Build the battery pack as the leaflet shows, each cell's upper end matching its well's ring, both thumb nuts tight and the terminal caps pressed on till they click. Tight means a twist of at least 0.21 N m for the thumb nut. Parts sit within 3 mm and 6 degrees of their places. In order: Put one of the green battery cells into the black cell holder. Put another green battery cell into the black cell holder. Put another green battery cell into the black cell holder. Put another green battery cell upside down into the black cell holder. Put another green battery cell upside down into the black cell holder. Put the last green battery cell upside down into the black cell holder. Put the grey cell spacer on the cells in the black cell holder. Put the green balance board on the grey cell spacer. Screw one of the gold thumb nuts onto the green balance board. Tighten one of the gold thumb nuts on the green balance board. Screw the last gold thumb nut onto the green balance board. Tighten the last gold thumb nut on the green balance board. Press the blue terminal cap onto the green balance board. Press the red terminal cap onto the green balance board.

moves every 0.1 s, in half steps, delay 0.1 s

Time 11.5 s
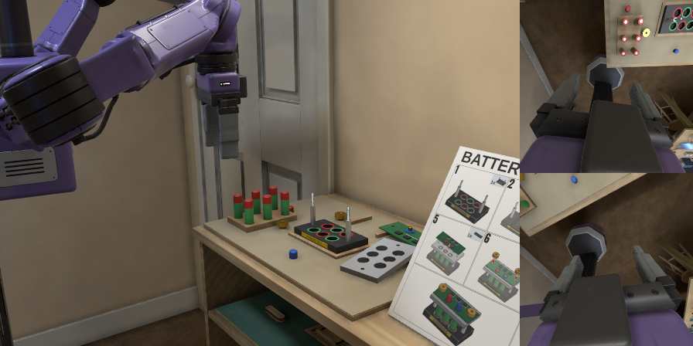C515 R481554487500600500532500405094e438521418 L475545585500600500531500405094e401475622

hold
B500500497
B500500490
B500500481
B500500471
B500500461
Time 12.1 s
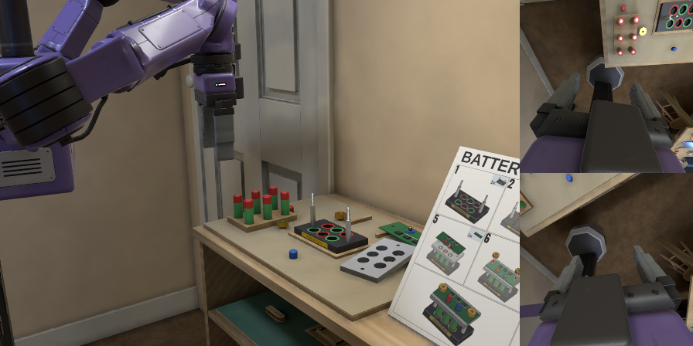C515 R479554483500600500528500404094e434521416 L477545581500600500528500404094e404475622

R498500496 L500500496 B500500452
B500500445
B500500438
B500500432
B500500427
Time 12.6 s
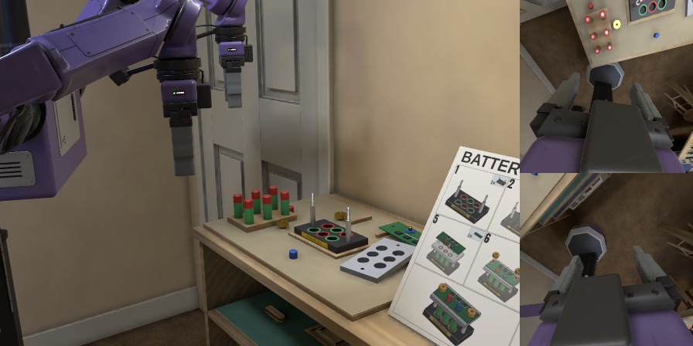C515 R466554461500600500508500400094e411521406 L484545558500600500508500400094e419475613

B500500423
B500500420
L499498498 B500500419
B500500419
B500500419
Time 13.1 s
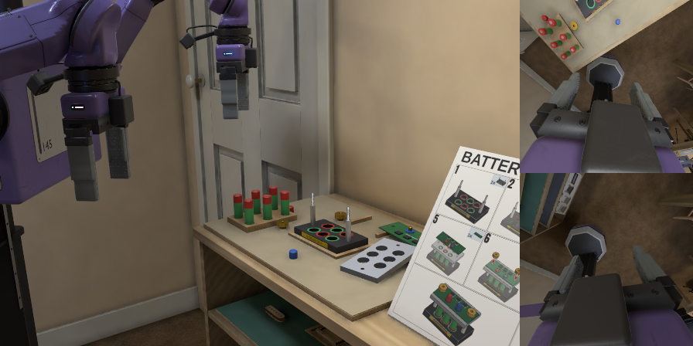C515 R441554436500600500479500402094e373522399 L486545523500600500479500402094e440475595

B500500421
B500500424
B500500429
B500500434
B500500441
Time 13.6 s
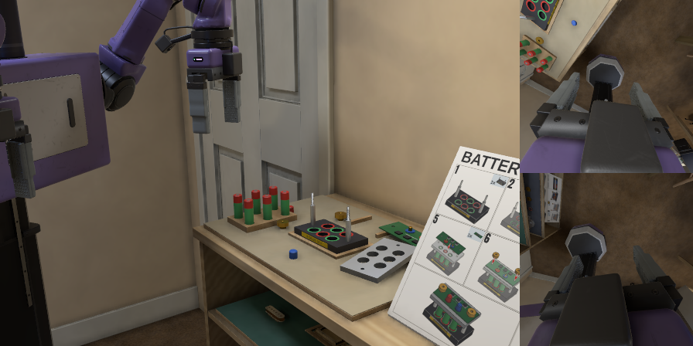C515 R410554419500600500452500412094e334522403 L478545490500600500452500412094e454475572

B500500448
L502500504 B500500456
B500500465
R502500501 B500500475
B500500484
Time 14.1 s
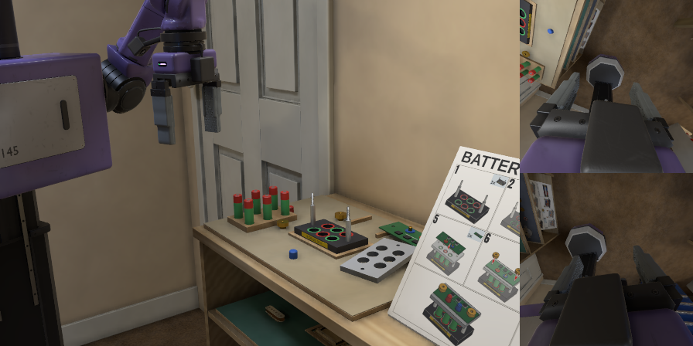C515 R390554414500600500438500421094e310522411 L469545472500600500438500421094e460475555

R504500501 L503500502
B507500499
B519500501
B532500500
B544500500
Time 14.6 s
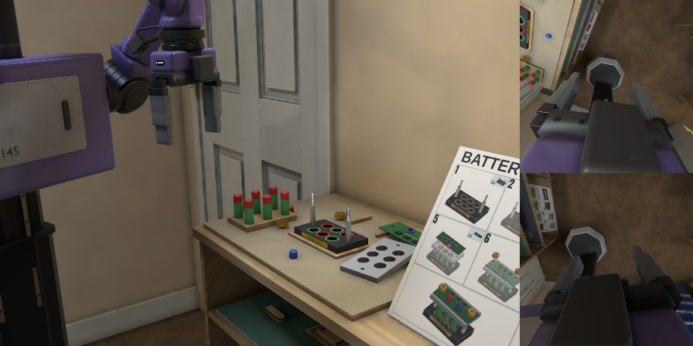C515 R391554411501600500437500423094e310521411 L471544468501600500437500423094e463475551

L507506493 B553500501
B560500501
B563500500
B563500500
B560500500
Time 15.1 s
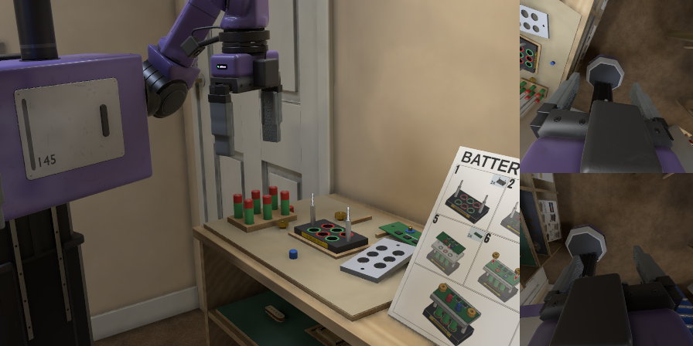C515 R416554391500600500437500423094e332521393 L496545448500600500437500423094e485475533

B554500500
B545500500
B534500500
B522500500
B509500501
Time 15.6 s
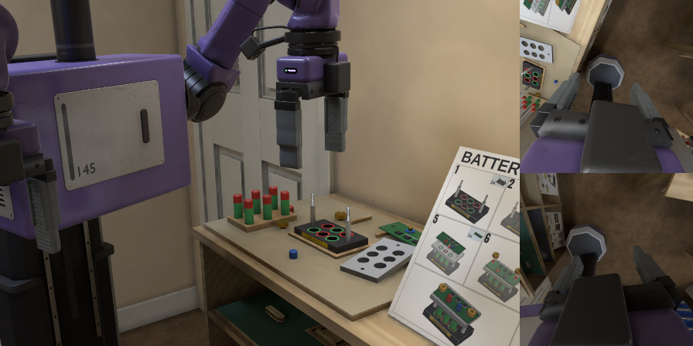C515 R435555375500600500437500423094e353521376 L516545432500600500437500423094e506475516

B501500505
B499500512
R498498503 B499500521
R504500501 L504502501 B500500530
B500500538
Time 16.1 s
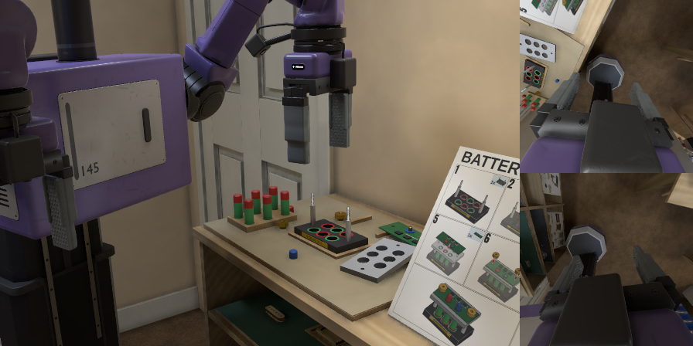C515 R440554376500600500440500420094e358521372 L518545437500600500440500420094e507475517

L503500503 B500500546
R500498503 B500500552
R500498503 B500500558
B500500564
L501500501 B500500570
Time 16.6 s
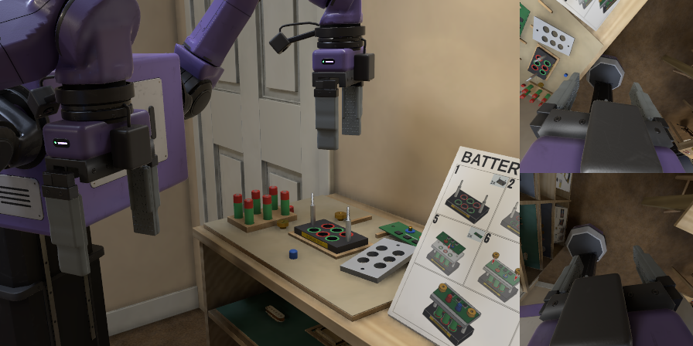C515 R463554383500600500456500410094e381521364 L527545457500600500456500410094e502475533

B500500574
B500500578
L499500503 B500500580
B500500582
R501500502 B500500583
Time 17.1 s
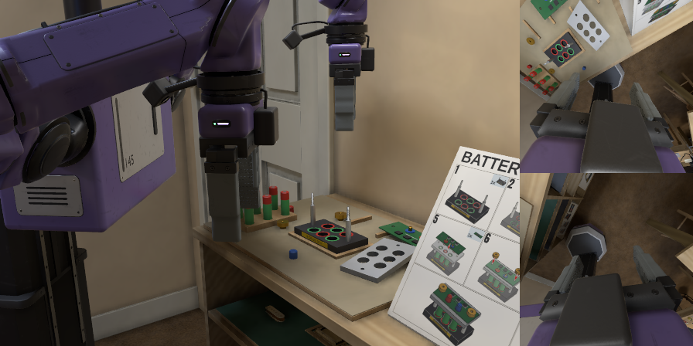C515 R493554401500600500484500401094e419521360 L534545491500600500484500401094e488475556

B500500584
B500500583
B500500582
B500500579
B500500576
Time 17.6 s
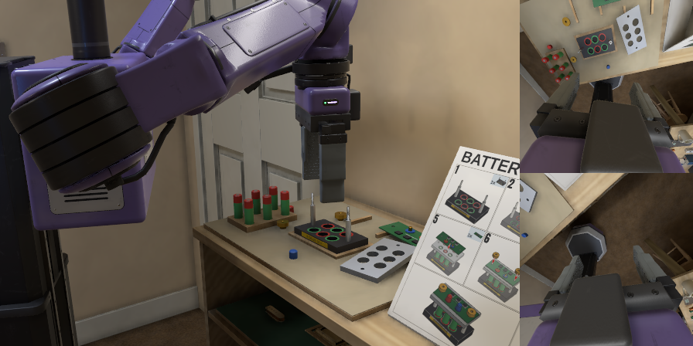C515 R518554430500600500515500401094e460521368 L529545528500600500515500401094e465475576

B500500571
B500500566
B500500561
R498500498 B500500555
B500500548
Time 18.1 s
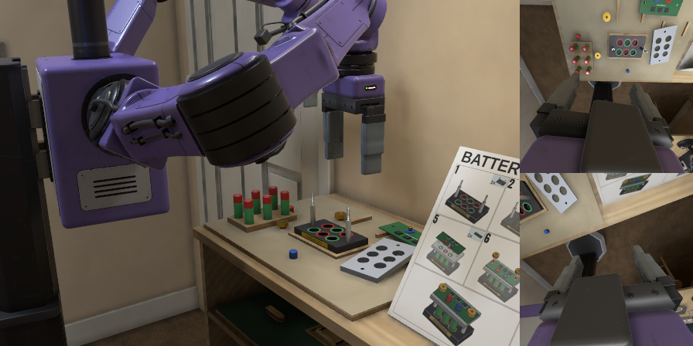C515 R532554458500600500539500408094e492521384 L518545555500600500539500408094e443475586

L500498498 B500500540
B500500533
R500500498 B500500525
L500500498 B500500516
R501500496 L501500498 B500500508
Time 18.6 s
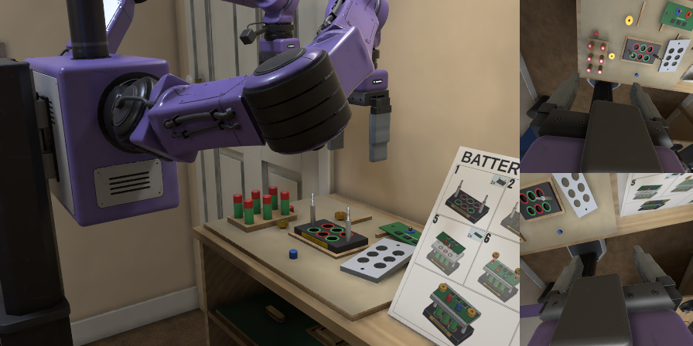C515 R535554473500600500551500414094e507521396 L509545568500600500550500414094e430475589

hold
hold
L501500498
hold
hold
L499510502500510500460
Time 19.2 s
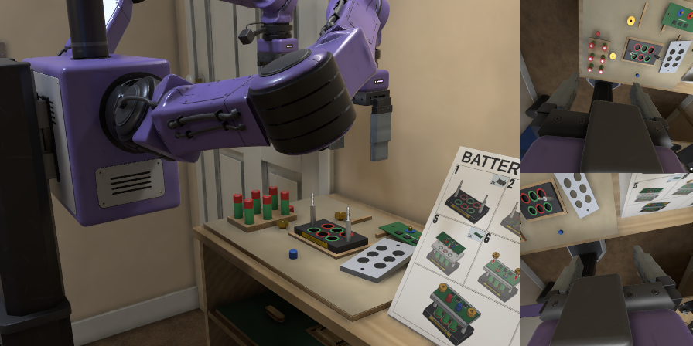C515 R536554473500600500551500414094e508521397 L509545568500600500551500414094e429475589

L499524502500522500460
L503554505500550500460
L504584507500576500480
L506608510500598500500e533564561
L505622512500612500500e536578566
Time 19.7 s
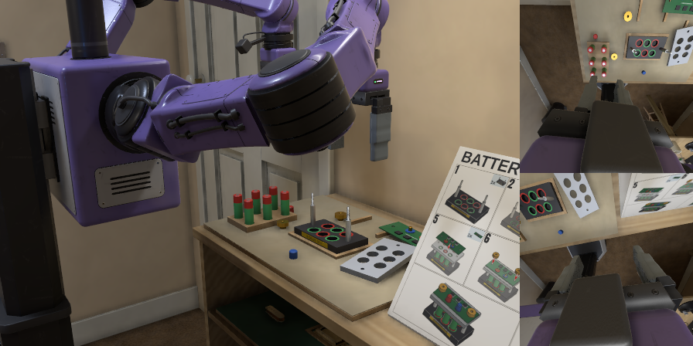C515 R536554473500600500551500414094e508521397 L509552569500600500531500405034e431478592

L505628512500618500500e537588567
L506632510500620500500e537592560
L506632510500620500500e535596553
L506630510499618498500
L504616509499602498500
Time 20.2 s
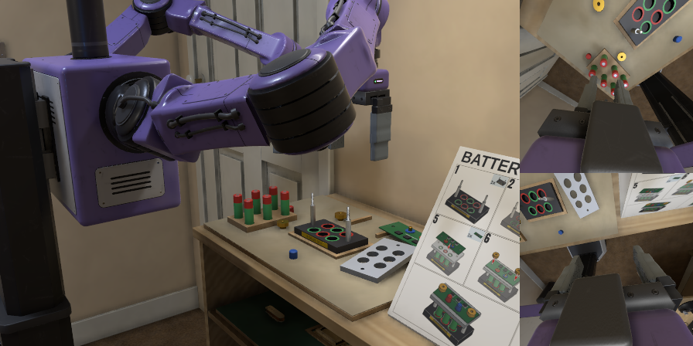C515 R536554473500600500551500414094e508521397 L510575571499600500460500408034e439496605

L502598507501580498500
L501568504501550498500
L501544502
L500522500500510500500
hold
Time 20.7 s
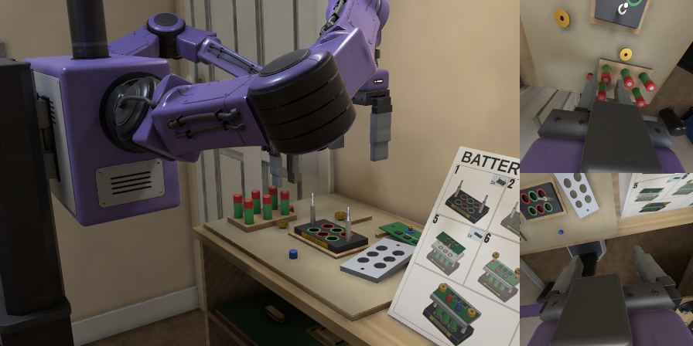C515 R536554473500600500551500414094e508521397 L511596572500600500415500447034e443509609

hold
hold
hold
L499504502
L497512503
L497526503e502520507
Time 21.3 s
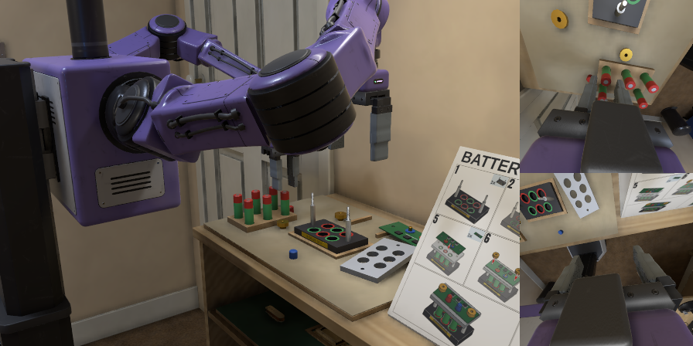C515 R536554473500600500551500414094e508521397 L511597572500600500414500449034e443509609

L497538503
L498538501
L499532502
L500518500
hold
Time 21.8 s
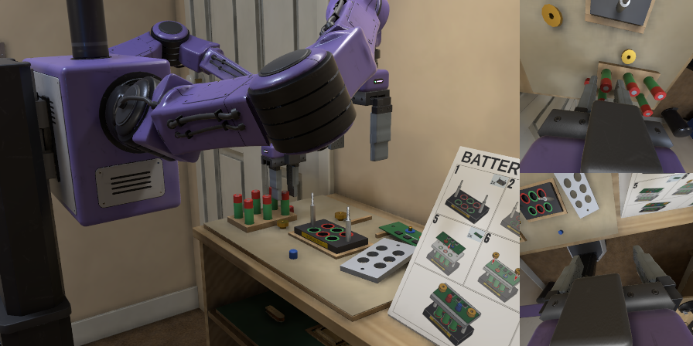C515 R536554473500600500551500414094e508521397 L511604573500600500414500448034e444513610

hold
hold
L500502500500500500466
hold
hold
hold
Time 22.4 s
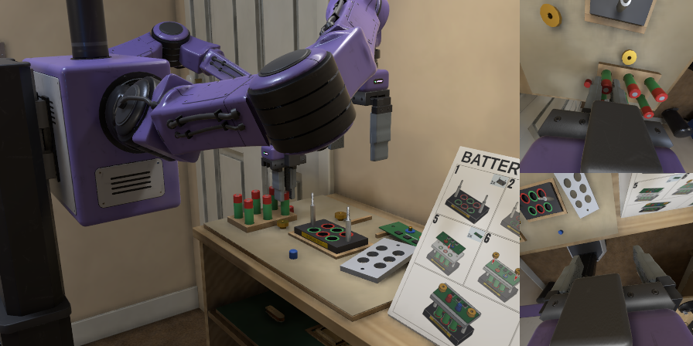C515 R536554473500600500551500414094e508521397 L511605573500600500414500449020e445513610

L500500500
L500492500
L501480498
L504454495
L508426488
L517400478e494456484
L524388465e503454474
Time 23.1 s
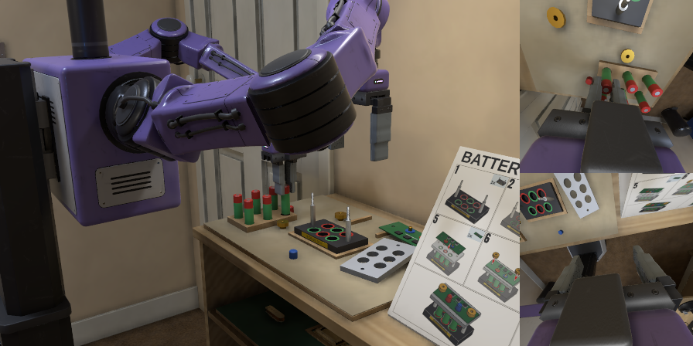C515 R536554473500600500551500414094e508521397 L511599572500600500414500448020e444510609

L537396448e520460460
L550412431e539468442
L566438413e556482426
L576460401e570498414
L582474392e573510402
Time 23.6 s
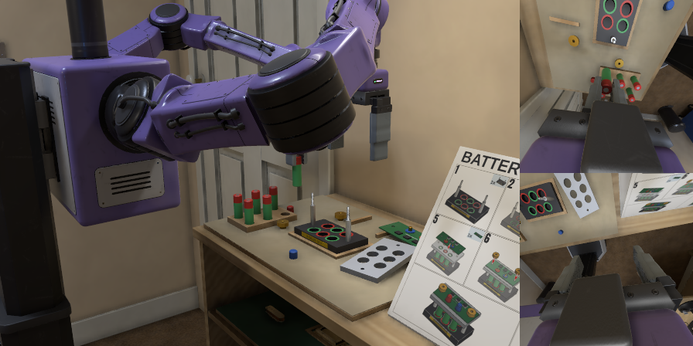C515 R536554473500600500551500414094e508521397 L519580562499600500414500448020e448503601

L581484390e573520396
L574502398e565532400
L567526411
L553558430
L540582447
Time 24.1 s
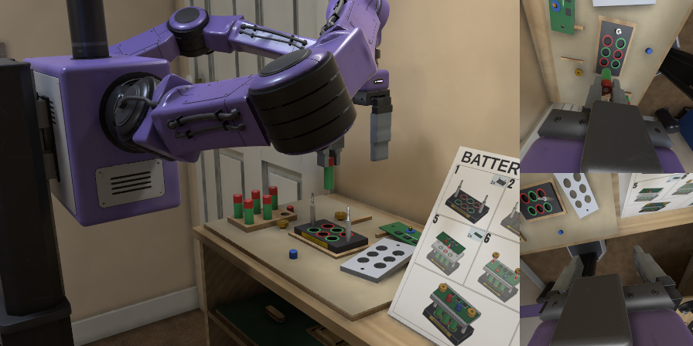C515 R536554473500600500551500414094e508521397 L534578541499600500414499449020e462507580

L529592462
L520586474
L513564485
L506542493
hold
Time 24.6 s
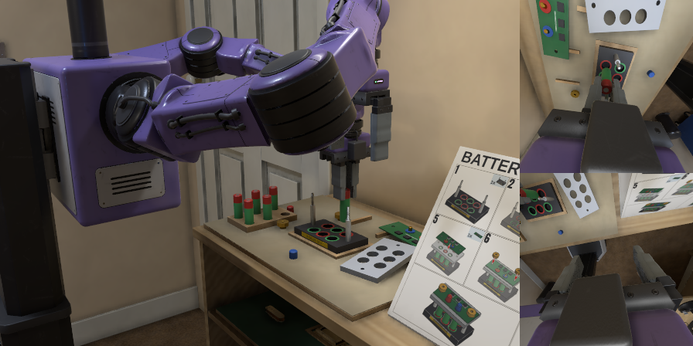C515 R536554473500600500551500414094e508521397 L540593533499600500414499448020e469518570

hold
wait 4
L499500502
hold
hold
L499502502
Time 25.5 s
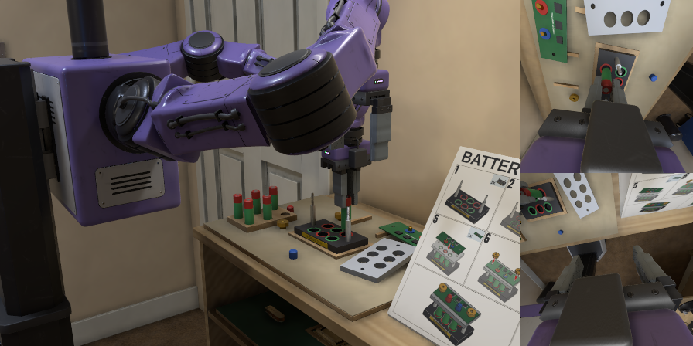C515 R536554473500600500551500414094e508521397 L541596532500600500414500449020e469519570

L499506502
L499514502e501512504
L499520502e503516503
L499526502e504518501
L500530500e502518501
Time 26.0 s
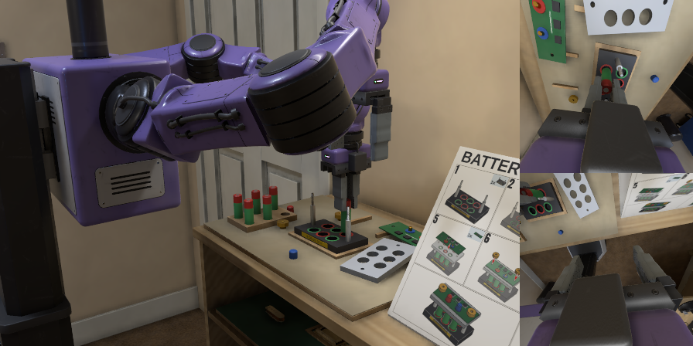C515 R536554473500600500551500414094e508521397 L541598533500600500414500448020e469521570

L498528499
L498522499
L500514500
hold
hold
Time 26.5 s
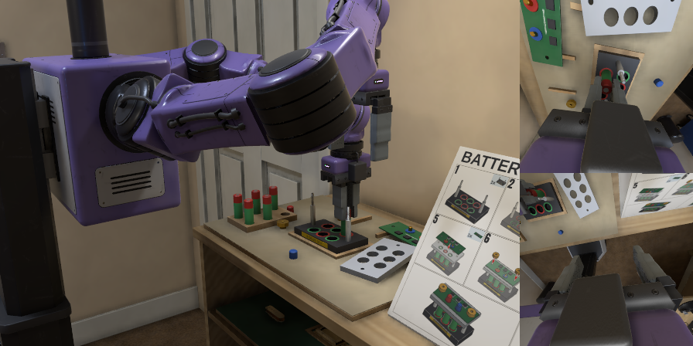C515 R536554473500600500551500414094e508521397 L541603533500600500414500449020e470524570

hold
L500502500500500500514
hold
hold
hold
L499494502
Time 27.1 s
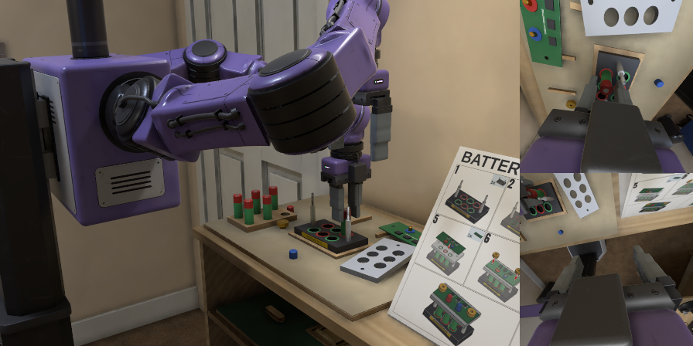C515 R536554473500600500551500414094e508521397 L541603533500600500414500449034e470524570

L499488502
L495470505
L487450511
L470434525
L449434542
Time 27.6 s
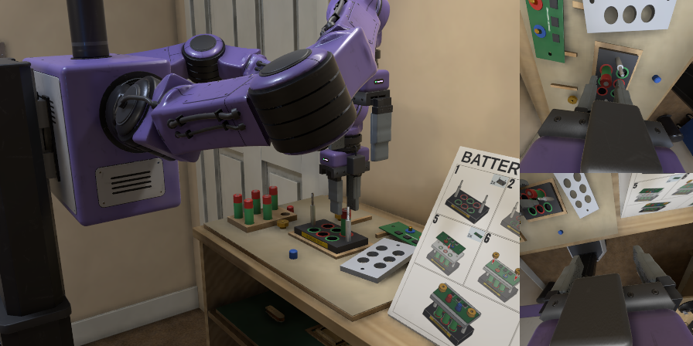C515 R536554473500600500551500414094e508521397 L540598534500600500414500448034e469521571

L426448558e450432588
L409472572e441442600
L398494582e431454605
L393508586e426462602
L390514588e421470596
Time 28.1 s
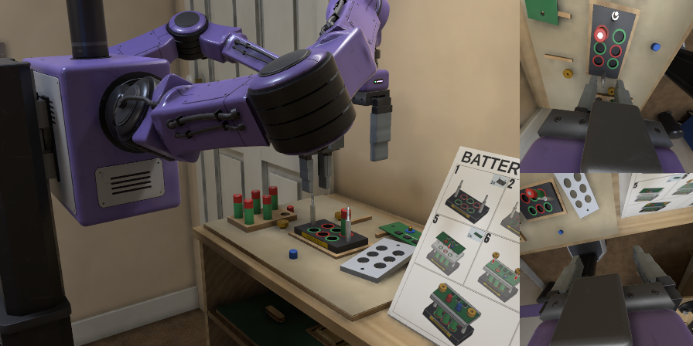C515 R536554473500600500551500414094e508521397 L524591547501600500414501448034e460508588

L390516588e416478591
L396522581e420486579
L407532574e427498569
L426544556
L452554537
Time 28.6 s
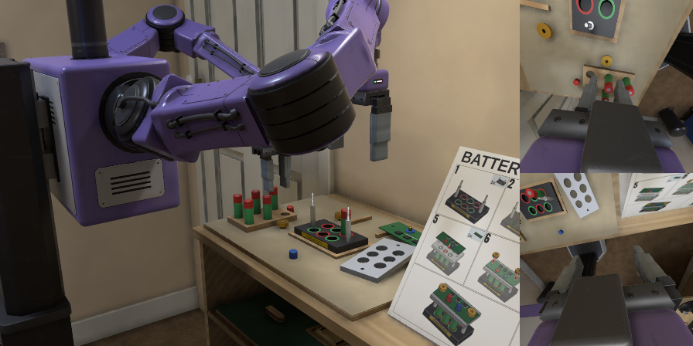C515 R536554473500600500551500414094e508521397 L504595563501600500414501448034e444504606

L474556518
L490548507
L495532503
hold
hold
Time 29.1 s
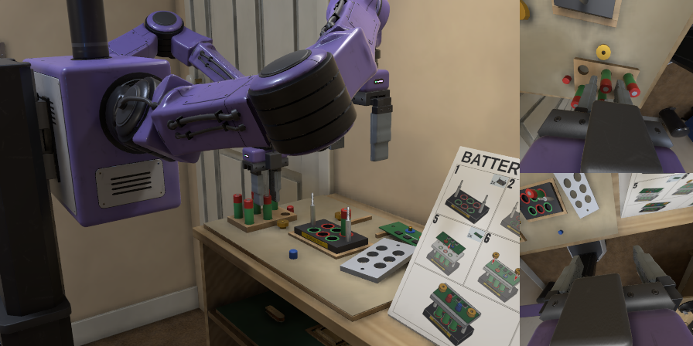C515 R536554473500600500551500414094e508521397 L500604567500600500414500449034e441507610

L500502500
hold
hold
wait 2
L500500500500500500466
hold
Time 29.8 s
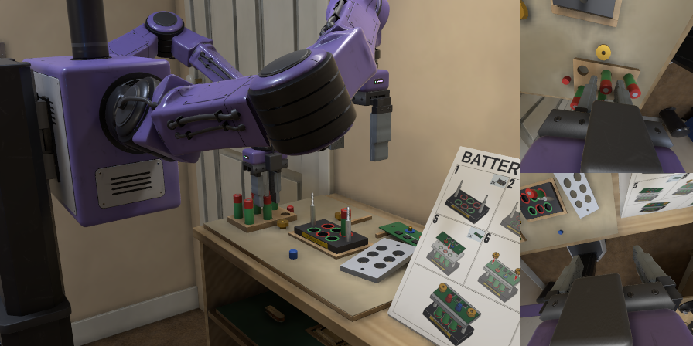C515 R536554473500600500551500414094e508521397 L500605567500600500414500449034e442508610

hold
hold
L500496500
L500488500
L505470495
L518446488e498480493
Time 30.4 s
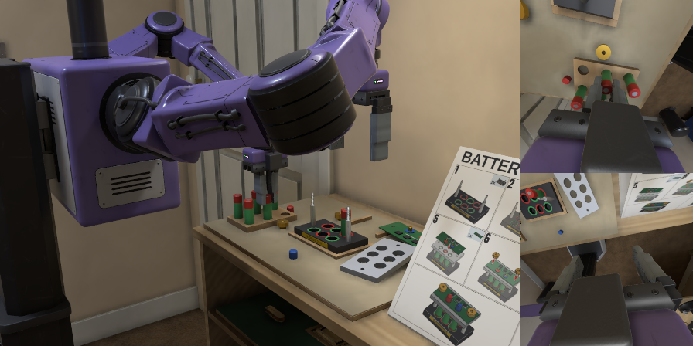C515 R536554473500600500551500414094e508521397 L500604567500600500414500449020e442507610

L538426477e507476481
L561412461e524476465
L578408451e539476449
L588406444e549478437
L591410442e552484432
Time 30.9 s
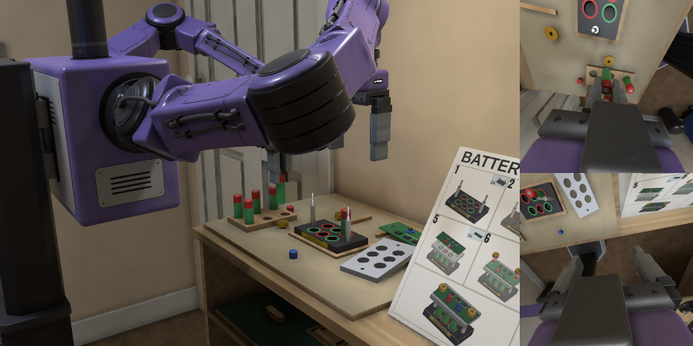C515 R536554473500600500551500414094e508521397 L510589561499600500414500448020e444503605

L591416442
L583442446
L571482455
L556532464
L542574474
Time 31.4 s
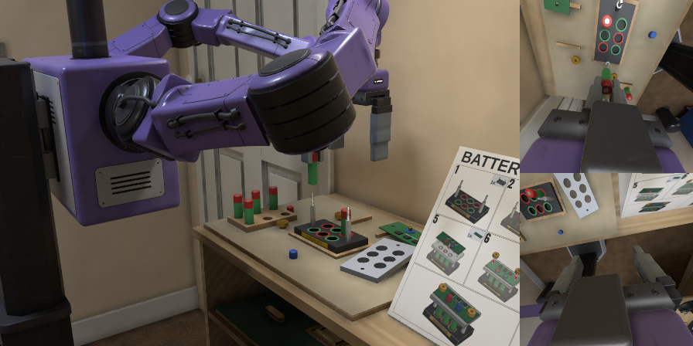C515 R536554473500600500551500414094e508521397 L526577550499600500414499449020e455501591

L530596481e537560479
L522598489
L512580493
L507556496
L502532499
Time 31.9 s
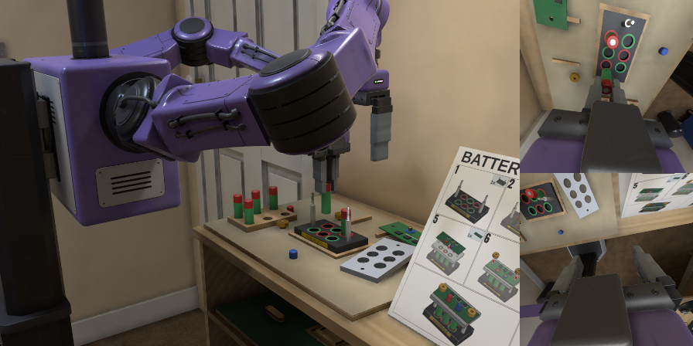C515 R536554473500600500551500414094e508521397 L532592546499600500414499448020e462512585

hold
hold
hold
hold
L500502500
L500506500
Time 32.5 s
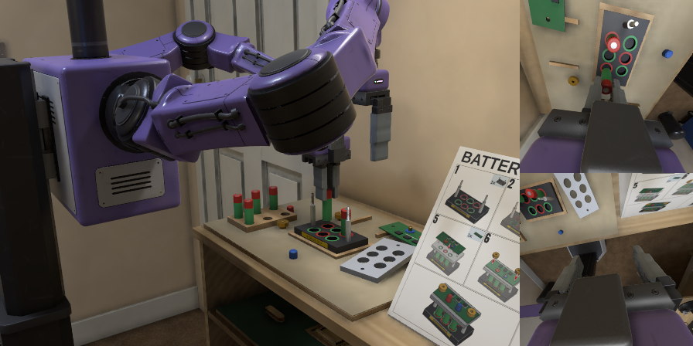C515 R536554473500600500551500414094e508521397 L532596546500600500414500449020e463514585

L500514500
L500522500498500499500
L500528500
L500530500
L500528500
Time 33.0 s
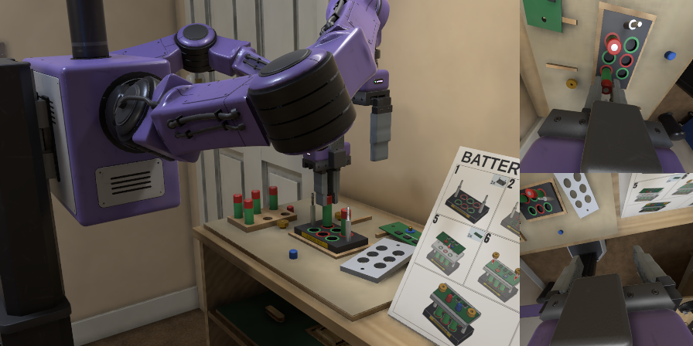C515 R536554473500600500551500414094e508521397 L532600546500600499414499448020e464515585

L498524499
hold
L499506502
L499502502
hold
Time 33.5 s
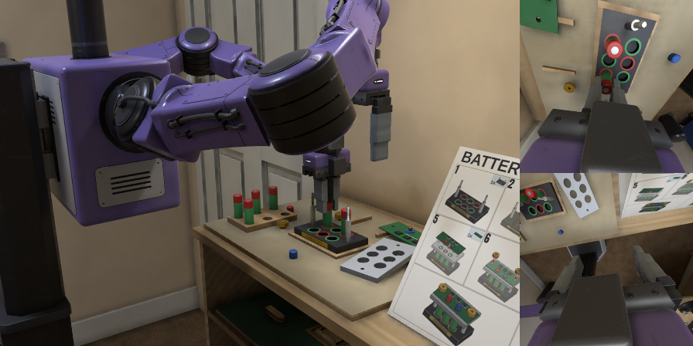C515 R536554473500600500551500414094e508521397 L532603546500600499414500449020e464517584

hold
L499502502502500501514
hold
hold
hold
hold
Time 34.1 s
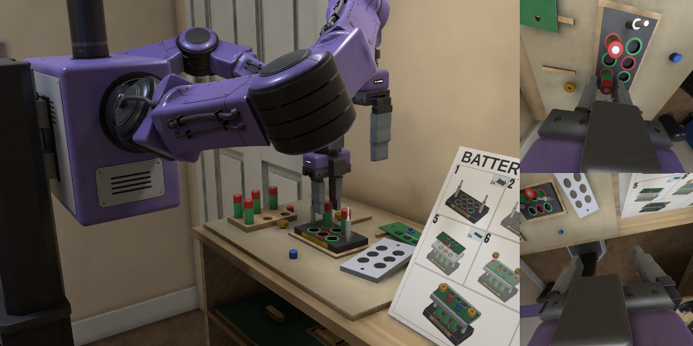C515 R536554473500600500551500414094e508521397 L532604546500600500414500448034e464517584

L500492500
L500478500
L496452501
L489430503e481464517
L462430510
L434446521
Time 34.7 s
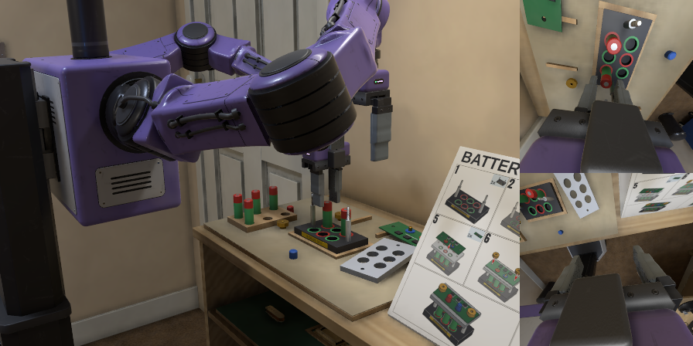C515 R536554473500600500551500414094e508521397 L532598546500600500414500449034e463514585

L402474533
L379498539
L363512543e420460579
L359520544e416468576
L364526541e419478569
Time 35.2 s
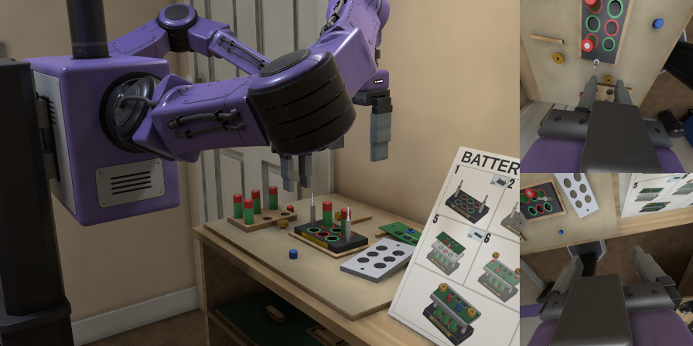C515 R536554473500600500551500414094e508521397 L514592552501600500414501449034e451503598

L376536536e430488557
L403548527e453502541
L433556519e475512528
L462550510e496518513
L482540503
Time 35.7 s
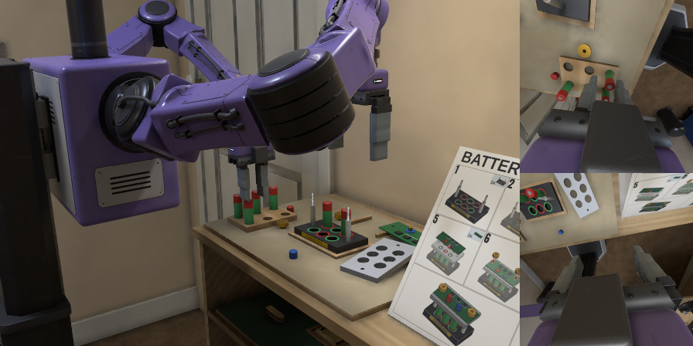C515 R535554473500600500551500414094e508521397 L491599559501600500414500449034e439501609

L494524500
hold
hold
hold
hold
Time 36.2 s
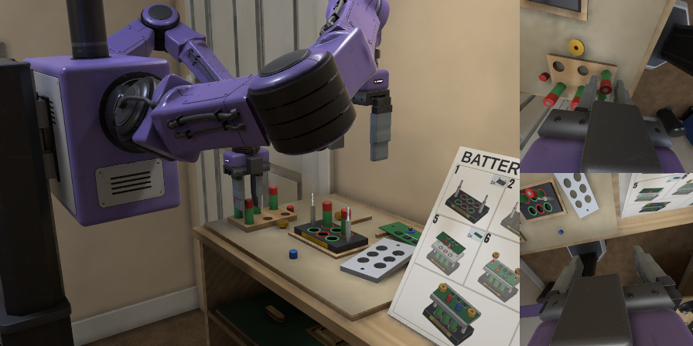C515 R536554473500600500551500414094e508521397 L489605560500600500414500448034e440503609

L499500502500500500466
hold
hold
L500500500
L500494500
L500486500
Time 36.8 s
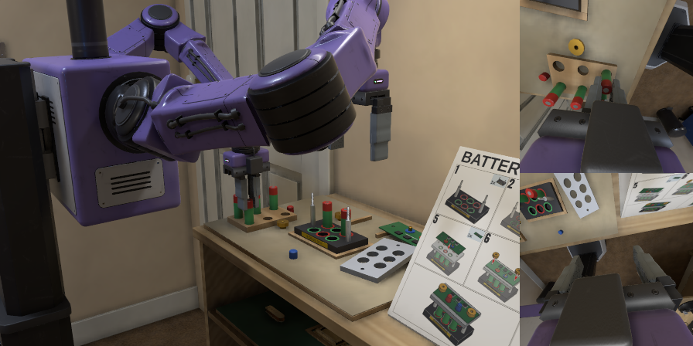C515 R536554473500600500551500414094e508521397 L489605560500600500414500448020e439503609

L508466494
L520440487
L544430471
L571434453e537484458
L594456437e564502441
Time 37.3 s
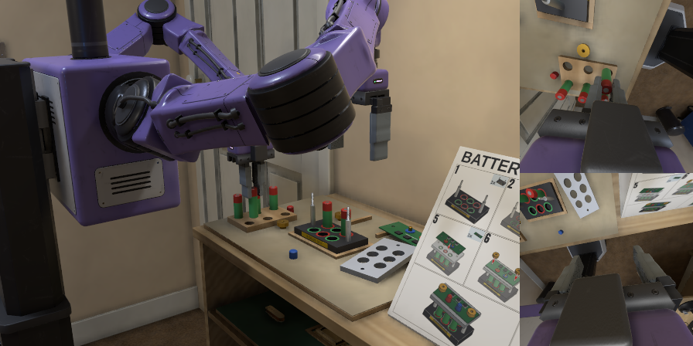C515 R536554473500600500551500414094e508521397 L492597558500600500414500448020e439499608

L614480426e585520426
L622498420e592534416
L627506417e590544407
L618510421e580550408
L602516431e567552415
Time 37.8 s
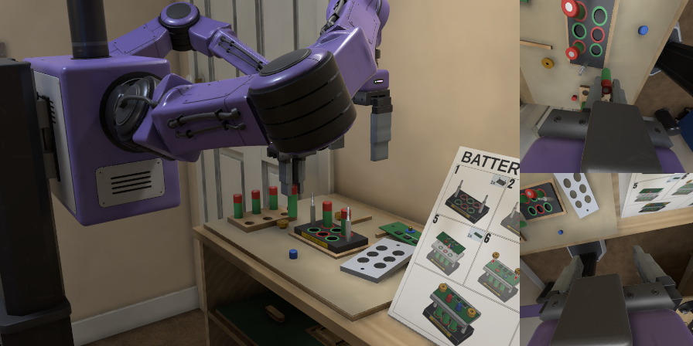C515 R536554473500600500551500414094e508521397 L516593543499600500414499448020e455503593

L577518449e547546436
L546518469
L523514486
hold
L502504501
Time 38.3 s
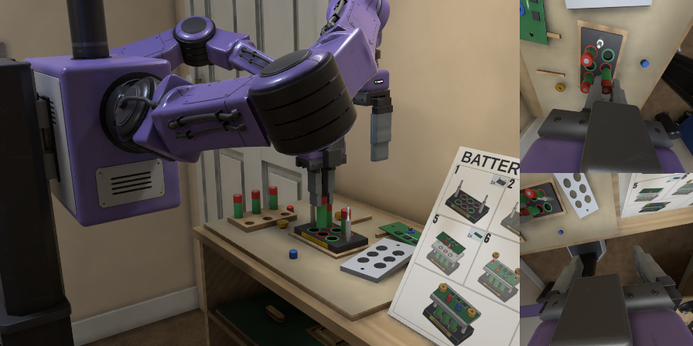C515 R536554473500600500551500414094e508521397 L528596534500600500414500449020e464511580

hold
hold
hold
L499502502
L499506502
L500514500
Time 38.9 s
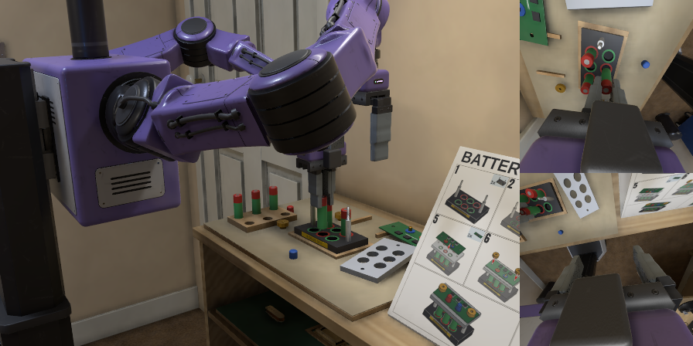C515 R536554473500600500551500414094e508521397 L528596534500600500414500449020e464512580

L500522500
L500528500
L500530500
L500526500
L499524502
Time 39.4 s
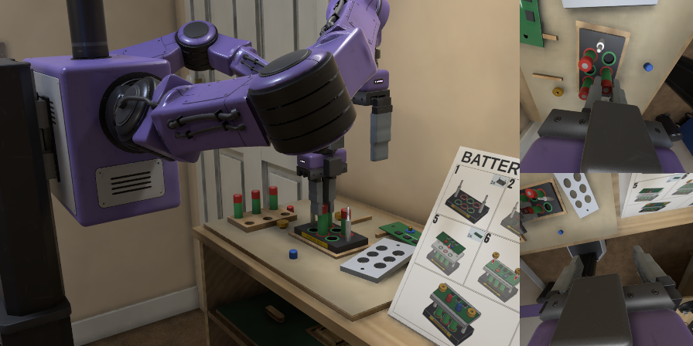C515 R536554473500600500551500414094e508521397 L529601534500600500414500448020e465514580

hold
hold
hold
L498502501500500500514
hold
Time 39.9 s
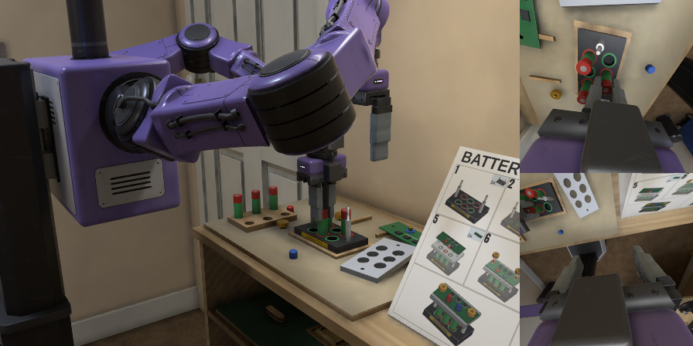C515 R536554473500600500551500414094e508521397 L529603534500600500414500448020e466515579

hold
L500500500
L501498498
L501492498
L499482502
L495460511
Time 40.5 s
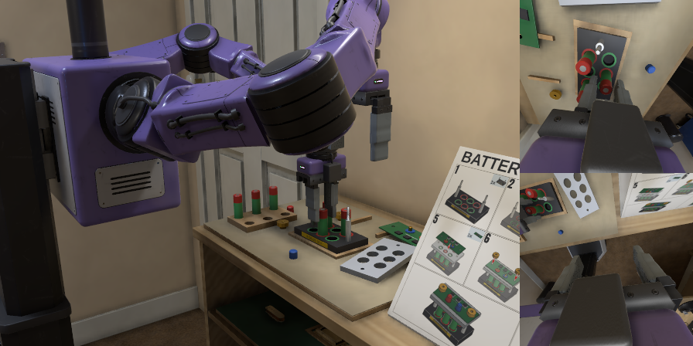C515 R536554473500600500551500414094e508521397 L528603534500600499414500448034e465515579

L487440523e478464527
L474432547e466456547
L463438573e453456566
L452462597e442464581
L444486611e436476588
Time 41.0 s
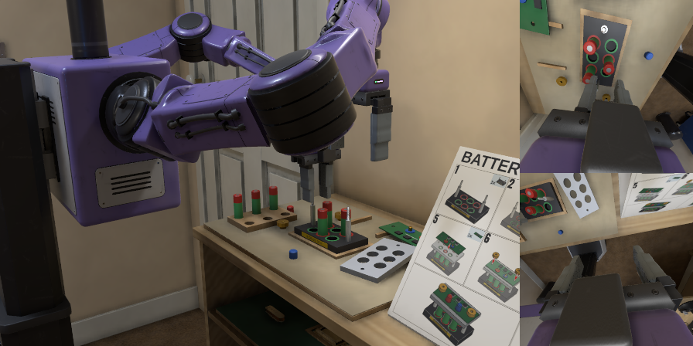C515 R536554473500600500551500414094e508521397 L525593540500600499414500448034e461508586

L439504620e431488591
L437514622e428494586
L436520623e427502581
L437524622e425506577
L439530614e429514567
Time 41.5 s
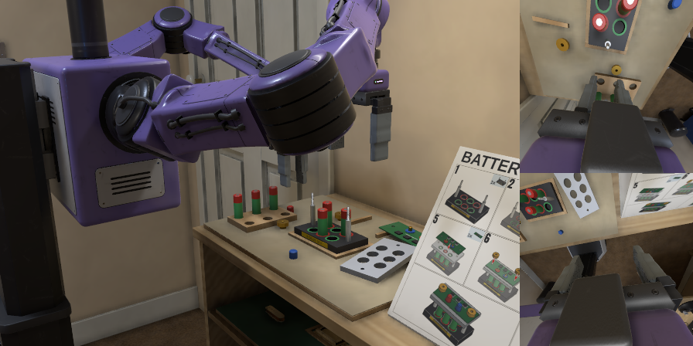C515 R536554473500600500551500414094e508521397 L515592561501600499414500448034e447505604

L447538599502500501500e438520557
L461546574
L474552549
L487546525
L493536510
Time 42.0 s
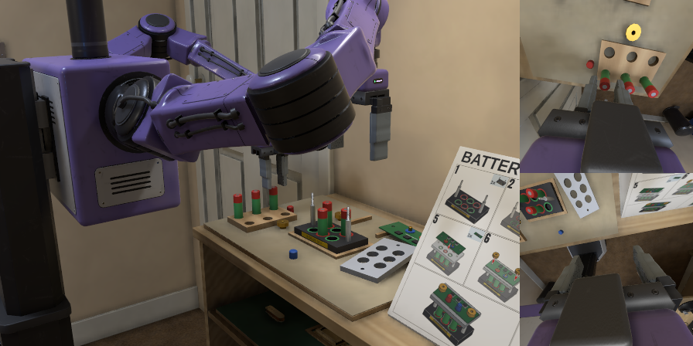C515 R536554473500600500551500414094e508521397 L505600582501600500414500448034e436509615

hold
L499510502
hold
hold
L500500500
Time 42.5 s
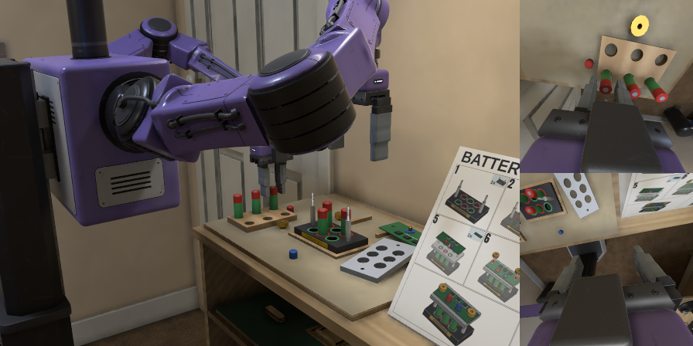C515 R536554473500600500551500414094e508521397 L504605584500600500414500448034e436511615

hold
R500500500500500500460 L500500500500500500466
R500500500500500500460
R500500500500500500460
R500500500500500500488
hold
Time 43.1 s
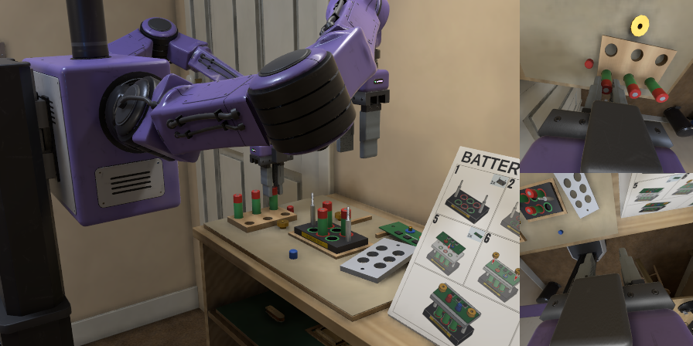C515 R536554473500600500551500414046e508521397 L504605584500600500414500448020e436511615

hold
R497500503502498501500 L500494500
R493502509505494504500 L498486499
R485506523514482508500 L498470493495500496500
R474510541527468514500 L496452484486500492500
R465512557541456518500 L494442469473500484500e441500531
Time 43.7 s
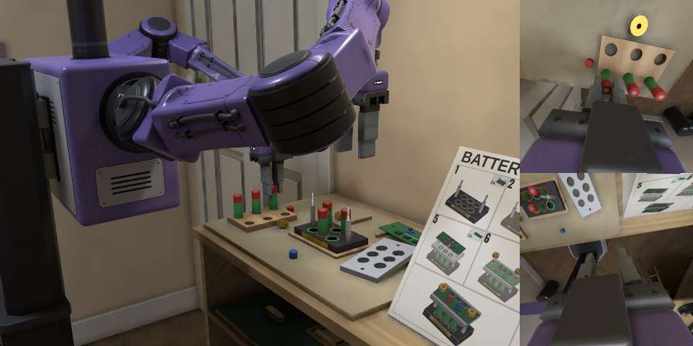C515 R535555475498600503554503416043e508522397 L504603584501600500414500448020e436510615

R458514567551450518500 L491440450457500476500e423520545
R455514573558446516500 L488444440448500469500
R454514574561446513500 L487446436441500465500
R454512576564446510500 L485446434440500462500
R454512574567448506500 L485446434438500462500
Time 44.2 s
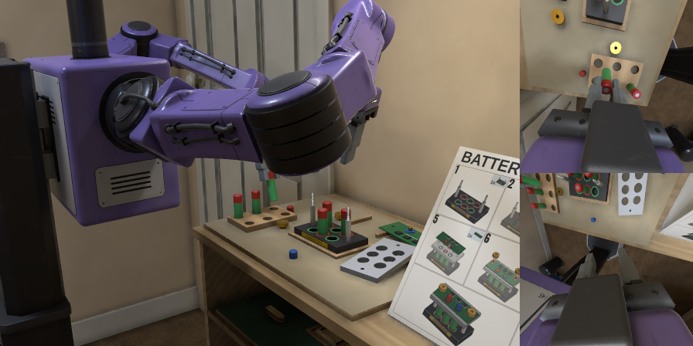C515 R527558487481593531576534445043e507527395 L502592574516595473414500448020e421513623

R454510574568450502500 L485444434438500462500
R457508573571454499500 L485442434438500462500
R457508573571458497500 L485440436438500462500
R457508571574460494500 L484440437438500462500
R457508571577464490500 L484438439436500461500
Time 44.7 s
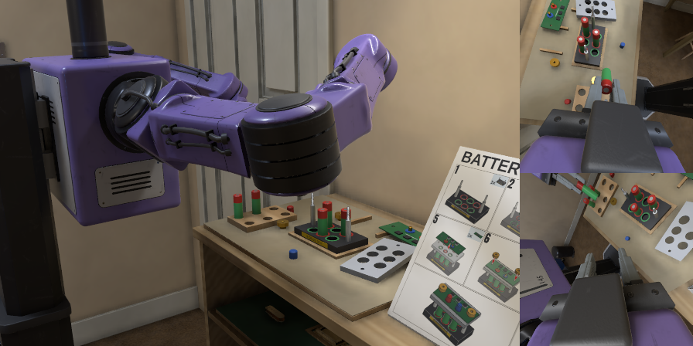C515 R519560501465574558586550489043e505532393 L499582562536572441414500449020e404525629

R458508569578468489500 L483438441436500461500
R458506569578474487500 L481438443438498462500
R458504567579478485500 L480438447438498462500
R461506566580484483500 L483444456445498466500
R463506566580488483500 L487456465456498473500
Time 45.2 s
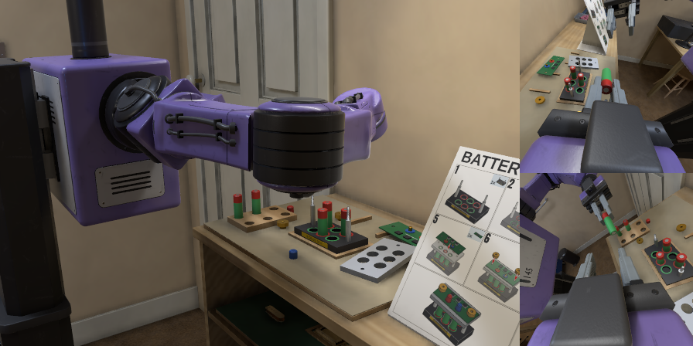C515 R509561517451536579586534538043e507531395 L495568549550525417414500449020e393539630

R465508565573494485500 L491470479468498481500
R466506563560498488500 L496484486
R467504559542500491500
R466502555
R468500547
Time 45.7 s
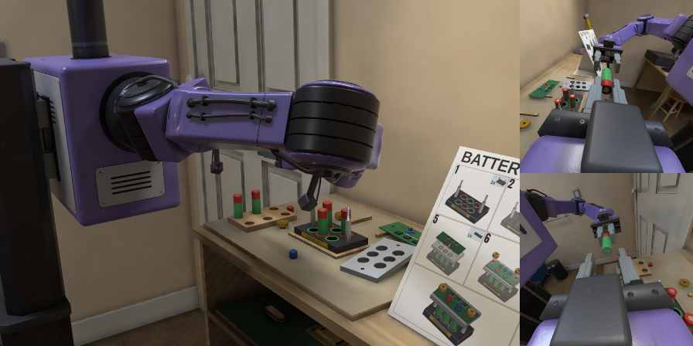C515 R502562530447503585585504552043e518530406 L493563544552500415415500448020e391547628

R475500539504502499500
R482500526
hold
hold
hold
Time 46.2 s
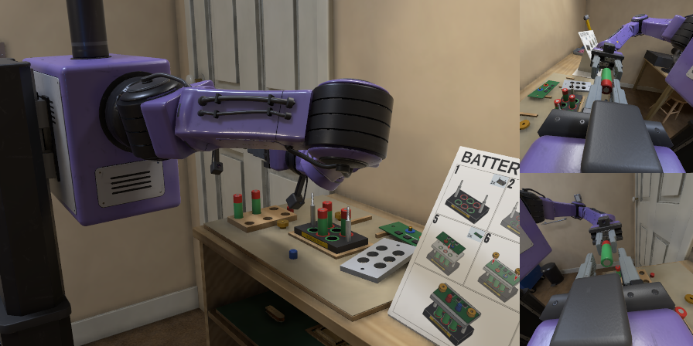C515 R497562537448500585585500552043e523531412 L493562544552500415415500448020e391547628

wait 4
L499498498
hold
hold
L500500500
hold
hold
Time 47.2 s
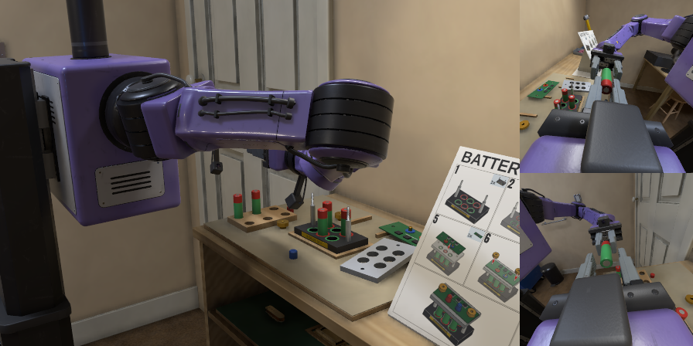C515 R497562537448500585585500552043e523531412 L493562543552500415415500448020e391547628

R500500500500500500460
R500500500500500500460
R500500500500500500474
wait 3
L500500500500500500514
hold
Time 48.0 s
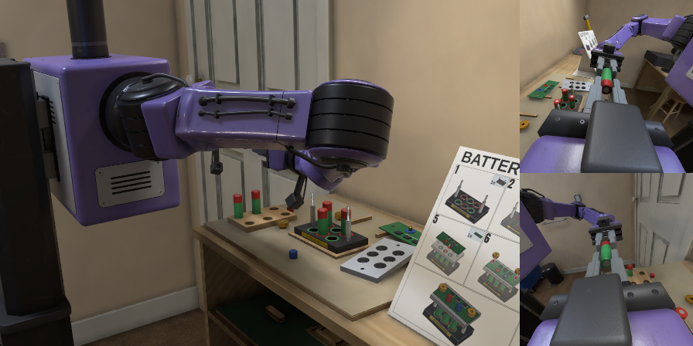C515 R497562537448500585585500552020e523531412 L493562544552500415415500448020e391547628

hold
hold
R503500497 L497500503
R507500491498500499500 L493500510
R515504483493500496500 L490506520507500504500
R525510478482500489500 L489516532518500511500
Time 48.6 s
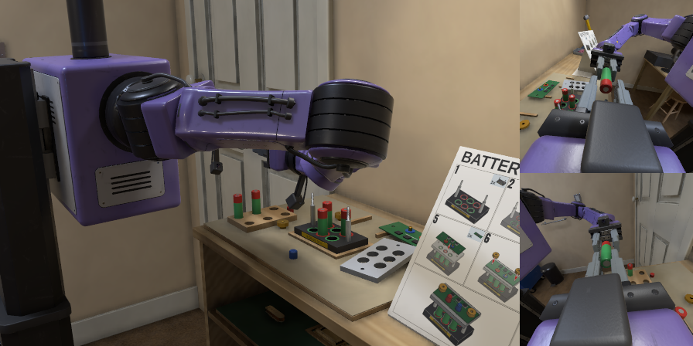C515 R498562537448500586586501552020e523530412 L493562544552500415415500448034e391547628

R535518479470498481500 L491528539532500519500
R541524487458498474500 L497540541544500527500
R545530494449500467500 L503548542553500533500e507452506
R549532497444500464500 L507552543556500536500
R551532496442502463500 L506554545558500537500
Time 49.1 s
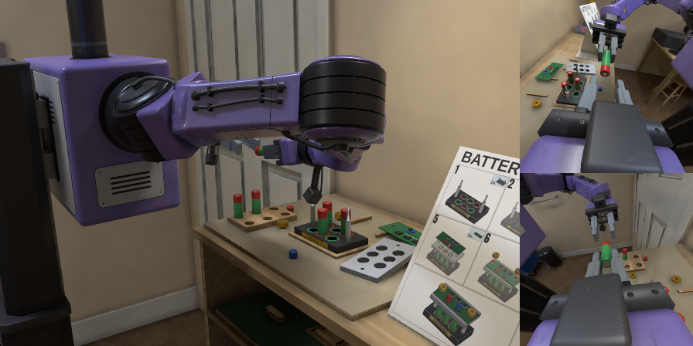C515 R504566533449524582585501553020e521522411 L491568551550525417414500449034e388539629

R552532494442502463500 L506554545561498536500
R552532492442502463500 L505552547561498536500
R552530492442500463500 L505550549561498536500
R553528490442500463500 L504550551560498538500
R553528490442500463500 L502548551560498538500
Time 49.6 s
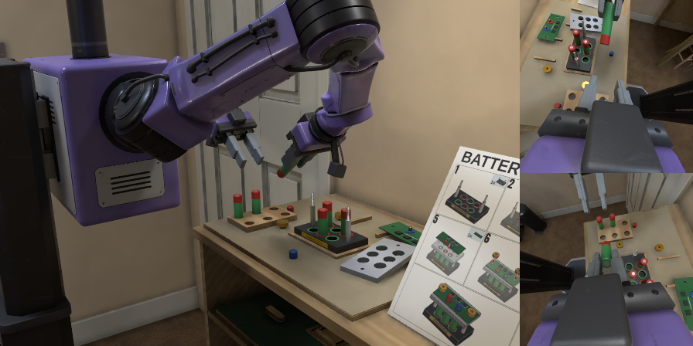C515 R514573532460566564585500552020e519498424 L493579560538566436414500449034e396529630

R553526488442500463500 L502546551560498538500e582448488
R551526487442502463500 L501544550561500536500
R551524487442500463500 L501544550561500536500
R551522487442500463500 L501542550561500536500
R548522491445500466500 L500540546555500532500
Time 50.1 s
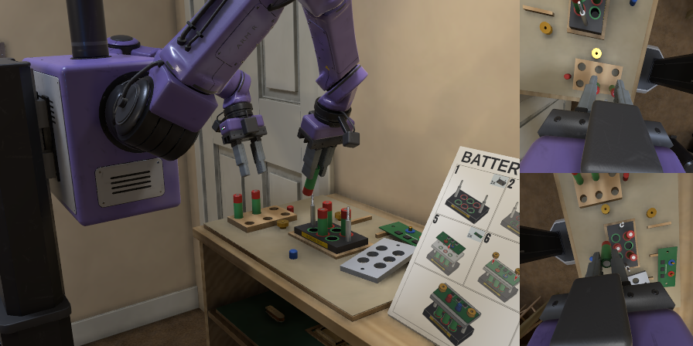C515 R523578530478591535585500552020e510479449 L493588569520592466414500449034e412519627

R540522490454500471500 L500538537546500527500
R529522494467500478500 L499534527532500519500
R518520495479500486500 L498528514520500512500
R509516498 L498518506
L500510500503500503500
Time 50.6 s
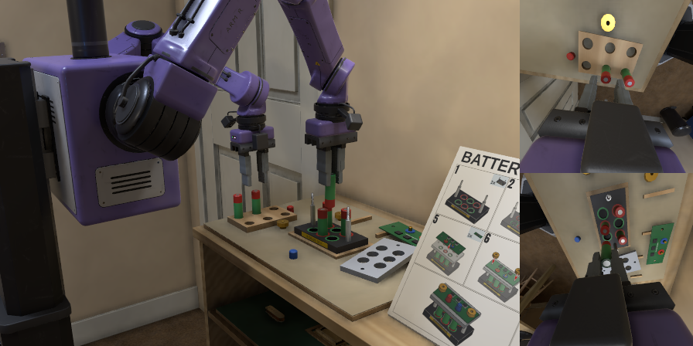C515 R532583528499600502586500552020e501475470 L493596577501600499414500449034e427511621

hold
hold
L498500499
hold
R498500499
R498510499 L500506500
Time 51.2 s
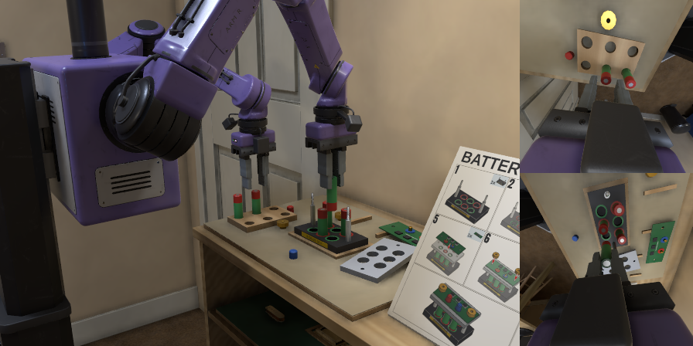C515 R533584528500600500586500552020e501475472 L493597577500600500414500449034e428511620

R501522498 L501514498e504510501
R501546498 L501528498e508520502
R500564500 L501538498
R500570500 L502538501
R500566500 L500530500
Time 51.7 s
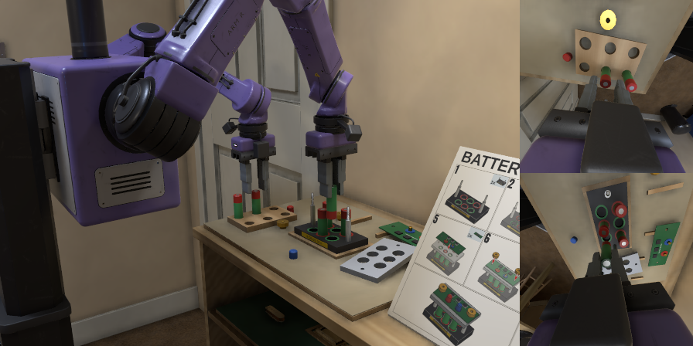C515 R533590527500600500586500552020e502478474 L493601577500600500414500449034e429514620

R500556500 L500518500
R500546500
R500536500
R501528498
hold
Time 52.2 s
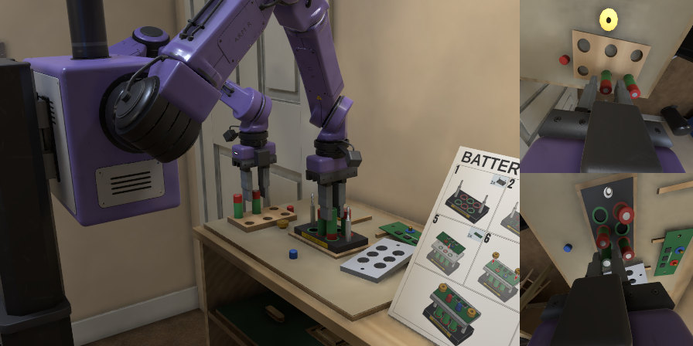C515 R533601528500600500586500552020e506483479 L493605577500600500414500448034e430516620

hold
R498502499
hold
hold
R500502500500500500510 L500500500500500500466
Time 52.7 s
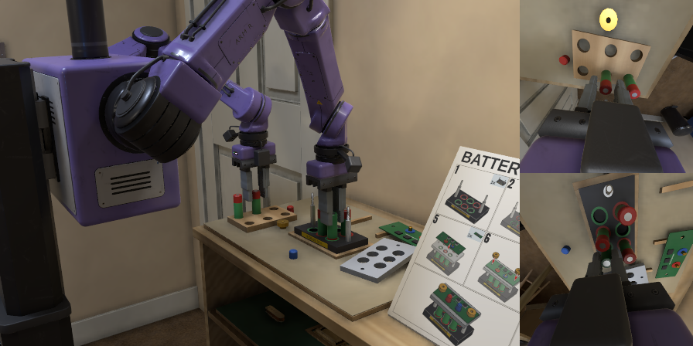C515 R533603527500600500586500552020e506484480 L493605577500600500414500449034e430516620

R500502500500500500509
hold
hold
R500494500 L500496500
R498486499 L500486500
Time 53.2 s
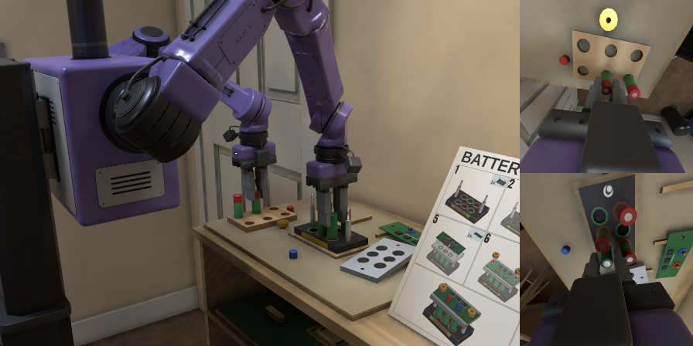C515 R533604527501600500586500552029e506484481 L493605577500600500414500449020e430516620

R496472501503500503500 L499470496495500496500
R489458501510500507500 L500452485486500490500
R481450503523500515500 L501442473473500484500
R470448502533498522500 L502440457457500476500e424524535
R463450504544500527500 L502444449448500469500e410544539
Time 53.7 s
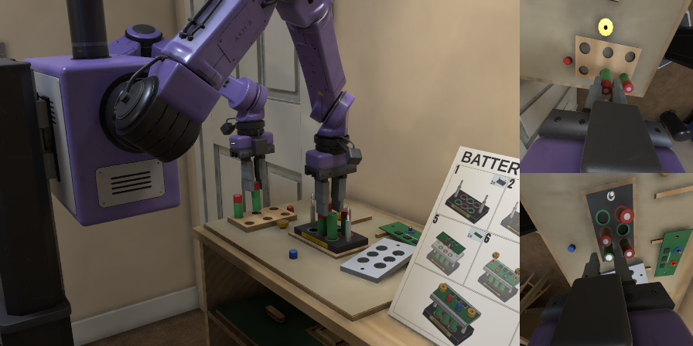C515 R531597528496600507586500552029e507481475 L493597575505599491414500449020e426514622

R459452505550500530500 L503448445441500465500
R455454506553500533500 L503448445440500462500
R455452506555500534500 L503444445438500462500
R455452504557500535500 L503442445438500462500
R456452502557500535500 L503442445438500462500
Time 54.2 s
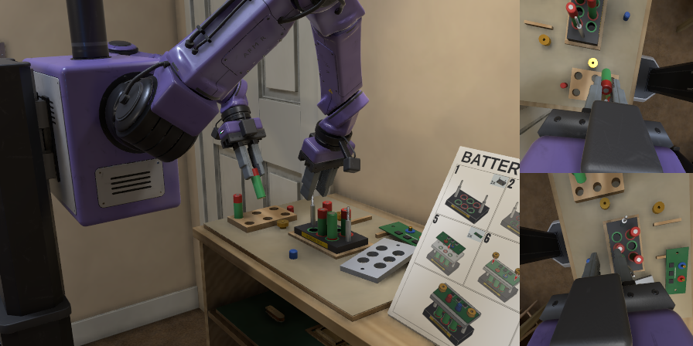C515 R523588529478590537586500552029e516485447 L494588565525587457414500449020e408523629

R454452502556500536500 L501442446438500462500
R454450502554500536500 L500440448438498462500
R456448502554500536500 L499438450438498462500
R458446501557500535500 L499438452438498462500
R459446499557500535500 L498438454438498462500
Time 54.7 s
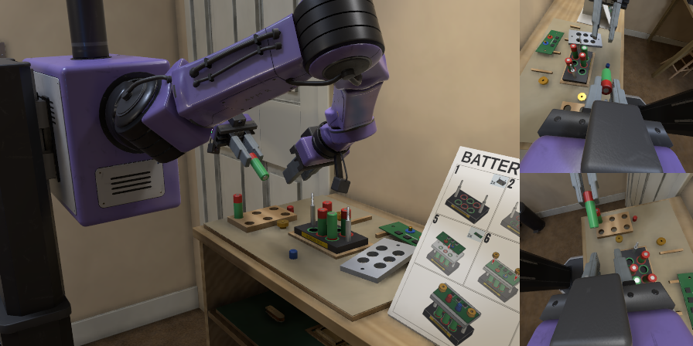C515 R513577530458558569585500552029e521505420 L494575552545548425414500449020e395533630

R461446497557500535500 L498440456438498462500
R462446496555500534500 L498446462445498466500
R463448498553500533500 L499456473456498473500
R463454504546500529500 L500468484468498481500
R463462513537500525500
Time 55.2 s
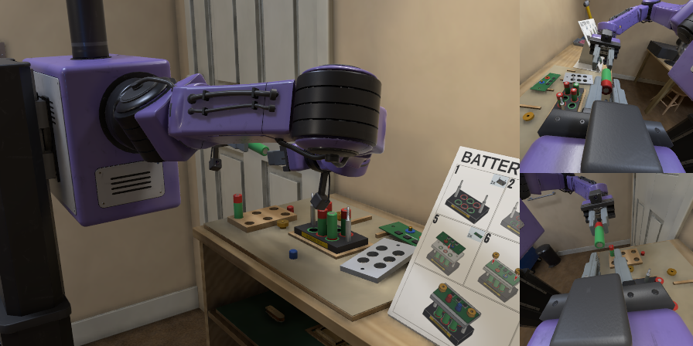C515 R505567529449518584585500552029e518526407 L493564544552507415414500448020e391545629

R466474524526500518500 L499492496
R466486534516500511500
R471494538
R476498533 L500500500
R483500522
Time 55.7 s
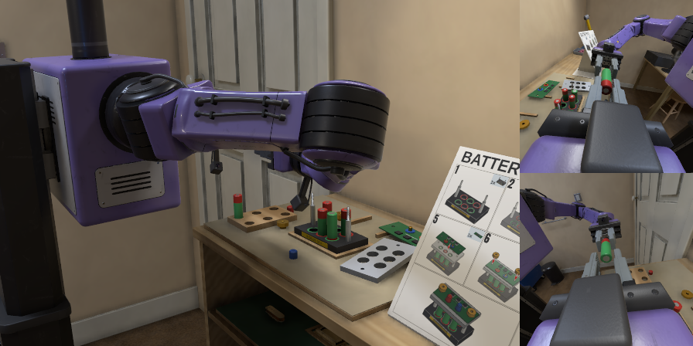C515 R499562535448500585585500552029e521530410 L493562544552500415415500448020e391549628

hold
hold
hold
hold
R499500502500500500471
hold
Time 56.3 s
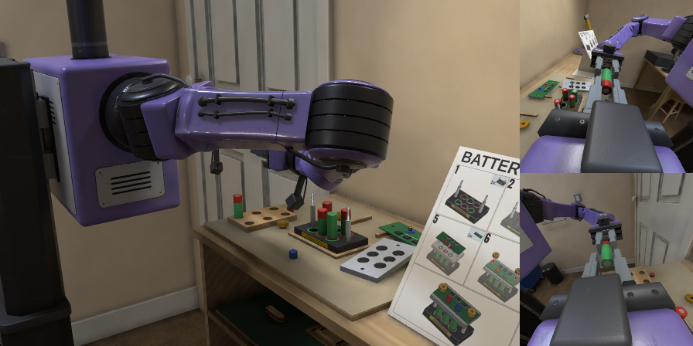C515 R497562537448500585585501552029e523531412 L493562544552500415415500448020e391549628

hold
R500498500
hold
hold
hold
L500500500500500500514
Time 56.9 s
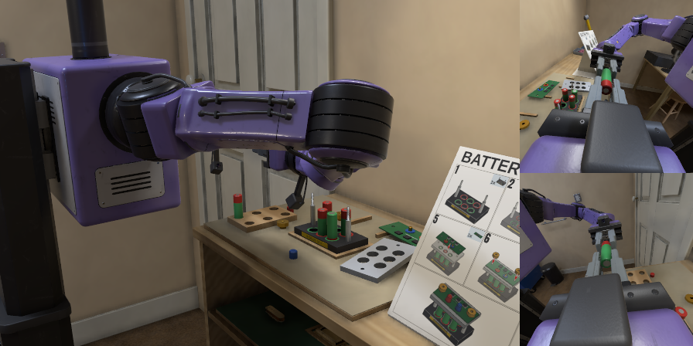C515 R497562537448500585585501552020e523531412 L493562544552500415415500448020e391549628

hold
hold
hold
R501500496 L497500503
R507500491 L493500509502500501500
R516504486493500496500 L489508518507500504500
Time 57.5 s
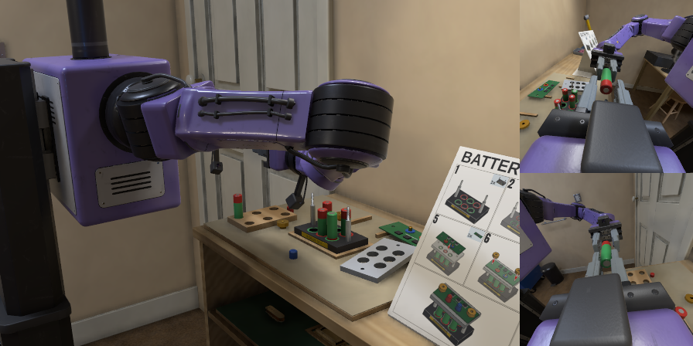C515 R497562537448500585585501552020e523531412 L493562544552500415415500448034e391549628

R528510483482500489500 L484518529518500511500
R539518488468500481500 L483530533530502519500
R546526498458500472500 L485540533544502527500
R551532510449500467500 L487548532552500531500e495454505
R554534513444500464500 L490552535557500535500e509458505
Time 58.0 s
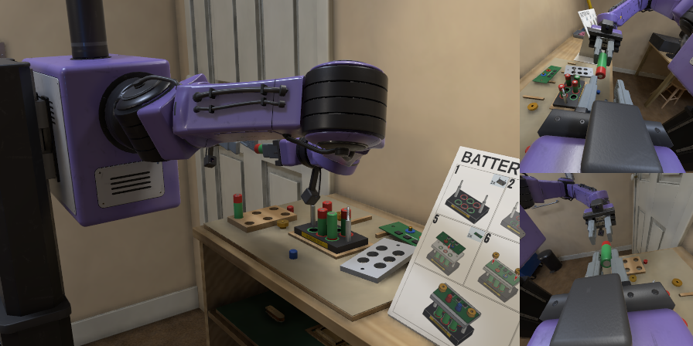C515 R504566535449520583585500552020e521525411 L490567549550521416414500449034e387543628

R556532514442500463500 L490552535558500537500
R557530512440502462500 L490552537560498538500
R559530510440502462500 L489552539561498536500
R560530508440502462500 L489552539561498536500
R560528508442500463500e455378633 L489550540561498536500
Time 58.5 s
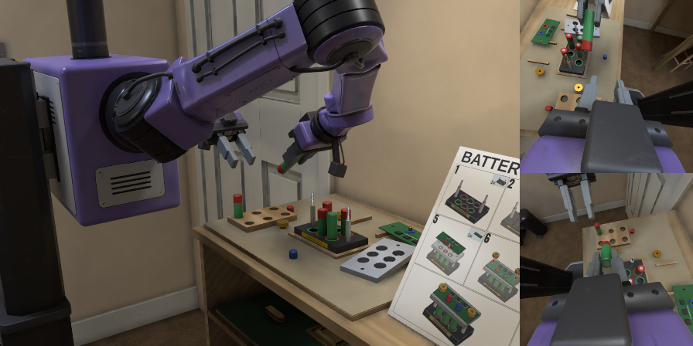C515 R515572537459563566585501552020e522501426 L488578556540563433414500449034e390534629

R558526508442500463500e444394640 L487548540560498538500
R558526508442500461500e439412645 L486546542560498538500
R557524505442500461500 L485544539561500536500
R557524505442500463500 L485542539561500536500e591456486
R557522505442500463500 L485542539561500536500
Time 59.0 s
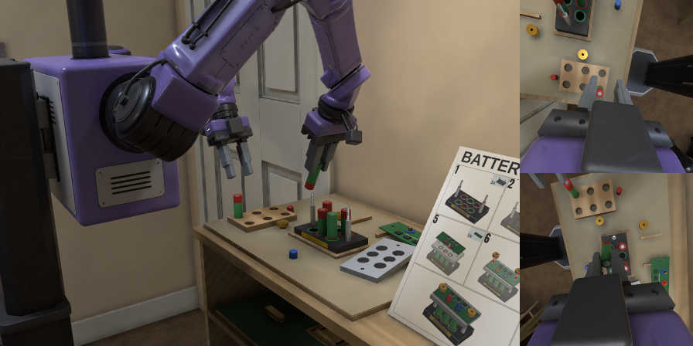C515 R527578538479592534585500552020e512481453 L485588564520592466414500449034e404526629

R553522504445500466500 L485540537555500534500
R545524504454500471500 L489538532546500527500
R530524504467500478500 L490534522534500520500
R516522502 L493528510
R506516500 L495518503
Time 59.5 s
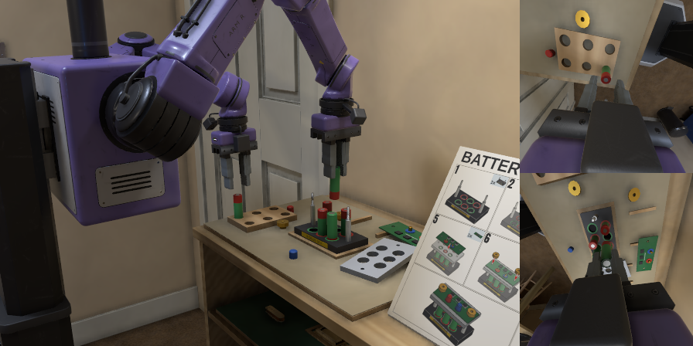C515 R536582539498600503586500552020e501479478 L483595570502600496414500449034e420518625

L498510499
hold
L500502500
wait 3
R500506500498500499500 L500504500
R500514500 L500512500
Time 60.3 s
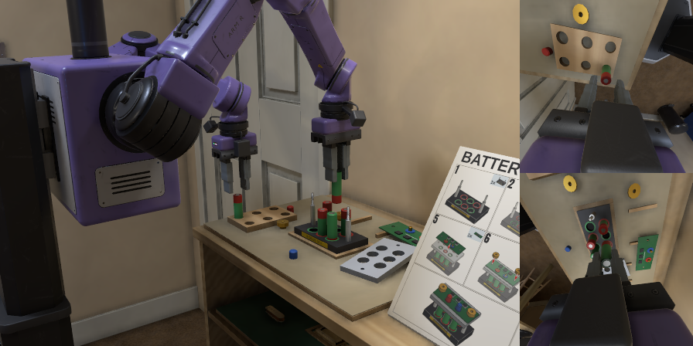C515 R537584539501600500586500552020e501480481 L483597571500600500414500449034e422518624

R500536500 L500526500
R500558500 L500536500e511520499
R501572498 L500538500e511522499
R501574498 L501532498e508520500
R500564500 L501520498500500500500e506512500
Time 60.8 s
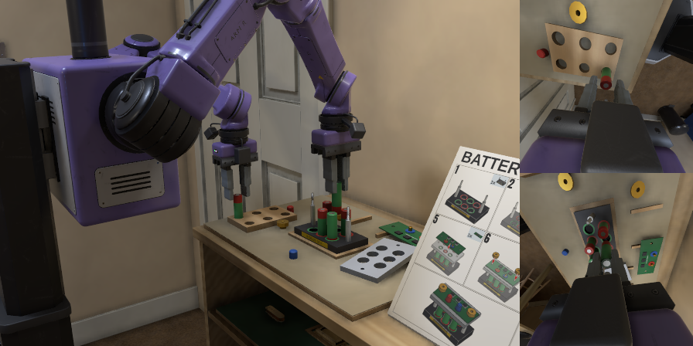C515 R537592539501600499586500552020e503483484 L483602571500600500414500448034e424520624

R498552499 Le504508499
R498538499
R498528499
R500518500
hold
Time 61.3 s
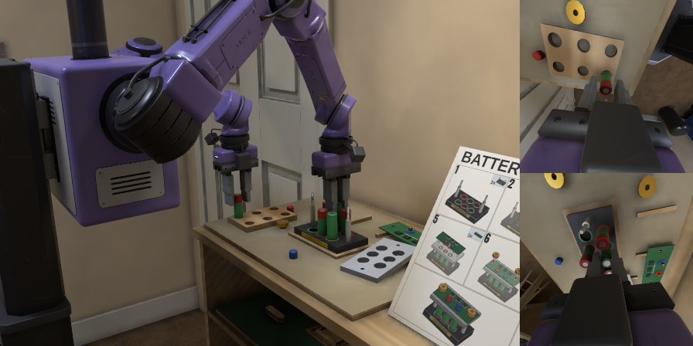C515 R537602539501600499586500552020e505489488 L483605571500600500414500448034e424522624

hold
hold
R500502500500500500510 L500500500500500500466
R500502500500500500509
hold
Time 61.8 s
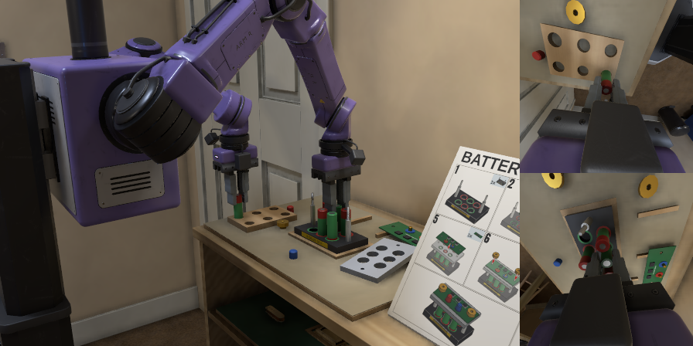C515 R537603539501600499585500552029e506489489 L483605570500600500414500448020e424522624

hold
R500494500 L500494500
R500486500 L500486500
R496472499503500503500 L501470496495500496500
R488458497510500507500 L505452489486500492500
R478448496521500514500 L508442477473500484500
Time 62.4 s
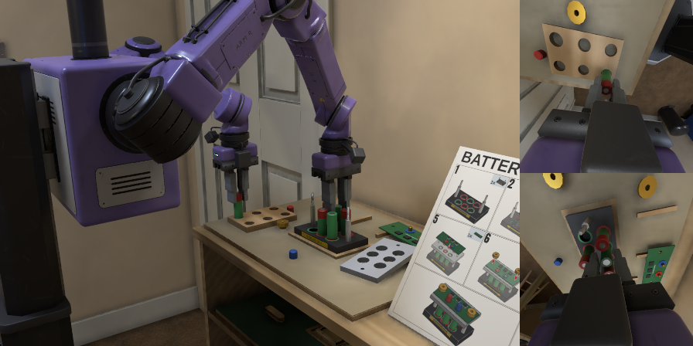C515 R537602539501600499585500552029e505488488 L483604571500600500414500448020e424521624

R467448493533500522500 L514442466459500476500
R459450491544500527500 L516444457448500469500e414538526
R453454489552500531500 L519448453441500465500e411552523
R451454490553500533500 L519446453440500462500
R449454490555500534500 L521446456438500462500
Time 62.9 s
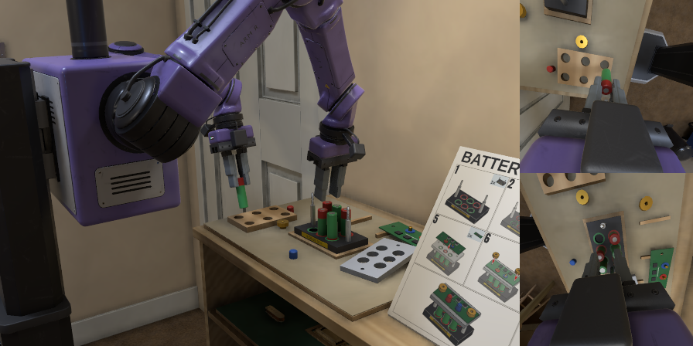C515 R531592538487597522586500552029e511483469 L485592564516595472414499449020e410525629

R449452488557500535500 L519444455438498462500
R448452485556500536500 L519442455438498462500
R450450486556500536500 L518440457438498462500
R450450486556500536500 L518440459439500460500
R450448484557500535500 L517440461439500460500
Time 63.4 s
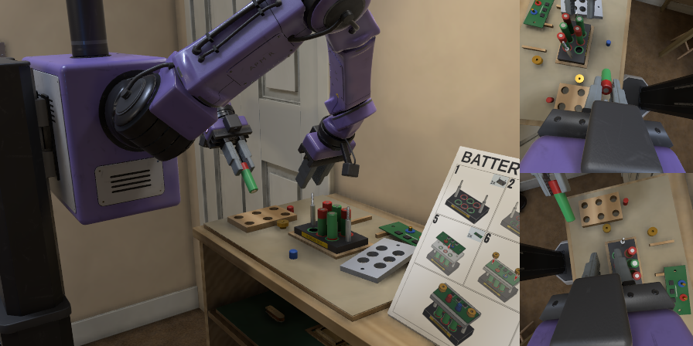C515 R520583535466576556586500552029e521494438 L489581554537568437414499449020e396533630

R450448484557500535500 L517440463438498462500
R453446483557500535500 L516438465438498462500
R453446481556500536500 L516438465440498462500e488570490
R456446479555500534500 L514444471445498466500
R457448482553500533500 L512456479456498473500
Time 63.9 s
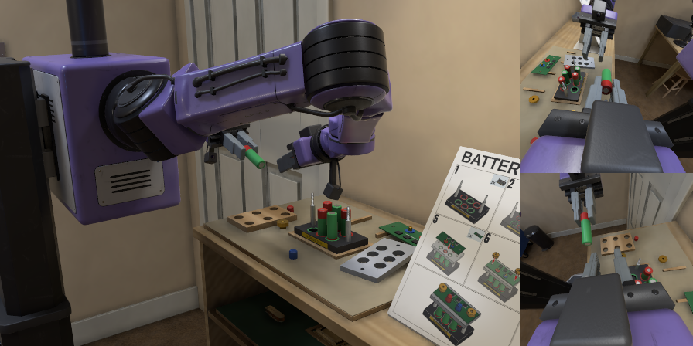C515 R510572533452539579586500552029e522517414 L492568547549525417414500449020e390542629

R460454489548500530500 L508470488468498481500
R463462500539500525500
R463474514528500518500 L501492498
R465484530
R469494535 L501498498498500499500
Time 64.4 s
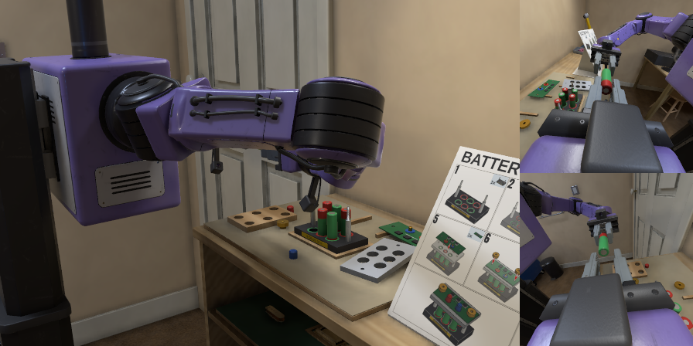C515 R502563531448504586586500552029e519530407 L493563544552501414414500448020e390551627

R476498533
R483500522
L500500500
hold
hold
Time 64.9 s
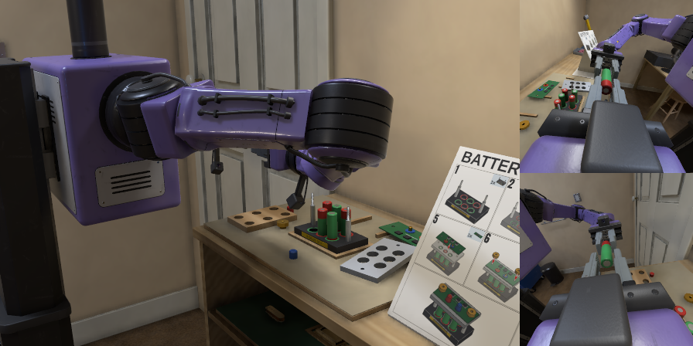C515 R498562537448500586586500552029e523530412 L493562544552500414414500448020e390551627

hold
R499500502500500500471
hold
hold
hold
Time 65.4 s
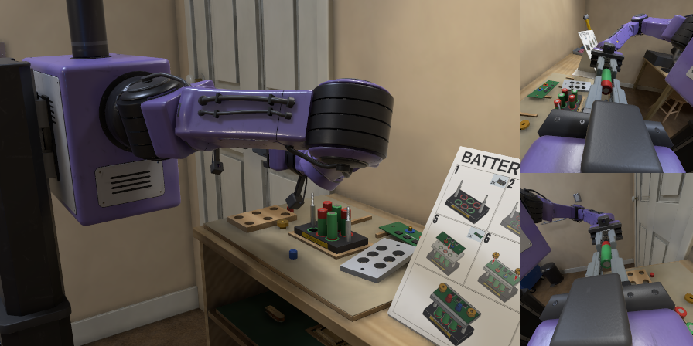C515 R497562537448500586586500552020e523530412 L493562544552500414414500448020e390551627

hold
hold
L500498500500500500524
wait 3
R503500497 L497500503
R507500490 L493502509499500502500
R514504485493500496500 L491506518499500512500
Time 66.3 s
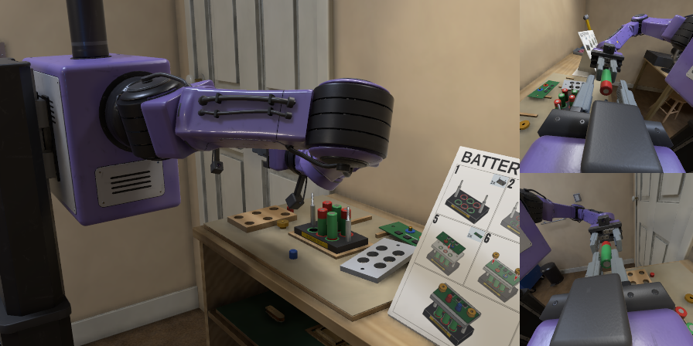C515 R497562537448501586586500552020e523530412 L493562544552500414414500448044e390551627

R523510484482498489500 L488510530498498531500
R527518491468498481500 L489518539495496555500
R532526503456500471500 L495526540494492575500
R534530512447500467500 L501532540492488589500
R537532517444500464500e503372563 L506534539491482597500
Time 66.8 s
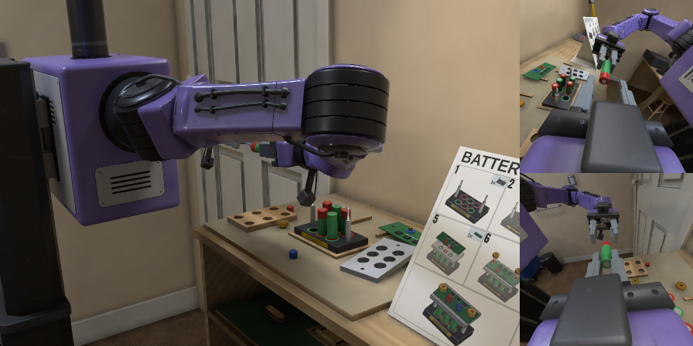C515 R501564535448513584585501553020e522525411 L491564548552509415417483447044e387545628

R537534515442500463500 L506534539493474600500
R540534513440502462500 L504534538495468600500
R540532511440502460500 L504534538495462598500
R540528511440502460500 L503534540496458596500e522462504
R540528511440502460500 L503534540497452593500
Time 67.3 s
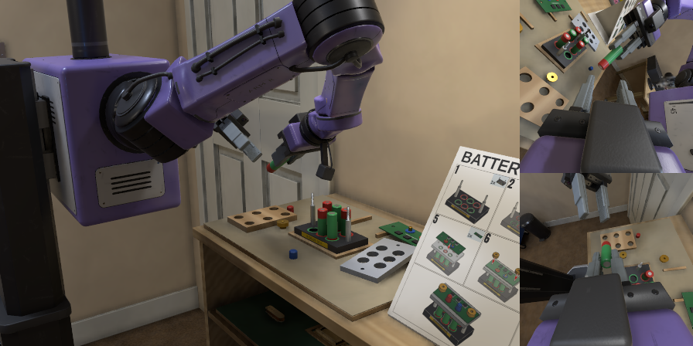C515 R509572538458560568585501553020e521498428 L492572557547542422460432439044e389536629

R540528511442502463500 L503534540499446591500
R539526509442500463500 L503532542502440588500
R539524509442500463500 L503532542504436584500
R540522507442500463500 L503530542507432581500
R540522507442500463500 L503530542508428577500
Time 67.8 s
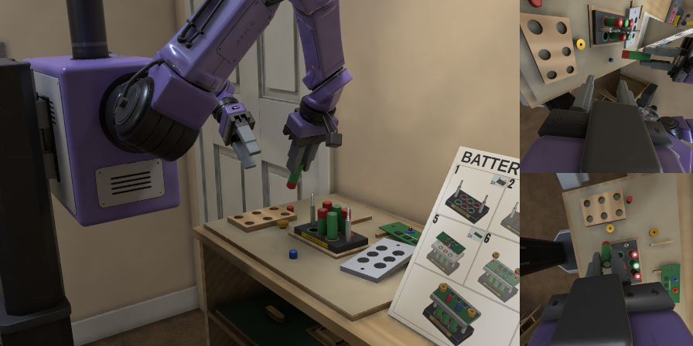C515 R517578540477590536585501552020e507477456 L493579565538569438529428437044e395527630

R536522506446500464500 L502530544511424572500e551444489
R531524507454500471500 L500530544514422568500e554444486
R522522504467500478500 L500528544518418563500e557440481
R514520502481500486500 L501526542519416559500e561434475
R506514500 L503526542522412554500e565430468
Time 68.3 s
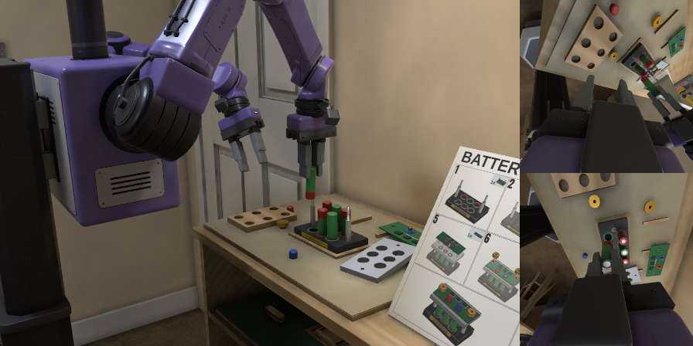C515 R524582541498600502586500552020e493476482 L493585574524589460585461465044e406516627

R502508499497500497500 L503526542526410549500e569430461
L500526544529410544500e569430455
L500524544532410536500e569432447
L499520539529422529500e563436445
L500514529525438522500e555442445
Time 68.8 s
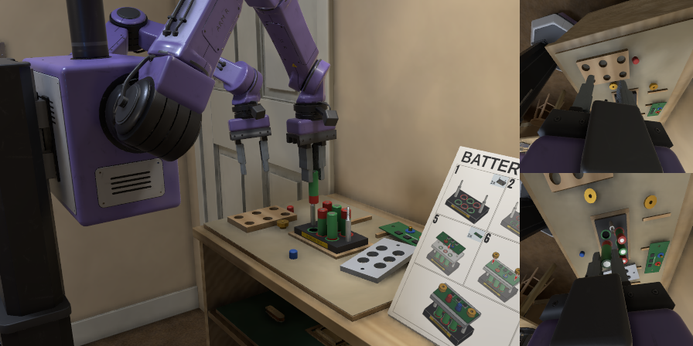C515 R525584541502600497586500552020e492477485 L494590582508599487598495520044e419502620

L499508518517460513500e540454455
L499504510e523470469
Le508486486
L499500502502496501500
hold
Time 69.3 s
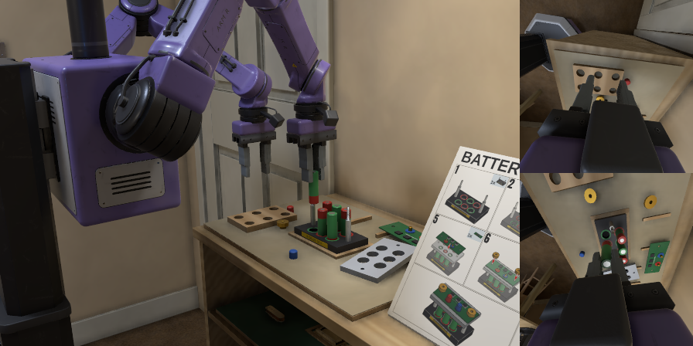C515 R525584541502600498586500552020e492477485 L494592586500600500588500547044e426494612

hold
hold
R500504500
R500514500
R500536500
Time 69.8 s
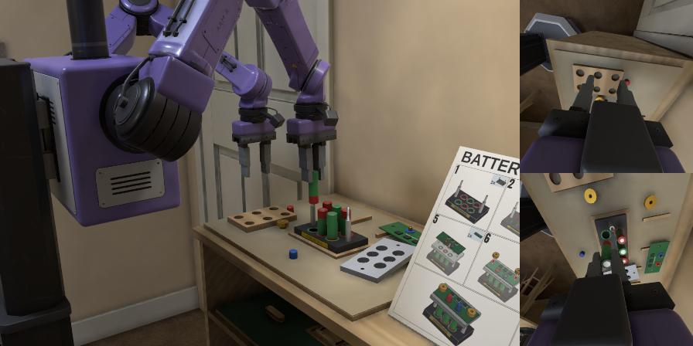C515 R525584541502600498586500552020e492477485 L494592586500600500588500548044e427494611

R500558500
R500572500
R500574500
R500564500
R498552499
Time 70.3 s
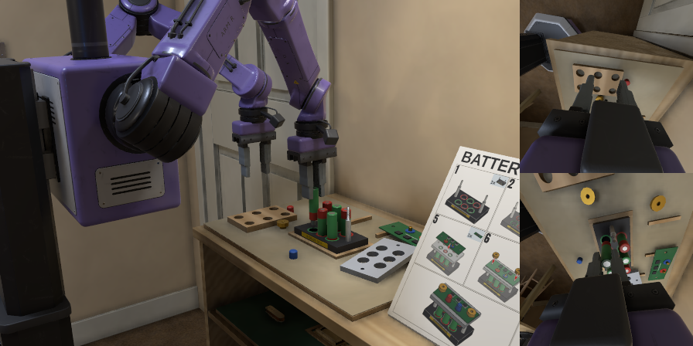C515 R525595541501600497586500552020e495482490 L494592586500600500588500548044e427494611

R498538499
R498530499
R500518500
hold
hold
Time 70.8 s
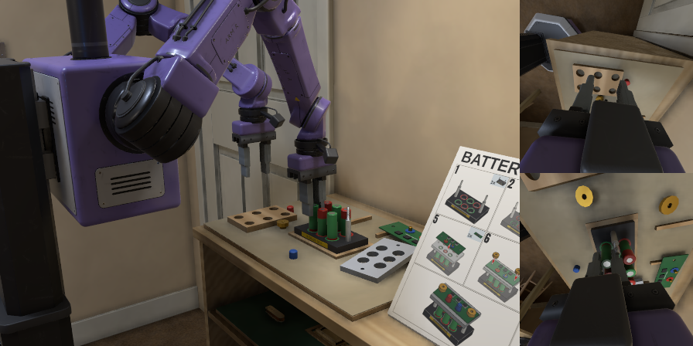C515 R524603541502600497586500552020e497486493 L494592586500600500588500548044e427494611

hold
hold
R500504500500500500510
R500504500500500500509
hold
hold
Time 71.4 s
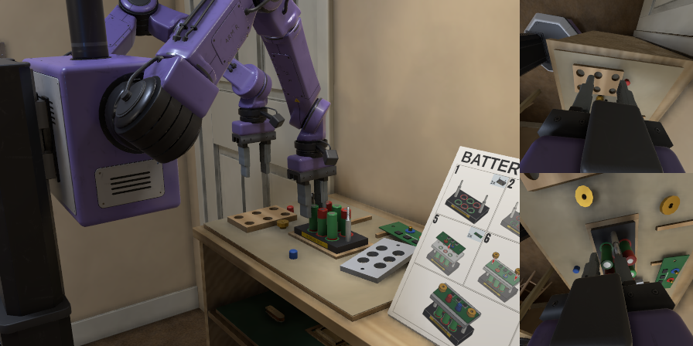C515 R524604541501600498586500552029e497486494 L494592586500600500588500548044e427494611

R500492500
R501484498
R504464493500508500500
R513440483502522499500
R530430461504542499500
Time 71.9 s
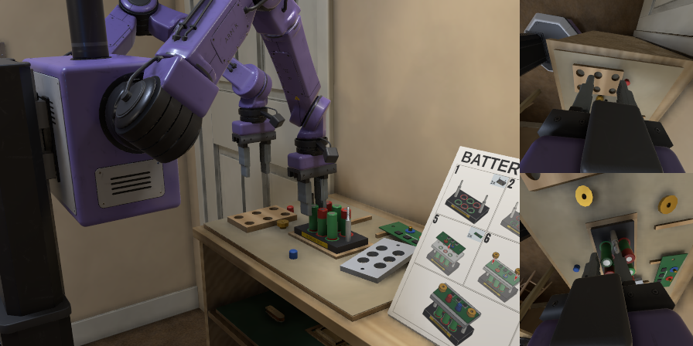C515 R525602541502600498586500552029e496485493 L494592586500600500588500548044e427494611

R551436435505566497500
R568456411507584498500
R583480397507596498500e496474462
R589500390509600498500
R589514388509602498500
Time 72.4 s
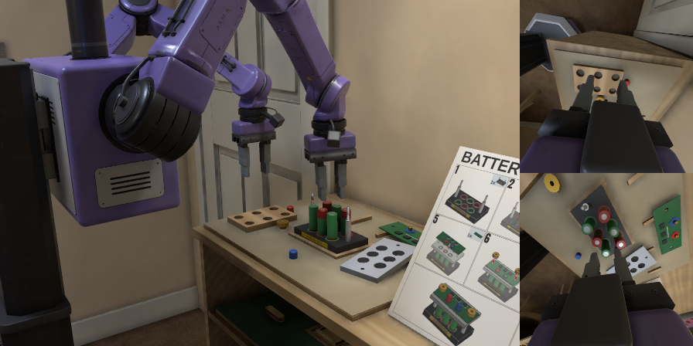C515 R535591528503600501600497509029e494477483 L494592586500600500588500548044e427494611

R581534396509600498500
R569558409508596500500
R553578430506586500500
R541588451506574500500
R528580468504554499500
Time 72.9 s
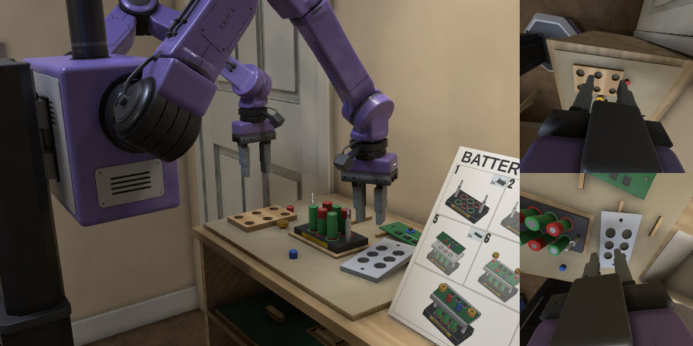C515 R550599508505600504583499444029e501479480 L494592586500600500588500548044e427494611

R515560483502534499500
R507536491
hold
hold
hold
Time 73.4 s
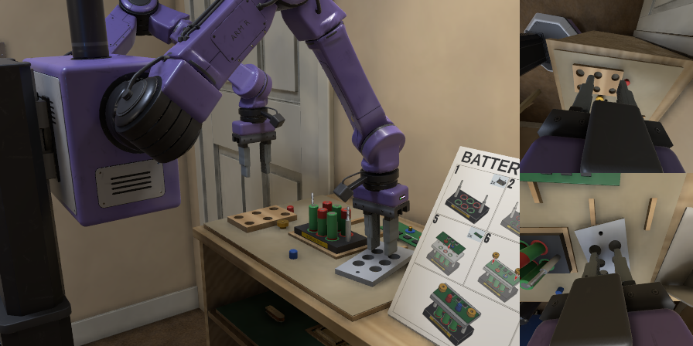C515 R554610504506600505566500425029e507486482 L494592586500600500588500548044e427494611

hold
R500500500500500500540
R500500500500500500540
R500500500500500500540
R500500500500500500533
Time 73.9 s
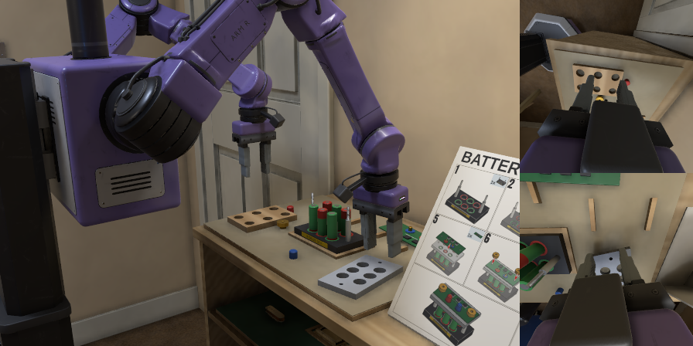C515 R554610504506600505566500425061e507486483 L494592586500600500588500548044e427494611

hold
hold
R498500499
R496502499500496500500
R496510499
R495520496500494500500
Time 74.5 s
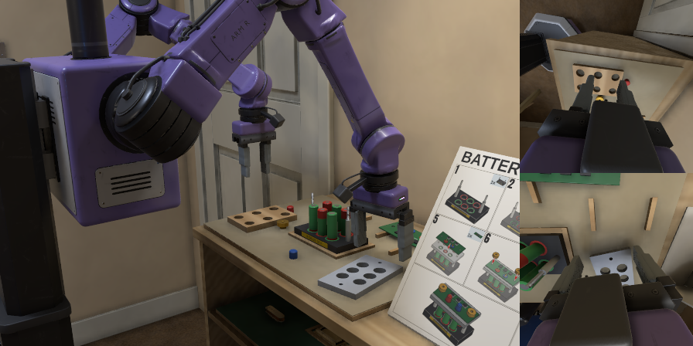C515 R554610504506600505566500425094e507486483 L494592586500600500588500548044e427494611

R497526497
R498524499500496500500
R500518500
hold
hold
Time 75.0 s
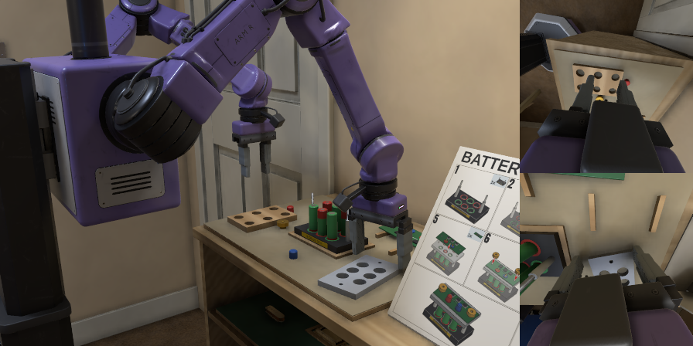C515 R553614504506600505568499427094e509488483 L494592586500600500588500548044e427494611

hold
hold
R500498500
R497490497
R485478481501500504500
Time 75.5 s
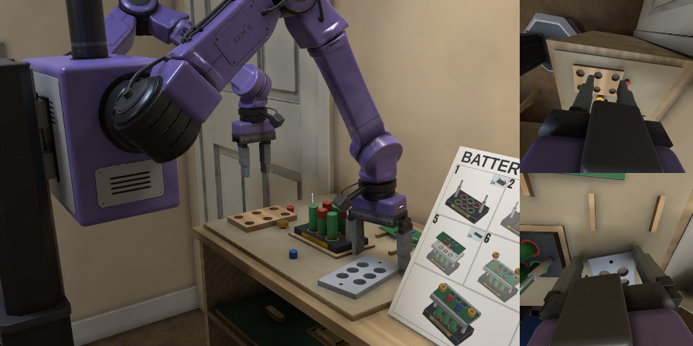C515 R553615504506600504569499427094e509488483 L494592586500600500588500548044e427494611

R468470464498500506500
R450478442494498507500
R440494431492498508500
R446516435492498508500
R460532451494498507500
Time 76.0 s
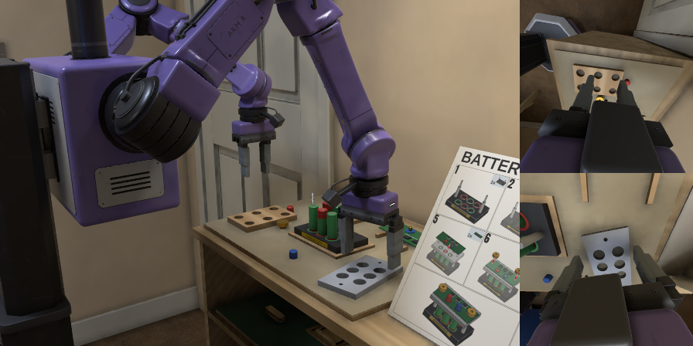C515 R545611495503600502569500428094e506483479 L494592586500600500588500548044e427494611

R477536471
R489530487
R495518495
hold
hold
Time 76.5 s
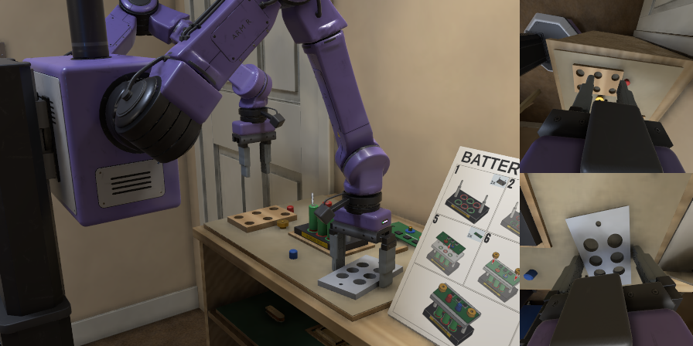C515 R541617490500600500570500428094e509485478 L494592586500600500588500548044e427494611

hold
R500500500500500500460
R500500500500500500460
R500500500500500500460
R500500500500500500490
R500498500500500500490
R499490502500498500490
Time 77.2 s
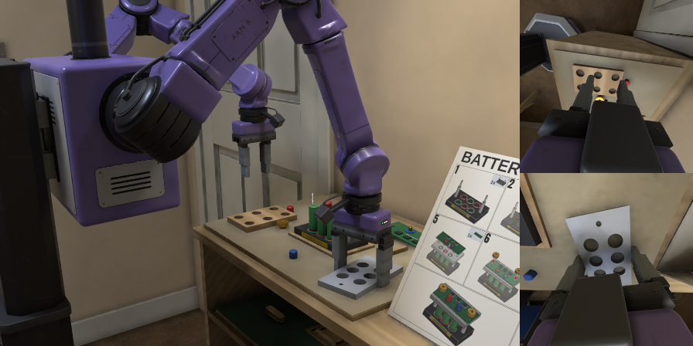C515 R541617490500600500570500428084e509485478 L494592586500600500588500548044e427494611

R499474504500492500500
R497440512500474500500
R495406519500456500500
R494380529500436500500e428432467
R491370539500424500500e426436461
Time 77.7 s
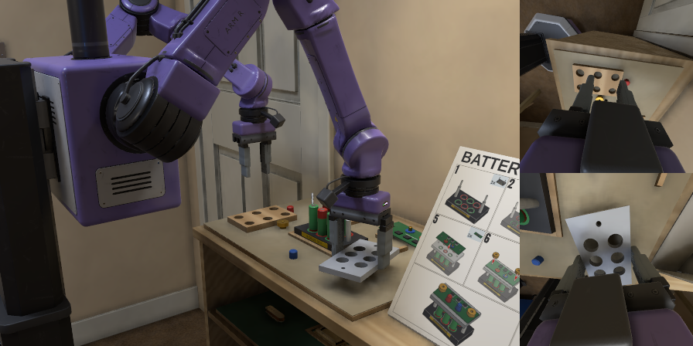C515 R541607492500600500580500440084e504480476 L494592586500600500588500548044e427494611

R487386561498416501500e440452469
R485412585498414501500e461472483
R479446611500412500500e486496506
R477470633500412500500
R472486644500412500500
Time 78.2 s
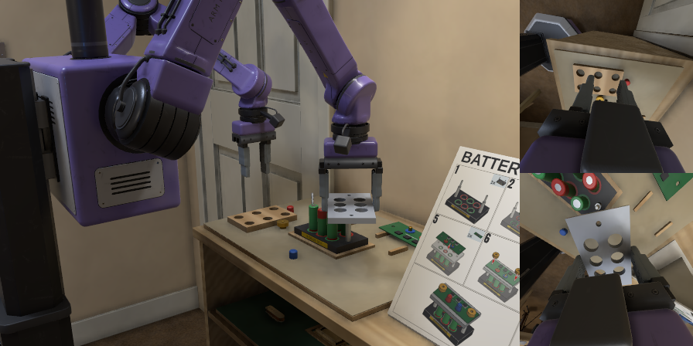C515 R538588507500600500600500494084e493471472 L494592586500600500588500548044e427494611

R472494646502416501500
R474502632502424501500
R478506610502438501500
R486510573502458501500
R491512541
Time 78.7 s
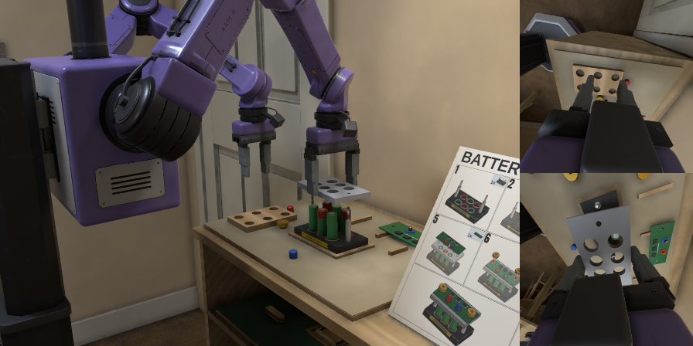C515 R534588532500600499590500543084e497477481 L494592586500600500588500548044e427494611

R496510515502490501500
hold
hold
hold
R501502498
R501506498
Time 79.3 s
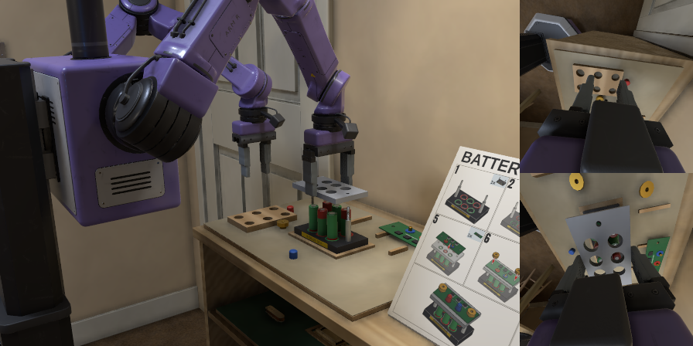C515 R532589537500600500585500552084e499479483 L494592586500600500588500548044e427494611

R502516499
R501526498
R502532499
R500536500
R500538500
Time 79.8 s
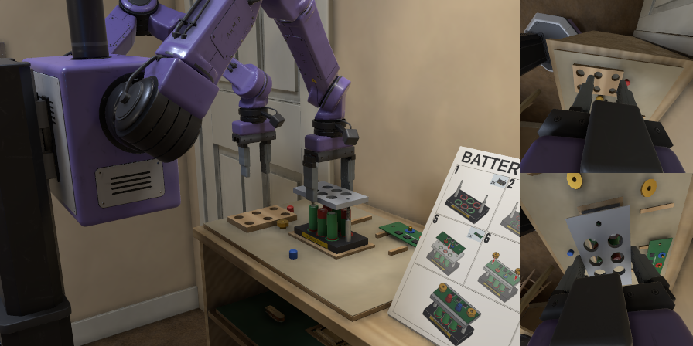C515 R533593537500600500585500552084e500481484 L494592586500600500588500548044e427494611

R500536500
R500532500
R500524500
R500516500
hold
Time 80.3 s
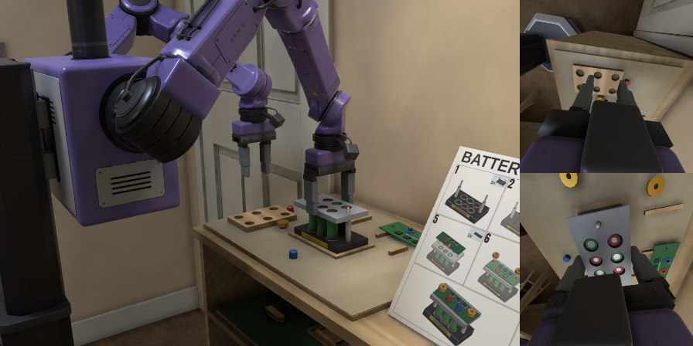C515 R533600537500600500585500552084e502485487 L494592586500600500588500548044e427494611

hold
hold
hold
R500504500500500500510
hold
hold
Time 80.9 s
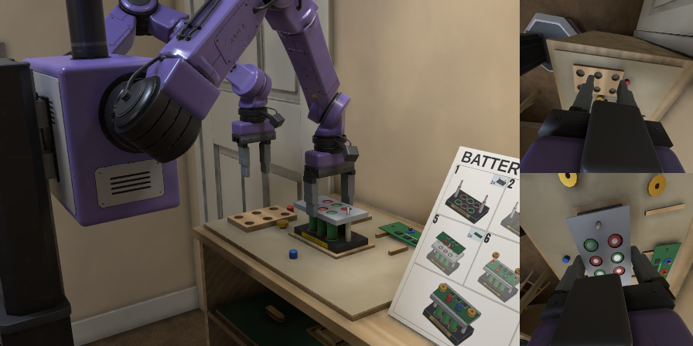C515 R533600537500600500585500552088e502485487 L494592586500600500588500548044e427494611

hold
R501494498
R501486498500502500500
R509468498500514500500
R523442500502534501500
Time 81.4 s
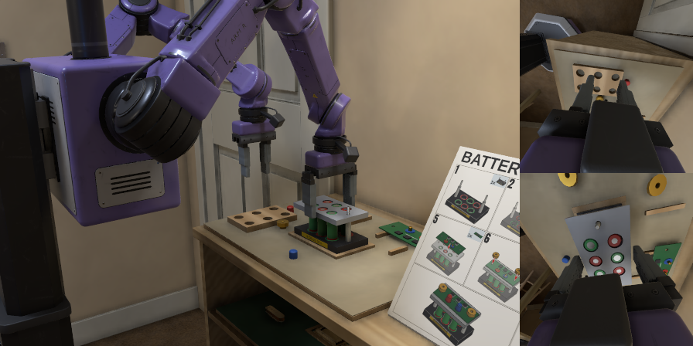C515 R533600537500600500586500552094e502485487 L494592586500600500588500548044e427494611

R544432498501560502500
R567438498503584503500
R588470496503600505500
R607508497503610505500
R618540495502612507500
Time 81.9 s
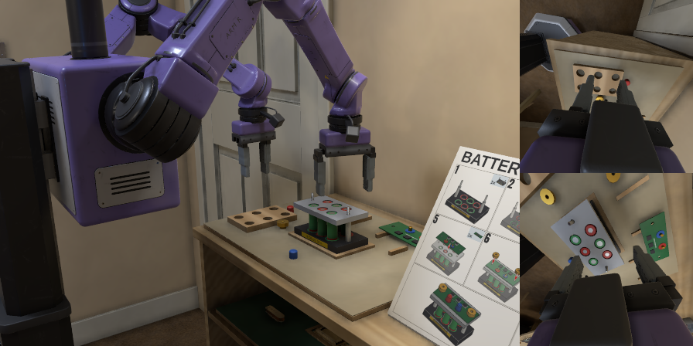C515 R540590536499600502598500520094e501482485 L494592586500600500588500548044e427494611

R624558495500614506500
R624566495500614506500
R624568495501614504500
R612566494501602504500
R593562495501584504500
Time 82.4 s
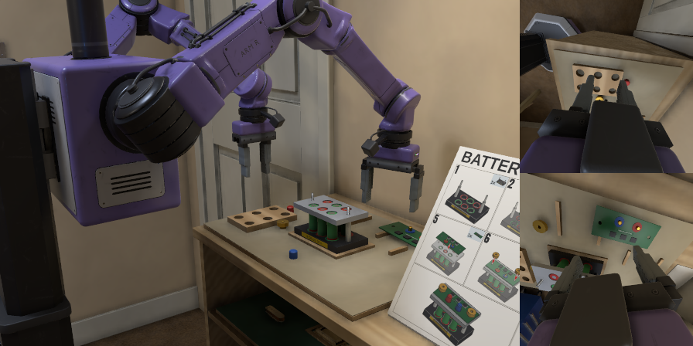C515 R566600535496600504578506438094e512499491 L494592586500600500588500548044e427494611

R565552497501560502500
R537538500502536501500
R516524500
hold
hold
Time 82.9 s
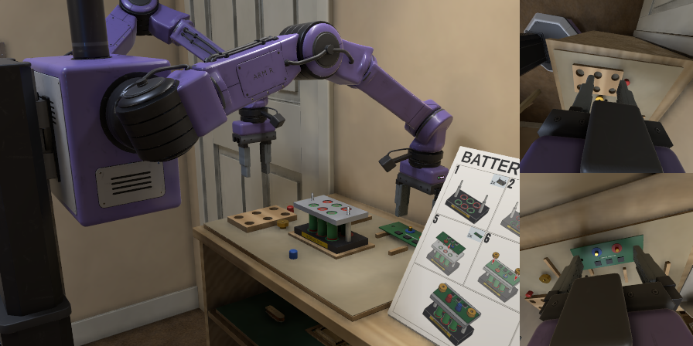C515 R579609535495600506547507412094e519515492 L494592586500600500588500548044e427494611

hold
R498508499500498500466
R496516499500496500500
R496524499
R496526501
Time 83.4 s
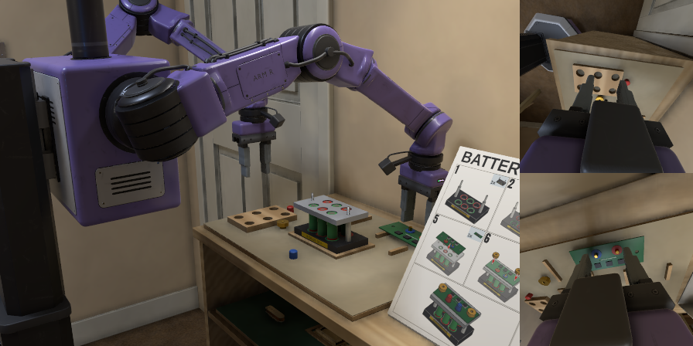C515 R579611535496600506546508412060e519515492 L494592586500600500588500548044e427494611

R498520501500498500500
hold
R500504500
hold
hold
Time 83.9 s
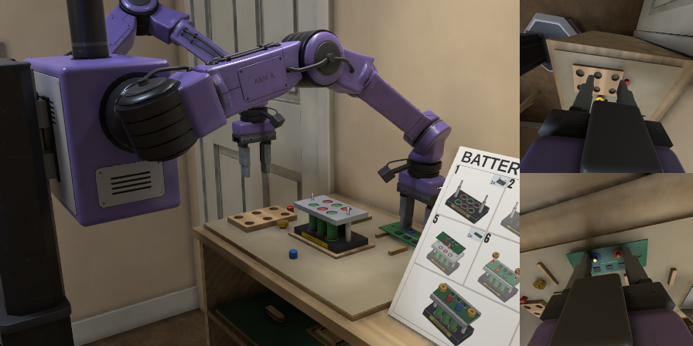C515 R579614535496600506548508412060e519518493 L494592586500600500588500548044e427494611

R500500500500500500460
R500500500500500500460
R500500500500500500460
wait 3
R500500500500500500490
R500500500500500500490
R500494500500498500490
R500486500501494498500
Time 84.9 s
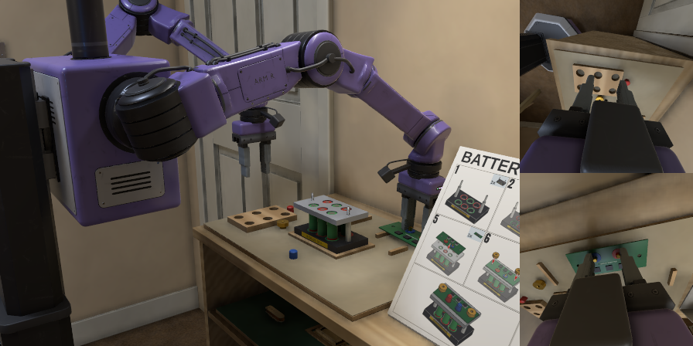C515 R579614535496600506548508412049e519518493 L494592586500600500588500548044e427494611

R501464498501476498500
R501438498501446496500
R499416498502416494500
R499404498502392492500
R486408498500378492500
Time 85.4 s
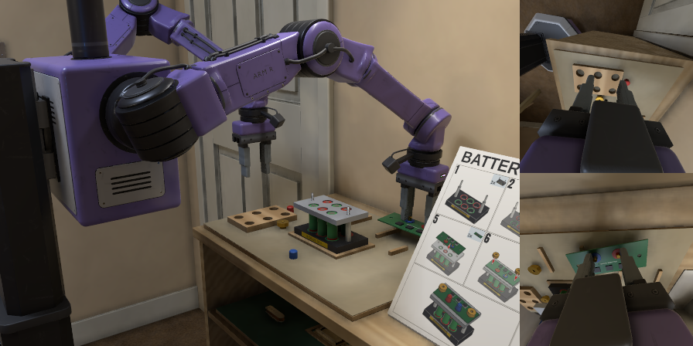C515 R579606535497600506567507426049e519512491 L494592586500600500588500548044e427494611

R467420499500370492500e482432476
R444438501500366494500e472426475
R421456501500366494500
R406468501500366494500
R398474501500366494500
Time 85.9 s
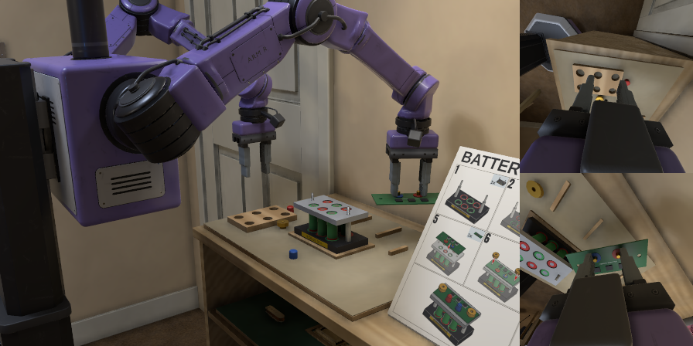C515 R572591535498600504600502506049e515498486 L494592586500600500588500548044e427494611

R396476500499366496500
R396476502499366496500
R396476502499366498500
R396476502499364498500
R398478501499366498500
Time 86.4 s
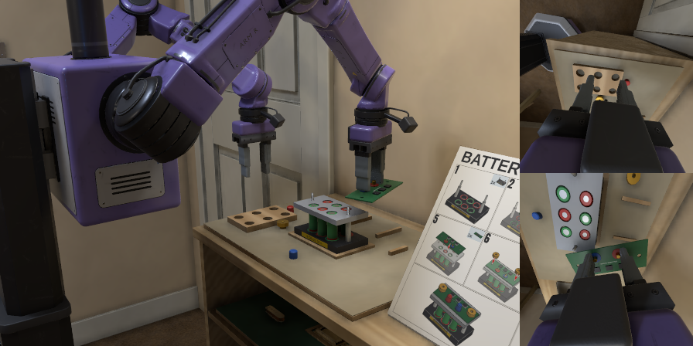C515 R551587535499600502554499584049e510485478 L494592586500600500588500548044e427494611

R400482501499366498500
R415494501499376498500
R435512501498392499500
R461524499498420499500
R479528500498450499500
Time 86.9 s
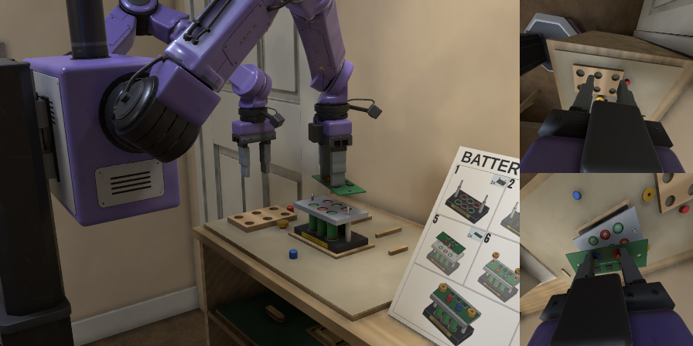C515 R533584535500600500468500595049e509482470 L494592586500600500588500548044e427494611

R492522500500476500500
hold
hold
hold
hold
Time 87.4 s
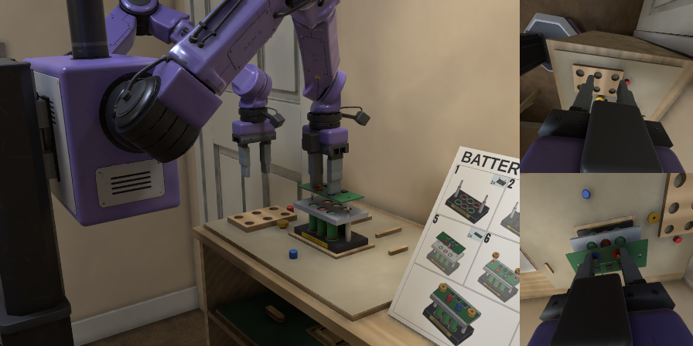C515 R530588535500600500448500586049e512484470 L494592586500600500588500548044e427494611

R500502500
R500506500500502500500
R500516500
R500526500499502502500
R500534500
R500536500
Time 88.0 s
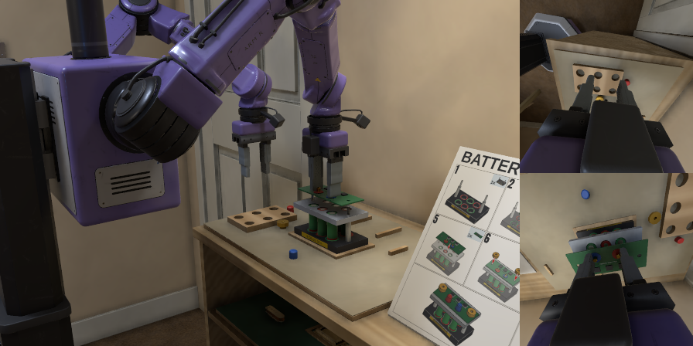C515 R530590535500600500449500586049e512485471 L494592586500600500588500548044e427494611

R501532498
R499526498
R498516499
hold
hold
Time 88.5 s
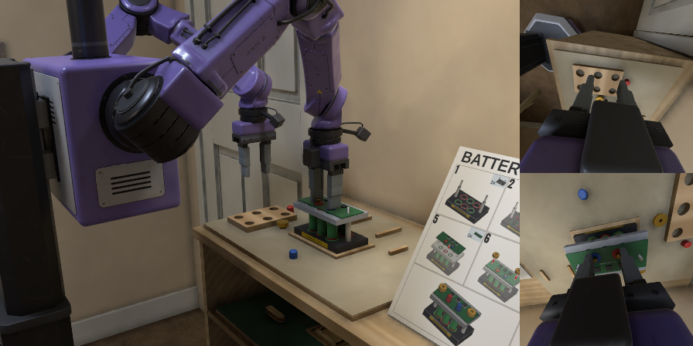C515 R530596535499600500449500586049e514488473 L494592586500600500588500548044e427494611

R500502500500500500500
hold
hold
R500502500500500500510
R500502500500500500509
hold
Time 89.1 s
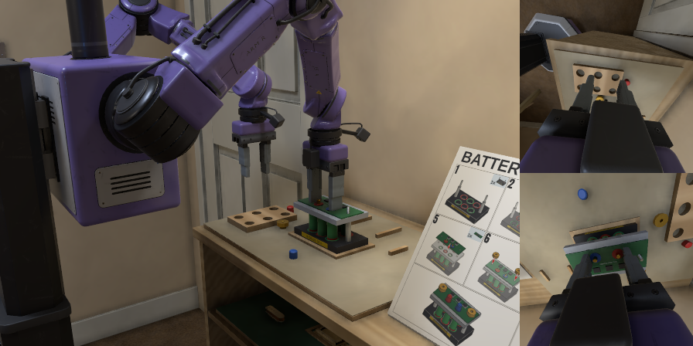C515 R530597535500600499449500586059e514488473 L494592586500600500588500548044e427494611

hold
R500494500500502500500
R501486502500504500500
R507474521500516500500
R518460547500534500500
R530464577500558500500
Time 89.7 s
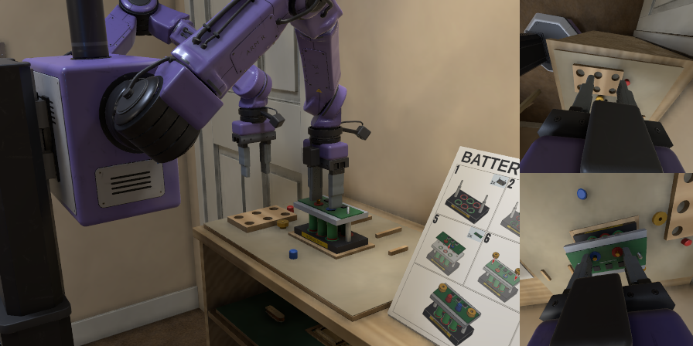C515 R531595536500600500452500588058e513487473 L494592586500600500588500548044e427494611

R543480607500578500500
R550500626500590500500
R552516635501594498500
R545534621501596498500
R532560594501594498500
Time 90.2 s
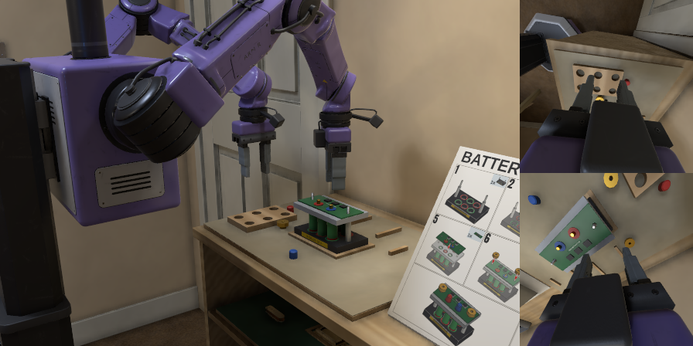C515 R539592556499600499501501600058e510495490 L494592586500600500588500548044e427494611

R521580560502586499500
R510594532503572497500e499578541
R504584514503552497500e506560522
R501564502501532498500
R502538501
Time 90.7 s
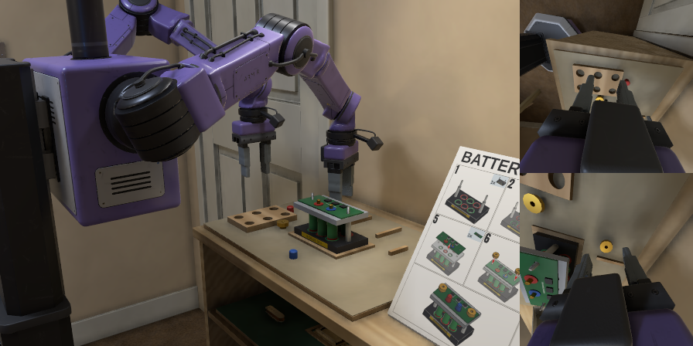C515 R544606569499600499554501584058e508513503 L494592586500600500588500548044e427494611

hold
hold
hold
hold
R498504499500500500486
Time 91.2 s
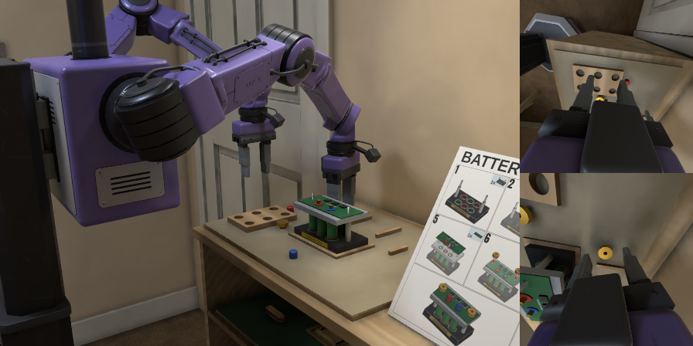C515 R544611569500600499559501581058e509516504 L494592586500600500588500548044e427494611

R498508501
R496518501
R496526501
R498528501
R499522502
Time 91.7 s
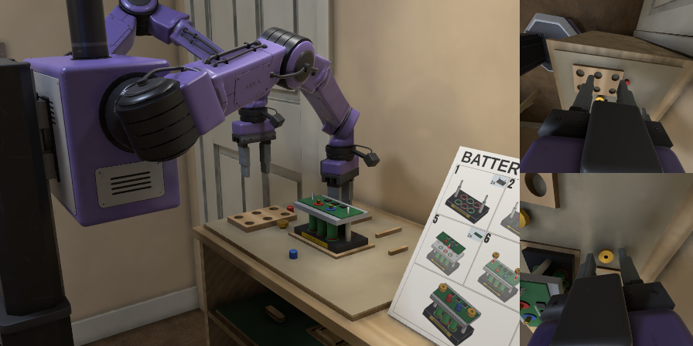C515 R543613569500600499559501580044e509518504 L494592586500600500588500548044e427494611

R500514500
hold
hold
hold
R500500500502500501460
R500500500502500501460
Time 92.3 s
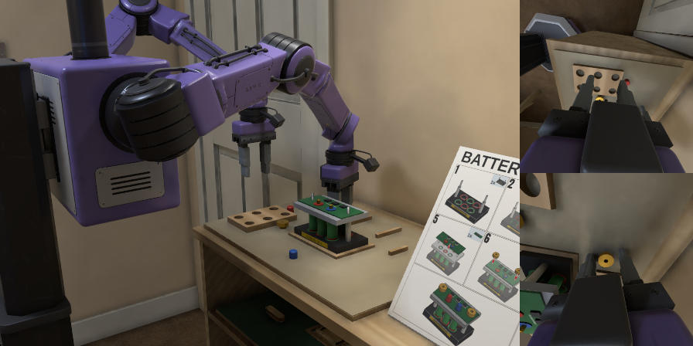C515 R543616569500600499559501581044e509520505 L494592586500600500588500548044e427494611

R500500500500500500460
R500502500501500498490
R500496500501498498490 L500498500500504500500
R500488500500496500490 L499496498500512500500
R500466500500480500500 L499494489500534500500e500492494
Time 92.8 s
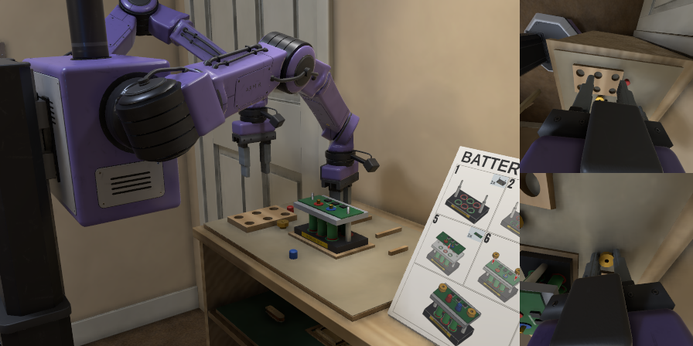C515 R543616569500600500559500581027e509519505 L494592586500600500588500547044e427494611

R500438500500456500500 L495494480500564500500
R498414491500428500500 L495496472500592500500
R497402481500404500500 L493498465500612500500e499524518
R497410458500390500500 L494500463500624500500e501534525
R497426431499382502500 L492502462500628500500e501538525
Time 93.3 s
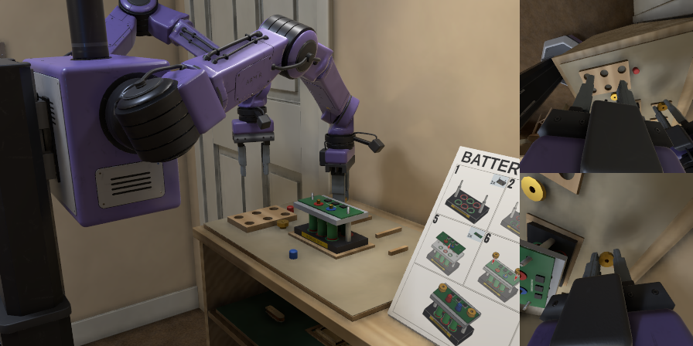C515 R543604568501600500529500596027e510511501 L493591582500600500600500504044e427494612

R495440405499378502500 L494502463500630500500e504538522
R493450390498376501500 L494502461500632500500e505538518
R494454382498374501500 L495500459500632500500e508538517
R492458381498374501500 L494500461500632500500e508538515
R492464381499376502500 L492502460500630500500e511536513
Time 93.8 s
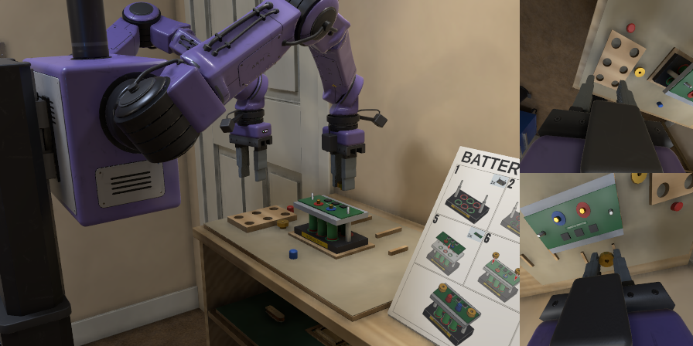C515 R542593553501600500456500590027e517496481 L492592575500600500571500430044e427502616

R492474381499378502500 L492502462500632500500e514536508
R493492392499388502500 L492502460500632500500e514536508
R494512411500406500500 L494502461499632502500e514536508
R497524437498432499500 L494502461500630500500e517536505
R498526464498458499500 L494502463500628500500e518534503
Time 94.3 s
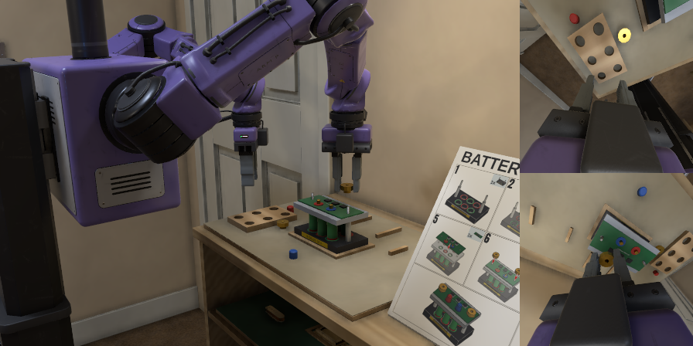C515 R541587528500600501402500522027e523494455 L490592567500600500478500402044e430509618

R499520483 L495502467500614500500e516530502
L495502474500592500500e512524501
L497502482500562500500e508516500
L496500491500534500500e504510501
hold
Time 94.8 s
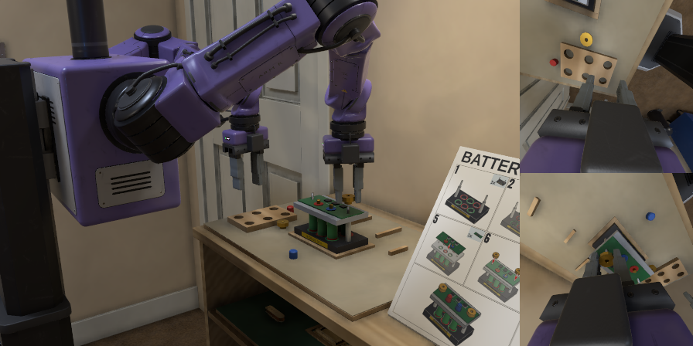C515 R540591524500600500400500503027e524497451 L489592561500600500418500443044e433515619

hold
hold
hold
R500502500
R500504500
R499512502
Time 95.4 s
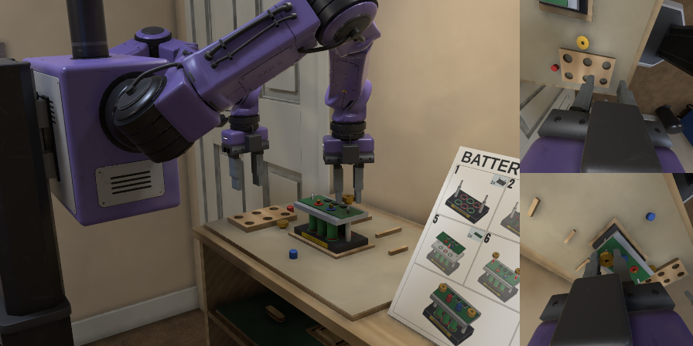C515 R540591524500600500400500503027e524497451 L489592560500600500415500448044e433516619

R499520502
R499522502
R500520500500506500500
R500512500500536500500
R500506500500572500500
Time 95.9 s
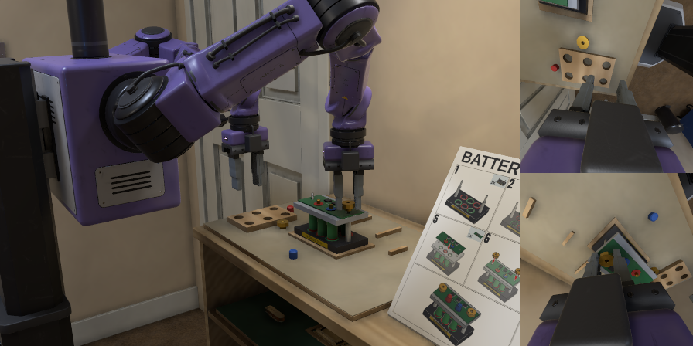C515 R540595524500600500400500506027e525498453 L489592560500600500415500448044e433516619

R500502500500610500500
R500502500500636500500e472462534 L500500500
R500502500500650500500
R500502500500658500500
R500500500500660500500
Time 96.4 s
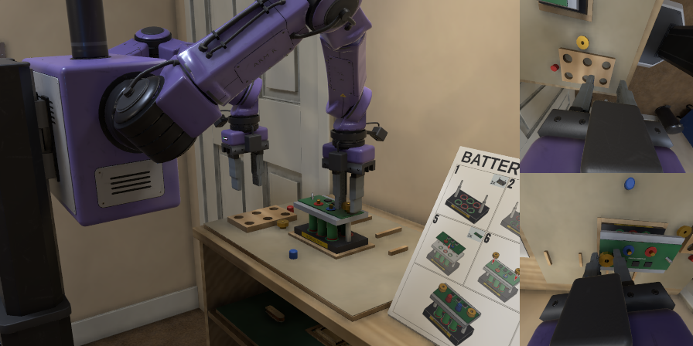C515 R540595524500600500436500577026e521492458 L489592560500600500415500448044e433516619

R500500500498660499500 L500500500
R500500500498660499500
R500500500498660499500
R500500500498660499500
R500500500498660499500
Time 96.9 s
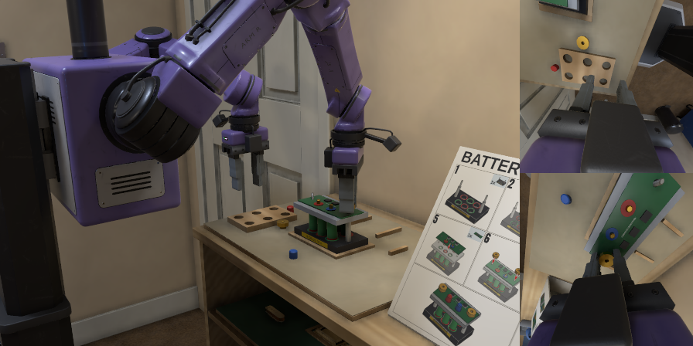C515 R540595524499600500541500591026e512484469 L489592560500600500415500448044e433516619

R500500500498660499500
R500500500498660499500
R500500500498660499500
R500500500498660499500
R500500500500660500500
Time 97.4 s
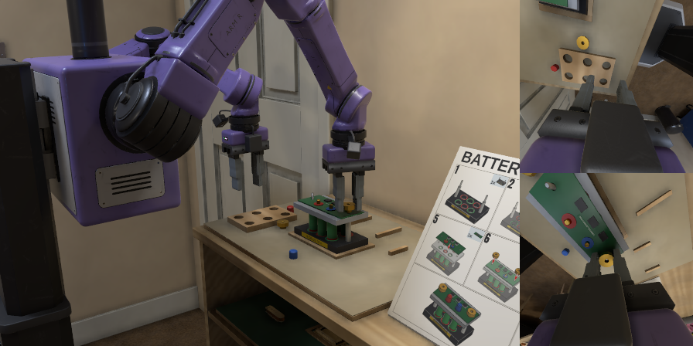C515 R540595524500600500600500503026e501480481 L489592560500600500415500448044e433516619

R500500500500660500500e458504544
R500500500500660500500e475504528
R500500500500660500500e490502514
R500500500500660500500e499500504
R500500500500660500500e497500503
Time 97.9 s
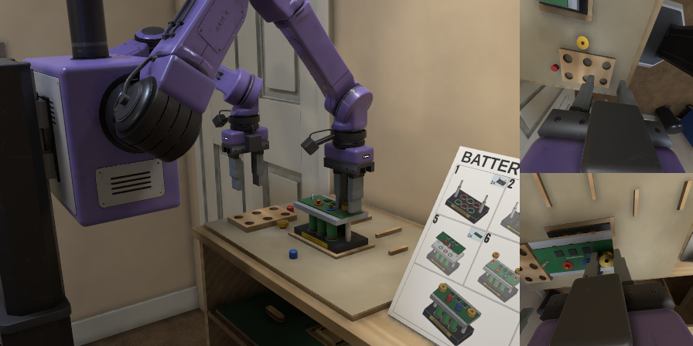C515 R541596524500600500547500412026e494480489 L489592560500600500415500448044e433516619

R500500500500660500500e498502501
R500500500500660500500e498502501
R500500500500660500500e500500500
R500500500500660500500e502500501
R498500499500660500500e502500501
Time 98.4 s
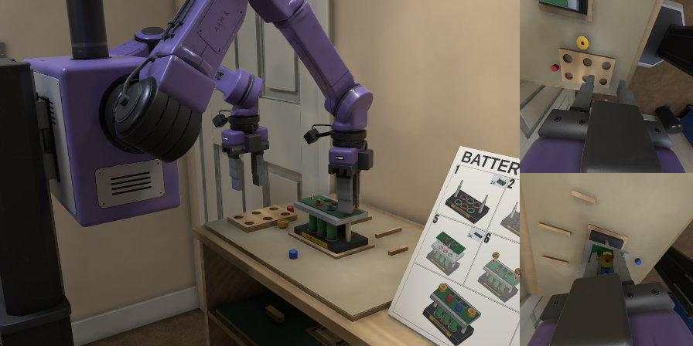C515 R541596524500600500441500419026e493480489 L489592560500600500415500448044e433516619

R498500499500660500500e499500502
R500500500500660500500e495502505
R500500500500656500500
R500500500500636500500e485504517
R500500500500608500500e490502512
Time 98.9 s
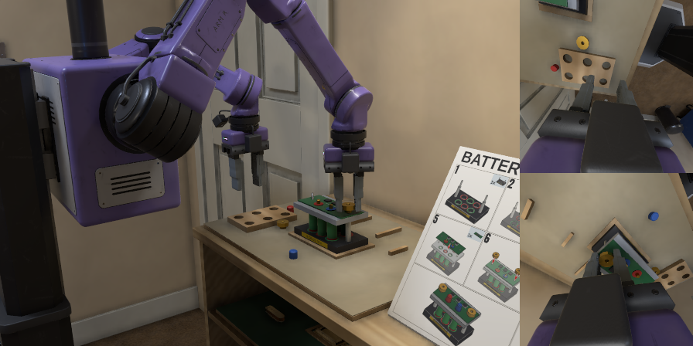C515 R540596524500600500401500516026e492480490 L489592560500600500415500448044e433516619

R500500500500568500500
hold
hold
hold
hold
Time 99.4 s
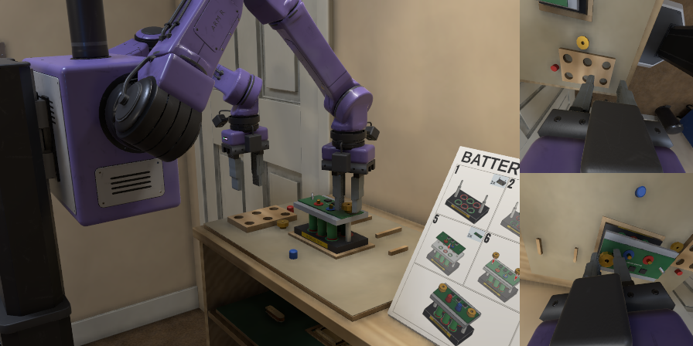C515 R540596524500600500415500552026e491481492 L489592560500600500415500448044e433516619

hold
R500500500500476500510
R500500500500446500509
R500500500500406500500
R500500500500374500500
R500500500500354500500e548496447
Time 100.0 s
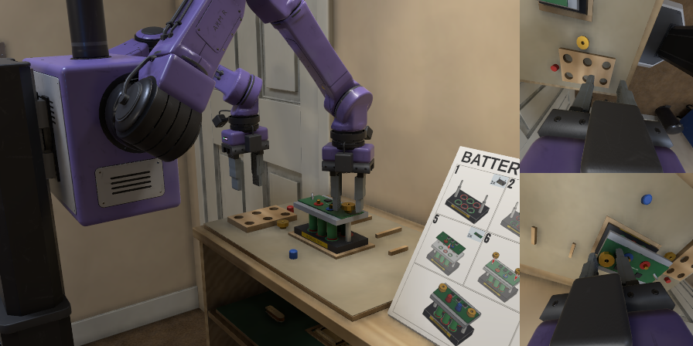C515 R540596524500600500405500530035e493480490 L489592560500600500415500448044e433516619

R500498500500344500500
R500498500500340500500
R500498500500340500500
R499498502500340500500e554514440
R499500502500340500500
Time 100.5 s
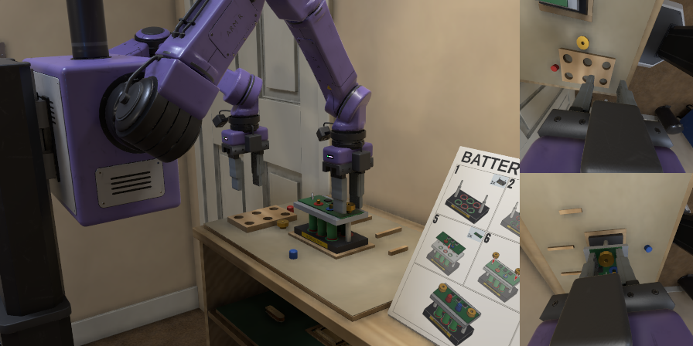C515 R540595524500600500427500431035e502480479 L489592560500600500415500448044e433516619

R500500500500340500500
R502500501500342500500e557530439
R500500500500342500500
R502500501500342500500
R502500499500340500500
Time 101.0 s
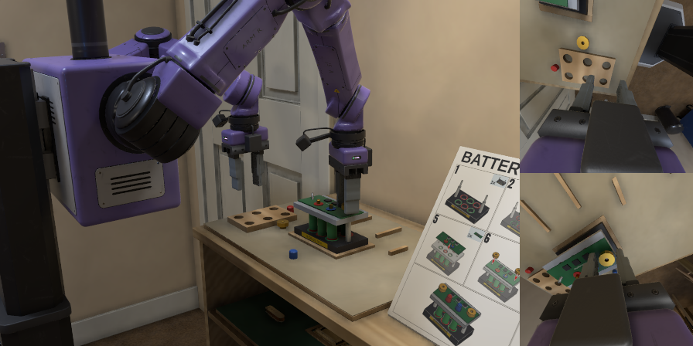C515 R540595524500600500530500405035e513485467 L489592560500600500415500448044e433516619

R501500498500340500500e547548445
R500498500500340500500
R500500500500342500500
R502500501500342500500e537554456
R500500500500340500500
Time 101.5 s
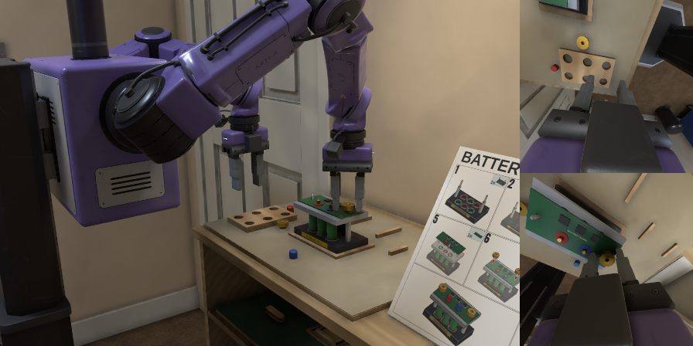C515 R540595524500600500599500485035e522494456 L489592560500600500415500448044e433516619

R500500500500340500500
R500500500500340500500e526552468
R500500500500340500500
R501500498500340500500
R501500498500340500500e517548476
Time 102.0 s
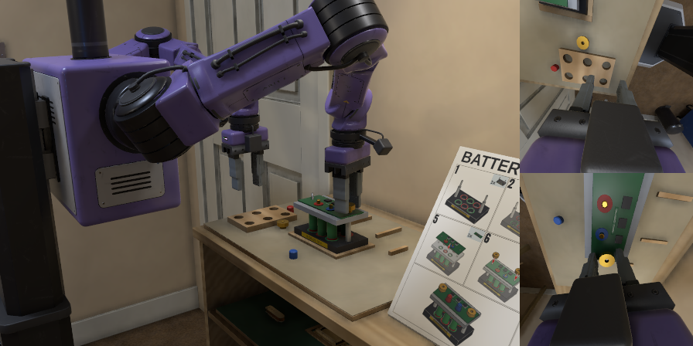C515 R540595524500600500557500582035e528504449 L489592560500600500415500448044e433516619

R500500500500340500500
R500500500500340500500
R500500500502342501500e512546479
R500500500502340501500
R500500500500344500500
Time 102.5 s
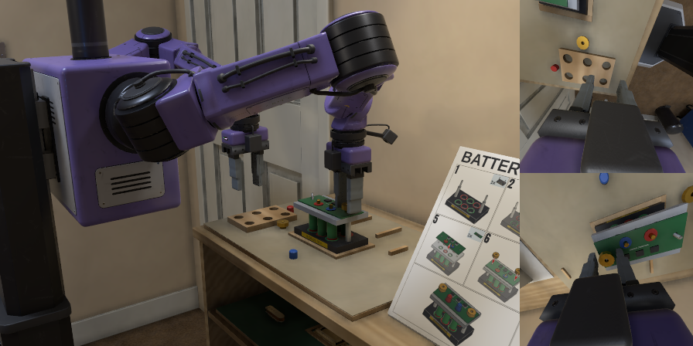C515 R540595524500600499451500587035e531513445 L489592560500600500415500448044e433516619

R500500500500366500500e507536490
R500500500500394500500
R500500500500434500500
R500500500500466500500
R500500500500486500500
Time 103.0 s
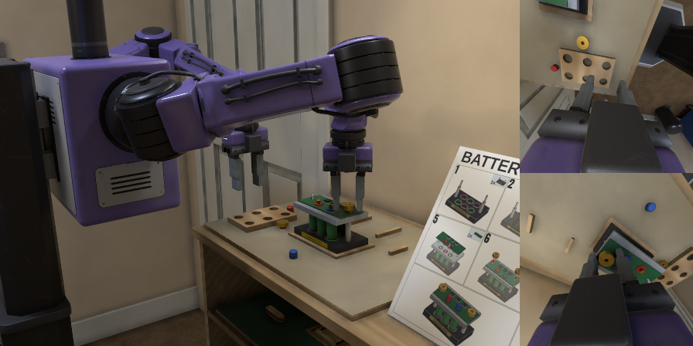C515 R540595524500600500403500522035e533520443 L489592560500600500415500448044e433516619

R500500500
hold
hold
hold
R500500500500526500465
R500500500500556500500
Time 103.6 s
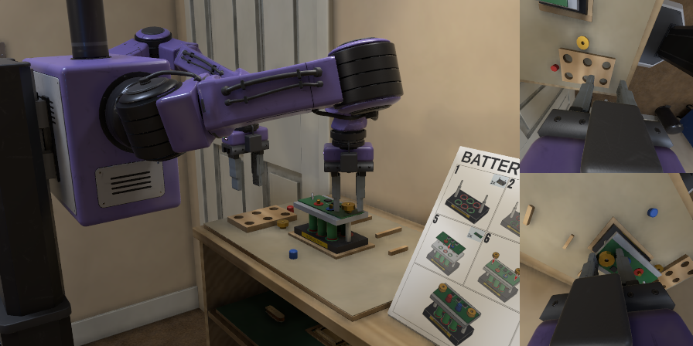C515 R540595524500600500401500512035e533520443 L489592560500600500415500448044e433516619

R500500500500596500500e496478505
R500500500500626500500
R500500500500646500500
R500500500500656500500e490460512
R500500500500660500500
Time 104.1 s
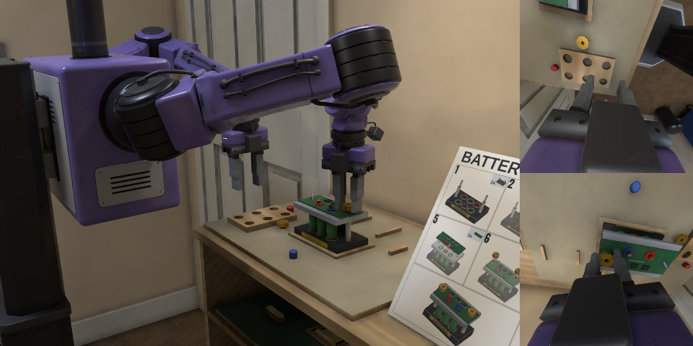C515 R540595524500600500428500569027e532516444 L489592560500600500415500448044e433515619

R500500500500660500500e487460515
R500500500500660500500
R500500500500660500500e486460521
R500500500500660500500
R500500500500660500500
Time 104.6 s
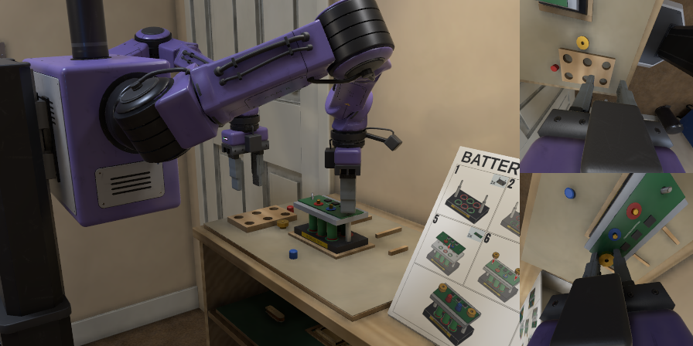C515 R540596524500600500530500595027e529507448 L489592560500600500415500448044e433516619

R500500500498660499500e477450531
R500500500498660499500
R500500500498660499500
R500500500500660500500e468450541
R500500500500662500500
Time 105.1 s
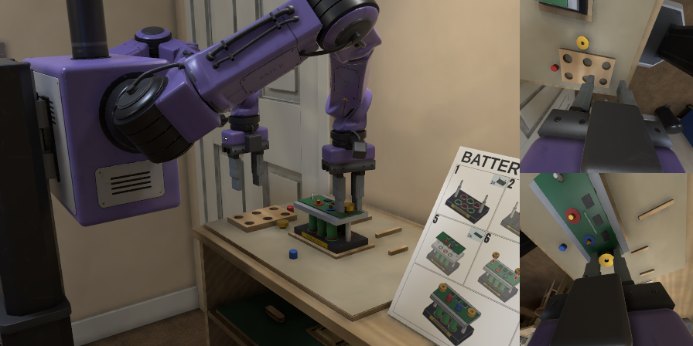C515 R540596524500600500599500515027e525497454 L489592560500600500415500448044e433516619

R500500500500662500500e460454545
R500500500500660500500
R500500500500660500500
R500500500500660500500e451460555
R500500500500660500500
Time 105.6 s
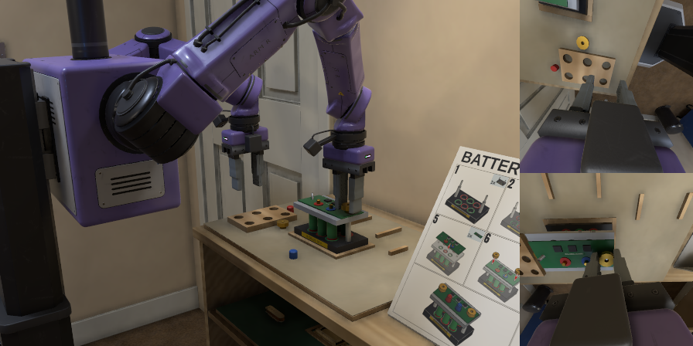C515 R540596524500600500556500417027e516487464 L489592560500600500415500448044e433516619

R500500500498660499500
R500500500498660499500e448474560
R500500500498660499500
R500500500498660499500
R500500500498660499500
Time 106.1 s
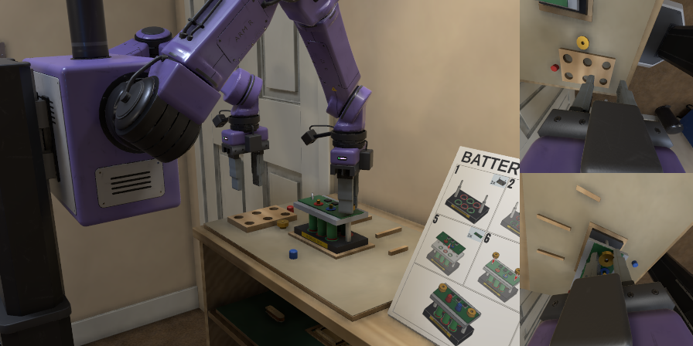C515 R540596524499600500450500413027e506481475 L489592560500600500415500448044e433516619

R500500500499660498500e447494556
R500500500499660498500
R500500500501654498500
R500500500501634498500
R500500500501606498500
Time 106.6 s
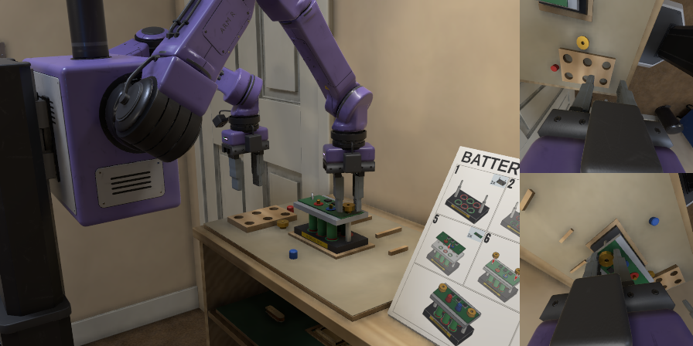C515 R540596524499600500400499507027e496480487 L489592560500600500415500448044e433516619

R500500500498566499500
R500498500498534499500
hold
hold
hold
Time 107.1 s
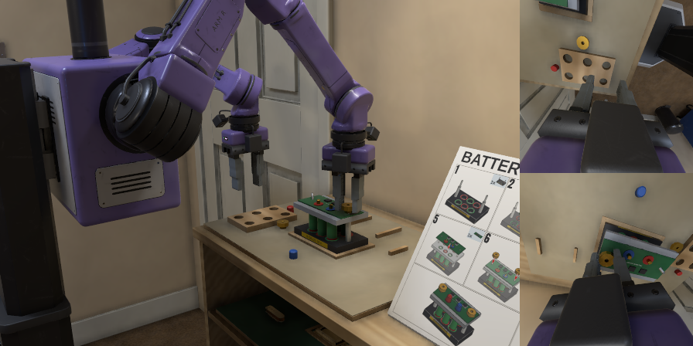C515 R540596524500600500414500552027e491481492 L489592560500600500415500448044e433516619

hold
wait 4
R500498500500474500510
R500498500500446500508
R498498499500406500500
R498500499500374500500
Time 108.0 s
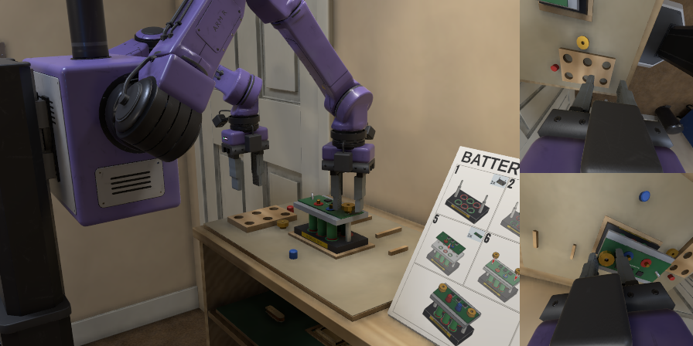C515 R540595524500600500407500537035e492480491 L489592560500600500415500448044e433516619

R500500500500354500500e548496447
R500500500500344500500
R500500500500342500500
R500500500500340500500
R500498500500340500500e557514439
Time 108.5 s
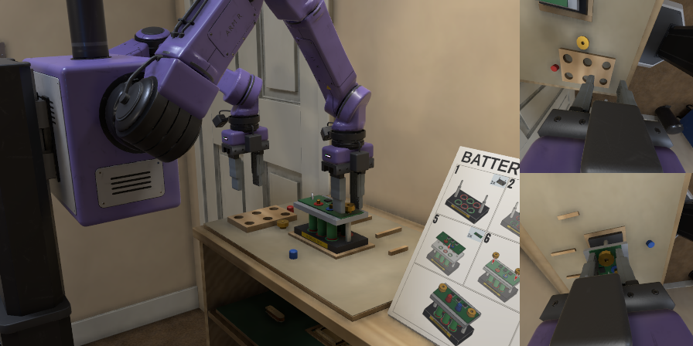C515 R540596524500600500420500440035e501480481 L489592560500600500415500448044e433516619

R500500500500340500500
R502500501500340500500
R502500501500342500500
R502500501500342500500e555536438
R500498500500340500500
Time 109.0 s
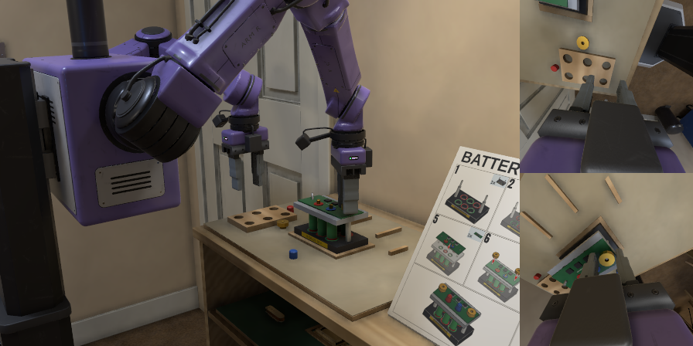C515 R540596524500600500519500402035e512484469 L489592560500600500415500448044e433516619

R500500500500340500500
R500500500500340500500e546550446
R500500500500342500500
R502500501500342500500
R502498499500342500500e535552458
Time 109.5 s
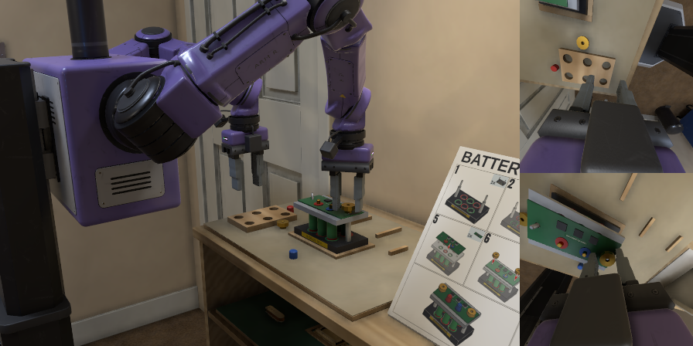C515 R540595524500600500597500474035e521492458 L489592560500600500415500448044e433516619

R501500498500340500500
R500500500500340500500e531558463
R500500500500340500500
R500500500500340500500
R500500500500340500500e519548476
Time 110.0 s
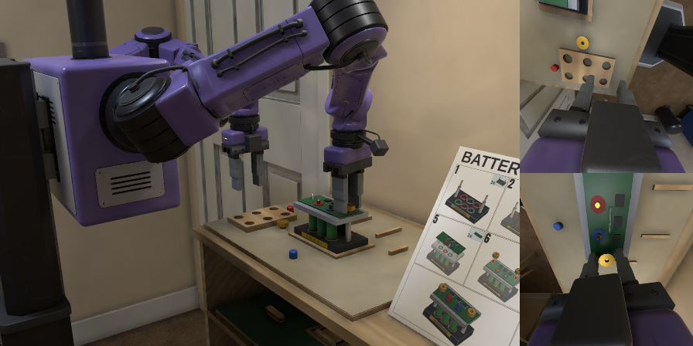C515 R540595524500600500566500575035e528503450 L489592560500600500415500448044e433516619

R500500500500340500500
R500500500500340500500
R502500499500340500500e512544479
R500500500502340501500
R500500500502340501500
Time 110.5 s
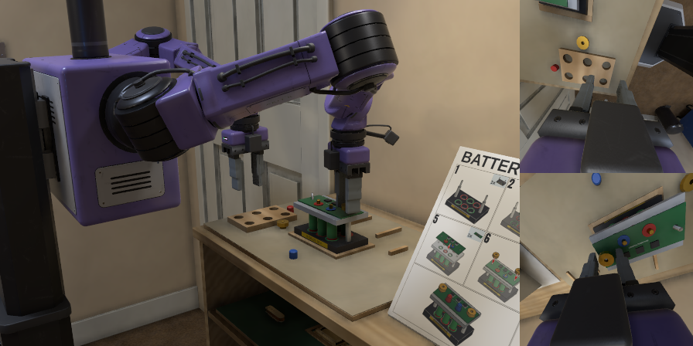C515 R540595524500600499461501592035e531512446 L489592560500600500415500448044e433516619

R500500500500344500500e509542484
R500500500500366500500
R500500500500394500500
R500500500500434500500
R500500500500466500500
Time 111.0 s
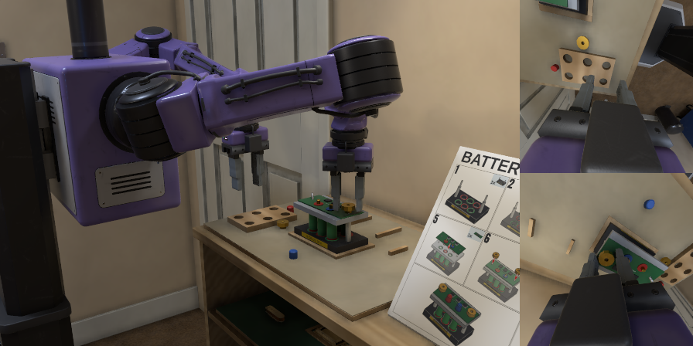C515 R540595524500600500404500528035e533520443 L489592560500600500415500448044e433516619

hold
hold
hold
hold
R500500500500526500465
R500500500500554500500
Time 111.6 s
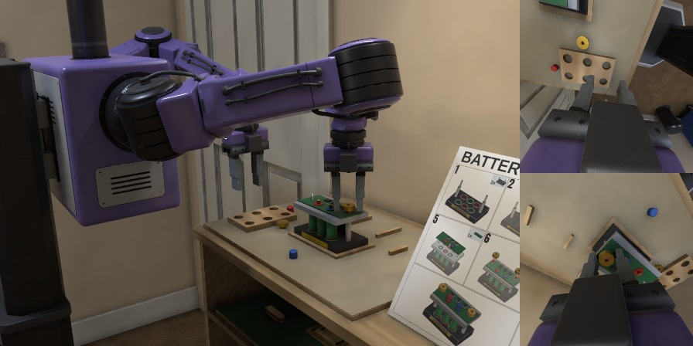C515 R540595524500600500401500513035e533521443 L489592560500600500415500448044e433516619

R500500500500594500500e496480505
R500500500500626500500
R500500500500646500500e493468509
R498500499500656500500
R498500499500660500500e490460514
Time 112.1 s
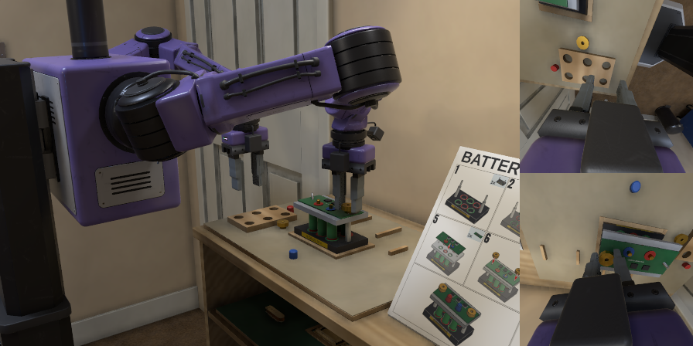C515 R541596524500600500428500569027e532516444 L489592560500600500415500448044e433516619

R498500499500660500500
R498500499500660500500e486458519
R498500501500660500500
R498500501500660500500e483456524
R498500501498660499500
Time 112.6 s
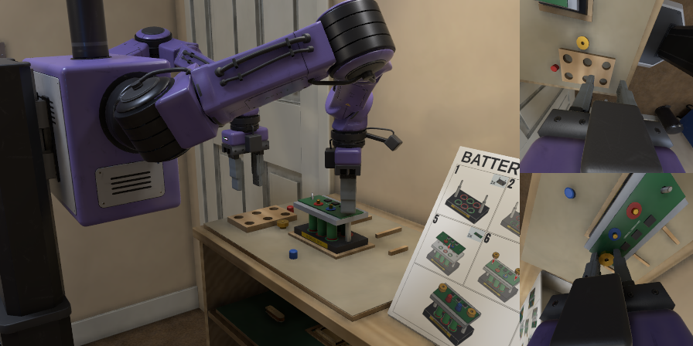C515 R541596524500600500530500595027e529508447 L489592560500600500415500448044e433516619

R498500501500660500500e477452529
R499500502500660500500
R499500502500660500500e472450534
R499500502500660500500
R499500502500660500500e465450544 L499500502
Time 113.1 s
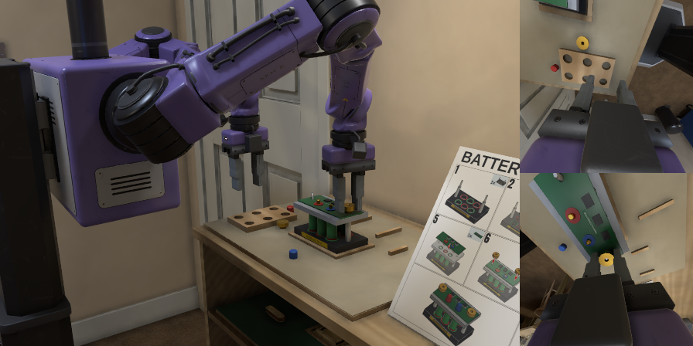C515 R540596524500600500599500515027e525498453 L489592560500600500415500448044e433516619

R499500502500660500500
R499500502500662500500e457454550
R499500502500662500500 L500500500
R499500502500662500500
R499500502500660500500e450464559
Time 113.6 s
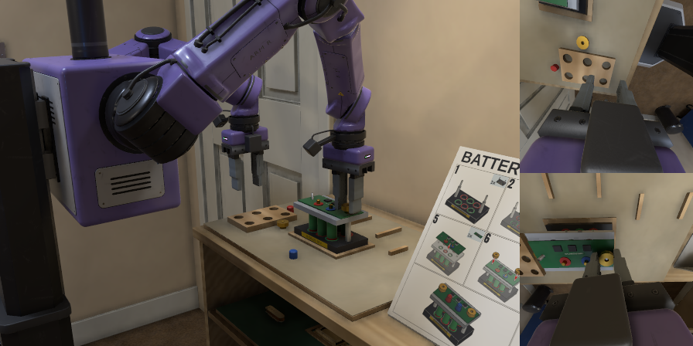C515 R540596524500600500565500424027e517488463 L489592560500600500415500448044e433516619

R500500500498660499500
R500500500498660499500
R500500500498660499500e446478560
R500500500498660499500
R500500500498660499500
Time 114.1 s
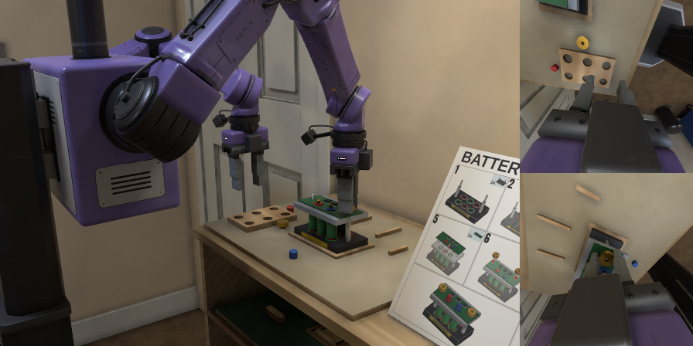C515 R540596524500600500450500413027e507481475 L489592560500600500415500448044e433516619

R500500500498658499500
R500500500498658499500e447498556
R500500500499656498500
R500500500501634498500
R500500500501606498500
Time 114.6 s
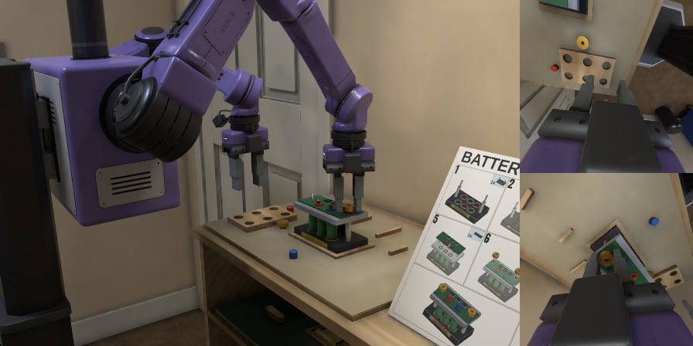C515 R540596524499600500400499506027e496480487 L489592560500600500415500448044e433516619

R500500500501566498500
R500500500498534499500
R500500500498514499500
hold
hold
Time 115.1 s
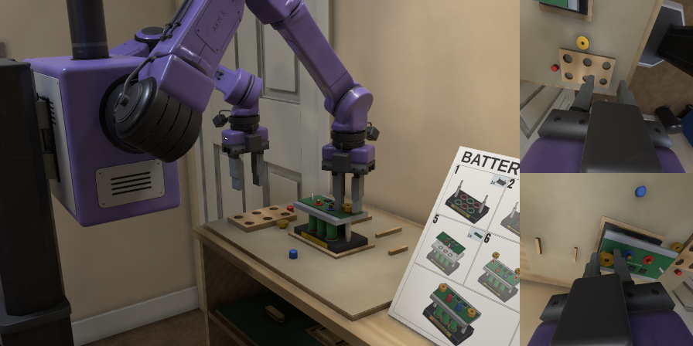C515 R540596524500600500415500552027e492481491 L489592560500600500415500448044e433516619

hold
R500500500500474500510
R500500500500444500508
R500500500500404500500e532494465
R500500500500374500500
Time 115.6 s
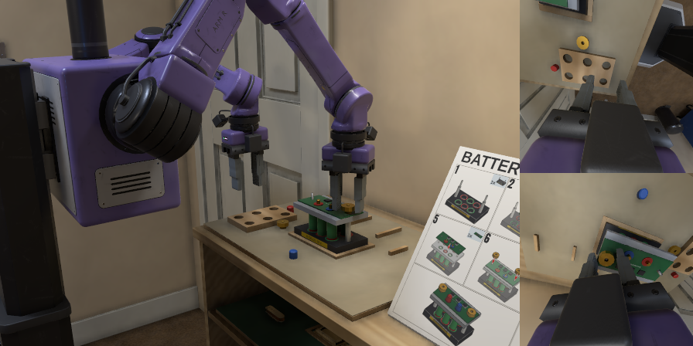C515 R540596524500600500412500547037e492481491 L489592560500600500415500448044e433516619

R500500500500354500500
R500500500500344500500
R500498500500342500500e554504440
R500498500500340500500
R500498500502340501500
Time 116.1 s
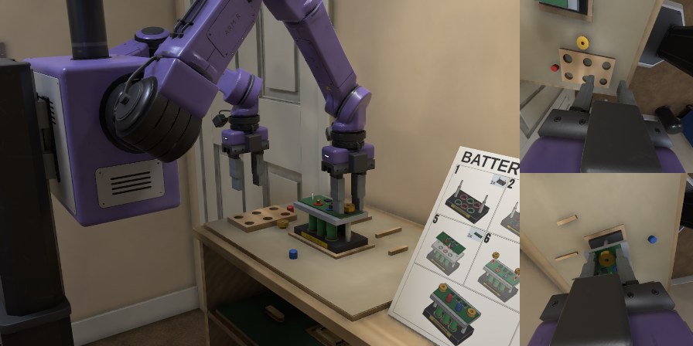C515 R540596524500600499414500449035e501480481 L489592560500600500415500448044e433516619

R501500498500340500500
R500500500500342500500e555526438
R500500500500342500500
R502500501500342500500
R502500501500340500500
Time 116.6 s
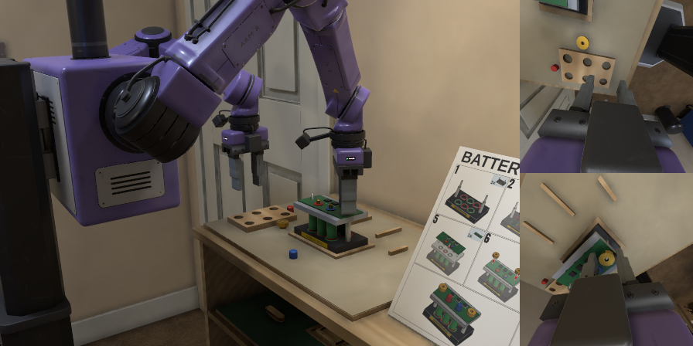C515 R540596524500600500508500400035e512484469 L489592560500600500415500448044e433516619

R502500501500340500500e549546443
R500500500500340500500
R500500500500342500500
R501500498500342500500e538552454
R500500500500340500500
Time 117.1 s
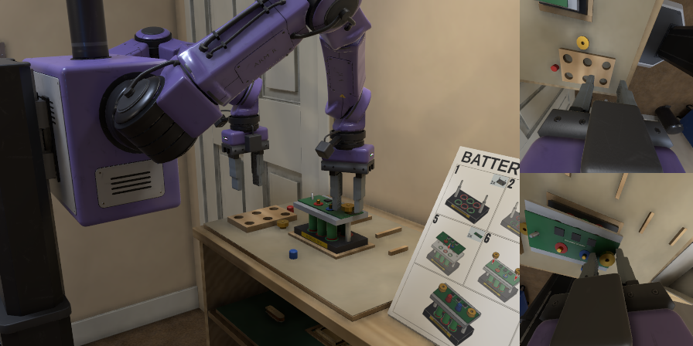C515 R540596524500600500593500463035e522493458 L489592560500600500415500448044e433516619

R500500500500340500500e532554461
R502500501500340500500
R502500501500342500500e526554468
R500500500500342500500
R500500500500340500500
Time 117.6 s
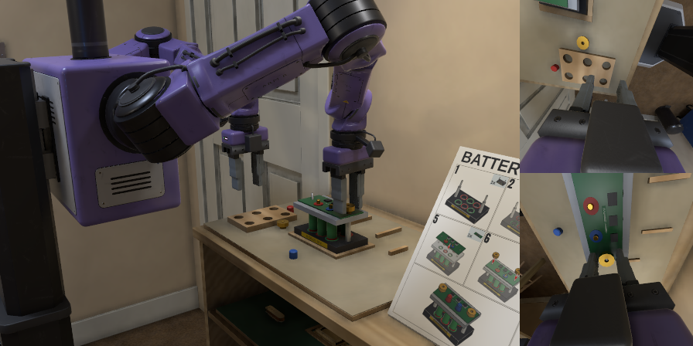C515 R540596524500600500574500568035e528503450 L489592560500600500415500448044e433516619

R500500500500340500500e517548478
R500500500500340500500
R501500498500340500500
R501500498500340500500e511542484
R500500500500340500500
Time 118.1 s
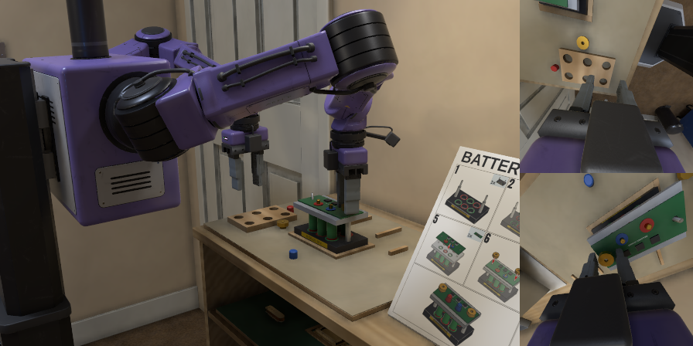C515 R540596524500600499472500596035e531513446 L489592560500600500415500448044e433516619

R500500500502344501500
R500500500502366501500e506534487
R500500500500394500500
R500500500500432500500
hold
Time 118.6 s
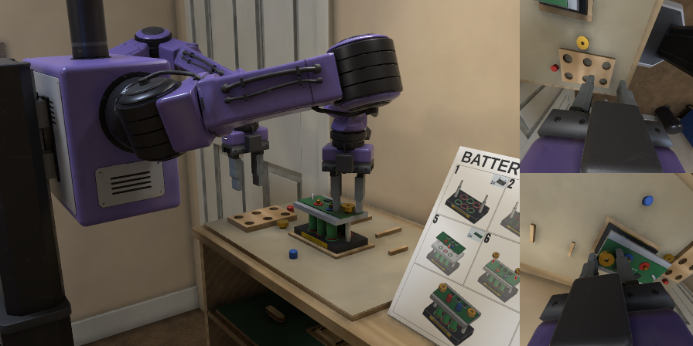C515 R540596524500600500404500528035e533520443 L489592560500600500415500448044e433516619

hold
hold
hold
hold
R500498500500526500465
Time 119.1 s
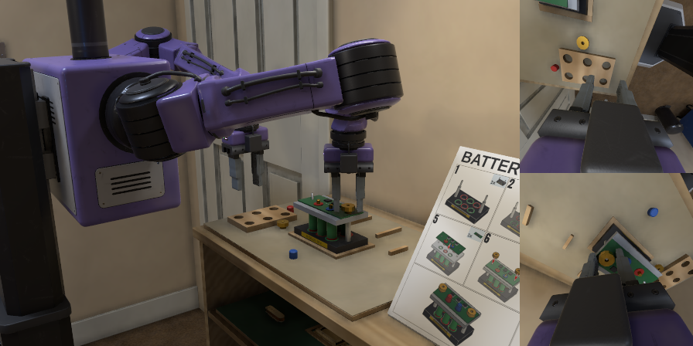C515 R540596524500600500401500513035e533521443 L489592560500600500415500448044e433516619

R500498500500554500500e499492504
R500500500500594500500
R500500500500626500500
R500500500500648500500e493466510
R500500500500656500500
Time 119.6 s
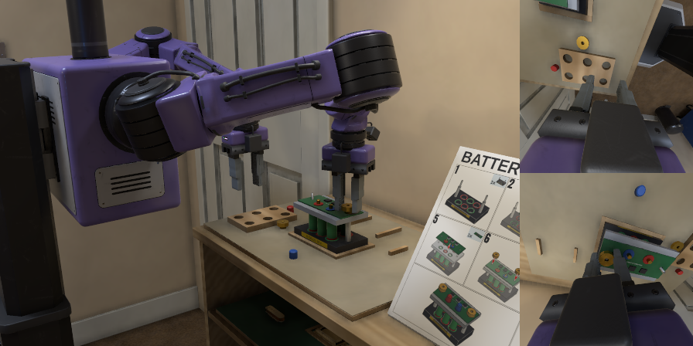C515 R540596524500600500421500561027e532518444 L489592560500600500415500448044e433516619

R500500500500660500500
R500500500500660500500e489458518
R498500499500660500500
R500500500500660500500e486458521
R499500502500660500500
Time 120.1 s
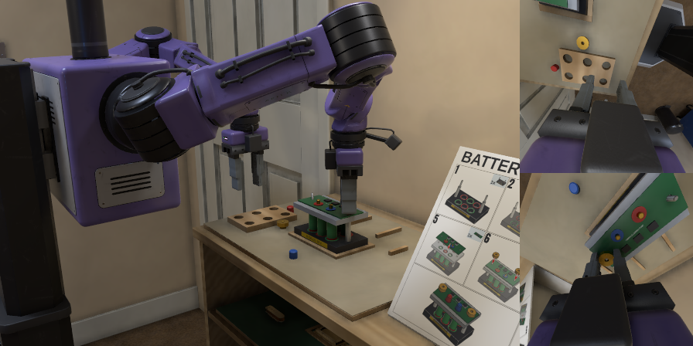C515 R540596524500600500519500598027e530510446 L489592560500600500415500448044e433516619

R499500502500660500500e482456526
R499500502500660500500
R499500502500660500500
R499500502499660502500e471450536
R499500502499660502500 L499500502
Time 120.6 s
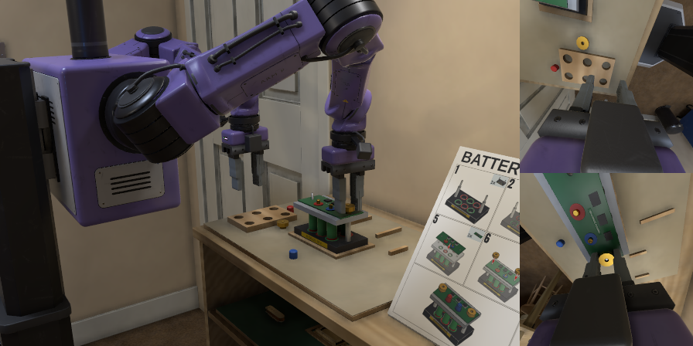C515 R540596524500600500597500526027e526500452 L489592560500600500415500448044e433516619

R500500500500660500500e466452540
R500500500500662500500
R500500500500660500500 L500500500
R500500500500660500500e456454554
R498500499498660499500
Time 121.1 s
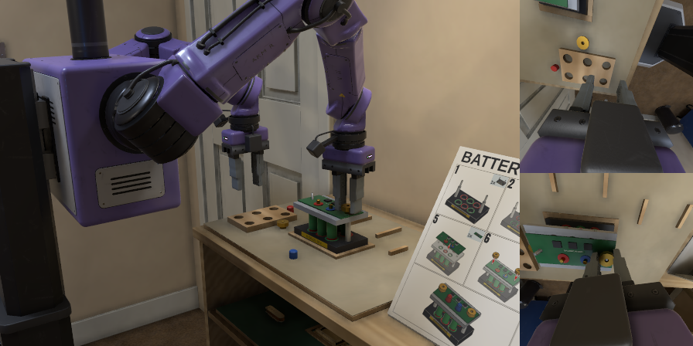C515 R540596524500600500565500424026e519490461 L489592560500600500415500448044e433516619

R498500499498660499500e451464557
R498500499498660499500
R498500499500660500500
R499500502500660500500
R499500502498660499500e446482560
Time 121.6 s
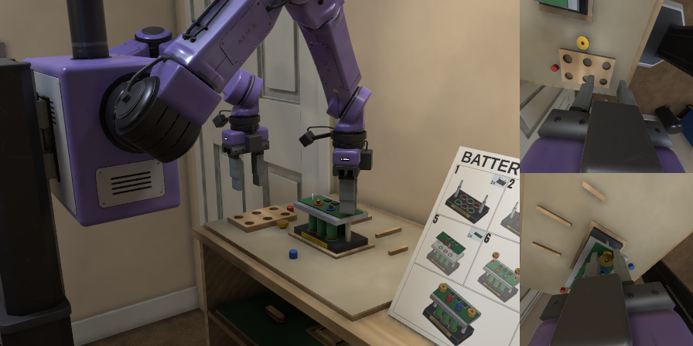C515 R540596524500600500461500408026e509483472 L489592560500600500415500448044e433516619

R499500502498660499500
R499500502498660499500
R500500500501662498500
R500500500501658498500e450500552
R501500498501636498500
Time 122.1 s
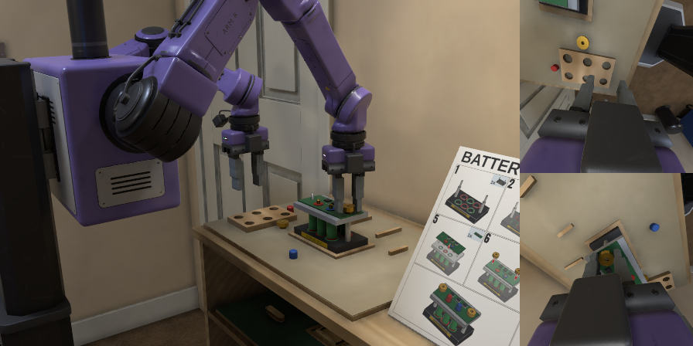C515 R540596524500600500400500495028e499480484 L489592560500600500415500448044e433516619

R500500500500608500500
R500500500500568500500
R500500500500536500500
hold
hold
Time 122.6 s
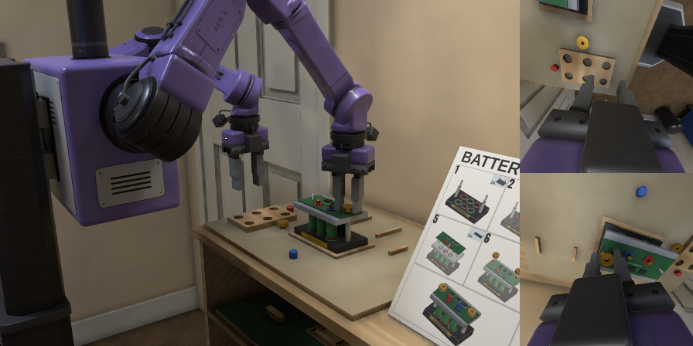C515 R540596524500600500414500551027e493481491 L489592560500600500415500448044e433516619

hold
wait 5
R498502499500496500510
R498502499500484500508
R500500500500442500500
R500500500500398500500
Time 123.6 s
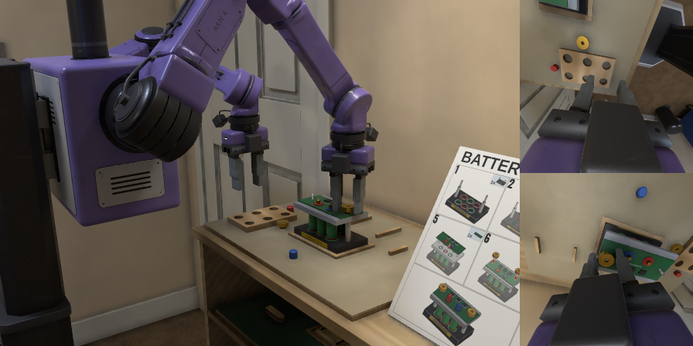C515 R540596524500600500413500550035e493481491 L489592560500600500415500448044e433516619

R500500500500364500500
R501500498500348500500e551500446
R500500500500342500500
R500498500500344500500
R500498500500366500500
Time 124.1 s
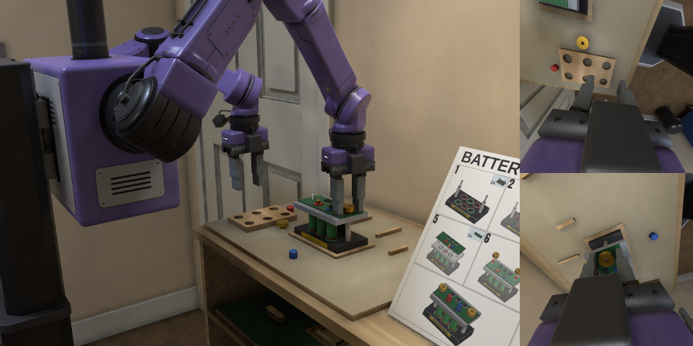C515 R540596524500600500410500456035e500480482 L489592560500600500415500448044e433516619

R500500500500394500500e538510459
R500500500500434500500
R500500500500466500500
hold
hold
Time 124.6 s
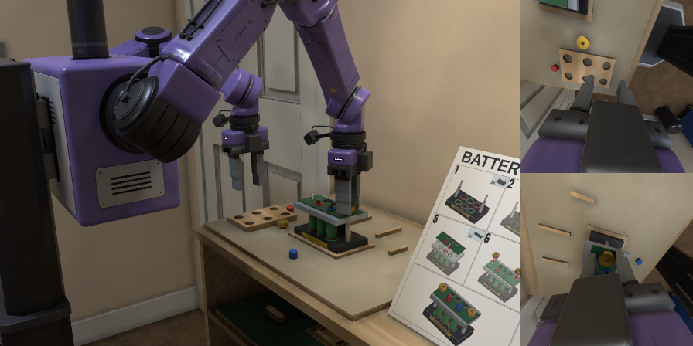C515 R540596524500600500450500414035e507482475 L489592560500600500415500448044e433516619

hold
hold
R500500500500504500465
R500500500500516500500
R500500500500558500500
R500500500500604500500
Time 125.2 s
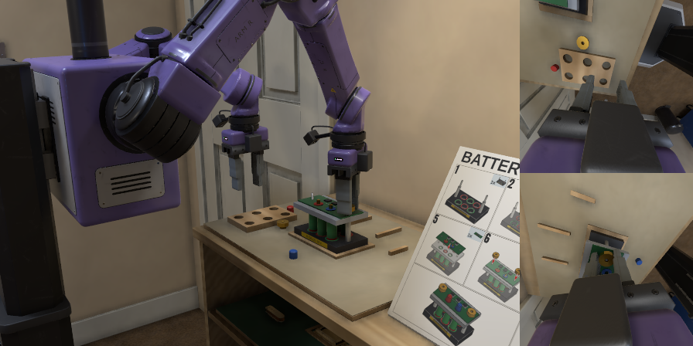C515 R540596524500600500448500414027e507482475 L489592560500600500415500448044e433516619

R500500500500638500500e455490550
R500500500500654500500
R500500500500658500500
R501500498500654500500
R501500498500636500500e458502544
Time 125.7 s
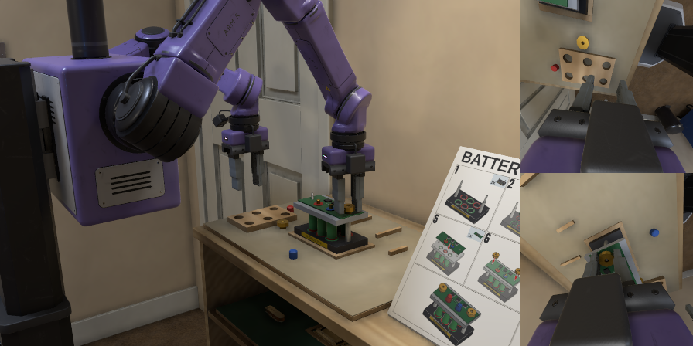C515 R540596524500600500401500484028e499480484 L489592560500600500415500448044e433516619

R500500500500608500500
R500500500500568500500
R500500500500536500500
hold
hold
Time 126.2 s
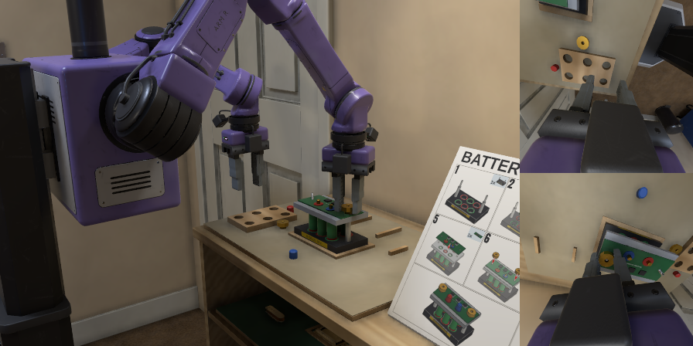C515 R540596524500600500414500551027e493481491 L489592560500600500415500448044e433515619

hold
hold
R500500500500500500510
hold
hold
hold
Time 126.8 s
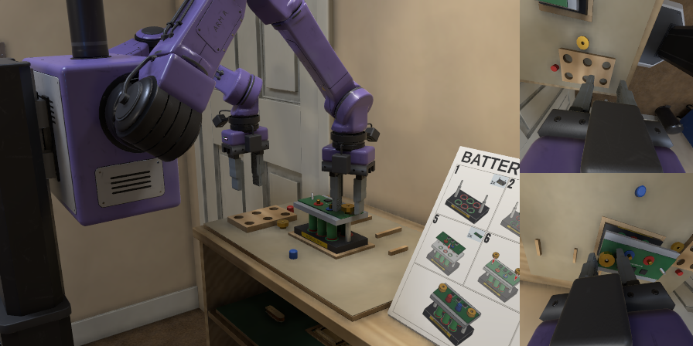C515 R540596524500600500415500552037e493481491 L489592560500600500415500448044e433515619

R500496500 L502500501
R501488498 L506502500
R503476488 L523514498
R508460473 L544532498
R515460448 L568552496
R525472420 L584570497e563548468
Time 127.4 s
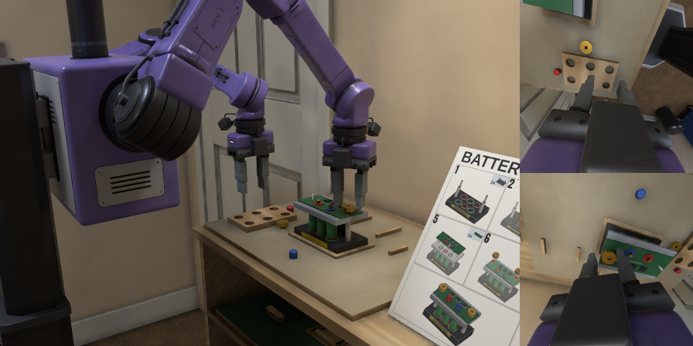C515 R541592522500600500415500552037e491479489 L493595560500600500415500448044e436517618

R530492398 L585576495e562554465
R534506385 L572574495e550554470
R532514395498500499500 L551560498
R524514415 L529542500
R514510444 L513524499
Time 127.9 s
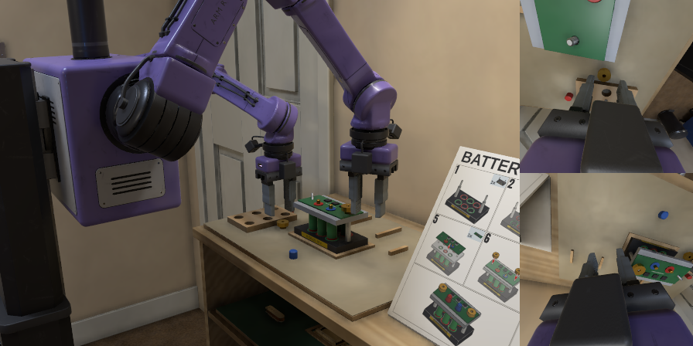C515 R547591502500600500415500552037e494475479 L508609559499600500415499448044e447526611

hold
hold
hold
hold
L500504500
L498508499
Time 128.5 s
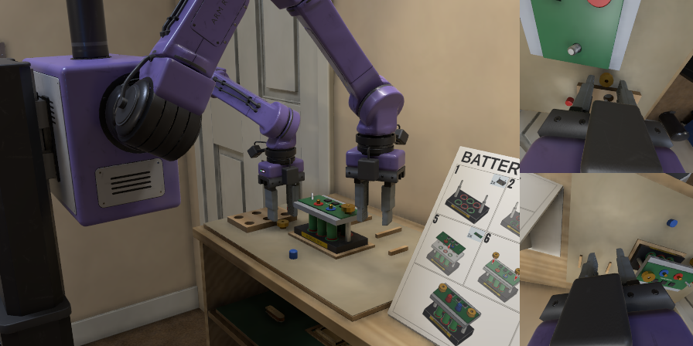C515 R548592497500600500415500552037e496474476 L508611559500600500415500448044e448528610

R500500500 L498518499
L498526499
L500528500
L500522500
hold
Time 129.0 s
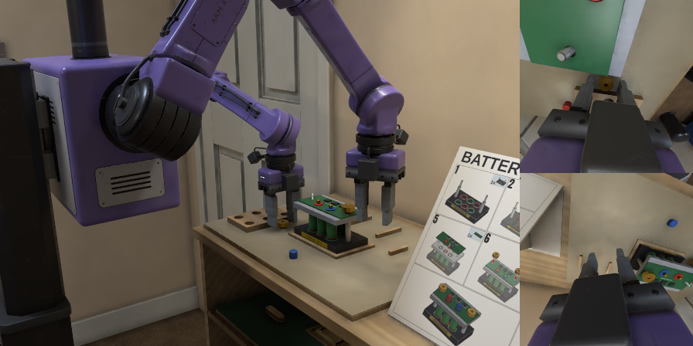C515 R548592497500600500415500552037e496475476 L508615559500600500415500448044e449529610

L500506500
hold
hold
hold
L500500500500500500460
L500500500500500500460
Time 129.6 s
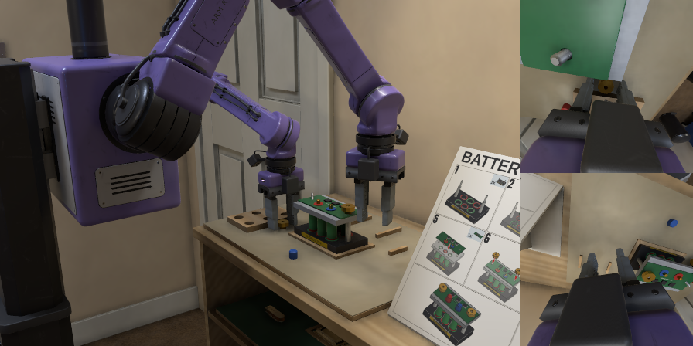C515 R548592497500600500415500552037e496475476 L508616559500600500415500448044e449530610

L498500499500500500460
L498500499500500500490
L500498500500500500490
L500492500500496500490
L500480500500488500500e498490501
L500462500500462500500e498476499
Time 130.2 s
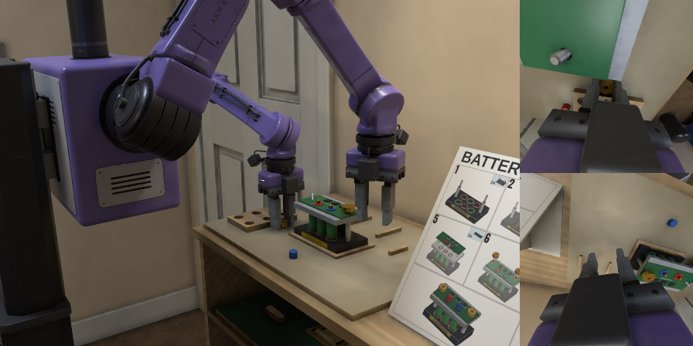C515 R548592497500600500415500552037e496475476 L508616559500600500415500448026e449530610

L500448500500432500500e496460499
L500436500500402500500e492442498
L500434500500382500500e494432492
L502434499500372500500e496428484
L506436493499368502500e498426479
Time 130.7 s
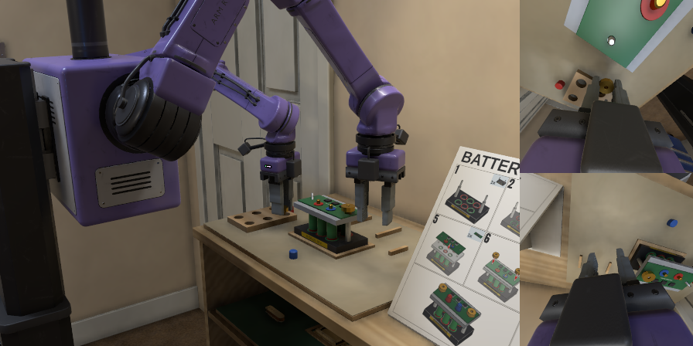C515 R548592497500600500415500552037e496475476 L508606559500600500449501414026e448522609

L515438490499366502500e505428468
L525442484500366500500e512432458
L535446481500366500500e516438450
L539448478500366500500e518440443
L539450478500366500500e517442438
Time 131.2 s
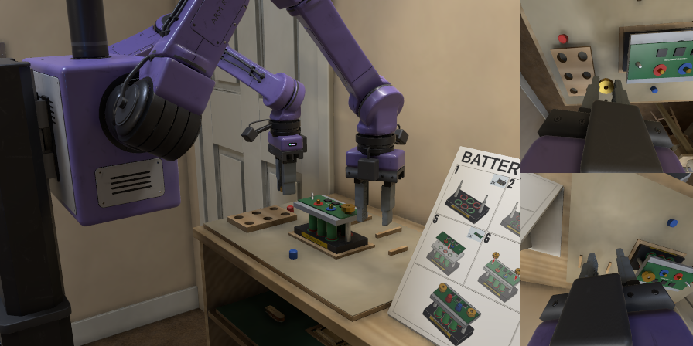C515 R548592497500600500415500552037e496475476 L512594557500600500538500407026e449508603

L539450478501366498500e514444435
L539454478501366498500e513448433
L539460478501366498500e513454431
L536482481499366498500e517464430
L530506481499368498500e519470424
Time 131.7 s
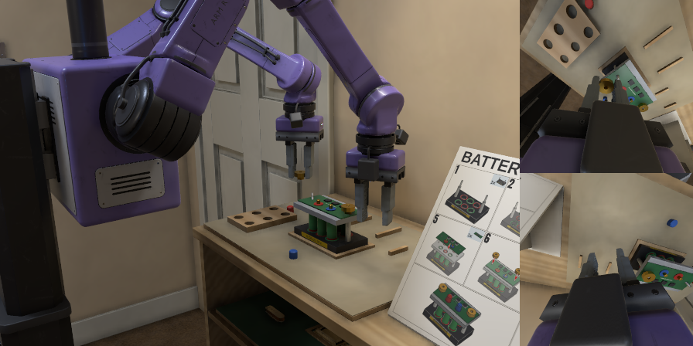C515 R548592496500600500415500552037e496475476 L520585552500600500597500476026e452497590

L523530486500382500500e520474412
L517540490500402500500e520482414
L514536496501436498500
L506526500501464498500
L502516501
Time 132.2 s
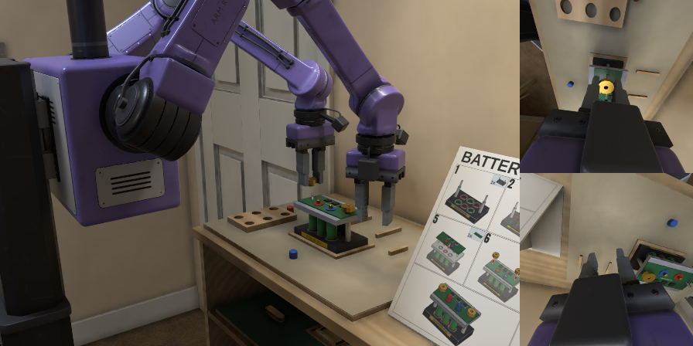C515 R548592496500600500415500552037e496475476 L524589549499600500586500550026e456492574

L499508502
hold
L500500500
hold
hold
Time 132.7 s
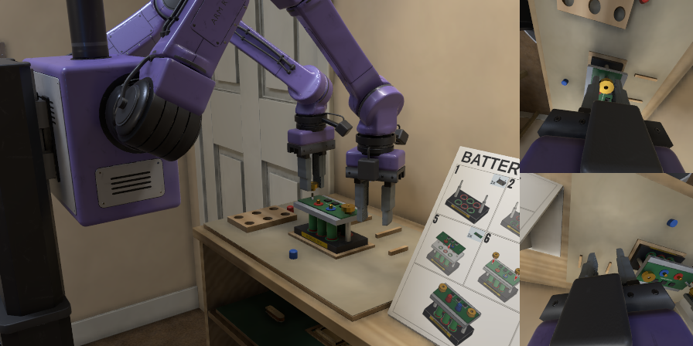C515 R548592497500600500415500552037e496475476 L525591549500600500583500556026e457492572

L500502500
L500506500
L500514500
L498520499
L498522499
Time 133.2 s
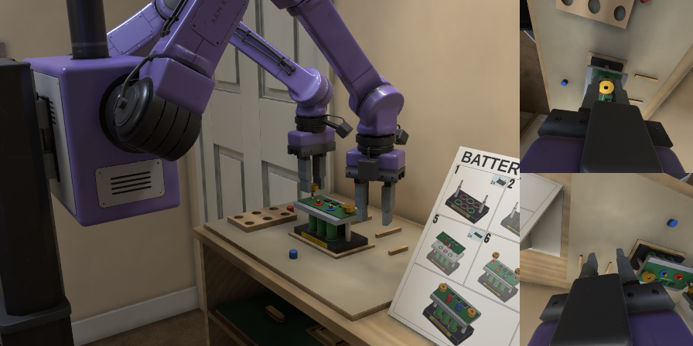C515 R548592496500600500415500552037e496475476 L525593549500600500583500556026e457493572

L498518499
L500512500500510500500
L500506500500526500500
L498502499500566500500e502516530
L498502499500608500500
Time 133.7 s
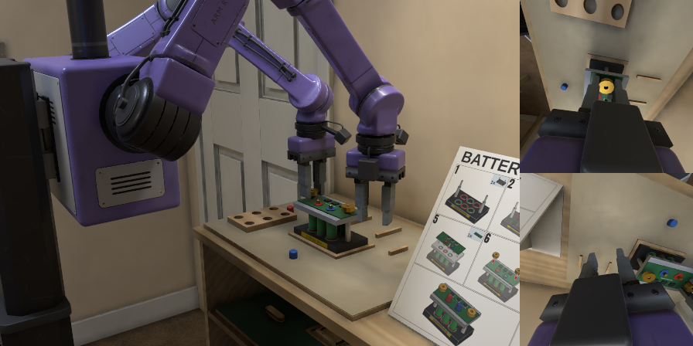C515 R548592496500600500415500552037e496475476 L525595549500600500587500549026e458495572

L498502499500640500500e501534556
L498502499500654500500
L498502499500660500500e502546559
L498502499499660502500
L498502499499662502500e501552554
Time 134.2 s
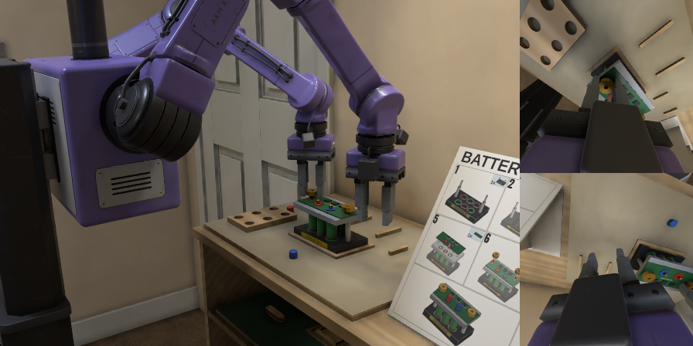C515 R548592497500600500415500552037e496475476 L525595549500600501590500456026e458500582

L498502499499662502500
L498502499499662502500e500556546
L500502500499662502500
L500502500500660500500e498556537
L500502500500660500500
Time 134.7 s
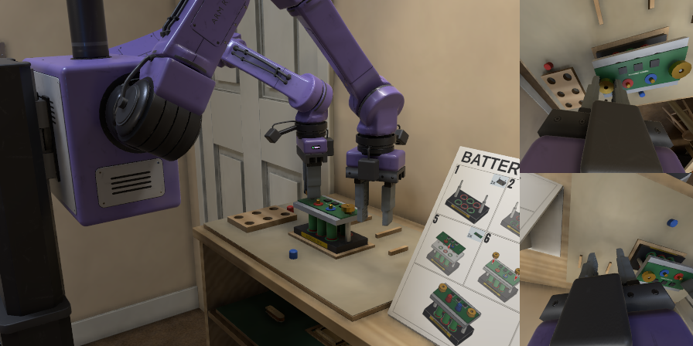C515 R548592497500600500415500552037e496475476 L525595550500600500500500400026e459510591

L500502500500662500500e498554529
L500502500500662500500
L500502500500662500500e498554522
L500502500500660500500
L500502500500660500500e498552516
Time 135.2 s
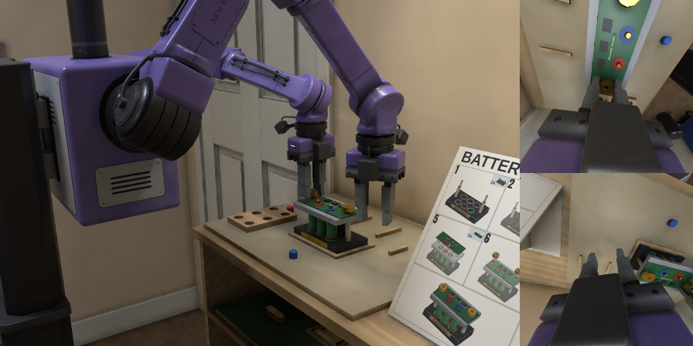C515 R548592497500600500415500552037e496474476 L525596550500600500410500456026e458520597

L500502500500660500500e501554511
L500502500500662500500
L500502500500662500500e500552506
L501502498500662500500
L501502498500660500500e497552503
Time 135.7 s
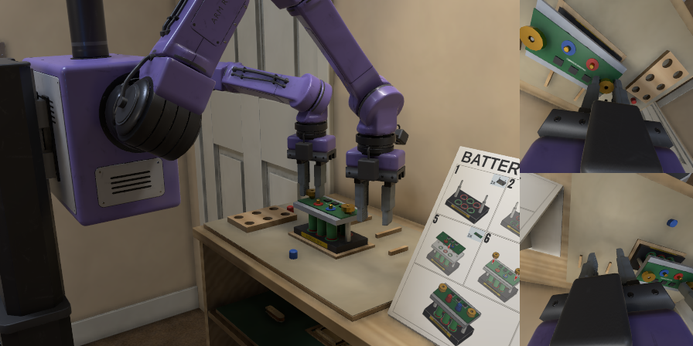C515 R548592497500600500415500552037e496474476 L525596550500600500421500562026e458530599

L501502498500660500500
L501502498500660500500e496548501
L501502498500660500500
L500502500500662500500e497550497
L498502499500662500500
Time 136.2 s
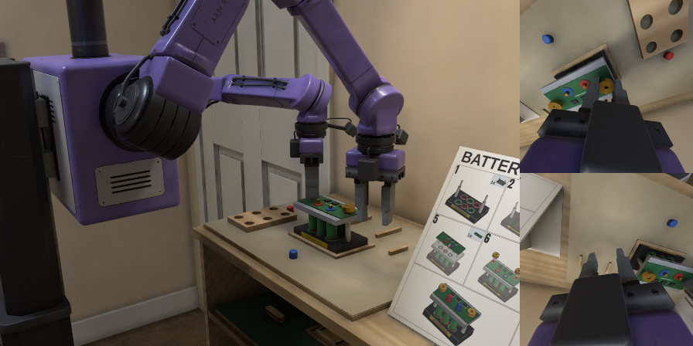C515 R548592497500600500415500552037e496474476 L525596549500600500510500600026e458539600

L498502499500658500500e498546493
L498502499500636500500
L498502499500606500500
L498502499500568500500
hold
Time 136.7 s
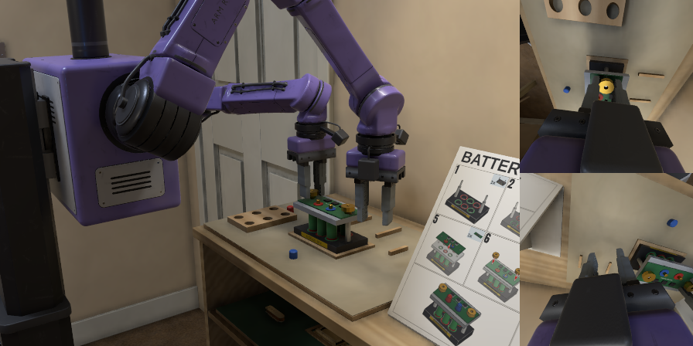C515 R548592496500600500415500552037e496474476 L525596549500600500592500540026e457547599

hold
hold
hold
hold
L500502500500454500510e502498499
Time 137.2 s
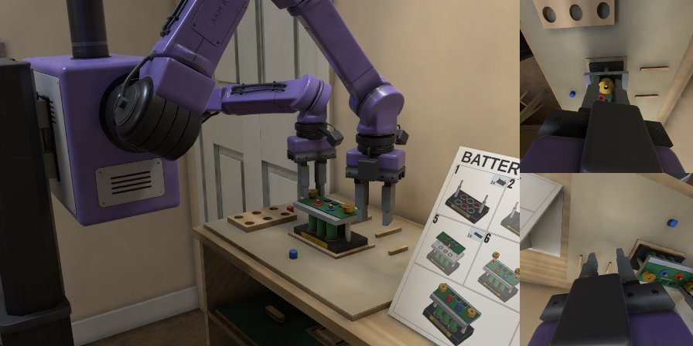C515 R548592496500600500415500552037e496474476 L525596549500600500595500530026e457547599

L500502500500410500509
L500500500500370500500e503472505
L500498500500352500500
L500496500500344500500e503460505
L500496500500342500500
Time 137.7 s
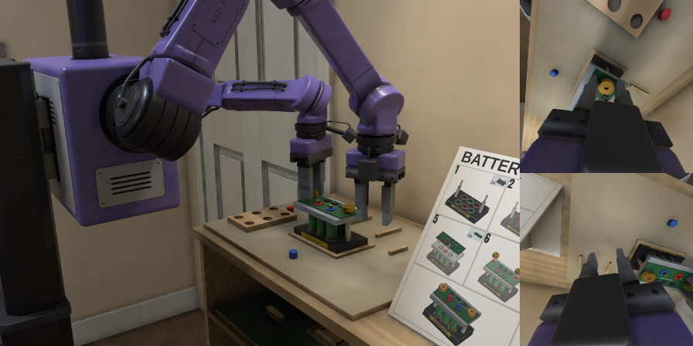C515 R548592497500600500415500552037e496475476 L525596549500600500554500584035e457544599

L500496500500340500500e504458501
L500498500500340500500
L500498500500340500500e502460501
L500498500500340500500
L500500500500340500500e501456496
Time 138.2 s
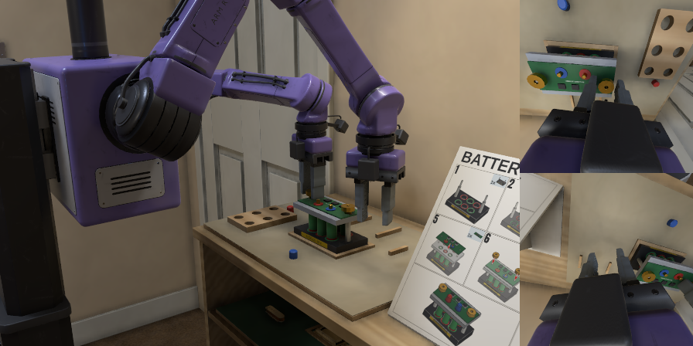C515 R548592497500600500415500552037e496475476 L525596549500600500448500586035e458535600

L500500500500340500500
L500500500500338500500e503452490
L499498502500338500500e500454492
L499498502500340500500
L500498500500340500500e502454484
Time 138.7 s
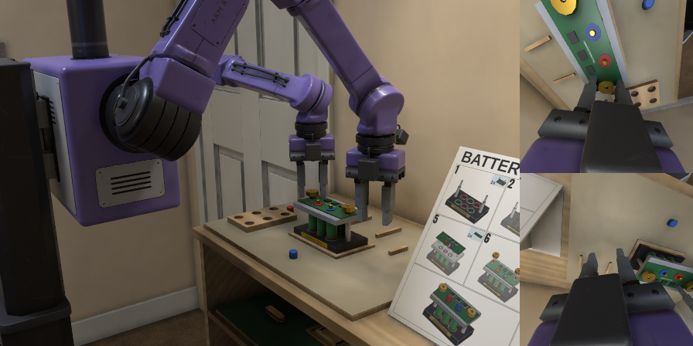C515 R548592496500600500415500552037e496475476 L525596549500600500400500491035e458525598

L500500500500340500500
L500500500500340500500e502454480
L500498500500340500500
L500498500500340500500e501452473
L500498500500340500500
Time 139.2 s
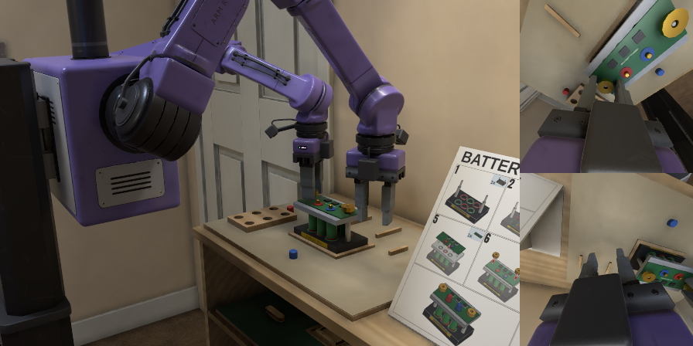C515 R548592497500600500415500552037e496475476 L525596549500600500465500406035e459515594

L500500500500344500500e500454469
L499500502500364500500
L499500502500394500500
L499498502500432500500
hold
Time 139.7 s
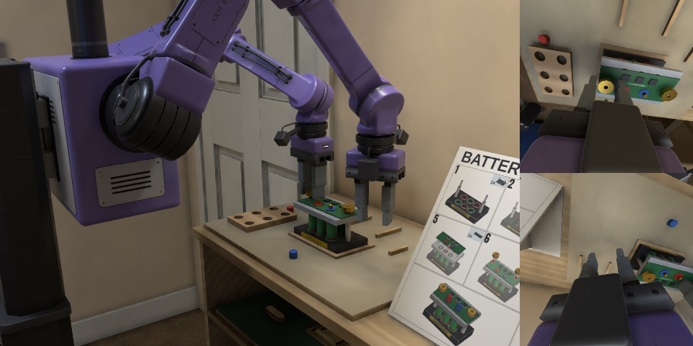C515 R548592496500600500415500552037e496474476 L525596549500600500555501417035e459506588

hold
L500500500
hold
hold
L500500500500544500465e497518518
L500500500500590500500
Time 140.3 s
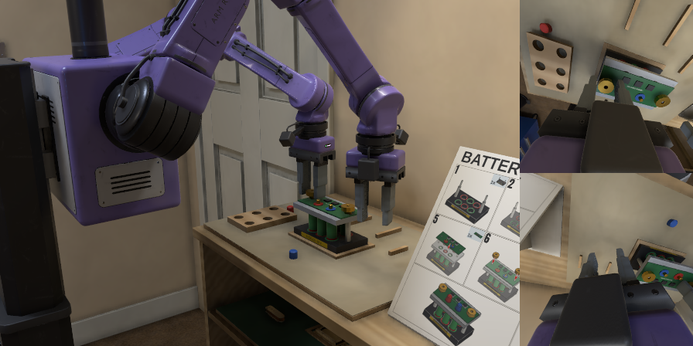C515 R548592497500600500415500552037e496474476 L525595549500600500563500423035e459505587

L500500500500630500500e498546537
L500500500500648500500
L500500500498656499500e499552535
L500500500500658500500
L500500500500660500500e498554529
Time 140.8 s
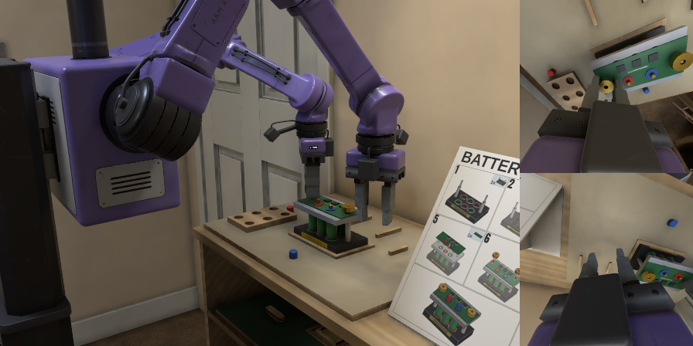C515 R548592497500600500415500552037e496475476 L525595549500600500488500401027e459512593

L500500500500660500500
L500500500499660502500e498556522
L500500500500660500500
L500500500500660500500e498552516
L498500499500660500500
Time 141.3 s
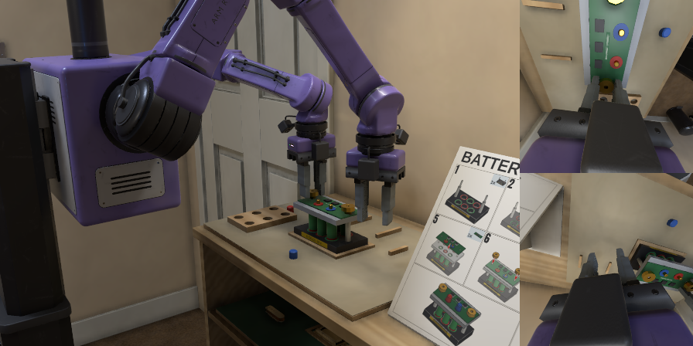C515 R548592497500600500415500552037e496474476 L525595550500600500406500467027e458523598

L498500499499660502500e497548510
L498500499499660502500
Re500502500 L498500499499660502500e498550506
L498500499500660500500
L498500499500660500500e500550500
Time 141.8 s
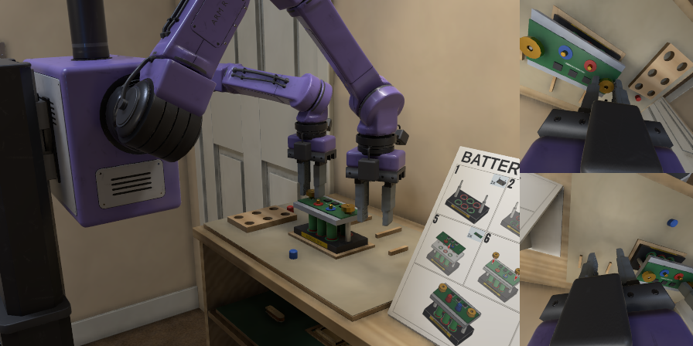C515 R548592497500600500415500552037e496475476 L525595550500600500429500570027e458532599

L498500499500660500500
L498500499500660500500e499546498
L498500499500660500500
L498500499500660500500e497546495
L500500500500656500500
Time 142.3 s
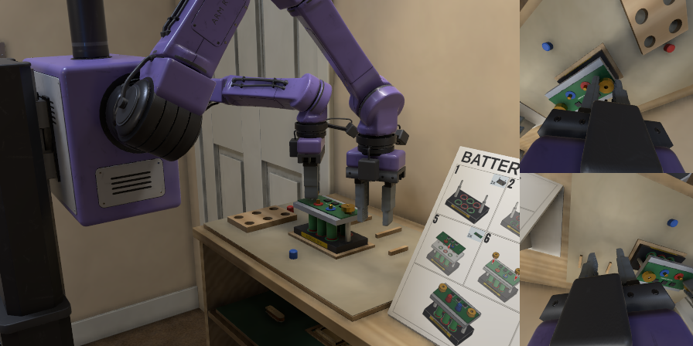C515 R548592496500600500415500552037e496475476 L525596549500600500521500598027e457541600

L500500500500636500500e498540491
L500500500500608500500
L500500500500568500500
hold
hold
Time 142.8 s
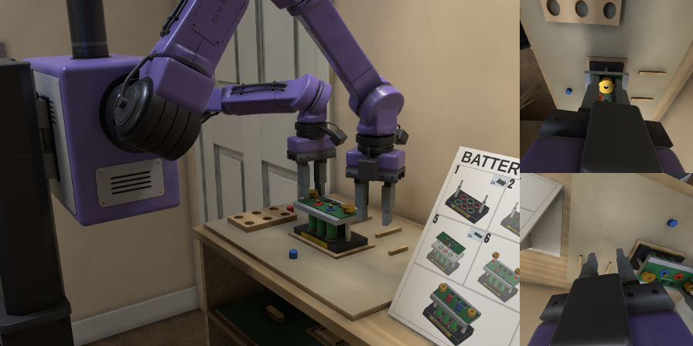C515 R548592497500600500415500552037e496474476 L525596549500600500593500536027e457548598

hold
hold
hold
L500500500500456500510
L500500500500412500508e503480503
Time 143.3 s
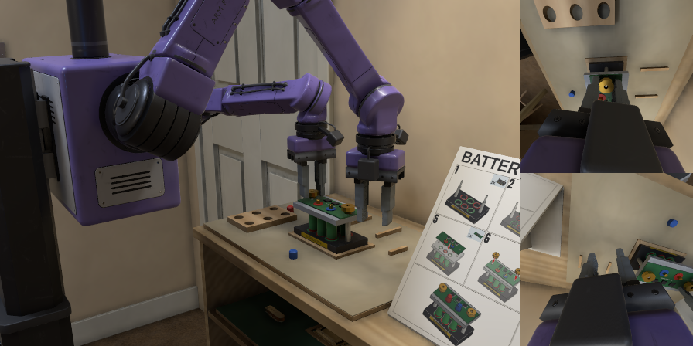C515 R548592497500600500415500552037e496474476 L525596549500600500595500531027e457548598

L500500500500372500500
L498500499500354500500e505466504
L498500499500344500500
L498500499500340500500e503460503
L500498500500340500500
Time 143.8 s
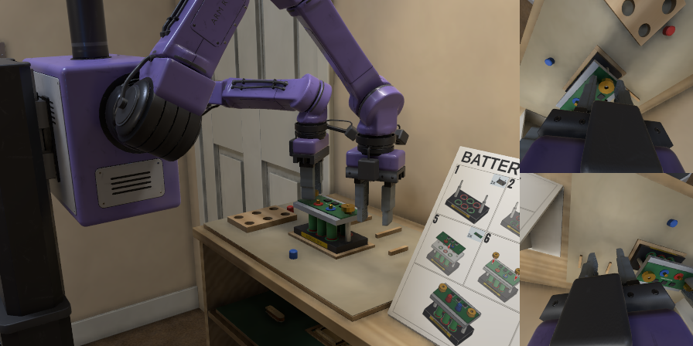C515 R548592496500600500415500552037e496475476 L525596549500600500534500594035e457542599

L500498500500340500500e504460499
L500498500500340500500
L500500500500340500500e503460497
L500500500500340500500
L500500500500340500500e502456494
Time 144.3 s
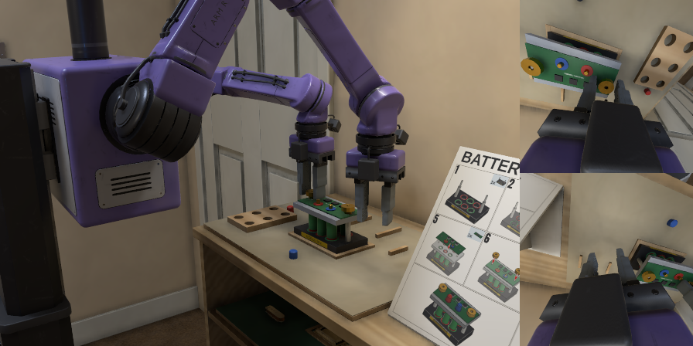C515 R548592496500600500415500552037e496475476 L525596549500600500431500572035e458533599

L500500500500340500500e502458492
L499498502500340500500
L500498500500340500500e501452488
L500498500500340500500
L500500500500340500500e500452484
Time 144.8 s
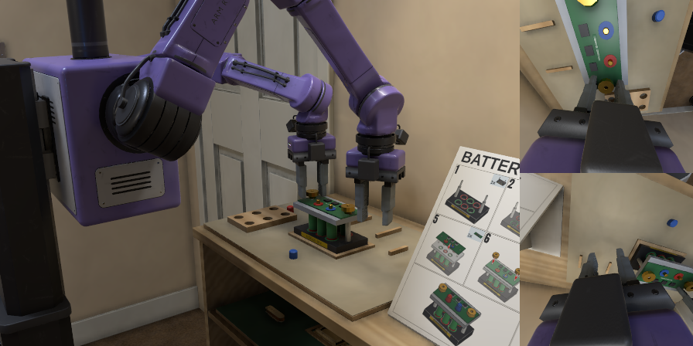C515 R548592497500600500415500552037e496475476 L525596549500600500405500469035e458524598

L499500502500340500500
L499500502500338500500e502454478
L500498500500340500500
L500498500500340500500e502454471
L500498500500344500500
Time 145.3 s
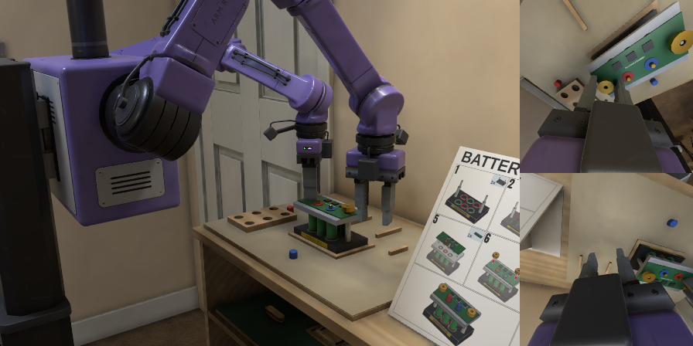C515 R548592497500600500415500552037e496474476 L525596549500600500475500403035e459514594

L500498500500364500500e499462473
L500498500500392500500
L499500502500432500500
L500500500
hold
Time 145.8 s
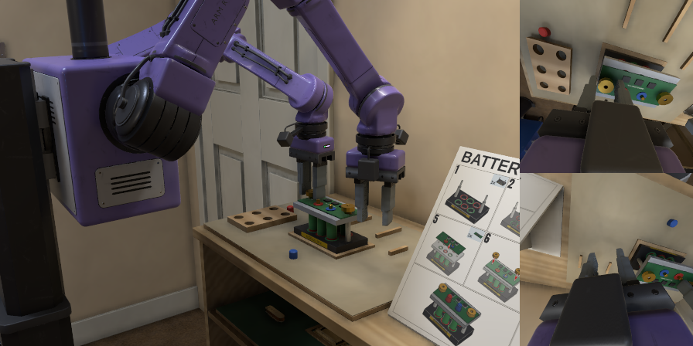C515 R548592496500600500415500552037e496475476 L525596549500600500561500421035e459506588

hold
hold
hold
L500500500500544500465
L500500500500590500500e500528523
L500500500500628500500
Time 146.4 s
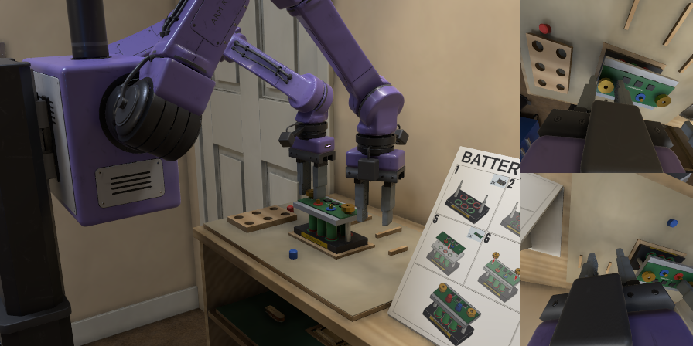C515 R548592496500600500415500552037e496475476 L525596549500600500560500420027e459506588

L500500500500648500500e498550537
L500500500500656500500
L500500500500660500500e497556534
L500500500500660500500
L500500500500660500500e500554523
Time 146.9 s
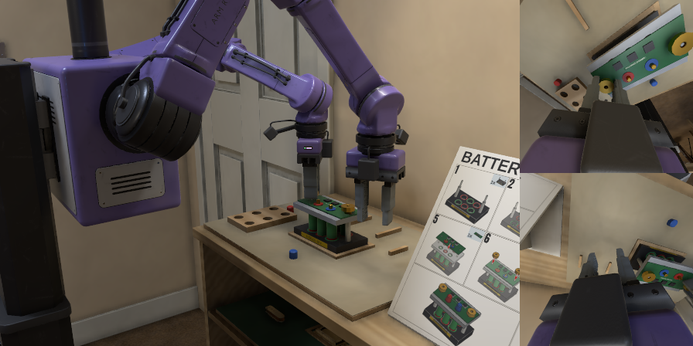C515 R548592497500600500415500552037e496475476 L525596550500600501466500406026e459515594

L501500498500660500500
L501500498499660502500e497554518
L501500498499660502500
L501500498500660500500e499554512
L501500498498660499500
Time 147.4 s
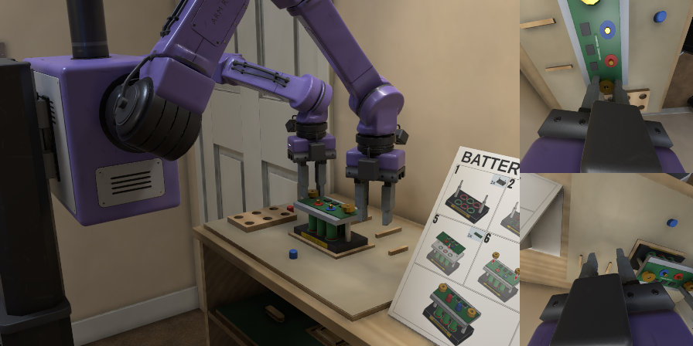C515 R548592497500600500415500552037e496474476 L525596550500600501401500489026e458525598

L499500498498660499500e497552510
L499500498500660500500
L498500499500660500500e499548502
L498500499500660500500
L498500499499660502500e496546501
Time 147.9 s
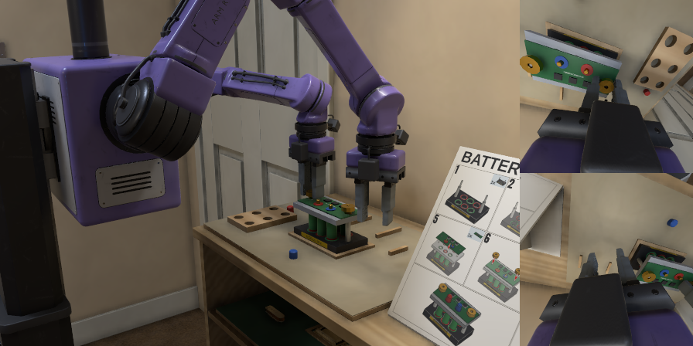C515 R548592497500600500415500552037e496475476 L525596550500600500446500584026e458534600

L498500499499662502500
L498500499499662502500e497546495
L498500499500660500500
L498500499500656500500e495544495
L498500499500634500500
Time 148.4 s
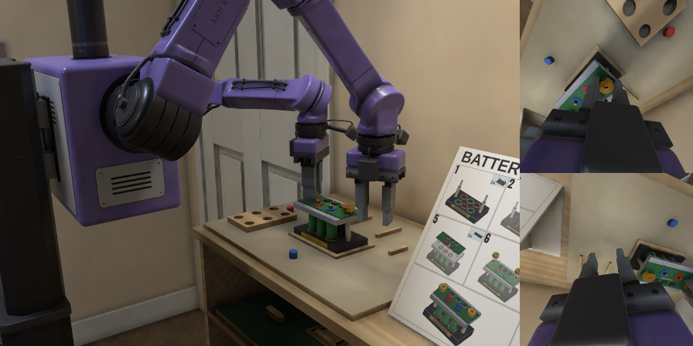C515 R548592496500600500415500552037e496474476 L525596549500600500552500585026e457543599

L498500501500608500500
L499500502500568500500
hold
L500500500
hold
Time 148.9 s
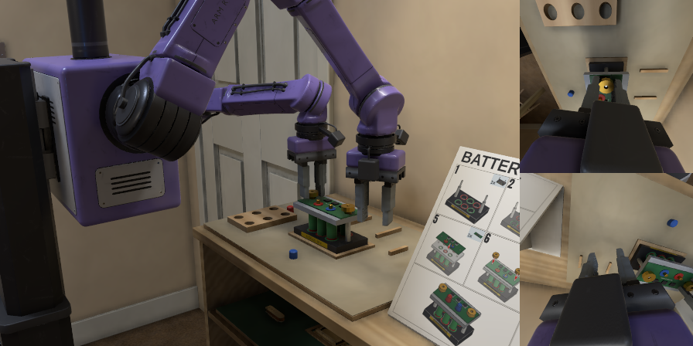C515 R548592496500600500415500552037e496475476 L525596549500600500595500532026e457548598

hold
hold
L500500500500456500510e499496502
L500500500500412500509
L500500500500372500500e500472506
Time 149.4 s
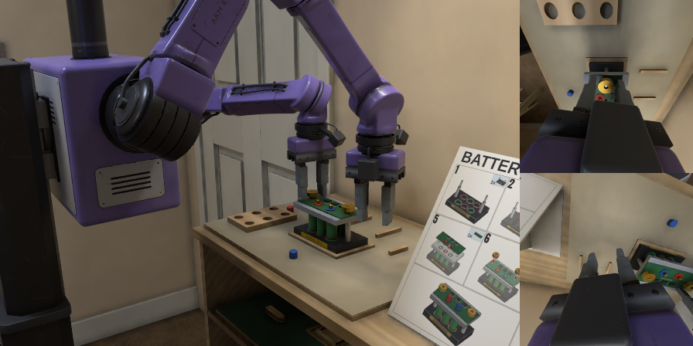C515 R548592497500600500415500552037e496475476 L525596549500600500591500541036e457548598

L498498499500354500500
L498498499500344500500e503462505
L500498500500340500500
L500500500500340500500e504462501
L500500500500340500500
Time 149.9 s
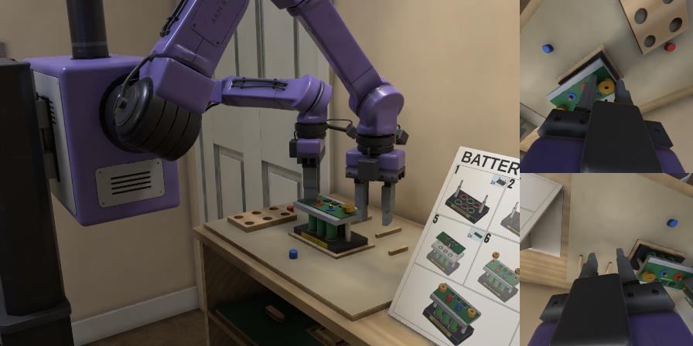C515 R548592497500600500415500552037e496475476 L525596549500600500512500599035e457541599

L500500500500340500500e502460501
L500498500501340498500
L500498500500340500500e501460498
L500498500500340500500
L500500500500340500500e502458492
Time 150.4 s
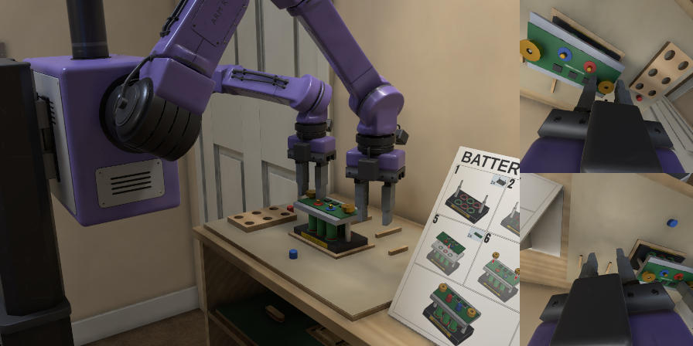C515 R548592496500600500415500552037e496475476 L525596549500600500416500555035e458532599

L500500500500340500500
L500500500500340500500e501452488
L500498500500340500500e502454486
L500498500500340500500
L499498502500340500500e501452482
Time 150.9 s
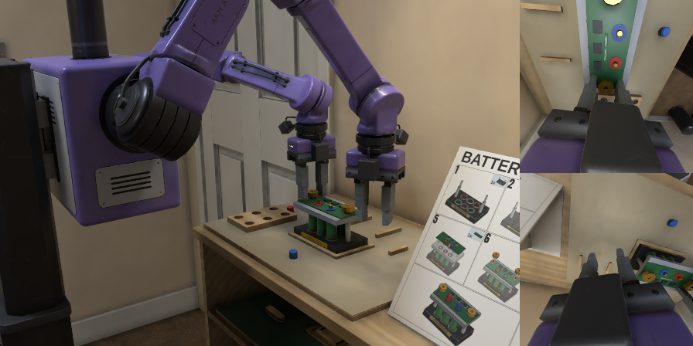C515 R548592496500600500415500552037e496475476 L525596549500600500414500449035e458522597

L499500502500338500500
L500500500500340500500e501452475
L500500500500340500500
L500498500500344500500e500454471
L499498502500364500500
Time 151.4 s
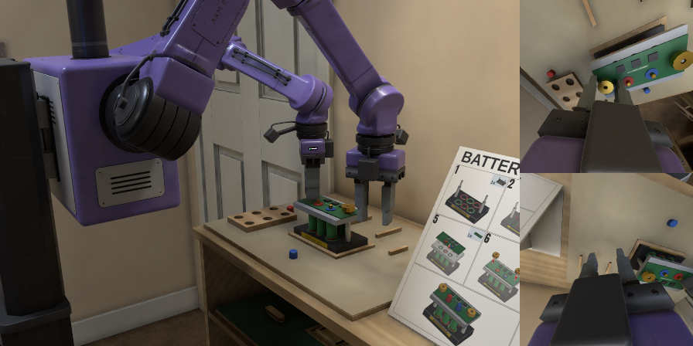C515 R548592497500600500415500552037e496474476 L525596549500600500508500400035e459512592

L500498500500392500500
L500500500500432500500
L500500500
hold
hold
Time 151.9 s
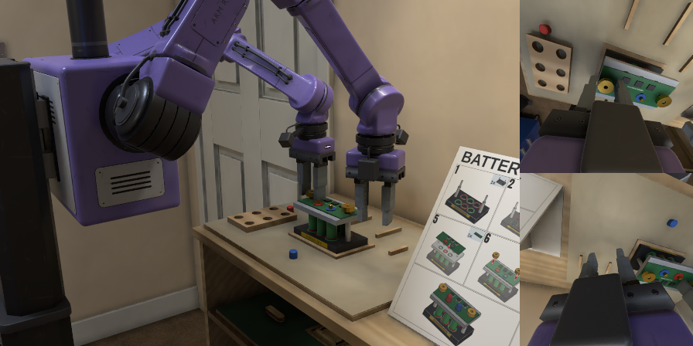C515 R548592496500600500415500552037e496474476 L525596549500600500563501422035e459506587

hold
hold
L500500500500544500465e500520516
L498500499500590500500
L500500500498628499500
L500500500498648499500e499548535
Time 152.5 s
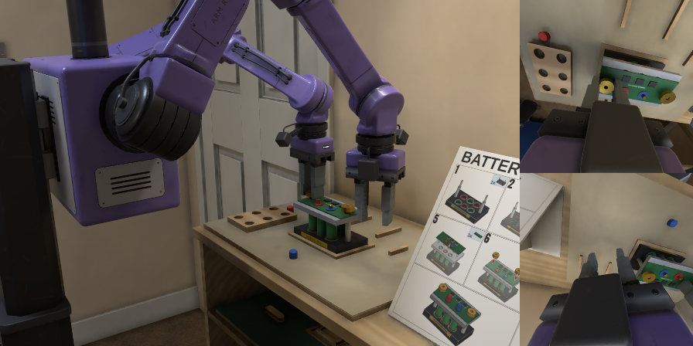C515 R548592496500600500415500552037e496475476 L525596550500600500548501412026e459508589

L500500500500656500500
L500500500500660500500e497556532
L500500500500660500500
L500500500500660500500e497554524
L500500500500660500500
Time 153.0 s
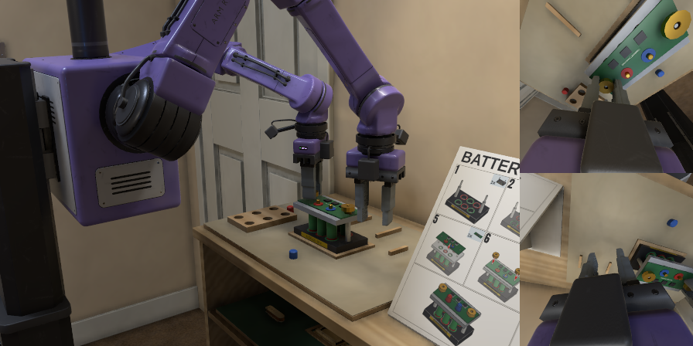C515 R548592497500600500415500552037e496475476 L525596550500600500446500416026e458517595

L500500500500660500500e497552518
L500500500500660500500
L500500500500660500500e496552513
L500500500500660500500
L500500500500660500500e498550508
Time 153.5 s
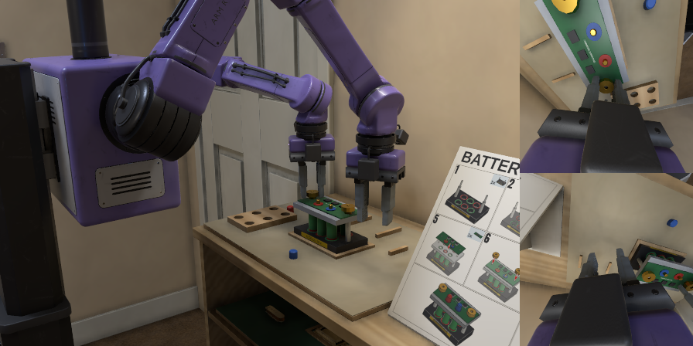C515 R548592497500600500415500552037e496475476 L525596549500600500401500511026e458527599

L500500500500660500500
L500500500500660500500e497550503
L500500500500660500500
L500500500500660500500e499550498
L500500500500660500500
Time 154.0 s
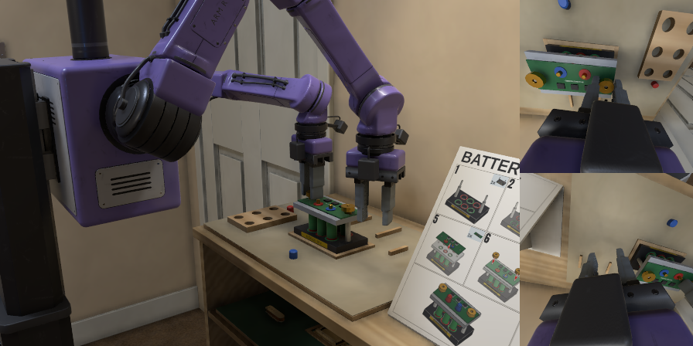C515 R548592497500600500415500552037e496475476 L525596550500600500466500594026e458536600

L500500500500660500500e497542497
L500500500500660500500e497540495
L500500500500656500500e498542493
L500500500500636500500
L500500500500608500500
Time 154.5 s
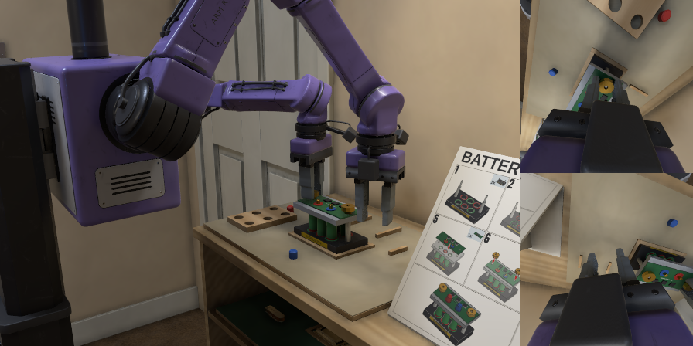C515 R548592496500600500415500552037e496475476 L525596550500600500569500572026e457545599

L500500500500568500500e500520494
hold
hold
L500500500500504500500
hold
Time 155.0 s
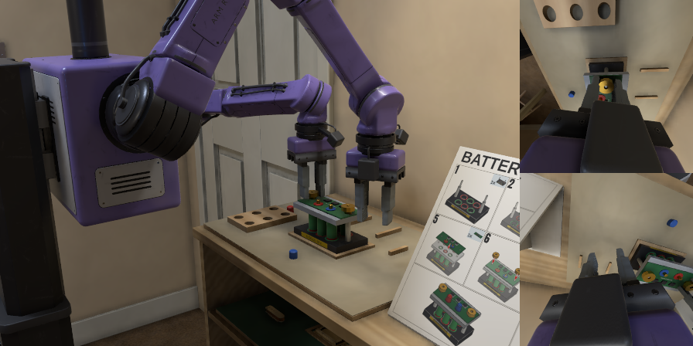C515 R548592497500600500415500552037e496474476 L525596550500600500595500532026e457549598

hold
L500500500500456500510
L500500500500410500508e503476505
L500500500500372500500
L498500499500354500500e502464507
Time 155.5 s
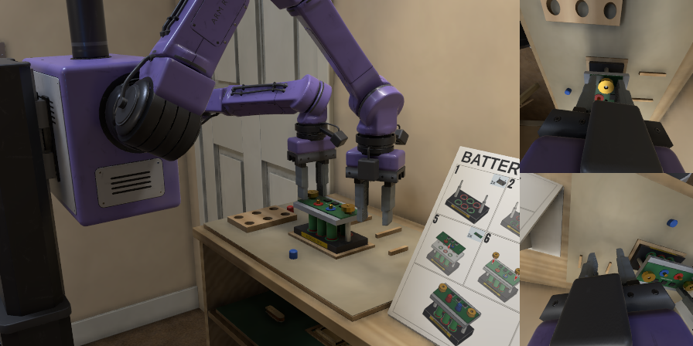C515 R548592497500600500415500552037e496475476 L525596550500600500588500548036e457547598

L498498499500344500500
L500498500500340500500e503464503
L500498500500340500500
L500500500500340500500e501458502
L500500500500340500500e502458501
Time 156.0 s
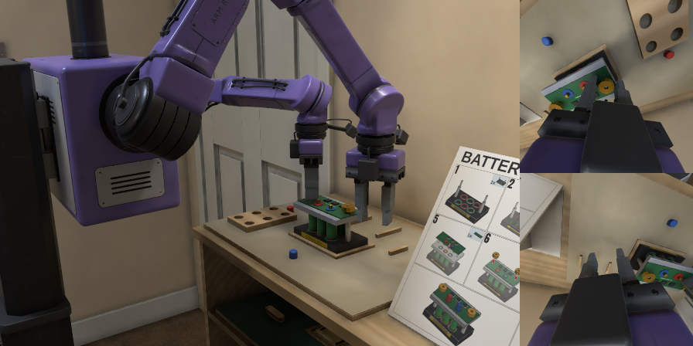C515 R548592496500600500415500552037e496475476 L525596549500600500501500600034e458539600

L500500500500340500500
L500498500500340500500e501456498
L500498500500340500500
L500498500500340500500e499456496
L500500500500340500500
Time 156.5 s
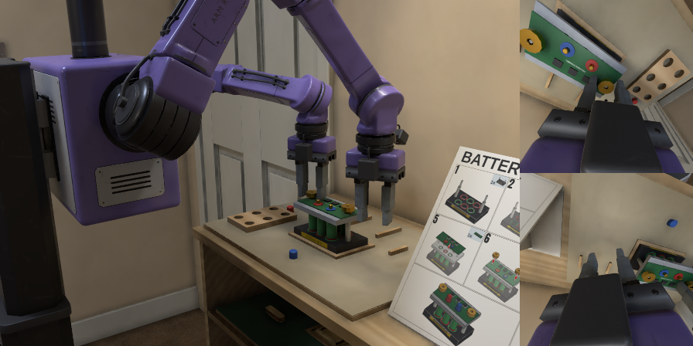C515 R548592496500600500415500552037e496474476 L525596549500600500411500545034e458530599

L500500500500340500500e501458490
L500498500500340500500
L498498499500340500500e502454484
L500498500500340500500
L499500502500340500500e502452478
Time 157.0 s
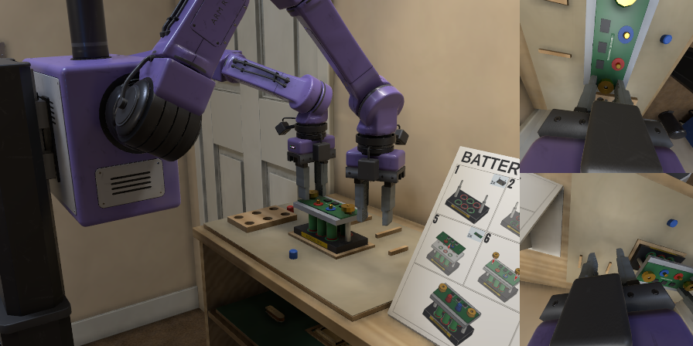C515 R548592497500600500415500552037e496475476 L525596549500600500420500440034e458521597

L499500502500340500500
L500500500500340500500e502452469
L500498500500344500500
L500498500500364500500e502462471
L499498502500392500500
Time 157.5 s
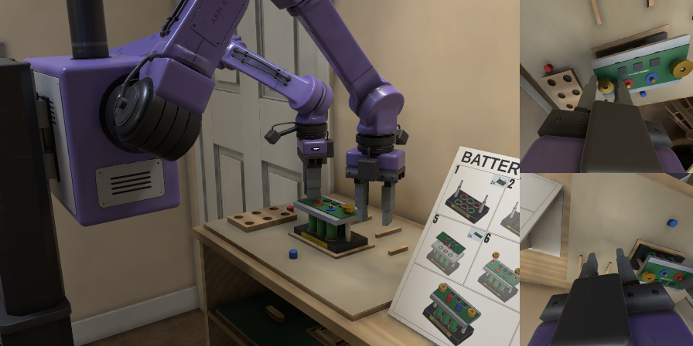C515 R548592497500600500415500552037e496475476 L525596549500600500519500402034e459511591

L499500502498432499500
hold
L500500500
L500500500500496500500
hold
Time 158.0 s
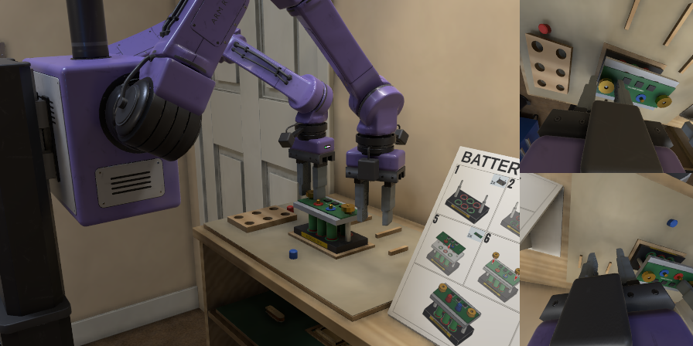C515 R548592497500600500415500552037e496475476 L525596550500600500563500422034e459506588

hold
hold
L500500500500546500465
L500500500500590500500e500530523
L500500500500630500500
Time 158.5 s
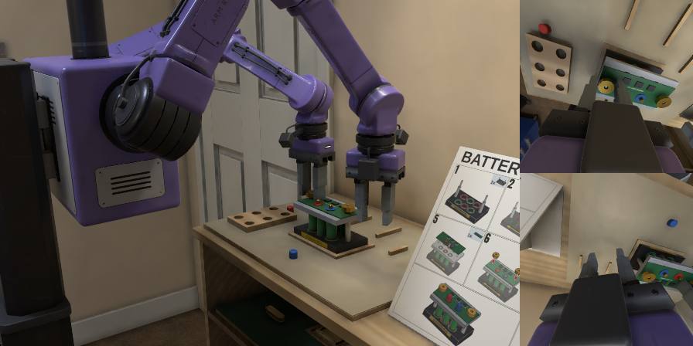C515 R548592496500600500415500552037e496475476 L525596550500600500560500420027e459507588

L500500500500648500500e499550535
L500500500500656500500
L500500500500658500500e498554531
L500500500500660500500
L500500500500660500500e498552522
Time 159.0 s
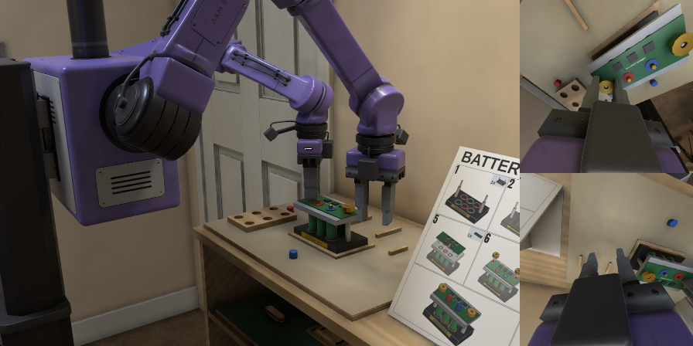C515 R548592497500600500415500552037e496474476 L525596550500600500466500406027e459516594

L498500499500660500500e499552518
L498500499500660500500
L500500500500660500500e498552514
L500500500500660500500
L500500500500660500500e497550510
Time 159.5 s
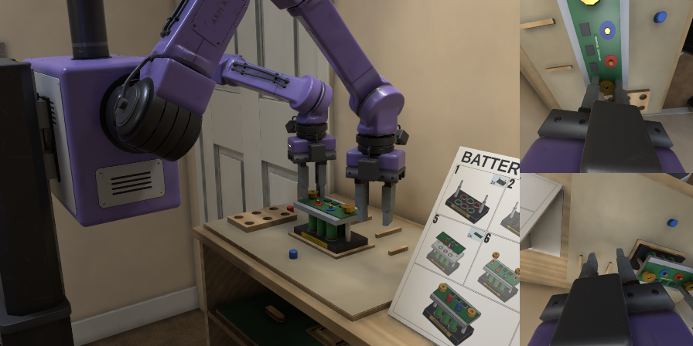C515 R548592497500600500415500552037e496475476 L525596550500600500401500489027e458525598

L498500499500660500500
L498500499500660500500e496548505
L498500499499660502500
L498500499499660502500e498548499
L498500499500660500500
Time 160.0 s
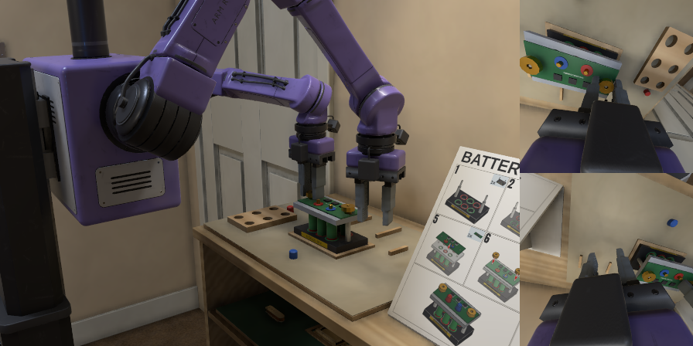C515 R548592496500600500415500552037e496474476 L525596550500600500437500578027e458535600

L500500500500660500500e499548496
L500500500500662500500
L500500500500662500500e498546493
L500500500500658500500
L500500500500638500500e498536493
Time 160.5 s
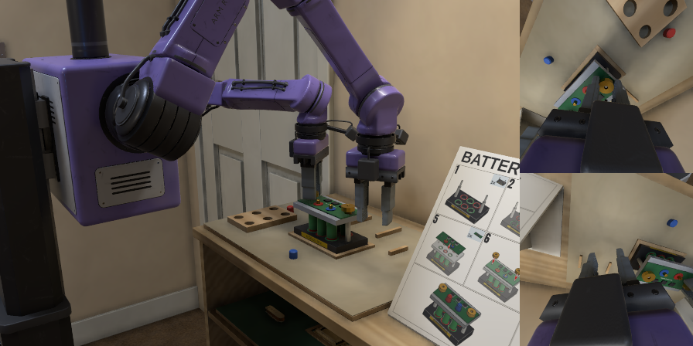C515 R548592497500600500415500552037e496474476 L525596550500600500552500586027e457543599

L500500500500608500500
L500502500500568500500
hold
hold
hold
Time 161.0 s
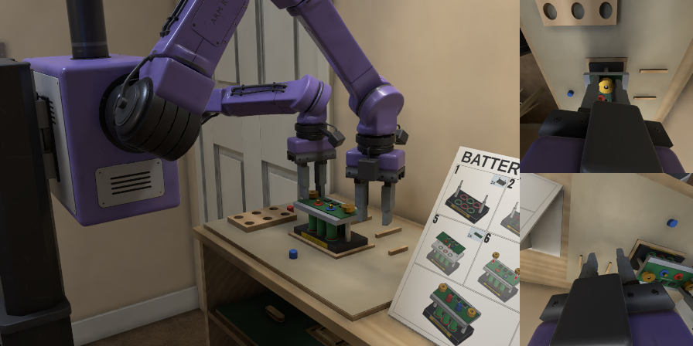C515 R548592496500600500415500552037e496475476 L525596550500600500595500533027e457548598

hold
hold
L500500500500466500510e500500500
L500500500500430500508
L500500500500390500500
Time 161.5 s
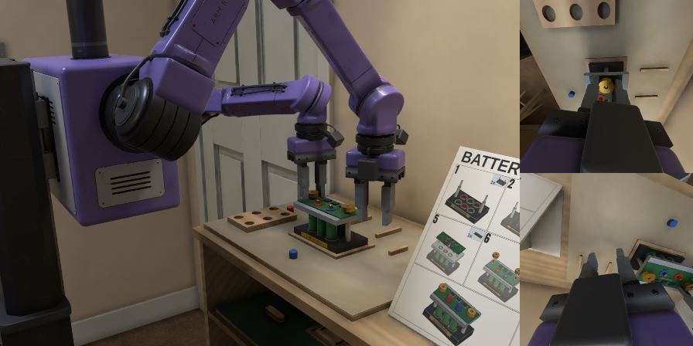C515 R548592496500600500415500552037e496475476 L525596549500600500594500534037e457548598

L500500500500368500500e502466507
L498500499500374500500
L498500499500396500500
L500498500500434500500
hold
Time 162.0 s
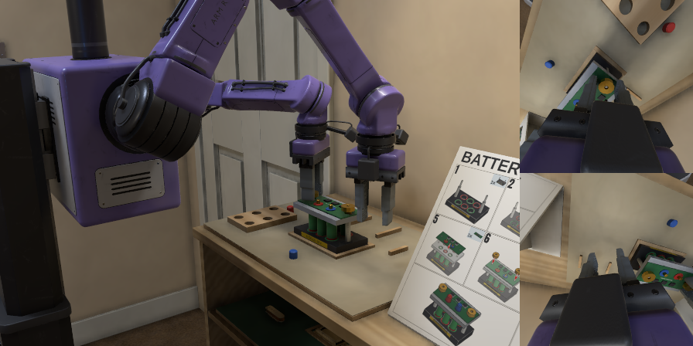C515 R548592496500600500415500552037e496475476 L525596549500600500542500591035e457543599

L500500500500486500500
Le498504501
hold
hold
hold
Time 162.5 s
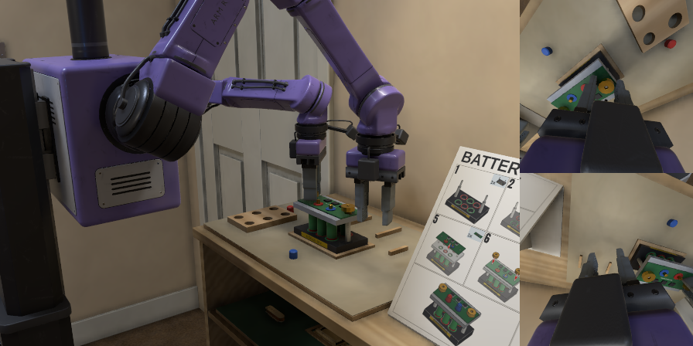C515 R548592496500600500415500552037e496475476 L525596549500600500528500596035e457541599

L500500500500514500465
L500500500500534500500
L498500499500574500500e499522498
L498500499500608500500
L498500499500616500500e497534495
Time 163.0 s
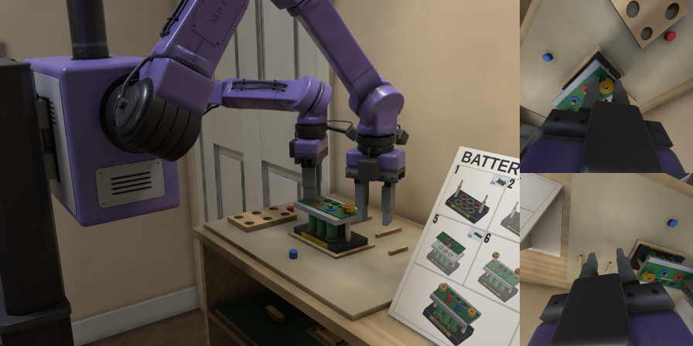C515 R548592496500600500415500552037e496475476 L525596550500600500543500590027e457543599

L500500500500602500500
L501500498499566502500
L501500498499534502500
hold
hold
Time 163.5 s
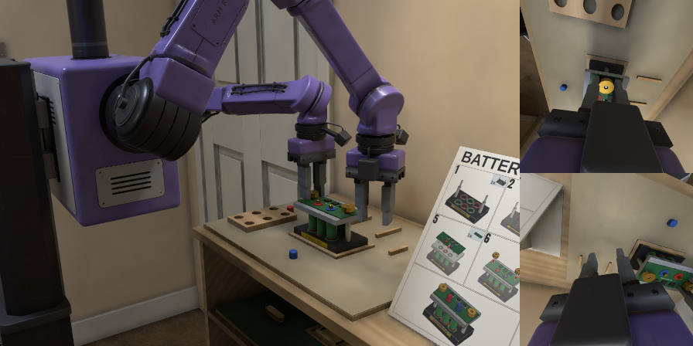C515 R548592497500600500415500552037e496475476 L525596550500600500586500551027e457547598

hold
hold
R500500500500500500496 L498500499500502500510
hold
hold
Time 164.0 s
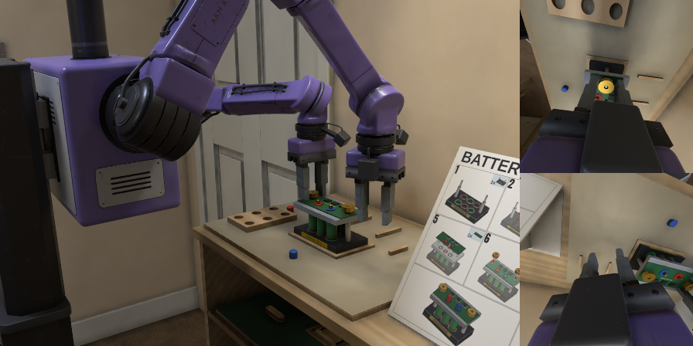C515 R548592497500600500415500552033e496475476 L525596549500600500587500549036e457547598

hold
R495500503500498500500 L499494502
R488500505500494500500 L499484502500498500500
R468508516500482500500 L497466512500482500500
R441520533500464500500e489494503 L492446529500458500500e489464524
R412534548500448500500 L485450552500428500500e477460537
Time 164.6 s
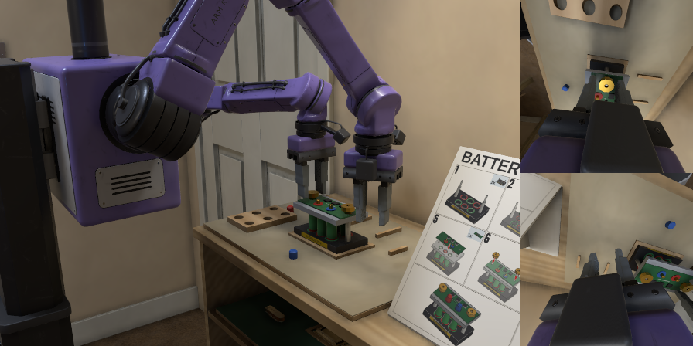C515 R547593497500600500413500549033e496474477 L525594550500600500586500550036e457546599

R392544559500436500500 L480478578500398500500e461468551
R380552564500432500500 L474518594500380500500e448480560
R377556567502428501500 L470550606500370500500e442496561
R385556561502432501500 L469572610500366500500e436510557
R400554553501442502500 L471580612500364500500e436518551
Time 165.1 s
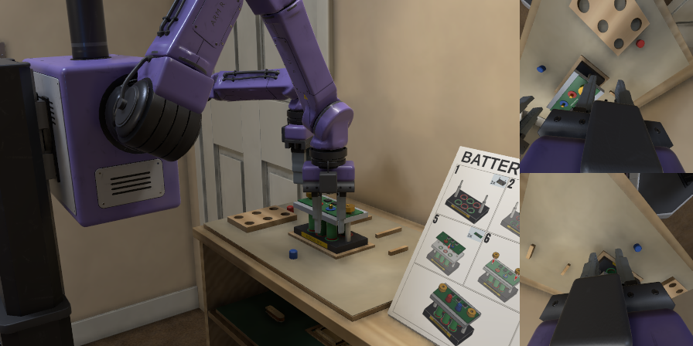C515 R526601509501600499400501510033e492475482 L521592564500600500537500593036e450540609

R425548539499458502500 L471582602500374500500
R454538523499474502500 L475578589500394500500
R478524511 L482564564500422500500
L489546539500454500500
L495528517502478501500
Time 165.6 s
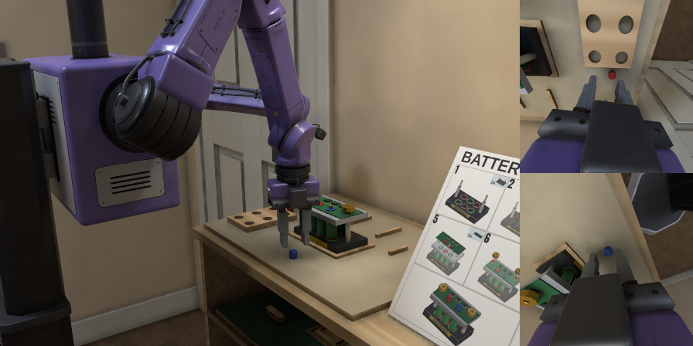C515 R512610517500600499402500481033e491479490 L516607584500600500457500590036e439543617

hold
hold
hold
hold
R498504499
R498508499
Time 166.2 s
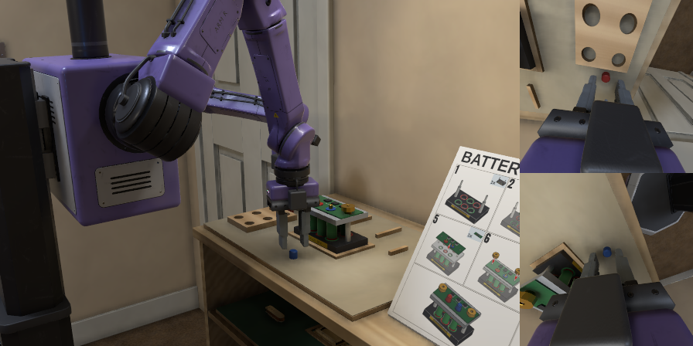C515 R512611517500600499402500481033e491479490 L515611586500600500448500586036e438544617

R496518499
R496526499
R498526499
R498522499
R500514500
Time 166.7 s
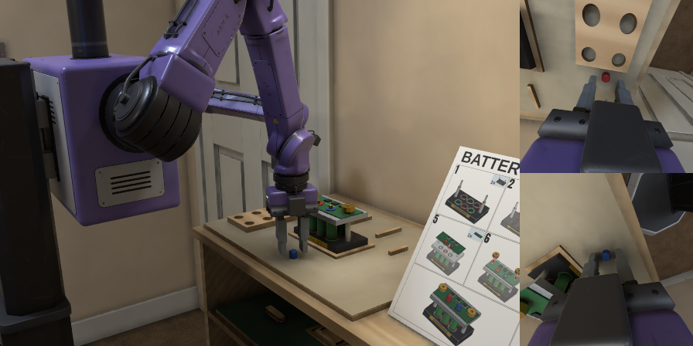C515 R511615516500600499402500481033e492482492 L515611586500600500448500586036e438544617

hold
hold
hold
hold
R500500500500500500467
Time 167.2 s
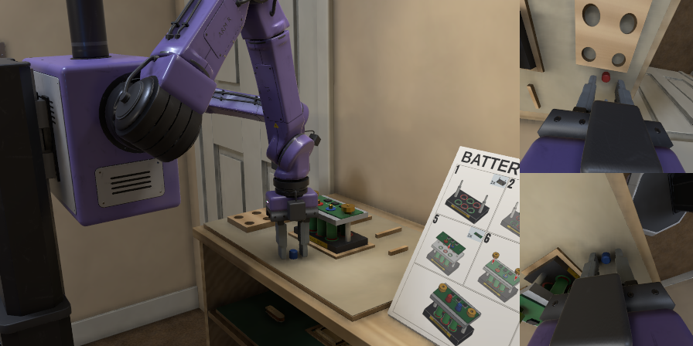C515 R511616516500600499402500481033e493483493 L515611586500600500448500586036e438544617

hold
hold
hold
R500494500
R502484501
R505456504502498501500
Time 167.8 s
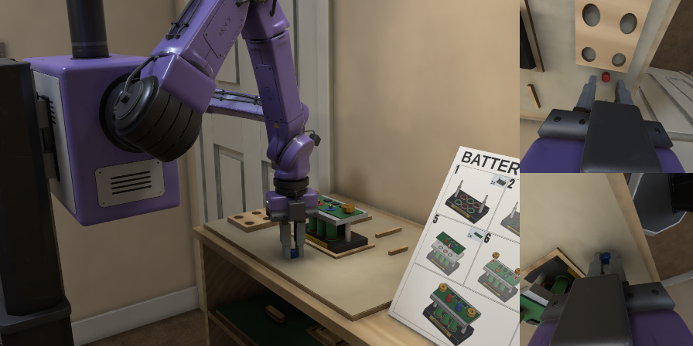C515 R512616516500600499402500481016e493483493 L515611586500600500448500586036e438544617

R512422510500496500500
R528396520500494500500
R547386532500492500500
R566392546500492500500e495472453
R586406557500492500500
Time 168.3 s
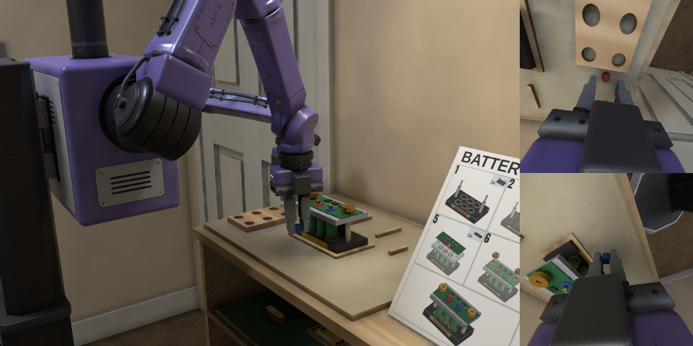C515 R515602519500600500402500478016e488475485 L515611586500600500448500586036e438544617

R588436558500492500500
R579474551500492500500
R556502538
R533516524
R516514511
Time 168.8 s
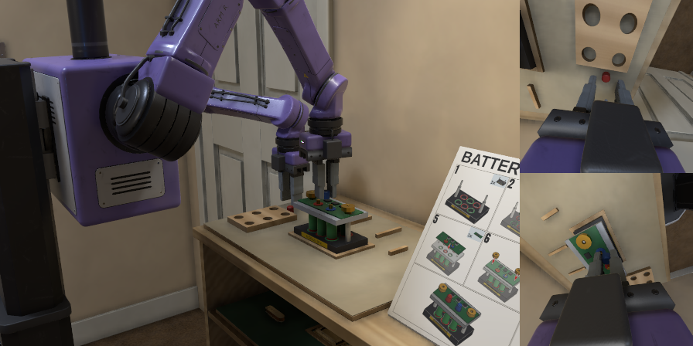C515 R531590529499600500404499472016e493476483 L515611586500600500448500586036e438544617

hold
R502504501
hold
hold
hold
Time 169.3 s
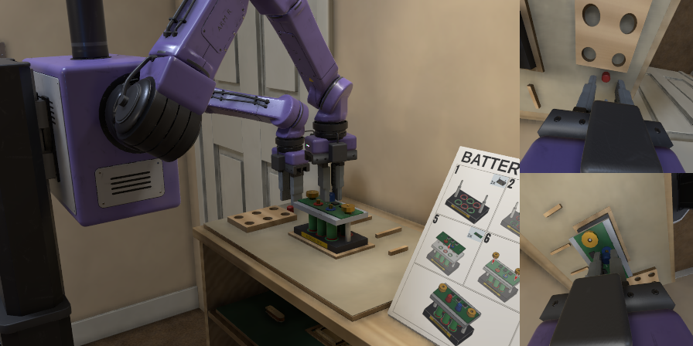C515 R533592531500600500404500472016e494478485 L515611586500600500448499586036e438544617

R498502499
R498504501
R498510501
R499516502
R500522500
R500524500
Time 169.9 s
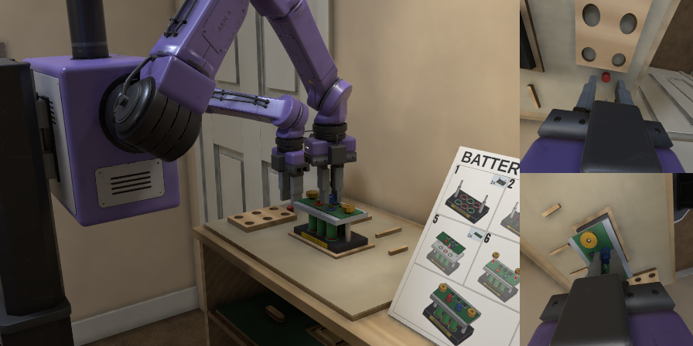C515 R532593531500600500404500472016e495479486 L515611586500600500448500586036e438544617

R500522500
R500524500
hold
hold
hold
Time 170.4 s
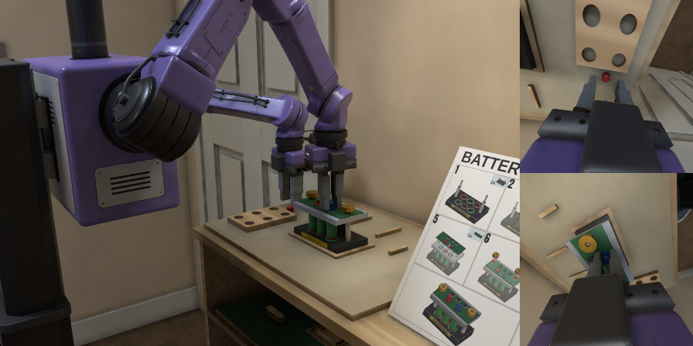C515 R532596531500600500404500472016e496480487 L515611586500600500448499586036e438544617

R499512502 L501502502
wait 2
R499504502 L502504501500500500496
R499496502 L501510498
L501520498
R499494502 L499526498e499516498
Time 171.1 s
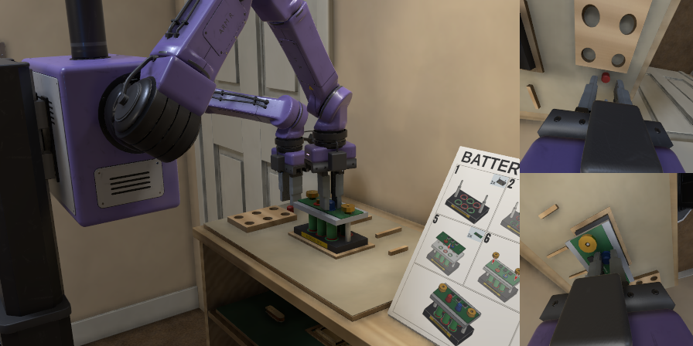C515 R532596531500600500404500472016e496480487 L515611586500600500448499586032e438544617

L498526499e497522497
L498522499e499516498
hold
hold
hold
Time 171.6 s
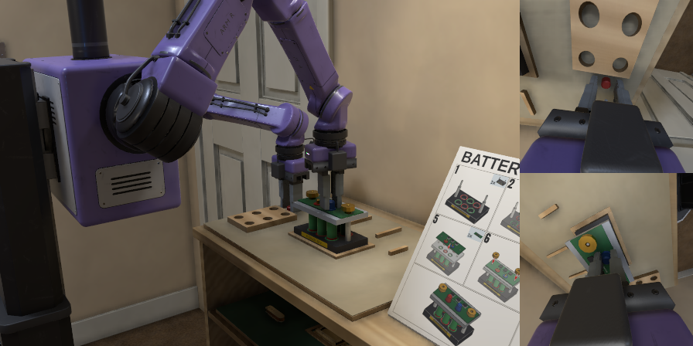C515 R532596531500600500404500472016e495480487 L515616586500600500448499586032e438547617

hold
R500496500500500500512 L500500500498500499467
hold
hold
hold
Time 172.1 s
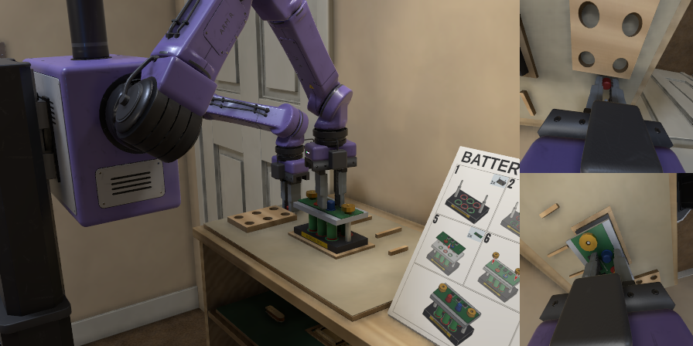C515 R533596531500600500404500472028e495480487 L515616586500600500448500586016e438547617

R500500500 L500498500
R500494500 L501490498500498500500
R503484497 L501476496500494500500
R514468487 L504446487502480501500
R532458474 L507416475502466501500e513452499
R557462454e523486455 L510396455500450500500e522442494
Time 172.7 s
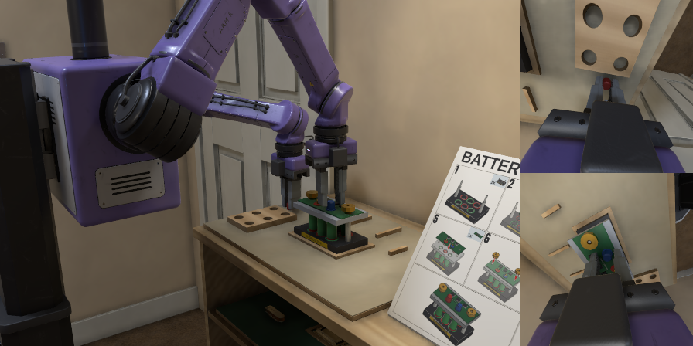C515 R533594531500600500404500472028e495479486 L515613586500600500445500584016e438545617

R578478435e539496451 L515392438500438500500e532436484
R592496422e551506450 L524406415500432500500e547436467
R600510416e557518454 L530428394499430502500e561440453
R602516416e556524455 L534446379499430502500e569446438
R597518421e553526459 L535458368500430500500e572450427
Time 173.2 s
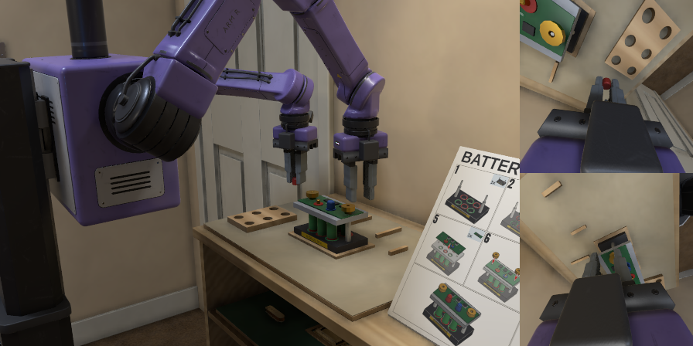C515 R548589518500600500404500472028e502478476 L519594572500600500417500555016e445533613

R578514435 L535468367500430500500e571458418
R557510454 L534482372500432500500e563464416
R531506471 L528502392498442499500e552482425
L521520417499454498500e539496440
L512526449499472498500e525508463
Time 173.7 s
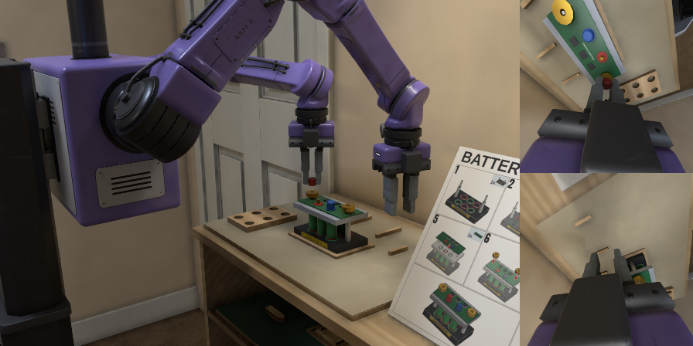C515 R563592506500600500404500472028e510483470 L525588547499600501401499511016e459525597

L505522474500484500500
R499500502 L503514490
L501506496500498500500
hold
L500500500
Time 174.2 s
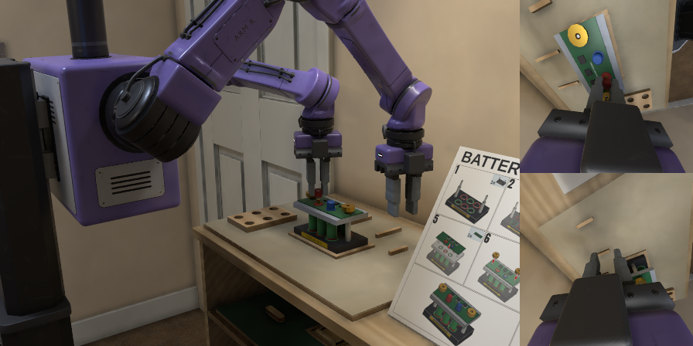C515 R563592506500600500404500472028e511483469 L527592540499600500400500498016e462526592

hold
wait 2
L500502500
L500504500
L498512501
L498518501
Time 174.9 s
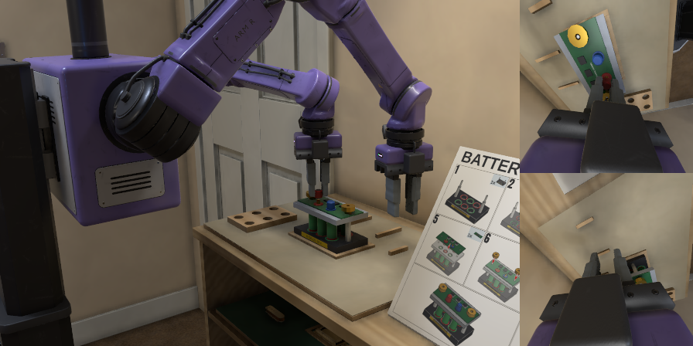C515 R563592506500600500404500472028e511483470 L527592540500600500400500498016e462526592

L498522501
L500524500
L500524500
L500518500
hold
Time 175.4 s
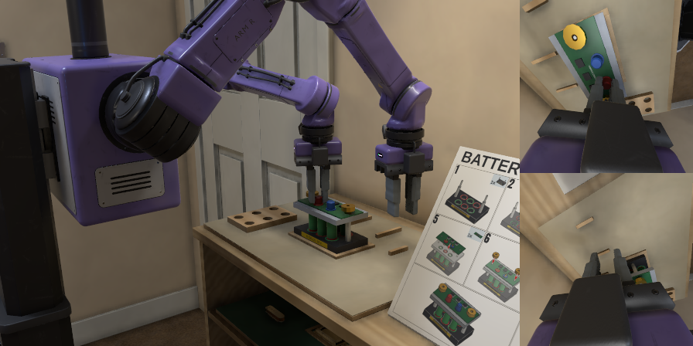C515 R563592505500600500404500472028e511483470 L527596540500600500400500498016e462528592

hold
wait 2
L498508501
L498502501
L498496501
hold
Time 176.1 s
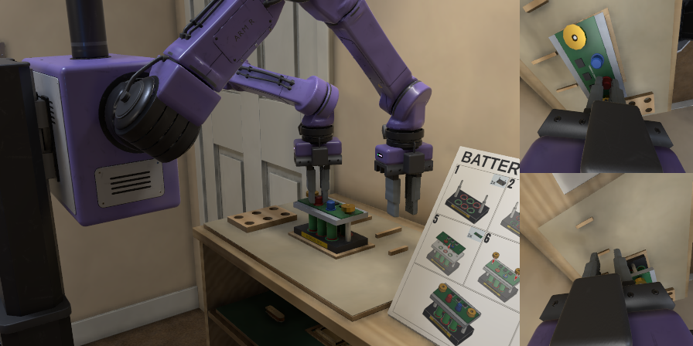C515 R563592505500600500404500472028e511483470 L527596540500600500400500498016e462528592

hold
L498494499
hold
hold
L498494499500500500512
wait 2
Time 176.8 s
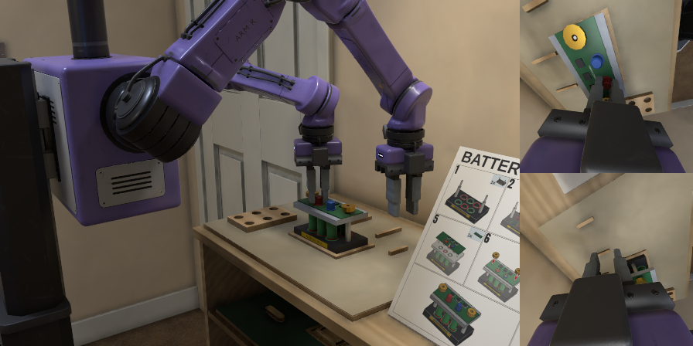C515 R563592506500600500404500472028e511483469 L527596540500600500400500498016e462527592

R500500500 L499500502
hold
L499494502
L495484503
L480466511e486486521
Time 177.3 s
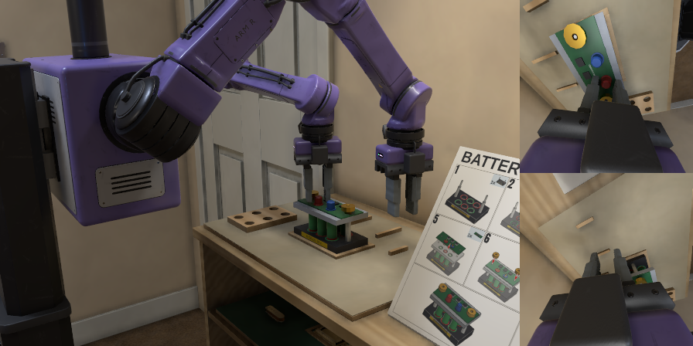C515 R563592506500600500404500472028e511483470 L527595540500600500400500498028e462527592

L462452525
L438442543
L418440556
L405442565e421458582
L401446564e416466578
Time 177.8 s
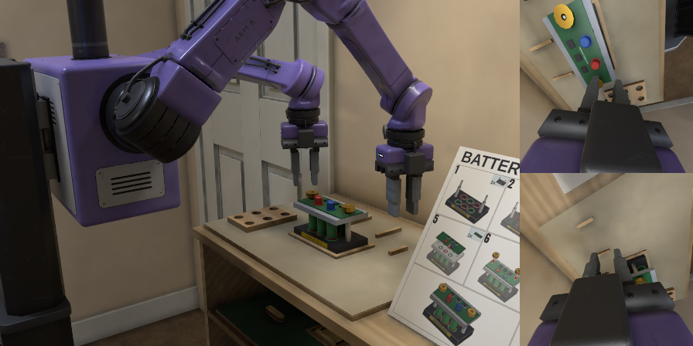C515 R563592506500600500404500472028e511483469 L519586546501600500400501498028e456521601

L417456553e426476563
L437466540
L462480525
hold
hold
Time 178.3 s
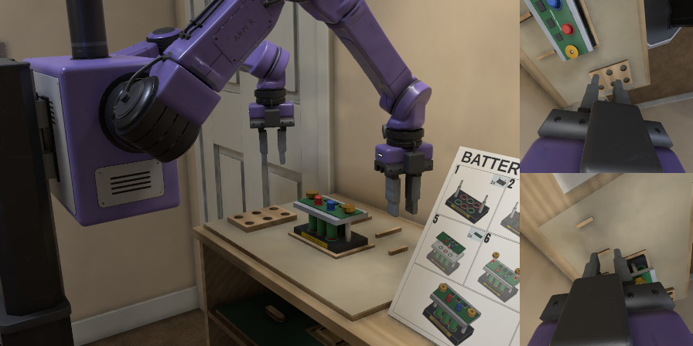C515 R563592506500600500404500472028e511483469 L504578556501600500400501498028e442516613

hold
hold
hold
hold
hold
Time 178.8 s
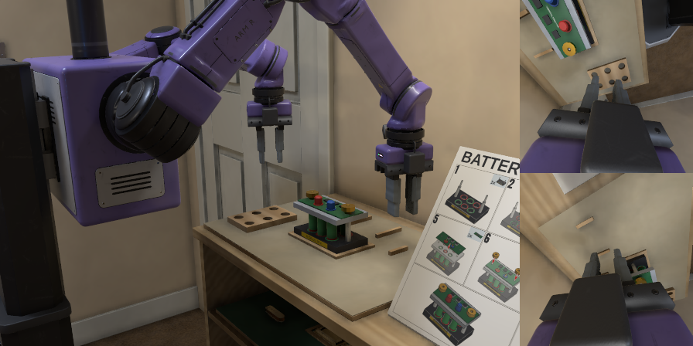C515 R563592506500600500404500472028e511483469 L503577557500600500400500498028e441515613

hold
hold
hold
hold
hold
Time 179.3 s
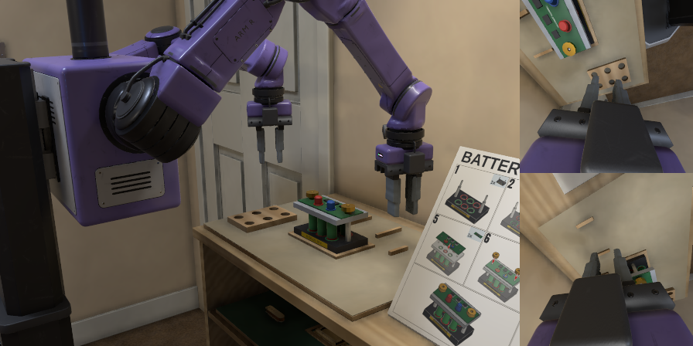C515 R563592506500600500404500472028e511483469 L503577557500600500400500498028e441515613

done
